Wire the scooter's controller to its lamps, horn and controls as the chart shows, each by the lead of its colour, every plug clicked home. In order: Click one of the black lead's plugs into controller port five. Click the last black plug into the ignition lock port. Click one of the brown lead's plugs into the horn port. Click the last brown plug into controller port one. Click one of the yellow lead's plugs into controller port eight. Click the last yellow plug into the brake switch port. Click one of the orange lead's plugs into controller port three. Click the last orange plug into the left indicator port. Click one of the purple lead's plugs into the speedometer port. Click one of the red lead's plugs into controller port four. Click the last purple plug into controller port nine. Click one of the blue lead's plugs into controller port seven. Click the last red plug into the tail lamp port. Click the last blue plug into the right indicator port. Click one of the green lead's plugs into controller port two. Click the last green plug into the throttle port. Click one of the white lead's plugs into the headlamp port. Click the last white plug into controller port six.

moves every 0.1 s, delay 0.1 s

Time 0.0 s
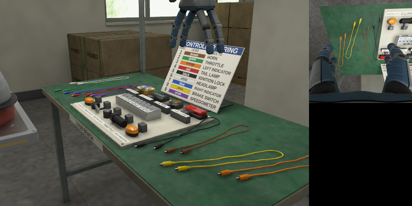C519 R531525437500600500443500582126t518426647i518574647m482574647r482426647e458414403

hold
R501502501
R502507501e502506502
R502514501e503511503
R502520501e504515504
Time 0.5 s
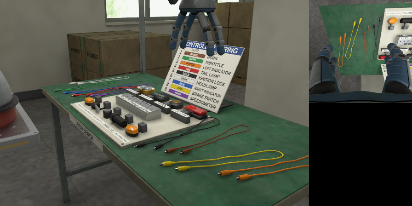C519 R532527437501600500443500582126t518426647i518574647m482574647r482426647e458415403

R500523500e505516504
R501526501e506517504
R500523500e504516503
R499520500e502515502
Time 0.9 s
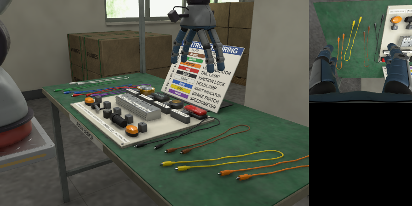C519 R532538438500600500443500582126t518426647i518574647m482574647r482426647e460422405

R500518500e501515502
R500519500e501516502
R499521500e501517502
R499521500e501517502
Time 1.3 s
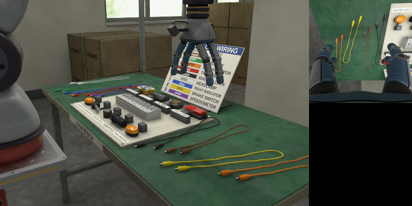C519 R532546438501600500443500582126t518426647i518574647m482574647r482426647e461429406

R499520499e501517502
R499520499e501517501
R499520499e500517501
R498518499e499517501
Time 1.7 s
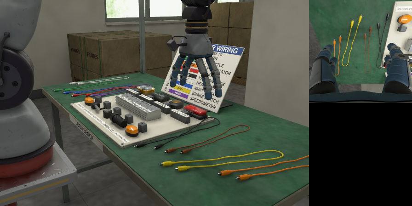C519 R532555437501600500443500582126t518426647i518574647m482574647r482426647e462436407

R498514499e497516500
R499507500e497510500
hold
hold
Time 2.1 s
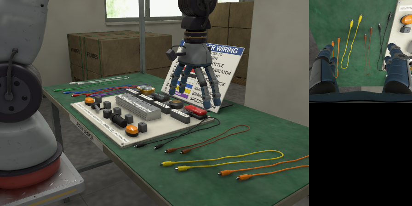C519 R531560437500600500443500582126t518426647i518574647m482574647r482426647e461442407

R500501500
hold
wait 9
R499501501499500501500
R495501507497499504500t500504500i500496500m500496500r500504500
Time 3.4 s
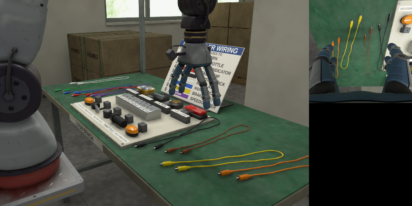C519 R531560437500600500443500582126t518426647i518574647m482574647r482426647e461442407

R490502514494498508500t500507500i500493500m500493500r500507500
R486505520491497511500t500510500i500490500m500490500r500510500
R484507523489497513500t500510500i500490500m500490500r500510500
R484510524488497514500t500509500i500490500m500490500r500510500
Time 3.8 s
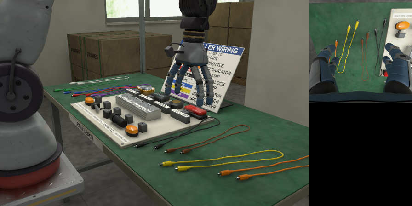C519 R527561442490599492441501581116t518433647i518566647m482566647r482434647e465444412

R485512522488496515500t500506500i500490500m500490500r500510500
R485515520489496515500t500505500i500489500m500489500r500511500
R486518517490497514500t500505500i500489500m500489500r500511500
R488521514490497513500t500507500i500489498m500489498r500511498
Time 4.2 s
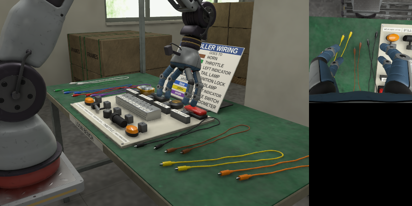C519 R519566451471592473436503577094t518443647i518554647m482554647r482446647e475453425

R490523512489497513500t500508499i500489493m500489493r500511493
R492524510489497513500t500508500i500489489m500489489r500511489
R494525507490497513500t500508497i500490487m500490487r500510487
R495526505491497512500t500509493i500491490m500491490r500509490
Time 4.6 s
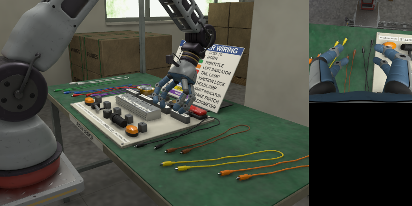C519 R514575456456579457432503574069t518453646i518538641m482538641r482462641e485465438

R497526503490498512500t500509490i500490494m500490494r500510494
R498526501490498512500t500509488i500491498m500491498r500509498
R498526500491497511500t500509490i500497499m500497499r500503499
R498526499493497509500t500509494i500497500m500497500r500503500
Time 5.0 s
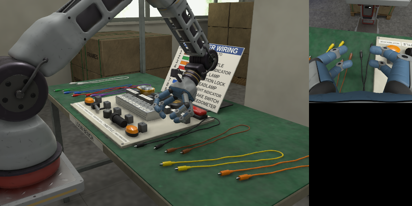C519 R512586457445562444429501571045t518465636i518526631m482526631r482474631e494481448

R498525498496499506500t500507498i500498500m500498500r500502500
R499515498t500506500
Rt500496503i500496499m500496499r500504499
R500500500t500502500i500499500m500499500r500501500
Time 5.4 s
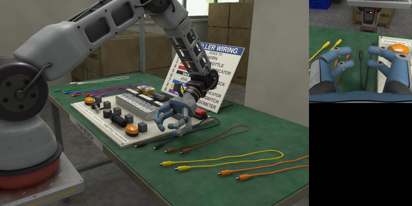C519 R511595456441553439428500569033t518475631i518524631m482524631r482476631e499493453

Rt500503499
R498501500
R492506496501500501500i500501500m500501500r500499500
R487511492502500503500
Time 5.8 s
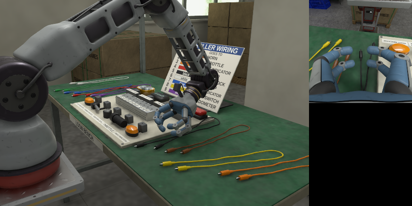C519 R511595456441553439428500569029t518477631i518522630m482522630r482478630e499492453

R486514491502501503500
R489515492502501502500
R492514494
R496512497
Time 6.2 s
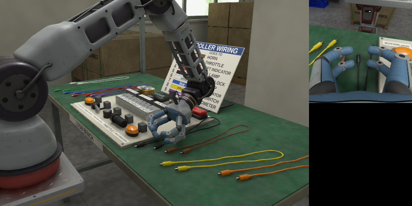C519 R506601452439552441428495570029t518477630i518523630m482523630r482477630e500493453

R498507499
hold
hold
R499502500m500501501
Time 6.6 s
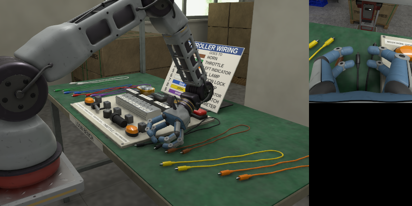C519 R505604452439553441429494570029t518477630i518523630m482522630r482477630e501495453

R499503499
R499503500
Rm500502501
hold
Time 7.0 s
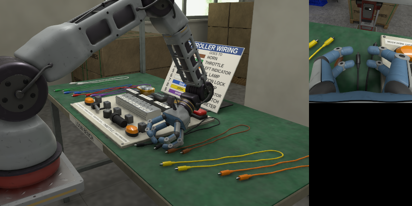C519 R505605451438553442429494570029t518477630i518523630m482522630r482477630e501495453

R499502500m500503501
Rt500502500i500498500m500500501r500501500
Rt500505500i500495500m500496500r500505500
R499501500
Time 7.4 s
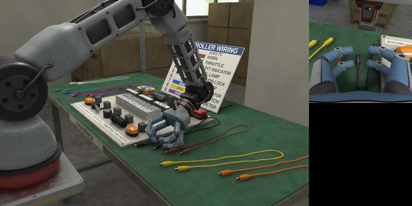C519 R504605451438553442429494570029t518478630i518523630m482521630r482477630e501495453

Rt500504500i500495500m500496500r500505500
Ri500495500m500496500r500505500
Rt500502500i500495500m500496500r500505500
Rt500503500i500495500m500496500r500505500
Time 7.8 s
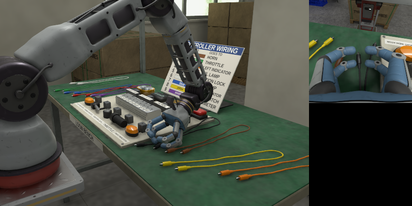C519 R504605451439553441429494570017t518483630i518517630m482518630r482483630e501495453

Rt500503500i500495500m500496500r500505500
Rt500504500i500495500m500496500r500505500
Rt500504500i500495500m500496500r500505500
R500501500500500500500t500504500i500495500m500496500r500505500
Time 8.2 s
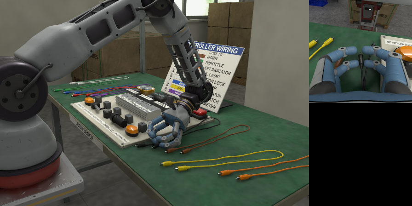C519 R504604451439553441429494570008t518486630i518511631m482515630r482488630e501495453

Rt500504500i500495500m500500501r500499500
Rt500504500i500495500
Rt500504500i500495500
Rt500504500i500495500
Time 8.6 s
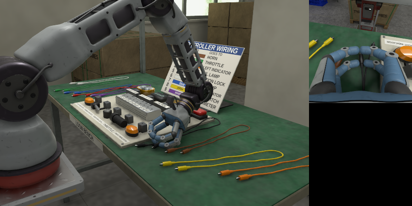C519 R504604452439553442429494570000t518491631i518505631m482515631r482489631e501495453

Rt500505500
Rt500505499
Rt500506498i500495498
Rt500507498
Rt500505496i500491494m500494497r500506497
Rt500512490i500480485m500483491r500517490
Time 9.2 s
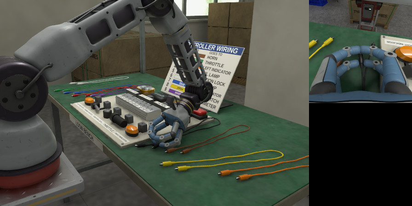C519 R504604452439553442429494570000t518494633i518506633m482515631r482488631e501495453

Rt500518483i500471474m500474482r500525481
Rt500521482i500468471m500472479r500528478
Rr500528477
Rt500520483i500469472
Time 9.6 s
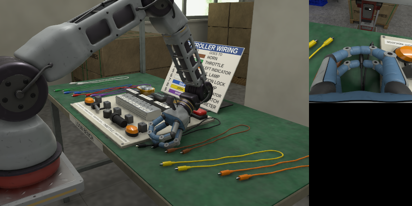C519 R504605451439553441429494570000t518495631i518504632m482513629r482490630e501495453

hold
hold
R501499500
R500496500
R500488500500501499500
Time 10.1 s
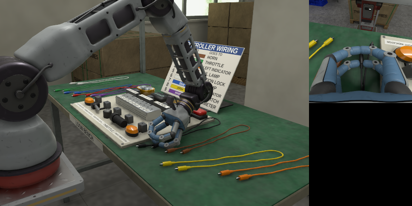C519 R504604451439553441428494570000t518495631i518504632m482513629r482490630e501494453

R500480500501503498500
R499478501503505496500
R498479502504508493500
R497479504505510492500
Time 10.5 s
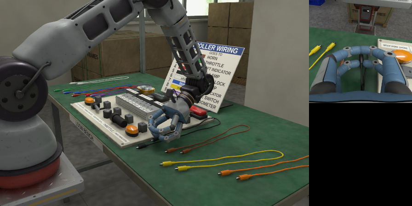C519 R504598452438556445431495572000t518495631i518504632m482513629r482490630e498487450

R496478506506511491500
R496477509506511490500
R496477509506511490500
R497481508506510492500
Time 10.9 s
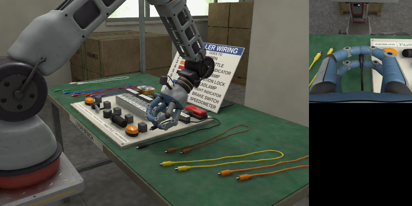C519 R502588455439569460443497582000t518495631i518504632m482513629r482490630e492474442

R497485506505508494500
R498492504
hold
hold
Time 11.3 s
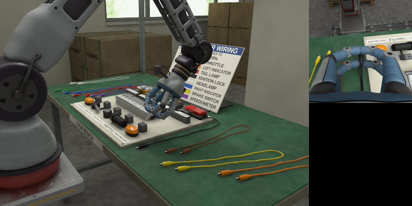C519 R501582458442576472452496588000t518495631i518504632m482513629r482490630e486465437

hold
Rt500520486i500471477
Rt500503508i500506506
Rt500484509i500515508
Rt500473510i500516507
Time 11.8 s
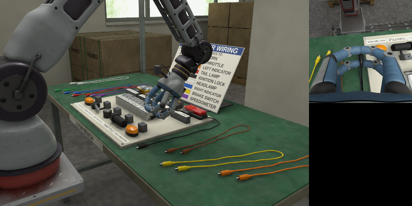C519 R501582458442576472452496588000t518496634i518506634m482513629r482490630e486465437

Rt500466510i500517506
Rt500466505i500518504
Rt500475501i500518503
Rt500485499i500519502
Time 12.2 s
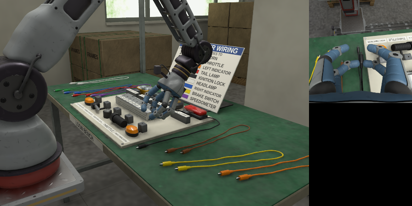C519 R501582458442576472452496588050t518460647i518526643m482513629r482490630e486465437

Ri500519501
Rt500499500i500519500
Ri500519498
Ri500519497
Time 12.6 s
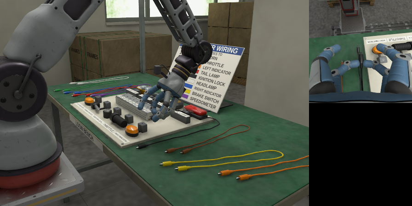C519 R501582458442576472452496588087t518445646i518549645m482513629r482490630e486465437

Rt500501499i500517496
R500499501500501499500
R498492505499504496500
R496483510499507492500
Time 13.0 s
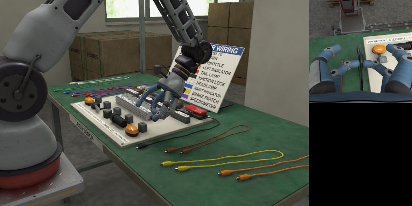C519 R501582458442576472452496588106t518447645i518569641m482513629r482490630e486465437

R495476515498509489500
R494473519497510487500
R493473522497511487500
R492476525498512487500
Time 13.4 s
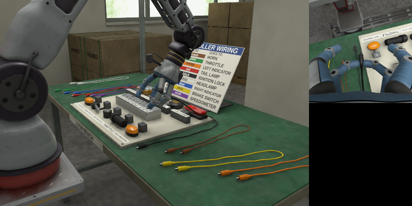C519 R499573464451584476464505593108t518447645i518571640m482513629r482490630e476457434

R491482529498512487500
R491487532498511486500
R491493535497511486500
R490497536497512487500
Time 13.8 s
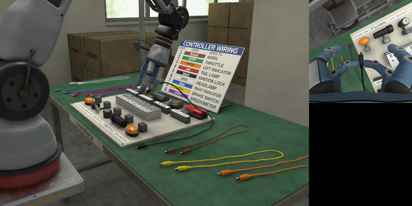C519 R495565476465592481482513598108t518447645i518571640m482513629r482490630e465451433

R490500536498512487500
R491501536498511486500
R491502536498511486500
R491502537498512486500
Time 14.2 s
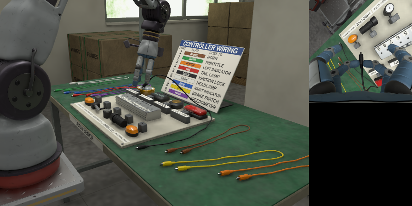C519 R491564492481597482503519598108t518447645i518571640m482513629r482490630e459451439

R491501536498512486500
R491501537498511487500
R491501536498511487500
R491502536498512486500
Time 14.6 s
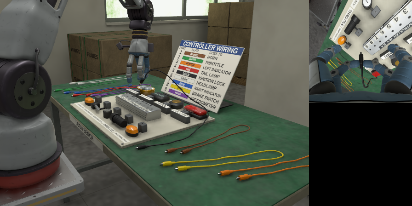C519 R487565508498598481524519595108t518447645i518571640m482513629r482490630e454455447

R492502537497512486500
R492502536497511486500
R492505536498511486500
R493508534498511486500
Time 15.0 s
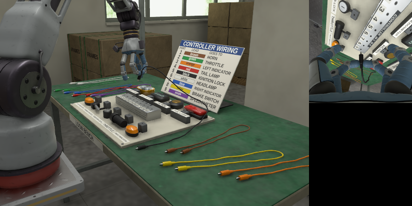C519 R484566523514596476544516589108t518447645i518571640m482513629r482490630e449462459

R496518526498511487500
R497525516498510488500
R499527508498509489500
R500525503498508490500
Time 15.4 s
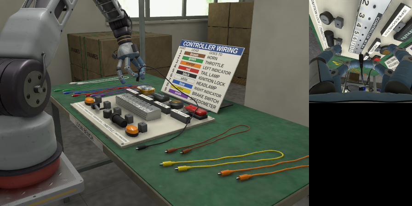C519 R482573534528591469560508579108t518447645i518571640m482513629r482490630e446473472

R501523501499507491500
R501522501499506492500
R501521500499504495500
R501521500499502497500
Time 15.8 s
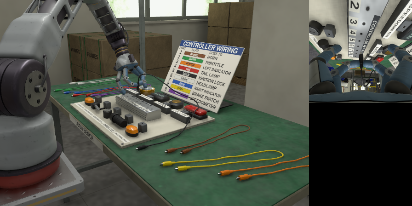C519 R482583535536586464569501572108t518447645i518571640m482513629r482490630e444481478

R500513500
hold
hold
hold
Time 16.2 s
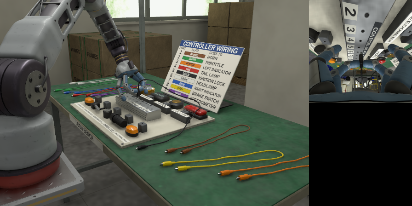C519 R482588535538585462571500571108t518447645i518571640m482513629r482490630e444485481

hold
hold
hold
R498503500
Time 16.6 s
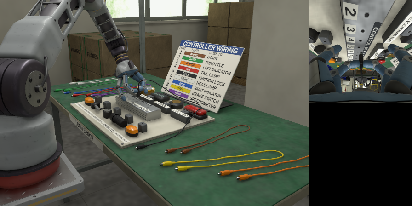C519 R482588535538585463571500571108t518447645i518571640m482513629r482490630e444484481

R496506500499500499500
R495508500499500498500
R496507500499500498500
R498506499
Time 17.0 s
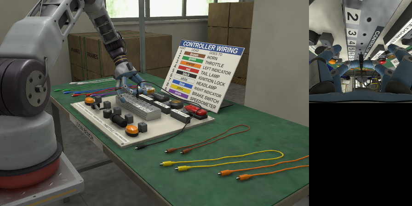C519 R481591535539584462571499571108t518447645i518571640m482513629r482490630e443486482

R501505498
R501504498
R501504500
R500505500
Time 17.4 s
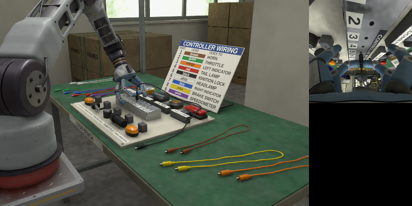C519 R481593535540583461571499571108t518447645i518571640m482513629r482490630e443487482

R500506500
hold
hold
hold
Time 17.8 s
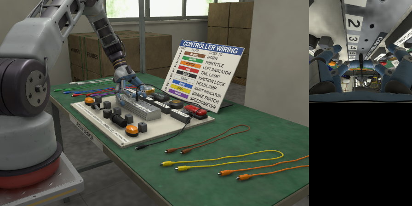C519 R481593535540583461571499571108t518447645i518571640m482513629r482490630e443488483

R500505500
R500507500
R500509500
R500509499
R500507499
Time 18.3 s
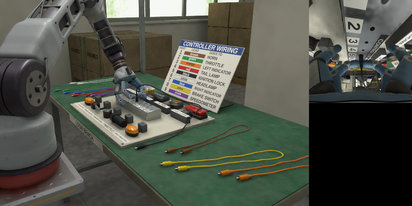C519 R481595535540583461571499571108t518447645i518571640m482513629r482490630e443488483

R500508500
hold
R500507500
R500505499
R500504499
hold
R500503500
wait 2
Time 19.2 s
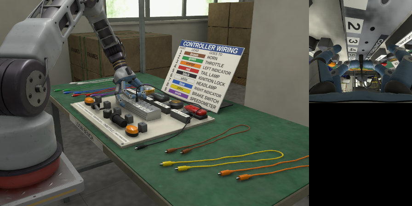C519 R481595535540583461571499571108t518447645i518571640m482513629r482490630e443488483

Rt500496502i500493506m500503500r500497501
Ri500493505m500513505r500486506
Ri500493505m500515506r500485506
Rt500498500i500498503m500516505r500484506
Rt500499500m500506504r500490504
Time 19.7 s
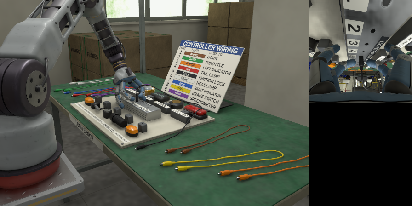C519 R481596535540583461571499571106t518443647i518565646m482525634r482478635e443489483

Ri500503501m500499504r500497504
Rt500499500i500505500m500495504r500500504
Rm500496504r500501504
Rm500499504r500499504
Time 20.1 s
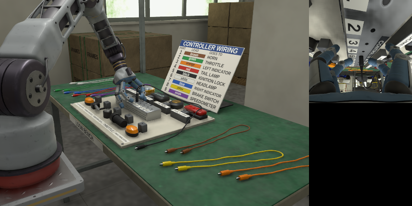C519 R481596535540583461571499571112t518441647i518570647m482526639r482472641e443488483

Rm500502504r500497504
Rm500504503r500496503
Rm500505503r500495503
R499499500m500506503r500493503
R496491504m500505503r500492503
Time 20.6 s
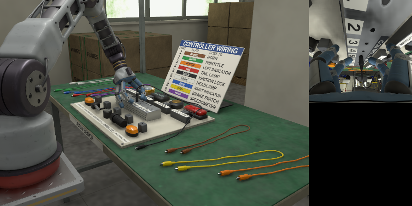C519 R481595535540583461571499571114t518441647i518571647m482529644r482470645e443488483

R491481509r500491502
R489472512r500498500
R489466512r500502499
R490460510r500504499
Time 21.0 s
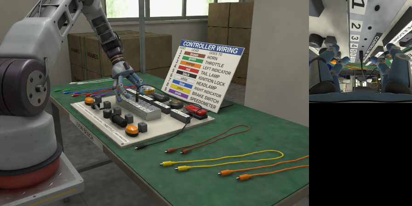C519 R477588538540583461571499571114t518441647i518571647m482534647r482461648e441486482

R492456508
R495460506
R496470504r500501500
R498484502
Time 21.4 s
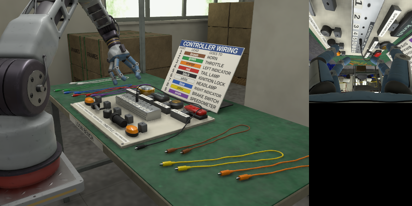C519 R474570542540583462571499571114t518441647i518571647m482534647r482465647e438481479

R499495501
hold
hold
B500502500
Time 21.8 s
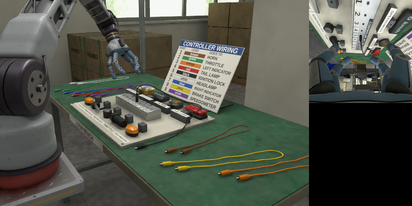C519 R473566542540583461571499571114t518441647i518571647m482534647r482465647e438480479

B500510500
B500520500
B500531500
B500541499
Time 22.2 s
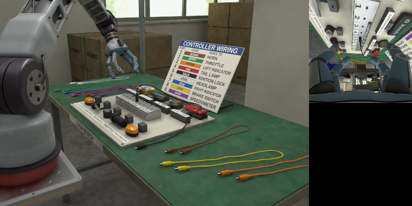C519 R471566546540583461571499571114t518441647i518571647m482534647r482465647e436480482

B500549499
B500556499
B500561499
B500565499
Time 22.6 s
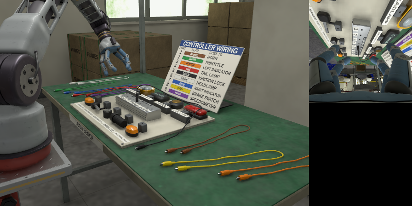C519 R460566562540583461571499571114t518441647i518571647m482534647r482465647e425480499

B500567499
B500568499
B500566499
B499563500
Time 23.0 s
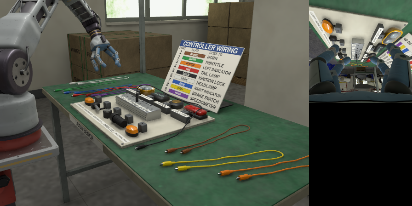C519 R444566586539583461571499570114t518441647i518571647m482534647r482465647e409480523

B499559500
B500553499
B500545499
B500536499
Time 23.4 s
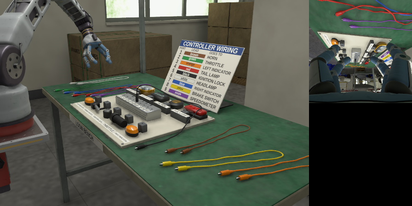C519 R430566607539583461571499570114t518441647i518571647m482534647r482465647e394480544

B500526500
B500516500
hold
hold
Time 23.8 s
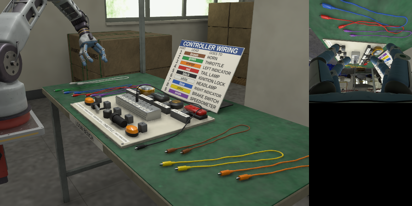C519 R423566617539583461571499570114t518441647i518571647m482534647r482465647e388480554

hold
hold
hold
R505500484503504502500t500509500i500498500m500508497r500493497
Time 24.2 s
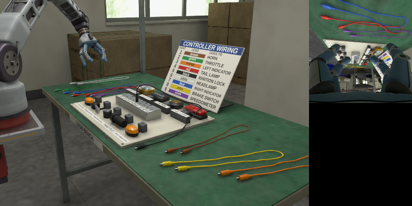C519 R424566617539583461571499570114t518441647i518571647m482534647r482465647e388480554

R511499467506508505500t500512500i500495500m500504492r500496492
R516497455509511507500t500514499i500492500m500499488r500501488
R517498449510512508500t500512494i500490500m500493487r500506487
R518497445511513508500t500510491i500489499m500491491r500509491
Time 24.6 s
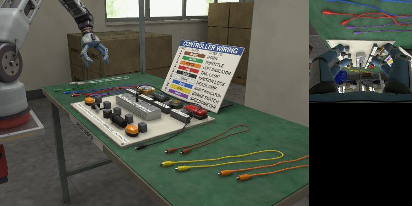C519 R429566603528589465579499561093t518455646i518564647m482535637r482465637e392470545

R518498446511514507500t500508491i500489500m500491496r500510496
R518498446511514507500t500508490i500489500m500495499r500508499
R518498445511513506500t500509492i500489500m500496499r500503499
R519498445511513505500t500507495i500489496m500497500r500503500
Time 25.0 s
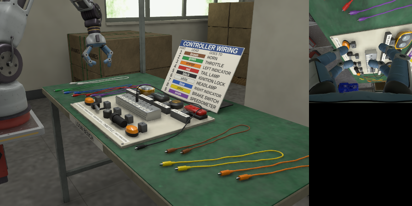C519 R437566580512597477590499543067t518467634i518550647m482526631r482475631e398454524

R518498446512513505500t500505498i500489491
R518498446512513504500t500504500i500489488
R518497446512513503500t500504500i500490488
R518498446512513503500t500504500i500490492
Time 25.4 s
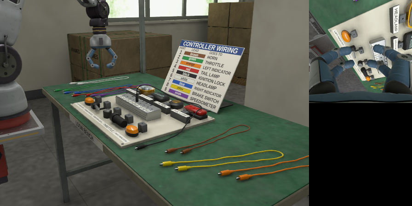C519 R445565557502600493597499525045t518474631i518535636m482523631r482477631e400444503

R518498445512512502500i500490496
R518499445512512501500t500501499i500500501m500497499r500503498
R517499446512513500500t500504498i500496499m500491496r500509496
R517499446512513500500t500500501i500497499m500501500r500499500
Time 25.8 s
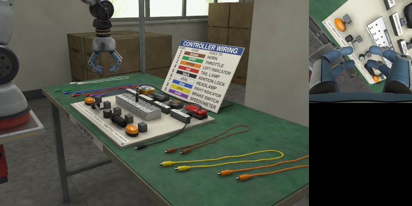C519 R453564533500599513600500506034t518477630i518527632m482522630r482479630e398439486

R517498446512512500500t500500501i500493497m500499500r500501500
R517499446512512499500t500498501i500498500m500505502r500495502
R517500446511513498500
R517499446511513497500
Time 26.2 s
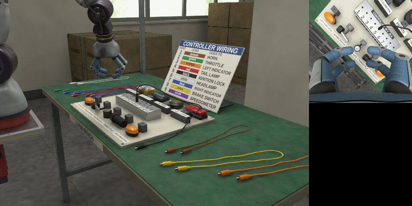C519 R462563511504595531599500487029t518478631i518523630m482521630r482479630e395437474

R516499446511512497500
R516500446511512496500
R516500446511512496500
R516499446511512496500
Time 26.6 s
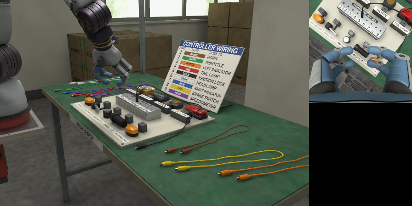C519 R470563487515588546595500468030t518477631i518523631m482523630r482477630e397438467

R516500447510512495500
R516503447510513494500
R516506448510513494500
R516513451510512494500
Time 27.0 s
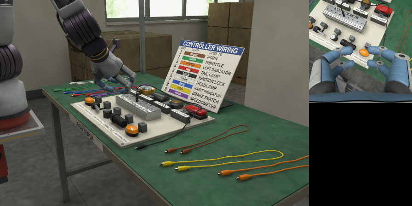C519 R478563464531577555587500451030t518477631i518523631m482523630r482477630e404440456

R515522456509512493500
R514532465509512493500
R511539475509512493500
R509545486508512492500
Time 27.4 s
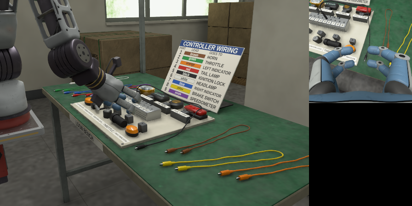C519 R485574447548565559578501437030t518477631i518523631m482523630r482477630e416448439

R507546494507511492500
R505542499505508494500
R503534501502505496500
R501519502501503498500
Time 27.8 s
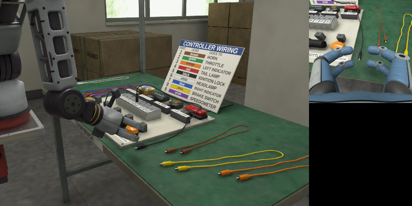C519 R488592444561554558568500427030t518477631i518523631m482523630r482477630e432464422

hold
R500500500
hold
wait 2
R501499501500495500500
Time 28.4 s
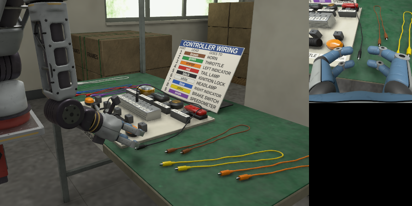C519 R488595445563553557567500426030t518477631i518523631m482523630r482477630e435469419

R502499502500489500500
R503499502500484500500
R503499503500482500500
R503499503500482500500
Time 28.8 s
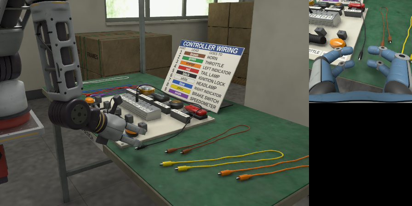C519 R489595446554553565577500436030t518477631i518523631m482523630r482477630e436470419

R503499503500482500500
R503499502500481500500
R503499502500481500500
R503499502500481501500
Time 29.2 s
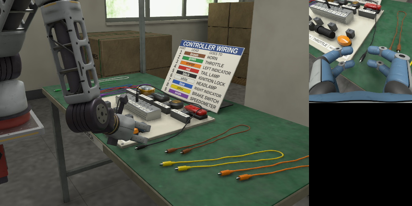C519 R490594447535553577591500459030t518477631i518523631m482523630r482477630e440473419

R503499503500481500500
R503499503500482500500
R503499503501482500500
R503499502501482500500
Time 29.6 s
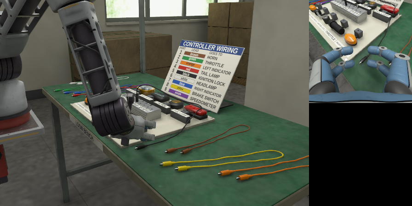C519 R490594449512553584599500486030t518477631i518523631m482523630r482477630e445477421

R503499502500481500500
R504499503500481500500
R504499503500482500500
R503499502500482500500
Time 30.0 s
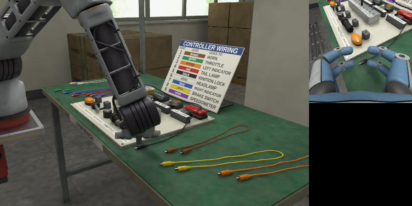C519 R491593450488553584599500515030t518477631i518523631m482523630r482477630e452482424

R503499503500482500500
R503499503500482500500
R503499503500481500500
R503500502500481501500
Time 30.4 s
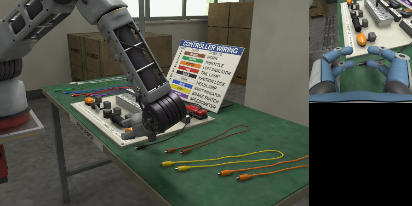C519 R491592451466553577591500541030t518477631i518523631m482523630r482477630e458487428

R504499502500482501500
R503499503501482500500
R503499503501482500500
R503499503500482500500
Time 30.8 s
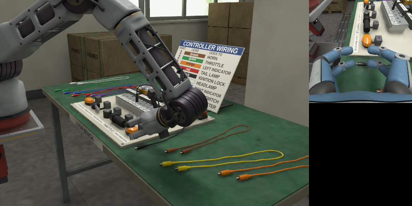C519 R492592451445553565577500564030t518477631i518523631m482523630r482477630e463492434

R503499503500482500500
R503499502500482500500
R503500502500482500500
R503499503500482500500
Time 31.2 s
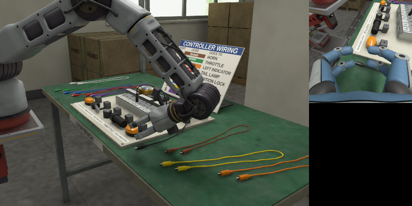C519 R493592452430553548557500582030t518477631i518523631m482523630r482477630e468497441

R503499503500482500500
R503499502500482500500
R503500502500482500500
R503500503500483500500
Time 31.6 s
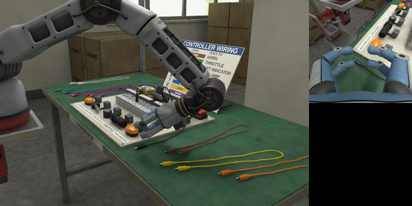C519 R494591452420553528533500595030t518477631i518523631m482523630r482477630e471499449

R503499503500483500500
R503499502500482501500
R503500502500482501500
R503500503500483500500
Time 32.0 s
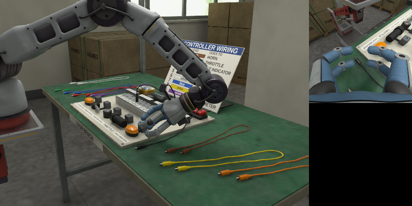C519 R495591453415553506507500600030t518477631i518523631m482523630r482477630e473501457

R503500503500483499500
R503500502500483500500
R503500502500483500500
R503500503500483500500
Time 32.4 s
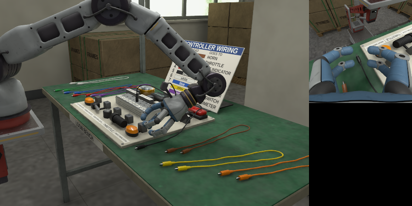C519 R496591453416553484481500598030t518477631i518523631m482523630r482477630e474501465

R503500503500483500500
R503501502500483500500
R503503502500484500500
R500508501500488500500
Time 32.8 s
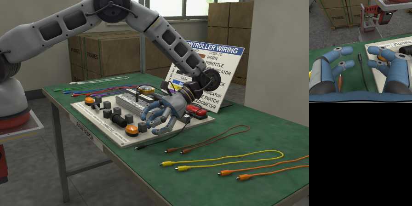C519 R498591454423553464457499590030t518477631i518523631m482523630r482477630e473499472

R497512500500492500500
R497509499
hold
hold
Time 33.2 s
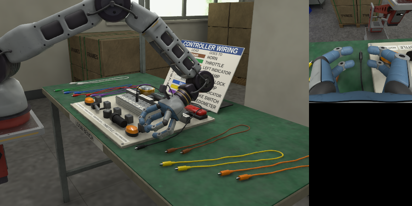C519 R497595453428552454446499584030t518477631i518523631m482523630r482477630e473499476

hold
R496505496504500502500
R492510491507500504500
R491513489509501505500
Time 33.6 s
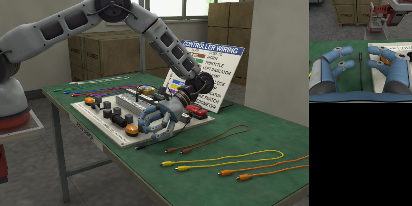C519 R496597452427553456446495584030t518477631i518523631m482523630r482477630e473499475

R491514490508501504500
R493515493505501502500
R495515496502500501500
R497510498
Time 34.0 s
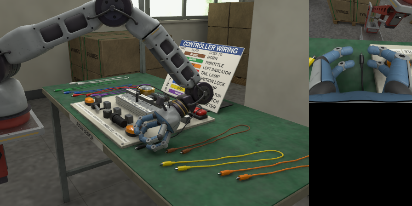C519 R493603449424553462448485584030t518477631i518523631m482523630r482477630e474502470

hold
hold
Rt500505500i500497500m500497500r500503500
R500501500t500506500i500495500m500496500r500504500
Ri500495500r500504501
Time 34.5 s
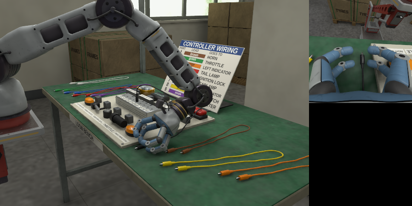C519 R493604448424553462447484583028t518478631i518523631m482523630r482478630e475503470

Rt500503500i500495500m500496501r500504501
Ri500495500m500496500r500504500
Rt500502500i500495500m500495500r500505500
Rt500503500i500495500m500495500r500505500
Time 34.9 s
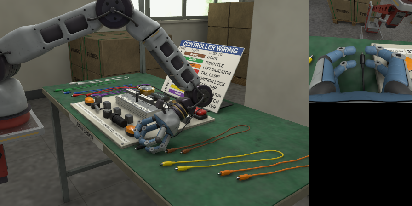C519 R493604448424553462447485583017t518484631i518517631m482518631r482482631e475503470

Rt500503500i500495500m500495500r500505500
Rt500503500i500495500m500495500r500505500
Rt500503500i500495500m500495500r500505500
Rt500504500i500495500m500495500r500505500
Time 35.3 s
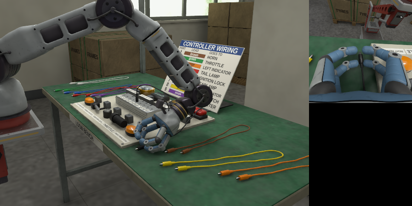C519 R493604448424553462447484583008t518487631i518511631m482513631r482488631e475503470

Rt500504500i500495500m500500499r500500499
Rt500504500m500500499r500500499
Rt500504500
Rt500505500
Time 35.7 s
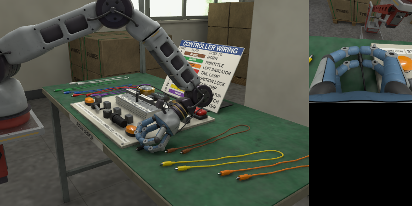C519 R493604448424553462447484583000t518491631i518506631m482512631r482489631e475503470

Rt500502498i500495497m500496498r500504498
Rt500507493i500486490m500487492r500513492
Rt500513488i500477481m500478484r500522484
R500501500t500517486i500473476m500472478r500528478
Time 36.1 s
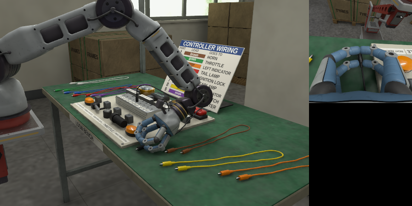C519 R493604448424553462447484583000t518493630i518505630m482512630r482489630e475503470

hold
Ri500474478
R500502500r500528477
hold
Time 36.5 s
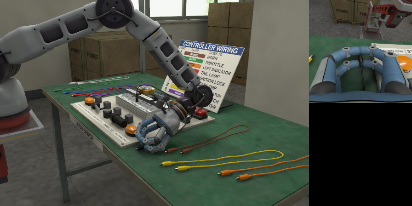C519 R493604448424553462447484583000t518494629i518503629m482512630r482489631e475503470

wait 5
R499499501
R499495501
R499487500500501499500
R500480500500503498500
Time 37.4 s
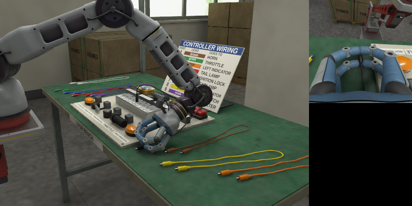C519 R492603448424553462447484583000t518494629i518503629m482512630r482489631e474502470

R499479501501505495500
R497480503502507492500
R495479504503509491500
R495479506504510490500
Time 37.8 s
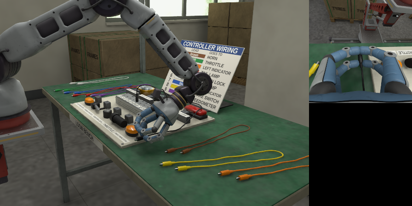C519 R492595449426559468452487587000t518494629i518503629m482512630r482489631e470493468

R495478508504511489500
R494478509503511489500
R495482508503510491500
R496486506502507493500
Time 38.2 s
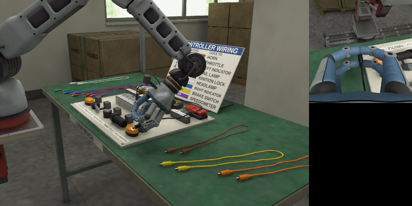C519 R489586453432572483464488593000t518494629i518503629m482512630r482489631e461479465

R498492503501504496500
hold
hold
hold
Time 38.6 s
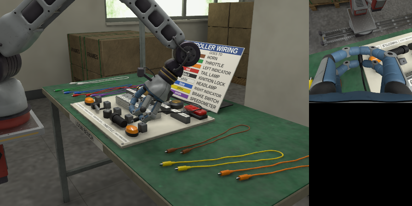C519 R488582455436576489470489595000t518494629i518503629m482512630r482489631e457473464

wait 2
Rt500512505i500500504
Rt500495510i500515508
Rt500474510i500515507
Rt500465512i500517506
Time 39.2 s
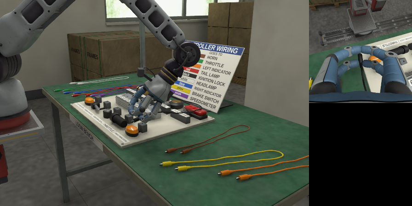C519 R488582454436576489470488595000t518496636i518509635m482512630r482489631e457473464

Rt500462508i500514505
Rt500468504i500511504
Rt500470500i500509504
Rt500480499i500507503
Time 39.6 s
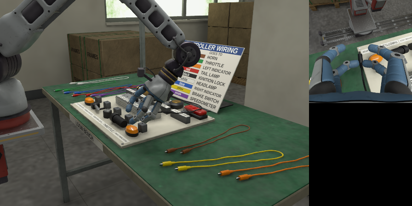C519 R488582454436576489470488595060t518451648i518527642m482512630r482489631e457473464

Ri500506503
Ri500506502
hold
hold
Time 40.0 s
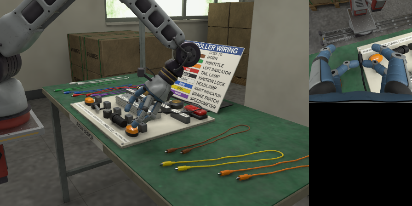C519 R488582454436576489470488595088t518431647i518535645m482512630r482489631e457473464

R497491506499503496500
R494481512497507492500
R492473516495510488500
R491472519495512487500
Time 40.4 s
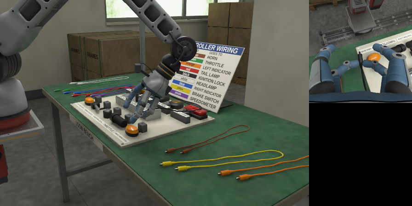C519 R487578457440580490474492596090t518431647i518538646m482512630r482489631e452468465

R489472522495512487500
R488477526495512487500
R486482530494512486500
R485487533494513486500
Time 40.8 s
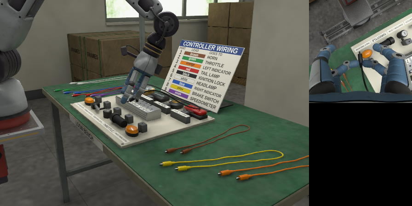C519 R483568467456590493491503600090t518431647i518538646m482512630r482489631e436454469

R485493535495513487500
R485498535495512487500
R485501535495512486500
R485501536495512486500
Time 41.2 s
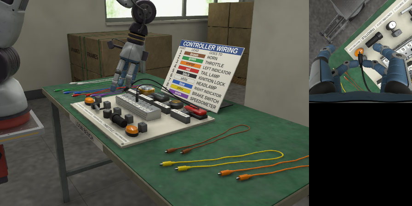C519 R477564481474596492511511599090t518431647i518538646m482512630r482489631e420445475

R485501536495512486500
R486501536495512487500
R486501536495512487500
R486501536495512486500
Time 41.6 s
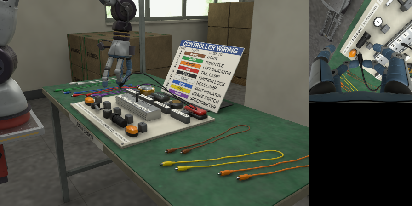C519 R470565497493599487531514594090t518431647i518538646m482512630r482489631e408441480

R486501536495512486500
R487503536495513487500
R488507535495513487500
R488512531495512486500
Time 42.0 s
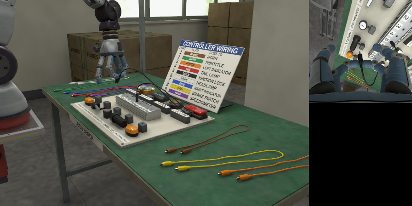C519 R465566512510597479551513585090t518431647i518538646m482512630r482489631e402440486

R492521523495511487500
R496528514495511488500
R499530506496511489500
R500527502497509489500
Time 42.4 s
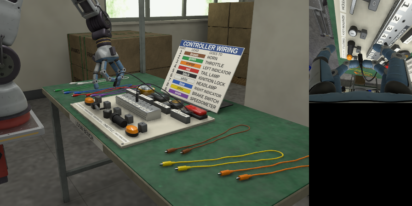C519 R461574522524592469566508574090t518431647i518538646m482512630r482489631e405444498

R501524501497508491500
R501522501497507493500
R501523500498505495500
R500522500499503496500
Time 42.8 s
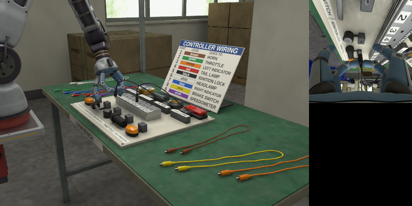C519 R462585522532586461576502565090t518431647i518538646m482512630r482489631e410450509

R500514500
hold
hold
hold
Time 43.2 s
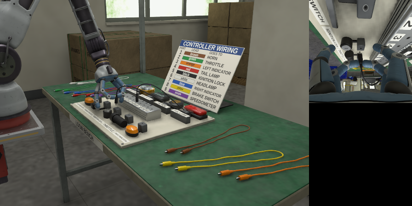C519 R462591522534585459578499563090t518431647i518538646m482512630r482489631e414454514

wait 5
R500501500499500499500
R500502500499500497500
R500503501500500496500
R500504501500500496500
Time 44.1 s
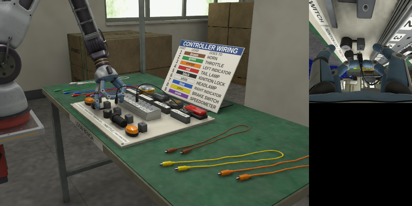C519 R462591522535584459578498563090t518431647i518538646m482512630r482489631e414454515

R500504501499500496500
R500503501499500496500
R500503501500500496500
R500504500500500497500
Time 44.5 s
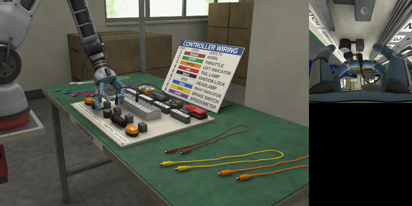C519 R462593523540581458578494563090t518431647i518538646m482512630r482489631e414456518

R501504499
R502504498
R501504498
R500504499
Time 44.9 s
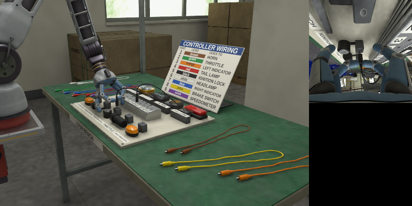C519 R463594522542580458577492563090t518431647i518538646m482512630r482489630e415457519

R499504500
R499504500
R500503500
R500502500500500500500
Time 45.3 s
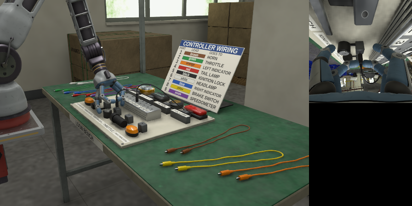C519 R463596522543580458577492563090t518431647i518538646m482512630r482489630e415458520

R500502500
hold
hold
R500503500
R500505500
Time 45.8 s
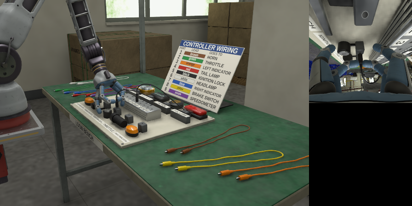C519 R463596522543580458577492563090t518431647i518538646m482512630r482489630e415458520

R500506501
R500507501
R500506500
R500505500
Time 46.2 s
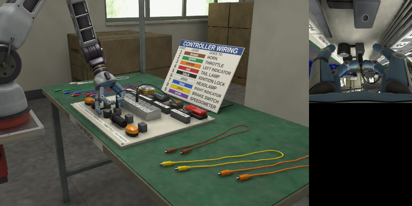C519 R462597522543580458577492563090t518431647i518538646m482512630r482489630e416459521

hold
hold
R500503500
R500502500
R500501500
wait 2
Rm500504500r500496500
Ri500500501m500515506r500485506
hold
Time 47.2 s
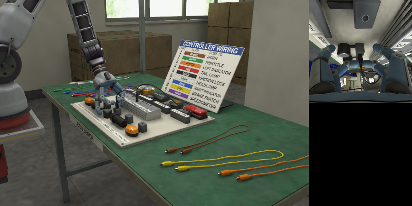C519 R462597523543580458577492563090t518431647i518538646m482512630r482489630e416459521

Rm500516506r500484506
Rm500507504r500491504
Rm500501504r500498504
Rm500498504r500502504
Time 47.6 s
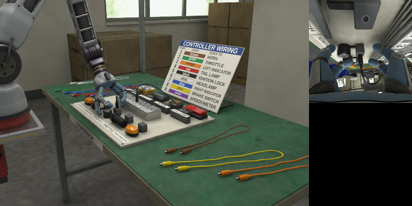C519 R462597523543580458577492563090t518431647i518538647m482528637r482472637e416459521

Rm500498504r500502504
Rm500500504r500499504
Rt500498500m500502504r500497504
Rt500497500m500504503r500496503
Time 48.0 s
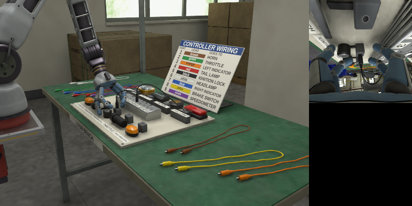C519 R462597523543580458577492563092t518430647i518538647m482529644r482470644e416459521

Rm500505503r500495503
R499499501m500505503
R495491505m500503502
R491482509
R489474511
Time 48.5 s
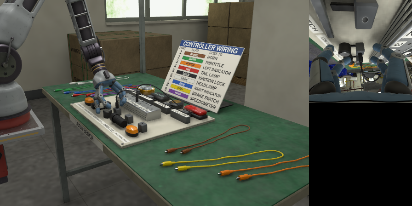C519 R461594524543580458577492563093t518428647i518538647m482534647r482465647e414458521

R489469511
R491462510
R494457508
R495454506
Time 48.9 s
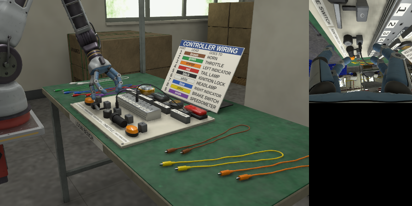C519 R457580528543580458577492563093t518428647i518538647m482534647r482465647e405450514

R496455505
R496462503
R497472503
R499485502
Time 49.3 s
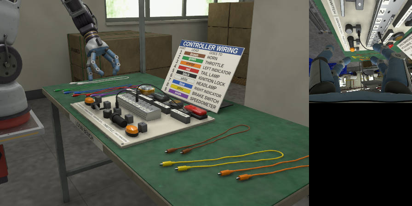C519 R455562530542581459577492563093t518428647i518538647m482534647r482465647e396443501

hold
hold
hold
R500500500 B500497500
B500489500
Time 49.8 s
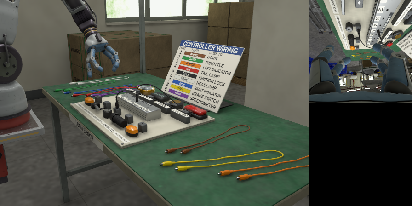C519 R454560530542580458577492563093t518428647i518538647m482534647r482465647e394442499

B500478500
B500467500
B500458500
B500450500
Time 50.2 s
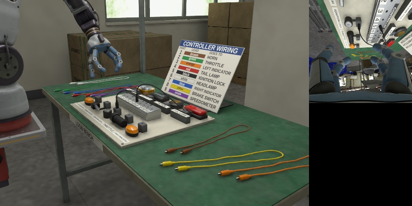C519 R459559523542580458577492563093t518428647i518538647m482534647r482465647e399442492

B501443499
B501437499
B500434500
B500433500
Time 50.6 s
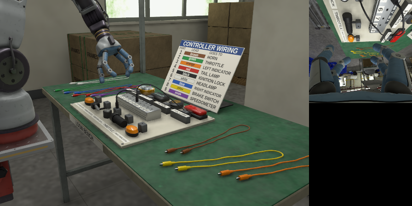C519 R473560503542580458577492563093t518428647i518538647m482534647r482465647e413442472

B501434500
B501437500
B500442500
B500449500
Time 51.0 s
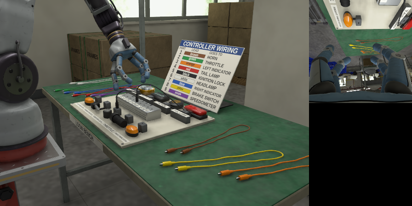C519 R489560479542580458577492563093t518428647i518538647m482534647r482465647e429442449

B501457500
B501466500
B500476499
B500488499
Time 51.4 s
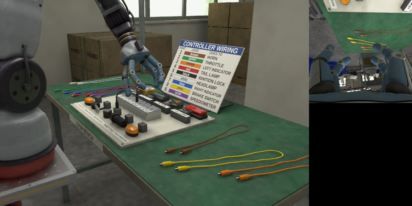C519 R500560463542580458577492563093t518428647i518538647m482534647r482465647e440442432

hold
hold
hold
hold
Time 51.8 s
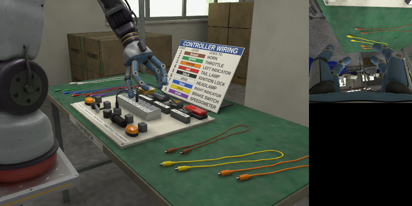C519 R502559461542580458577492563093t518428647i518538647m482534647r482465647e441442430

hold
R504500498501497504500t500514500i500503495m500506495r500494495
R509500496501494509500t500518500i500499490m500503490r500498490
R513499494501492513500t500518500i500496487m500499487r500502487
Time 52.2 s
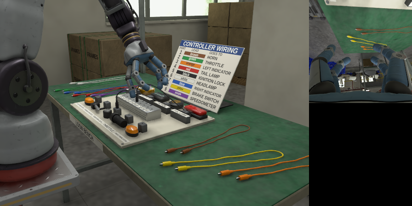C519 R503560460540582460576495565085t518436647i518538644m482536644r482464644e442442429

R515499494501490515500t500513499i500493488m500494488r500507488
R515499493502489515500t500511499i500491493m500491493r500509493
R515500493502489515500t500511495i500490497m500490497r500509497
R515501493502490515500t500511490i500497499m500497499r500503499
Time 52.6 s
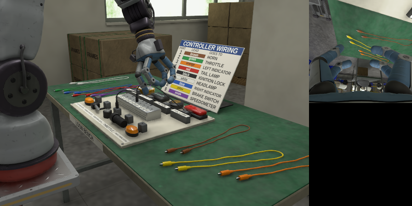C519 R509559458527590466565509576058t518455646i518529631m482529631r482472631e445441425

R516502494502490515500t500504495i500496500m500497500r500504500
R516502494501490515500t500501498m500497500
R515503493501489516500t500503496i500497500m500497500
R515505493502489515500t500507491
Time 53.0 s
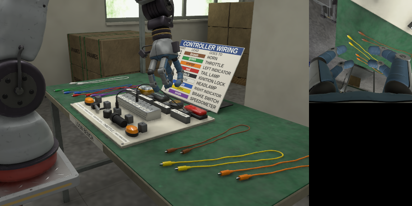C519 R515560455510595470549521585046t518461640i518524631m482524631r482476631e451443424

R514505493502490515500t500509492
R514506494501490515500t500510496
R514508495501490514500t500501500i500497499m500497499r500503499
R513509495501490514500t500507497i500488495m500488495r500512495
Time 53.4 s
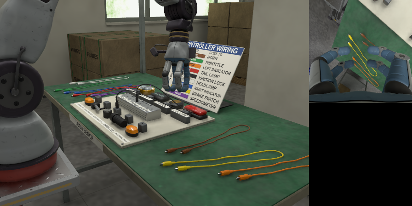C519 R521563453493596473530528591034t518473631i518523631m482523631r482477631e461447426

R512509494501491514500t500503499i500501500m500501500r500499500
R511510495502491514500t500504500m500504501r500497501
R510511496502491514500t500501501
R510512496501491514500i500503501
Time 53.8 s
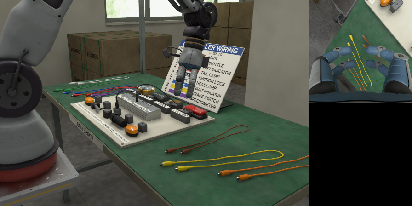C519 R526567451477593472510531595029t518476630i518522630m482521630r482479630e473453428

R509512496501491513500
R507513496501490513500
R506513497501491513500
R506513498501491514500
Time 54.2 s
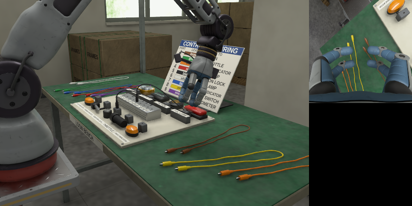C519 R529572449462587469490530595030t518477631i518523631m482523630r482478630e484461431

R505513498501491513500
R505514498502491513500
R504514498502491513500
R503514498501492513500
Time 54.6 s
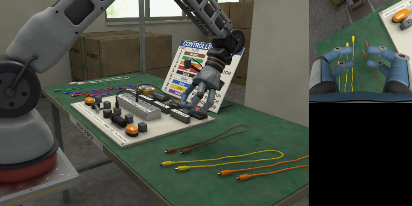C519 R531577448450579465472524593030t518477631i518523631m482523630r482478630e493471435

R503514499501492513500
R503514499501491513500
R502514499501491512500
R502514499501492512500
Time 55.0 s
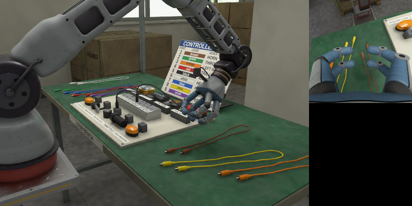C519 R532583447441569458456516588030t518477631i518523631m482523630r482478630e501482438

R502514499501492513500
R502515500501491513500
R502515500501492512500
R502518500501494509500
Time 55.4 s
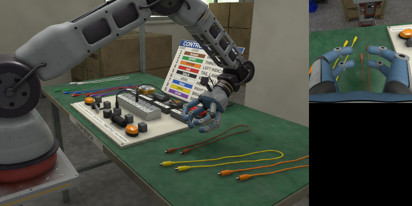C519 R532589447434558451443505582030t518477631i518523631m482523630r482478630e507494442

R501519499501496505500
R500513500500498503500
hold
hold
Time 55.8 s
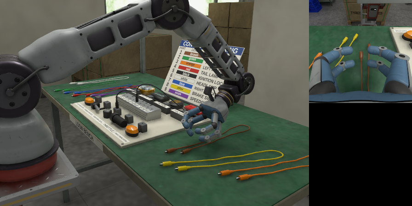C519 R533595447433553448439500579030t518477631i518523631m482523630r482478630e510502444

hold
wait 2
R499500501
hold
hold
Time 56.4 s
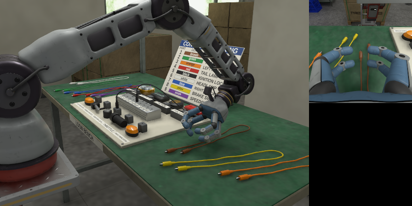C519 R533595447433553448439500579030t518477631i518523631m482523630r482478630e510503444

hold
R495506494502500501500
R489513488504500502500
R489516486504500502500
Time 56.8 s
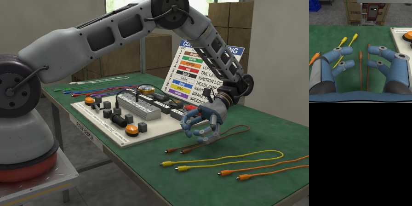C519 R531597445432553449439498579030t518477631i518523631m482523630r482478630e510502444

R491516489
R494515493501500501500
R496513497
R498507499
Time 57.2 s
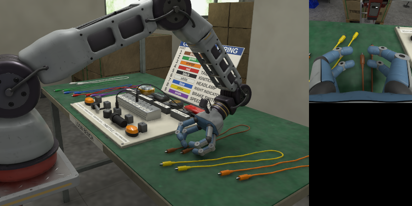C519 R528604441431553451439494579030t518477631i518523631m482523630r482478630e512503442

R499502500
hold
Rr500499501
hold
R499502500
R499503500
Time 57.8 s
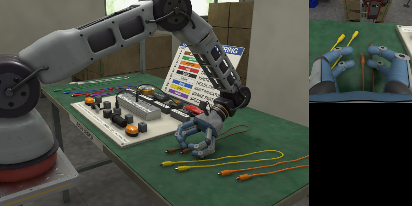C519 R527605441431553451439494579030t518477631i518523631m482523630r482478630e512503442

R499504500
hold
Rr500498502
hold
R499503500t500502500i500498500m500498500r500500502
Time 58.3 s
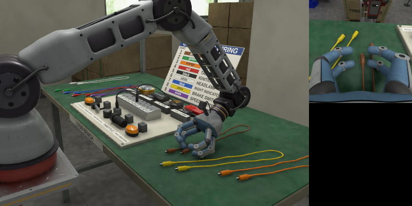C519 R527605441431553451439495579030t518477631i518523631m482523630r482478629e512503442

R499502500t500505500i500495500m500495500r500504501
Rt500505500
R499501500i500495500m500495500r500504501
Rt500502500i500495500m500495500r500504501
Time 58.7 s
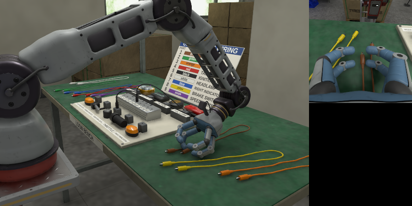C519 R527605441431554451439495579021t518481630i518519631m482519630r482480630e512503442

Rt500502500i500495500m500495500r500504500
Rt500503500i500495500m500495500r500505500
Rt500503500i500495500m500495500r500505500
Rt500504500i500495500m500495500r500504500
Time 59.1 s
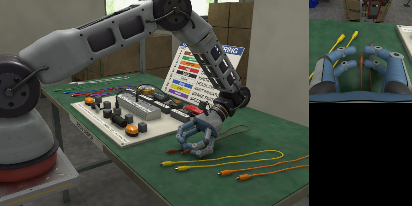C519 R527605441431553451439494579013t518484631i518513631m482514631r482484630e512503442

Rt500504500i500495500m500495500r500504501
Rt500504500i500495500m500499500r500504501
Rt500504500i500495500m500501500r500499500
Rt500504500i500495500r500499500
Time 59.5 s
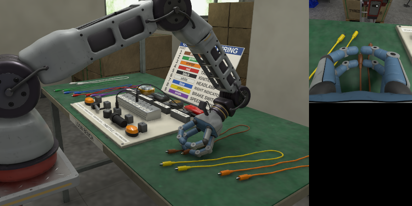C519 R527605441431553451439494579002t518489631i518507631m482512631r482487631e512503442

Rt500504500i500495500
Rt500504500i500495500
Rt500505499i500495499
Rt500505499
Rt500506499
hold
Rt500507498
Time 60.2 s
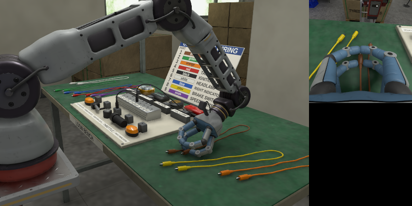C519 R527605441431553451439494579000t518494633i518505633m482513631r482486630e512503442

Rt500505495i500490494m500494497r500505498
Rt500512490i500480486m500484491r500515492
Rt500518484i500471475m500475482r500525483
Rt500521482i500468470m500472478r500528479
hold
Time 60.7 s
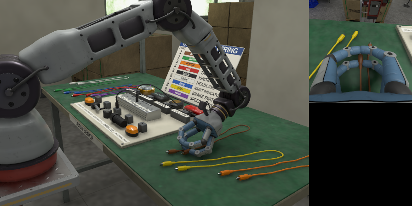C519 R527605441431553451439494579000t518495632i518504632m482511630r482488630e512503442

Ri500469471
hold
R500500500
R500498500
R500490500500501499500
R499482500501502498500
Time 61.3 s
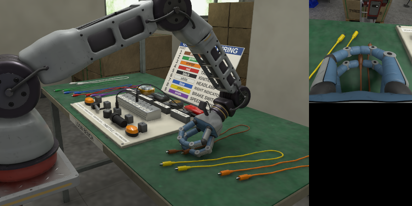C519 R527604441431553451439494579000t518495631i518504632m482512630r482488630e512503442

R499478501502504496500
R498480502503506494500
R497479504504508492500
R497478506505510491500
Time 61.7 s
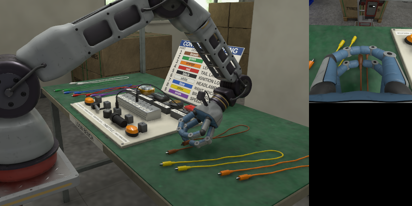C519 R526596442432559456443495582000t518495631i518504632m482512630r482488630e509494439

R498476508505510490500
R497476509505510489500
R497479509505509490500
R498484507504507493500
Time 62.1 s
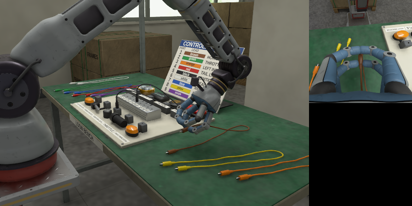C519 R525587445436571471455496589000t518495631i518504632m482512630r482488630e501479434

R499491505502505496500
hold
hold
hold
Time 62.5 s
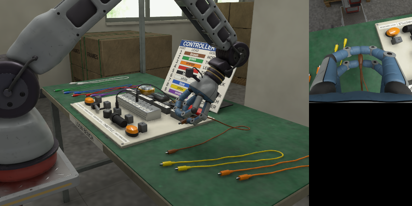C519 R525582448440577479462496592000t518495631i518504632m482512630r482488630e497473431

hold
Rt500511504i500493501
Rt500492508i500515508
Rt500476509i500516507
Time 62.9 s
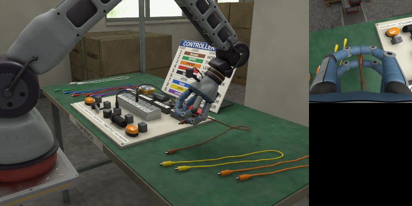C519 R525582448439577479462496592000t518496633i518505634m482512630r482488630e497473431

Rt500474508i500517506
Rt500474506i500518505
Rt500479502i500518504
Rt500485500i500519503
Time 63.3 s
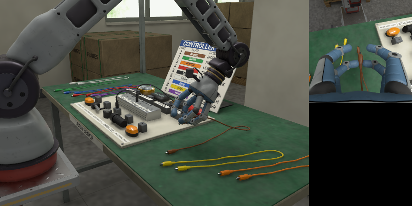C519 R525582448439577479462496592039t518469645i518524643m482512630r482488630e497473431

Rt500492499i500519501
Rt500498499i500519500
Rt500501499i500519499
Rt500502499i500519497
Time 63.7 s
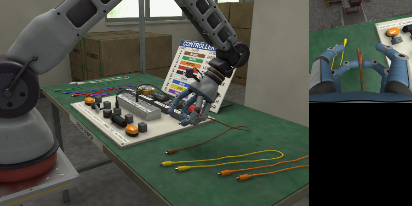C519 R525582448439577479462496592076t518455644i518547646m482512630r482488630e497473431

Rt500502499i500519496
R500498501500500499500
R499488505499503496500
R497476511499506492500
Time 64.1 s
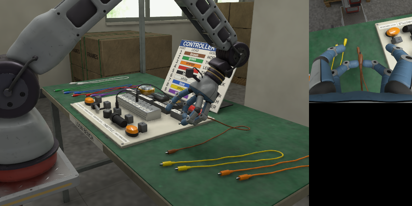C519 R525582448440577479462496592096t518457643i518569642m482512630r482488630e497473431

R496465516498508488500
R495460520497510487500
R495461524497511486500
R494466530497511486500
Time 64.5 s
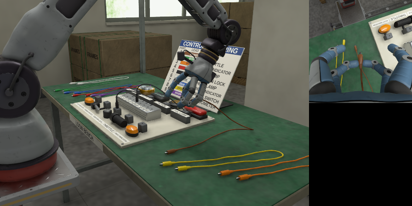C519 R523569454450585483473504596098t518457643i518572642m482512630r482488630e485462430

R493475537497511486500
R493484543497511486500
R493493547497511486500
R492499549498511486500
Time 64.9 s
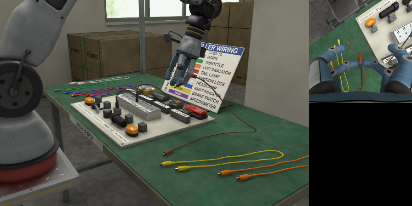C519 R520558470467593486491512599098t518457643i518572642m482512630r482488630e473454432

R492501549498510486500
R493501548497510486500
R493502549497511486500
R493501549498511486500
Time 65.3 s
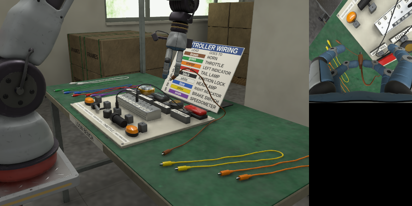C519 R517558491485598485509516598098t518457643i518572642m482512630r482488630e466454441

R494501549498511485500
R494502548497511485500
R494502549497510486500
R494502549498510486500
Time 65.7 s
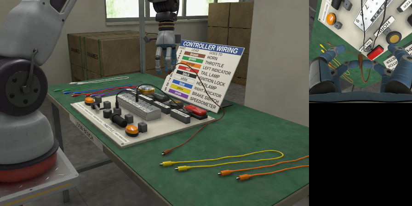C519 R514558512504598482529516594098t518457643i518572642m482511630r482489630e462459452

R494507547498511486500
R495515543497511486500
R497528531497510486500
R498538518498509486500
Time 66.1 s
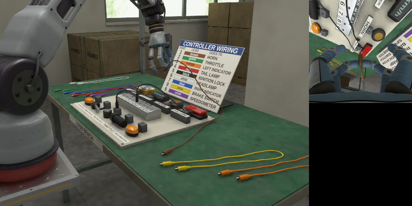C519 R512562532520595477547512588098t518457643i518572642m482511630r482489629e459469468

R500541508498509487500
R501540503498508488500
R501534501498507490500
R500529501498506492500
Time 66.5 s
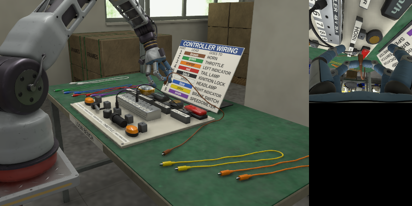C519 R512578537534589470560504580098t518457643i518572642m482511630r482489629e458480478

R500526500499504495500
R500523500500502497500
R500513500
R500505500
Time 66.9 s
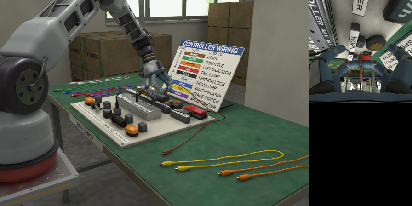C519 R512590537540585466565500576098t518457643i518572642m482511631r482489629e458487483

R500500500
hold
Rt500494502i500504500
Rt500497501i500497503
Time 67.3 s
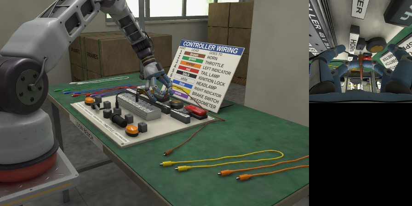C519 R512591537540585466565500576098t518457643i518572642m482512631r482489629e458488484

Rt500498501i500505499
Ri500509497
Ri500511496
Ri500509497
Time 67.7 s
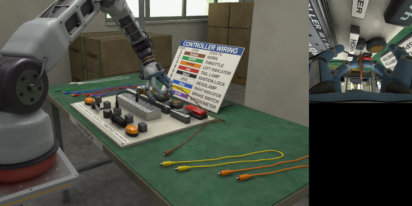C519 R512591537540585466565500576107t518454645i518577641m482512631r482489629e458488484

Rt500499501i500507498
Ri500506498
Rt500498501i500506498
hold
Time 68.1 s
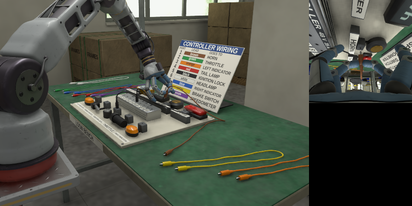C519 R512591537540585466565500576118t518453645i518588638m482512631r482489629e458488484

hold
hold
hold
R502503498
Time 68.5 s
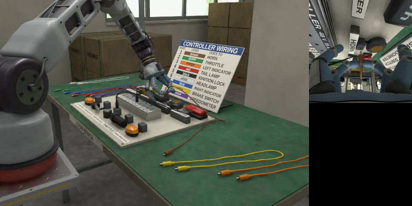C519 R512591537540585466565500576124t518452646i518592636m482511631r482489629e458488484

R504507496
R505508495
R504507496
R502504498
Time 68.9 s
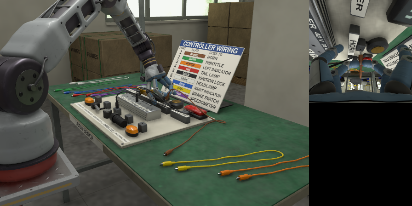C519 R514593536540585466565500576124t518452646i518592636m482511631r482489629e459489484

R501502499
hold
hold
R500502500
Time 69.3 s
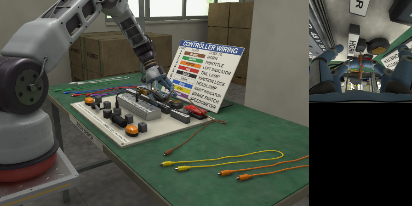C519 R514594535540585466565500576124t518452646i518592636m482511631r482489629e459489484

R500505500
R500505500
hold
R499502501
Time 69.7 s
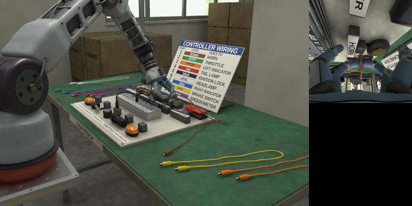C519 R514596535540585466565500576124t518452646i518592636m482511631r482489629e459490484

R498501502
R497501502
R496501502
R496501503500500500500
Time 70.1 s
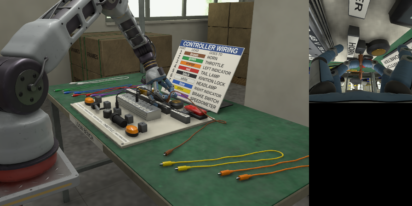C519 R514595535540585466565500576124t518452646i518592636m482512631r482489629e459490484

R496501503
R496501502
R496501502
R496501503
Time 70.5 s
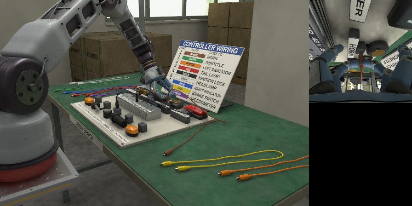C519 R513595536540585466565499576124t518452646i518592636m482512631r482489629e458490485

R496502503
hold
hold
hold
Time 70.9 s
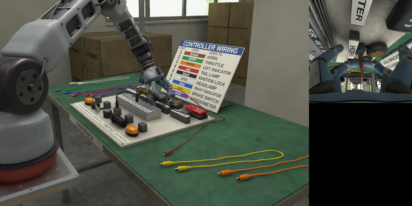C519 R512595537540585466565499576124t518452646i518592636m482512632r482489629e458491485

R499504500
R498508500
R498510500
R498511499
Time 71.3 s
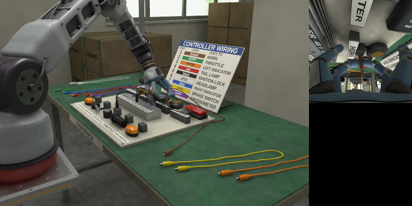C519 R512596537541585466565499576124t518452646i518592636m482512631r482489629e458491485

R499509499
R499508499
hold
R499507499
R499505499
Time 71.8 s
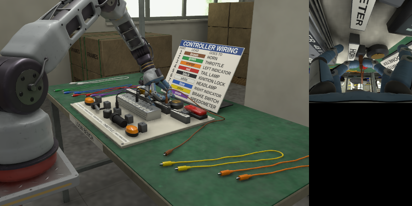C519 R512597537541585466565499576124t518452646i518592636m482512631r482489629e458492486

R500503499
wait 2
Rt500497500i500500501m500503499r500494501
Rm500513505r500485507
Rm500516506
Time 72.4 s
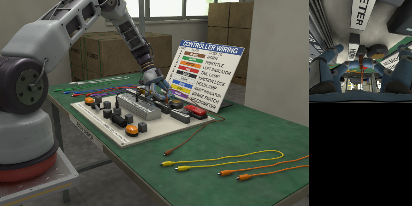C519 R512597537541585466565499576125t518451646i518592636m482512631r482489629e458492486

Rt500500499m500516506r500484506
Rt500503499m500515504r500486504
Rt500504498m500511503r500489503
Rt500502499m500507503r500493503
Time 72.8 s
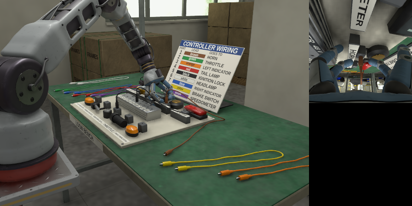C519 R512598537540585466565500576124t518452645i518592637m482530638r482471637e458492486

Rt500495501m500499503r500501503
Rt500493502m500496503r500504503
Rm500495504r500505504
Rt500498501m500498503r500502503
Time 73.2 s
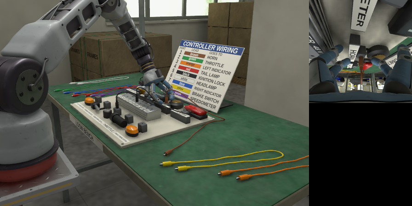C519 R512598537540585466565500576126t518449646i518592637m482534642r482467641e458492486

Rt500499501m500501503r500500503
Rt500499501m500502502r500497503
R496493503t500499501
R492483507
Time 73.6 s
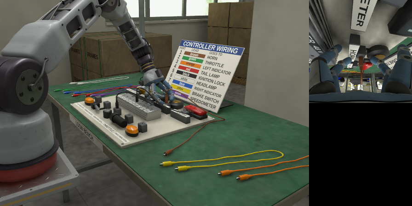C519 R512598537540585466565500576126t518447647i518592637m482534645r482467645e458492486

R490474510t500500499
R490469510
R490462509
R492457507m500500501
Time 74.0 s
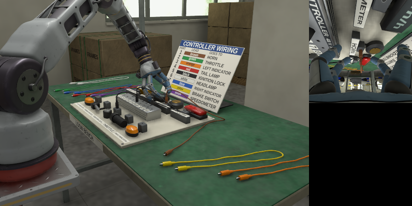C519 R508588541540585466565499576126t518447647i518592637m482534646r482466646e455488485

R495454505
R496454504
R496459503
R497468502
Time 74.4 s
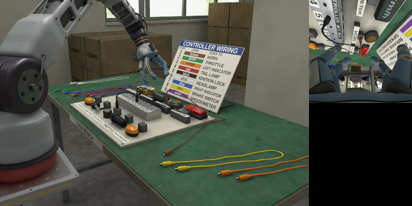C519 R505569543540585466565499576126t518447646i518592637m482535647r482466646e452481481

R499481502
hold
R500499500
hold
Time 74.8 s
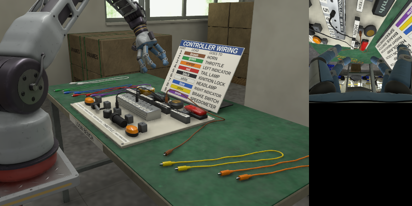C519 R504559544540585466565500576126t518447646i518592637m482535647r482466646e451478479

Ri500487507m500508499r500493499
R501501493499498503500t500504500i500478509m500505494r500495494
R502500482499495507500t500508501i500477508m500500490r500500490
R503498472499492511500t500510498i500482504m500494487r500506487
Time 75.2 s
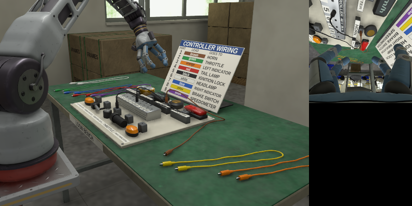C519 R504559543539585466564501577117t518448646i518581643m482539645r482462645e451477479

R504498466499490514500t500509496i500487501m500492489r500508490
R504499464499490515500t500506495i500488500m500491494r500509494
R504498463499490515500t500505494i500489500m500491498r500509498
R505498463499490515500t500506490i500489500m500497499r500503499
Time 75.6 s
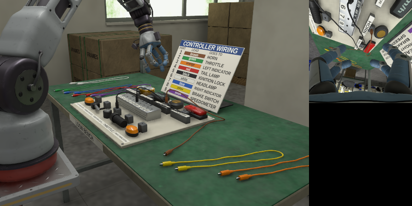C519 R506559529527591469552514584084t518460643i518560647m482530631r482471631e454467468

R505498463499489516500t500509490i500489500m500496500r500504500
R505499463499489516500t500509493i500489497
R506498463499490515500t500508497i500489493m500498500r500502500
R506498463499490515500t500506499i500489489
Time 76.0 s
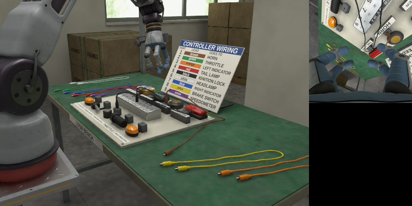C519 R508558513511595470533525591060t518469632i518546646m482524631r482476631e458460457

R506498463498489515500i500489487
R506499463498489515500t500503500i500490491
R506498463499490515500i500490495
R506498463499490515500t500501499i500501501m500498499r500502499
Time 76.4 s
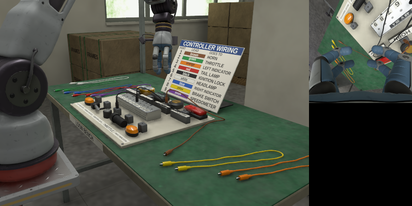C519 R510558497495595468511532594039t518475631i518531632m482523631r482477631e462457449

R506499464498489515500t500504498i500497500m500492497r500508497
R506499464498489515500t500499500i500497499m500500499r500499500
R507499464498489515500t500499500i500495498m500499500r500501500
R507501464498489515500t500499501i500496499m500504501r500496501
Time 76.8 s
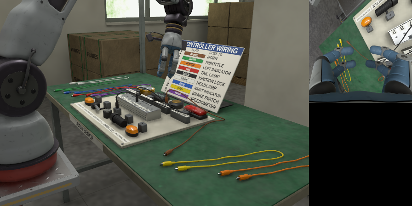C519 R513557481479591464488534593032t518478630i518527632m482519629r482481629e467456443

R507504465498490515500r500498501
R506508466499490515500m500502501
R506512467499490515500
R505515470498490514500
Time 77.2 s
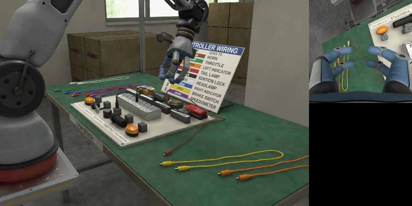C519 R516559465466584458466531589030t518477631i518523631m482522630r482478631e474458440

R504519474498490513500
R503522478499490513500
R503525481499490513500
R502527486499490513500
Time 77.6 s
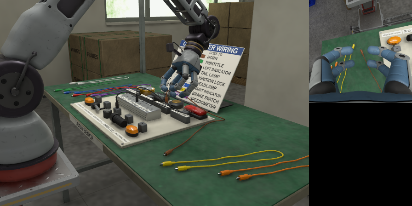C519 R518566453456575450448524582030t518477631i518523631m482523631r482477631e482464440

R501528489499490513500
R500528492499491513500
R500528494498491512500
R500529496499491512500
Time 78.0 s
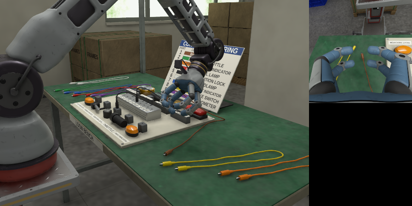C519 R518578448450564442433513573030t518477631i518523631m482523631r482477631e491475444

R500529497499491512500
R500528497499493509500
R499527497500495506500
R499518498500498503500
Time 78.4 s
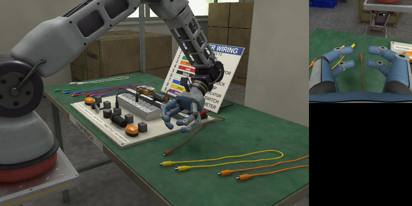C519 R518590446448554434423502564030t518477631i518523631m482523631r482477631e498487450

R500508500
R500501500
hold
hold
R496505496
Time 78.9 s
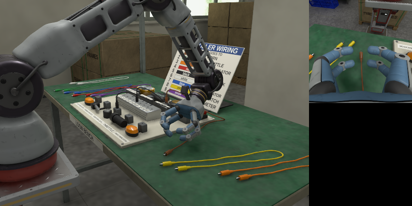C519 R518595445447553433422500562030t518477631i518523631m482523631r482477631e500491451

R491512491
R490516488
R491518489501499500500
R493517492
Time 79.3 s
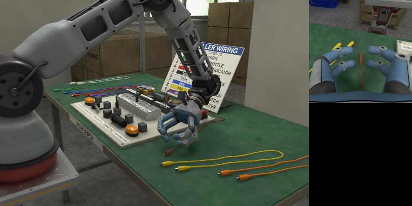C519 R515599442447553433422501562030t518477631i518523631m482523631r482477631e500491451

R495514496
R498509498
hold
hold
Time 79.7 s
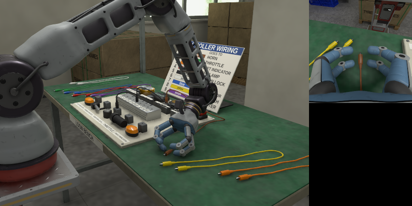C519 R513605440448553433421500562030t518477631i518523631m482523631r482477630e502494451

R500501500t500503500i500498500m500498500r500502500
R500500500t500505500i500495500m500495500r500505500
hold
Rt500503500i500495500m500495500r500505500
Rt500502500i500495500m500495500r500505500
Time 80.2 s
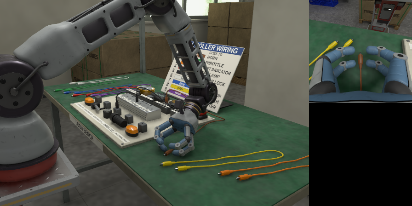C519 R513605440448553434421500562022t518481631i518519631m482520630r482481630e502493451

Rt500502500i500495500m500495500r500505500
Rt500503500i500495500m500495500r500505500
Rt500503500i500495500m500495500r500505500
Rt500504500i500495500m500495500r500505500
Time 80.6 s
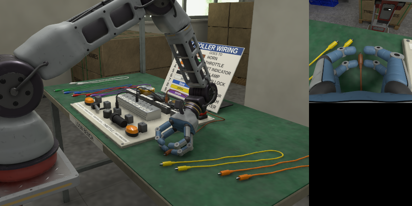C519 R513605440448553433421500562013t518484631i518514631m482514630r482486630e502493451

Rt500504500i500495500m500501500r500499500
Rt500504500i500495500m500501500r500499500
Rt500504500i500495500
Rt500504500i500496500
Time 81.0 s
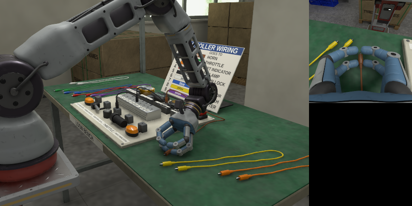C519 R513605440448553433421500562003t518489631i518508631m482514631r482487631e502493451

Rt500504500
R500498500t500504500
R500495500t500501498i500496497m500496498r500504498
R500488500500501499500t500507494i500487491m500486492r500514492
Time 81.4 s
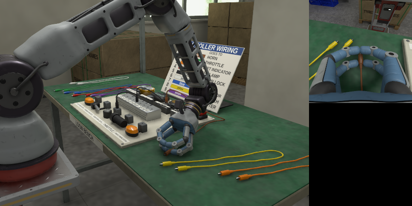C519 R513604440448553433421500562000t518493632i518506631m482514631r482487631e501493451

R499481500502503498500t500513488i500478482m500477484r500523484
R498478501504506496500t500518485i500473476m500473478r500527478
R498479502505508494500t500517486i500474477m500473479
R497479504506509493500t500517487i500474478
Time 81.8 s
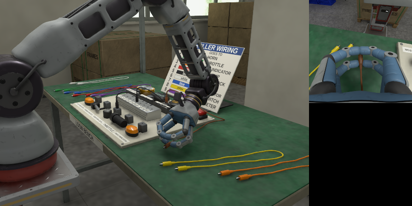C519 R512598440447557438424501565000t518494629i518503629m482512630r482489630e499486448

R495478505507510492500
R495477507508511492500
R495477509508512492500
R495480508506510493500
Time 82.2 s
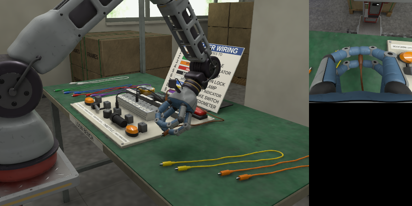C519 R511588443446569452435501576000t518494629i518503629m482512630r482489630e492473441

R497485505505508494500
R499493503
hold
hold
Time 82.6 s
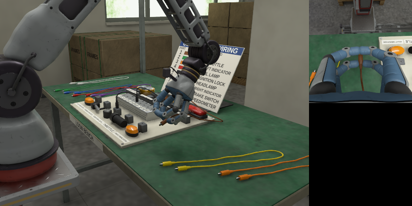C519 R509582446447577464444500583000t518494629i518503629m482512630r482489630e487465435

hold
R500500500t500517491i500480488
Rt500509507i500505506
Rt500490510i500515508
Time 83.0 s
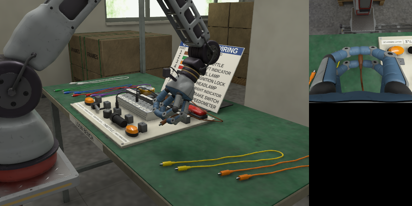C519 R509582446447577464444500583000t518495631i518504631m482512630r482489630e487465435

Rt500474509i500516507
Rt500466512i500517506
Rt500466507i500517505
Rt500473502i500518503
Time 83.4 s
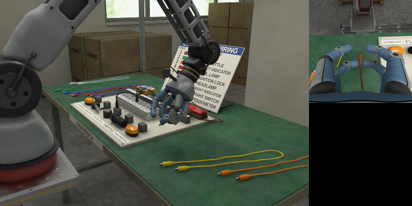C519 R509582446447577464444500583040t518467646i518523641m482512630r482489630e487465435

Rt500482499i500518503
Ri500516502
Rt500498499i500512501
hold
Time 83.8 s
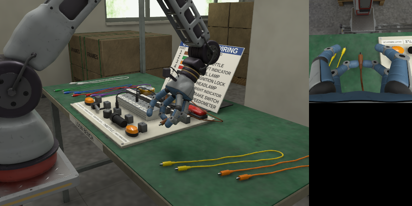C519 R509582446447577464444500583083t518445646i518544644m482512630r482489630e487465435

hold
R497485506500503496500
R494470513500507492500
R491458518500509489500
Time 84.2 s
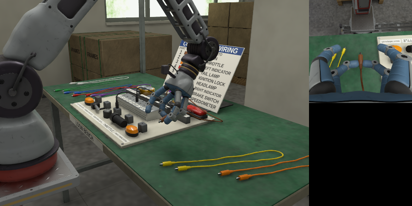C519 R508578447449579465446502584086t518445645i518548644m482512630r482489630e485464435

R490456522499510487500
R486458529499511486500
R484468537499511487500
R481481544500511487500
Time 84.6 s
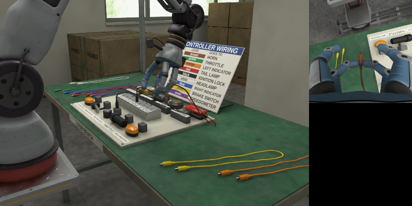C519 R503561459461588472462512592087t518445645i518548644m482512630r482489630e468451431

R480492549500511487500
R480498550500511487500
R480501550500510487500
R480501550500510487500
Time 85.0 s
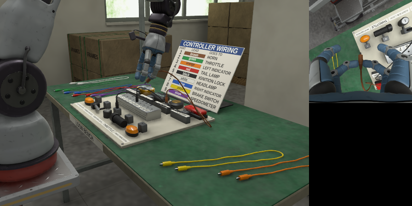C519 R494557480475594477480518596087t518445645i518548644m482512630r482489630e457448434

R480501551500511487500
R480501551500511487500
R480502551500511487500
R480502551500510487500
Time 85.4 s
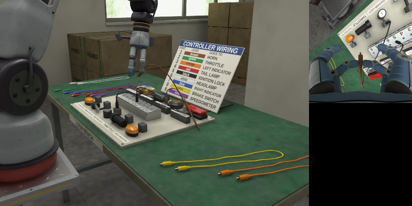C519 R485558502490597479499521598087t518445645i518548644m482512630r482489630e451449443

R480502551500510487500
R480501551500511487500
R481501551500511487500
R481502551500511486500
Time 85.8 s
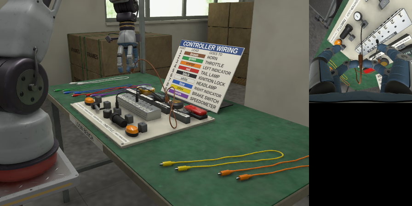C519 R477558524506598479519520596087t518445645i518548644m482512630r482489630e445455455

R481502552500510486500
R480502552500510487500
R481505550500511487500
R484516544500510487500
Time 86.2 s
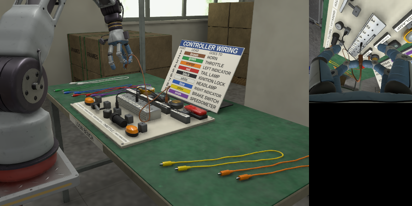C519 R468559546522595476538514592087t518445645i518548644m482512630r482489630e439466471

R488528536500510487500
R493538522500509487500
R498543509500508488500
R500539502500507490500
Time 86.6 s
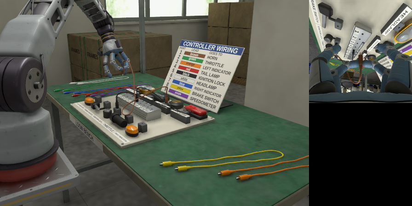C519 R464572558536589472553506585087t518445645i518548644m482512630r482489630e433483487

R500533501500506493500
R500528500500504495500
R501525500500502497500
R500515499
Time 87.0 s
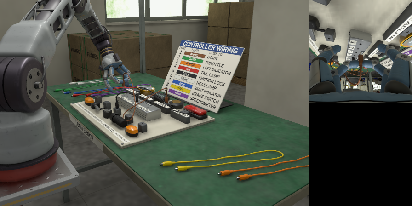C519 R464586559542585468560500580087t518445645i518548644m482512630r482489630e431492493

hold
hold
hold
R500503501
R500507501501500500500
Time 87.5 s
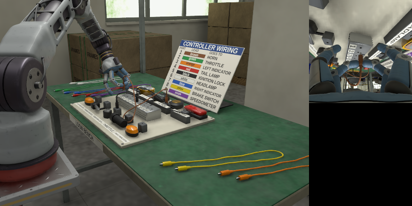C519 R464588559542585469560500580087t518445645i518548644m482512630r482489630e431494493

R500508501
R500507500
R501507499
R502505498
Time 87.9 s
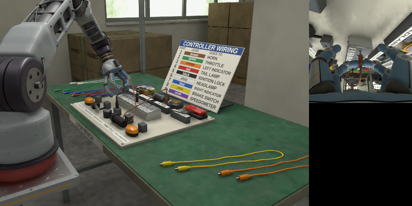C519 R464591559542585469560499580087t518445645i518548644m482512630r482489630e431495494

R502504499
R500504500
R500505500
R500505500
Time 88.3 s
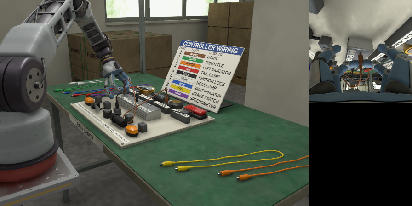C519 R465593559542585469560499580087t518445645i518548644m482512630r482488630e432496494

R500505500
R500504500501500501500
hold
hold
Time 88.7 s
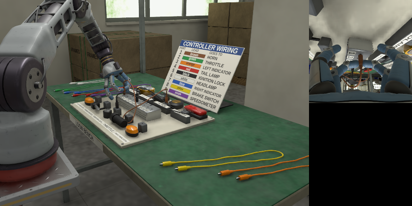C519 R464594559542585470560499580087t518445645i518548644m482512629r482488629e432496494

R500505499
R500507499
R500509499
R500510499
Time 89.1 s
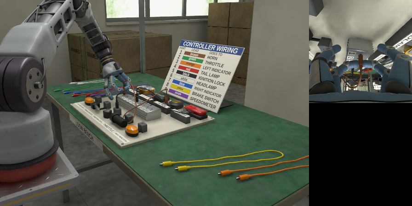C519 R464594559542586470560499580087t518445645i518548644m482512629r482488629e432496494

R500508499
R500508499
hold
hold
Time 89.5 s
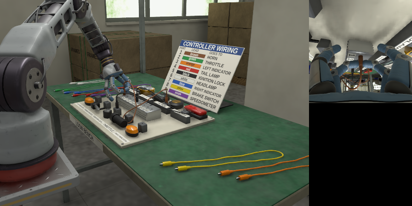C519 R465595558542586470560499580087t518445645i518548644m482512629r482488629e432497495

R500504500
R500502500
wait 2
Rt500501500i500499503m500505501r500495501
Rm500515506r500485506
Ri500499502
Rm500516505r500484505
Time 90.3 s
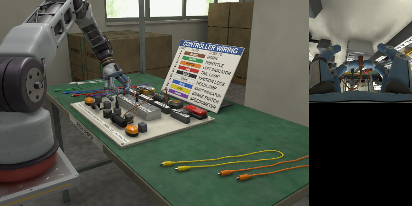C519 R464596559542586470560499580086t518446645i518548646m482515631r482485630e432497495

Rm500507504r500493504
Rm500500504r500500504
Rt500497501m500496504r500504504
Rt500494501m500497504r500503504
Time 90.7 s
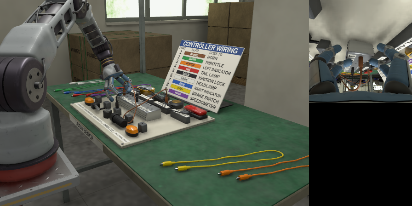C519 R464596558542586470560499580085t518446645i518548647m482529638r482471637e432497495

Rm500500504r500500504
Rm500503503r500497503
Rm500503503r500497503
Rm500504503r500496503
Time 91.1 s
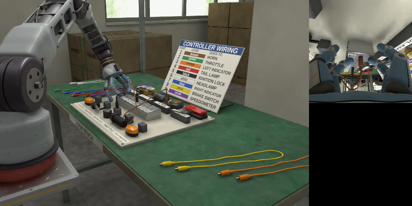C519 R464596559542586470560499580091t518440646i518548647m482527642r482474642e432497495

R499500500m500504503r500495503
R496493503m500506503r500493503
R492483506m500508503r500491503
R489474508m500507502r500493503
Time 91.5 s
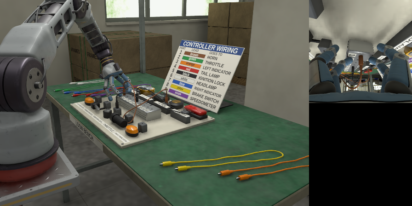C519 R464594559542586470560499580091t518440646i518548647m482531645r482470645e431497495

R489468509m500503501r500497501
R491463507m500499500r500501500
R493458506
R494456505
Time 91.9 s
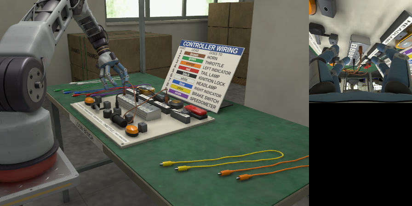C519 R459581562542586470560499580091t518440646i518548647m482536647r482464647e429493493

R495457504
R496463503
R497473502
R499486501
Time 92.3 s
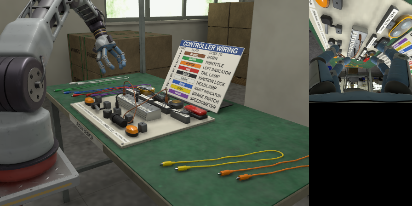C519 R457563564541586470560499580091t518440646i518548647m482535647r482465647e427488491

hold
hold
R500500500
R501500498t500510500i500498500m500508497r500493497
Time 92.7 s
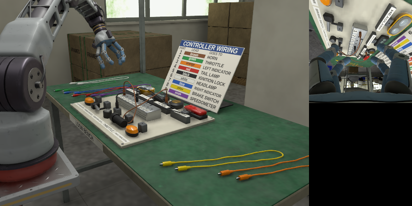C519 R457559564541586470560499580091t518440646i518548647m482535647r482465647e427488490

R507499486500499503500t500514500i500495498m500504493r500496493
R514499471501497508500t500515499i500492494m500500489r500501489
R520498458503495511500t500512494i500490490m500494487r500506487
R524498452503494513500t500511489i500490486m500491490r500509490
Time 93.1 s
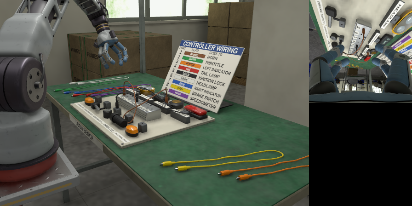C519 R461559556536589472557503582069t518455646i518541643m482536638r482465638e430480485

R525497449503495514500t500510486i500490490m500490495r500509495
R525498449503495514500t500510490i500490494m500491498r500508498
R525497450503494514500t500507495i500491498m500497500r500504500
R525498450503494514500t500506499i500497500m500497500r500503500
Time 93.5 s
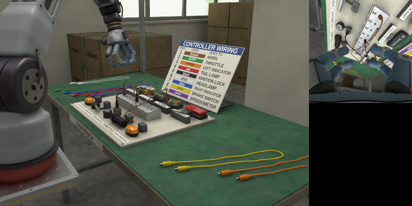C519 R472558534520596479548509587042t518469631i518528631m482525631r482475631e438461466

R525498450503495513500t500505499i500496500
R526497450503495513500t500496502i500496499m500496499r500504499
R526498450502494514500t500504498i500488496m500489496r500511496
R526498450502494514500t500503499i500499500m500500499r500500501
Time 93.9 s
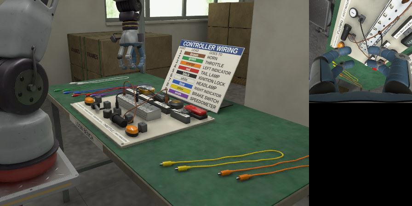C519 R483558513502599484538514591034t518472632i518522630m482522630r482478630e446451450

R526498450503494513500t500506498i500498499m500498499r500502499
R525498450503494513500t500502501i500505502m500505502r500495502
R525498451502494513500
R526499451502494513500
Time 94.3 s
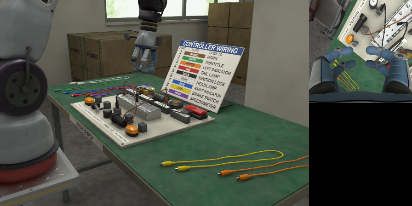C519 R494557492483598487526517595027t518477631i518521630m482520630r482480630e453447437

R526499451503495513500
R526499451502495513500m500501500r500499500
R526499451502494513500
R527499451503494513500
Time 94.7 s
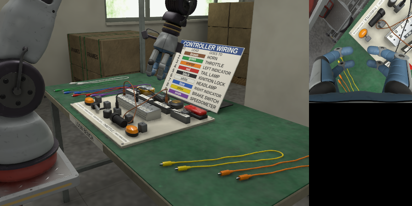C519 R505556471465593489515517597029t518477631i518522631m482522630r482477631e462448430

R527499450502494513500
R526499451502494513500
R526500451502494513500
R526502451502494513500
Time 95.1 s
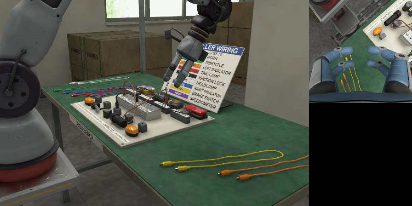C519 R517555449448585489503515599029t518477631i518522631m482523630r482477631e474452423

R524509453502494513500
R522516456502494513500
R518526461502494513500
R514535467503494512500
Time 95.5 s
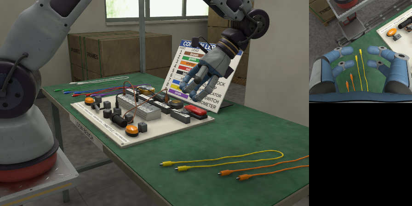C519 R527560429434574487492511599029t518477631i518522631m482523630r482477631e490461417

R508542477503494511500
R503545485502495511500
R500546492502495511500
R497545496502495511500
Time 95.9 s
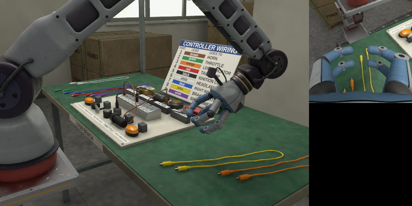C519 R530578420423561484483505598029t518477631i518522631m482523630r482477631e505477415

R496541498501496508500
R497534499501498504500
R498519499501499502500
hold
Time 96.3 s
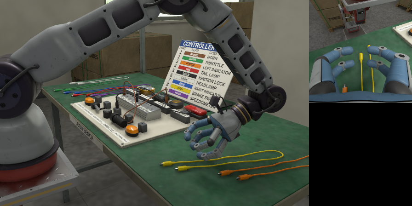C519 R529594419417553481478500598029t518477631i518522631m482523630r482477631e515492417

hold
hold
R493508499502500500500
R487515498504499500500
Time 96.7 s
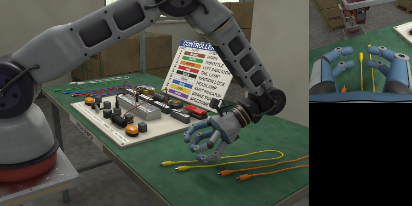C519 R528594419417553481478500597029t518477631i518522631m482523630r482477631e516494417

R486518497504499500500
R489518498503500500500
R492516498502500500500
R494513499
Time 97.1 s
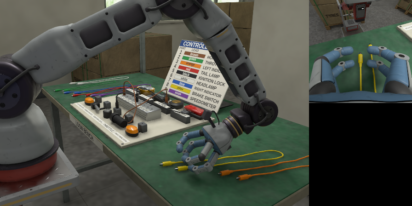C519 R523602418417553483477495597029t518477631i518522631m482523630r482477631e517495417

R497508500
hold
hold
hold
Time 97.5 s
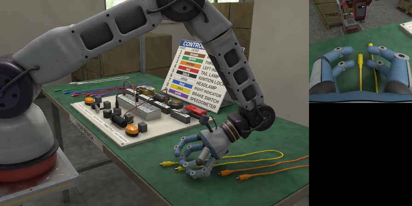C519 R522605418417554483477495597029t518477631i518522631m482523630r482477630e517496417

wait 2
Rt500502499i500499500m500499500
R501500501t500505500i500495500m500496500r500504501
Rt500505500m500495500
Ri500495500m500495500r500505500
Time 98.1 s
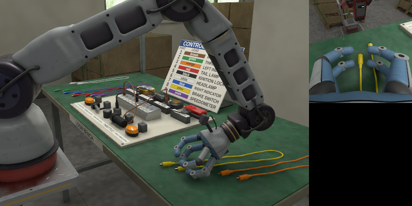C519 R522605418417554483477495597026t518479631i518521631m482522630r482477630e517496417

Rt500503500i500495500m500495500r500505500
Ri500495500m500495500r500505500
Rt500503500i500495500m500495500r500505500
Rt500503500i500495500m500495500r500505500
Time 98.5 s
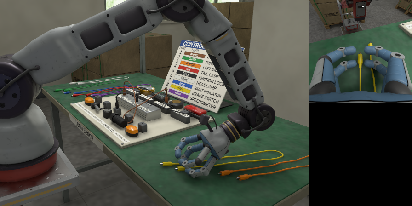C519 R522605418417554483477495597015t518484631i518515631m482516630r482483631e517496417

Rt500504500i500495500m500495500r500505500
Rt500504500i500495500m500495500r500505500
Rt500504500i500495500m500500499r500500499
Rt500504499i500495499m500500499r500499499
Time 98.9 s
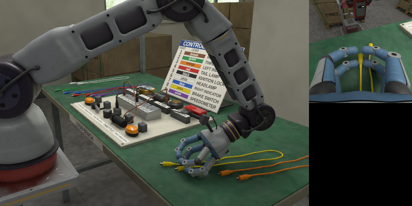C519 R522605418417554483477494597005t518488631i518509631m482512631r482487631e517496417

R499501500t500504499i500495499
Rt500504500i500495500
Rt500504500i500495500
Rt500505499
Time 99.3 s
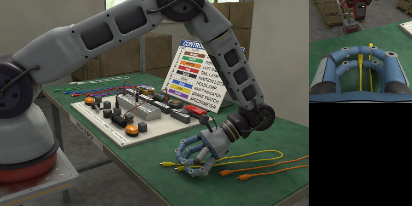C519 R522605418417554483477494597000t518492631i518505631m482512630r482486630e517496417

Rt500506499
hold
Rt500506498i500495498
Rt500504496i500493495m500496498r500504498
Rt501510492i500483488m500487493r500513493
Rt501517485i500474478m500478484r500522485
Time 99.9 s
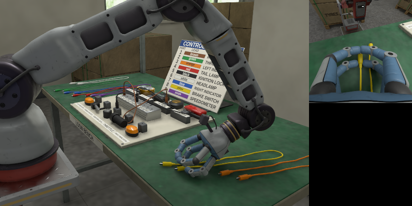C519 R522605418417554483477494597000t518494633i518506633m482512630r482486630e517496417

Rt500521482i500469472m500472479r500527480
Ri500469472
Rm500472479r500527480
hold
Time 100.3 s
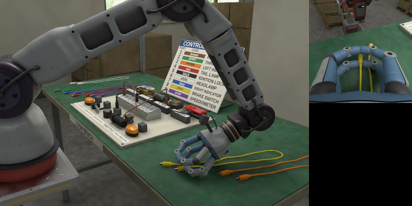C519 R522605418417554483477494597000t518495631i518504631m482511630r482488629e517496417

R500499499i500470473m500473478
R500496499
R500488500500501499500r500527479
R499480501500502497500
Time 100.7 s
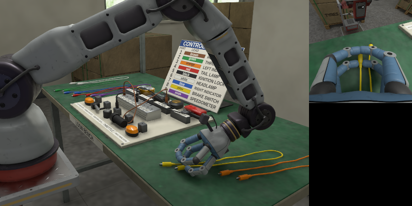C519 R522603418417554484477494597000t518495631i518504631m482511630r482488630e517496417

R498474502500504494500
R497473505501507490500
R495472508501508487500
R494471511501509486500
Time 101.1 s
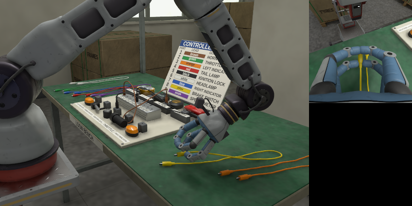C519 R521593420423563490484496599000t518495631i518504631m482511630r482488630e510484414

R495473512501509487500
R496478510501507489500
R497487506501505493500
hold
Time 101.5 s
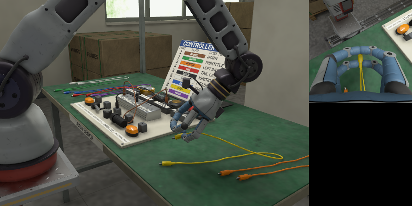C519 R519583424435576500494496600000t518495631i518504631m482511630r482488630e497467412

hold
hold
Rt501519489i500475483
Rt501501508i500508507
Rt500483509i500515508
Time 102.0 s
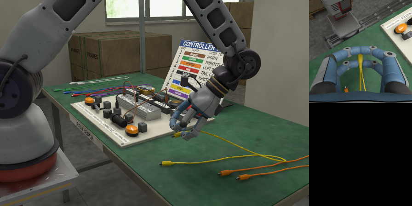C519 R519582424436577501496495600000t518495632i518504632m482511630r482488630e495465412

Rt500472510i500516507
Rt500466510i500517506
Rt500467505i500518505
Rt500476501i500518503
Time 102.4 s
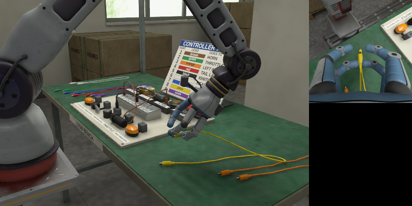C519 R519582424436577501496495600035t519469645i518521641m482511630r482488630e495465412

Rt500485499i500519502
Rt500494499i500518501
Rt500499499i500514501
hold
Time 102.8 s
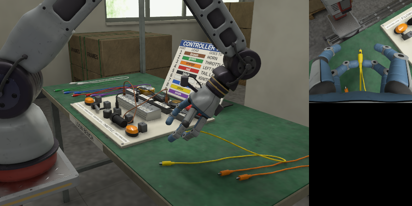C519 R519582424436577501496495600082t519445646i518543645m482511630r482488630e495465412

hold
R498485507498502496500
R495470514496505491500
R493458520495507488500
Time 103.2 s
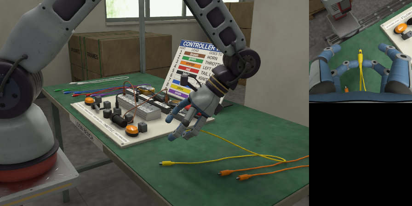C519 R519580426437578501497497600089t519446645i518551646m482511630r482488630e493463412

R493456524494508487500
R490459532493509486500
R488468540494509486500
R487481547494509486500
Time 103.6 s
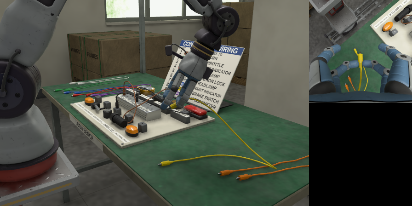C519 R515562436454589500509505599089t519446645i518551646m482511630r482488630e473449414

R486492551494509486500
R485499553494509486500
R485501553495508487500
R486501553495508487500
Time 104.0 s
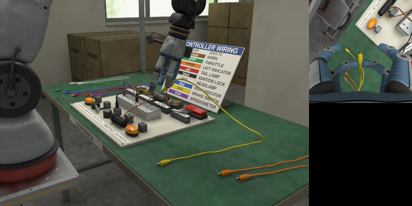C519 R509558458474597496524510597089t519446645i518551646m482511630r482488630e459444420

R486501554494509486500
R485501554494509486500
R486502553494509486500
R487502553495509486500
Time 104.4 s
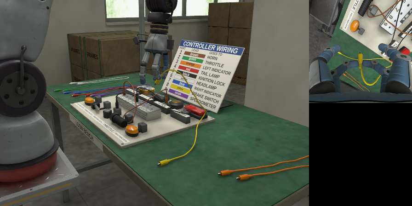C519 R503558481493599489538513592089t519446645i518551646m482511630r482488630e453445430

R486503554495509486500
R486503554494509486500
R487505553494509486500
R489515546495508486500
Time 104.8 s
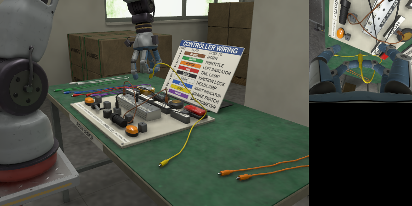C519 R497559504512597480552511585089t519446645i518551646m482511630r482488630e449450445

R491527537495508486500
R495539522495508487500
R498543509495507488500
R500539501496506490500
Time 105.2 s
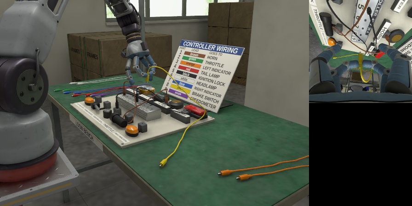C519 R493570519528591470564505577089t519446645i518551646m482511630r482488630e448461464

R500533500497504492500
R501529500498503495500
R500525500499502497500
R500515500
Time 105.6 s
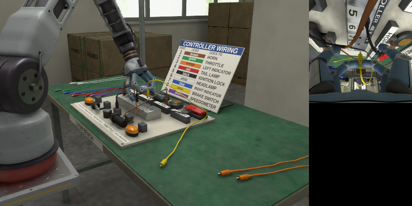C519 R493585520537585463570501572089t519446645i518551646m482511630r482488630e448471474

hold
hold
hold
R501504499
R502508498499500500500
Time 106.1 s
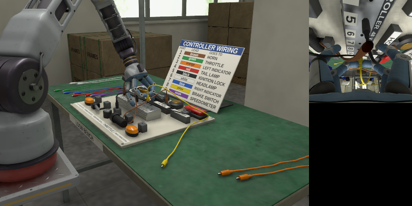C519 R493589520537585463570500571089t519446645i518551646m482511630r482488630e448473476

R500507496
R498503494
R499502495
R501504497
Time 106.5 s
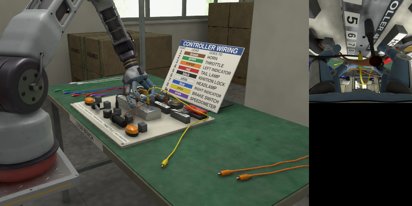C519 R493591518537585462570501571089t519446645i518551646m482511630r482488630e449474476

R501504498
R500504499
R500505500
R500505500
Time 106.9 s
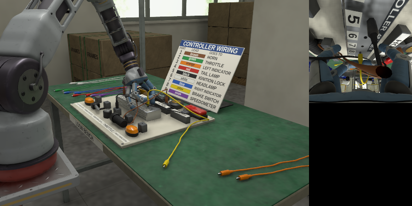C519 R494593517538585462570501571089t519446645i518551646m482511630r482488630e449474476

hold
hold
R500505499
R500506499
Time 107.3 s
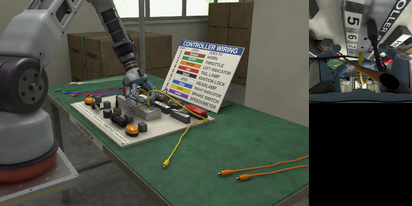C519 R494593517538584462570501571089t519446645i518551646m482511630r482488629e449474477

R500508499
R500509499
R500508499
hold
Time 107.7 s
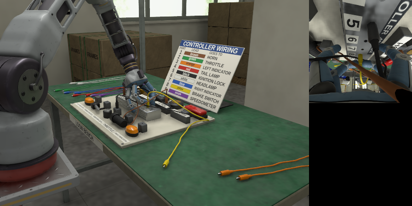C519 R494595517538584462570500571089t519446645i518551646m482511630r482488629e449475477

hold
hold
R500504499
R500503499
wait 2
Ri500500501m500505501r500495501
Rm500515506r500485506
R500503500
R500501500m500516505r500484505
Rm500509504r500493504
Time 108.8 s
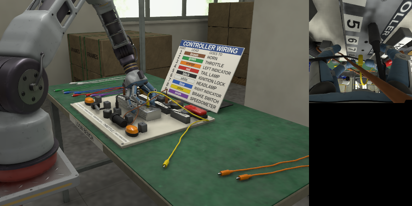C519 R494595517538585462570501571090t519445645i518551646m482521634r482477634e450475477

Rt500499501m500502504r500500504
Rt500497501m500497504r500504504
Rt500496501m500497504r500503504
Rt500497500m500500503r500500503
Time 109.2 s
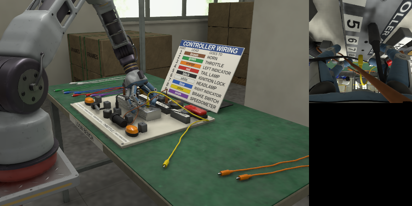C519 R494595517537585462570501571091t519444646i518551646m482528639r482472639e450475477

Rm500503503r500498503
Rm500504503r500496503
Rm500504503r500496503
R499499501m500504503r500496503
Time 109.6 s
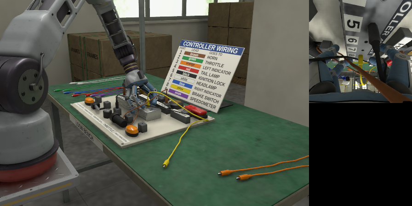C519 R494595517537585462570501571094t519441646i518551646m482531644r482470643e450475477

R496491504m500503502r500496503
R492482508
R491474510
R491469511
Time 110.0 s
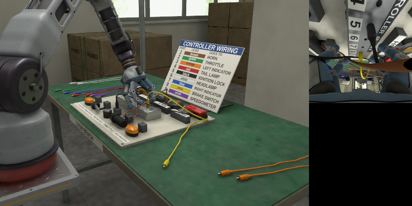C519 R491590519538585462570501571094t519441646i518551646m482534646r482465647e448474476

R492464509
R494460507
R495457506
R496457505
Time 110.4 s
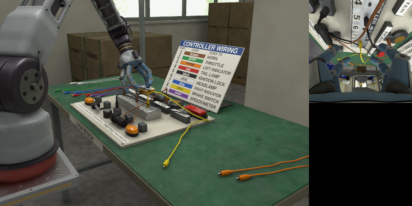C519 R488574523537585462570501571094t519441646i518551646m482534646r482465647e444468472

R497464503
R498474502
R499486502
hold
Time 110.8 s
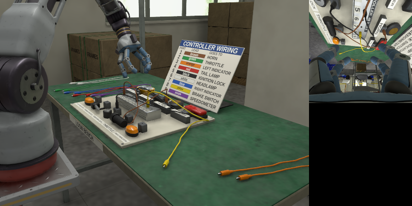C519 R487560524537585462570500571094t519441646i518551646m482534646r482465647e442463467

R500500500
hold
R500500499500499501500t500509500i500498500m500508497r500493497
R502500491499497504500t500513500i500494500m500504493r500496493
R504499482498494508500t500514498i500491498m500499489r500501489
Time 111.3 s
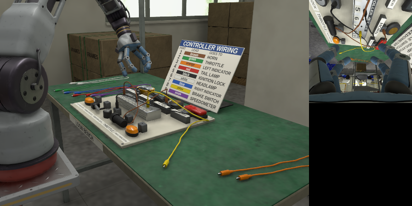C519 R487559524537585462570501572091t519443646i518551646m482535646r482464646e442462467

R506499474498491511500t500512494i500489493m500493487r500506487
R507500470498489513500t500511489i500489489m500491491r500509490
R508499468497488514500t500511486i500490486m500491495r500509494
R508499469497488514500t500510490i500490490m500492498r500508498
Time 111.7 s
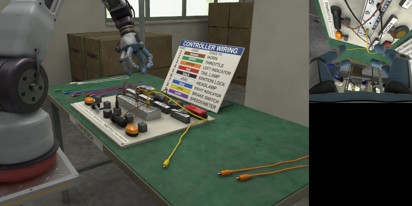C519 R489559514529589464559513580060t519461640i518538640m482531632r482469632e444457459

R508498469497489514500t500507495i500490495m500497500r500503500
R508499468497489514500t500505499i500495499m500497500r500503500
R509499468497488514500t500505500i500496500
R509498469497488514500t500496502i500497499m500496499r500504499
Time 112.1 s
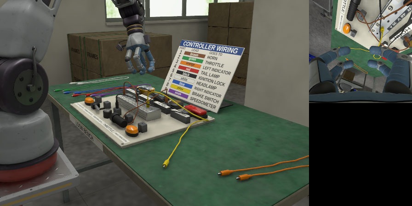C519 R493559500517592463540528587038t519472631i518526631m482524631r482475630e448452450

R509498469497489514500t500504498i500487496m500490496r500511496
R509499468497489514500t500503499i500498500m500501500r500500501
R509499468497489514500t500506498i500497499m500498499r500503499
R509498469497488513500t500502501i500505502m500505502r500495502
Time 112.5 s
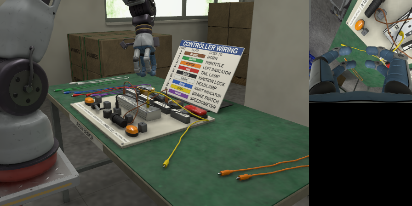C519 R496558487504592461517538591027t519475630i518518629m482518629r482482629e451450443

R509499469497488513500
R509499469497488514500
R510499469497488514500
R510498468496489514500
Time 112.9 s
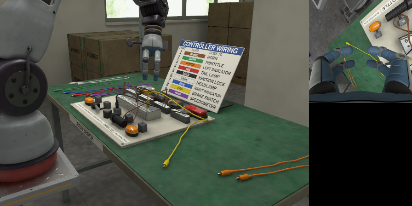C519 R500558473493590457492542590029t519477631i518523630m482522630r482478630e456449439

R510499469496489513500
R510501469497488513500
R510502469497488514500
R510504470497488514500
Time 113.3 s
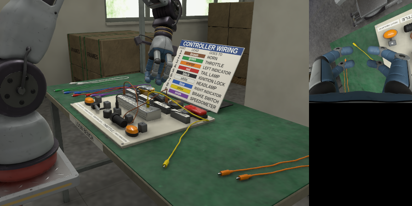C519 R505557459483585450468543585030t519477631i518523630m482523630r482477630e460450436

R509507472497489513500
R509510473497489513500
R508514475497489513500
R507516477497489512500
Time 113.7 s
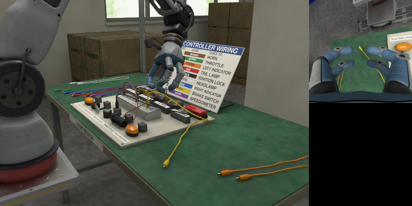C519 R509560446475579443446537575030t519477631i518523630m482523630r482477630e467452435

R506518480497489512500
R506520483497489512500
R505523487497489512500
R504524489497490512500
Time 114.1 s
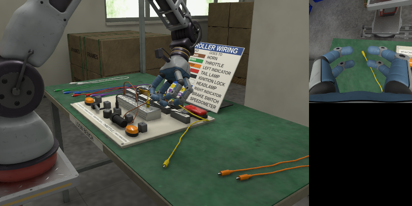C519 R512568437471571435428529563030t519477631i518523630m482523630r482477630e475458437

R502524491498490511500
R502524492498490511500
R501525495498490511500
R502525496498490511500
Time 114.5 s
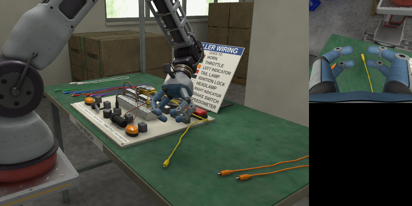C519 R513578433470563428415517550030t519477631i518523630m482523630r482477630e483466442

R501524497498490511500
R501525497498491510500
R500526497498493508500
R500524497499495505500
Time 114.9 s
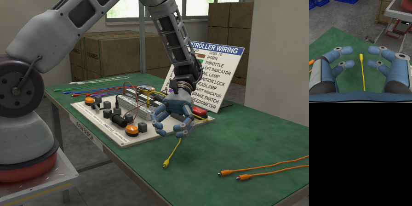C519 R514589431471555422407504537030t519477631i518523630m482523630r482477630e490476448

R500514499
R500504500
R500501500500500500500
hold
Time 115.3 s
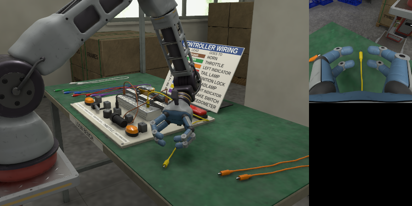C519 R514595430472553420406500533030t519477631i518523630m482523630r482477630e493481451

R499501499
R497507493
R495514487
R494517485
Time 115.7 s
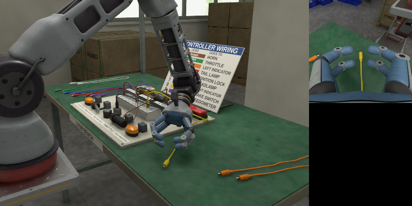C519 R513596429472553420406500533030t519477631i518523630m482523630r482477630e493482451

R495517488
R497515492
R497513495
hold
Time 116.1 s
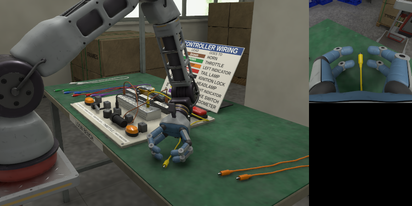C519 R512604424472553420406500533030t519477631i518523630m482523630r482477630e496485450

R500502499
hold
R500502500
Rt500504500i500498500m500499501r500501501
Rt500507500i500495500m500496501r500504501
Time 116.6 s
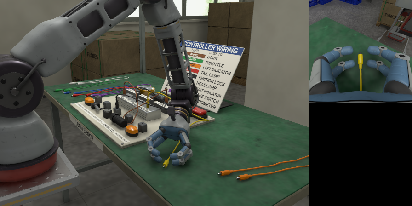C519 R511605423472553420406500533030t519477631i518523630m482523630r482478630e497486450

R500501500
Ri500495500m500495500r500505500
Ri500495500m500495500r500505500
Rt500502499i500495500m500495500r500505500
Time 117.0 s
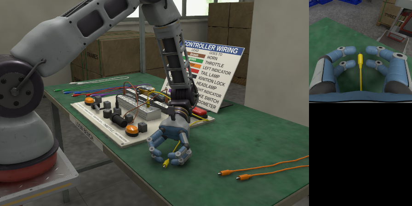C519 R511605423472553420406500533018t519484631i518518630m482520630r482481631e497486450

Ri500495500m500495500r500505500
Rt500503500i500495500m500495500r500505500
Rt500503500i500495500m500495500r500505500
Rt500503500i500495500m500496500r500505500
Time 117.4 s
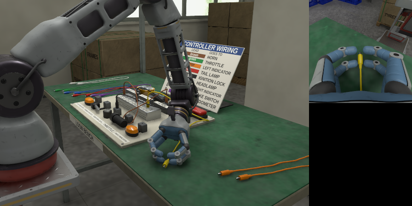C519 R511605423472553420406500533010t519486630i518513630m482514630r482486630e497486450

Rt500503500i500495500m500500501r500500501
Rt500504500i500495500m500501500r500499500
Rt500504500i500496500
Rt500504500
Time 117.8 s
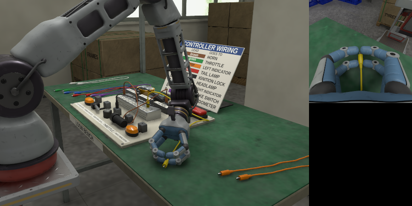C519 R511605423472553420406500533001t519490631i518507631m482513630r482487630e497486450

Rt500504500
R500499500t500501499i500497498m500498500r500502500
R500496500t500506494i500487491m500489494r500511494
R500487500501501500500t500513489i500478483m500479486r500521486
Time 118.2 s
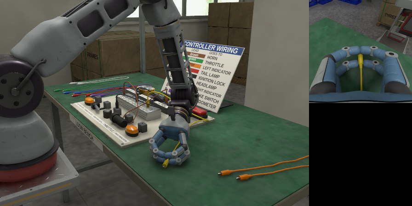C519 R511605423472553420406500533000t519493631i518505631m482513630r482487630e497486450

R500479501503504499500t500518485i500473476m500473479r500527479
R499478501505507497500t500517487i500474478m500474480
R498480501507510496500
R496479503508512495500
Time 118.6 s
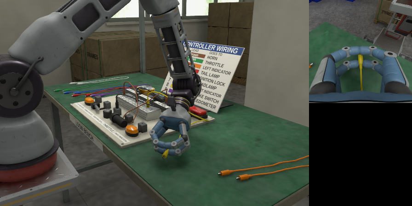C519 R511597424468558425408501540000t519494629i518503629m482512629r482488629e494479446

R495477505509513494500i500475478
R495477507509514494500
R494478507509514495500
R495481507508512495500
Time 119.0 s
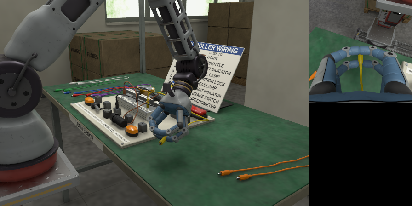C519 R508587426460570441418502557000t519494629i518503629m482512629r482489629e488467437

R496485505507510496500
R498492503
R499497501501502500500
hold
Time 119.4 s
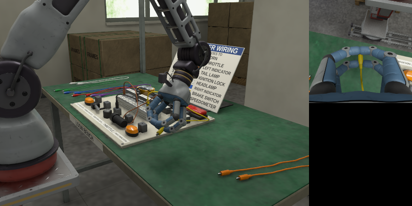C519 R507582429457576452425500566000t519494629i518503629m482512629r482489629e483460431

hold
Rt500517491i500480488
Rt500509507i500506506
Rt500491510i500515508
Rt499474509i500516507
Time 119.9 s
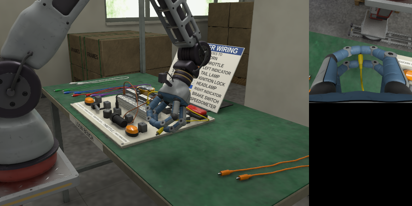C519 R507582429457576452425500566000t519497635i518508635m482512629r482489629e483460431

Rt499463512i500517506
Rt500462508i500514505
Rt500468504i500511504
Rt500471499i500508503
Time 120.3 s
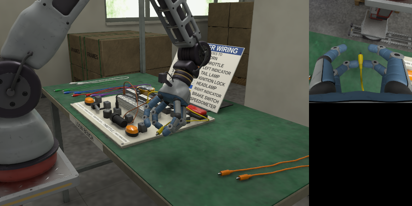C519 R507582429457576452425500566056t518454648i518527642m482512629r482489629e483460431

Ri500507503
Ri500506503
Ri500505502
hold
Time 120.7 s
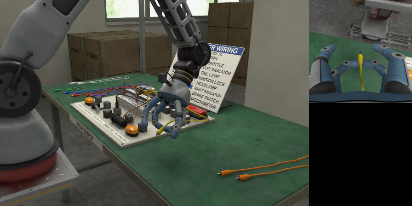C519 R507582429457576452425500566088t518431647i518536646m482512629r482489629e483460431

R500498501500500499500
R497486505500503496500
R493473511501507493500
R489461516501511489500
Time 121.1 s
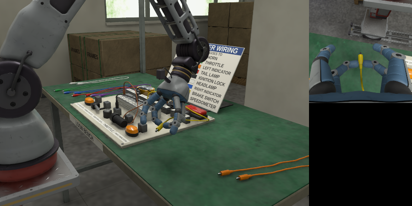C519 R506578430459578453427503569090t518431647i518537646m482512629r482489629e480458430

R487456520500512488500
R484459527500513487500
R481468534501513487500
R477479540501513488500
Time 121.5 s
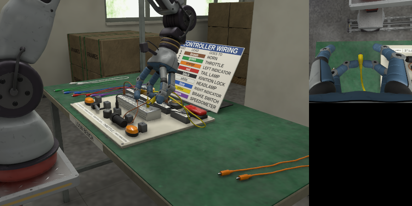C519 R500561441467586461443514581090t518431647i518537646m482512629r482489629e463447425

R476490544501512488500
R475498546501512488500
R474500547501513488500
R475502548501513488500
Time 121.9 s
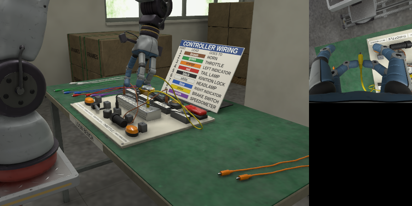C519 R489557460477592468462522590090t518431647i518537646m482512629r482489629e451443426

R475502548501512487500
R475502548501512487500
R475501548501513488500
R476502548501513488500
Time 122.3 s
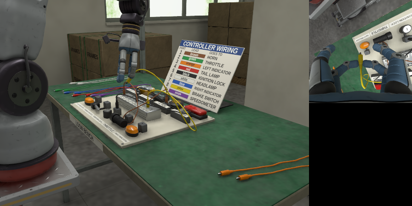C519 R477558480490595472484527595090t518431647i518537646m482512629r482489629e444443432

R476502548502512487500
R476502548502512487500
R475502548501512487500
R476502548501513487500
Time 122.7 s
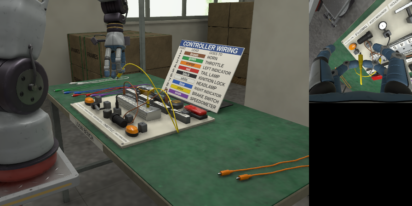C519 R467558501503597474507526596090t518431647i518537646m482512629r482489629e439446441

R476501548501513487500
R477502548501512488500
R476503549501512488500
R476504548501512487500
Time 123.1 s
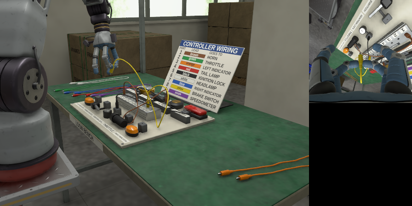C519 R456559522516595473529521593090t518431647i518537646m482512629r482489629e433452455

R477508546501512487500
R483521537501512487500
R489535527501512488500
R495543514501511488500
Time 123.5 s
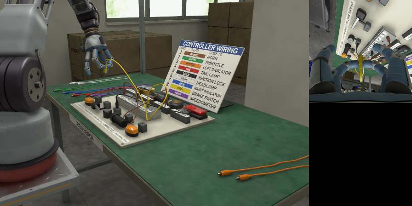C519 R447566539529591470550512586090t518431647i518537646m482512629r482489629e427465472

R499544505501510489500
R501539501501509491500
R501533501501507493500
R500527501501504495500
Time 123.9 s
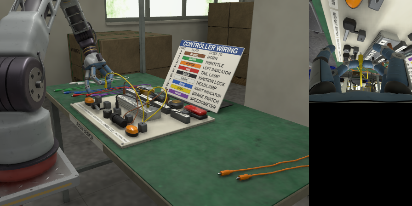C519 R447583542538586466563503578090t518431647i518537646m482512629r482489629e424477483

R500524500500502497500
R500515500
hold
R500499500501500500500
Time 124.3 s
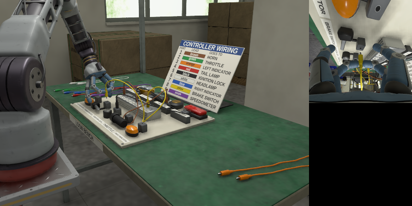C519 R447591542540585465565500576090t518431647i518537646m482512629r482489629e423483487

hold
hold
R500503500
R500506500501500500500
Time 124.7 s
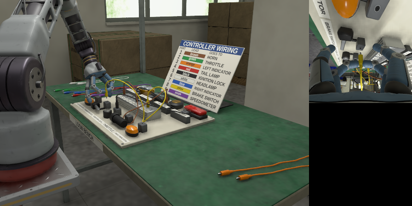C519 R447591542540585466565500576090t518431647i518537646m482512629r482489629e423483487

R499508500
R499507500501500501500
R501506499
R503504498
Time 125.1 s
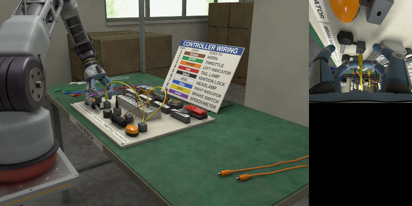C519 R447594542539586467565499576090t518431647i518537646m482512629r482489629e423484488

R501504499
R500504500
R500505500
R500505499
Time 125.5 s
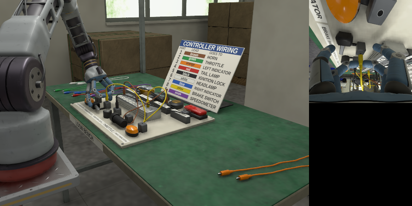C519 R447596542539586467565499576090t518431647i518537646m482512629r482488629e423484488

hold
hold
R500505500
R500507499
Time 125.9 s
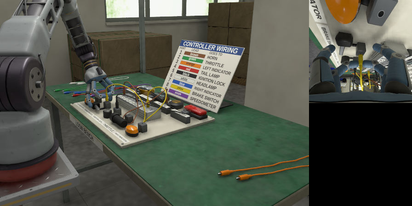C519 R447596542540586467565499576090t518431647i518537646m482512629r482488629e423484488

R500508499
R500509499
hold
R500506499
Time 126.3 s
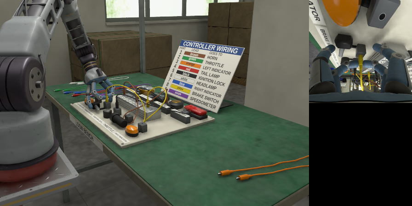C519 R447598542540586467565499576090t518431647i518537646m482512629r482488629e423485489

R500506499
hold
R500504499
R500503499
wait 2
Rm500505501r500495501
Rm500514506r500485506
Rm500515506
R500500500m500516505r500484505
R500499500m500507504r500493504
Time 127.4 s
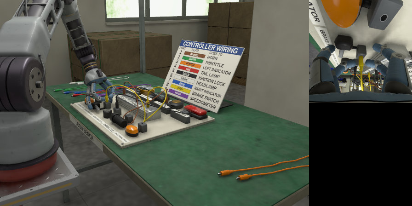C519 R447599542539586467565499576090t518431647i518537646m482522633r482478634e423486489

Rm500499504r500500504
Rr500504504
Rm500497504r500503504
Rr500500504
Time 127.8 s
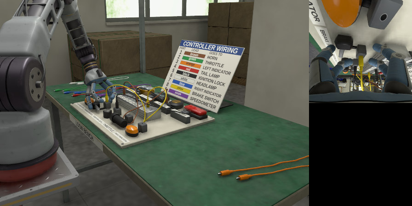C519 R447598542539586467565499576090t518431647i518537646m482527638r482473638e423485489

Rm500501504r500498504
Rt500498500m500503504r500496504
Rm500504503r500495503
R499498501t500498500m500505503r500494503
R495489505m500505503
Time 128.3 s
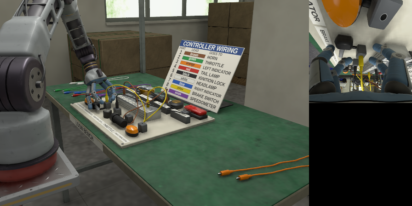C519 R447598542539586467565499576092t518429647i518537646m482530644r482469645e423485489

R491477509
R489467510
R489462509
R491455508
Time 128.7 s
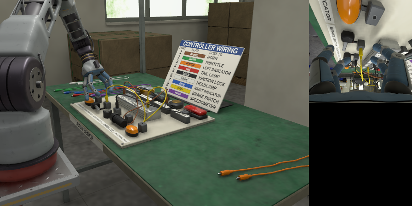C519 R443587545539586467565499576093t518428647i518537646m482534647r482466647e422483487

R494450506
R496447504
R497449503
R497456503
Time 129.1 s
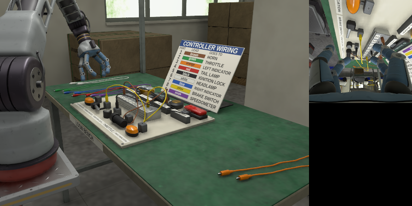C519 R441565547539586467565499576093t518428647i518537646m482534647r482466647e420475482

R498467502
R499482501
hold
hold
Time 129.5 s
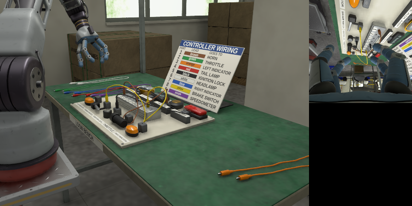C519 R440554548539586467565499576093t518428647i518537646m482534647r482466647e420472479

R500500500
hold
B500493500
B500481500
B500467500
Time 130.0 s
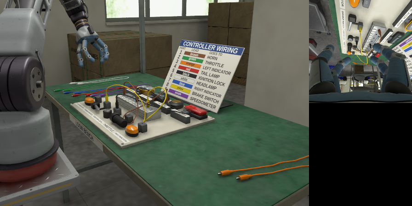C519 R440554547539586467565499576093t518428647i518537646m482534647r482466647e420472478

B500455500
B501446500
B501440500
B500438500
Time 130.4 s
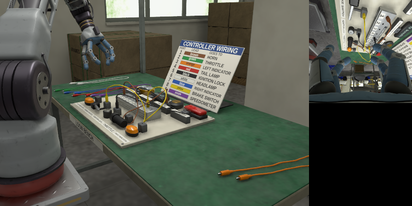C519 R450554532539586467565499576093t518428647i518537646m482534647r482466647e430472463

B501440500
B501445500
B500453500
B500464500
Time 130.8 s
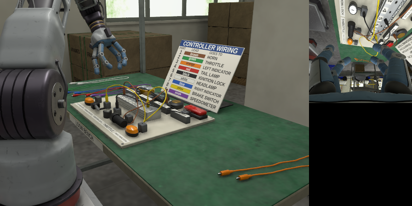C519 R465554511539586467565499576093t518428647i518537646m482534647r482466647e445472441

B500477500
B500490500
hold
hold
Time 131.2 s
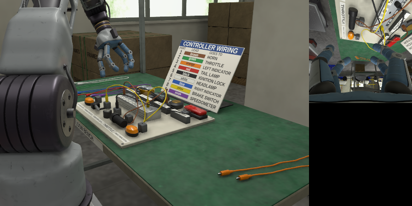C519 R471554501539586467565499576093t518428647i518537646m482534647r482466647e451472432

hold
hold
hold
R512500488501498505500t500514500i500503496m500507496r500494496
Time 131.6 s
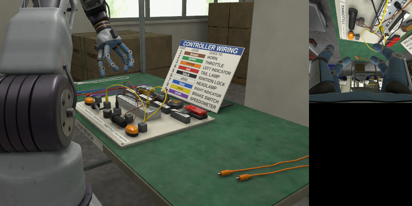C519 R471554502539586467565499576093t518428647i518537646m482534647r482466647e451472432

R524499475502495510500t500517500i500499491m500503491r500497491
R534497466503493513500t500517500i500496487m500499487r500501487
R537498462503492515500t500513499i500492488m500493487r500506488
R540498459503492516500t500511499i500491493m500491492r500509492
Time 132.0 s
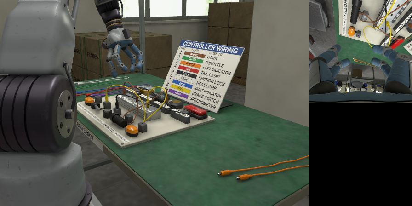C519 R482553491529592472559506581071t518447647i518534635m482534636r482466636e457463423

R540498459504492516500t500511495i500490497m500490497r500510497
R541498460504493516500t500511491i500497499m500497499r500503499
R541497459503493516500t500506493i500496500m500496500r500503500
R540498460503492515500t500505493r500503500
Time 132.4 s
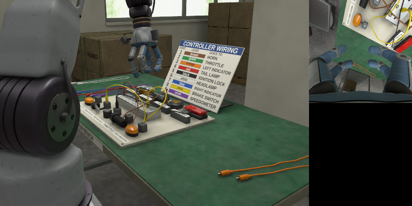C519 R500553474508597479546515587047t518462640i518525631m482526631r482474631e469452407

R540498460503492515500t500506492m500497500r500503500
R541499460503492516500t500509493
R541499460503492516500t500510496
R540498460503492515500t500501500i500496499m500497499r500503499
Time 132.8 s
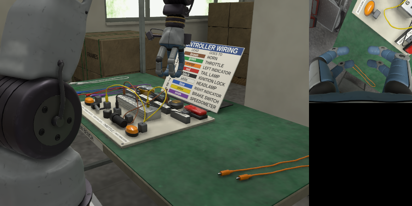C519 R517552457487598483531520593037t518470631i518523631m482523631r482477631e479448396

R541498461503492515500t500507496i500487494m500488494r500512494
R541499461503492515500t500503500i500501500m500501500r500499500
R541500461503492515500t500504500i500504501
R541499461503492515500r500494503
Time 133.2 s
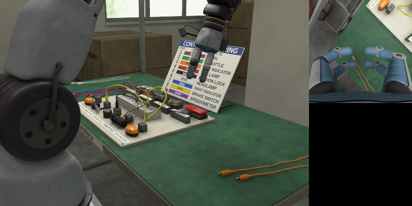C519 R535551440467593485515520597025t518476630i518518629m482518629r482482629e492451391

R541500461503492515500m500503501
R540504461502492515500
R539509463502492515500
R537517466503492514500
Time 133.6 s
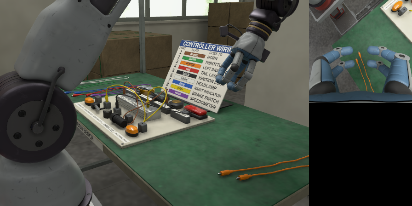C519 R552552424449584484499518598029t518477631i518523630m482523630r482478630e509458388

R533526469503492514500
R526535476503492514500
R519542483502493514500
R512545489502493513500
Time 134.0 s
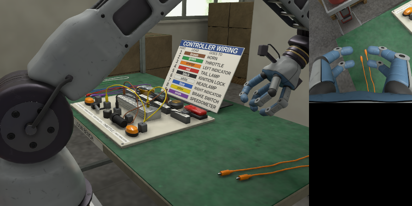C519 R565564412434572481484511598030t518477631i518523630m482523630r482478630e528474387

R508547494503493513500
R504547498503493513500
R502546499502493512500
R501541499502495509500
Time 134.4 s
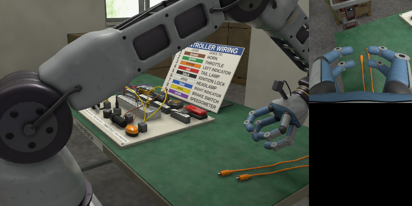C519 R568584409423558475472504596030t518477631i518523630m482523630r482478630e542496391

R501534500502497506500
R500520500
hold
hold
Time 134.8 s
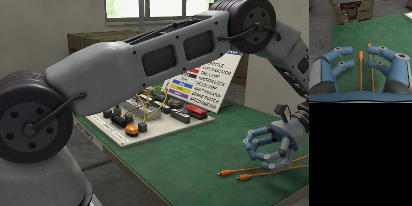C519 R568595409419553473468500595030t518477631i518523630m482523630r482478630e547510393

hold
R492506497502500501500
R485513495503500501500
R484516495503500501500
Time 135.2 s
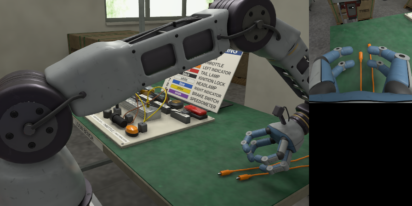C519 R566597408419553474468498595030t518477631i518523630m482523630r482478630e547509393

R488515496503500501500
R492514497
R495512498
R498508500
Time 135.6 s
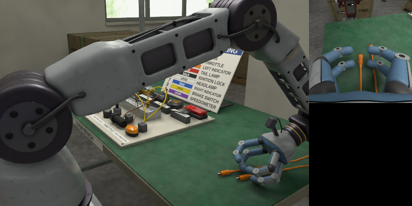C519 R561603407418552476468494595030t518477631i518523630m482523630r482478630e547509392

R499503500
Rr500499500
hold
Rr500499501
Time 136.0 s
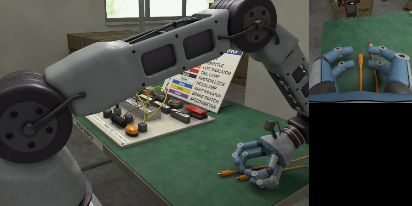C519 R561605407419553476468495595030t518477631i518523630m482523630r482478630e547510392

hold
Rt500503500i500498500m500498500r500501501
Rt500505500i500495500m500495500r500504501
R500501501t500505500
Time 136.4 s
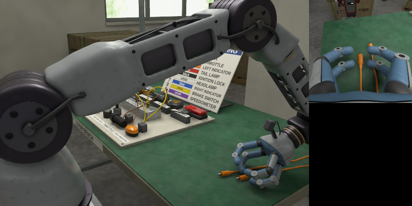C519 R561605407419553476468495595027t518478631i518522630m482522630r482478630e547510393

Ri500495500m500495500r500505500
Rt500502500i500495500m500495500r500505500
Rt500502500i500495500m500495500r500505500
Rt500503500i500495500m500495500r500505500
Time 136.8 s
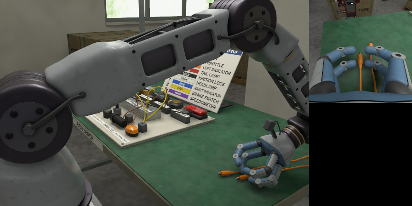C519 R561605407419553476468495595017t518483631i518516630m482516630r482482630e547510393

Rt500503500i500495500m500495500r500505500
Rt500504500i500495500m500495500r500505500
Rt500504500i500495500m500495500r500505500
Rt500504500i500495500m500500499r500499500
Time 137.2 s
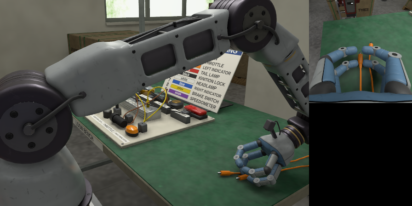C519 R561605407419553476468495595007t518487631i518510630m482512631r482487631e547510393

Rt500504500i500495500m500500499r500499500
Rt500504500i500495500
Rt500504500i500495500
Rt500504500i500495500
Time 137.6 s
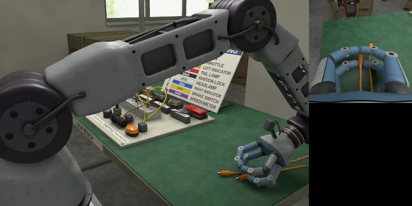C519 R561605407419553476468494595000t518492631i518505631m482512631r482486630e547510393

Rt500505499
Rt500506499
hold
Rt500507498
Rt500505496i500492495m500495498r500504498
Rt500511491i500482487m500485492r500514493
Rt500517484i500472476m500476483r500524484
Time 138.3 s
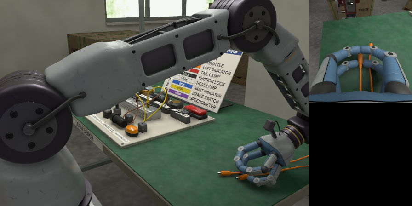C519 R561605407419553476468494595000t518494633i518506633m482512630r482487630e547510393

Rt500521481i500469471m500472478r500528479
hold
hold
R500498500
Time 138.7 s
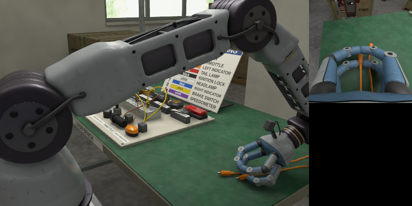C519 R561605407419553476468494595000t518495632i518505632m482511630r482488630e547510393

R500494500500501500500
R499484500500501498500
R499474501500502496500
R496464504501504492500
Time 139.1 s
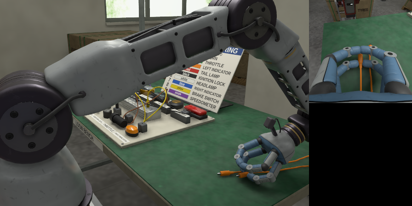C519 R561602407419554477469495595000t518495632i518505632m482511630r482488630e546507392

R494459506501507488500
R492454509501508485500
R491453511502509485500
R490451512502509484500
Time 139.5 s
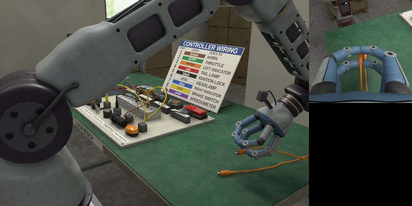C519 R559585410427567484477498597000t518495632i518505632m482511630r482488630e536485388

R491452512501509484500
R491452513502509484500m500472477
R491454512502508485500
R492460509501507487500
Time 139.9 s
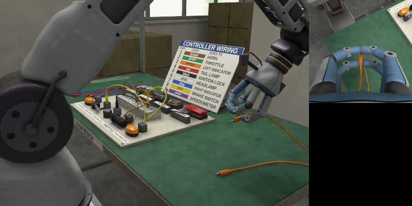C519 R555564415444583496490498599000t518495632i518505632m482511630r482488630e518463383

R494470508501506490500
R497483505
R499495501500501499500
R501500500
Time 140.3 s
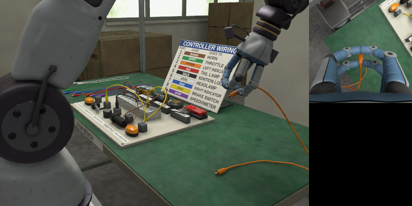C519 R552551419457590502498497600000t518495632i518505632m482511630r482488630e505452378

hold
Rt500520488i500473481
Rt500500507i500509506
Rt500481508i500515507
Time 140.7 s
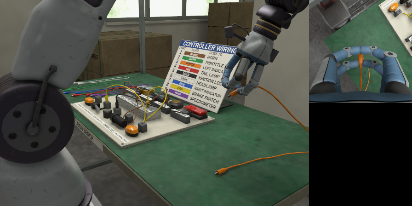C519 R552551419457590502498497600000t518495632i518505633m482511630r482488630e505452378

Rt500471511i500516507
Rt500466510i500517506
Rt500467504i500518504
Rt500476500i500518503
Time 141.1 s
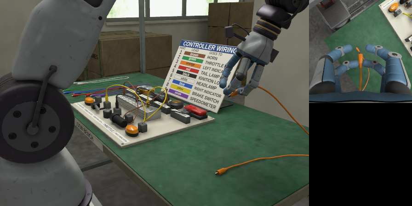C519 R552551419457590502498497600037t518468645i518522641m482511630r482488630e505452378

Rt500486499i500519502
Rt500496500i500516501
Ri500513501
hold
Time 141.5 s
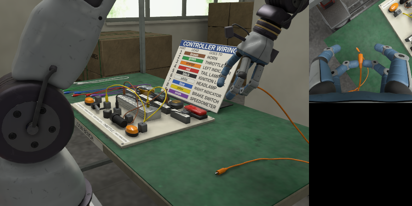C519 R552551419457590502498497600082t518445646i518543645m482511630r482488630e505452378

hold
hold
B500502500
B500511500
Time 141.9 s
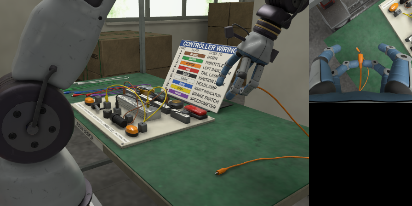C519 R552551419457590502498497600089t518446646i518551645m482511631r482488630e505452378

B500526500
B500541501
B499550501
B499552501
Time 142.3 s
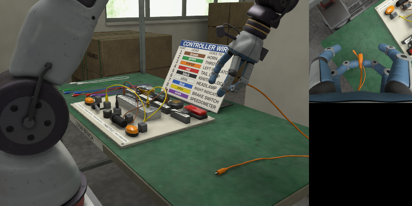C519 R547551427457590502498497600089t518445646i518551645m482511631r482488630e499452387

B500547501
B500536501
B500520500
hold
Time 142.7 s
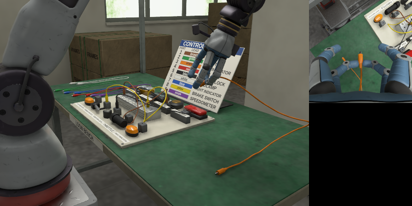C519 R535551444457590501498498600089t518446646i518551645m482511631r482488630e488452404

hold
hold
hold
hold
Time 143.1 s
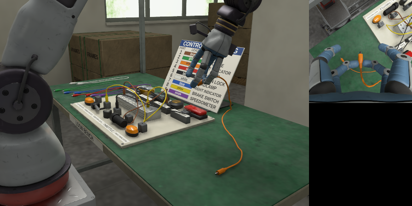C519 R535551445457590501498497600089t518446646i518551645m482511631r482488630e487452405

R491500513499502497500
R482500528498504494500
R475500540497505491500
R472501544497505490500
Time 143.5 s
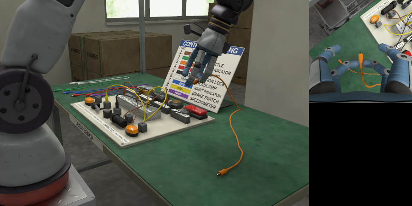C519 R531551451461592501501499600089t518445646i518551645m482511631r482488630e483451407

R470500547497506489500
R471501547497506489500
R471501547497506490500
R470501547497506490500
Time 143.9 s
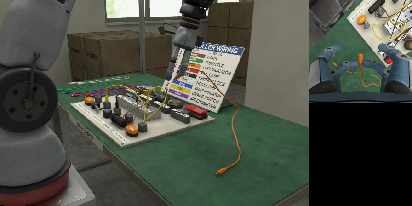C519 R518552470476597499509503600089t518445646i518551645m482511630r482488629e473448413

R470501547497506489500
R471500547497506489500
R471501547497506490500
R470501548497506490500
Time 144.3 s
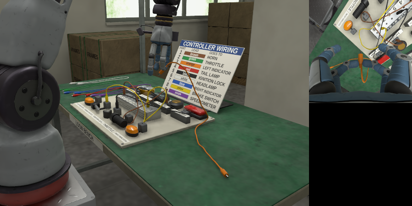C519 R505552490491600496519506598089t518445646i518551645m482511630r482488630e465449422

R470502548497506489500
R471501547497506489500
R471501547497506489500
R471502548497506489500
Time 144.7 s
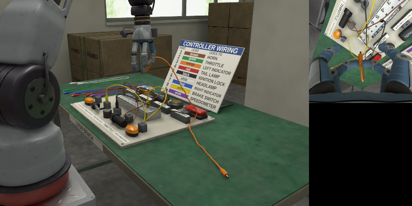C519 R492553511507599491529507596089t518445646i518551645m482511631r482488630e458454435

R471502548497506489500
R472502547497506490500
R472506547497506490500
R473513544497506489500
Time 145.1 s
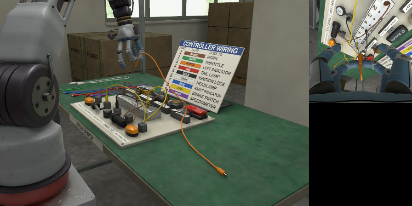C519 R480553531521597485539506592089t518445646i518551645m482511631r482488629e450466451

R480527533497506489500
R488540521497505490500
R495547510497505491500
R499546503497505491500
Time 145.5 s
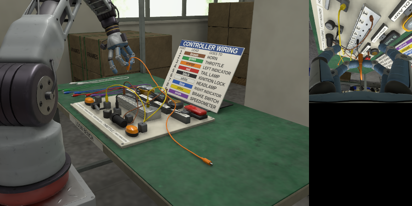C519 R471564545534591478547503588089t518445646i518551645m482511631r482488629e443484468

R501540501498504492500
R501534500498503494500
R500528500499502496500
R500525500500501497500
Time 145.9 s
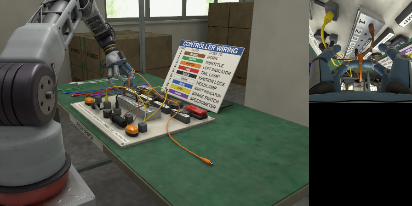C519 R471581546543586472553501585089t518445646i518551645m482511631r482488629e441496475

R500515500
R500506500500500500500
hold
hold
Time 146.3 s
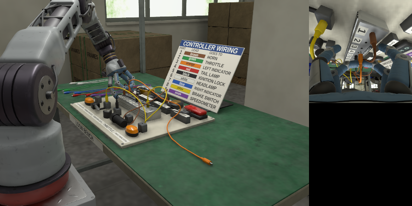C519 R471588546545585471554500584089t518445646i518551645m482511631r482488629e440500476

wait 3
R501499499
hold
R500500500
hold
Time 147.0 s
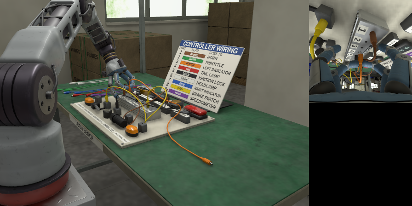C519 R471588546544585472554500584089t518445646i518551645m482511631r482488629e441499476

hold
R501503501499500499500
R501506501498500497500
R501508502498500496500
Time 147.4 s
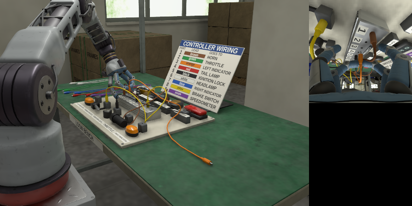C519 R471588546545585471554500584089t518445646i518551645m482511631r482488629e441500477

R501508502498500496500
R503507500
R503506498
R502505498t500499500i500505501
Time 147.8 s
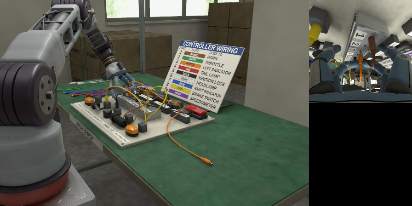C519 R472591547549581469554499584090t518445646i518552645m482511631r482488629e440505478

R500505499i500504502
R500505500i500503502
R500506500i500505501
hold
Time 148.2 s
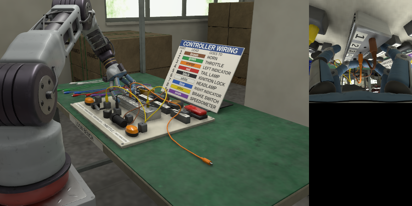C519 R473593546549581469554499584096t518445646i518557647m482511630r482488629e440505479

hold
R500504500
hold
hold
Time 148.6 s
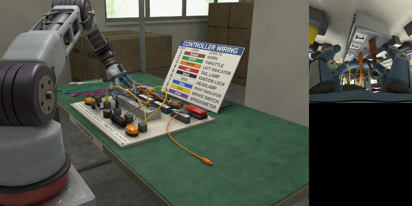C519 R473593546549581469554499584100t518445646i518560647m482511630r482488629e440506479

R500506499
R500508499
R500510499
R500511499
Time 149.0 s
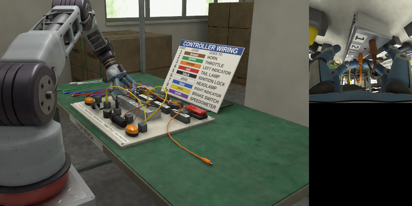C519 R473594546550581469554499584100t518445646i518561647m482511630r482488629e440506479

R500509499
R499510499
hold
hold
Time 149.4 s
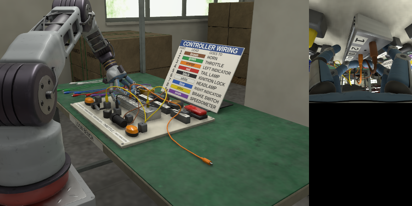C519 R473595546550581469554499584100t518445646i518561647m482512630r482488629e440507479

R500506499
R500503499
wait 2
Rt500498501m500503501r500495501
Rt500498500m500515506r500485506
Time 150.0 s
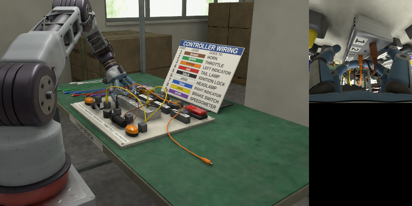C519 R472595546549581469554499584100t518444646i518561647m482512630r482488629e440507479

hold
Rt500499500m500516506r500484506
Rm500510504r500492504
Rm500502504r500499504
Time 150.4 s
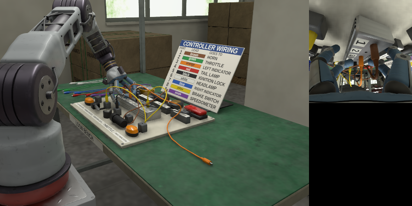C519 R472596546549581469554499584102t518442647i518561647m482527636r482472636e440507479

Rt500499500m500498504r500503504
Rm500497504r500503504
Rm500500504r500501504
Rm500502504r500498504
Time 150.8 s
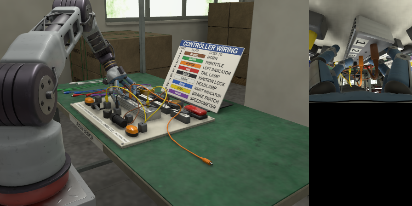C519 R472596546549581469554499584103t518441647i518561647m482528642r482473641e440507479

Rm500504503r500496503
Rm500505503r500495503
R499499501m500507503r500494503
R494491504m500508503r500494503
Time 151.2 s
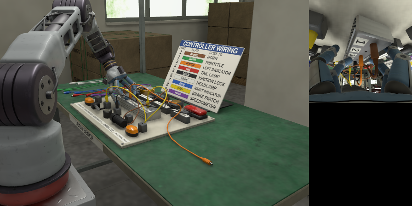C519 R472595546549581469554499584103t518441647i518561647m482531645r482469645e440507479

R489481508m500509503r500494503
R487470509m500502501r500497501
R487464509m500498499r500501500
R489457507r500502499
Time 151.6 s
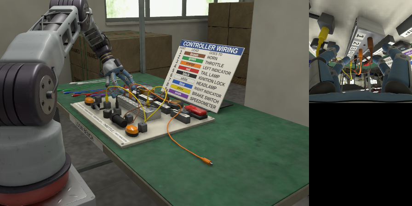C519 R468586549549581469554499584103t518441647i518561647m482538648r482463648e438506479

R493452505m500497499r500502499
R495449504
R495451504
R496459503
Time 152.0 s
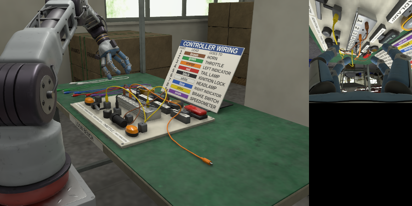C519 R464565551549582469554499584103t518441647i518561647m482535647r482466647e436502477

R497469502
R499483501
R500494500
R500500500
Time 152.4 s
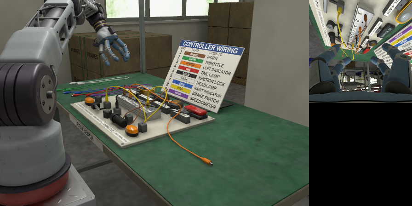C519 R463554552549582469554499584103t518441647i518561647m482535647r482466647e435501477

hold
R501501499t500509500i500500499m500507498r500492498
R505500490497496503500t500512500i500496500m500504493r500496493
R510500480494492506500t500514499i500493500m500499489r500501489
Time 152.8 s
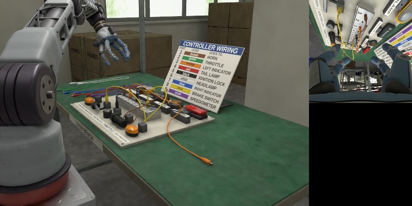C519 R464554551549581469554500584098t518446647i518560647m482537646r482462646e435501477

R514499471492490508500t500512494i500490500m500494486r500507486
R516500467491488510500t500511489i500489500m500491490r500509490
R517499465490487510500t500511486i500489498m500491495r500509495
R518499465490487510500t500510490i500489494m500492499r500508499
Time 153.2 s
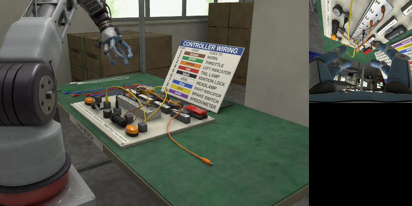C519 R470554539544583466538517591070t518463639i518549647m482530631r482470631e439485469

R518499466490487510500t500507495i500489490m500497500r500504500
R518498466490488510500t500505498i500489486m500497500r500503500
R518499466489488510500t500504500i500490490
R518499465489487510500t500504500i500490494
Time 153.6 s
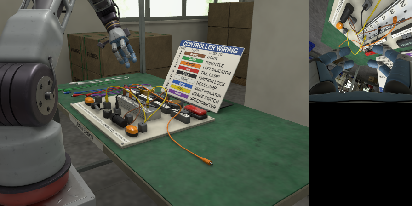C519 R478554524540583461516535592045t518472631i518533634m482524631r482476631e444473460

R518499466490487510500t500504500i500491498
R518498466490488510500t500500499i500492498m500495498r500504498
R518499466490488510500t500502500i500496500m500499500r500500499
R519499465490487510500i500499500r500499500
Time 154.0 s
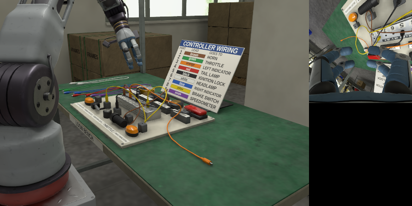C519 R486553509535582456492550586032t518475631i518523630m482521630r482479630e449466452

R519498466489487509500m500502501r500498501
R519498467489487509500
R519498466490487510500m500501500
R519498466490487510500
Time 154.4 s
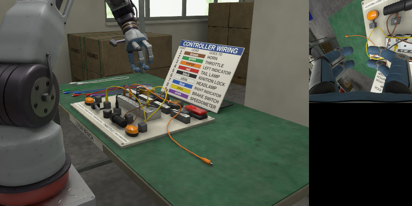C519 R495553494534580450468560574029t518477631i518523630m482523631r482477630e453460445

R519498466490487509500
R520499467489488509500
R520499467489488510500
R520499467490487510500
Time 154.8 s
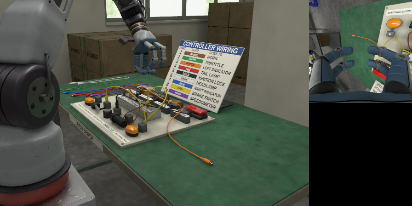C519 R504552479533576444447564556029t518477631i518523630m482523631r482477630e457456438

R520498467490487509500
R520499467490487509500
R520499468490487510500
R520498467490487510500
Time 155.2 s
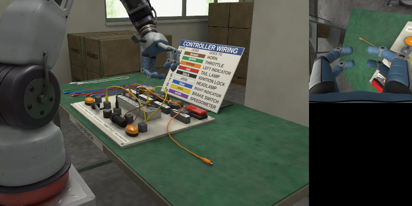C519 R513551465534572439429562534030t518477631i518523630m482523631r482477630e460453432

R520501468489487509500
R520502468489487509500
R520506470490487509500
R519509471491488509500
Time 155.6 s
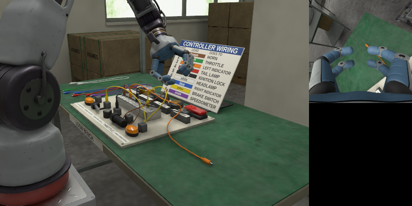C519 R522552451536567435416554509030t518477631i518523630m482523631r482477630e463451427

R517514474490488509500
R516518476490488509500
R514522480491488509500
R513524483491488508500
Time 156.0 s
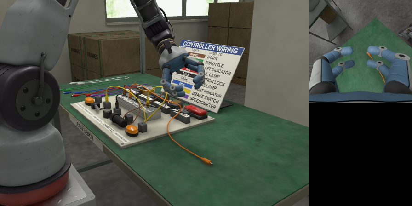C519 R530558440539562432410542486030t518477631i518523630m482523631r482477630e468452426

R510527487491488508500
R508528490492488508500
R507529493492489508500
R506530495492489508500
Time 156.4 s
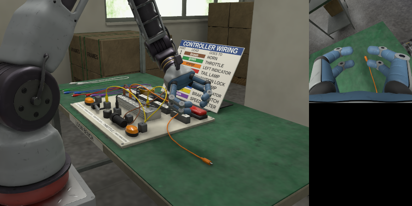C519 R535570435544558432410527465030t518477631i518523630m482523631r482477630e474457431

R504530497492489508500
R503529498492489508500
R503530499492490508500
R503530499492490508500
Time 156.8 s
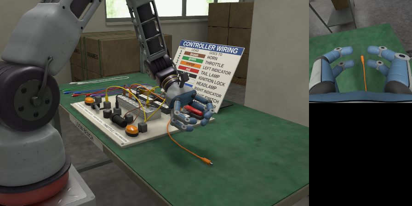C519 R537583433549555432415511448030t518477631i518523630m482523631r482477630e479465438

R503529499494492506500
R503526499497495504500
R502517499499497502500
hold
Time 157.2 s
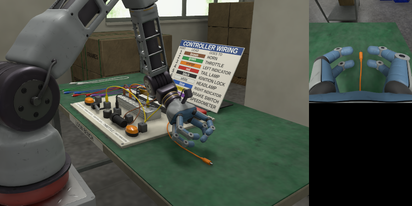C519 R538595433551553432420500440030t518477631i518523630m482523631r482477630e484474445

hold
hold
R504507493
R508514487
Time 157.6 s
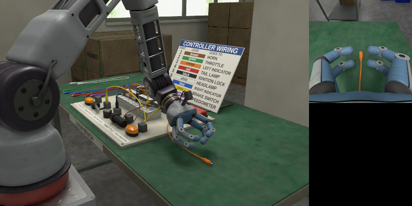C519 R538595433552553433421500439030t518477631i518523630m482523631r482477630e485475445

R509517486
R507516489500501499500
R505515492
R503513496500500500500
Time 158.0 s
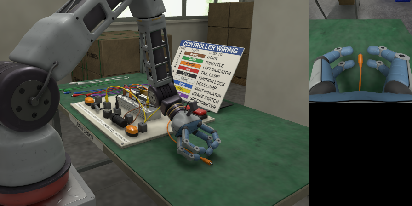C519 R542603427551553432420500440030t518477631i518523630m482523631r482477630e491479445

R502507498
hold
R500502500
hold
Rt500502499i500498500m500499500r500501500
R500501500t500505499i500495500m500495500r500504500
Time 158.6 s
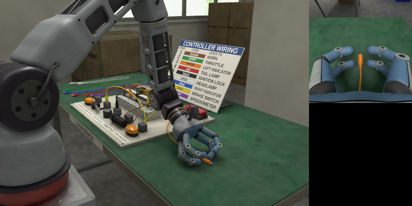C519 R543605426551553432420500440029t518477631i518523630m482523630r482477630e492482446

R500500500
Ri500495500r500504500
Rt500502500i500495500m500496500r500504500
Ri500495500m500496500r500504500
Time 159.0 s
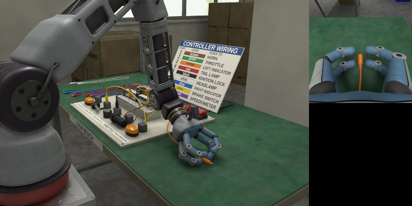C519 R543605426551553432420500440019t518482630i518517630m482519630r482481630e492482446

Rt500502500i500495500m500496500r500504500
Rt500503500i500495500m500496500r500504500
Rt500504500i500495500m500496500r500504500
Ri500495500m500496500r500504500
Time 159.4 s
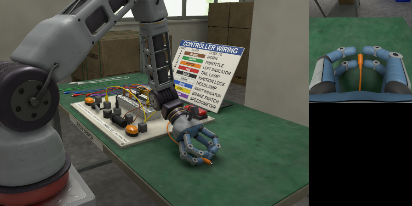C519 R543605426551553432420500440011t518485630i518512631m482514630r482486630e492482446

Rt500504500i500495500m500496500r500504500
Rt500504500i500495500m500501500r500499500
Rt500504500i500496500m500501500r500499500
Rt500504500
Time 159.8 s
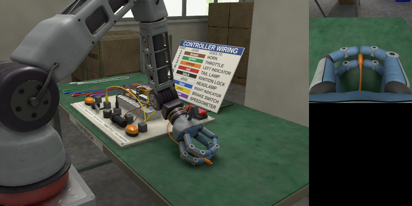C519 R543605427551553432420500440000t518490630i518506631m482513631r482487631e492482446

Rt501504500
R500498500t501504500
R500495500t500500499m500499500r500501500
R500487500501502500500t500504496i500491494m500492496r500508496
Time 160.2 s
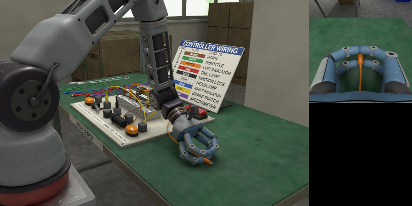C519 R543604427551553432420500440000t519493631i518506631m482513631r482486630e492482446

R500480500502504500500t500510492i500481486m500482489r500518489
R499477500504508500500t500517487i500474478m500474481r500525481
R498478500506512501500t500518486i500473476m500474479r500526479
R498476502507514501500
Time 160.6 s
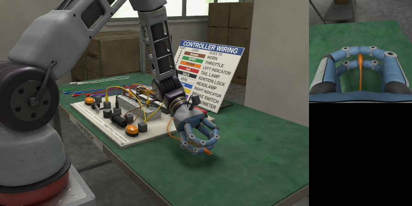C519 R542596426545556431415503447000t519493630i518504630m482511629r482488629e490475442

R497475503508515500500r500527480
R496474503509516500500m500474480
R495474504509517501500
R495473505509517501500
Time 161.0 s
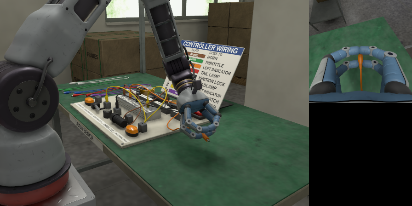C519 R540585428528566430405507468000t519493630i518504630m482511629r482488630e487467434

R495473504509517501500
R495473504509517501500
R495474504509517501500
R495474505509517501500
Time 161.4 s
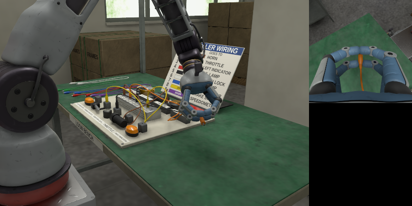C519 R537574430510575435401508494000t519493630i518504630m482511629r482488630e484459425

R495474505509517501500
R495474505509517501500
R494473505509517500500
R494474505509517500500
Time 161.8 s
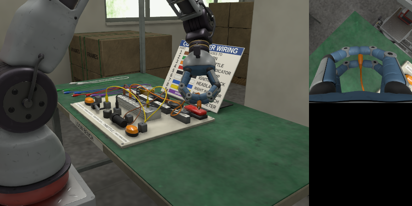C519 R534563432494584446402506520000t519493630i518504630m482511629r482488630e481454418

R495475505509517501500
R496478504507514501500
R496483503506511501500
R497491502
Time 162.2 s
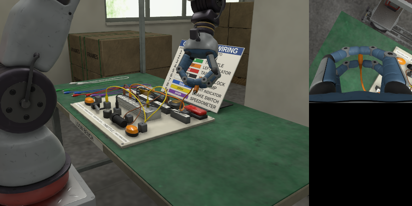C519 R531552435483589459409502542000t519493630i518504630m482511629r482488630e478450411

R500497501
R500500500500500500500
hold
R500500500t500518490i500479486
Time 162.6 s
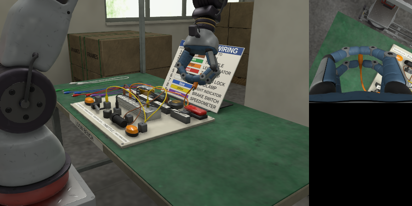C519 R531551435481590461411500545000t519493630i518504630m482511629r482488630e477449409

Rt500508508i500506506
Rt500489509i500515507
Rt500474510i500516507
Rt500463512i500517506
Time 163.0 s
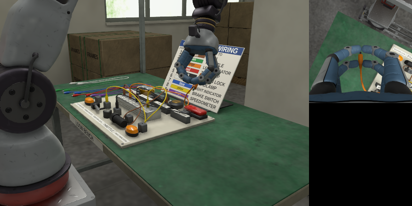C519 R531551435481590461411500545007t519490639i518513637m482511629r482488630e477449409

Rt500462507i500514505
Rt500467503i500511504
Rt500472498i500509503
Rt500483499i500507503
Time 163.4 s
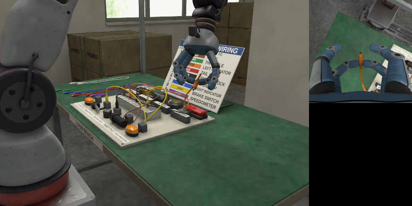C519 R531551435481590461411500545070t519443648i518530643m482511629r482488630e477449409

Ri500506502
Ri500504502
hold
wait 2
B500504500
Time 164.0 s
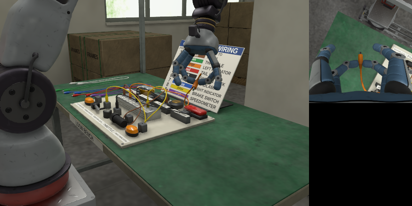C519 R531551435481590461411500545090t519431647i518538647m482511629r482488630e477449409

B500510500
B500518500
B500525500
B499532500
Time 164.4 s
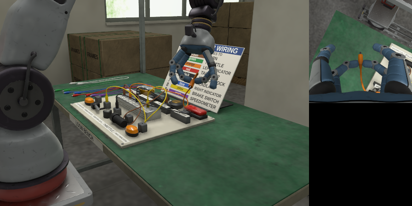C519 R528551439481590461411500545090t519431647i518538647m482511629r482488630e475449413

B499538500
B500543500
B500548500
B500553500
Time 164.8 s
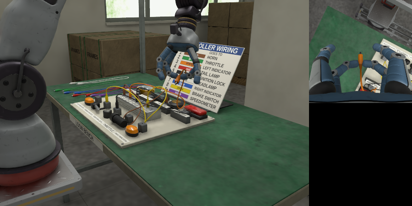C519 R519551453481590461411500545090t519431647i518538647m482511629r482488630e466449426

B500558500
B499562500
B499566499
B500568499
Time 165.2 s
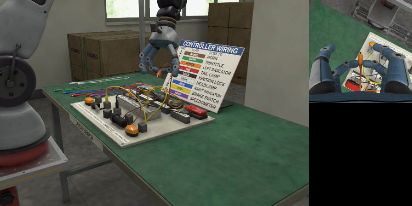C519 R504551475481590461411500545090t519431647i518538647m482511629r482488630e452449446

B500570500
B499571500
B499573500
B499573500
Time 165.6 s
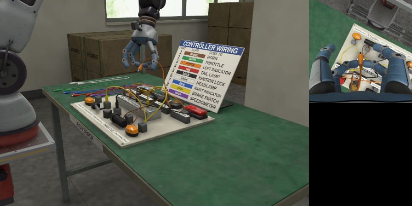C519 R487551500481590461411500545090t519431647i518538647m482511629r482488630e436449471

B499572500
B500571500
B500570500
B499567500
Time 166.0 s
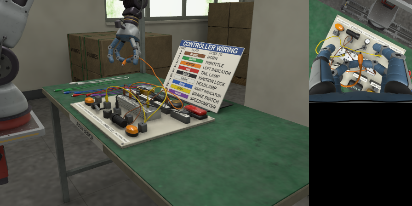C519 R470551526481590461411500545090t519431647i518538647m482511629r482488630e418449497

B499564500
B500560500
B500556500
B499551499
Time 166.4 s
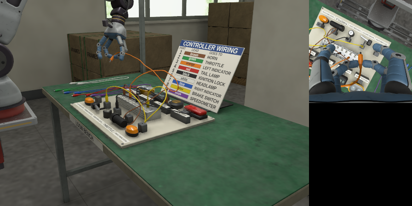C519 R454551549481590461411500545090t519431647i518538647m482511629r482488630e402449521

B499546499
B500541500
B500535500
B499529500
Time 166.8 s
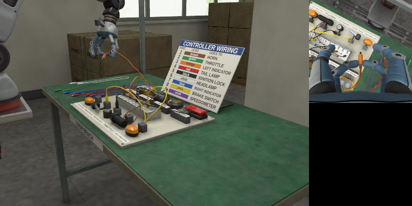C519 R444551565481590461411500545090t519431647i518538647m482511629r482488630e391449537

B499522500
B500515500
B501508500
hold
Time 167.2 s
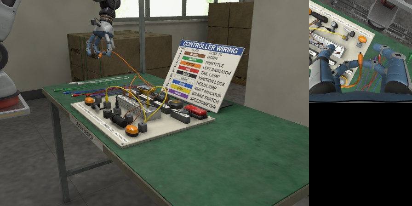C519 R439551572481590461411500545090t519431647i518538647m482511629r482488630e385449546

hold
hold
hold
hold
R498500497500505497500
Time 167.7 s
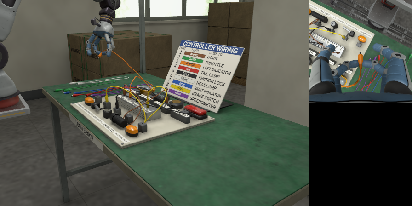C519 R439551572481590461411500545090t519431647i518538647m482511629r482488630e385449546

R496500493501509494500
R494500490501513491500
R494500489501515490500
R493501488501516490500
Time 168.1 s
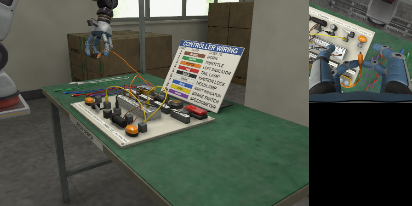C519 R437551569483592464417507556090t519431647i518538647m482511629r482488630e382446543

R494502488501516490500
R494504489500515490500
R494505490500515490500
R494507491501515490500
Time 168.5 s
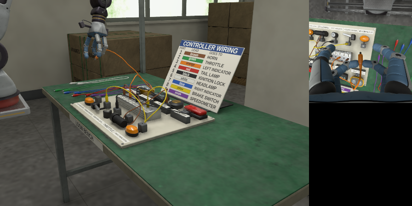C519 R435552564490595469435517574090t519431647i518538647m482511629r482488630e376443538

R495508492501515490500
R496510494501515490500
R496511496501515490500
R497512497501515490500
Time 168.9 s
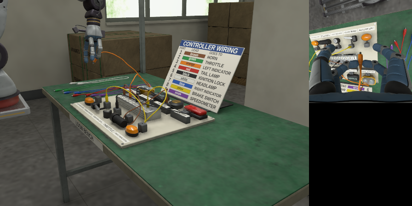C519 R433556561497596472456524587090t519431647i518538647m482511629r482488630e372441535

R498512498501515490500
R498513500501514490500
R498513501501514490500
R499513502501514491500
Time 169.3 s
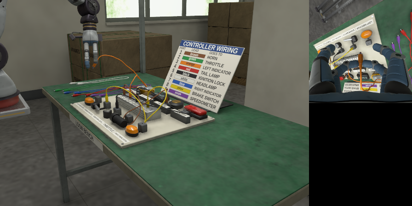C519 R432561560506596473481527594090t519431647i518538647m482511629r482488630e370441535

R499513502501514491500
R500513502501514490500
R500513502501514490500
R500514502501514491500
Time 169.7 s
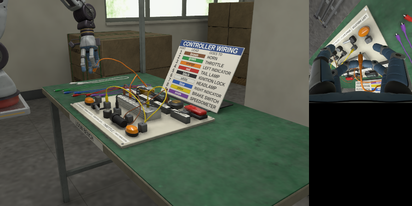C519 R432567561513595473505527596090t519431647i518538647m482511629r482488630e371441537

R500514502500514491500
R500513503501514490500
R500513503501514490500
R501513502501514491500
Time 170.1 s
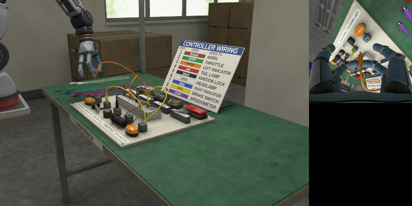C519 R433573562521593471529523593090t519431647i518538647m482511629r482488630e373443541

R502513502501514491500
R501512501501513491500
R501510502501512492500
R500509502500511493500
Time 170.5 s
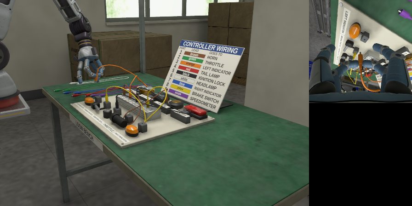C519 R433579563527591467550516585090t519431647i518538647m482511629r482488630e376445546

R501508501500509494500
R501508501501508495500
R501508501501508495500
R501507501500508494500
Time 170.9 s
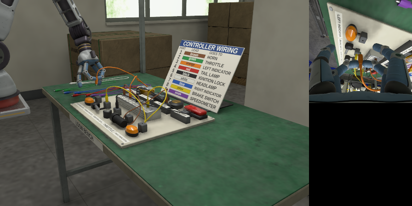C519 R434582563530588464563510577090t519431647i518538647m482511629r482488630e379447550

R501507501500508494500
R501508501501509494500
R501509501501508495500
R501513501500506496500
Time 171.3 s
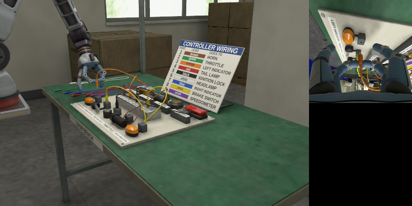C519 R434586564532586461573503568090t519431647i518538647m482511629r482488630e381450554

R500516500500504497500
R500511500
R500503500
hold
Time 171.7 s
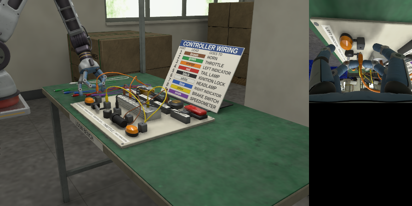C519 R434591564534585459578500563090t519431647i518538647m482511630r482488630e384453558

hold
R500503500
R500506500501500500500
R499508501501500499500
R499507500501500499500
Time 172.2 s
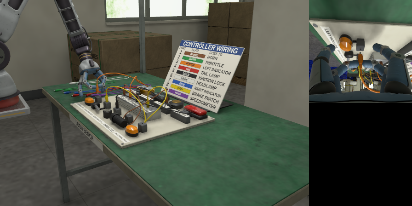C519 R435592564534585459578500563090t519431647i518538647m482511630r482488630e385454559

R501506499
R502505497
R501504499
R500503500
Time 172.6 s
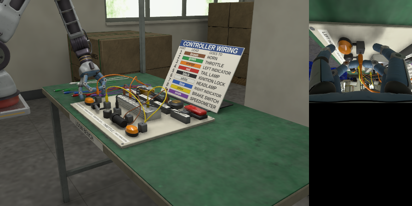C519 R435595563534585460578498563090t519431647i518538647m482511629r482488630e387456560

R500504500
R500504500
hold
hold
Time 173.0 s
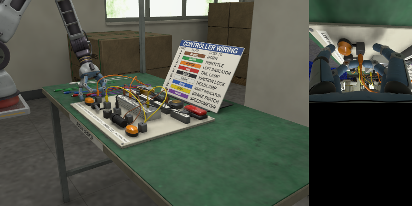C519 R435596563534585460578498563090t519431647i518538647m482512629r482488630e387456561

R500504500
R500505500
R500506500
R499507500
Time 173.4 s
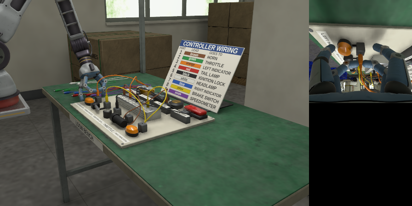C519 R435596563535585460578498563090t519431647i518538647m482512629r482488629e388456561

R499507500
hold
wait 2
R500503500
R500502499
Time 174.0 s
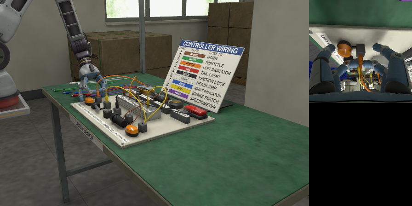C519 R435597564535585460577498563090t519431647i518538647m482512629r482488629e388457562

hold
hold
R500502500m500479487r500521487
Rm500510502r500490502
Rm500515507r500485507
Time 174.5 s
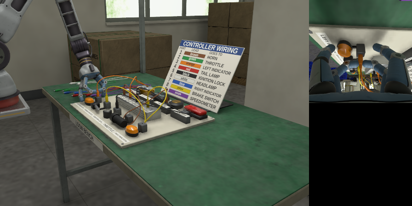C519 R435597563535585460578498563090t519431647i518538647m482511629r482488630e388457562

Rm500515506r500485506
Rm500516505r500484505
Rm500506504r500494504
Rm500500504r500500504
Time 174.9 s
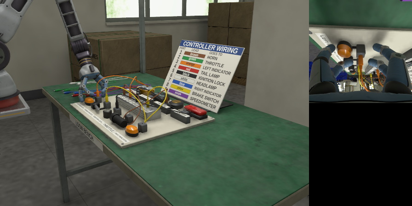C519 R435598563534585460578498563090t519431647i518538647m482529636r482471636e389457562

Rm500496504r500504504
Rm500497504r500503504
Rm500500504r500500504
Rt499498499m500503503r500497503
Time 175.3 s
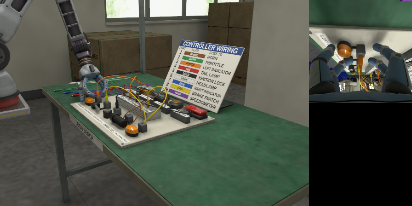C519 R435598563534585460578498563090t519431647i518538647m482527641r482473642e389457562

Rm500505503r500495503
R499498501t500498500m500505503r500495503
R496489505m500505503r500496503
R492478510t500499500
R490468512
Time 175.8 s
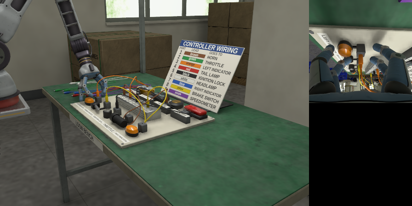C519 R434596564534585460577498563093t519429647i518538647m482533646r482467646e387456561

R491461511
R494455508
R496450506
R496448505
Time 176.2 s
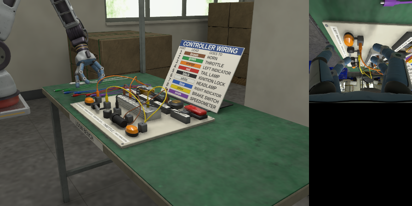C519 R430580569534585460577498563093t518428646i518538647m482535647r482466647e375447553

R497449504
R498457503
R498467502
R499482501
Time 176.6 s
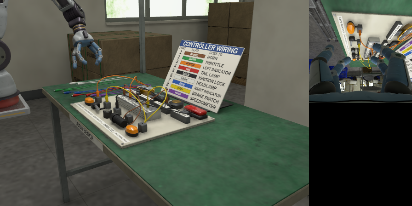C519 R429558570534585461577498563093t518428646i518538647m482535647r482466647e364441541

R500494500
hold
hold
R502500506501497504500t500509500i500504497m500507497r500492497
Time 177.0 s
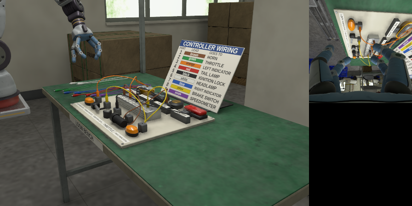C519 R428553571534585460577498563093t518428646i518538647m482535647r482466647e362440538

R504500512502494509500t500517501i500501493m500504493r500495493
R505500515502491513500t500518500i500497489m500499489r500500489
R505500516502489515500t500515500i500493487m500494487r500506487
R506500517502489515500t500512499i500491490m500491490r500509490
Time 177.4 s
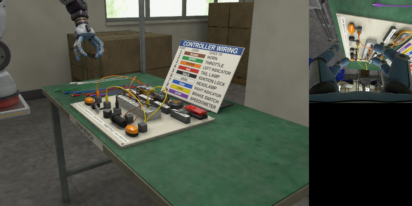C519 R429553575527589464572506569077t518444647i518537640m482537640r482463640e364440540

R506501518502489515500t500511496i500491495m500491495r500509495
R506503517502489515500t500511491i500492498m500492498r500508498
R506504517502489515500t500510488i500496500m500497500r500503500
R507505516502490515500t500510488i500497500m500497500r500503500
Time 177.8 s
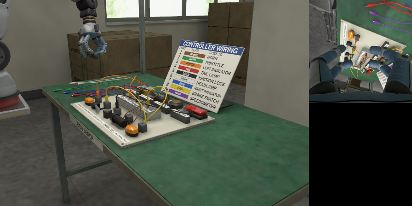C519 R431554583512595470556519581050t518459643i518526631m482526631r482474631e370443544

R506506516502490515500t500510492r500502500
R506507514502489515500t500510497
R506509513502489515500t500500501i500496499m500496499r500504499
R506510512502490515500t500506497i500486494m500486494r500514494
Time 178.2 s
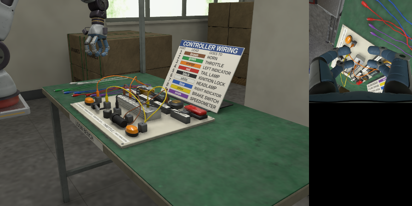C519 R433556590495596472537528589035t518473631i518524631m482524631r482476631e379448550

R505511512502490514500t500503499i500500501m500501500r500499500
R505512510502490514500t500506498i500497499m500497499r500503499
R504514508502491514500t500501501i500507503m500507503r500493503
R504515506502491514500
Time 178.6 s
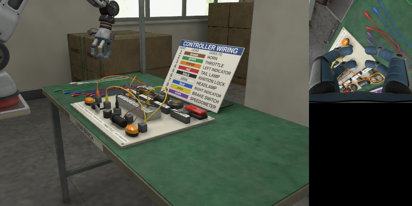C519 R435561595478594472516532593025t518477630i518518629m482519629r482481629e389455557

R503515506502490514500
R503515505502490513500
R503515503502491513500
R503516502502491513500
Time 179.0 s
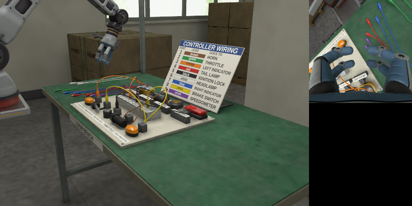C519 R436567597464588470496531595029t518477630i518522631m482522631r482478631e398463563

R503516502502491513500
R502516501501491513500
R502516500501491513500
R502516499502491513500
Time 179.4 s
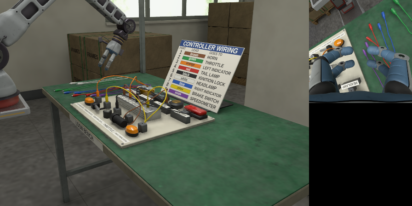C519 R436574598451580466477526594029t518477630i518522631m482523631r482477631e406473568

R502516499502491513500
R502516499501491513500
R502516499501491512500
R502516499502491512500
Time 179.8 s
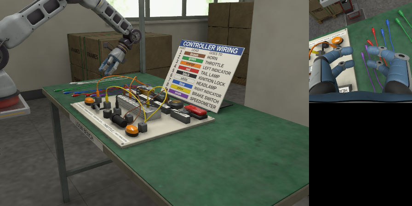C519 R437581598442570460460518590029t518477630i518522631m482523631r482477631e413485572

R502517500502491513500
R503517500501491513500
R502517499501491512500
R501520499501493509500
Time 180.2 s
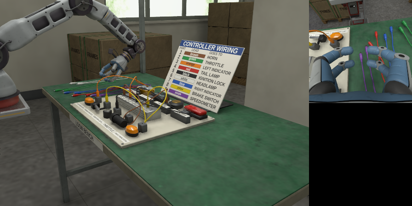C519 R438587597435560453445507584029t518477630i518522631m482523631r482477631e419497577

R501522500501496506500
R501514500501498504500
hold
R500500500
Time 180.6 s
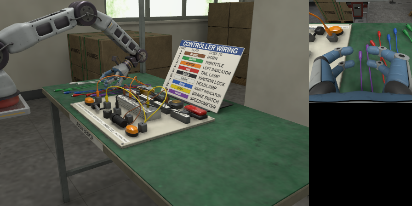C519 R438595597433553448439500579029t518477630i518522631m482523631r482477631e422507580

hold
R499501499
R493506496503500502500
R488511492505500504500
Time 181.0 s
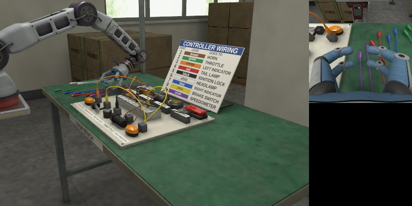C519 R438596597433553449439499579029t518477630i518522631m482523631r482477631e422507579

R487515490505500504500
R489516492505500503500
R492515495
R495512497
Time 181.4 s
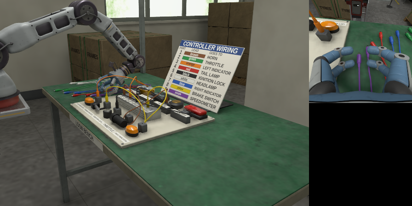C519 R433602593430553453439490579029t518477630i518522631m482523631r482477631e422506578

R498507499
hold
R500502499
Rr500498500
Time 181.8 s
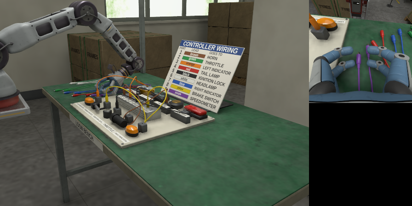C519 R432604593430554452439490579029t518477630i518522631m482523631r482479630e422507578

Rt500504500i500498500m500498500r500501500
Rt500506500i500495500m500495500r500504500
R499501500
Rt500503500i500495500m500495500r500504500
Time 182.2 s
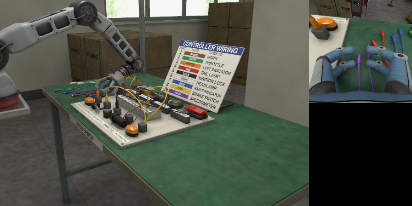C519 R432604593430554452439490579022t518482630i518520631m482520631r482481630e422507578

R500500500500500501500t500502500i500495500m500495500r500504500
Rt500502500i500495500m500495500r500504501
R500501500t500503500i500495500m500495500r500504500
Rt500503500i500495500m500495500r500505500
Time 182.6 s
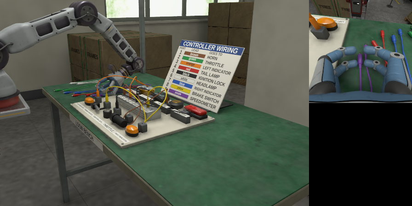C519 R432604593430553452439490579013t518485631i518514631m482515631r482485631e422507578

Rt500504500i500495500m500495500r500505500
Rt500504500i500495500m500495500r500505500
R500502499t500504500i500495500m500500499r500499500
Rt500504500i500495500m500500499
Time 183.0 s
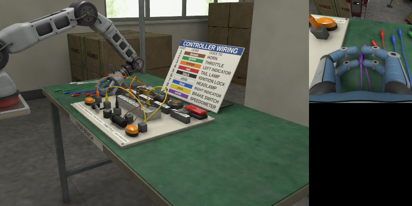C519 R432604593430553453439489579003t518489631i518508631m482513631r482489631e422507578

Rt500504500i500495500
R500502500t500504500i500495500r500499500
Rt500504499i500495499
Rt500505499
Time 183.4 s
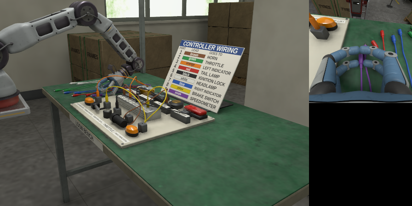C519 R432604593430553453439490579000t518492632i518505632m482514630r482488630e422507578

Rt500505499
Rt500506498i500495498
Rt500506498
Rt500505496i500491494m500495498r500505498
Rm500494498r500506498
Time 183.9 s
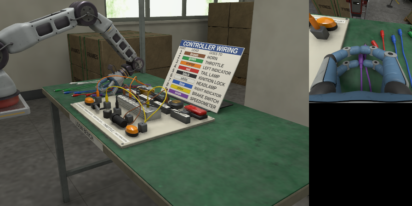C519 R432604593430553453439490579000t518494633i518506633m482514630r482488630e422507578

Ri500490494
Rt500505496
Rt500506496i500490494m500493497r500505497
Ri500489494r500506497
Rt500507495i500489493m500492496r500507496
R500501500t500508495i500488493m500491496r500508496
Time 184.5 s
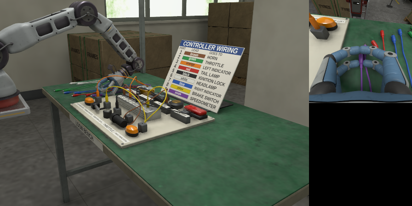C519 R432604593430553453439489579000t518494632i518505632m482513630r482489630e422507578

R500499500i500487492m500490495r500509495
R500495500t500508494i500486491m500489494
R500487500500501499500t500509494r500510494
R500480500501502498500i500485490m500488494r500511494
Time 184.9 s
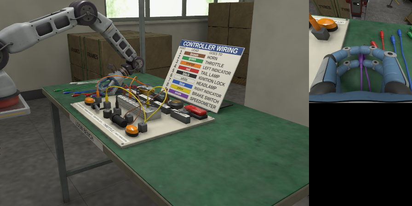C519 R432603593430553453439490579000t518494631i518505632m482513630r482489630e422506578

R500478499502504495500t500510493i500484489m500487493r500512493
R501480498503507493500i500483489r500513493
R503479497504509491500t500511493i500483488m500486492r500513492
R505478496505510490500t500511492i500482487m500485491r500514491
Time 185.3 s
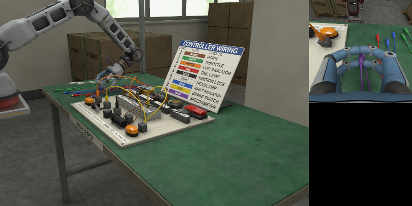C519 R432594592431561460445491583000t518494631i518504632m482513630r482489630e420496574

R506477495505510489500t500512492m500484491r500515491
R506478495505510489500t500512491i500481486m500483490r500516490
R506481495504508491500t500513491i500480485m500483489
R505485497503506494500i500479485m500482489r500517489
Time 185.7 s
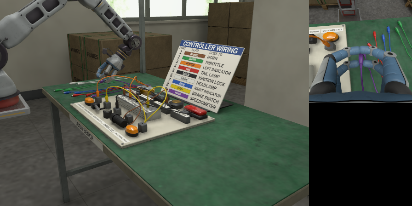C519 R435585591437574475456493590000t518495631i518504632m482513630r482489630e415481565

R503493498502504497500t500514490i500479484m500481488r500518488
Ri500478484r500519488
R500500500i500477483m500480487r500519487
Rt500515489i500477482m500479486r500520486
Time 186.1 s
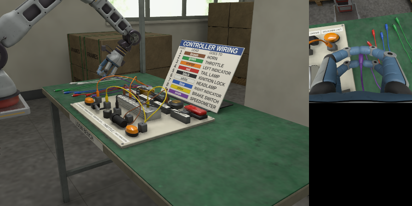C519 R436582590439577480460492591000t518495631i518504632m482513630r482489630e413475561

Rt500516493i500482491
Rt500503508i500508507
Rt501484509i500515508
Rt501474510i500517507
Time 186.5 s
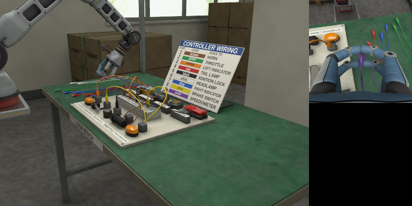C519 R436582590439577480460492591000t518496637i518509637m482513630r482489630e413475561

Rt500473508i500517506
Rt500474503i500518504
Rt500481500i500519503
Rt500489499i500519502
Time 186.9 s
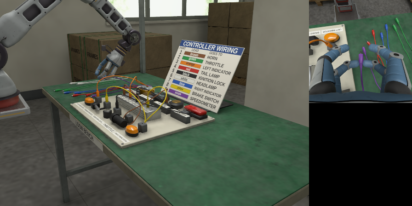C519 R436582590439577480460492591052t518462645i518530644m482513630r482489630e413475561

Ri500519500
Rt500501499i500519499
Ri500519498
Rt500502499i500519497
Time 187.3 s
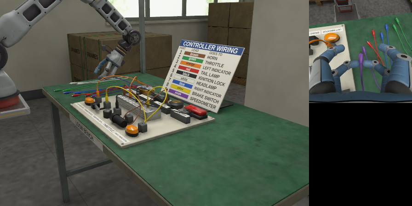C519 R436582590439576480460492591082t518456644i518553645m482513630r482489630e413475561

Rt500502499i500517497
R500500500500500499500
R502492499499502497500
R505480498498505493500
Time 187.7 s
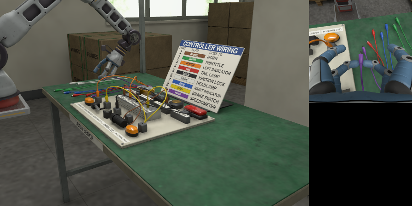C519 R436582590440577480460493591098t518458643i518572642m482513630r482489630e413475561

R507469496498508489500
R509463495497510487500
R510461494497511486500
R511461494497511486500
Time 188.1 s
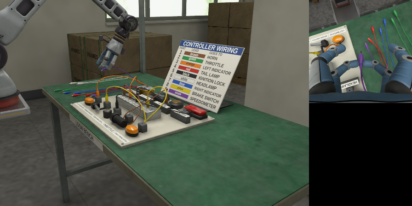C519 R440568589451586484472501596099t518458643i518573642m482513630r482489630e406465556

R515463492497512486500
R522468490496512486500
R528477486496511485500
R532487484497510485500
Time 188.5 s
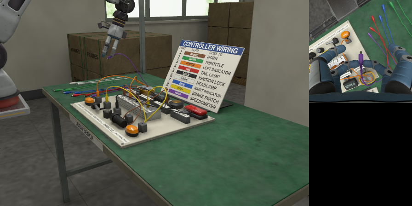C519 R448554585468594487490510599099t518458643i518573642m482513630r482489630e396455548

R535495482497511486500
R537499481496511486500
R538501481496511485500
R538501482497511485500
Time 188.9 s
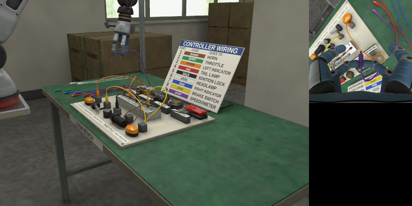C519 R464552577486598487509515598099t518458643i518573642m482513630r482489630e396454544

R537501482497511485500
R537501481496511485500
R537505482496511485500
R537511483497511485500
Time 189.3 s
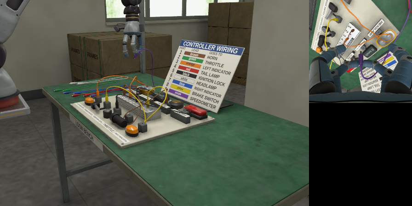C519 R481552569505598483529515595099t518458643i518573642m482513630r482489630e399455542

R530521486497510486500
R521531491497510486500
R511539496496510486500
R504541500496510486500
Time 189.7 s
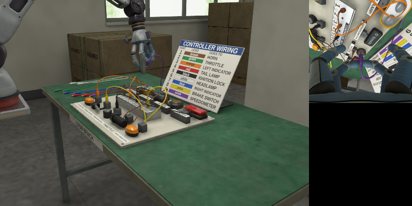C519 R494562564522595477547510588099t518458643i518573642m482513630r482489630e404458543

R501541502497509487500
R500538502498509488500
R500533502498508489500
R500528502498506491500
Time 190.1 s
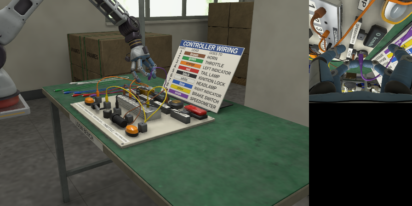C519 R495579564535589469560504580099t518458643i518573642m482513630r482489630e408463548

R500525501498504494500
R500524500499503496500
R500517500
R500507500500501499500
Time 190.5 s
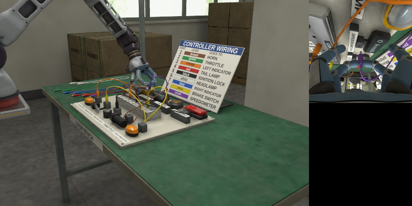C519 R495590565540585465565500576099t518458643i518573642m482513630r482489630e412469553

hold
hold
Rt500496502i500495504
Ri500503501
Rt500496502i500510497
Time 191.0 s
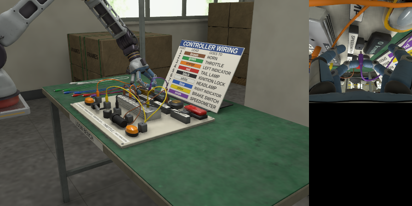C519 R495591565541585465565500576099t518457643i518573642m482513630r482489630e412470554

Ri500513495
Ri500512495
Ri500509496
Rt500499500i500507497
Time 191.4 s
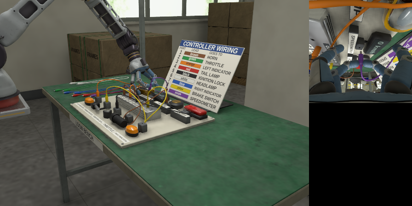C519 R495590565541585465565500576115t518453645i518584639m482513630r482489630e412470554

Ri500506497
hold
hold
R501503498
R502507496
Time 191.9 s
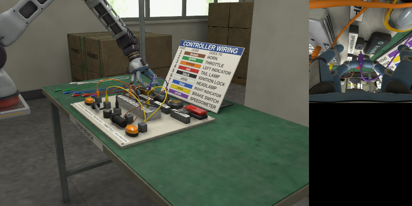C519 R495590565541585465565500576124t518452645i518592636m482513630r482489630e412470554

R502508495
R502507495
R501504497
hold
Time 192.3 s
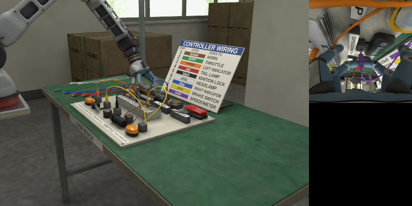C519 R496593563540585465565500576124t518452645i518592635m482513630r482489630e414472553

hold
hold
R500502500
R500504500
R499504500
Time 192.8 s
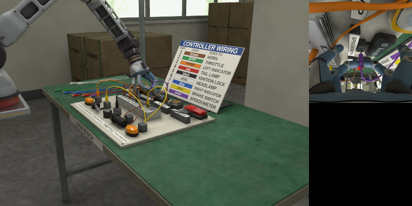C519 R496594562541585465565500576124t518452645i518592635m482513630r482489630e414472553

R499503500
R499502501
R498502501
R498501501
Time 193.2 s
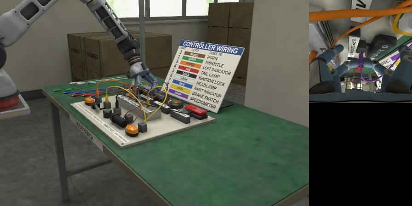C519 R496595563541585465565500576124t518452645i518592635m482513630r482489630e415472554

R498501502
R498501502
R498501501
R498501501
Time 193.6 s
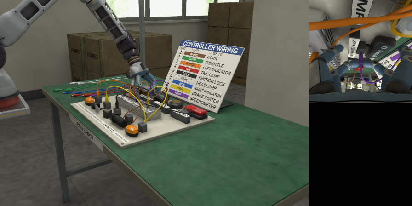C519 R495595563541584465565500576124t518452645i518592635m482513630r482489630e414472554

R498501501
hold
R499501500
hold
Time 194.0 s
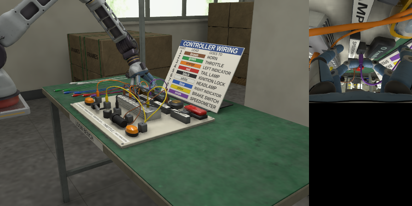C519 R495595564541584465565500576124t518452645i518592635m482513630r482489630e414472554

hold
R500505500
R500508500
R500510499
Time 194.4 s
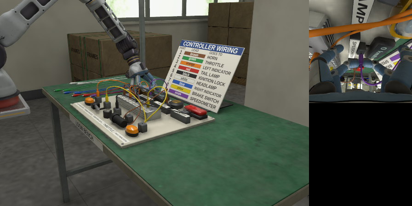C519 R495595564541584465565500576124t518452645i518592635m482513630r482489630e414472555

R499511499
R499510499
hold
hold
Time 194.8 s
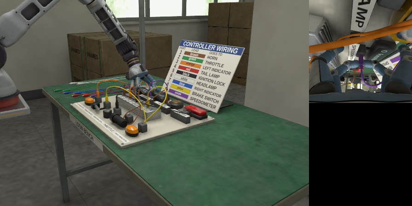C519 R495597564541584465565500576124t518453645i518593635m482513630r482489630e415474555

hold
R500504499
R500502499
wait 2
Rt500496501i500494506m500509500r500490502
Rm500514505r500485507
Rm500516506
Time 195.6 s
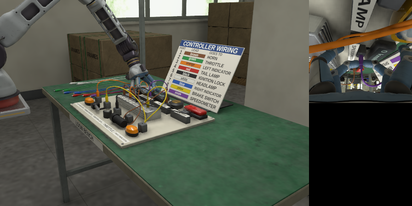C519 R495597564541584465565500576124t518453646i518593636m482513630r482489630e415473555

Ri500493505m500516505r500484505
Rm500512504r500486504
Rt500497500i500494503m500508503
Rt500497500i500497501m500505503r500494503
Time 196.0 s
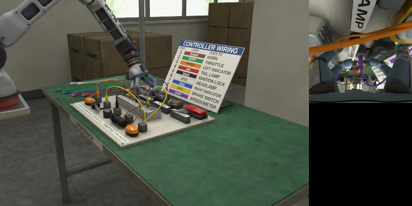C519 R495598564541585466565500576125t518450646i518592638m482532636r482470637e415473555

Ri500500499m500502502
Ri500499500r500500501
hold
hold
Ri500497503
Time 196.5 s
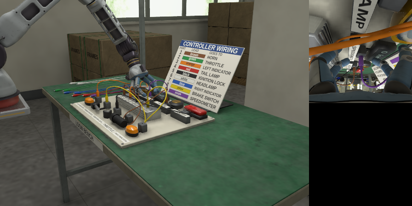C519 R495598564541585466565500576126t518448647i518593636m482537640r482464640e415474555

R499498499i500496504
R495489503i500494505
R491478508
R488468510i500498501m500499502r500500502
R489461510i500502498m500498504r500501504
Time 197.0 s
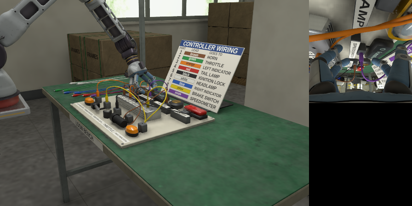C519 R493593565541585465565500576124t518448647i518589640m482536640r482464640e412470555

R492454508i500504497m500496504r500503504
R495450505m500497503r500502503
R496448504m500499503r500501502
R496449504i500501499r500500502
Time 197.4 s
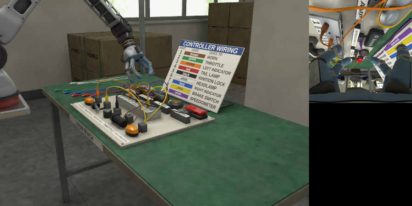C519 R489574569541585466565499576126t518448647i518591638m482534644r482466644e402460552

R497456503
R498467502m500500501
R499482501
hold
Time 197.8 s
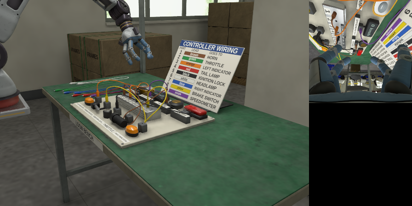C519 R487555570541585466565500576126t518447647i518592637m482534646r482465646e394454548

hold
hold
R491500505501497505500t500501500i500480509m500508497r500493497
R480499510502494510500t500505500i500477510m500504493r500496493
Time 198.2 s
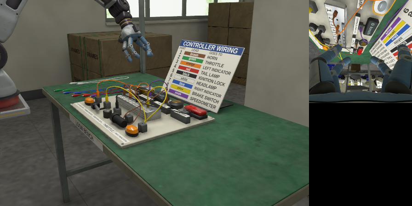C519 R487553570541585465565500576126t518448646i518592637m482535647r482465646e393453547

R472498513502493513500t500508500i500477507m500499488r500501488
R469499515502492515500t500510496i500484503m500493487r500506487
R467499516502491517500t500508495i500487501m500491491r500509491
R467499516503491517500t500506494i500489500m500491495r500509496
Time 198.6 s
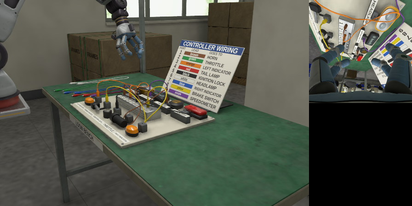C519 R476553575528591471556509582094t518456646i518566647m482534635r482466635e389451547

R468498516503491517500t500506493i500489500m500492499r500505499
R468498516503491517500t500507490i500489500m500497500r500504500
R468499516503491518500t500509491i500489500m500497500r500504500
R468499516503491518500t500508495i500488496
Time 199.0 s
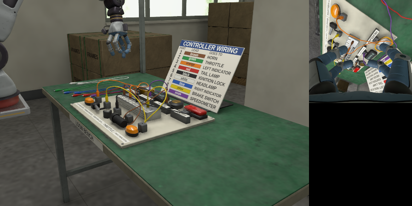C519 R461553582508597477541518589071t518465636i518552647m482525631r482474631e387450547

R469499516502491517500t500507498i500488491
R469499516502492517500t500505500i500489487
R469501515503492517500t500504500i500490488
R469504514503491517500i500491492
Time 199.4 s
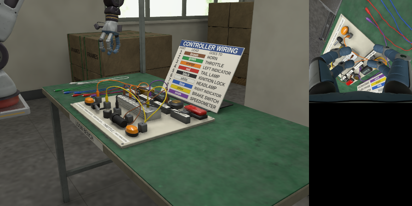C519 R446552589487597479523524594046t518474631i518536638m482523631r482477631e387451549

R470507514502491517500i500490497
R472510514502491517500t500501499i500500501m500497499r500503499
R475514512503492516500t500505497i500496499m500491496r500509496
R478519509503492516500t501500500i500497499m500501500r500499500
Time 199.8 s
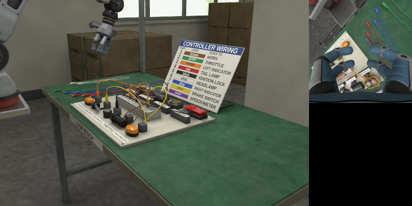C519 R432555595466592478504524597033t518477631i518526631m482523631r482478631e390454554

R481523507502492516500t500499501m500503501
R485525506502492515500
R489527504502492514500i500499500
R492528502502493514500
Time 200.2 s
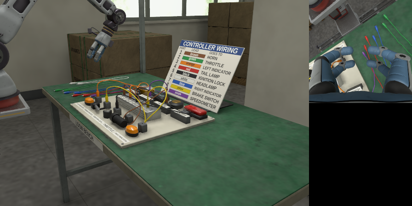C519 R423564598449582476486520597030t518477631i518524631m482522630r482478630e396461561

R494529500503493514500
R496529499503493514500
R498529498502493514500
R499529498502493514500
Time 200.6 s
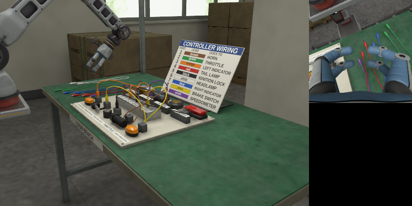C519 R420576598435571472472512595030t518477631i518523631m482523630r482477631e405472568

R499529498502492513500
R500530498502493513500
R499529498501495510500
R499527498501497506500
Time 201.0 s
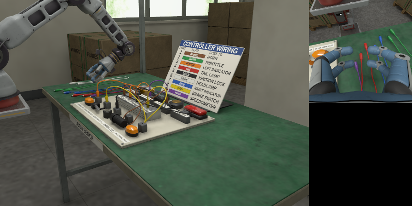C519 R419588597426557465460503592030t518477631i518523631m482523630r482477631e414487574

R498516499501498503500
hold
hold
hold
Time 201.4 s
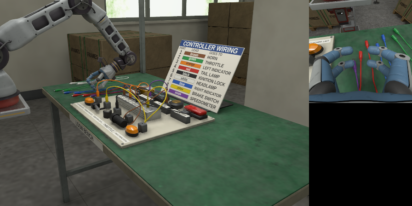C519 R419595596423553463457500590030t518477631i518523631m482523630r482477631e417495577

R492505497499500496500
R483511495499500493500
R481513495499500492500
R485515495499500494500
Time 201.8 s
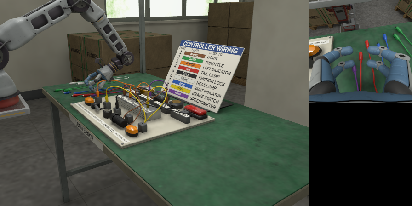C519 R415598595426556463457503590030t518477631i518523631m482523630r482477631e415492577

R490514496499500497500
R495512498
R498507500
hold
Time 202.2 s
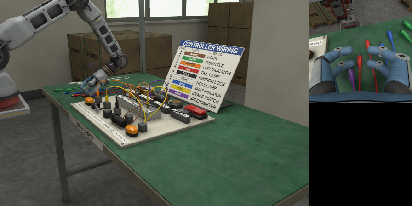C519 R411604593429560462457506590030t518477631i518523631m482523630r482477631e413491578

R500501500
hold
hold
Rt500503500i500498500m500499501r500502500
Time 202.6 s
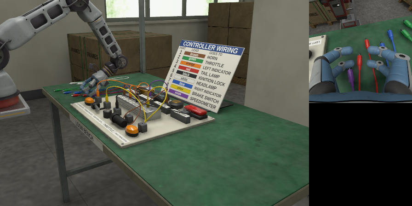C519 R411604594429560462457506590030t518477631i518523631m482523630r482477631e413491578

R500500501t500505500i500495500m500496500r500505500
Rt500505500m500495500
Ri500495500m500495500r500505500
R500501500t500502500i500495500m500495500r500505500
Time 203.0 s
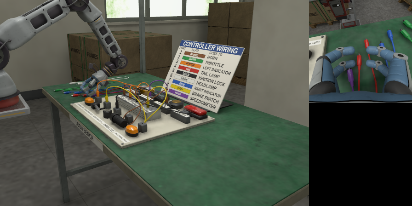C519 R411604594429560462457506590022t518481631i518520631m482520630r482480631e413491579

Rt500502500i500495500m500495500r500505500
R500501500t500503500i500495500m500495500r500505500
Rt500503500i500495500m500495500r500505500
R500502500t500504500i500495500m500495500r500505500
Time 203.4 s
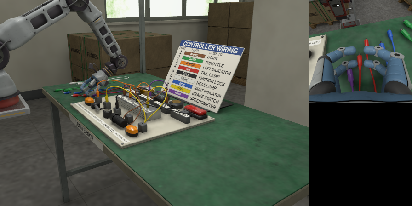C519 R411604594429560462457506590014t518484631i518514631m482514630r482486631e413492579

Rt500504500i500495500m500495500r500505500
Rt500504500i500495500m500501500r500500499
Rt500504500i500495500m500501500r500500499
Rt500504500i500495500
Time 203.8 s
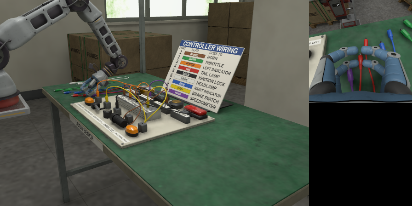C519 R411605594430560462457506590003t518489631i518508631m482512631r482488631e413492579

Rt500504500i500495500
Rt500505500i500495500
Rt500505499i500495499
Rt500506499
Rt500506498
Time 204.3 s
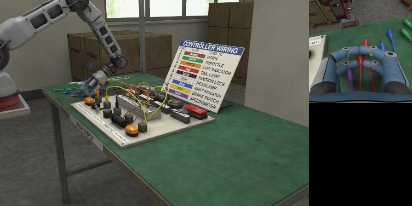C519 R411605594430560462457506590000t518493633i518505633m482512630r482487631e413492579

Rt500504498i500497498
R500499500t500507494i500488492m500492496r500508496
R500495500t500513489i500478484m500483490r500518489
R500487500500500499500t500519483i500470474m500474481r500526480
R500480499501501497500t501520482i500469472m500472479r500528478
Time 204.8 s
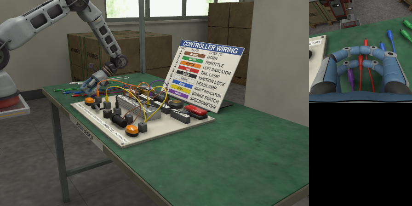C519 R411604594429560462457506590000t518495632i518505632m482512630r482488630e413491578

R500479498502504495500m500472478
R501480498503506493500
R502479497503508491500t499520483
R503478495503509490500
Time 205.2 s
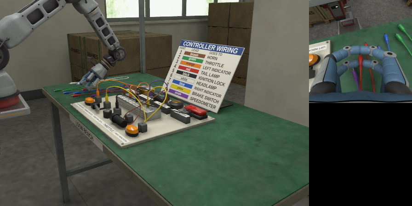C519 R411596593432566468462507592000t519495631i518504632m482512630r482488630e409481573

R505477494504509489500
R506478493504508489500
R505481494503507491500
R504486495502506493500
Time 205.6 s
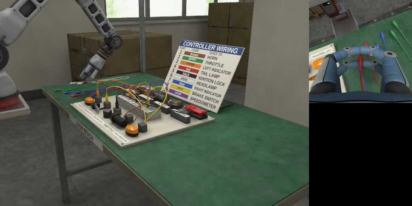C519 R413586591440578480476506597000t518495631i518504632m482512630r482488630e402467563

R502492498
R500498499501501499500
hold
R500499500
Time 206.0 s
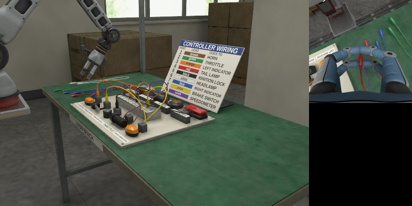C519 R414583590444582486482505598000t518495631i518504632m482512630r482488630e399462559

hold
hold
Rt501510504i500494502
Rt501492509i500515508
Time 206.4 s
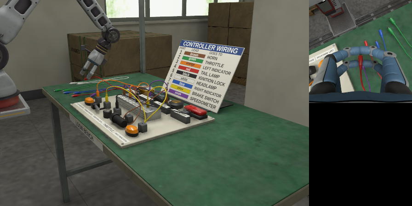C519 R414582590444582486482505598000t518495631i518504632m482512630r482488630e399462559

Rt501476509i500516507
Rt500466511i500517506
Rt500466508i500518505
Rt500471503i500518504
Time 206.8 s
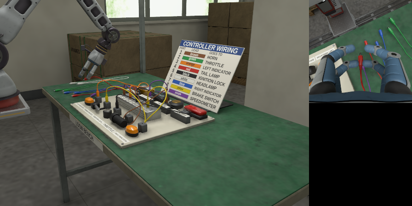C519 R414582590444582486482505598029t519474643i518520641m482512630r482488630e399462559

Rt500481499i500519503
Ri500519501
Ri500516501
Rt500500499i500512500
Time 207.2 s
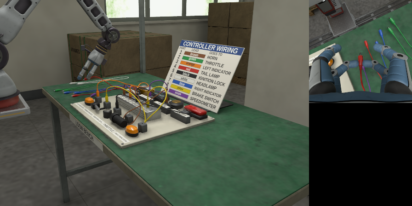C519 R414582590444582486482505598080t519445646i518542645m482512630r482488630e399462559

hold
hold
R504486497498503496500
R507471494497506491500
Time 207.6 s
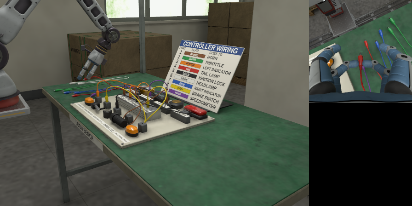C519 R414582590444582486482505598092t519445646i518553645m482512630r482488630e399462559

R509460492497507487500
R511456491496508486500
R514453488495510485500
R519457485495510485500
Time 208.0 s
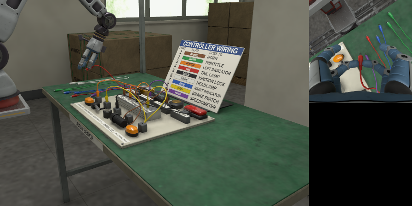C519 R419567587458590487493511599092t519445645i518554645m482512630r482488630e388451550

R526468479495509485500
R533480474495509485500
R538491471495510485500
R540498469495510485500
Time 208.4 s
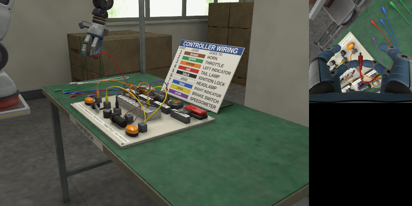C519 R430553579477596486511517598092t519445645i518554645m482512630r482488630e378444540

R540501468495509485500
R540502468495509485500
R541502468495509485500
R541502468495509484500
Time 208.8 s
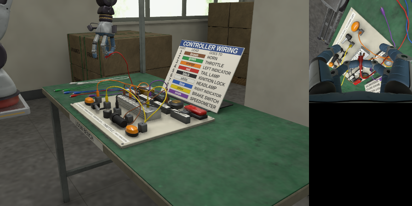C519 R448552565496598482530518594092t519445645i518554645m482511630r482489630e380444536

R541502468495509484500
R540504468495509485500
R539511470495509485500
R535520474496509485500
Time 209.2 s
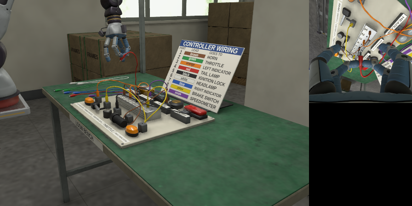C519 R467553551515596475546516587092t519445645i518554645m482511630r482489630e384445534

R525533482496509485500
R513543491495508485500
R505548498495508486500
R501547501496507487500
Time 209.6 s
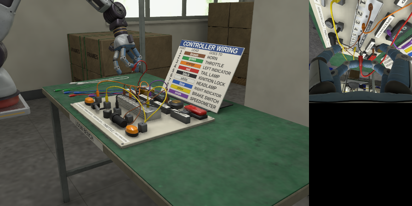C519 R479565543531589466561509579092t519445645i518554645m482511630r482489630e393450536

R500541502497506489500
R500534502498505492500
R500529501499504494500
R500525500499502496500
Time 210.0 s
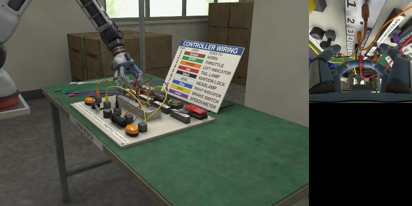C519 R480583543541582459569502572092t519445645i518554645m482511630r482489630e402457543

R500515500
hold
hold
hold
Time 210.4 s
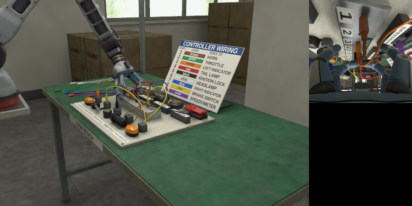C519 R480589543543580458570500571092t519445645i518554645m482512631r482489630e406461546

R499504499
R499508497
R498508494
R497505492
R498503494
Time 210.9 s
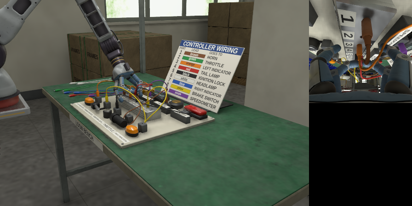C519 R480592542543580458570500571092t519445645i518554645m482512631r482489630e407462546

R500501497
hold
hold
R500502500
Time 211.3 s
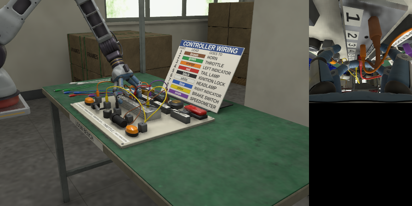C519 R479593540543580458570500571092t519445645i518554645m482512631r482489630e408462545

R500504500
R500504500
hold
R499502501
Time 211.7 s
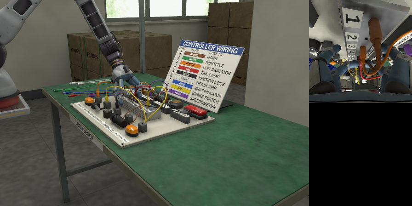C519 R479594540543580458570500571092t519445645i518554645m482512631r482489630e408463546

R498502502
R498501502
R498501502
R497501502
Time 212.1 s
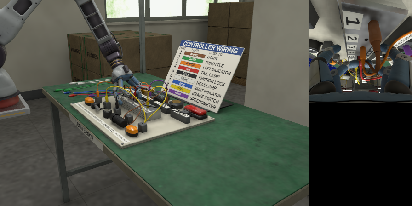C519 R479594541543580458570500571092t519445645i518554645m482512631r482489630e408463546

hold
R498501501
R498501501
R497502502
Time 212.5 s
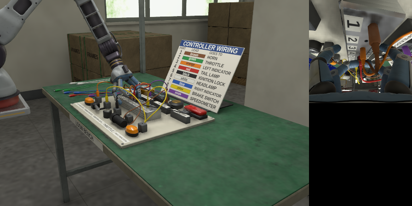C519 R478594541543580458570500571092t519445645i518554645m482512630r482489630e408463546

R497502502
hold
hold
hold
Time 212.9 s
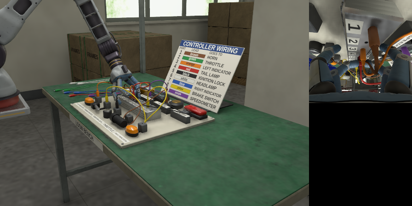C519 R478594542543580458570500571092t519445645i518554645m482512630r482489630e408463547

R499504500
R499507500
R499509500
R499510500
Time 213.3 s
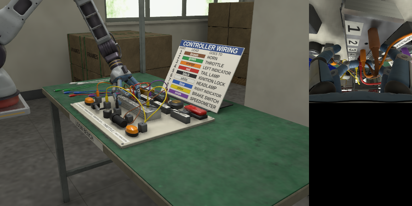C519 R478595542543580458570500571092t519445645i518554645m482512630r482489630e408463547

R499509500
hold
R499506500
hold
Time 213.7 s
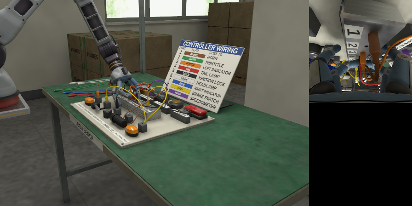C519 R478596542543579457570500571092t519445645i518554645m482512630r482489630e409464548

R499504500
R499503500
R499502499
hold
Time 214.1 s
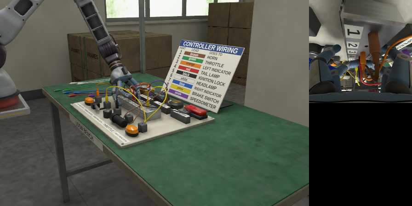C519 R478596542543580458570500571092t519445645i518554645m482512630r482489630e409464547

hold
Rt500499501i500499502m500504501r500495501
Ri500499501m500515506r500485506
hold
R500501500t500499500m500516505r500484505
Rm500508504r500492504
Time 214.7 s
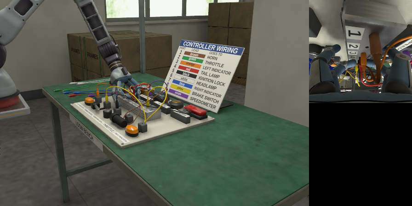C519 R477596542543580458570500571092t519444646i518553646m482522635r482479635e409464547

Rm500501504r500498504
Rt500498500r500502503
Rt500497500m500498503r500502503
Rm500500503r500500503
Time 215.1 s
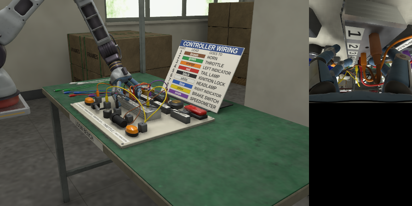C519 R477596542543580458570500571093t519443646i518553646m482528640r482472639e409464547

Rm500502503r500498503
Rm500502503r500497503
Rm500502503r500497503
R499500501m500502503r500497503
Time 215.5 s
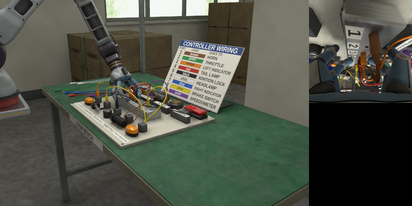C519 R477596542543580458570500571096t519441646i518553646m482528642r482472643e409464547

R495492505m500504503r500497503
R490481510m500507503r500495503
R488470513m500507502r500495502
R489464512m500504501r500497501
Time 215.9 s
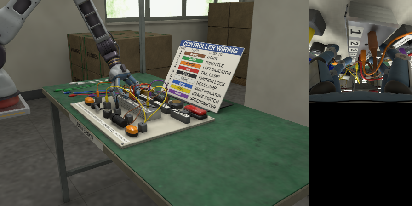C519 R475592544543580458570500571096t519441646i518553646m482531646r482468646e405461547

R492457509m500501500r500499500
R494452506
R495449505
R496450505
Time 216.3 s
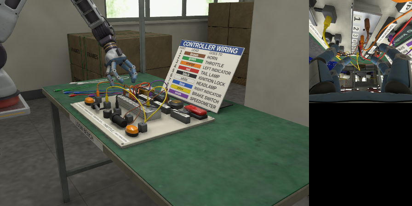C519 R471574548543580458570500571096t519441646i518553646m482535647r482465647e392451544

R498457504
R498467502
R499482501
hold
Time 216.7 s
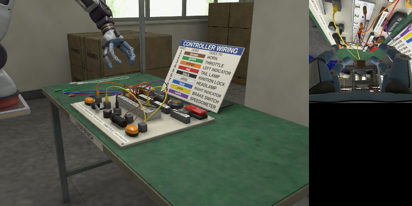C519 R470555550543580458570500571096t519441646i518553646m482535647r482465647e381445538

hold
hold
R494500508501498505500t500510500i500498500m500508497r500492497
R488499516503496510500t500513500i500494500m500504492r500496492
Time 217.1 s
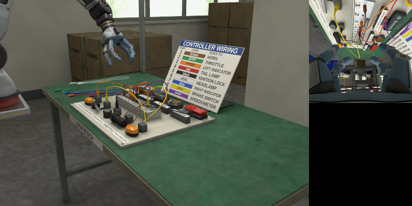C519 R469554550543580458570500571096t519441646i518553646m482535647r482465647e380444538

R484498521505494513500t500514498i500491499m500499488r500501488
R481498524506493515500t500512494i500489495m500494487r500507487
R480499525506493517500t500511489i500489490m500492491r500509491
R480499525506493517500t500511487i500489487m500491496r500509496
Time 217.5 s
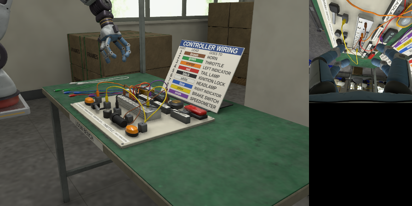C519 R462553558531589466563508577070t519457644i518544645m482534635r482466635e378444538

R480499525506493517500t500510490i500490489m500491498r500508498
R480499526506493517500t500507495i500490494m500496500r500503500
R481499526506493517500t500505499i500491498m500497500r500503500
R481499525506493517500t500504500i500497499r500502500
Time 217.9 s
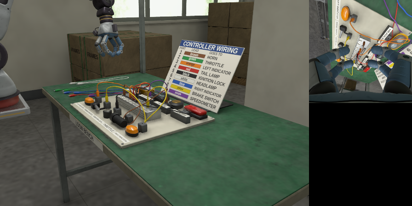C519 R453553569510596475552516584043t519470631i518530631m482525631r482475631e379444539

R482500524505493517500t500505500i500496500
R482502524505493517500t500495502i500496498m500496498r500504498
R482505524506493517500t500503500i500498500m500499500r500501500
R483508523506493517500
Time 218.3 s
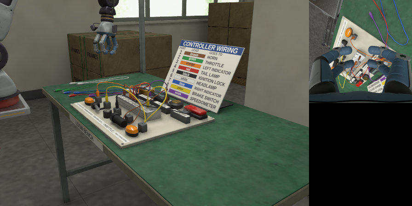C519 R443553580488598482537521590033t519474631i518524631m482523631r482477631e383447543

R484511521506493517500
R485514518506494516500r500499500
R487518515505494515500
R488521513505494515500
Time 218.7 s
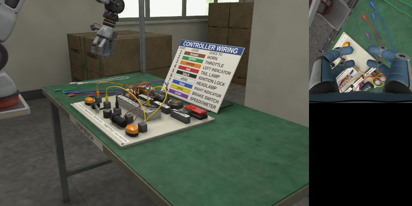C519 R435557589466593488522521595030t519477631i518523631m482522631r482478631e390452549

R491523511505494515500
R492524507506494515500
R494525504506494515500
R496525502505494514500
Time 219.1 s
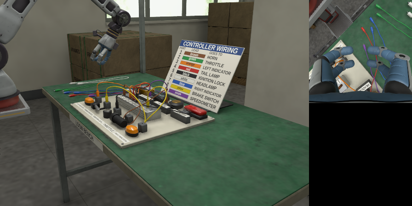C519 R430567594447584490509517598030t519477631i518523631m482523631r482477631e400461555

R498526501504494514500
R498526500505494514500
R499527499505494514500
R499526498505494513500
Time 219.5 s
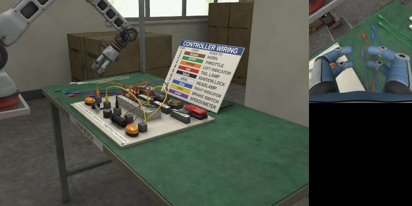C519 R429577595431572489496511599030t519477631i518523631m482523631r482477631e411473560

R499526499504494513500
R499526499504495513500
R499528499503496510500
R498525498502497506500
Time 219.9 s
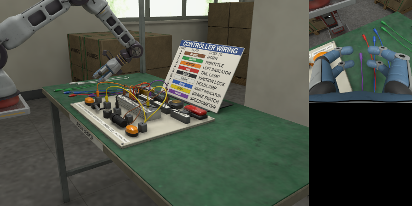C519 R428588594419558487486503599030t519477631i518523631m482523631r482477631e421488565

R498515499501499503500
R500506500501500501500
hold
R500500500
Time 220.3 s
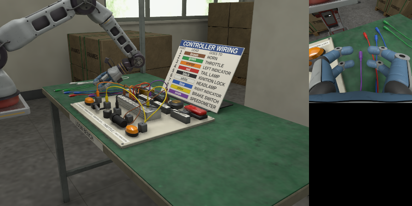C519 R427595594416553486483500599030t519477631i518523631m482523631r482477631e424495567

R498500500
R492506499
R486513498500499500500
R484516497
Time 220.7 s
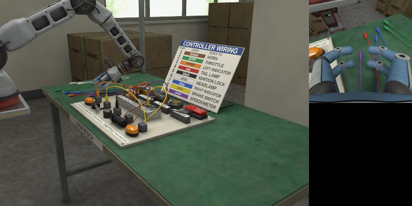C519 R426596593416553486483500599030t519477631i518523631m482523631r482477631e424495567

R487516498
R491515498500500499500
R494513499
R497507500
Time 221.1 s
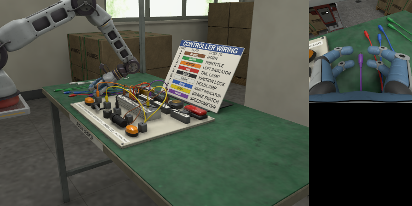C519 R420603592417553485482500598030t519477631i518523631m482523631r482477631e424496569

hold
R500502500
Rm500501500
Ri500499500m500500501
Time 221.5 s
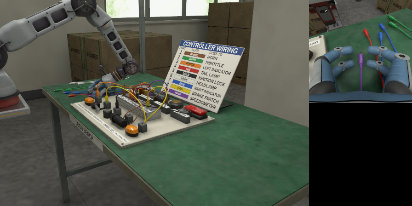C519 R420605592417554485482500598030t519477631i518523631m482522630r482477630e424497569

Rt500504500i500496500m500496501r500504501
R500500501t500505500i500495500
Ri500495500m500495500r500505500
R500501500t500503500i500495500m500495500r500505500
Rt500502500i500495500m500495500r500506500
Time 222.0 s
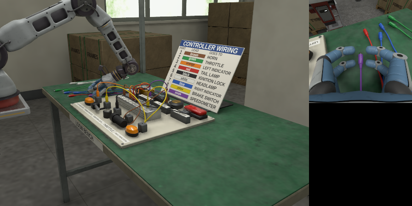C519 R420605592417554485482500598021t519482631i518519631m482519631r482480631e424496569

Rt500502500i500495500m500495500r500505500
Rt500503500i500495500m500495500r500505500
Rt500504500i500495500m500495500r500505500
Rt500504500i500495500m500495500r500505500
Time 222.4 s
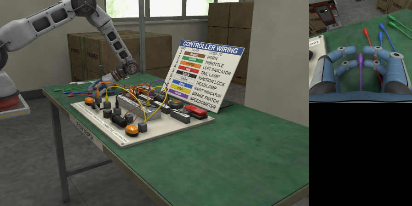C519 R420605592417554485482500598012t519485631i518513631m482515631r482486631e424497569

Rt500504500i500495500m500494500r500505500
Rt500504500i500495500m500499500r500500499
Rt500504500i500495500m500500499
Rt500504500i500495500
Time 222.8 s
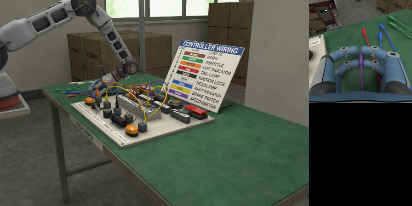C519 R420605592417554485482500598001t519490631i518507631m482514632r482489632e424496569

Rt500505499i500495499
R500499500t500505499i500495499
R500497500t500505499i500495499
R500489500499501499500t500506499
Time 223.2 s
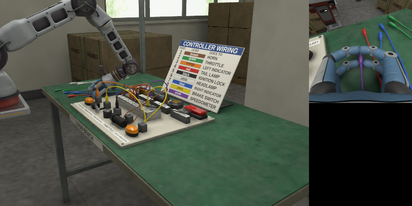C519 R420605592417554485482500598000t519493632i518505632m482514631r482488631e424496569

R500480500500502497500t500506498
R500474498500504494500t500502497i500495497m500498499r500502499
R501473496500506490500t500508493i500486490m500490494r500510494
R503471494501508487500t500514487i500477481m500480487r500520487
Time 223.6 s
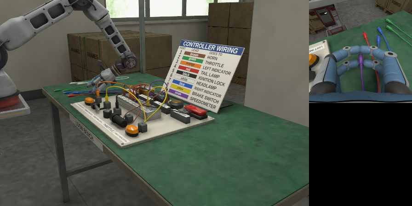C519 R420597592419558488486501599000t519494633i518506633m482514631r482488631e421488566

R505469492501509486500t500520482i500470472m500473479r500527479
R506472492501508487500t500520483m500473480r500527479
R505478493500507489500
R503487496500504493500t499520483
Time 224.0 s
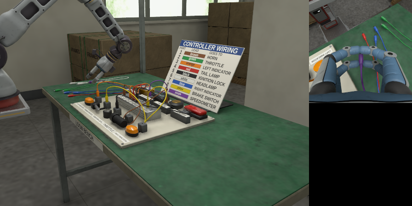C519 R422585589431573498498501600000t519494631i518505632m482513629r482489630e411470557

hold
R501500500
R500500500500500500500
Rt500519490i500476484
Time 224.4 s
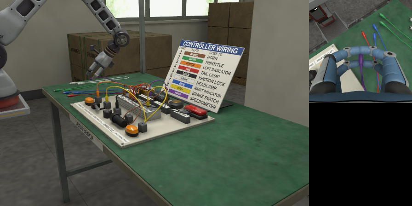C519 R423582588436577501502500600000t518495631i518504631m482513629r482489630e407466554

Rt500503508i500508507
Rt500484509i500515508
Rt501474510i500516507
Rt501466510i500517506
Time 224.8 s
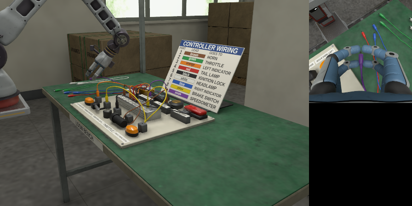C519 R423582588436577501502500600009t518488639i518514638m482513629r482489630e407466554

Rt500467505i500518504
Rt500474501i500518503
Rt500484499i500519502
Ri500517501
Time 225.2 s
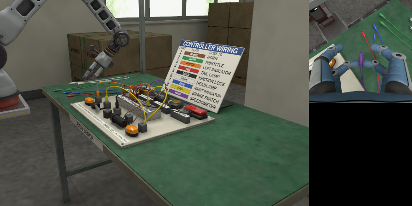C519 R423582588436577501502500600070t518449646i518535644m482513629r482489630e407466554

Rt500499500i500513501
hold
hold
R503485496498502496500
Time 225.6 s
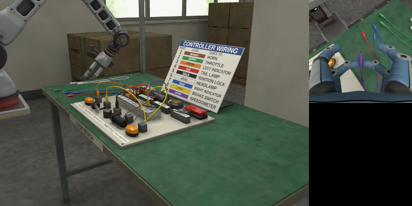C519 R423582589436577501502500600088t519445646i518550645m482513629r482489630e407466554

R506469493496504493500
R508457490496506490500
R511454488495507489500
R514451484494507488500
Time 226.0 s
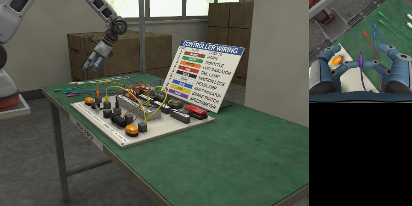C519 R426568585445584501509504599088t519446646i518550645m482513629r482489630e400458549

R518457480493507488500
R524468472494507488500
R530482466494507488500
R534493463494507488500
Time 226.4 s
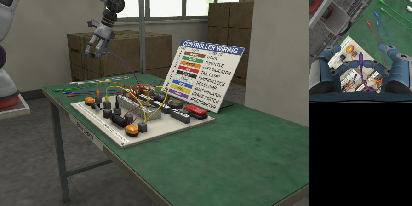C519 R436552575462592499522510597088t519446646i518550645m482513630r482489630e388448539

R535499462494507488500
R535501461494507488500
R535501461494507488500
R535502461494506488500
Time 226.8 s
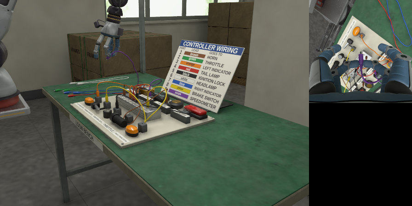C519 R452551558478597495534513593088t519446646i518550645m482513630r482489630e387446533

R535502462494506488500
R536502462494507487500
R536502462494507487500
R535502462494507488500
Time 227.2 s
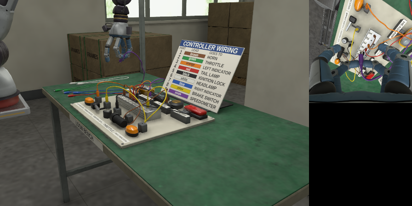C519 R468552542495599488546513588088t519446646i518550645m482513630r482489630e389447528

R535502462493507488500
R536502461493506488500
R536504462494506488500
R534509464494507488500
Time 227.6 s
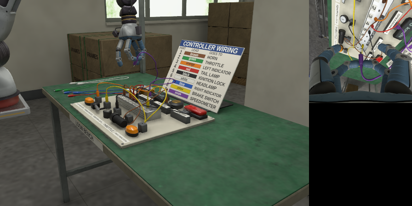C519 R484553525510597480556511582088t519446646i518550645m482513630r482489630e394449524

R531517467494507488500
R523531477494506488500
R513542488495506489500
R505547497495505489500
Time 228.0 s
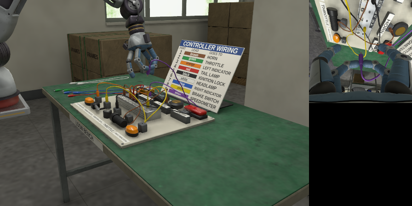C519 R496562513524592470566507575088t519446646i518550645m482513630r482489630e401453522

R501546500495505490500
R500541502496504491500
R500534502497504493500
R500529502498502495500
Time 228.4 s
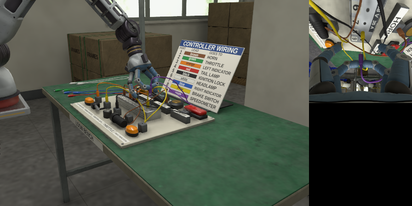C519 R498580512534586463572501569088t519446646i518550645m482513630r482489630e409458525

R500525501499501497500
R499515501
R499505501
hold
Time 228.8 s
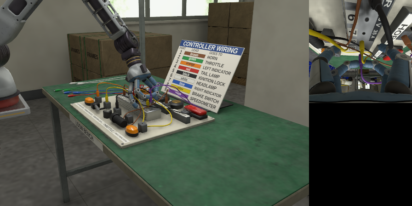C519 R498588513536585461573499568088t519446646i518550645m482513630r482489630e414463527

hold
R500502500498500499500
R501504501497500497500
R501507502497500497500
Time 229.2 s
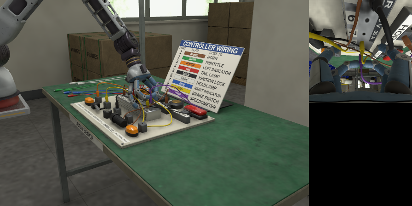C519 R498588513537584460573500568088t519446646i518550645m482513630r482489630e414463527

R500508500
R501508496499500499500
R503506491
R505504487
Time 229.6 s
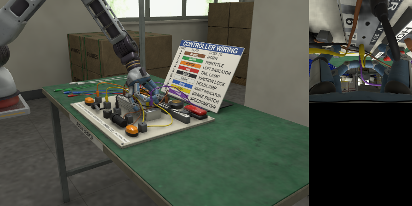C519 R498591512540582458573499568088t518446646i518550645m482513630r482489630e416465528

R507501484
R508500483
R507500484
R504500490
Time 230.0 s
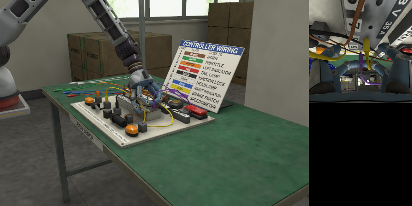C519 R501592505539582458574499568088t518446646i518550645m482513630r482489630e418467525

R501500498
R497499508
R493499515
R493498517
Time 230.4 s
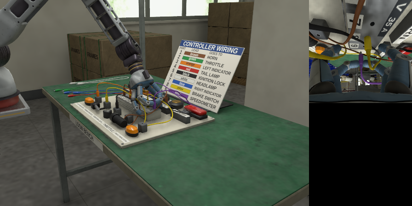C519 R501592506540582458574499568089t518446646i518551645m482513630r482489630e418467524

R494498514
R497498509
hold
hold
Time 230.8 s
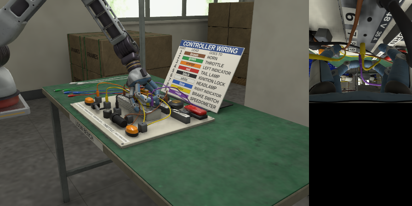C519 R499591511540582458573499568089t518446646i518551645m482513630r482489630e417466527

hold
R499502501499500500500
R498503502498500500500
R499504501498500500500
R501504499
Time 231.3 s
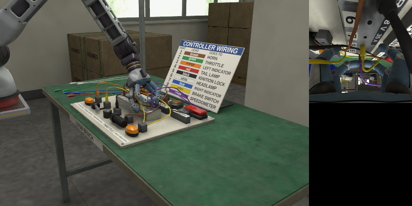C519 R499592511540581456574501568089t518446646i518551645m482513630r482489630e417466528

R501504499
R500504499
R500505500
R500506500
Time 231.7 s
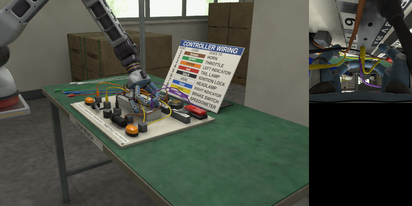C519 R499593511540580456574501568089t518446646i518551645m482513629r482489630e418467528

hold
hold
hold
R499506500
R499508500
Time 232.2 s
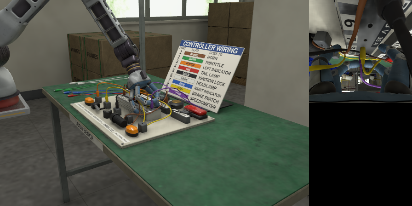C519 R499594511540580456574500568089t518446646i518551645m482513629r482489630e419467528

R499509500
R499510500
R499509500
hold
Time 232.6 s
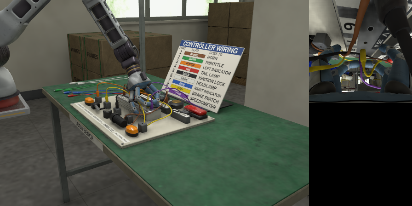C519 R499595511540580456574500568089t518446646i518551645m482513629r482489629e419468529

hold
hold
R499505500
R499503500
hold
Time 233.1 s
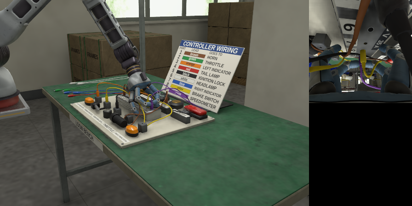C519 R499595511540580456574500568089t518446646i518551645m482513629r482489629e419468529

hold
Rt500499500i500500502m500488494r500512495
Rm500509501r500490502
Ri500500501m500515506r500485506
Rm500515506
Rm500515505r500484505
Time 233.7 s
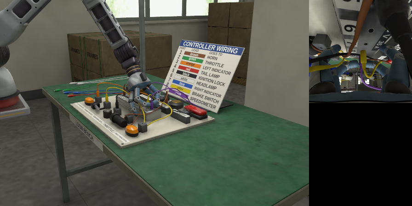C519 R499596511540581456574501568090t518445646i518551647m482518631r482483632e420469529

Rm500504504r500495504
Rt500499500m500499504r500500504
Rt500496500r500503503
Rm500499503r500502503
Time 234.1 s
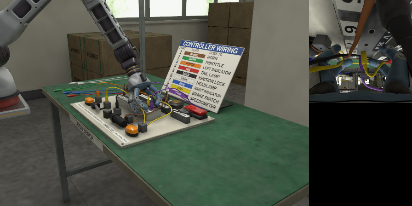C519 R499596511540581456574500568090t518445646i518551647m482527637r482472638e420469528

Rm500501503r500499503
Rm500502503r500498503
Rm500503503r500497503
R500499501m500504503r500496503
R496491505m500505503r500496503
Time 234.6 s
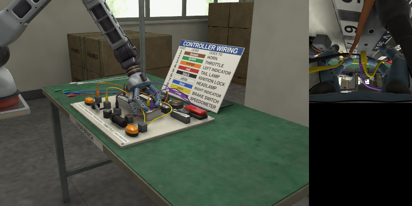C519 R499596511540581456574500568094t518441646i518551647m482525641r482471643e420469529

R491481510m500506503r500496503
R488471513m500506503
R489464513m500505503
R492456510
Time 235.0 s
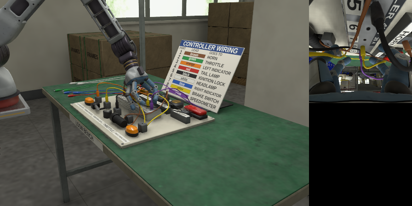C519 R495588514540581456574500568094t518441646i518551647m482531645r482466647e414463530

R495452507
R496449504
R496451504
R497458504
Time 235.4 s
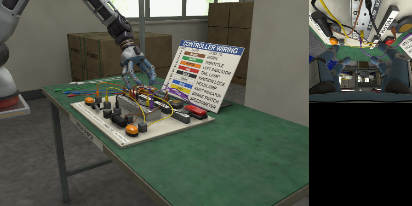C519 R492568518540581456573501568094t518441646i518551647m482534647r482466647e400453529

R499468503
R499483501
R500495500
hold
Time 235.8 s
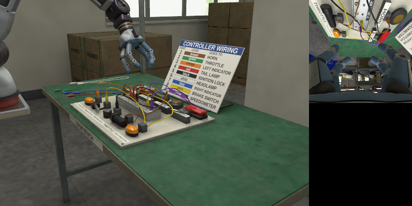C519 R491554519540581456573500568094t518441646i518551647m482534647r482466647e392448528

R500500500
R498500502t500510500i500498500m500508497r500492497
R489500511501498504500t500513500i500495500m500504493r500496493
R479499521502495509500t500514499i500491498m500499489r500500489
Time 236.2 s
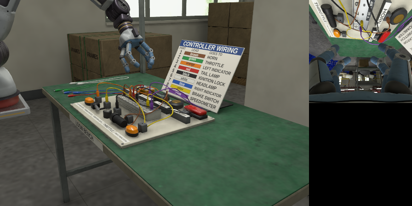C519 R491554519540581456574501568091t518443646i518551647m482536646r482464646e392448528

R470498529503493512500t500512494i500489493m500494487r500506487
R465499535503492514500t500511489i500489488m500491490r500509490
R463499537504492515500t500511486i500490487m500491495r500510495
R463498537504492516500t500510490i500491491m500492499r500508498
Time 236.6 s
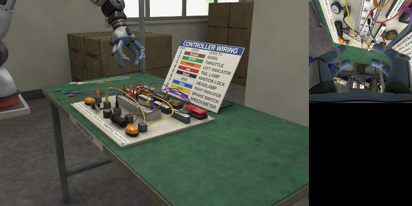C519 R479554531530587462566510575060t518461641i518538640m482531632r482469632e386445530

R463498537504492516500t500507495i500490496m500496500r500503500
R463499538504492516500t500505499i500491499m500497500r500503500
R462499538504492517500t500505499i500497499
R463499538504492517500t500505500i500497500
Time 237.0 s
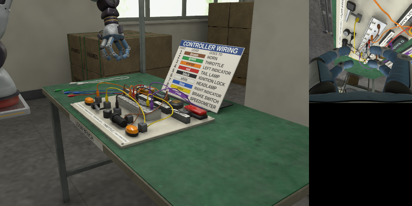C519 R462553547514594469553520583038t518472631i518526631m482524631r482475631e381444533

R463498537504492516500t500500499i500495498m500496498r500504498
R463498537504492516500t500499500i500498500m500499500r500501500
R463499538504492517500t500500499i500498500m500499500r500501500
R464499538504491517500t500503501i500501501m500501501r500499501
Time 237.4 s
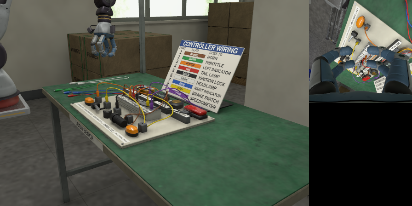C519 R444552563495596474536526589031t518474630i518522630m482522630r482478630e378444537

R464499538504491517500t500503500i500501500r500499500
R463499538504492516500m500501500
R463499539504492517500
R464499539504492517500
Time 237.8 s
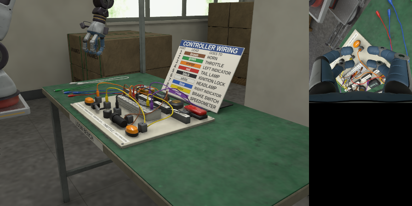C519 R427552579475594476517528594029t518477630i518523631m482522631r482477630e379445543

R464500539504492517500
R464501538504492516500
R465506537504492516500
R466512535504492517500
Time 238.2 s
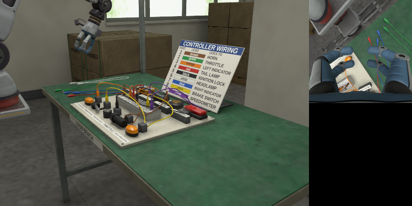C519 R411551595456587476499526597029t518477630i518523631m482523630r482477630e381449552

R469521531504492516500
R473530525504493515500
R479537518504493515500
R485541511504493515500
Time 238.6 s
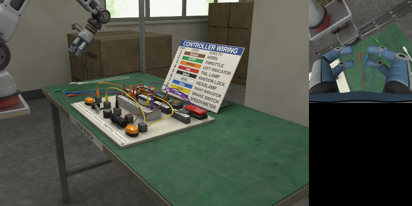C519 R396559608440576474481519596029t518477630i518523631m482523630r482477630e385457565

R491543505503493514500
R495544501503493513500
R497545498504493513500
R498544497503494512500
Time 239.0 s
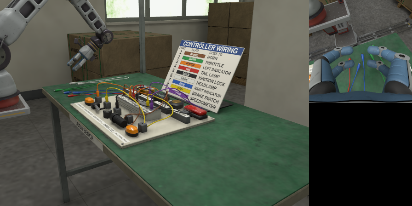C519 R391577611429563469467509594029t518477630i518523631m482523630r482477630e394472578

R498539498502496509500
R498532498502497505500
R498518498
R499506500
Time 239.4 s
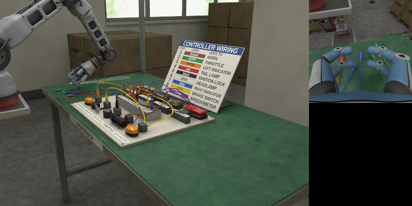C519 R390594610423553466460501592029t518477630i518523631m482523630r482477630e402487586

R500500500500500500500
hold
hold
R493506496
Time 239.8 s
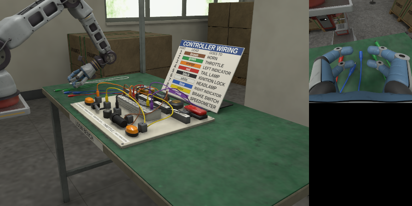C519 R390596610423553466460500591029t518477630i518523631m482523630r482477630e402488586

R487513493
R486516492
R489516493
R492514496
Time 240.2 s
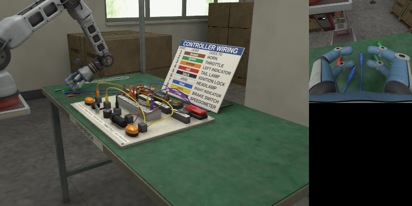C519 R386600607423553466460500592029t518477630i518523631m482523630r482477630e402489587

R495512498
R497507499
R499502500
R500502500500499500500
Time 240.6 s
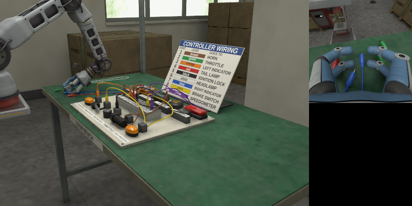C519 R383605606423553466460500591029t518477630i518523631m482523630r482477630e402491589

Rm500500501
Rr500500501
hold
Rt500502500i500498500m500499501r500502501
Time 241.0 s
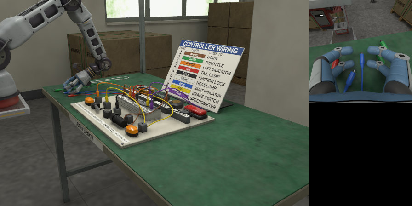C519 R383605606423553465459500591029t518477630i518523631m482523630r482477630e402491589

R500501500t500505500i500495500m500496501r500505500
hold
Ri500495500m500495500r500505500
Rt500502500i500495500m500495500r500505500
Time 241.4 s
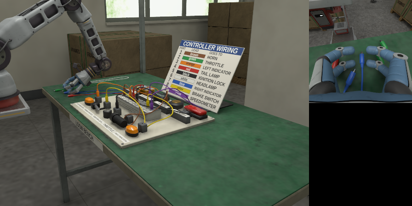C519 R384605606423553465459500591022t518481630i518519631m482521630r482480630e402491589

Rt500502500i500495500m500495500r500505500
Rt500503500i500495500m500496500r500505500
Rt500503500i500495500m500496500r500505500
Rt500503500i500495500m500496500r500505500
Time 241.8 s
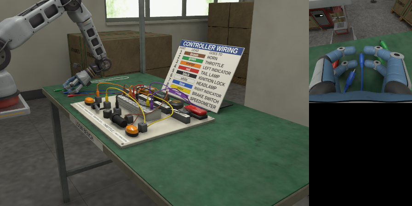C519 R384605606423553465459500591013t518484630i518514631m482516630r482486630e402491589

Rt500503500i500495500m500496501r500504501
Rt500504500i500495500m500501501r500502501
Rt500504500i500495500r500499500
Rt500504500i500496500m500501500
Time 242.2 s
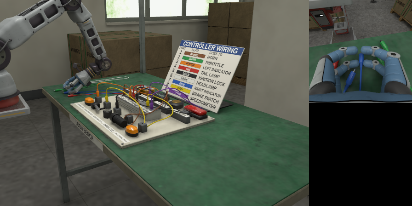C519 R384605606423553465459500591004t518488631i518508631m482514631r482489631e402491589

Rt500504500
Rt500504500
Rt500504500
Rt500502497i500494496m500496498r500504498
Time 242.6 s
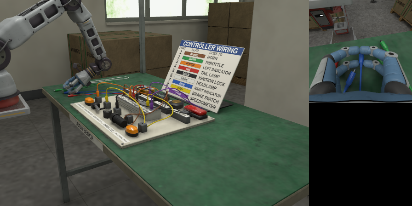C519 R383605606423553465459500591000t519492631i518505631m482514630r482488630e402491589

Rt500508493i500484489m500486492r500514492
Rt500514488i500476480m500477485r500523484
R500500500t500518486i500473476m500474481r500526480
R500498500
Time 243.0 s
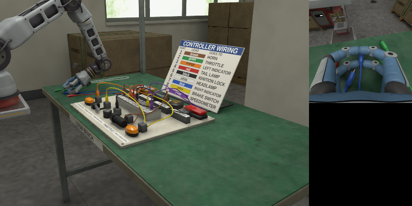C519 R383605606423553465459500591000t519493630i518504630m482513629r482490629e402491589

R500496500t500517486m500473480
R500488499500501499500
R500481499501502498500
R500478499502504496500
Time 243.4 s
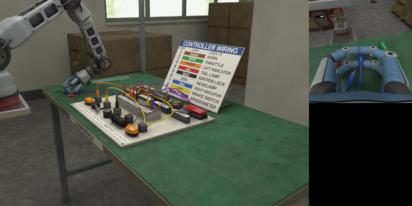C519 R383603606423554465459500591000t519493630i518504630m482513630r482490629e401489588

R501480498502506493500
R502479496502507491500
R504477495503508490500
R505476494503509489500
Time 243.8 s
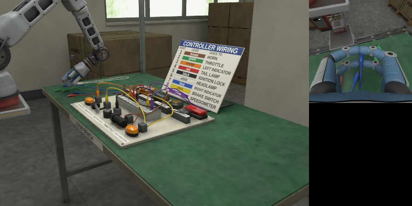C519 R384594605426562473467501594000t519493630i518504630m482513630r482490630e397477581

R506476494503509488500
R505480495503507490500
R504484495502506493500
R503492497501504496500
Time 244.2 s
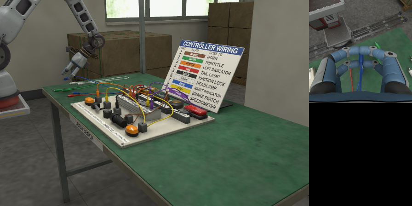C519 R386584603435574486479500598000t519493630i518504630m482513630r482490630e390462569

R501497499
R500500501
hold
Rt500517488i500476481r500526479
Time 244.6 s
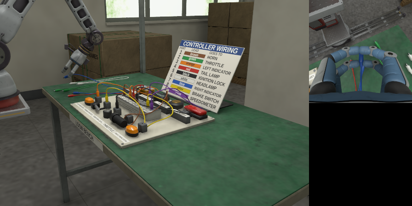C519 R387582602437577489483500598000t519493630i518504630m482513630r482490630e389459566

Rt500509506i500504505
Rt500491509i500515507
Rt500473510i500516507
Rt500465512i500517506
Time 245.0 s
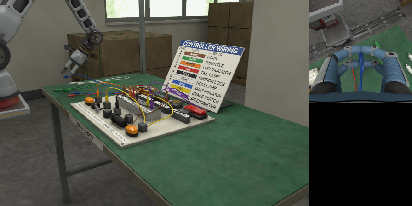C519 R387582602437577489483500598000t519495636i518510635m482513630r482490629e389459566

Rt500465507i500517505
Rt500474502i500518503
Rt500483499i500518502
Rt500493499i500515502
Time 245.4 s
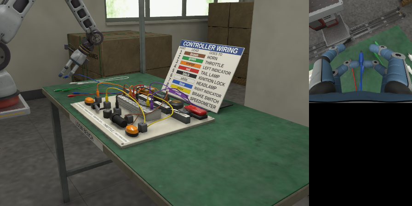C519 R387582602437577489482500598063t519452647i518531642m482513630r482490629e389459566

Ri500511502
hold
hold
R501498499500500499500
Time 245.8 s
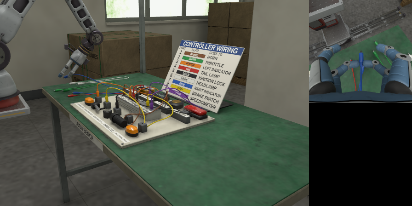C519 R387582602437577489482500598085t519445646i518546644m482513630r482490629e389459566

R504485497499502497500
R507471495498504494500
R509459492497505491500
R512453489496507489500
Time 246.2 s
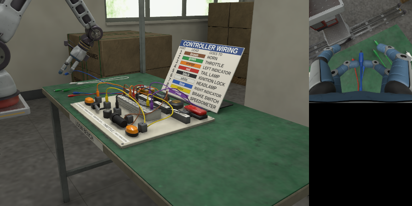C519 R389576601440579490486502599086t519445646i518547644m482513630r482490629e385455561

R516451486496507489500
R521456483496507489500
R528469477496507489500
R535482471496507489500
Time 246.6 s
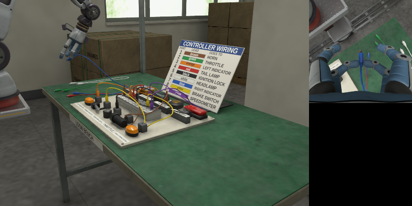C519 R396556596453588491497508600086t519445646i518547644m482513630r482490629e373444546

R539493468496507489500
R540498467496507489500
R541501467495507489500
R541501467496507489500
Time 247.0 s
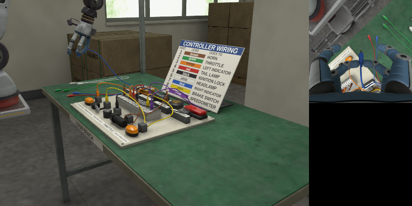C519 R413551583467594491510513599086t519445646i518547644m482513630r482490629e372442538

R541502467496507489500
R540502467496507488500
R540502467496507488500
R541501467496507489500
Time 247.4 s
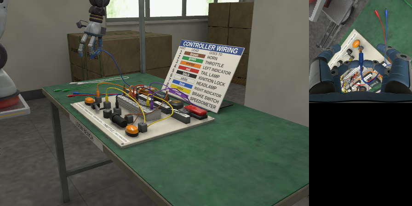C519 R432552568481598489523515596086t519445646i518547644m482513630r482490629e374442534

R542502468495507489500
R541502468495507488500
R540502467496507488500
R541502467496507489500
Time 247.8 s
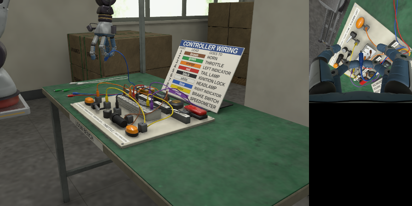C519 R450552554496599485536516592086t519445646i518547644m482513630r482490629e378442531

R542502468496506489500
R541503468496506488500
R541502467496507488500
R541503468496507489500
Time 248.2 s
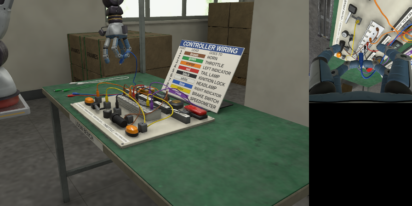C519 R468553540510597480548513587086t519445646i518547644m482513630r482490629e384444528

R540508469496507489500
R537516472496507489500
R527529480496506489500
R516542489496506489500
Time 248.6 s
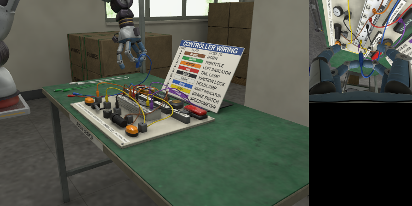C519 R486556527523594473559509580086t519445646i518547644m482513630r482490629e393448526

R507547496496506490500
R502547501497505491500
R500540502498504492500
R500533501498504493500
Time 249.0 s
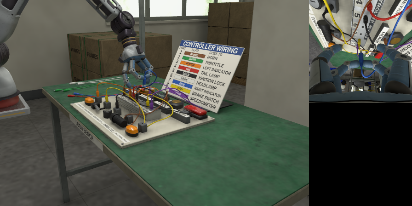C519 R491574524533588466567504574086t519445646i518547644m482513630r482490629e403455529

R500528501
R500525501499501498500
R500515501
hold
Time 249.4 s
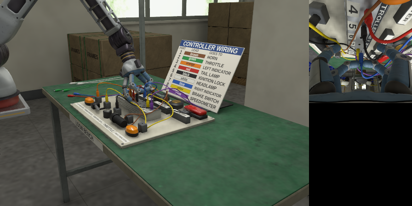C519 R491586524537585463570501572086t519445646i518547644m482513630r482490629e410460532

hold
hold
R499503498500500499500
R498506497499500497500
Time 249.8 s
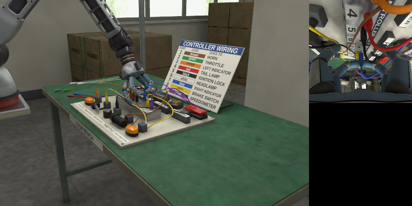C519 R491588524538585463570500572086t519445646i518547644m482513630r482490629e410461533

R497508498499501497500
R497508498499500498500
R499506497
R502505497500500499500
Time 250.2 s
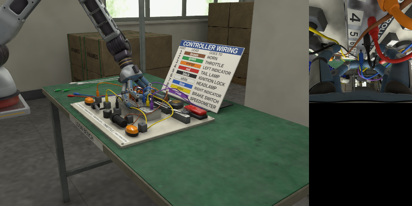C519 R490591523541583461570499571086t519445646i518547644m482513630r482490629e412462533

R502504499
R500504500
R500505500
R500506500
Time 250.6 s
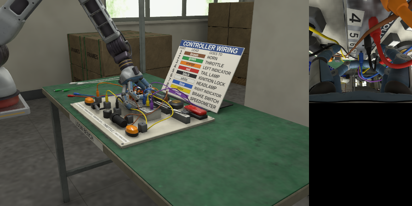C519 R491592523541583461570499571086t519445646i518547644m482513630r482490629e413463533

hold
hold
hold
hold
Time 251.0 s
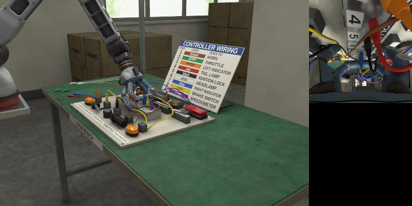C519 R491593523541582461570499571087t519445646i518548644m482513630r482490629e413463533

hold
R500505500
R500506500
R499508500
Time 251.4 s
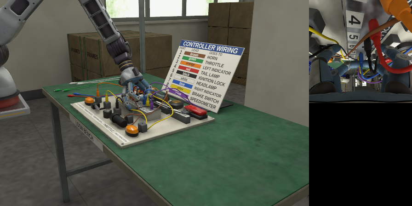C519 R491593523541582461570499571087t519445645i518548644m482513629r482490629e413463533

R499510499
hold
R500507499
hold
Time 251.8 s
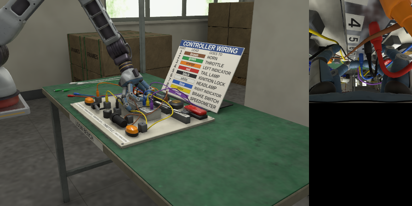C519 R491594523541582461570498571087t519444645i518548644m482513629r482490629e414464534

hold
R499505499
R500503499
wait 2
Rt500502500i500500502m500488493r500510495
Rm500509500r500489503
Rm500515506r500485507
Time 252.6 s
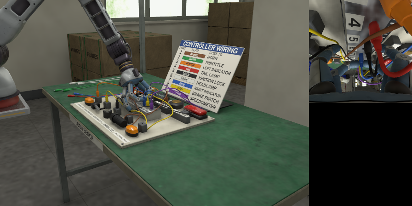C519 R491594523541582461570499571087t519445645i518548645m482513630r482490629e414464534

Rm500515506
R500501500m500516505r500484505
Rm500510504r500487504
Rt500500501m500507504r500490504
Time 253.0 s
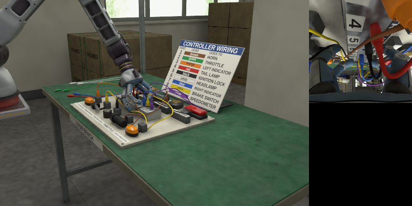C519 R490595523541583461570499571086t519445645i518548646m482528635r482475636e414464533

Rt500497501
Rt500495501m500502502r500497502
hold
hold
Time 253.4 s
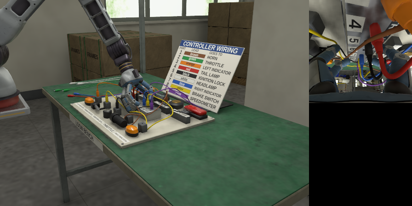C519 R490595523541583461570499571090t519442646i518548646m482535639r482465640e414464533

hold
R495490505
R491479510
R488470511
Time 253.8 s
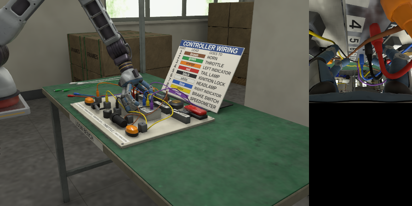C519 R490593523541583461570499571092t519440647i518548646m482536639r482464640e413463534

R489465510m500499502r500501502
R491458509m500497503r500502503
R494454507m500495503r500503503
R496451505m500497503r500502503
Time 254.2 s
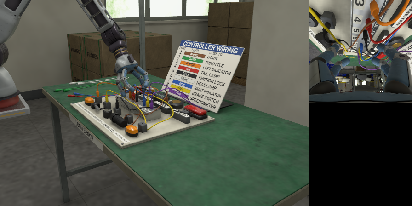C519 R485578528541583461570498571091t519440647i518548646m482536641r482464642e401454533

R496452504m500499503r500501503
R497459503m500501503
R498469502
R499483501r500500501
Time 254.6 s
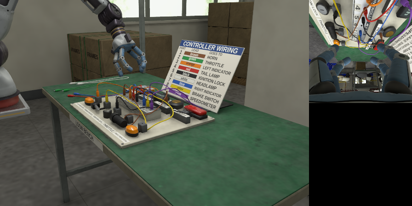C519 R483558530541583462570498571091t519440647i518548646m482534645r482466646e388446530

Rm500500501
hold
hold
R489500509502499504500t500510500i500498500m500508497r500492497
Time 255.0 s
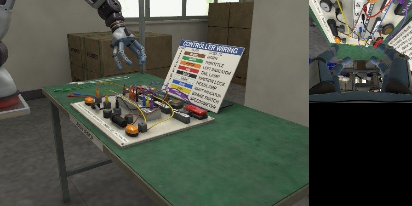C519 R483554530541583462570498571091t519440647i518548646m482534647r482465647e385445530

R477499519504497509500t500513500i500494498m500504493r500496493
R469498526506495513500t500514498i500491493m500500488r500501488
R465498530508495515500t500512494i500490489m500494487r500507487
R462498532509495516500t500511490i500490487m500491491r500509491
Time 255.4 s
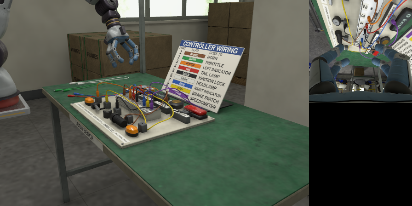C519 R472553538530590469566504575068t519455646i518540642m482535637r482465637e381443530

R462498533508494516500t500511487i500490491m500490496r500509496
R462499532508494517500t500510490i500490495m500492499r500508499
R462498532509495517500t500508494i500491498m500497499r500503499
R462498532509495517500t500506498i500497499m500497499r500503499
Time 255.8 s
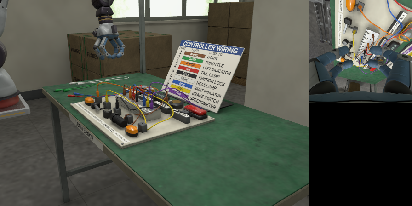C519 R454553552510598481558510581042t519469632i518527631m482525631r482475631e376442530

R463498533508494517500t500505500i500497500m500498500
R463499532508494517500t500497502i500495499m500495499r500505499
R463499532509495517500t500504497i500489496m500490496r500511496
R463499532509495517500t500503499i500499500m500501500r500500501
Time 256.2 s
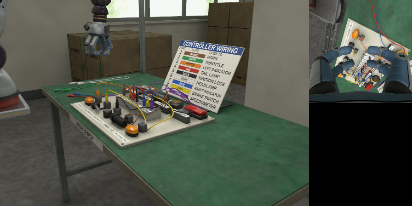C519 R437552566488599492548513587033t519472632i518522630m482521630r482478630e374441532

R464500531508495517500i500503501m500503501r500497501
R464502531508495517500
R464505531509495516500
R466511529509495516500
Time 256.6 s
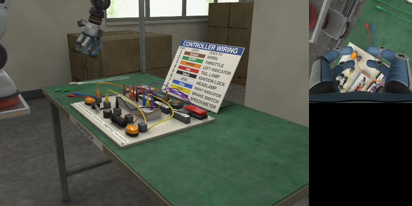C519 R421552580465593501538513592029t519477631i518522630m482522630r482478630e376442535

R469518525508495516500
R473526521508495516500
R477531517508495515500
R483536512507495515500
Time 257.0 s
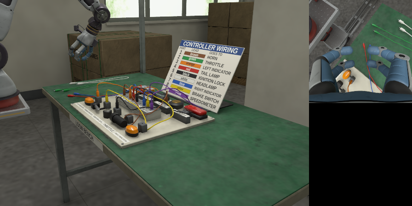C519 R407561590444582507528510596030t519477631i518523630m482522630r482478630e382446543

R488538507507495514500
R493540503507496514500
R496540501507496513500
R498541500507496513500
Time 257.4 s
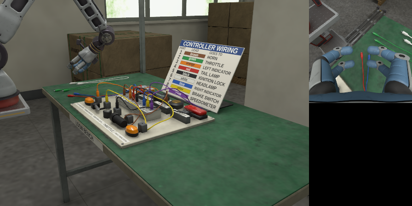C519 R402577592427568510519506598030t519477631i518523630m482522630r482477630e398458552

R497539499506496512500
R498536500505497509500
R498530500503498505500
R499518500501499502500
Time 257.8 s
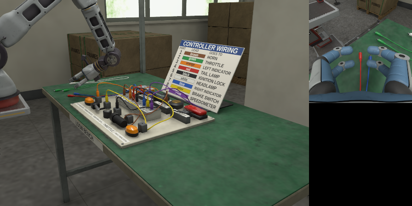C519 R401593593417554510513500599030t519477631i518523630m482522630r482477630e413475560

hold
hold
hold
R493504498505500500500
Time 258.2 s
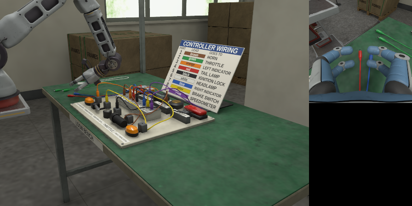C519 R400596593416553510512500599030t519477631i518523630m482522630r482477630e416479562

R486508497509500499500
R483511497510500499500
R484512498510500499500
R489515499506500499500
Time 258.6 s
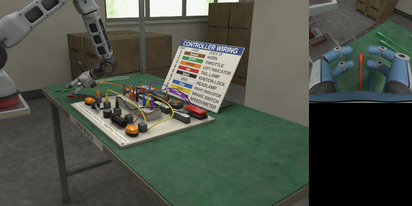C519 R395599592416552517512488599030t519477631i518523630m482522630r482477630e417479561

R493515500
R497510501501500500500
hold
R500501500r500499501
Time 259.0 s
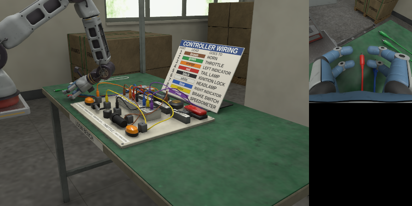C519 R392604591417552519512484598030t519477631i518523630m482522630r482478630e418482563

hold
Rt500503500i500499500m500499500r500501501
Rt500506500i500495500m500496500r500504501
hold
R500501500i500495500m500496500r500504500
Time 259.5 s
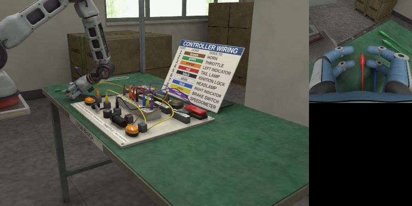C519 R392604591417552519512484598023t519481631i518520630m482521630r482479630e418482563

Rt500502500i500495500m500496500r500505500
Rt500502500i500495500m500496500r500505500
R500501500t500503500i500495500m500496500r500505500
Rt500503500i500495500m500496500r500505500
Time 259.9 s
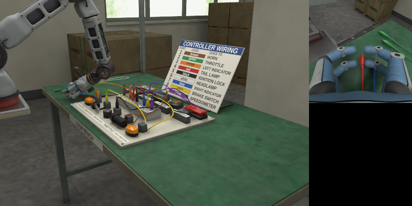C519 R392604591417552519512484598014t519484631i518514630m482517630r482484630e418482563

R500502500t500503500i500495500m500496500r500505500
Rt500504500i500495500m500496500r500505500
Rt500504500i500495500m500496500r500505500
Rt500504500i500495500m500501500r500501500
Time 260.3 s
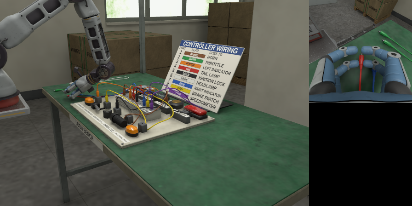C519 R392604591417552519512483598004t519488631i518509630m482513630r482489631e418482562

Rt500504500i500496500m500501500r500499500
Rt500504500
Rt500504500
Rt500501498i500497498m500497499r500503498
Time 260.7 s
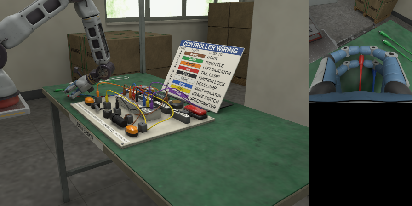C519 R392604591417552519512483598000t519492631i518506631m482514630r482489631e418482562

Rt500507494i500487492m500488494r500513493
Rt500513489i500478483m500479486r500522485
Rt499518485i500473476m500473479r500528478
Rt499517486m500472479
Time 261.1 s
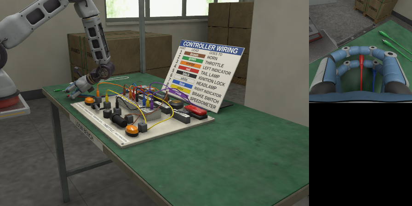C519 R392604591417552519512483598000t519493629i518503629m482513630r482490630e418482562

R500500500i500475478
R500497500t501517487m500472479
R500490500499500499500
R500480500498501498500r500526479
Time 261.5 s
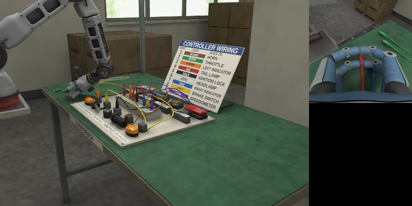C519 R392603591417552519512483598000t518494629i518503629m482513630r482492629e418482562

R501474499498502495500
R502473498497504490500
R504472497496505487500
R507471495495506486500
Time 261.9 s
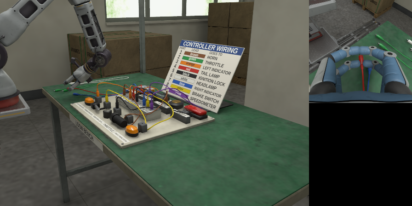C519 R393592591424562521515485598000t519494629i518503629m482513630r482492629e410470558

R508474495496505487500
R507478495497504490500
R504487497498503494500
R502495499
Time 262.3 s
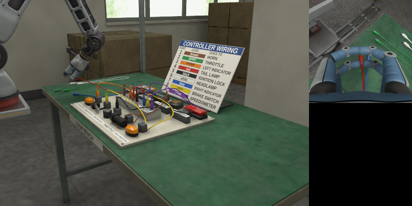C519 R396582589438575522519487597000t519494629i518503629m482513630r482492629e396455549

hold
hold
hold
Rt499513504i500499504
Rt499497509i500515508
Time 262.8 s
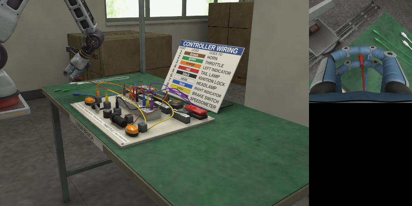C519 R397582589439576522520487597000t519494629i518503630m482513630r482491630e394454548

Rt499477510i500515508
Rt500472510i500517506
Rt500472507i500517505r500526479
Rt500478502i500518504
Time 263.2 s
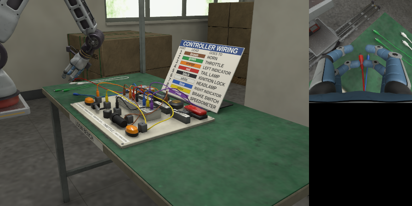C519 R397582589439576522520487597033t518472644i518521640m482513631r482491630e394454548

Rt500485500i500518503
Rt500493499i500519502
Ri500519500
Rt500501499i500519499
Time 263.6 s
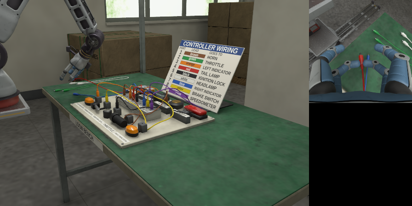C519 R397582589439576522520487597073t518455645i518544644m482513631r482491630e394454548

Rt500502499i500519498
Rt500502499i500516498
R500497500499500499500
R504485498498501497500
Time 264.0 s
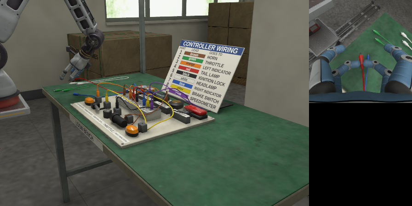C519 R397582589439576522520488597092t518457643i518565642m482513631r482491630e394454548

R508470495497502495500
R512458493496503493500
R515452492495504492500
R519452489494504492500
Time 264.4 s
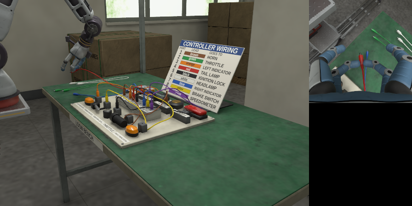C519 R401568586446582521523490597094t518457643i518568642m482513631r482491630e384447541

R525457485494504492500
R533469480494504492500
R540482476495504492500
R544494474495503492500
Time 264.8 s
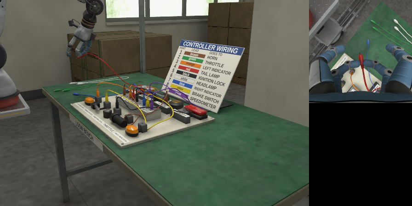C519 R414552579458589517528495596095t518457643i518568642m482514632r482491630e373441532

R545499472494503491500
R546501472494504491500
R546501472494504491500
R547502473494504491500
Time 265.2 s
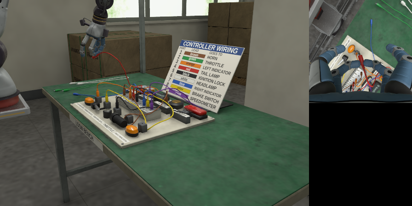C519 R434551567471595512533498594095t518457643i518568642m482514633r482493628e377442530

R546502473494504491500
R546502472494504491500t500497501i500508499
R546502472495503491500
R546502473495503491500i500508499
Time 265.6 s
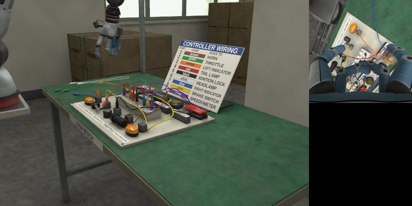C519 R455551555484599505539501592100t518455644i518572641m482502627r482514609e384444528

R546502473494504491500t500501500i500507498
R546502473494504491500i500507498
R546503473494504491500i500507498
R546503473494504491500t500502499i500506499
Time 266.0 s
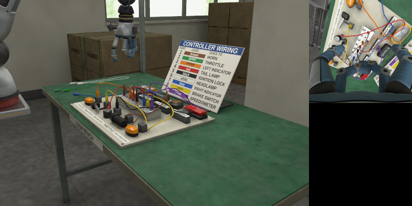C519 R475552544497600498544503590109t518455644i518581640m482502627r482514609e393448527

R546502473495504491500i500505499
R547502472495503491500t500502499i500506498
R547503473494503491500i500506497
R546503473494504491500t500501499i500506497
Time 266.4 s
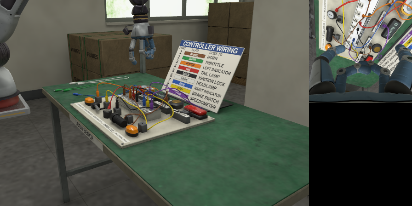C519 R496552532509599491550504587115t518457643i518589638m482502627r482514609e402454525

R546503473494504491500t500501499i500506497
R546503473494504491500t500501499i500505497
R546504474495503491500t500501499i500505497
R543511475495503491500t500501499i500505497
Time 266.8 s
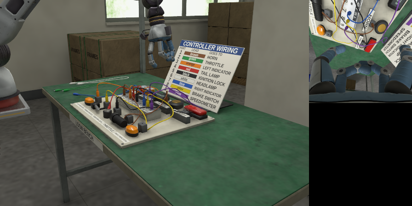C519 R516553520520596482556504583121t518459642i518595634m482502627r482514609e413462523

R538523477495504491500t500501499i500505497
R526536486495504491500t500501499i500503498
R514545494495503492500t500501499
R505549499495503492500t500501499
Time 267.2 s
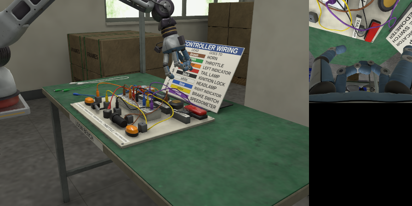C519 R530564512530592474561502579125t518460640i518601630m482502627r482514609e423471521

R501549501495503492500
R499542502496502493500
R499534502497502495500
R500528501498501497500
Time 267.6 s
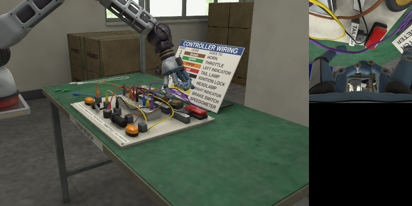C519 R531582511538586467564500577124t518461640i518601630m482502627r482514609e428477523

R500526501499500498500
R500515500499500499500
R499505500
hold
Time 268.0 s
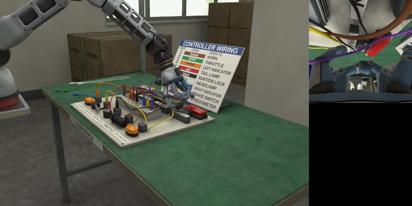C519 R532591512540585465565500576124t518461640i518601630m482502627r482514609e431482525

R500500500
Ri500495504m500491500r500503503
Ri500493505m500508507r500498506
Rm500515508r500490511
Rm500516508r500489511
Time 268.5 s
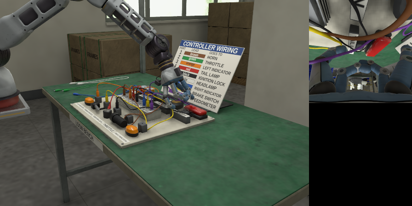C519 R532591512540585465565500576119t518461640i518596634m482504632r482513613e431482525

Rm500516507r500489511
Rm500514505r500487510
Rm500513504r500487509
Rt500499501m500510504r500486509
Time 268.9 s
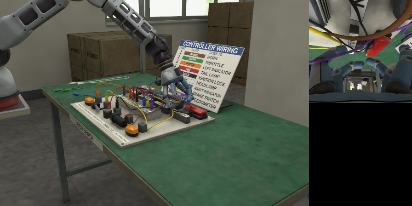C519 R532591512540585465565500576117t518461640i518594635m482524640r482498627e431482525

Rt500498502m500507503r500485507
Rt500495504m500506503r500484507
Rt500493505m500506503r500487506
Rt500491504m500505503r500491505
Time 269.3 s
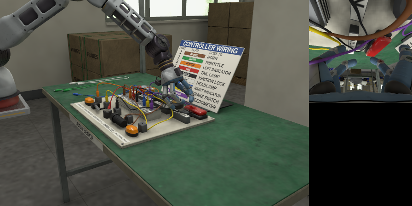C519 R532591512540585465565500576121t518457643i518594635m482533644r482481636e431482525

Rt500492502r500493504
Rr500494504
R497493503r500494503
R493484507r500494503
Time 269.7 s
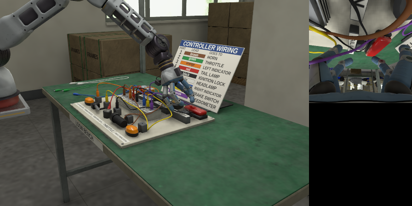C519 R531591512540585465565500576126t518449646i518594635m482537647r482471642e431482525

R490475509r500494503
R489470510r500495503
R490464508r500496502
R493459506
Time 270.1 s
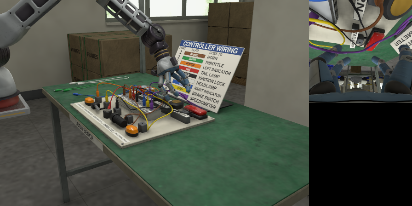C519 R527579516540585465565500576126t518448646i518594635m482537647r482464646e425474526

R494456505
R495455505
R497460504
R498469503
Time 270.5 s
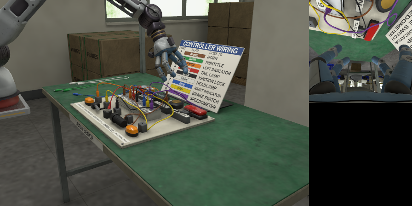C519 R524560518541585465565500576126t518448646i518594635m482537647r482463646e417465526

R499482501
R499493500
R500499500
hold
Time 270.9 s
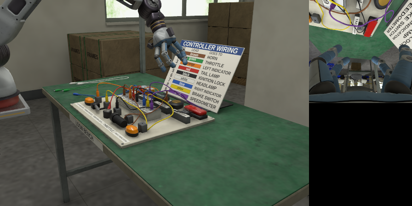C519 R524554518540585465565500576126t518448646i518594635m482537647r482463646e413462526

Rt500499501i500488508m500506499r500494499
R495500500500497501500t500503500i500475511m500502494r500498494
R487500501499492503500t500507500i500474510m500498489r500502489
R480499502498487505500t500510498i500479505m500493487r500507487
R477500503498484507500t500507498i500486502m500491490r500509490
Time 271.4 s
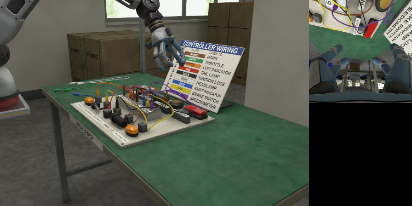C519 R521553518540585467561502580106t518451646i518573645m482538641r482462641e411460526

R475500503498483507500t500505497i500488500m500491494r500509494
R474500503498482507500t500504495i500489500m500491497r500509498
R474500502498482508500t500506491i500489500m500494499r500503499
R475500502498483508500t500508488i500489500m500496500r500504500
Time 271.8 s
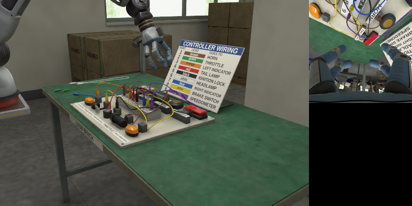C519 R511554520540588474538510592080t518460643i518556647m482527631r482473631e403454524

R476500502498483508500t500509491i500489497m500498500
R476499502498483507500t500509495i500489493
R476499502498483507500t500507499i500489489
R475499503498482508500t500505500i500490487
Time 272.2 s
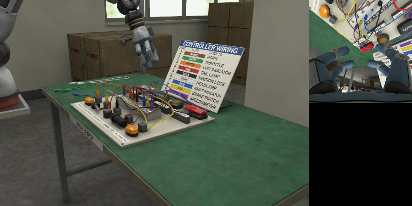C519 R500554520536591480511517598055t518471631i518542644m482523631r482477631e396450522

R476500502498482508500t500504500i500490491
R477500502498483507500i500490495
R477499503498483507500t500501499i500501501m500498499r500502499
R476499503498482508500t500504498i500496500m500492497r500508497
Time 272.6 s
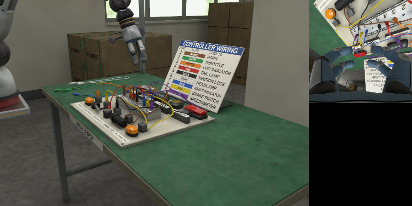C519 R489553521531594486484520597036t518476631i518529631m482523631r482477631e389446521

R477499502498482508500t500499500i500497499m500500501r500499500
R478500502498483508500m500500501r500499500
R478499503498483507500t500499501i500496499m500504501r500496502
R478500503498483507500r500498501
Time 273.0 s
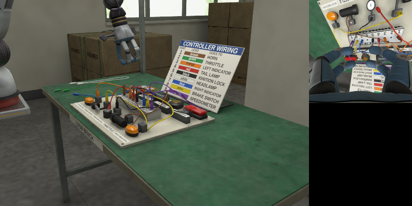C519 R479553522523597490457520588032t518477630i518526631m482521631r482479630e384444520

R478500503498483507500
R478500503498482508500
R478500503498483508500
R479502503498483507500
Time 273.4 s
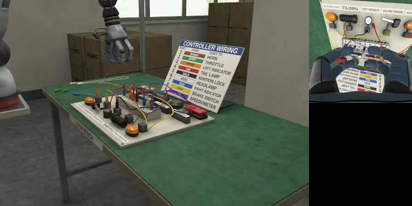C519 R469553523516598491433517572029t518477631i518523631m482523630r482477631e379442520

R481505503498483507500
R483508503498484507500
R486511503498485506500
R489512502498486506500
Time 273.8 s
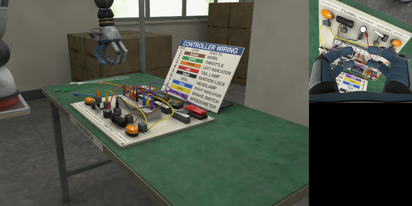C519 R460555525508599491416511553029t518477631i518523631m482523630r482477631e377441520

R492514501498487506500
R494516501498487505500
R496516501498488505500
R499516501499488505500
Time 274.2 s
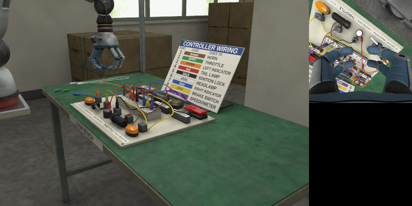C519 R456561525502599489406506534029t518477631i518523631m482523630r482477631e380442521

R500518500499490504500
R500520500499494502500
R500516500500497501500
hold
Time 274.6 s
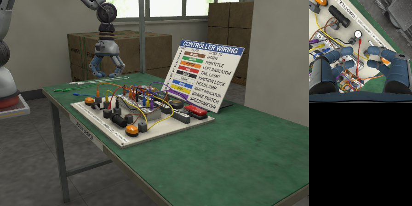C519 R456569525498599486402501520029t518477631i518523631m482523630r482477631e387445522

R500501500500500500500
hold
Rt500499503i500496502m500496502r500504502
Rt500514504i500493503m500493503r500507503
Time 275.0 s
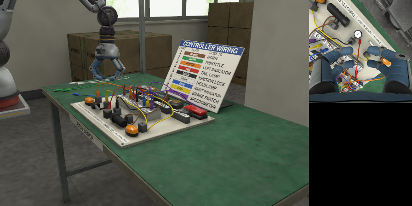C519 R456571525497599487402500519029t518477631i518523631m482523630r482477631e388446523

Ri500492503m500492503r500508503
Rt500511502i500492503m500492503r500508503
Rt500503502i500492502m500492502r500508502
Ri500493502m500493502r500507502
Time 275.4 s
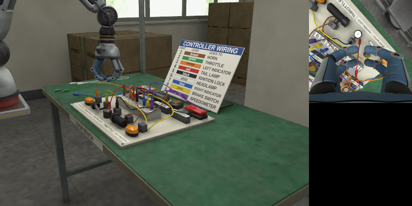C519 R456571525498599487402500519009t518490635i518515634m482515634r482485634e388446523

Rt500499502i500497503m500496503r500503503
Rt500499503i500500504m500500504r500500504
Ri500502504m500502504r500498504
Rt500499502i500503504m500504504r500496504
Rt500499501i500504504m500504504r500496504
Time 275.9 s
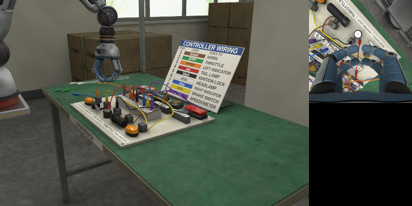C519 R456571525498599487402500519006t518489639i518511640m482511639r482489640e388446523

Rt500498502i500505504m500504504r500495504
Rt500495504i500505504m500505504r500495504
Rt500492506i500504503m500505503r500496503
R500503499500502500500m500503502r500497502
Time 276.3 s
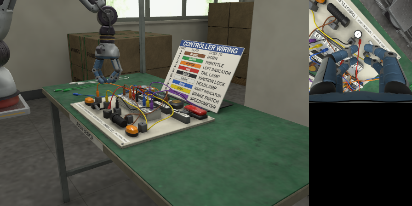C519 R456571525498599487402500519014t518487642i518517645m482516644r482483645e388446523

R501506498500506500500
R501509498500509500500
R501509499500509500500
R500509499500509500500
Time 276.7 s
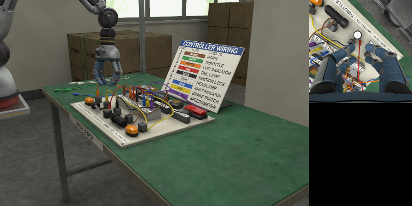C519 R456573525497599487404500527022t518480646i518519646m482520646r482481646e390446522

R501509499500509500500
R501510499500509500500
R501511499500508500500
R500512499500507500500
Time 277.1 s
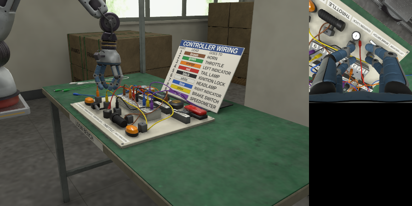C519 R456577524495599488408500540022t518480646i518519646m482520646r482481646e394448523

R500514499500505500500
R500516499
R500516499500501500500
R500515500
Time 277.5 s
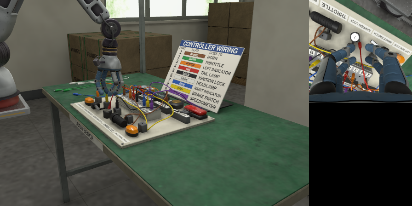C519 R456583524494599488411500546022t518480646i518519646m482520646r482481646e398451523

R500515500
R500511500
R500505500
hold
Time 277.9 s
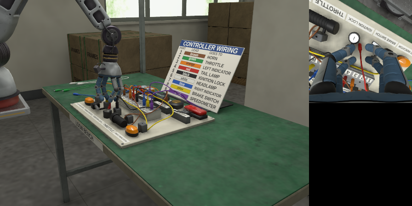C519 R456589524493599488412500547022t518480646i518519646m482520646r482481646e402453523

hold
Rm500489499r500511499
Rm500483493r500518493
Rm500482493r500518493
Rm500485492r500515492
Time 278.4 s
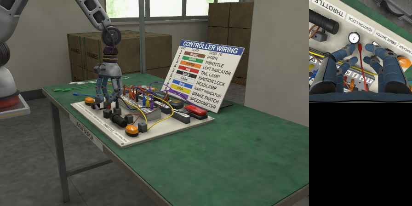C519 R456590524493599488412500547022t518480646i518519646m482511645r482489645e402454523

Rm500487494r500512494
hold
hold
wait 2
R501493501
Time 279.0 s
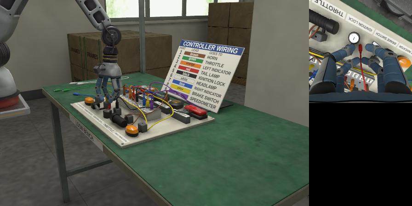C519 R456590524493599488412500547022t518480646i518519646m482509643r482492643e402454523

R501486503
R500480504
R499477504
R498473504
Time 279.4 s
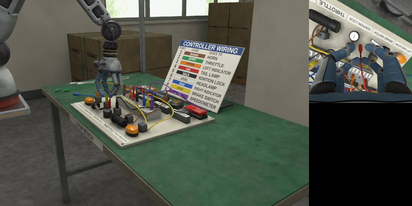C519 R457583525494599488412500547022t518480646i518519646m482509643r482492643e399451523

R497471505
R496469505
R496470504
R496472503
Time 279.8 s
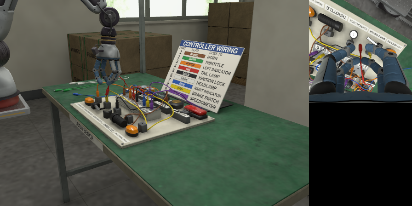C519 R455570527494599488412500547022t518480646i518519646m482509643r482492643e390446523

R496476503
R498486502
hold
R500500500
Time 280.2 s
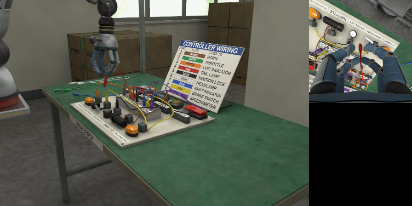C519 R454562528494599488412500547022t518480646i518519646m482509643r482492643e383443522

hold
hold
R494488508498503502500
R487476517496506505500
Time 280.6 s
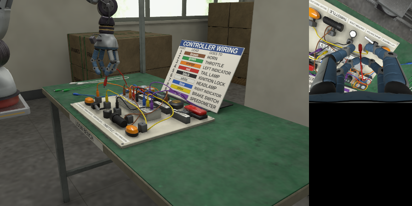C519 R453562528493599488412499547022t518480646i518519646m482509643r482492643e383443522

R479472527495508506500
R474475534494510507500
R469483539494511508500
R466492540494511509500
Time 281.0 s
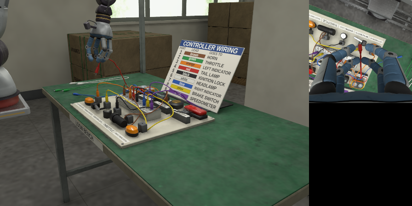C519 R443550540483597481419497559022t518480646i518519646m482509643r482492643e377442526

R465498541495510509500
R465499542495510508500
R465500543495511508500
R465500542494511508500
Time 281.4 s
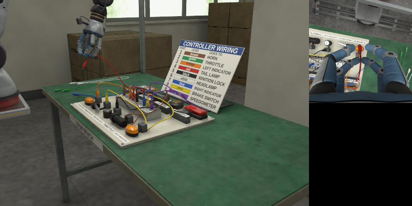C519 R427549558469592477430494571022t518480646i518519646m482509643r482492643e376442532

R466506541494511508500
R468514539495511508500
R475526531496511508500
R482537522495510508500
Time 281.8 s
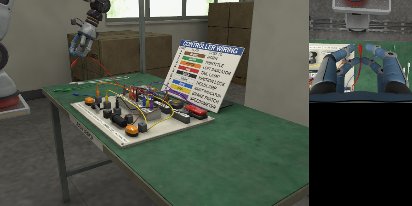C519 R412552574455586475442494581022t518480646i518519646m482509643r482492643e378445541

R490544513495510508500
R496546506496510507500
R499545502496510507500
R500545502496509507500
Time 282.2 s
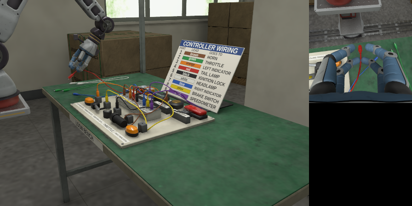C519 R408571579442578476456495589022t518480646i518519646m482509643r482492643e390453552

R502544501496509506500
R503541501496508505500
R504534501496507504500
R505527502497506504500
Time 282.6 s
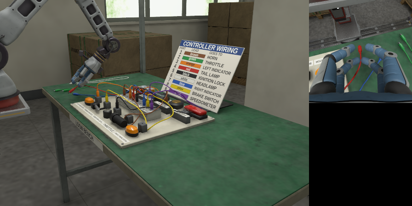C519 R408589580433571478467498595022t518480646i518519646m482509643r482492643e404467560

R506521502498504503500
R505518502498503502500
R505517502499502501500
R505516501
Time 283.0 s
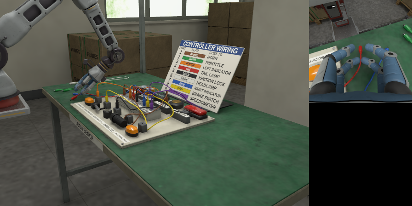C519 R410598581428567480473500596022t518480646i518519646m482509643r482492643e413476563

R503509500
R501503500
hold
hold
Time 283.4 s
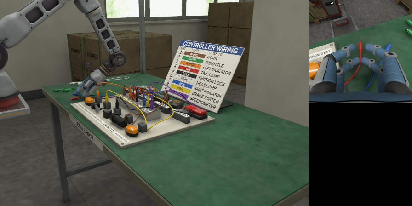C519 R411601581428567480474500596022t518480646i518519646m482509643r482492643e415480564

Rt500494500i500508500m500489491r500510491
Rt500480495i500521495m500491488r500508488
Rt500485490i500516490r500508488
Rt500494486i500506486m500492491
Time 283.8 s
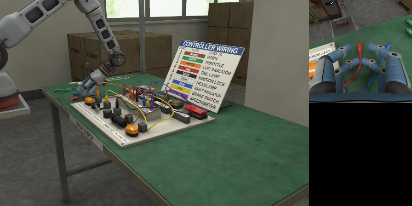C519 R411601581428567480474500596046t518468644i518530644m482508638r482491638e415480564

Rt500505489i500496489
R500499500t500507494i500492494r500508495
R500492500i500491498m500493496r500507496
R499486500i500494499
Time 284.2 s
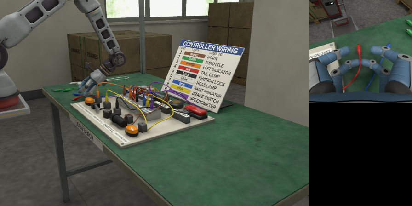C519 R411601581428567480474500596040t518472632i518528631m482508635r482491635e415480564

R498486500499500503500t501505499
R497490500499501506500m500506496r500494496
R496495499499501507500t500504500i500499500m500519494r500482494
R495498499498500508500m500521494r500480494
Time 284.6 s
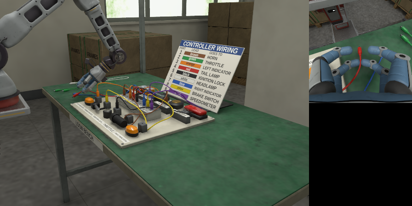C519 R410595581425563480474500597031t519476631i518524631m482510632r482489633e414478563

R495500499498500508500m500513498r500487498
R495500499498500507500m500502501r500498501
R497501499
R499501500500500502500r500503501
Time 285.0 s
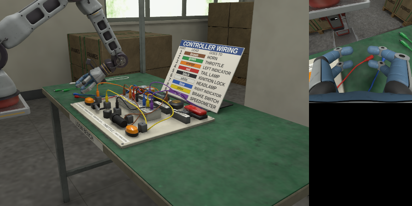C519 R408595581419554478474500597029t518477631i518523631m482525630r482474630e417482565

hold
Rm500499500
hold
hold
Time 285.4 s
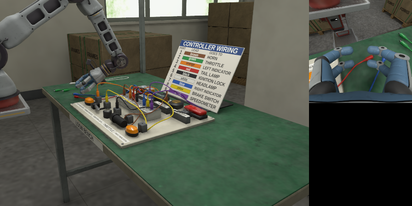C519 R408595581418553478474499597029t518477631i518523631m482523630r482477630e417483565

hold
hold
R500499500499504500500
R499497500499507499500
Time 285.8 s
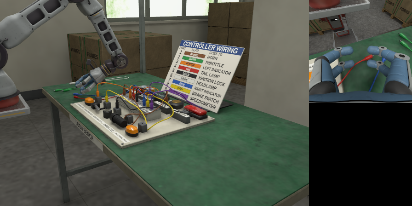C519 R408595581418553479475500597029t518477631i518523631m482523630r482477630e417483565

R499497500500509499500
R499497500500509499500
R500497500500509499500
R500496500500509499500
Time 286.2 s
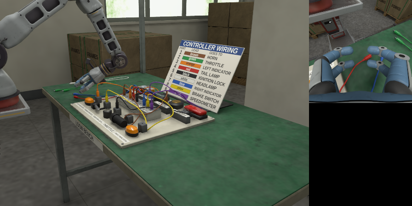C519 R408594581417554489488501599029t518477631i518523631m482523630r482477630e417480561

R500497500500509499500
R499497500499509499500
R499497500499509499500
R499497500500509500500
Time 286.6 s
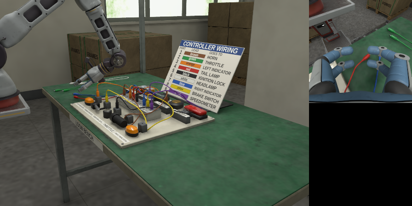C519 R407592581417556500501502600029t518477631i518523631m482523630r482477630e417477557

R500497500500509500500
R500497500500509499500
R499496500500509499500
R499496500500509499500
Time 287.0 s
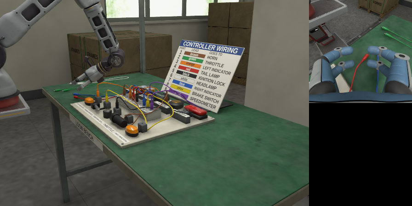C519 R407591582418556512515501599029t518477631i518523631m482523630r482477630e417474553

R499497500500509499500
R499497501499509499500
R499497500499509499500
R499497500500509499500
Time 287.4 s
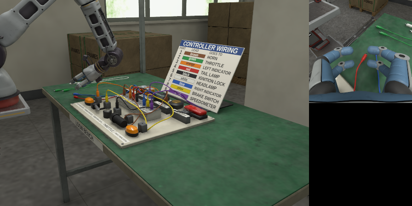C519 R407590582421557522528502596029t518477631i518523631m482523630r482477630e416471549

R499500500500509499500
R498501500500509499500
R498502500500509499500
R499503500500509499500
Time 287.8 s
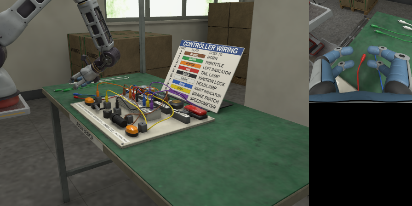C519 R406590582426559533541501591029t518477631i518523631m482523630r482477630e415469546

R499504500499509499500
R499503500499509499500
R500503500500509499500
R500503500500509499500
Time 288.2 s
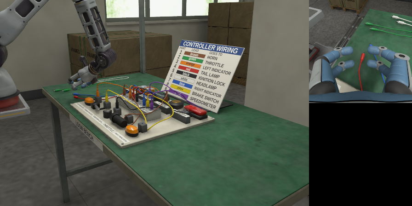C519 R406591583432560542553502585029t518477631i518523631m482523630r482477630e414467543

R499503501500509499500
R499503501500509499500
R500503500500509499500
R499503500500509499500
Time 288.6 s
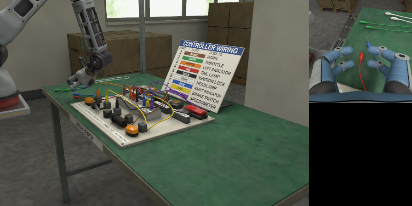C519 R406593583439561551564501577029t518477631i518523631m482523630r482477630e414466541

R499503500500509500500
R500503500499509500500
R500505500499508499500
R499507500500506499500
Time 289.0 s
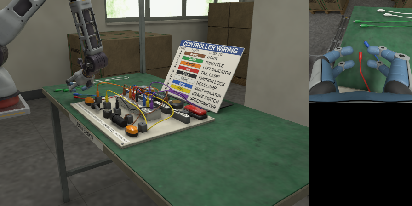C519 R406594583446561558574501568029t518477631i518523631m482523630r482477630e414465538

R499505500500504500500
hold
hold
hold
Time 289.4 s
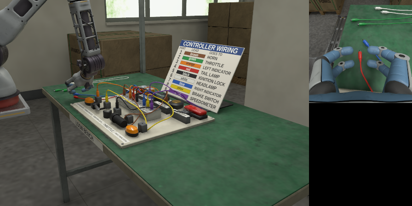C519 R406596583449562560577501564029t518477631i518523631m482523630r482477630e415466538

R496507505500498499500
R492515509500497499500
R491518509500497500500
R493517507
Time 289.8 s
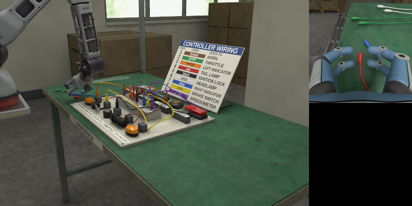C519 R404600586448562559575500566029t518477631i518523631m482523630r482477630e416468541

R496515505
R497512504
R498507502
hold
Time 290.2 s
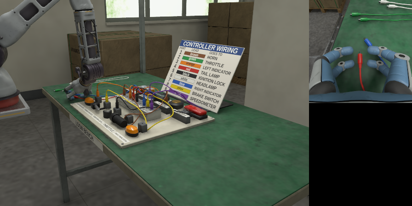C519 R402605588447562559574500567029t518477631i518523631m482523629r482477630e420474545

Rm500500501r500500501
hold
Rt500501500i500498500m500499501r500501501
R500501500t500505500i500495500m500496501r500504501
Ri500495500
Ri500495500m500496501r500505501
Rt500503500i500495500m500495500r500505500
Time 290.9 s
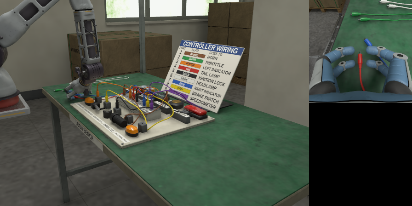C519 R402605588448562558575500567022t518481631i518519631m482521630r482479630e420473545

Ri500495500r500505500
Rt500503500i500495500m500495500r500505500
Rt500503500i500495500m500496501r500505501
Rt500503500i500495500m500496501r500505501
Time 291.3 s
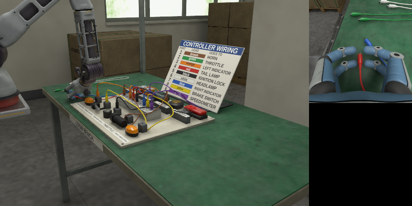C519 R402605588448562558575500567013t518484631i518514631m482516630r482484630e420473545

Rt500504500i500495500m500496501r500505501
Rt500504500i500495500m500495500r500505500
Rt500504500i500495500m500501500r500500499
Rt500504500m500501500r500499500
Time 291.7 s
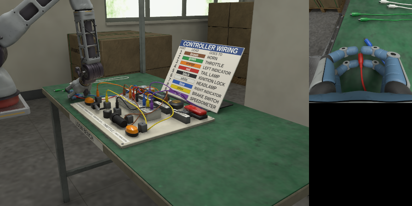C519 R402605588448562558575500567003t518489631i518508631m482513631r482488631e420473545

Rt500504500
R500501500t500505499
R500499500t500502498i500496498m500497499r500504499
R500496500t500507494i500486491m500487493r500513493
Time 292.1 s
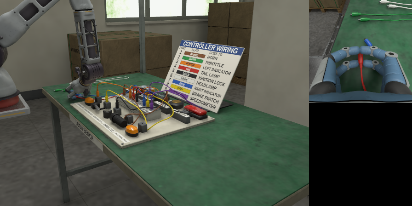C519 R402605588448562558575500567000t518493631i518506631m482513630r482488630e420473545

R500487500500499499500t500513489i500477482m500478485r500522485
R500479500498499498500t500517485i500473475m500473478r500527478
R501473499495499495500m500473479
R504472499492499492500i500474477
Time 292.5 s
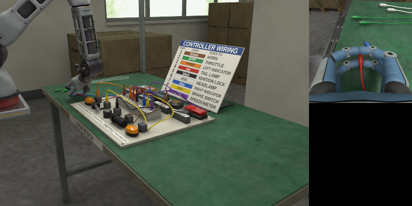C519 R402600588448563557574500567000t518494629i518503630m482512630r482489630e415468544

R506469497489499491500
R509469496488499491500
R509473495490499491500
R507481497493499493500
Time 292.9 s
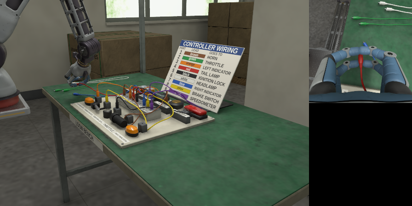C519 R405588586457577547573500568000t518494629i518503629m482512630r482489630e397453540

R503489498
R501497500498500499500
R500500500499500500500
hold
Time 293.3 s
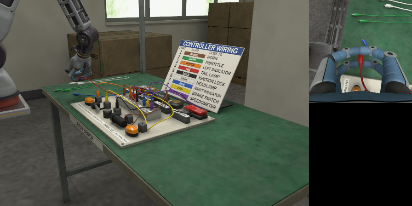C519 R407582585462583541573499569000t518494629i518503629m482512630r482489630e389448538

Rt501517491i500480488
Rt501508508i500506506
Rt501489510i500515508
Rt500474509i500516507
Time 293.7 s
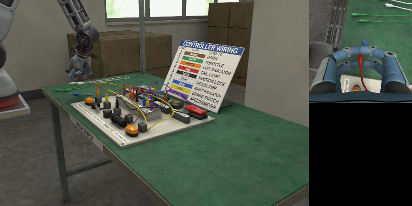C519 R407582585462583541573500569000t518495633i518506633m482512630r482489630e389448538

Rt500473509i500517506
Rt500473505i500517505
Rt500481501i500518503
Rt500487499i500518502
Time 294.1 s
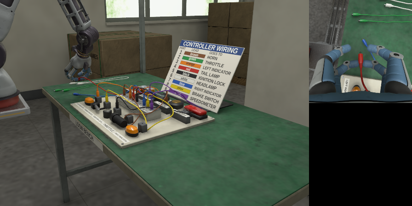C519 R407582585462583541573500569042t518467645i518526641m482512630r482489630e389448538

Rt500495499i500519501
Rt500500499i500519500
Ri500519498
Rt500502499i500518497
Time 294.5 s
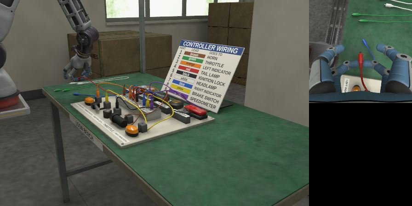C519 R407582585462583541573500569077t518455644i518548644m482512630r482489630e389448538

Rt500502499i500514498
hold
R503489498499500498500
R508474495497499496500
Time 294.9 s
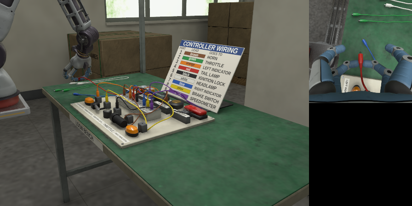C519 R407582585462583541573500569093t518458643i518567641m482512630r482489630e389448538

R511460493494499495500
R514453492493499494500
R518451489493499493500
R524455486492500493500
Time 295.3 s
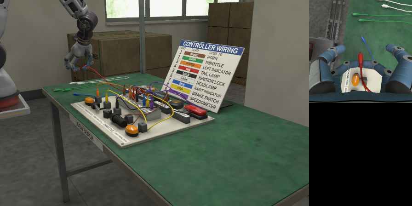C519 R411567582468588534572499570093t518458642i518568641m482512630r482489630e375442532

R532466481492500493500
R540480476493499493500
R544492474493499493500
R545499473492499492500
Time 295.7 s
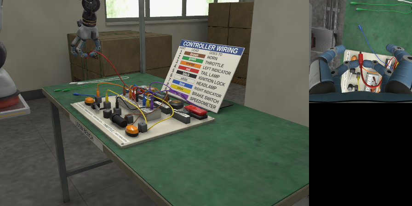C519 R425552574478594525571498570094t518458642i518568641m482512630r482489630e368439527

R546502472492499492500
R547502471492499493500
R546502472493499493500
R546502472493499492500
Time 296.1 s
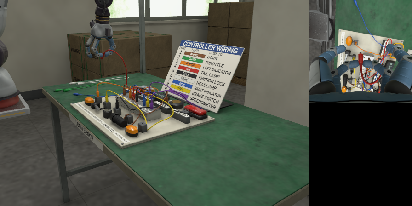C519 R446552562488598514570499571093t518458642i518568641m482512630r482489630e377441527

R546502472492499492500
R546503472492499492500
R546503472493499492500
R547503472493499492500
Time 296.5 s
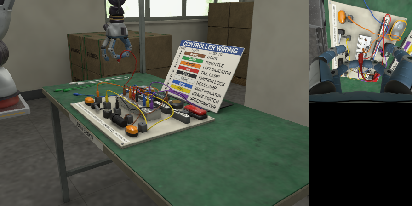C519 R466552550499600503569498572093t518458642i518568641m482512630r482489630e386445527

R547503472492499492500
R546502472492500492500
R546503472493500492500
R546503472493499493500
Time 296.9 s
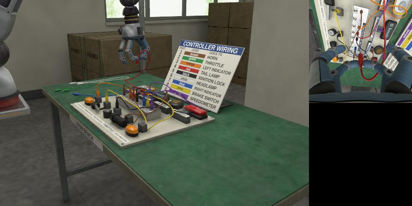C519 R487553538510599493568498573093t518458642i518568641m482512630r482489630e397450526

R546503472492499493500
R546503472492499492500
R547503472493499492500
R547503472493499492500
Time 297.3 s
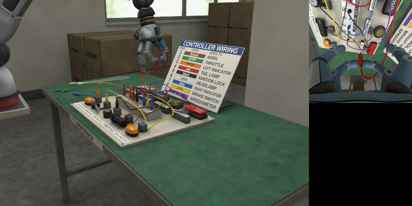C519 R507553525520596483568499574093t518458642i518568641m482512630r482489630e408457524

R544510473493499492500
R541518476493499492500
R531530482493499493500
R518542490493499493500
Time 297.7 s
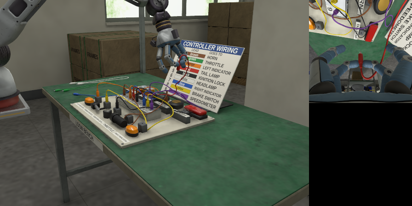C519 R527557514531591474567499574094t518458642i518568641m482512630r482489630e419467522

R507549497493499493500
R502551501493498493500
R499545502494498494500
R499537501496499495500
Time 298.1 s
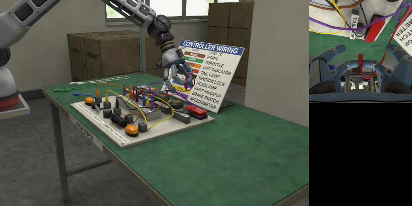C519 R532576511540585465566500575094t518458642i518568641m482512630r482489630e426475524

R499531501497500496500
R499528501
R500519501
hold
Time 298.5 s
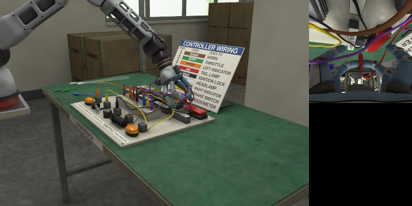C519 R532590511545581462565500576094t518458642i518568641m482512630r482489630e430481526

hold
hold
Rt500498502i500499503
Ri500495504
Rt500498501i500504501
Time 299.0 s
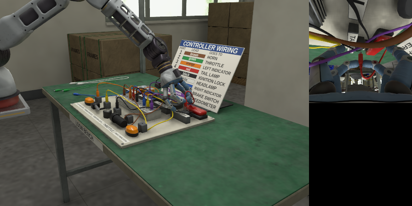C519 R532592511545581462565500576095t518457643i518568642m482512630r482489630e431482526

Ri500511497
Rt500499500i500513496
Ri500511497
Ri500508498
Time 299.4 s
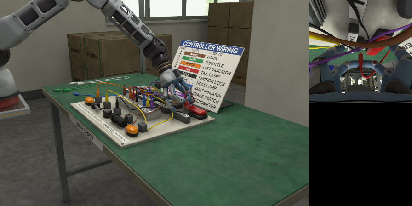C519 R532592511545581462565500576106t518455644i518577641m482512630r482489630e431482526

Rt500499501i500507498
Rt500498501i500507498
hold
hold
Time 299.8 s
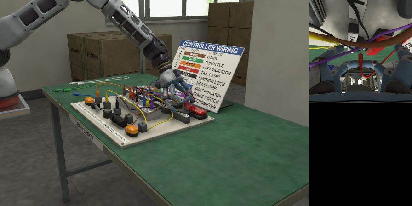C519 R532592511545581462565500576117t518453645i518586639m482512630r482489630e431482526

hold
R499501500501500501500
R499503500502500502500
R499503500503500503500
R499503500503500503500
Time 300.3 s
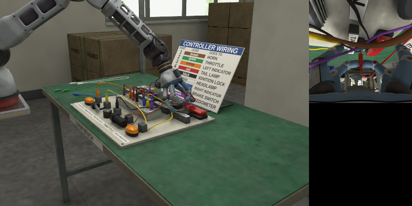C519 R532592511544582463565500576119t518453645i518588638m482512630r482489630e431482525

R498503500503500503500
R499503500503500503500
R500503498
R502504497501500501500
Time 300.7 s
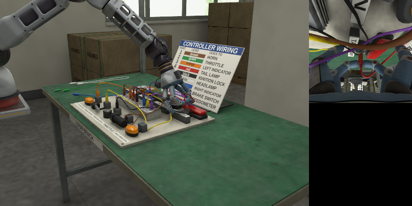C519 R531594511540585466565499576119t518453645i518588638m482512630r482489630e432483524

R501505498
R500505500
R499506500
R499507500
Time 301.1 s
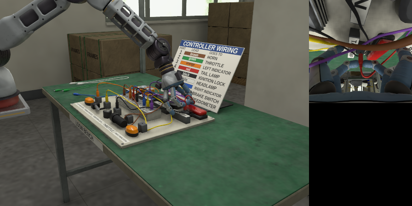C519 R532595511539586467565499576119t518453645i518588638m482512630r482489630e432484524

Rt500497501i500507496
Ri500508495
Ri500508495
Ri500506496
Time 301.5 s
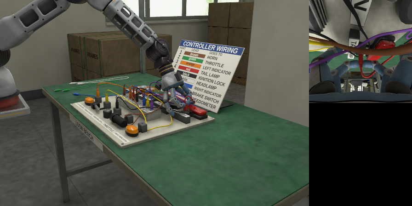C519 R532596511539586467565499576126t518451646i518593635m482512630r482489630e433484524

hold
Ri500504497
hold
R500506499
R500508499
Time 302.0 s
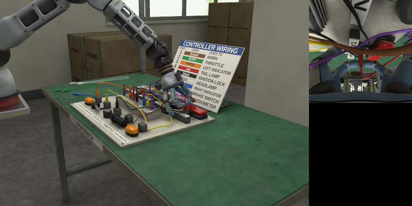C519 R532596511539586467565499576126t518450646i518600630m482512630r482489630e433484524

R500510499
R499512499
R499510499
R499510500
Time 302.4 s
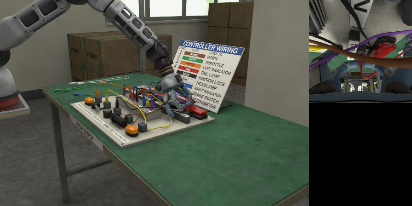C519 R532597510540586467565499576126t518450646i518601630m482512629r482489629e433485524

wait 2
R499507499
R499505499
R499504499
hold
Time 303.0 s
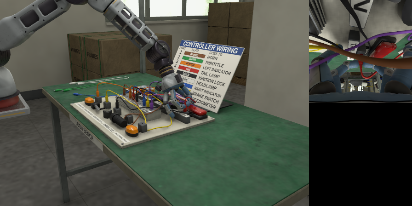C519 R532597510540586467565499576126t518450646i518601630m482512629r482489629e433485524

hold
Rt500498500i500499501m500501500r500499500
Rm500513505r500487505
Rm500515506r500485506
Rm500516506r500484506
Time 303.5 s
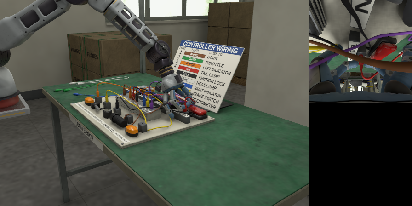C519 R532598510539586467565499576126t518449646i518600631m482518632r482483632e433485524

Rm500510504r500489504
Rm500502504r500497504
Rt500499500m500497503r500502503
Rm500496503r500503503
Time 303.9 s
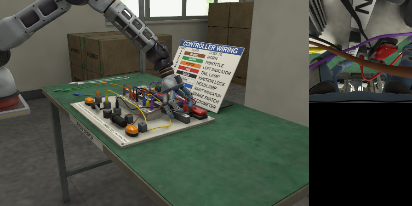C519 R532598510539586467565499576126t518448646i518600631m482529638r482471638e434485523

Rm500499503r500501503
Rm500501503r500499503
Rm500502503r500498503
Rm500503503r500497503
R499498501m500504503r500496503
R495489505m500504503r500495503
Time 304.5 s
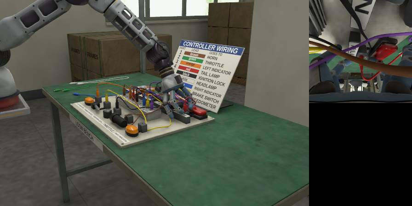C519 R532598510539586467565499576126t518447646i518600631m482529643r482471643e433485524

R491478509m500504503
R489467510
R489461509
R491454507
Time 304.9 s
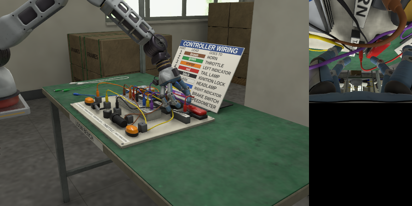C519 R528589513539586467565499576126t518448646i518600631m482534647r482466646e429479525

R495450505
R496447504
R497449504
R497456503
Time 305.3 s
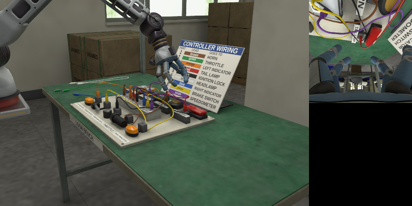C519 R525568516539586467565499576126t518447646i518600631m482534647r482466646e419468525

R498467502
R499481501
hold
hold
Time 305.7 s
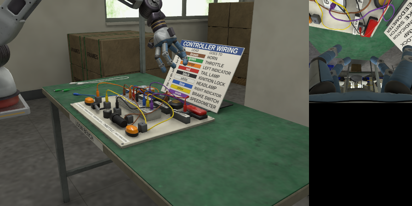C519 R524553517539586467565499576126t518447646i518600631m482534647r482466646e414462525

hold
R488500509502499503500t500501500i500473515m500508497r500493497
R474499519504498507500t500505501i500469516m500504493r500496493
R464497526506498510500t500508500i500470512m500500489r500501489
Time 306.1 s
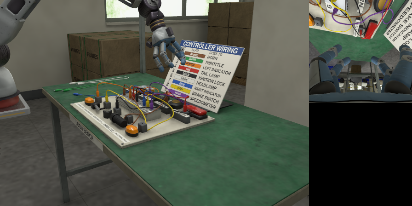C519 R520553519537588469564500576123t518448646i518587639m482537645r482463645e413462525

R459499530507497512500t500509498i500481504m500494487r500506488
R456499532507497512500t500506497i500487501m500492490r500509491
R457499532507497512500t500504496i500489500m500491495r500509495
R457498532507497513500t500505493i500489500m500491498r500508498
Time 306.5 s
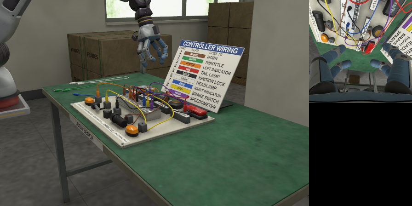C519 R502553532523595479561503579087t518458644i518561647m482530631r482470632e404455527

R456498532508497513500t500507490i500489500m500496500
R456499532508498513500t500509489i500489500m500497500
R457499532508498513500t500510493i500488496
R457499532507497514500t500508496i500488491
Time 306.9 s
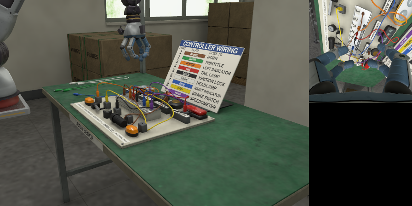C519 R483552546506599489557505582063t518468633i518547646m482524631r482477631e397451529

R456498532507497514500t500506499i500489487m500499500
R456499532508497513500t500504500i500490488
R456499532508497513500t500503500i500490492
R457499532508497513500i500490497
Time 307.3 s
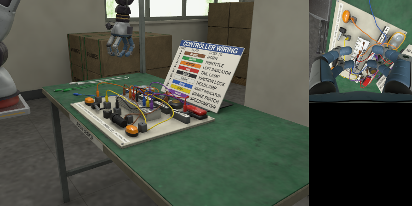C519 R463552559487599499552507585040t518475631i518532633m482523631r482477630e391448532

R457499533508497513500t500502499i500500501m500496499r500503499
R457499532508497514500t500506497i500496499m500490496r500510496
R457499532508497514500t500501500i500497499m500501500r500500501
R457500532508497513500t500501500i500492497m500499499r500502499
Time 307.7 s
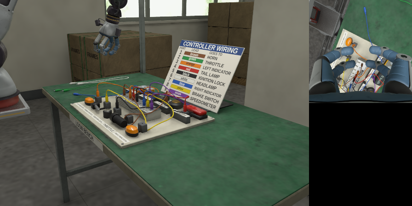C519 R443551573468594509546508588030t518480629i518526631m482518629r482482628e387447534

R456501532507497513500t500497502i500498500m500506502r500495502
R457505532507497514500m500503501
R458510531508498514500
R462519528508498513500
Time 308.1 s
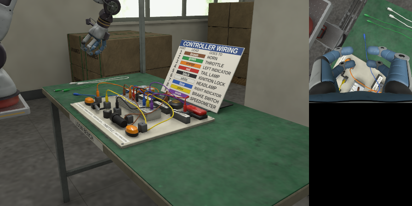C519 R424552587450585516541507591029t518477631i518522630m482522630r482478630e385447538

R466528524507497512500
R474537519507497512500
R481542513507498512500
R487545507507498512500
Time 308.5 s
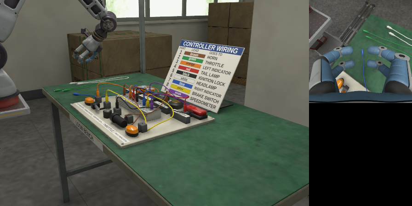C519 R410565596435573521536505593029t518477631i518523631m482522630r482478630e392452545

R492545504507498511500
R495546502507498510500
R497545501506498510500
R498540500504498507500
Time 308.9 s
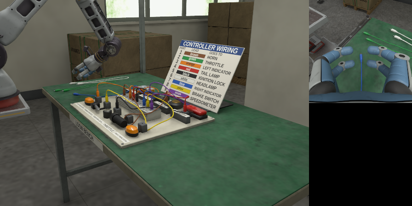C519 R406584598423559525532501595029t518477631i518523631m482522630r482478630e408466554

R497533500503499504500
R498519500
hold
R500500500500500500500
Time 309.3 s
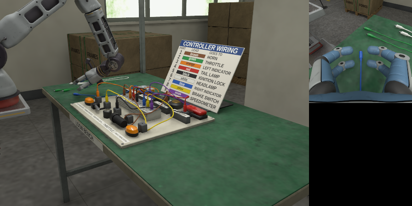C519 R405596598419553526530500595029t518477631i518523631m482522630r482478630e418479559

hold
R498501500
R492506503
R486512506
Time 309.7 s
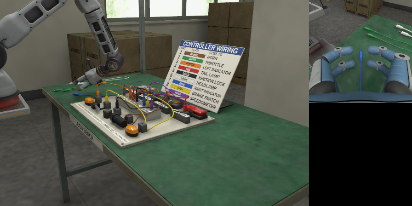C519 R404596598419553526530500595029t518477631i518523631m482522630r482478630e418479559

R486515506
R488516504
R491515503
R495513502
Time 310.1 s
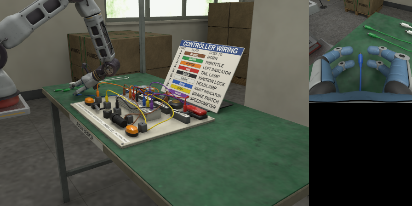C519 R399603600419553526530500595029t518477631i518523631m482522630r482478630e418482563

hold
R500503500
hold
Rm500501501
Rt500503500i500498500m500499501r500501501
R500501500t500506500i500495500m500496501r500504501
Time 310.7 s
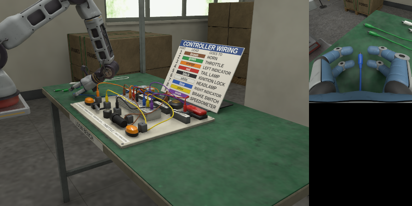C519 R398605600419553526530500595029t518477631i518523631m482523630r482478630e419484564

R500501501
R500501501i500495500m500495500r500505500
Rt500502500i500495500m500495500r500505500
Rt500502500i500495500m500495500r500505500
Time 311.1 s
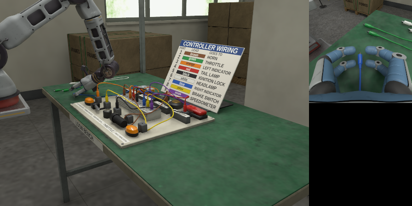C519 R398605600419553526530500595018t518483631i518517631m482518630r482481631e419484564

Rt500503500i500495500m500495500r500505500
Rt500503500i500495500m500495500r500505500
Rt500504500i500495500m500495500r500505500
Rt500504500i500495500m500495500r500505500
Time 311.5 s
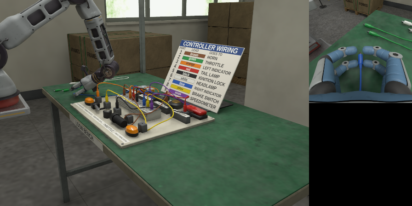C519 R398605600419553526530500595009t518486631i518512631m482513630r482487631e419484564

Rt500504500i500495500m500501500r500499500
Rt500504500i500495500m500501500r500499500
Rt500504500i500496500
Rt500504499
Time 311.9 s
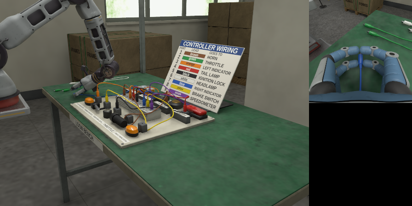C519 R398605601419553526530500595000t518491631i518506631m482513630r482487630e419484564

R500500500t500500499i500499499m500499500r500501500
R500499500t500504496i500492494m500492496r500508496
R500495500t500511492i500482487m500482489r500518489
R500486500499500499500t500517487i500475479m500474481r500526481
R500478499498501497500t500518486i500474478m500473479r500527479
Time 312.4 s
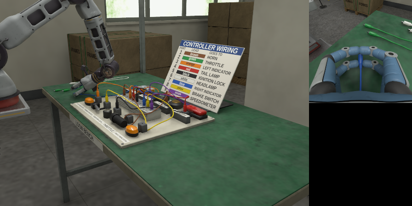C519 R398604601419553526530500595000t518493630i518504629m482511630r482488630e418483564

R501473498497503493500t500517487
R502472496496504490500
R503470494495505487500
R504470492494505486500
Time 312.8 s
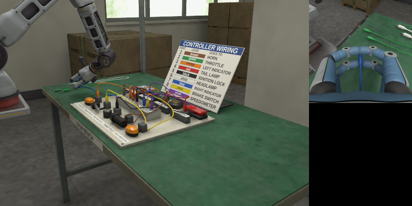C519 R398594600426562527534501594000t518494629i518503629m482511630r482488630e410471559

R504473492495504488500
R504480494496503491500
R503489497498502495500
hold
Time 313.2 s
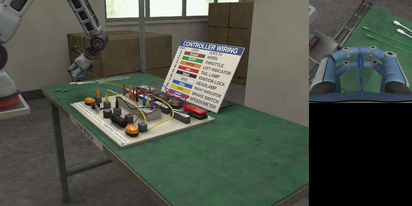C519 R401583597440576526540500591000t518494629i518503629m482511630r482488630e396456551

hold
hold
Rt500517491i500480488
Rt500509507i500505506
Rt500490510i500515508
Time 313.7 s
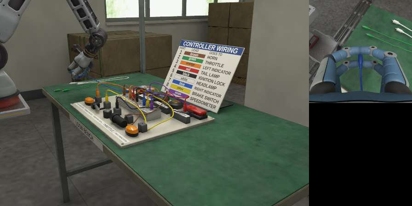C519 R401582596441576526541500591000t518495631i518504631m482511630r482488630e395455550

Rt500474509i500516507
Rt500463512i500517506
Rt500462507i500514505
Rt500467503i500511504
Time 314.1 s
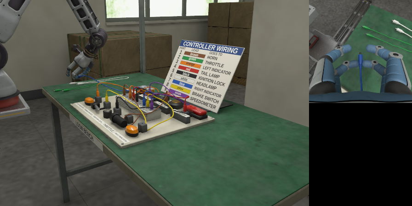C519 R401582596441576526541500591041t518466646i518523641m482511630r482488630e395455550

Rt500471499i500508503
Ri500507503
Ri500506503
Ri500505502
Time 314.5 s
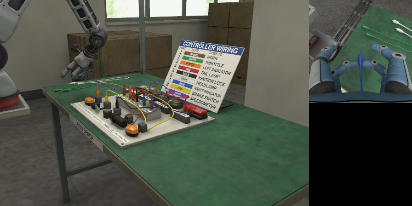C519 R401582596441576526541500591086t518432647i518534645m482511630r482488630e395455550

hold
R500498499499500499500
R503485496498501496500
R505469492496501492500
R507456488494501488500
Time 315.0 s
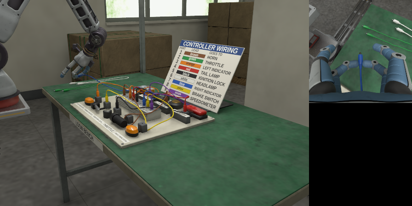C519 R402579596443578526542500591090t518431647i518537646m482511630r482488630e392453549

R510451486493502486500
R514452481493502486500
R518458475492502486500
R523472467492502487500
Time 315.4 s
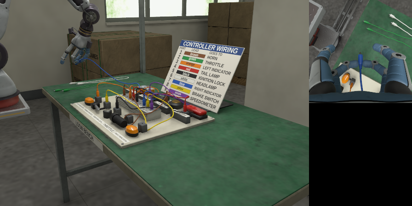C519 R407560589460590520544500590091t518431647i518537646m482511630r482488630e373442536

R528485461493502488500
R531496457493502488500
R531500456493502488500
R531502456493503489500
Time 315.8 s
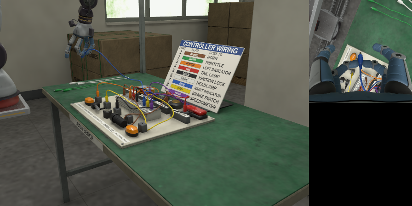C519 R419552573479597511547500588091t518431647i518537646m482511630r482488630e364438527

R531502456493503489500
R532503456493503489500
R532503456493503490500
R532502456493503490500
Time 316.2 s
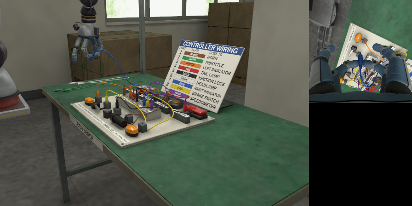C519 R433552554496600503551500586091t518431647i518537646m482511630r482488630e363438523

R532502456493503490500
R532503456493504491500
R533503457493504492500
R533502457493504492500
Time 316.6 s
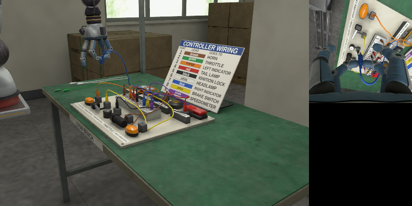C519 R448553535509599494556500583091t518431647i518537646m482511630r482488630e366438521

R532502456494504492500
R533503456494504492500
R533503456494504493500
R533503456494504493500
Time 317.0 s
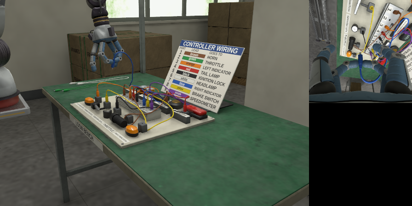C519 R463553516520597485561500580091t518431647i518537646m482511630r482488630e372440518

R532502456494505494500
R533502456494505494500
R533504456494505494500
R531511458495505495500
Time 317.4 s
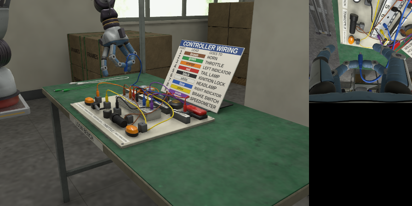C519 R478553497527593476566500575091t518431647i518537646m482511630r482488630e382443515

R529520463495505495500
R520533474495505496500
R511545487496505496500
R505551496496504496500
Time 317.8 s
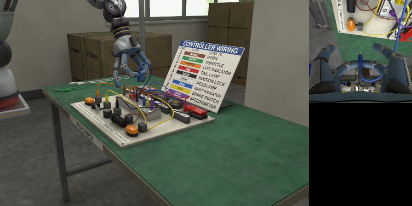C519 R490561482531589467572500570091t518431647i518537646m482511630r482488630e395449510

R501550500496504497500
R500542501497504498500
R500535501498504498500
R500530500
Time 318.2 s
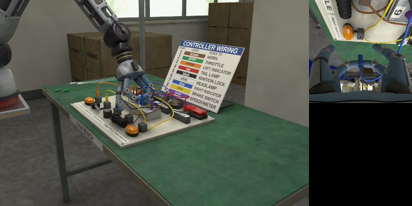C519 R491581481533586461576501565091t518431647i518537646m482511630r482488630e407457510

R500526500499501499500
R500515500
hold
hold
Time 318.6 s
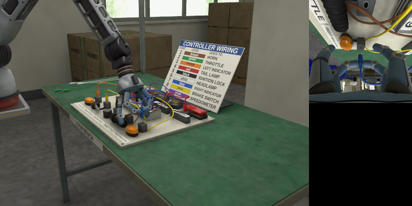C519 R491591480533585459578500563091t518431647i518537646m482511630r482488630e414463510

hold
R499505501501500500500
R499510502502500500500
R500510500
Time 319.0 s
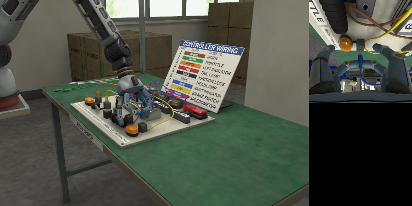C519 R491593481534585460577500563091t518431647i518537646m482511630r482488630e414463510

R501506498
R501504498
R500504500
R500505500
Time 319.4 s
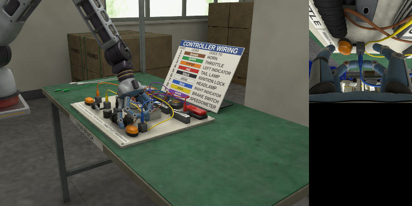C519 R491595481534585460577499563091t518431647i518537646m482511629r482488630e416464509

R500505500
hold
hold
R500505500
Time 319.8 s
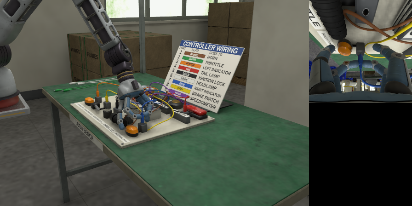C519 R491596481534585460577499563091t518431647i518537646m482511629r482488630e417465510

R499506500
R499508500
R499509500
R499509500
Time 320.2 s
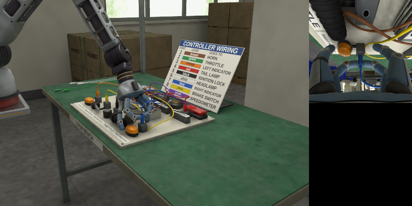C519 R491597481534585460577499563091t518431647i518537646m482511629r482488629e417465510

hold
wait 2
R499505500
R499503500
hold
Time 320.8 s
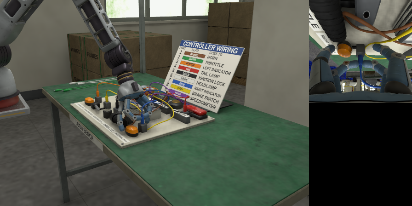C519 R491597481534585460577499563091t518431647i518537646m482511629r482488629e418466510

hold
Rm500488494r500512494
Rm500510501r500490501
Rm500515506r500485506
R500502500m500515506r500485506
Rm500514505r500486505
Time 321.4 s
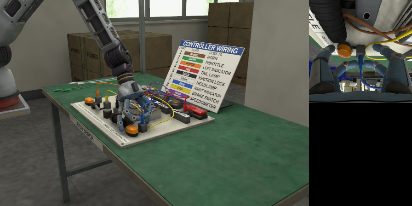C519 R491598481534585460577499563091t518431647i518538646m482518631r482482631e418466509

Rm500504504r500496504
Rm500499504r500501504
Rm500496504r500504504
Rm500498504r500502504
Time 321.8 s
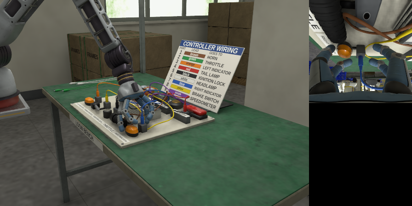C519 R491598481533585460577499563090t518431647i518538646m482528638r482471638e418466509

Rm500501504r500499504
Rt500499500m500503503r500497503
Rt500498500m500504503r500496503
R499499501m500505503r500495503
R496489505m500505503r500495503
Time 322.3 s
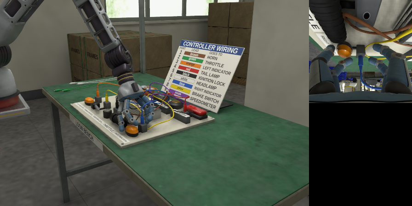C519 R491598481533585460577499563092t518430647i518538646m482529643r482471643e418466509

R492477510t500499500
R490467512
R491461511
R493455508
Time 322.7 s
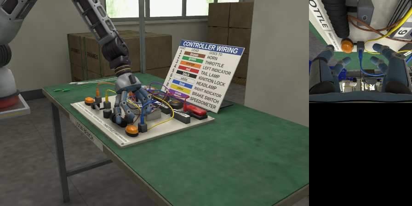C519 R488589484534585460577499563093t518428647i518538646m482534646r482466646e411460512

R496450506
R497447504
R498448503
R498456503
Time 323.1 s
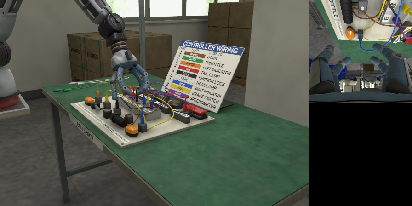C519 R486568487534585460577499563093t518428647i518538646m482534646r482465646e396449514

R498467502
R499482501
R500494500
hold
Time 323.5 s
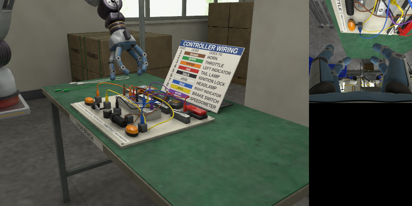C519 R485553488534585460577499563093t518428647i518538646m482534646r482465646e387445514

hold
R491500513501498504500t500514500i500503495m500506495r500494495
R481499527501495508500t500518500i500499490m500502490r500498490
R474498538501492511500t500518500i500495487m500498487r500502487
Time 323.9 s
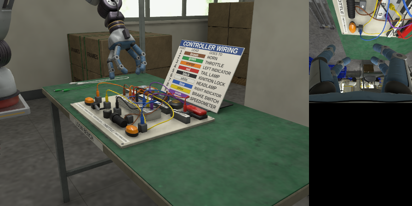C519 R482553492531587462576502565085t518436647i518538644m482536644r482464644e386445515

R471499543501491513500t500513500i500492489m500493489r500507489
R470499546502490513500t500511499i500491493m500492493r500509493
R469499546502490514500t500511494i500491497m500491497r500509497
R469499546502490514500t500511490i500497499m500494499r500506499
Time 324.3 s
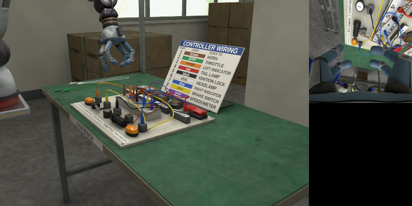C519 R469553510520592466565514575058t518454646i518528631m482528631r482472631e380442520

R469499546502490514500t500504496i500496500m500496500r500504500
R469499545502490514500t500500499
R469499546502490514500t500502496
R470498547502490514500t500507490
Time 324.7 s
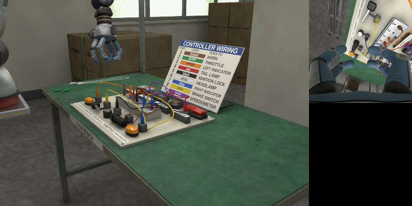C519 R455552530506595469549524584047t518461640i518524631m482523630r482477631e376441525

R470498547502490515500t500510491
R470499546502490515500t500510495
R470499546502491514500t500500501i500499500m500499500r500501500
R470499547502491514500t500504498i500492497m500492497r500508497
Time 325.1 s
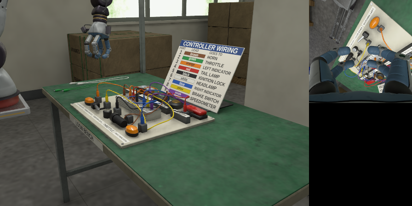C519 R440551549491595471530531590035t518472631i518523631m482523630r482477631e375441531

R470499547502490515500t500503500i500500501m500500501r500500501
R470499547502490515500t500504499i500501500m500501500r500499500
R470500547502490514500t500503500i500504501m500504501r500496501
R470499547502490514500
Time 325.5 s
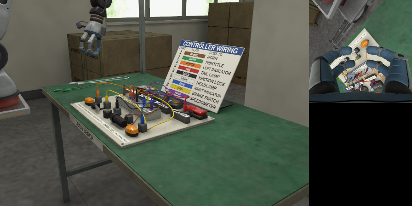C519 R426551569476592470509533594030t518475630i518522630m482522630r482479630e377444539

R471499548502490515500t500502500
R471500548502490515500
R471500548501490515500
R470499548501490514500
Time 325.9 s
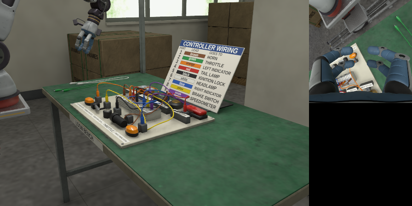C519 R413550589462586466488531594030t518477630i518523630m482523630r482477630e379448550

R471501548502490514500
R471504547502491515500
R472509546502491515500
R473518541502490514500
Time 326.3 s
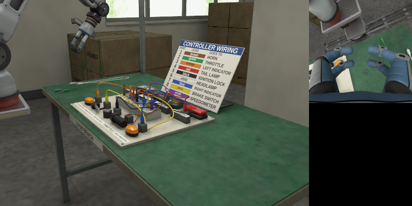C519 R399551609450577461467525591030t518477630i518523630m482523630r482477630e381456565

R475527535502491514500
R480537526501491513500
R486543517501491512500
R491546508502492512500
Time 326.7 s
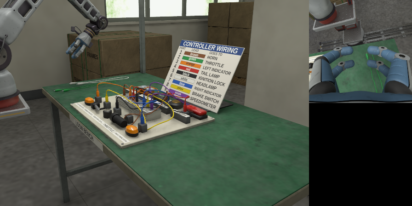C519 R389563623442567453450516585030t518477630i518523630m482523630r482477630e384468581

R495547501502492512500
R497547498502492512500
R498546497501493511500
R498540497501495508500
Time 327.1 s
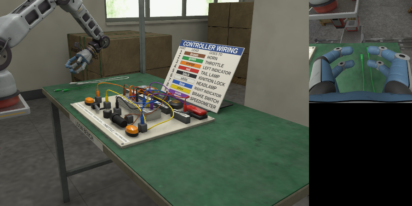C519 R386583623437557447438504578030t518477630i518523630m482523630r482477630e389484593

R498533498501496504500
R499519499501498502500
hold
R500500499
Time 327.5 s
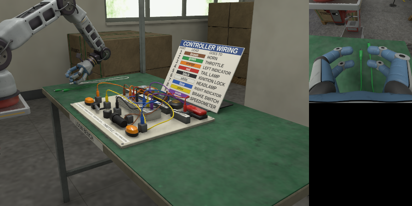C519 R386595622436553444434499575030t518477630i518523630m482523630r482477630e392496599

hold
R499501499
R493507495501501501500
R487512490503501502500
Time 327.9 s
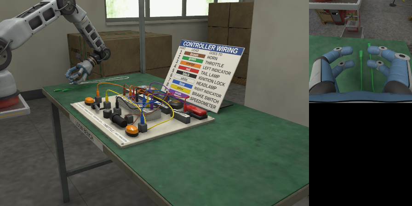C519 R385595622436553445434499575030t518477630i518523630m482523630r482477630e392495598

R486515488503501502500
R488516489502501501500
R491516493
R495513496
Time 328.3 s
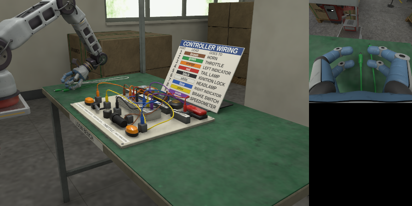C519 R379602617434553447436495576030t518477630i518523630m482523630r482477630e392495598

R498508499
hold
hold
Rt500504500i500497500m500497500r500503500
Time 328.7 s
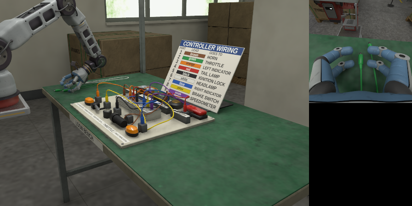C519 R379605616434553448436495576030t518477630i518523630m482523630r482477630e392497599

Rt500505500i500495500m500495500r500504500
R499501501
Rt500503500i500495500m500495500r500504500
Ri500495500m500495500r500504501
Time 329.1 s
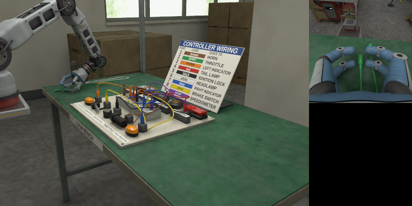C519 R378605617434553448436495576020t518482630i518519630m482519630r482480630e392496599

Rt500502500i500495500r500504501
Rt500503500i500495500m500495500r500504501
Rt500503500i500495500m500495500r500505500
Rt500503500i500495500m500495500r500505500
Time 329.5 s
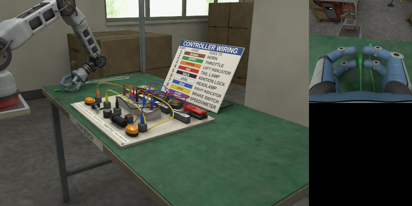C519 R378605617434554448436495576012t518485630i518513630m482514630r482484630e392496599

Rt500503500i500495500m500495500r500505500
Rt500504500i500495500m500501500r500500501
Rt500504500i500495500m500501500r500499500
Rt500504500i500495500
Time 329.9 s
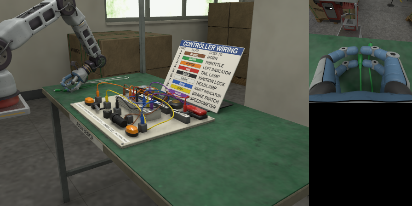C519 R378605617434554448436495576002t518489631i518507631m482512631r482486631e392496599

Rt500504500i500495500
Rt500504500i500495500
Rt500505500
Rt500505499
Rt500506498
Rt500507498
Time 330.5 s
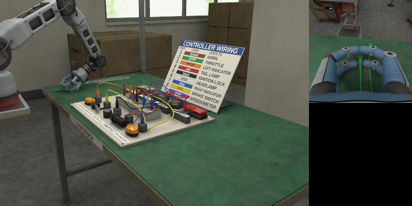C519 R378605617434554448436495576000t518493633i518505633m482513631r482486630e392496599

hold
Rt500504496i500492495m500496498r500503499
Rt500510491i500482487m500486492r500513493
Rt500516486i500473478m500477485r500523486
Rt500521482i500468471m500472479r500528480
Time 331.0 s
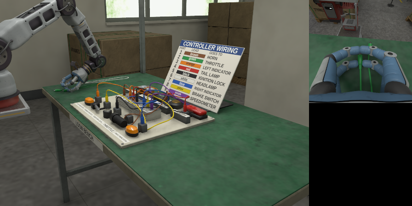C519 R378605617434553448436495576000t518495632i518505632m482511630r482487630e392496599

Rr500528479
Rm500472478
R500498500
R500495500
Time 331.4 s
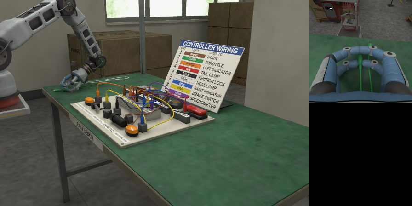C519 R378605617434554448436495576000t518495631i518504632m482511630r482487630e392496599

R500487500501501499500
R500480500501502498500
R500478498502505496500
R501480498504508493500
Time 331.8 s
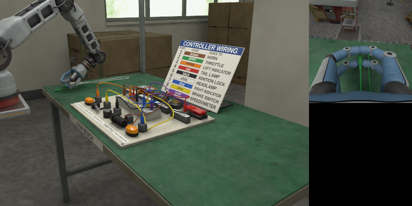C519 R378599617434556450437495578000t518495631i518504632m482511630r482487630e391492597

R503478496505509491500
R504477495505510491500
R505477494505511490500
R506477493505511490500
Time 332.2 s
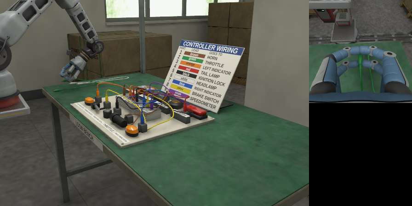C519 R380589615435567464449496586000t518495631i518504632m482511630r482487630e389477587

R505480494505509491500
R504485496504506493500
R502492498502503496500
hold
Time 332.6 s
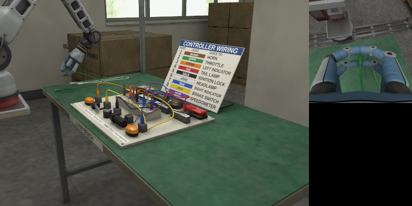C519 R382582614441577477459496591000t518495631i518504632m482511630r482487630e385464576

hold
Rt500519489i500474482
Rt500502508i500509507
Rt500483509i500515508
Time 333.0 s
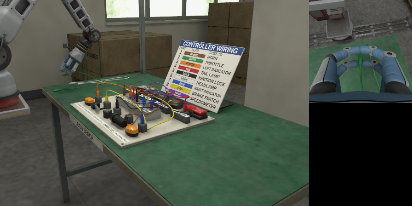C519 R382582613441577477459496591000t518496632i518505633m482511630r482487630e384463575

Rt501472510i500516507
Rt500466510i500517506
Rt500467505i500518504
Rt500475501i500518503
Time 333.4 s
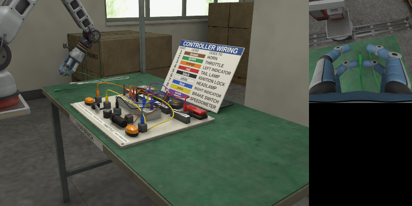C519 R382582613441577477459496591043t518465647i518524643m482511630r482487630e384463575

Ri500519502
Ri500518501
Rt500499500i500514501
hold
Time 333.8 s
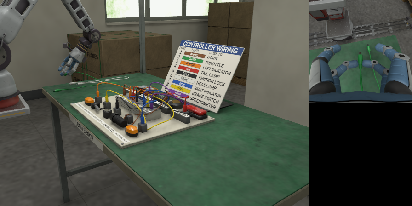C519 R382582613441577477459496591085t518445646i518546645m482511630r482487630e384463575

hold
R504485497499504496500
R508469494498507492500
R510457491498509489500
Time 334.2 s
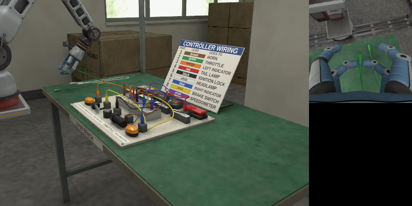C519 R383578613443579478462498593090t518445646i518551646m482511630r482487630e383462573

R512453490497510488500
R516451487496511487500
R521457484496511487500
R529470477496511487500
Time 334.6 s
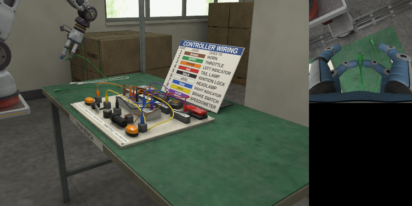C519 R390558608456588483478508597090t518445646i518551646m482511630r482487630e374449558

R536483471496511487500
R540493469496510486500
R541498468497510486500
R541502467497510487500
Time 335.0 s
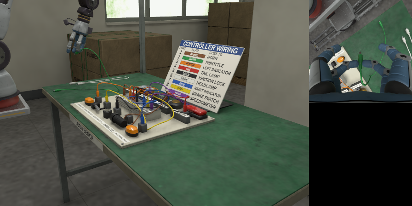C519 R406551596471595485496515599090t518445646i518551646m482511630r482488630e370444546

R541502467496511487500
R541502468496511486500
R542502469496510486500
R542502468496510486500
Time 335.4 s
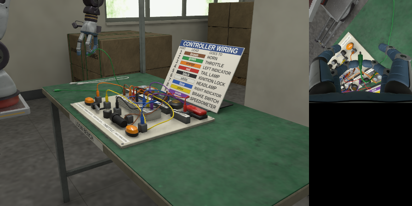C519 R425552582487598484516518597090t518445646i518551646m482511630r482488630e371442540

R542502468496510486500
R541502468497510486500
R542502469497510486500
R542502469496511487500
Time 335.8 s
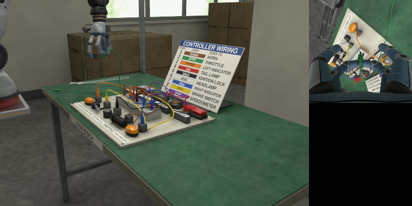C519 R444553568504598481534517592090t518445646i518551646m482510630r482488630e374442536

R542504470496510487500
R540510471496510487500
R536518473496510487500
R525532482497510487500
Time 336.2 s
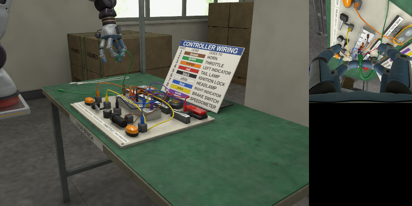C519 R462555556518595474552513585090t518445646i518551646m482510630r482488630e380444535

R514542491497509487500
R506547498497508488500
R502546501497508489500
R500540502498507491500
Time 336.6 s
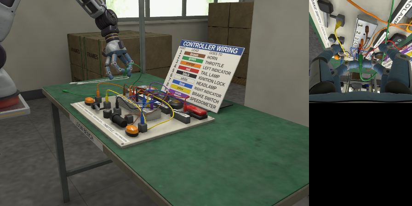C519 R468572551531589467565506576090t518445646i518551646m482510630r482488630e389449539

R499534502498505493500
R499529501499504495500
R499525501499502497500
R500514500
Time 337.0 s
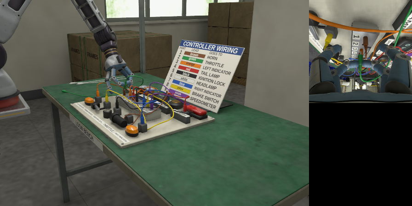C519 R469587552536585462571501571090t518445646i518551646m482510630r482488630e398456547

R500505500500500499500
hold
hold
R503503500
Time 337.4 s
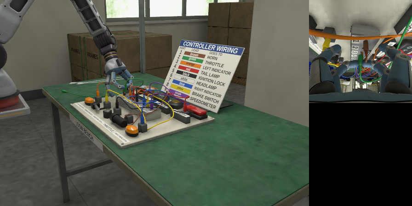C519 R469589552537585462571500571090t518445646i518551646m482510630r482488630e400458548

R505506500
R506508500
R505507500
R503505500
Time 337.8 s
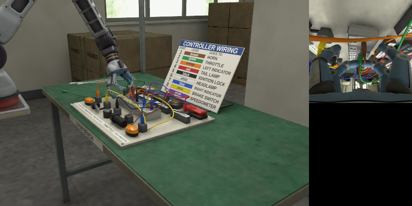C519 R471591552537585462571500571090t518445646i518551646m482510630r482488630e402459549

hold
hold
R501503500
R501504500
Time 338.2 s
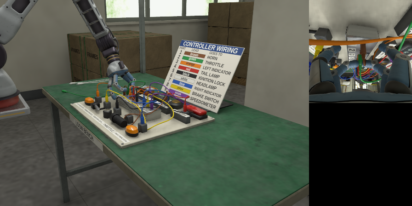C519 R471592552537585462571500571090t518445646i518551646m482510630r482488630e403460549

R501504500
R500503501
R499502502
hold
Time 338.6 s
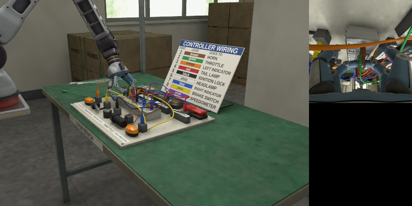C519 R471593552537585462571500571090t518445646i518551646m482510630r482488630e404461550

R499501502
R499501503
R498501503
R498501503
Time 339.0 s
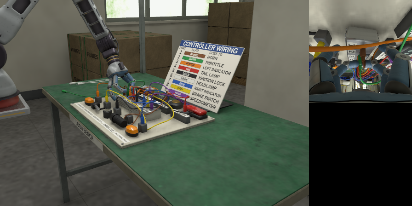C519 R471593553537585462571500571090t518445646i518551646m482510630r482488630e403461550

R498501503
hold
hold
hold
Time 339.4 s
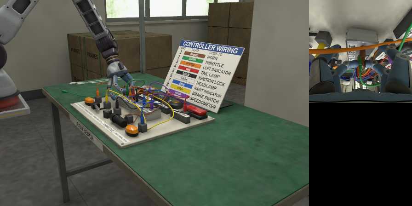C519 R470593553537585462571500571090t518445646i518551646m482510630r482488630e403461551

R499502501
hold
R499504501
R499507501
R499509501
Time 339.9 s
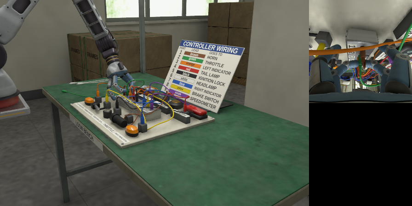C519 R470593553537585462571500571090t518445646i518551646m482510630r482488630e403461551

R499509501
R500509501
hold
R500505500
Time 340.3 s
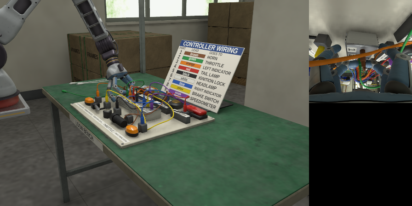C519 R470595554538584462571500571090t518445646i518551646m482510630r482487630e404462552

hold
R500504500
R500502500
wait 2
Rt500499500i500499501m500505501r500496500
Rm500515507r500487505
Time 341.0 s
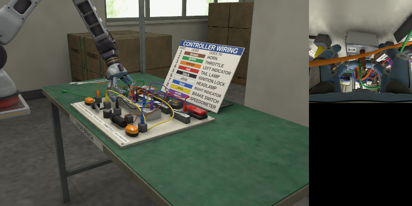C519 R470595554537585462571500571090t518445646i518551646m482510630r482487630e404462552

Rr500485506
Rm500516506r500484505
Rm500512505r500492504
Rm500505504r500500504
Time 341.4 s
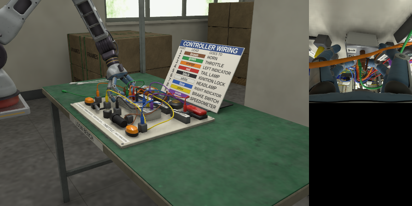C519 R470595554537585462571500571090t518444646i518551647m482521635r482474635e404462552

Rt500498500m500500504r500504504
Rt500496501m500499504r500503504
Rt500497500r500500503
Rm500503503r500498503
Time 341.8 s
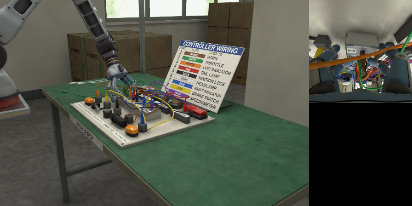C519 R470596554537585462571500571092t518442647i518551647m482527640r482473640e404462552

Rm500504503r500497503
Rm500504503r500496503
R499499501m500504503r500496503
R496490505m500504503r500496503
R492480509m500505503r500495503
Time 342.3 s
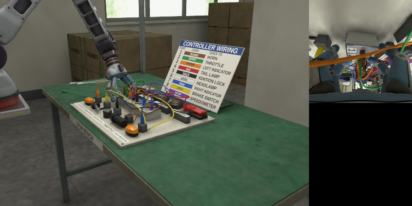C519 R470595554537585462571500571093t518441646i518551647m482530644r482469645e404462552

R489470510m500505502r500498501
R490464511m500502501
R493457508
R495452506m500499499r500501500
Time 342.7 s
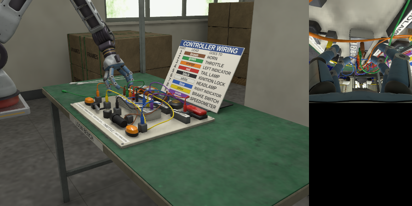C519 R466583558537585462571500571093t518441646i518551647m482535647r482465647e395455549

R496450504
R497451504
R498458504
R498468503
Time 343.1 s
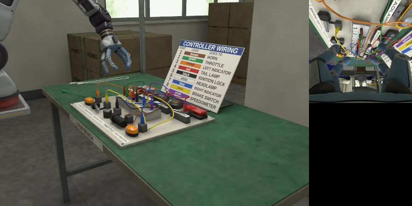C519 R464562560537585463571500571093t518441646i518551647m482534646r482466647e382447543

R499483501
hold
hold
hold
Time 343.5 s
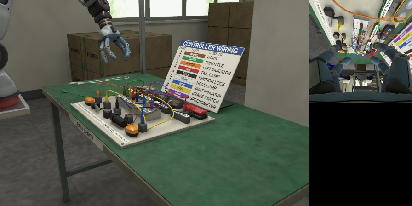C519 R463553561537585462571500571093t518441646i518551647m482534646r482466647e378444540

hold
R489499509503500504500t500511500i500497500m500506495r500494495
R476499517507499508500t500515500i500493499m500502490r500497490
R466498523510498512500t500516496i500490495m500498487r500501487
R462498526511498514500t500513491i500489491m500493489r500506488
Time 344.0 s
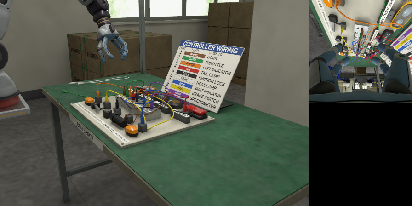C519 R458553564532588467570501571081t518450647i518548647m482536642r482464642e376443539

R459498528512498515500t500511487i500490487m500492493r500509493
R459499528512498515500t500510488i500490489m500491497r500510497
R459498527513498515500t500508493i500490493m500497499r500503499
R459498527513498515500t500506497i500490497m500496500r500504500
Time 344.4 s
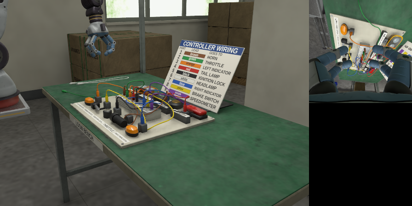C519 R440553576514597482567504574050t518467634i518533634m482527631r482473631e370441537

R459498527512498515500t500505499i500494499
R460499528512498515500t500504500i500496500
R460498527513498515500t500504500i500498500
R460499527513498516500t500503500
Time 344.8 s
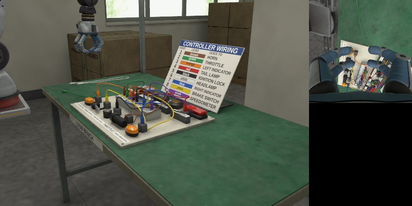C519 R422552588493600500564505577034t518474631i518524631m482524631r482476631e366440535

R460502527512498516500
R461505526512498515500
R463511524512498515500
R467518522512498515500
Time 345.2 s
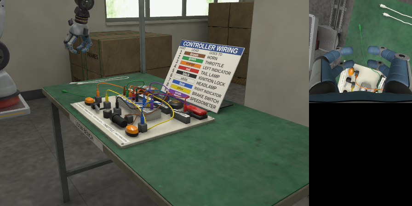C519 R403552600471594516560505580030t518477631i518523631m482523631r482477631e365440536

R472526519512499514500
R477531515512499513500
R483536511511498513500
R488539507511498513500
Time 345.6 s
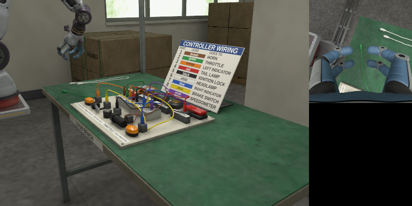C519 R390562608452583529557504582030t518477631i518523631m482523631r482477631e372443543

R492540504511499513500
R495540502510499512500
R498540501510499512500
R498539500509499511500
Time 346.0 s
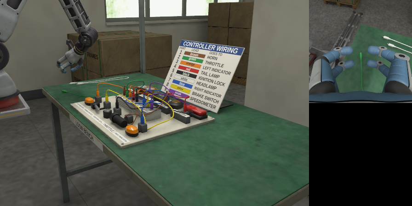C519 R386579611437567539554502584030t518477631i518523631m482523631r482477631e390455555

R498536500507499508500
R497530501505499505500
R499518501
R500506500500500501500
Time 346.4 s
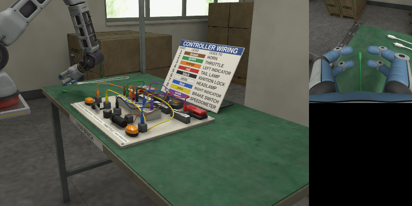C519 R385594611428554544552500585030t518477631i518523631m482523631r482477631e406471564

hold
hold
R493507504
R487514508500499500500
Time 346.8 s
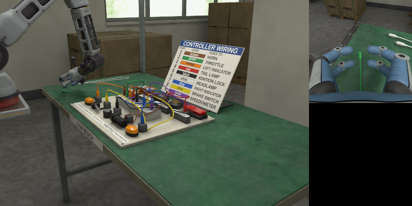C519 R385595611428553544552500585030t518477631i518523631m482523631r482477631e407472565

R485518508
R488517506
R492516504500500499500
R496512503
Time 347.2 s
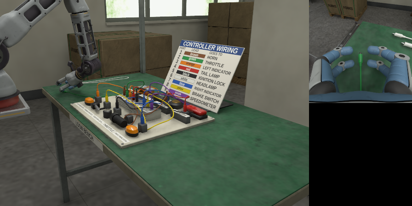C519 R379602614427553544552501586030t518477631i518523631m482523631r482477631e408477571

R499507502
R500503500
Rr500501500
hold
Rt500501500i500498500m500499501r500502500
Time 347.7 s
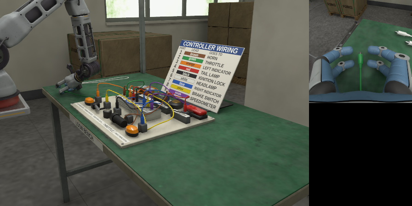C519 R378605615428553544552500586030t518477631i518523631m482523630r482476630e408479573

R500502500t500504500i500495499m500495500r500505500
R500501500t500505500i500495500
R500501500i500495500m500495500r500505500
Rt500503500i500495500m500496500r500505500
Rt500502500i500495500m500496501
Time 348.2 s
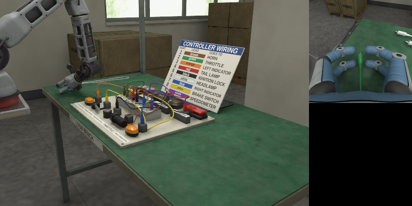C519 R378605615428553544552500586019t518482631i518518631m482519630r482481630e408479573

Rt500502500i500495500m500496501r500504501
Rt500503500i500495500m500496501r500504501
Rt500504500i500495500m500495500r500505500
Rt500504500i500495500m500495500r500505500
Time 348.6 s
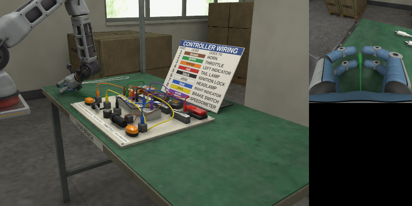C519 R378605615428553544552500586010t518485631i518512631m482515631r482486631e408479573

Rt500504500i500495500m500495500r500505500
Rt500504500i500495500m500501500r500499500
Rt500504500i500496500m500501500r500499500
Rt500504500
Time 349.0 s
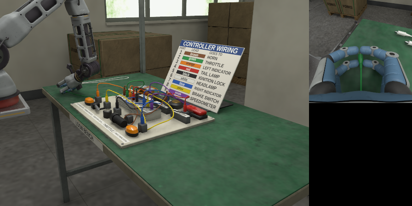C519 R378605615428553544552500586000t518490631i518506631m482513631r482488631e408479573

Rt500504500
R500499500t500505499
R500496500t500504497i500492495m500493497r500507497
R500487500500500499500t500510491i500482486m500482489r500518489
R500478499498501497500t500515486i500473477m500474481r500526480
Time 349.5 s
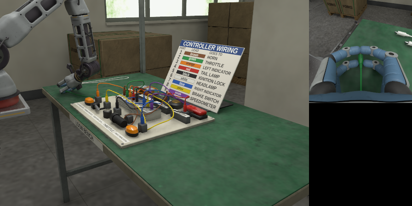C519 R378604615428553544552500586000t518494631i518506631m482513630r482488631e408479573

R501473498496502494500t500517485i500473475m500473479r500527478
R502472497494502491500t500516487i500474477
R504470495492503489500
R505469493491503488500
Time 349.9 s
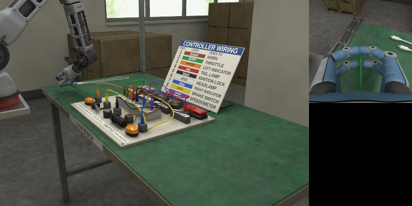C519 R379594614434562542554500584000t518494629i518504629m482512630r482489630e398466566

R505473492492503489500
R504480494494502491500
R503490497
R501497499
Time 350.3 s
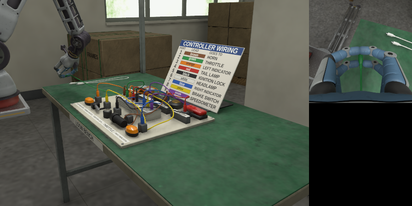C519 R381583611447576538557500582000t518494629i518504629m482512630r482489630e384452556

hold
hold
Rt500517491i500479487
Rt500509507i500505506
Rt500490510i500515508
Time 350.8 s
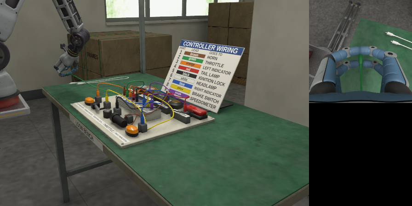C519 R381582611447576537557500582000t518494630i518504630m482512630r482489630e383451555

Rt500474509i500516507
Rt500463512i500517506
Rt500462508i500514505
Rt500467503i500511504
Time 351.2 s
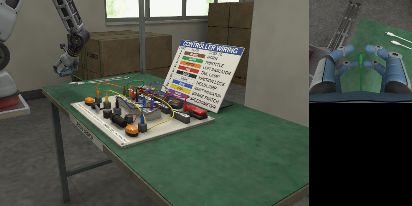C519 R381582611447576537557500582032t518472644i518521640m482512630r482489630e383451555

Rt500471499i500508503
Ri500507503
Ri500506503
Ri500505502
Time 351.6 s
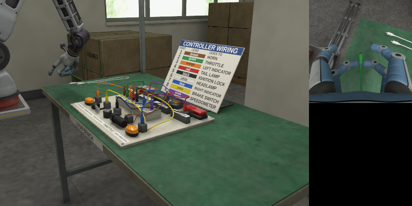C519 R381582611447576537557500582083t518433647i518533644m482512630r482489630e383451555

hold
R501497500499500499500
R503485497497500496500
R505470493494501492500
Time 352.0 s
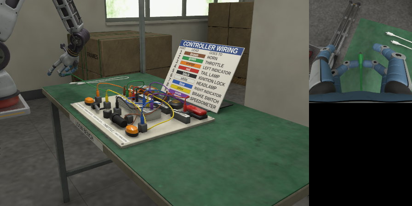C519 R382582611448577537557500582090t518431647i518537646m482512630r482489630e382451555

R508457489492501489500
R510451487491501488500
R514451483490501487500
R519457478490501488500
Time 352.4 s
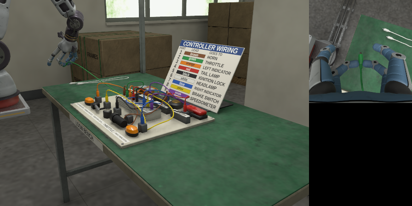C519 R385565606460587529558500581090t518431647i518538646m482512630r482489630e367441541

R525471470490501488500
R531485463491501489500
R533494460491501489500
R534499459491502489500
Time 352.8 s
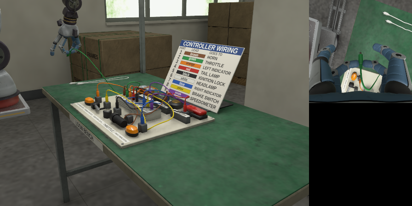C519 R396552594477596518560499580090t518431647i518538646m482512630r482489630e356437528

R534502459491502490500
R535503458491502491500
R535502458491502491500
R534502458491501490500
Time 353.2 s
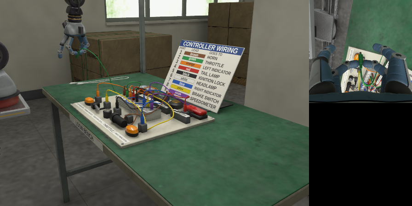C519 R412552576492599507562500578090t518431647i518538646m482512630r482489630e355437524

R534502459491501491500
R534502459492502491500
R535502458492502491500
R534502458492502492500
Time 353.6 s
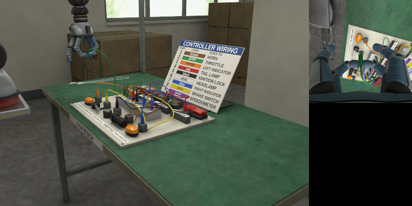C519 R428552558506600495564500577090t518431647i518538646m482512630r482489630e356437523

R535502459493502493500
R535502458493503493500
R535502458493503493500
R535502458493502493500
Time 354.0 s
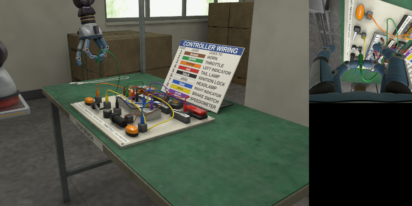C519 R443553540517598485567500574090t518431647i518538646m482512630r482489630e361437522

R535502458493502494500
R535502458494503494500
R535502458494503495500
R535504459494503495500
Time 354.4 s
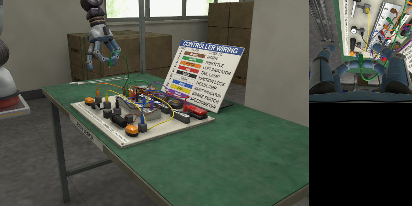C519 R459553522525594476570500571090t518431647i518538646m482512630r482489630e369439521

R533511461494503495500
R529520464495503495500
R521534475495503496500
R511545487495503496500
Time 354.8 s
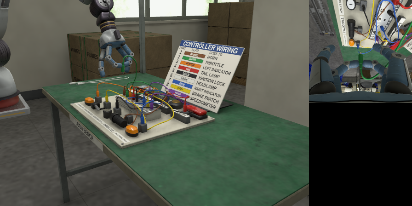C519 R474557505530590468573500568090t518431647i518538646m482512630r482489630e381442519

R504550496496502497500
R501548500496502497500
R499542501497502498500
R499534500498502498500
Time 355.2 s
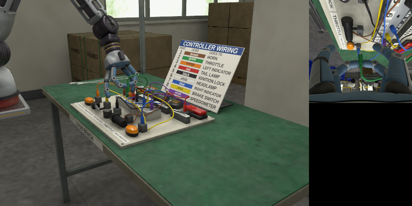C519 R477576502533586461576500565090t518431647i518538646m482512630r482489630e396450520

R499529499499502499500
R500526501
R500515500
R500505500
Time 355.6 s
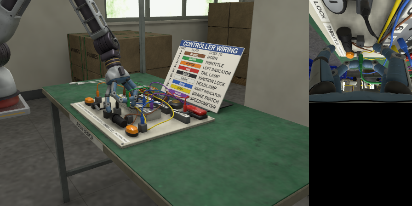C519 R477589502533585459578500563090t518431647i518538646m482512630r482489630e406456522

hold
hold
R500505499500500499500
R501510497501500499500
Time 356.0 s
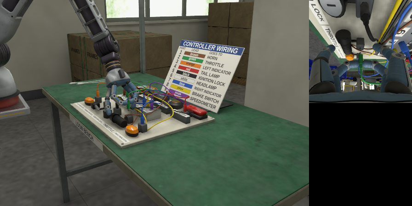C519 R477591502533585459577500563090t518431647i518538646m482512630r482489630e407457522

R502510493
R504505488
R505502484
R505501482
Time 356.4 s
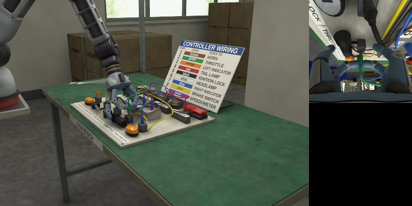C519 R478594499534585460577499563090t518431647i518537646m482512630r482489630e410459520

R504501488
R501500498
R498500508
R495499514
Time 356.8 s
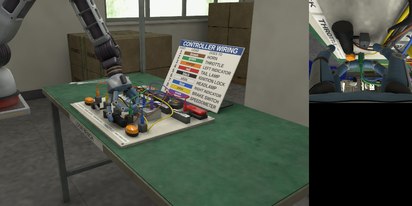C519 R480594495534585460577499563090t518431647i518537646m482512630r482489630e411459518

R495498515
R496497513
R498499508
hold
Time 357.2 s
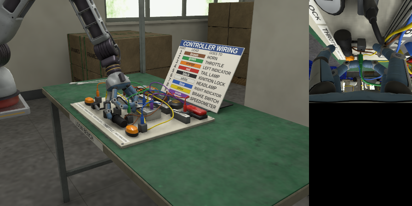C519 R477593500534585460578499563090t518431647i518537646m482512630r482489630e409458521

hold
hold
R501497499501500500500
R502495498502500500500
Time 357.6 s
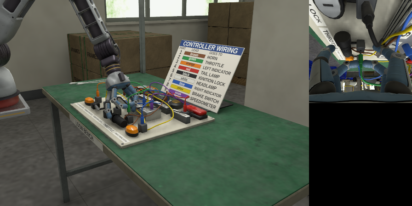C519 R477593501534585460577499563090t518431647i518537646m482512630r482489630e409458522

R503496495502500500500
R503500492
R502504494
R500507499
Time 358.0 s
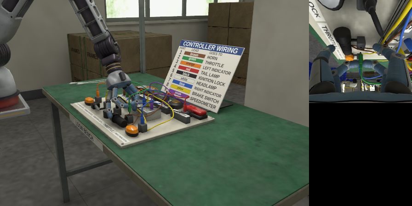C519 R478592499534586462578498563090t518431647i518537646m482512630r482489630e408458520

R497505505
R494502510
R492500513
R491500513
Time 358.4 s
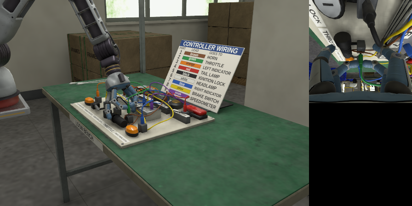C519 R477594501534586462578498563090t518431647i518537646m482512630r482489630e409458521

R491501513
R492501512
R494503509
R496506505
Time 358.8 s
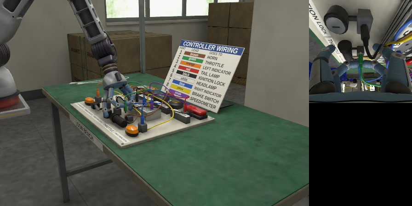C519 R473594507534586462578498563090t518431647i518537646m482512630r482489630e408457524

R500506500
R503502496
R503496496
R502491497
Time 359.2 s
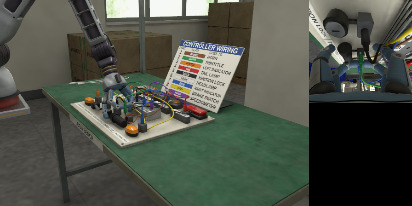C519 R473596506534586462578498563090t518431647i518537646m482512630r482489630e409458524

R504491495
R507494491
R509498489
R508499489
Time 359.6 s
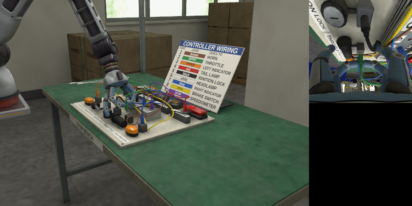C519 R476593503534586462577498563090t518431647i518537646m482512630r482489630e407457523

R505500493
hold
hold
hold
R499503501499500500500
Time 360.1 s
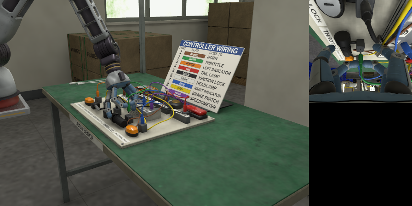C519 R477593501534586462577498563090t518431647i518537646m482512630r482489630e408458521

R499505502
R500505500
R501504498
R501505499
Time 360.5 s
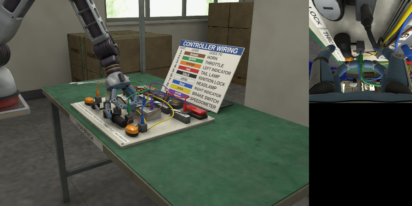C519 R477594501534586461577498563090t518431647i518537646m482512630r482489630e409458521

R500505500
R500505500
R500505500
hold
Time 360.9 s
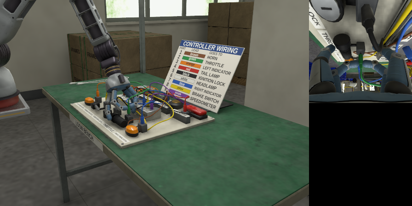C519 R477595501534586461577498563090t518431647i518537646m482512630r482489630e410459521

R500504500
hold
hold
R500505500
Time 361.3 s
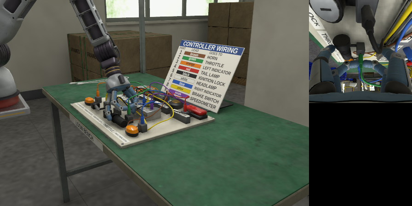C519 R477596501534585461577498563090t518431647i518537646m482512630r482489630e411459521

R500506499
R500508499
R500509500
R500509500
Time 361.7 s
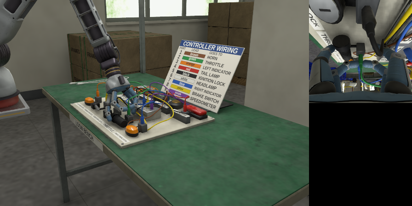C519 R477597501534585461577498563090t518431647i518537646m482512629r482489629e411460521

hold
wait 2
R500504500
R500503500
hold
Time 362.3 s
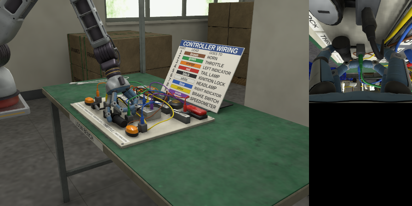C519 R477597501534585461577498563090t518431647i518537646m482512629r482489629e412460521

R500503499
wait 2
Ri500499500m500505501r500495501
Rm500515507r500485507
Rm500515506
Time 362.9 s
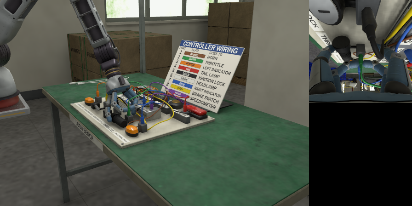C519 R477597501534586461577498563089t518431647i518537646m482512629r482489629e412460521

Rm500516505r500484505
Rm500508504r500491504
Rm500500504r500498504
Rm500496504r500503504
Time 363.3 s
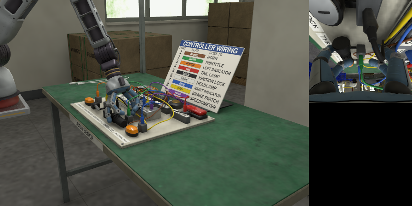C519 R477598501534586461577498563088t518431647i518536646m482529636r482471637e412461521

Rm500497504r500502504
Rm500500504r500500504
Rt500499500m500503504r500497504
Rt500498499m500504503r500496503
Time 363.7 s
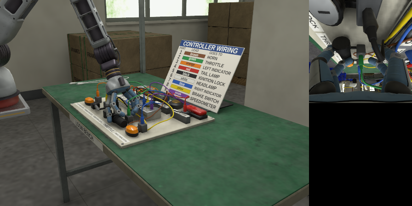C519 R477598501534586461577498563089t518431647i518535646m482528643r482471643e412461521

Rt500498500m500505503r500495503
R500499501m500504502r500496502
R496489505t500499500r500495502
R492478510r500493503
R490468512r500498501
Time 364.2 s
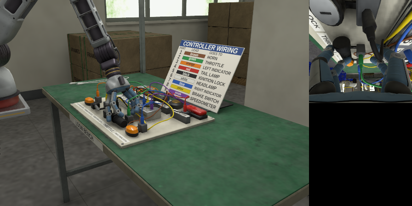C519 R477596502534586461577498563090t518428647i518535646m482533646r482466646e410459522

R491462511r500501500
R493454508r500503499
R495450505r500502499
R497448504
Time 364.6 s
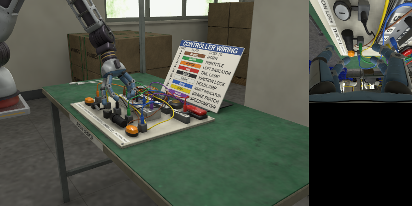C519 R473579506534586461577498563091t518428646i518535646m482534646r482464647e396450523

R498449505
R498456504
R498467502
R499482501
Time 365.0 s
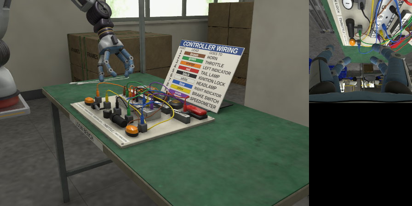C519 R471558508534586461577498563091t518428646i518535646m482534646r482466647e380442521

hold
R501500500
hold
hold
B499507500
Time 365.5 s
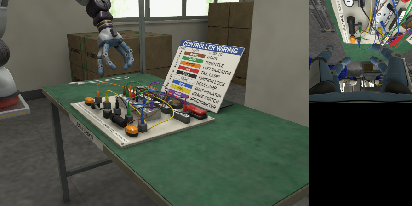C519 R471553509534586461577498563091t518428646i518535646m482534646r482466647e377441521

B499520500
B500534500
B500546500
B499555500
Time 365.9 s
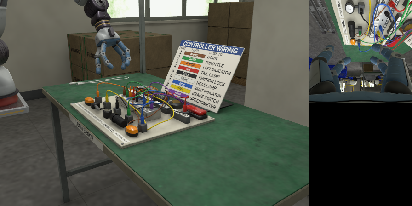C519 R467553515534586461577498563091t518428646i518535646m482534646r482466647e372441527

B499560500
B500561500
B500559500
B499554500
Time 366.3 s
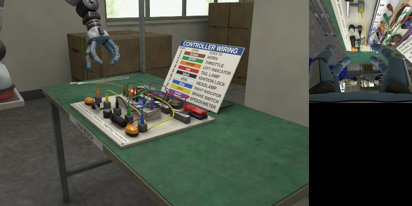C519 R453553536534586461577498563091t518428646i518535646m482534646r482466647e358441548

B499545500
B500534500
B500520500
hold
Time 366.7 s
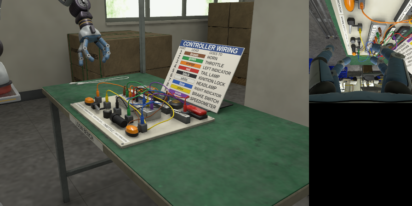C519 R441553553534586461577498563091t518428646i518535646m482534646r482466647e347441565

hold
hold
hold
hold
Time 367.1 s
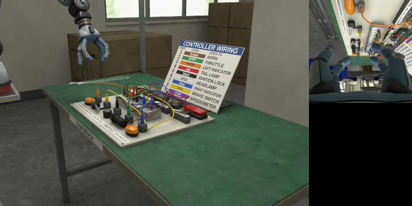C519 R440553554534586461577498563091t518428646i518535646m482534646r482466647e346441566

R495500512501497504500t500513501i500506497m500507497r500493497
R489499526502494509500t500517500i500502492m500504492r500497492
R485498536502492513500t500518500i500498488m500499488r500501488
R483499541503490515500t500513499i500493487m500494487r500506487
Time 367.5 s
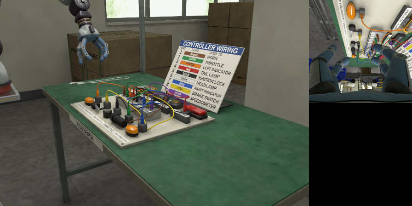C519 R438553559530588463575502567082t518439647i518538643m482537643r482463644e345441567

R482499543503489515500t500511500i500491492m500492492r500508491
R481499543503490515500t500511495i500490496m500491496r500509495
R482499544503490516500t500511491i500497499m500497499r500505499
R482499544504490516500t500506493i500496500m500496500r500504500
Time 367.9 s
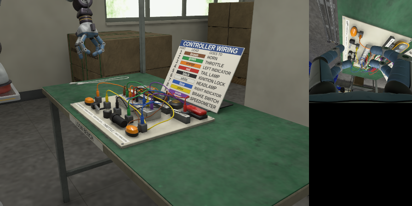C519 R429553577515594469562515577056t518456646i518528631m482528631r482471631e345441571

R483499544504490516500t500505493i500497500m500497500r500503500
R483499543503489516500t500506491r500503500
R483500543503489516500t500509493m500498500
R483499543503490516500t500510496
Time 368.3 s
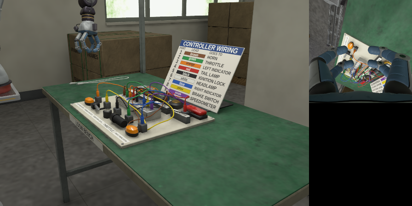C519 R421552596497597474544524586042t518465635i518524631m482524631r482476631e349443578

R483499544504490516500t500501500i500497499m500497499r500503499
R484499544504490516500t500507497i500488495m500488495r500512495
R484499543503490516500t500503499i500501500m500500501r500499500
R484500543503490516500t500505499i500498500m500498500r500502500
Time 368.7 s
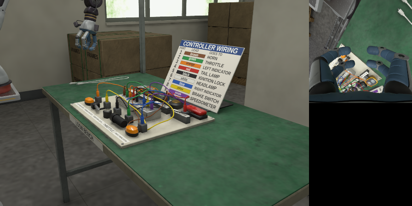C519 R412551615479595476524529593031t518473631i518520629m482520629r482480629e354447586

R484499543503490516500t500501501i500506502m500506502r500494502
R485500543503490516500r500496501
R485503542503490516500
R485506541504490516500
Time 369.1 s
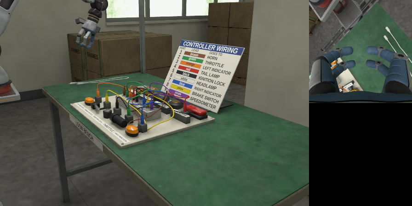C519 R404551633461589474502529596028t518477630i518521630m482521630r482479630e361454597

R486513539504490515500
R488520535503490514500
R490527529502491514500
R493532522503491514500
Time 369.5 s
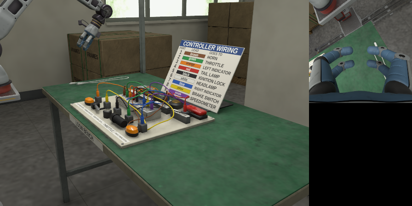C519 R397556650447579470481523596029t518477630i518522630m482523630r482477630e368466611

R496536516503491514500
R498538510503492514500
R500539505503492513500
R501539501502492512500
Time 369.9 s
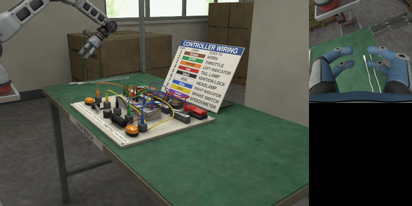C519 R395570657435568465464514592029t518477630i518522630m482523630r482477630e376482622

R502539500502492512500
R502538499503492512500
R502535499502494509500
R501530499501496505500
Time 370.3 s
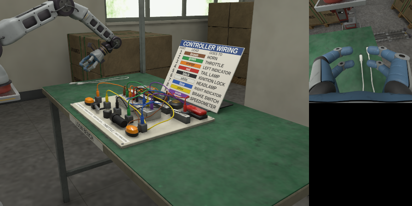C519 R395587657429556458452503587029t518477630i518522630m482523630r482477630e384499628

R500518500
hold
R500500500500500500500
hold
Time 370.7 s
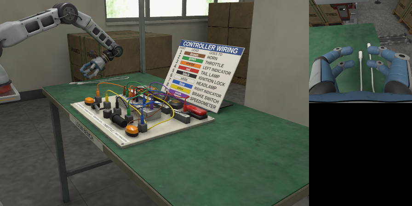C519 R395595657428553456448500586029t518477630i518522630m482523630r482477630e386507630

R499501499
R493507496502500501500
R487513492504500502500
R486515491504499502500
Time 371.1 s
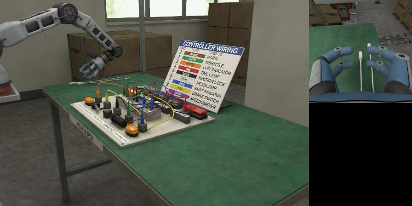C519 R394596656427553457448499586029t518477630i518522630m482523630r482477630e386507630

R489515492503499502500
R493515495
R496513497
R498508500
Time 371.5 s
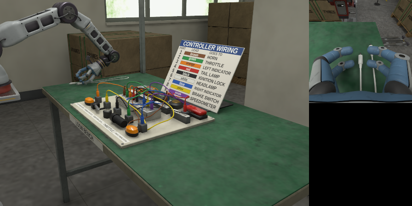C519 R389603653426552458448494585029t518477630i518522630m482523630r482477630e386507630

R499503500
Rr500500501
hold
hold
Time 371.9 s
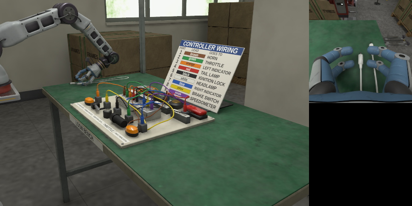C519 R389605653426553458448494585029t518477630i518522630m482523630r482477630e386507630

hold
Rr500500502
hold
Rt500501500
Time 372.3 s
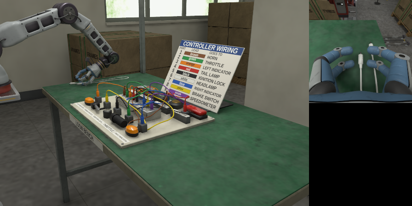C519 R389605653426553458448494585029t518477630i518522630m482523630r482477630e386507630

Rt500504500i500496500m500496500r500503501
R499501501t500505500r500505500
Rt500504500i500496500m500495500
Rt500503500i500496500m500495500r500505500
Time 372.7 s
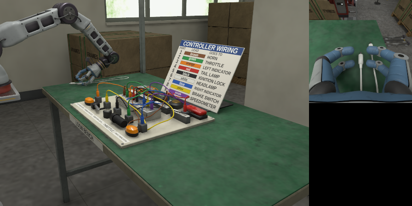C519 R389604653426553458448494585023t518480630i518520630m482520630r482479630e386507630

Rt500502500i500496500m500496500r500504500
Rt500502500i500496500m500495500r500504500
Rt500503500i500496500m500495500r500504500
Rt500503500i500496500r500504500
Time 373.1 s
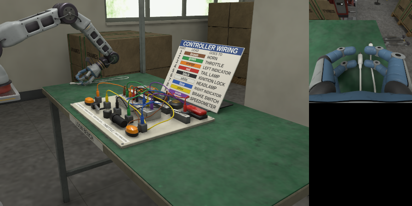C519 R389605653426553458448494585016t518483630i518516630m482515630r482484630e386507631

Rt500504500i500496500m500495500r500504500
Rt500504500i500496500m500495500r500504500
Rt500504500i500496500m500501500r500499500
Rt500504500i500496500r500499500
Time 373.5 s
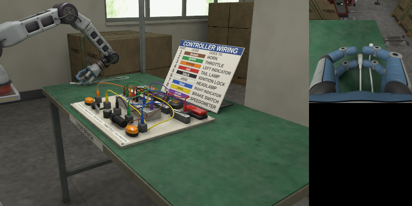C519 R389605653426553458448494585007t518488631i518511630m482511631r482486630e386507631

R499502500t500504500i500496500m500501499
Rt500504500i500496501
Rt500504500i500496500
R500501500t500504500i500495500
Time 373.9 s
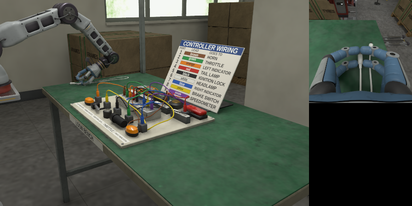C519 R389605653426553458448494585000t518493631i518507631m482513630r482486630e386507631

Rt500505499i500494499
Rt500505499i500494499r500499501
Rt500506498
Rt500504496i500492495m500495498r500504499
Rt500511491i500482487m500485492r500514493
Rt500517485i500473477m500476484r500524485
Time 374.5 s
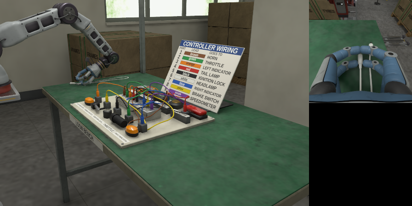C519 R389605653426553458448494585000t518495633i518506633m482512630r482486630e386507631

Rt500521482i500470472m500473479r500527480
Rm500473478
hold
Rr500527480
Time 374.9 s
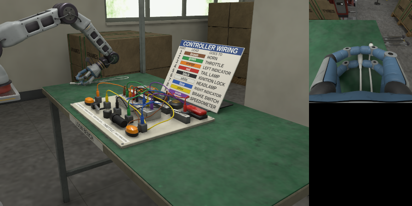C519 R389605653426553458448494585000t518495631i518506632m482511630r482487629e386507631

R500499500
R500497500
R500490500500501499500
R500482500501502498500
R500478499502504496500
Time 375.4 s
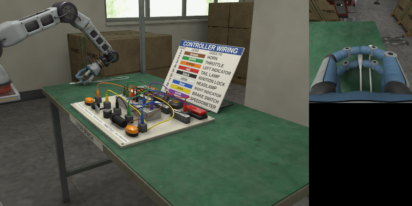C519 R389602653426554459448494585000t518495631i518506632m482511630r482487629e385506630

R501479498502506494500
R502479496503507492500
R504478495504508490500
R505476494504509489500
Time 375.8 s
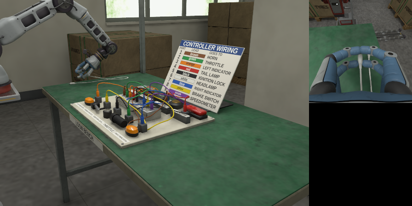C519 R389593652429562468456495589000t518495631i518506632m482511630r482487629e383493625

R506476494504510489500
R505479494504509490500
R504484495503506492500
R503490497501504495500
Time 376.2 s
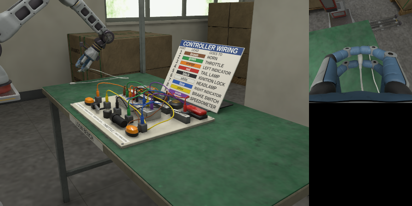C519 R392584650436574482467495594000t518495631i518506632m482511630r482487629e378477615

hold
hold
hold
Rt501517494i500481492
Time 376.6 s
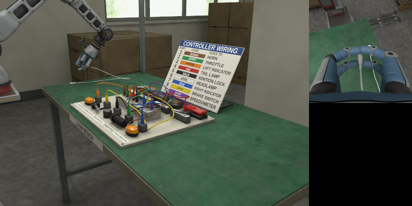C519 R392582649438576484470495595000t518495631i518506632m482511630r482487629e376474613

Rt501497508i500512507
Rt501477509i500516507
Rt500472510i500517506
Rt500473507i500517505
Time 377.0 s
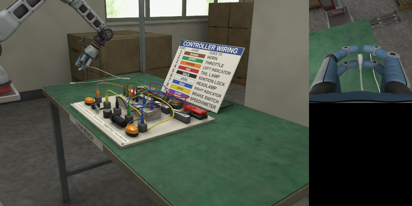C519 R392582649438576484470496595017t519483641i518516639m482511630r482487629e376474613

Rt500477502i500518504
Ri500518503
Ri500519501
Rt500498499i500519500
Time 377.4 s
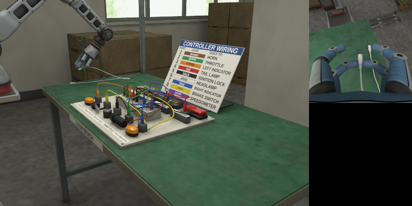C519 R392582649438576484470496595065t519456644i518538644m482511630r482487629e376474613

Rt500501499i500519499
Rt500502499i500519498
Rt500502499i500517497
R500497500
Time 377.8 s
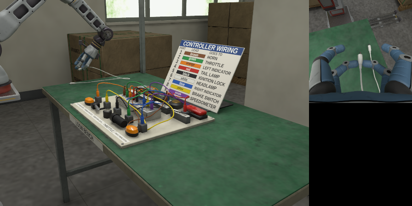C519 R392582649438576484470496595088t519456643i518561643m482511630r482487629e376474613

R503485497499502496500
R507471494498505492500
R510458492498508489500
R513453490497509488500
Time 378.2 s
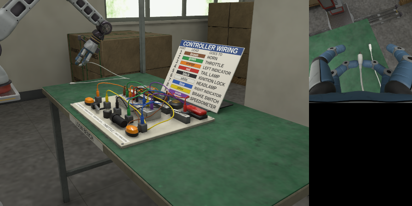C519 R395574648443581485474499597095t519458643i518569641m482511630r482487629e373469610

R516451487496509487500
R522457483496509487500
R530469477497509487500
R537483472496510487500
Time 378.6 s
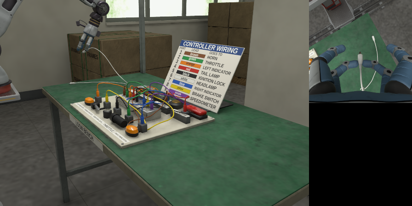C519 R404554642458590489489507599095t519457643i518569641m482511630r482487629e363456599

R540493469496510487500
R540499469496509487500
R541501468496509487500
R541502468496509486500
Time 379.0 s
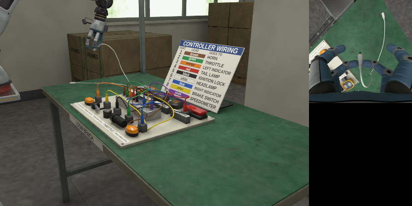C519 R422552629474596489505513599095t519457643i518569641m482511630r482487629e363453592

R542502468497509486500
R542502469497508487500
R542502469496509487500
R541501469496509486500
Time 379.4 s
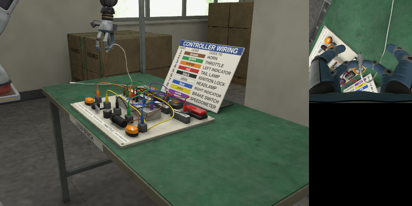C519 R441552615492599487521514597095t519457643i518569641m482511630r482487629e367454586

R541502469496509486500
R542502469496509487500
R542503470496509487500
R541504470496509487500
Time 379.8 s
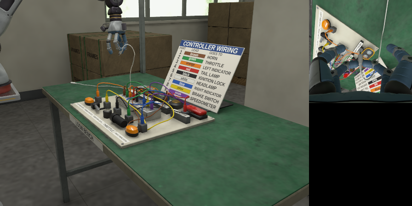C519 R460553602509598482538513592095t519457643i518569641m482511630r482488629e371456583

R538513472496508487500
R533525477497508487500
R521537486497508487500
R510545494497508488500
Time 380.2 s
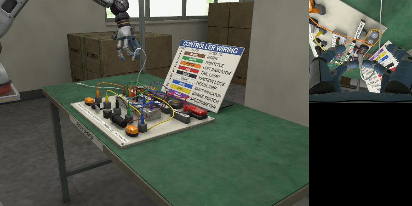C519 R476560591524594476551509585095t519457643i518569641m482511630r482488629e378460581

R503548500497508489500
R500546502497507489500
R499540503497506490500
R499533502498505492500
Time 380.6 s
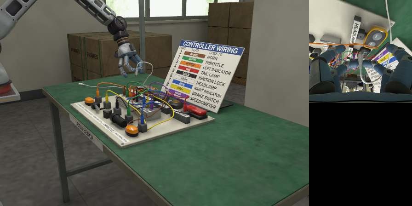C519 R478580590536588469562503579095t519457643i518569641m482511630r482488629e384466584

R500528501499503495500
R500524500499501497500
R500515500
hold
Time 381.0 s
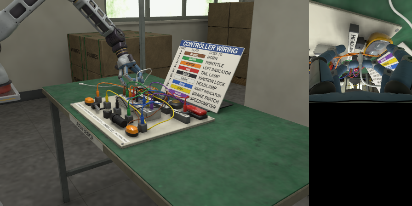C519 R478591590540585466565500576095t519457643i518569641m482511630r482488629e389472588

hold
hold
Rt500498502i500499503
Ri500495505
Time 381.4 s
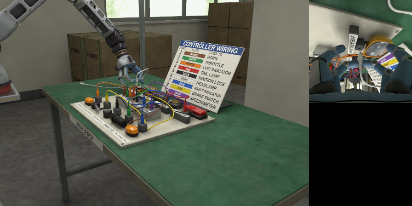C519 R478591590540585466565500576095t519457643i518569641m482511630r482488629e389473588

R500500500500501500500t500498501i500504501
Ri500512496
Rt500499500i500514495
Ri500511496
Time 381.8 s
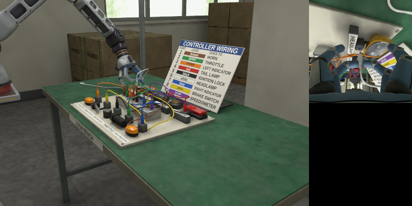C519 R478591590540585465565500576104t519455644i518575642m482511630r482488629e389473588

Rt500499501i500508498
Rt500499501i500506498
Rt500499501i500506498
hold
hold
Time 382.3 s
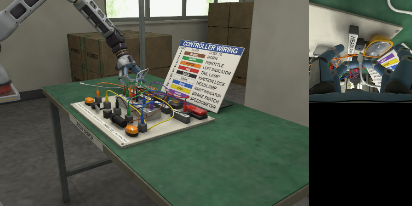C519 R478591590540585465565500576118t519453645i518587638m482511630r482488629e389473588

R499502500499500499500
R499503500498500498500
R500504500498500497500
R500504500498500497500
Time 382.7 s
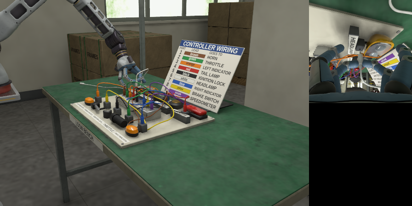C519 R478592590542583464565500576119t519453646i518589637m482511630r482488629e389473589

R499504500498500497500
R499503500498500497500
R499503500498500497500
R500504500498500497500
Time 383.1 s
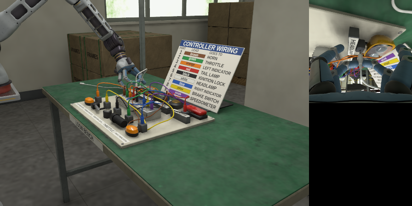C519 R478594590545580462566499576119t519453646i518589637m482511630r482488629e389474590

R501504499
R502504497499501499500
R501504498
R500505500500500500500t500497500i500506497
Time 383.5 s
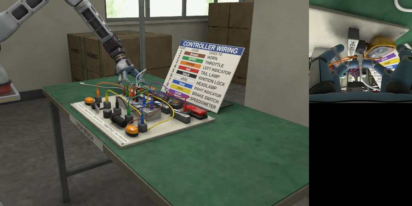C519 R478595589547578460566499575120t519453646i518590637m482511630r482488629e390475591

R499505500
R499506500t500497501
Ri500505497
Ri500505497
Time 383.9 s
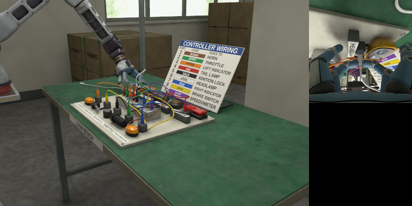C519 R478596590548578460566498575126t519450646i518595634m482511630r482488629e391476591

R500504499t500499500i500505497
Ri500503498
hold
R499506500
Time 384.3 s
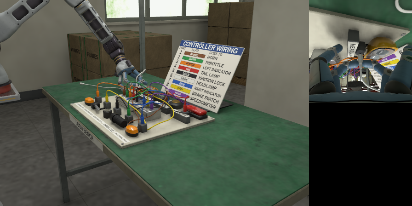C519 R478596590548578460566498575126t519449646i518601630m482511630r482488629e391476591

R499508500
R499510499
R500510499
R500508499
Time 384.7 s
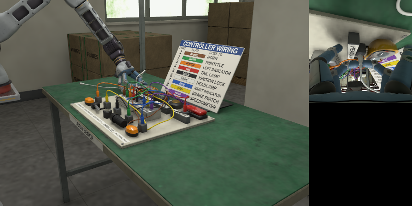C519 R478598590548578460566498575126t519449646i518602630m482512630r482488628e391477592

R499508500
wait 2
R499506499
R500504499
hold
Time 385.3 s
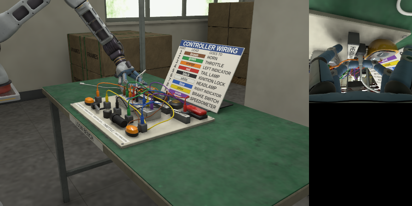C519 R478598590548578460566498575126t519449646i518602630m482512630r482488628e391477592

hold
Rt500499500m500487493r500511495
Rm500510501r500490501
Rm500515506r500486506
Rm500515506r500485506
R500500500m500514505r500488505
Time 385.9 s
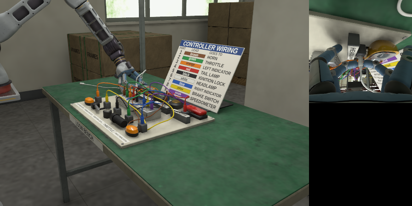C519 R478599589547578460566499575126t519448646i518602630m482518631r482482630e392477592

Rm500505504r500497504
Rm500499504r500503504
hold
Rm500498503r500502503
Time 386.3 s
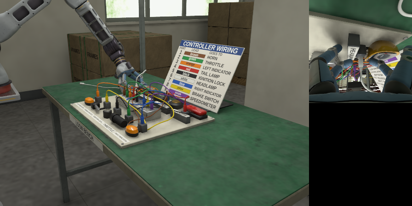C519 R478599589547579460566499575126t519448646i518602630m482529638r482473636e392477592

Rm500501504r500499504
hold
Rm500501503r500497503
R499499501m500502503r500496503
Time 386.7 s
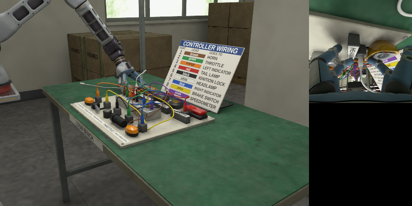C519 R478598590547578460566498575126t519448646i518602630m482526642r482474641e392477592

R494491505m500504503r500496503
R489480510m500507503r500495503
R486468512m500508503r500495503
R487461512m500506502
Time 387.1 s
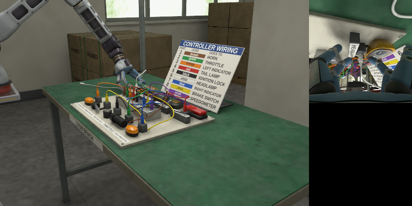C519 R476594592547578460566499575126t519448646i518602630m482530645r482469644e389474592

R490454509m500502500
R494449506
R496446504
R496448504
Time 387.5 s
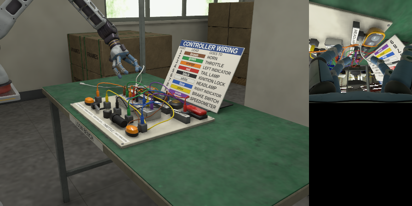C519 R471575595547578460566499575126t519448646i518602630m482534646r482465646e377463590

R497456503
R498466502
R499481501
hold
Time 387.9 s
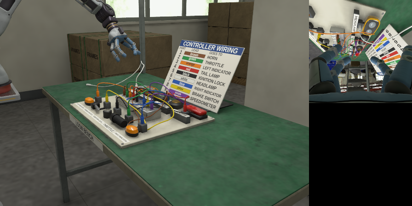C519 R470555597547579460566499575126t519448646i518601630m482534646r482465646e368455587

R500500500
hold
hold
hold
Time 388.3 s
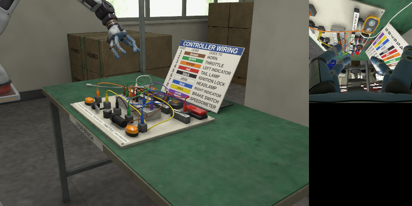C519 R469554597547579460566499575126t519448646i518601630m482534646r482465646e368454587

hold
hold
hold
R492500508503499504500i500470516m500507497r500493497
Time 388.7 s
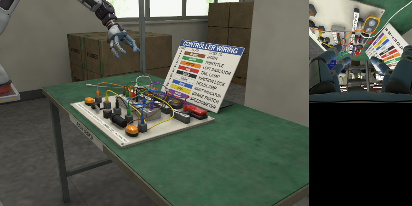C519 R469554597547579460566499575126t519448646i518601630m482534646r482465646e368454587

R483499516506498509500t500504500i500467516m500504492r500497492
R476497522508497513500t500507500i500469512m500499488r500501488
R472498526509497515500t500509498i500482503m500494487r500507487
R471498527509497516500i500487501m500491492r500508492
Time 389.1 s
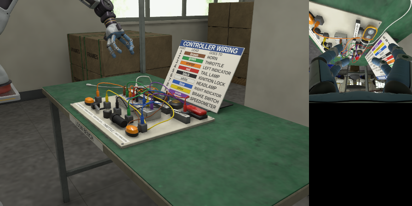C519 R463553603539586467564501577103t519452646i518571646m482536639r482464639e365453587

R471498527510497517500t500505496i500488500m500490496r500509496
R471498527510497517500t500505493i500489500m500497499r500505499
R472498527510497516500t500508490i500489501m500496500r500504500
R472499526510497516500t500509489i500489500m500497500r500504500
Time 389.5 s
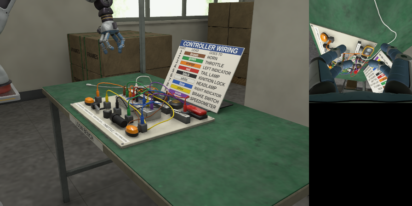C519 R449553615518596481559505580078t519460642i518555646m482526631r482474631e363451587

R471499526510497517500t500510493i500488496r500503500
R471499527510497517500t500508496i500488491
R472500526510497517500t500506499i500489487
R473503525510497516500t500504500i500490488
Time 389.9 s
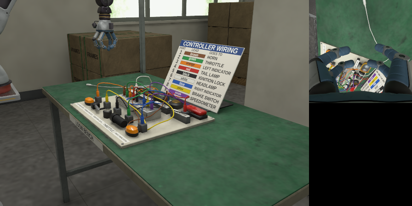C519 R436552626495600494554507584051t519472631i518540643m482524631r482477631e363452588

R474507524510497516500t500503500i500491493
R475512523510497516500i500490497
R478517520509497516500t500503499i500499501m500496499r500504498
R480521517509497516500t500499500i500499499m500499500r500500499
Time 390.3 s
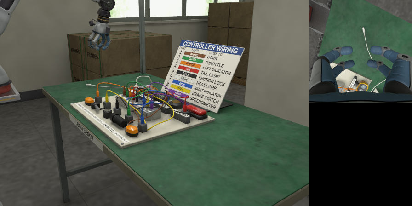C519 R423555637472596507548507587035t519477631i518528631m482523631r482477631e366455590

R484525514509497515500t499500500i500497499r500499500
R487528510509498514500t500499500m500502500r500498501
R490529508509498514500
R493530505509497514500m500501500
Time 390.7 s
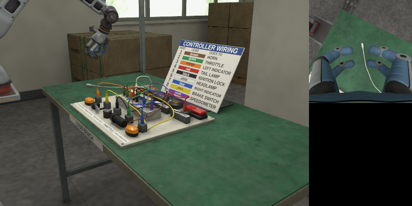C519 R415565643451586517542507590031t518477630i518524631m482522630r482477630e375462594

R496532503508497514500
R497532501508498513500
R498532500508498513500
R499531500508498513500
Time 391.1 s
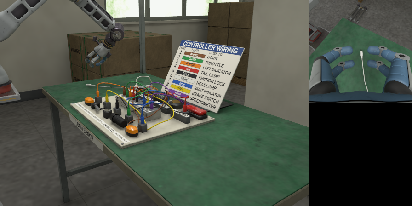C519 R412578645434571524537504593030t519477630i518523631m482523630r482477631e387475597

R499532500508498512500
R498530500506498509500
R498528500504499506500
R499517500
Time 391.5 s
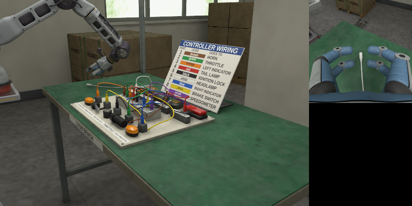C519 R412591645422556528534500594030t519477630i518523631m482523630r482477631e398491599

R499506500500500501500
hold
R500500500
R499501500
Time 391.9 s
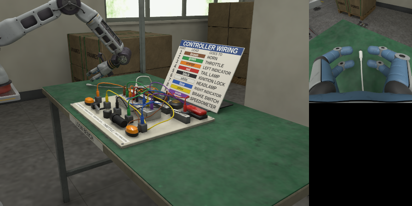C519 R411595645420553528533500594030t519477630i518523631m482523630r482477631e400495600

R493506503500499500500
R486512506500498500500
R484516507500498500500
R487517506
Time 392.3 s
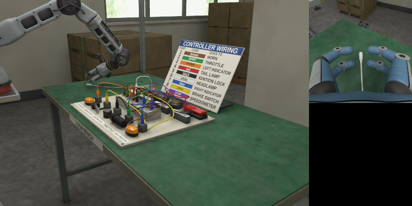C519 R408598646420553527532500595030t519477630i518523631m482523630r482477631e400496601

R491515504500499500500
R495512502
R498507501
hold
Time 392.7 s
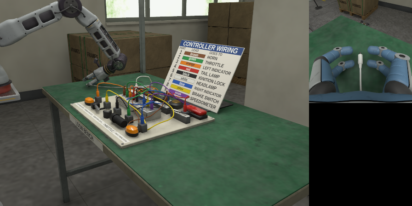C519 R404604648419553526531500595030t519477630i518523631m482523630r482477631e400499604

R500502500
Rm500500501
Rt500502500i500498500m500499501r500502500
R500501500t500505500i500495500m500496501r500505500
hold
Ri500495500m500495500r500505500
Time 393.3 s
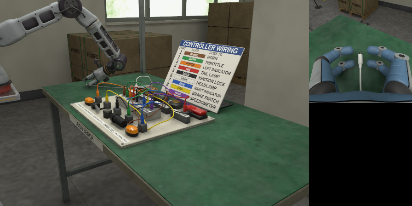C519 R404605648419553526531500595026t519479630i518521631m482522630r482478630e400499604

Rt500502500i500495500m500495500r500505500
Rt500502500i500495500m500495500r500505500
Rt500503500i500495500m500495500r500505500
R500500500t500503500i500495500m500495500r500505500
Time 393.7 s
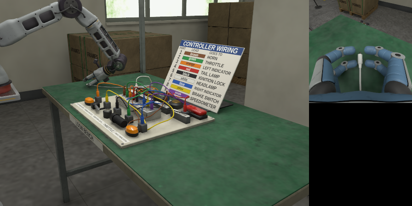C519 R404605648419553526531500595017t519483630i518515631m482517630r482484630e400499604

Rt500504500i500495500m500495500r500505500
Rt500504500i500495500m500496500r500505500
Rt500504500i500495500m500501500r500499500
Rt500504500i500495500m500501500r500499500
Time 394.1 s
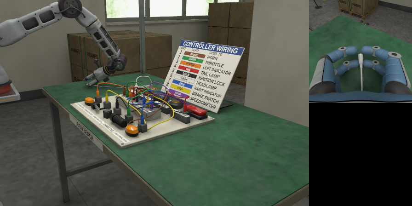C519 R404605648419553526531500595006t519487630i518510631m482513631r482489631e400499604

Rt500504500i500496500
Rt500504500
Rt500504500
R500499500t500504500
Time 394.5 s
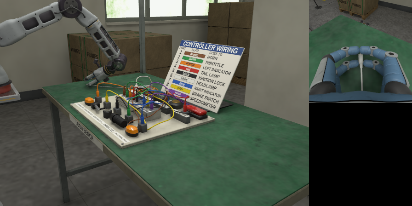C519 R404605648419553526531500595000t519492631i518505631m482514631r482488631e400499604

R500495500t500501498i500495497m500496498r500504498
R500486500500501499500t500507494i500486490m500487493r500514492
R500478499499502497500t500513488i500477481m500477485r500523484
R500473497497502493500t500518485i500473476m500473479r500527478
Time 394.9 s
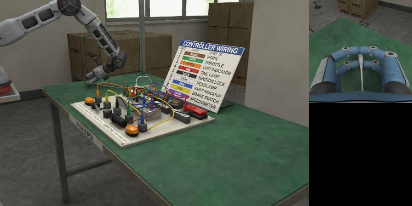C519 R404601648420554527532500595000t519493630i518504630m482513630r482489630e399497604

R501472496495503489500t500517486
R502470494495505487500i500474478r500527479
R504470491494505486500m500473480
R505474491495504488500
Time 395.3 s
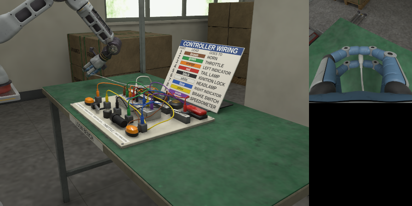C519 R405589646432568527537500593000t519494629i518503629m482513629r482489630e391480600

R504480494496503491500t499517487
R502489497498502495500
R500496499
hold
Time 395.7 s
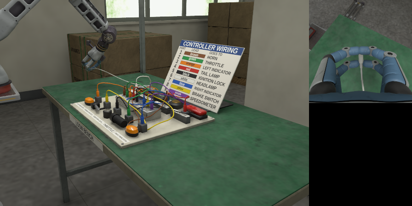C519 R406582644442577527541500591000t518494629i518503629m482513630r482489630e382469596

hold
Rt500517491i500480488
Rt500509507i500506506
Rt500490510i500515508
Rt500474509i500516507
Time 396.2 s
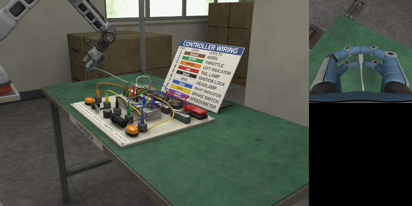C519 R406582644441577527541500591000t518497635i518508635m482513630r482489630e382469596

Rt500465512i500517506
Rt500466507i500517505
Rt500473502i500518503
Rt500482499i500518503
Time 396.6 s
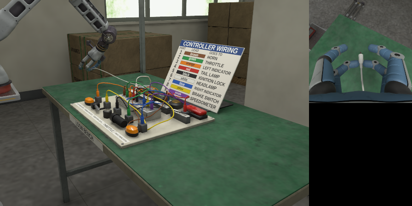C519 R406582644441577527541500591055t518457647i518528642m482513630r482489630e382469596

Rt500492499i500516502
Ri500512502
hold
hold
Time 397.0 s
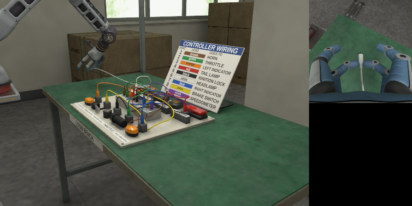C519 R406582644441577527541500591086t518445646i518547645m482513630r482489630e382469596

R503484496498501497500
R506467492495502495500
R507455488494502493500
R510452486493503492500
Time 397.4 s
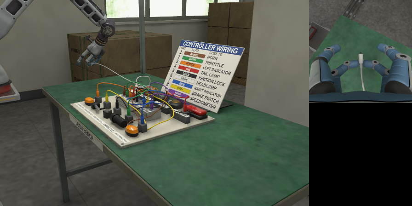C519 R408573641446581524543502590087t518445646i518548645m482513630r482489630e378464593

R513450480493503491500
R517457474493503491500
R523471465493503491500
R527485459493503491500
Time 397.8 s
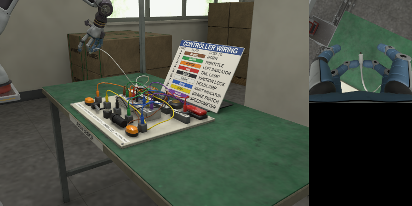C519 R415553631459589518548504588087t518445646i518548645m482513630r482489630e366453586

R529494456493503491500
R530498454492503491500
R531501454492503492500
R530502455493503491500
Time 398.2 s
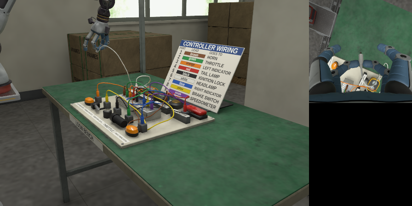C519 R429551612472595511552506585087t518445646i518548645m482513630r482489630e365451579

R530502454493503491500
R530501454493503491500
R531501454492503491500
R531501455492503491500
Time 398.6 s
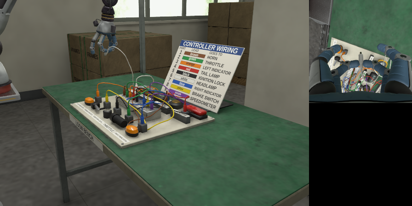C519 R443551592485599502557507582087t518445646i518548645m482513630r482490630e367451573

R531502455493503491500
R530502455493503490500
R530502454493503490500
R531501455492503491500
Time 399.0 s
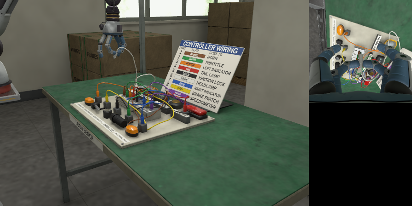C519 R457552572498600493562507578087t518445646i518548645m482513630r482490630e371453568

R531501455492503491500
R531502455493503491500
R531502454493503491500
R531502455493503491500
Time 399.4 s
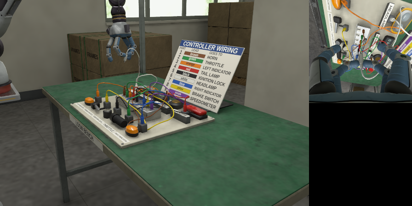C519 R471552552510598483567506574087t518445646i518548645m482513630r482490630e376456562

R530505456493503491500
R528512458493503491500
R522527468493503491500
R514540481493503491500
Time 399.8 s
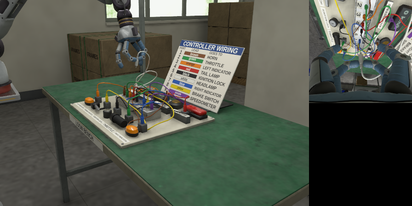C519 R484556533522594473571504571087t518445646i518548645m482513630r482490630e382461557

R507548492493503491500
R502549499494502492500
R500543502495502493500
R500535502496502494500
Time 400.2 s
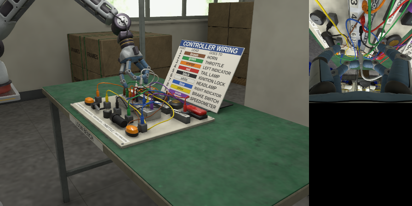C519 R488575530531588463574502567087t518445646i518548645m482513630r482490630e389467556

R500530501
R500527501499500498500
R499516501499500499500
R499506501
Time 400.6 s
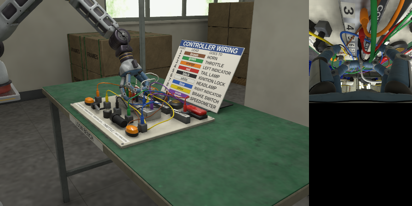C519 R488587530535585460575500566087t518445646i518548645m482513630r482489630e394473557

hold
hold
R499503500501500500500
R498506499
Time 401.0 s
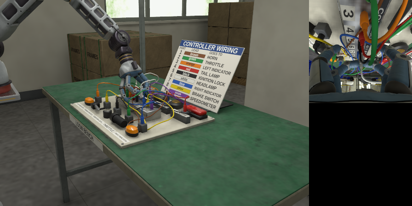C519 R488588530535585460575500566087t518445646i518548645m482513630r482489630e394473557

R497508499502500500500
R498507499
R499506498501500501500
R501505498
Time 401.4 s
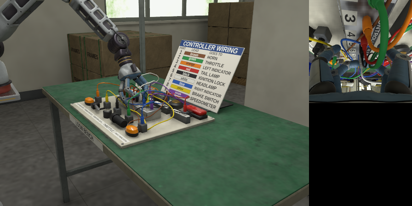C519 R487591530535586462575499566087t518445646i518548645m482513630r482489630e395474557

R501504498
R500504499
R500505500
R500506500
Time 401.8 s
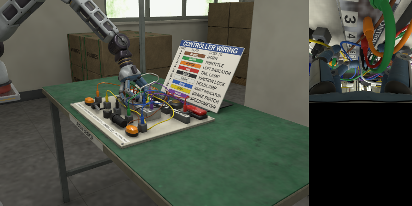C519 R487592529534586462575499566087t518445646i518549645m482513630r482489630e395475556

R500506500
hold
hold
R500506499
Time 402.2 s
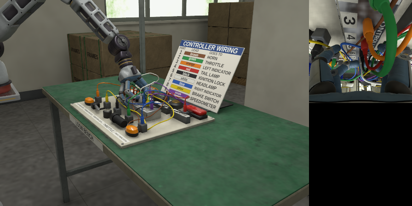C519 R487593529534586462575499566087t518445646i518549645m482513630r482489630e396475556

R499507500
R499509500
R499511500
R499511500
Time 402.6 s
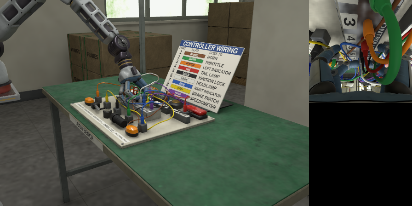C519 R487594529535586462575499566087t518445646i518549645m482513629r482489630e396476556

R499508500
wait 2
R499506500
R500504500
hold
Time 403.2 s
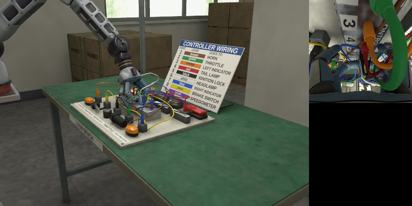C519 R487594529535586462575499566087t518445646i518549645m482513629r482489630e396476556

hold
R500504500i500499502m500488494r500512494
Rm500509501r500490502
Ri500499501m500515506r500485507
Rr500485506
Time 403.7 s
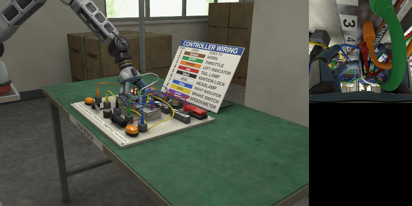C519 R487595529534586462575499566087t518445646i518548647m482515629r482487630e396476556

R500500500m500514505r500484505
Rm500504504r500494504
Rm500498504r500500504
Rt500497500r500503503
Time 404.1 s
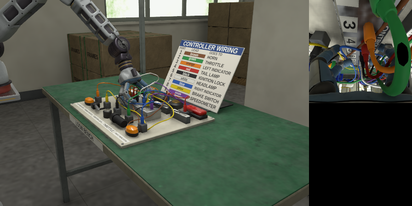C519 R487595529534586462575499566086t518445646i518548647m482529637r482470638e397477556

Rt500496500m500498503r500502503
Rm500501503r500499503
Rm500502503r500498503
Rm500503503r500497503
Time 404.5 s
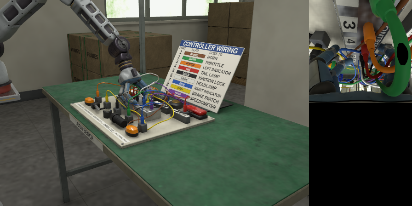C519 R487595529534586462575499566090t518441646i518548647m482527641r482472642e397477556

Rm500504503r500496503
R497493503m500504503r500496503
R493483508m500504503r500496503
R491472511m500504503r500495503
R490465511r500498501
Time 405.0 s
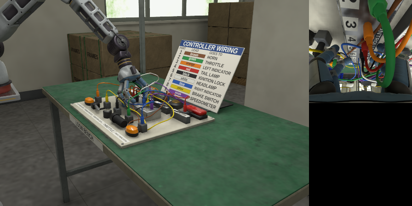C519 R485592531534586462575499566090t518441646i518548647m482532645r482467646e394474557

R492458509
R494454507
R496451505
R497450504
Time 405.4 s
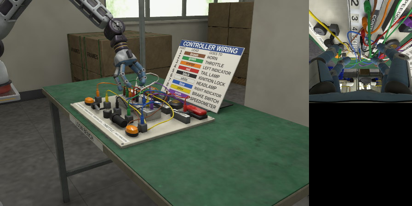C519 R482574535534586462575499566090t518441646i518548647m482535647r482465647e385464559

R497456503
R498465503
R499478502
hold
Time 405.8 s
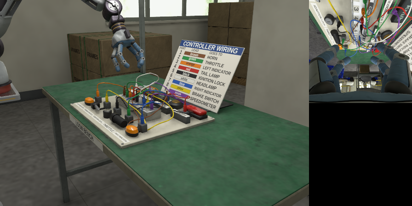C519 R480555536534586462575499566090t518441646i518548647m482535647r482465647e376456560

hold
hold
R492492507t500504501i500501500m500510500r500490500
R483483515t500507500i500505500m500517499r500483499
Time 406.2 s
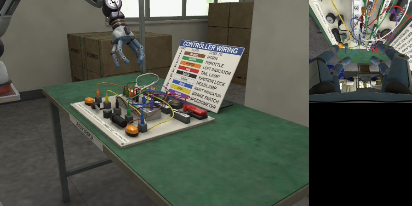C519 R480553536534586462575499566090t518441646i518548647m482535647r482465647e375456560

R475477523t500502500i500508500m500519499r500481499
R471479528t500496500i500510500m500517500r500483500
R468483534t500491500i500511500m500514500r500486500
R468490536t500489500i500511500m500512500r500488500
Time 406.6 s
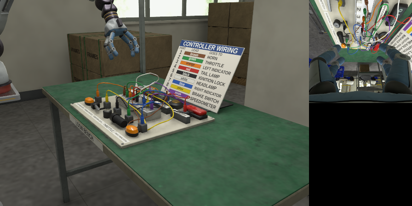C519 R470545545535586462575499566095t518444647i518555647m482554647r482446647e364449564

R468493538t500488500i500512500m500511500r500489500
R468495538t500488500i500511500m500511500r500489500
R468496538t500494500i500508500m500508500r500492500
R469496538t500497500
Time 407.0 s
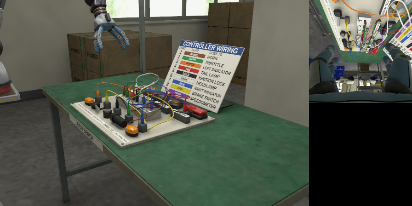C519 R456541561535586462575499566125t518429647i518570647m482570647r482430647e352443569

R468495538
R468495538
R469496538
R470496537
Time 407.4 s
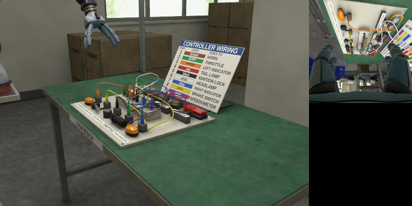C519 R441539578535586462575499566126t518426647i518574647m482574647r482426647e342440572

R474497532500500500500
R481497524
R490499512
hold
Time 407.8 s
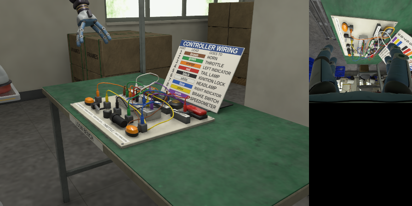C519 R430538591535586462575499566126t518426647i518574647m482574647r482426647e336439574

R500500501
hold
R500500500
hold
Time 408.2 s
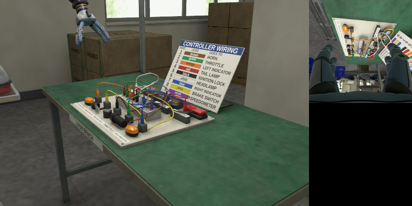C519 R429537592535586462575499566126t518426647i518574647m482574647r482426647e336439574

hold
hold
hold
hold
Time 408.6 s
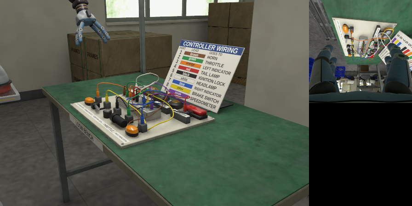C519 R429537592534586462575499566126t518426647i518574647m482574647r482426647e336439574

hold
hold
hold
hold
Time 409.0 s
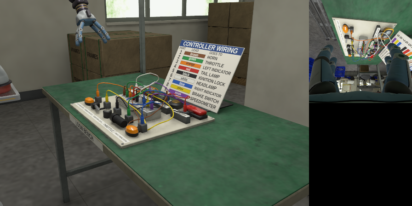C519 R429537592534586462575499566126t518426647i518574647m482574647r482426647e336439574

done
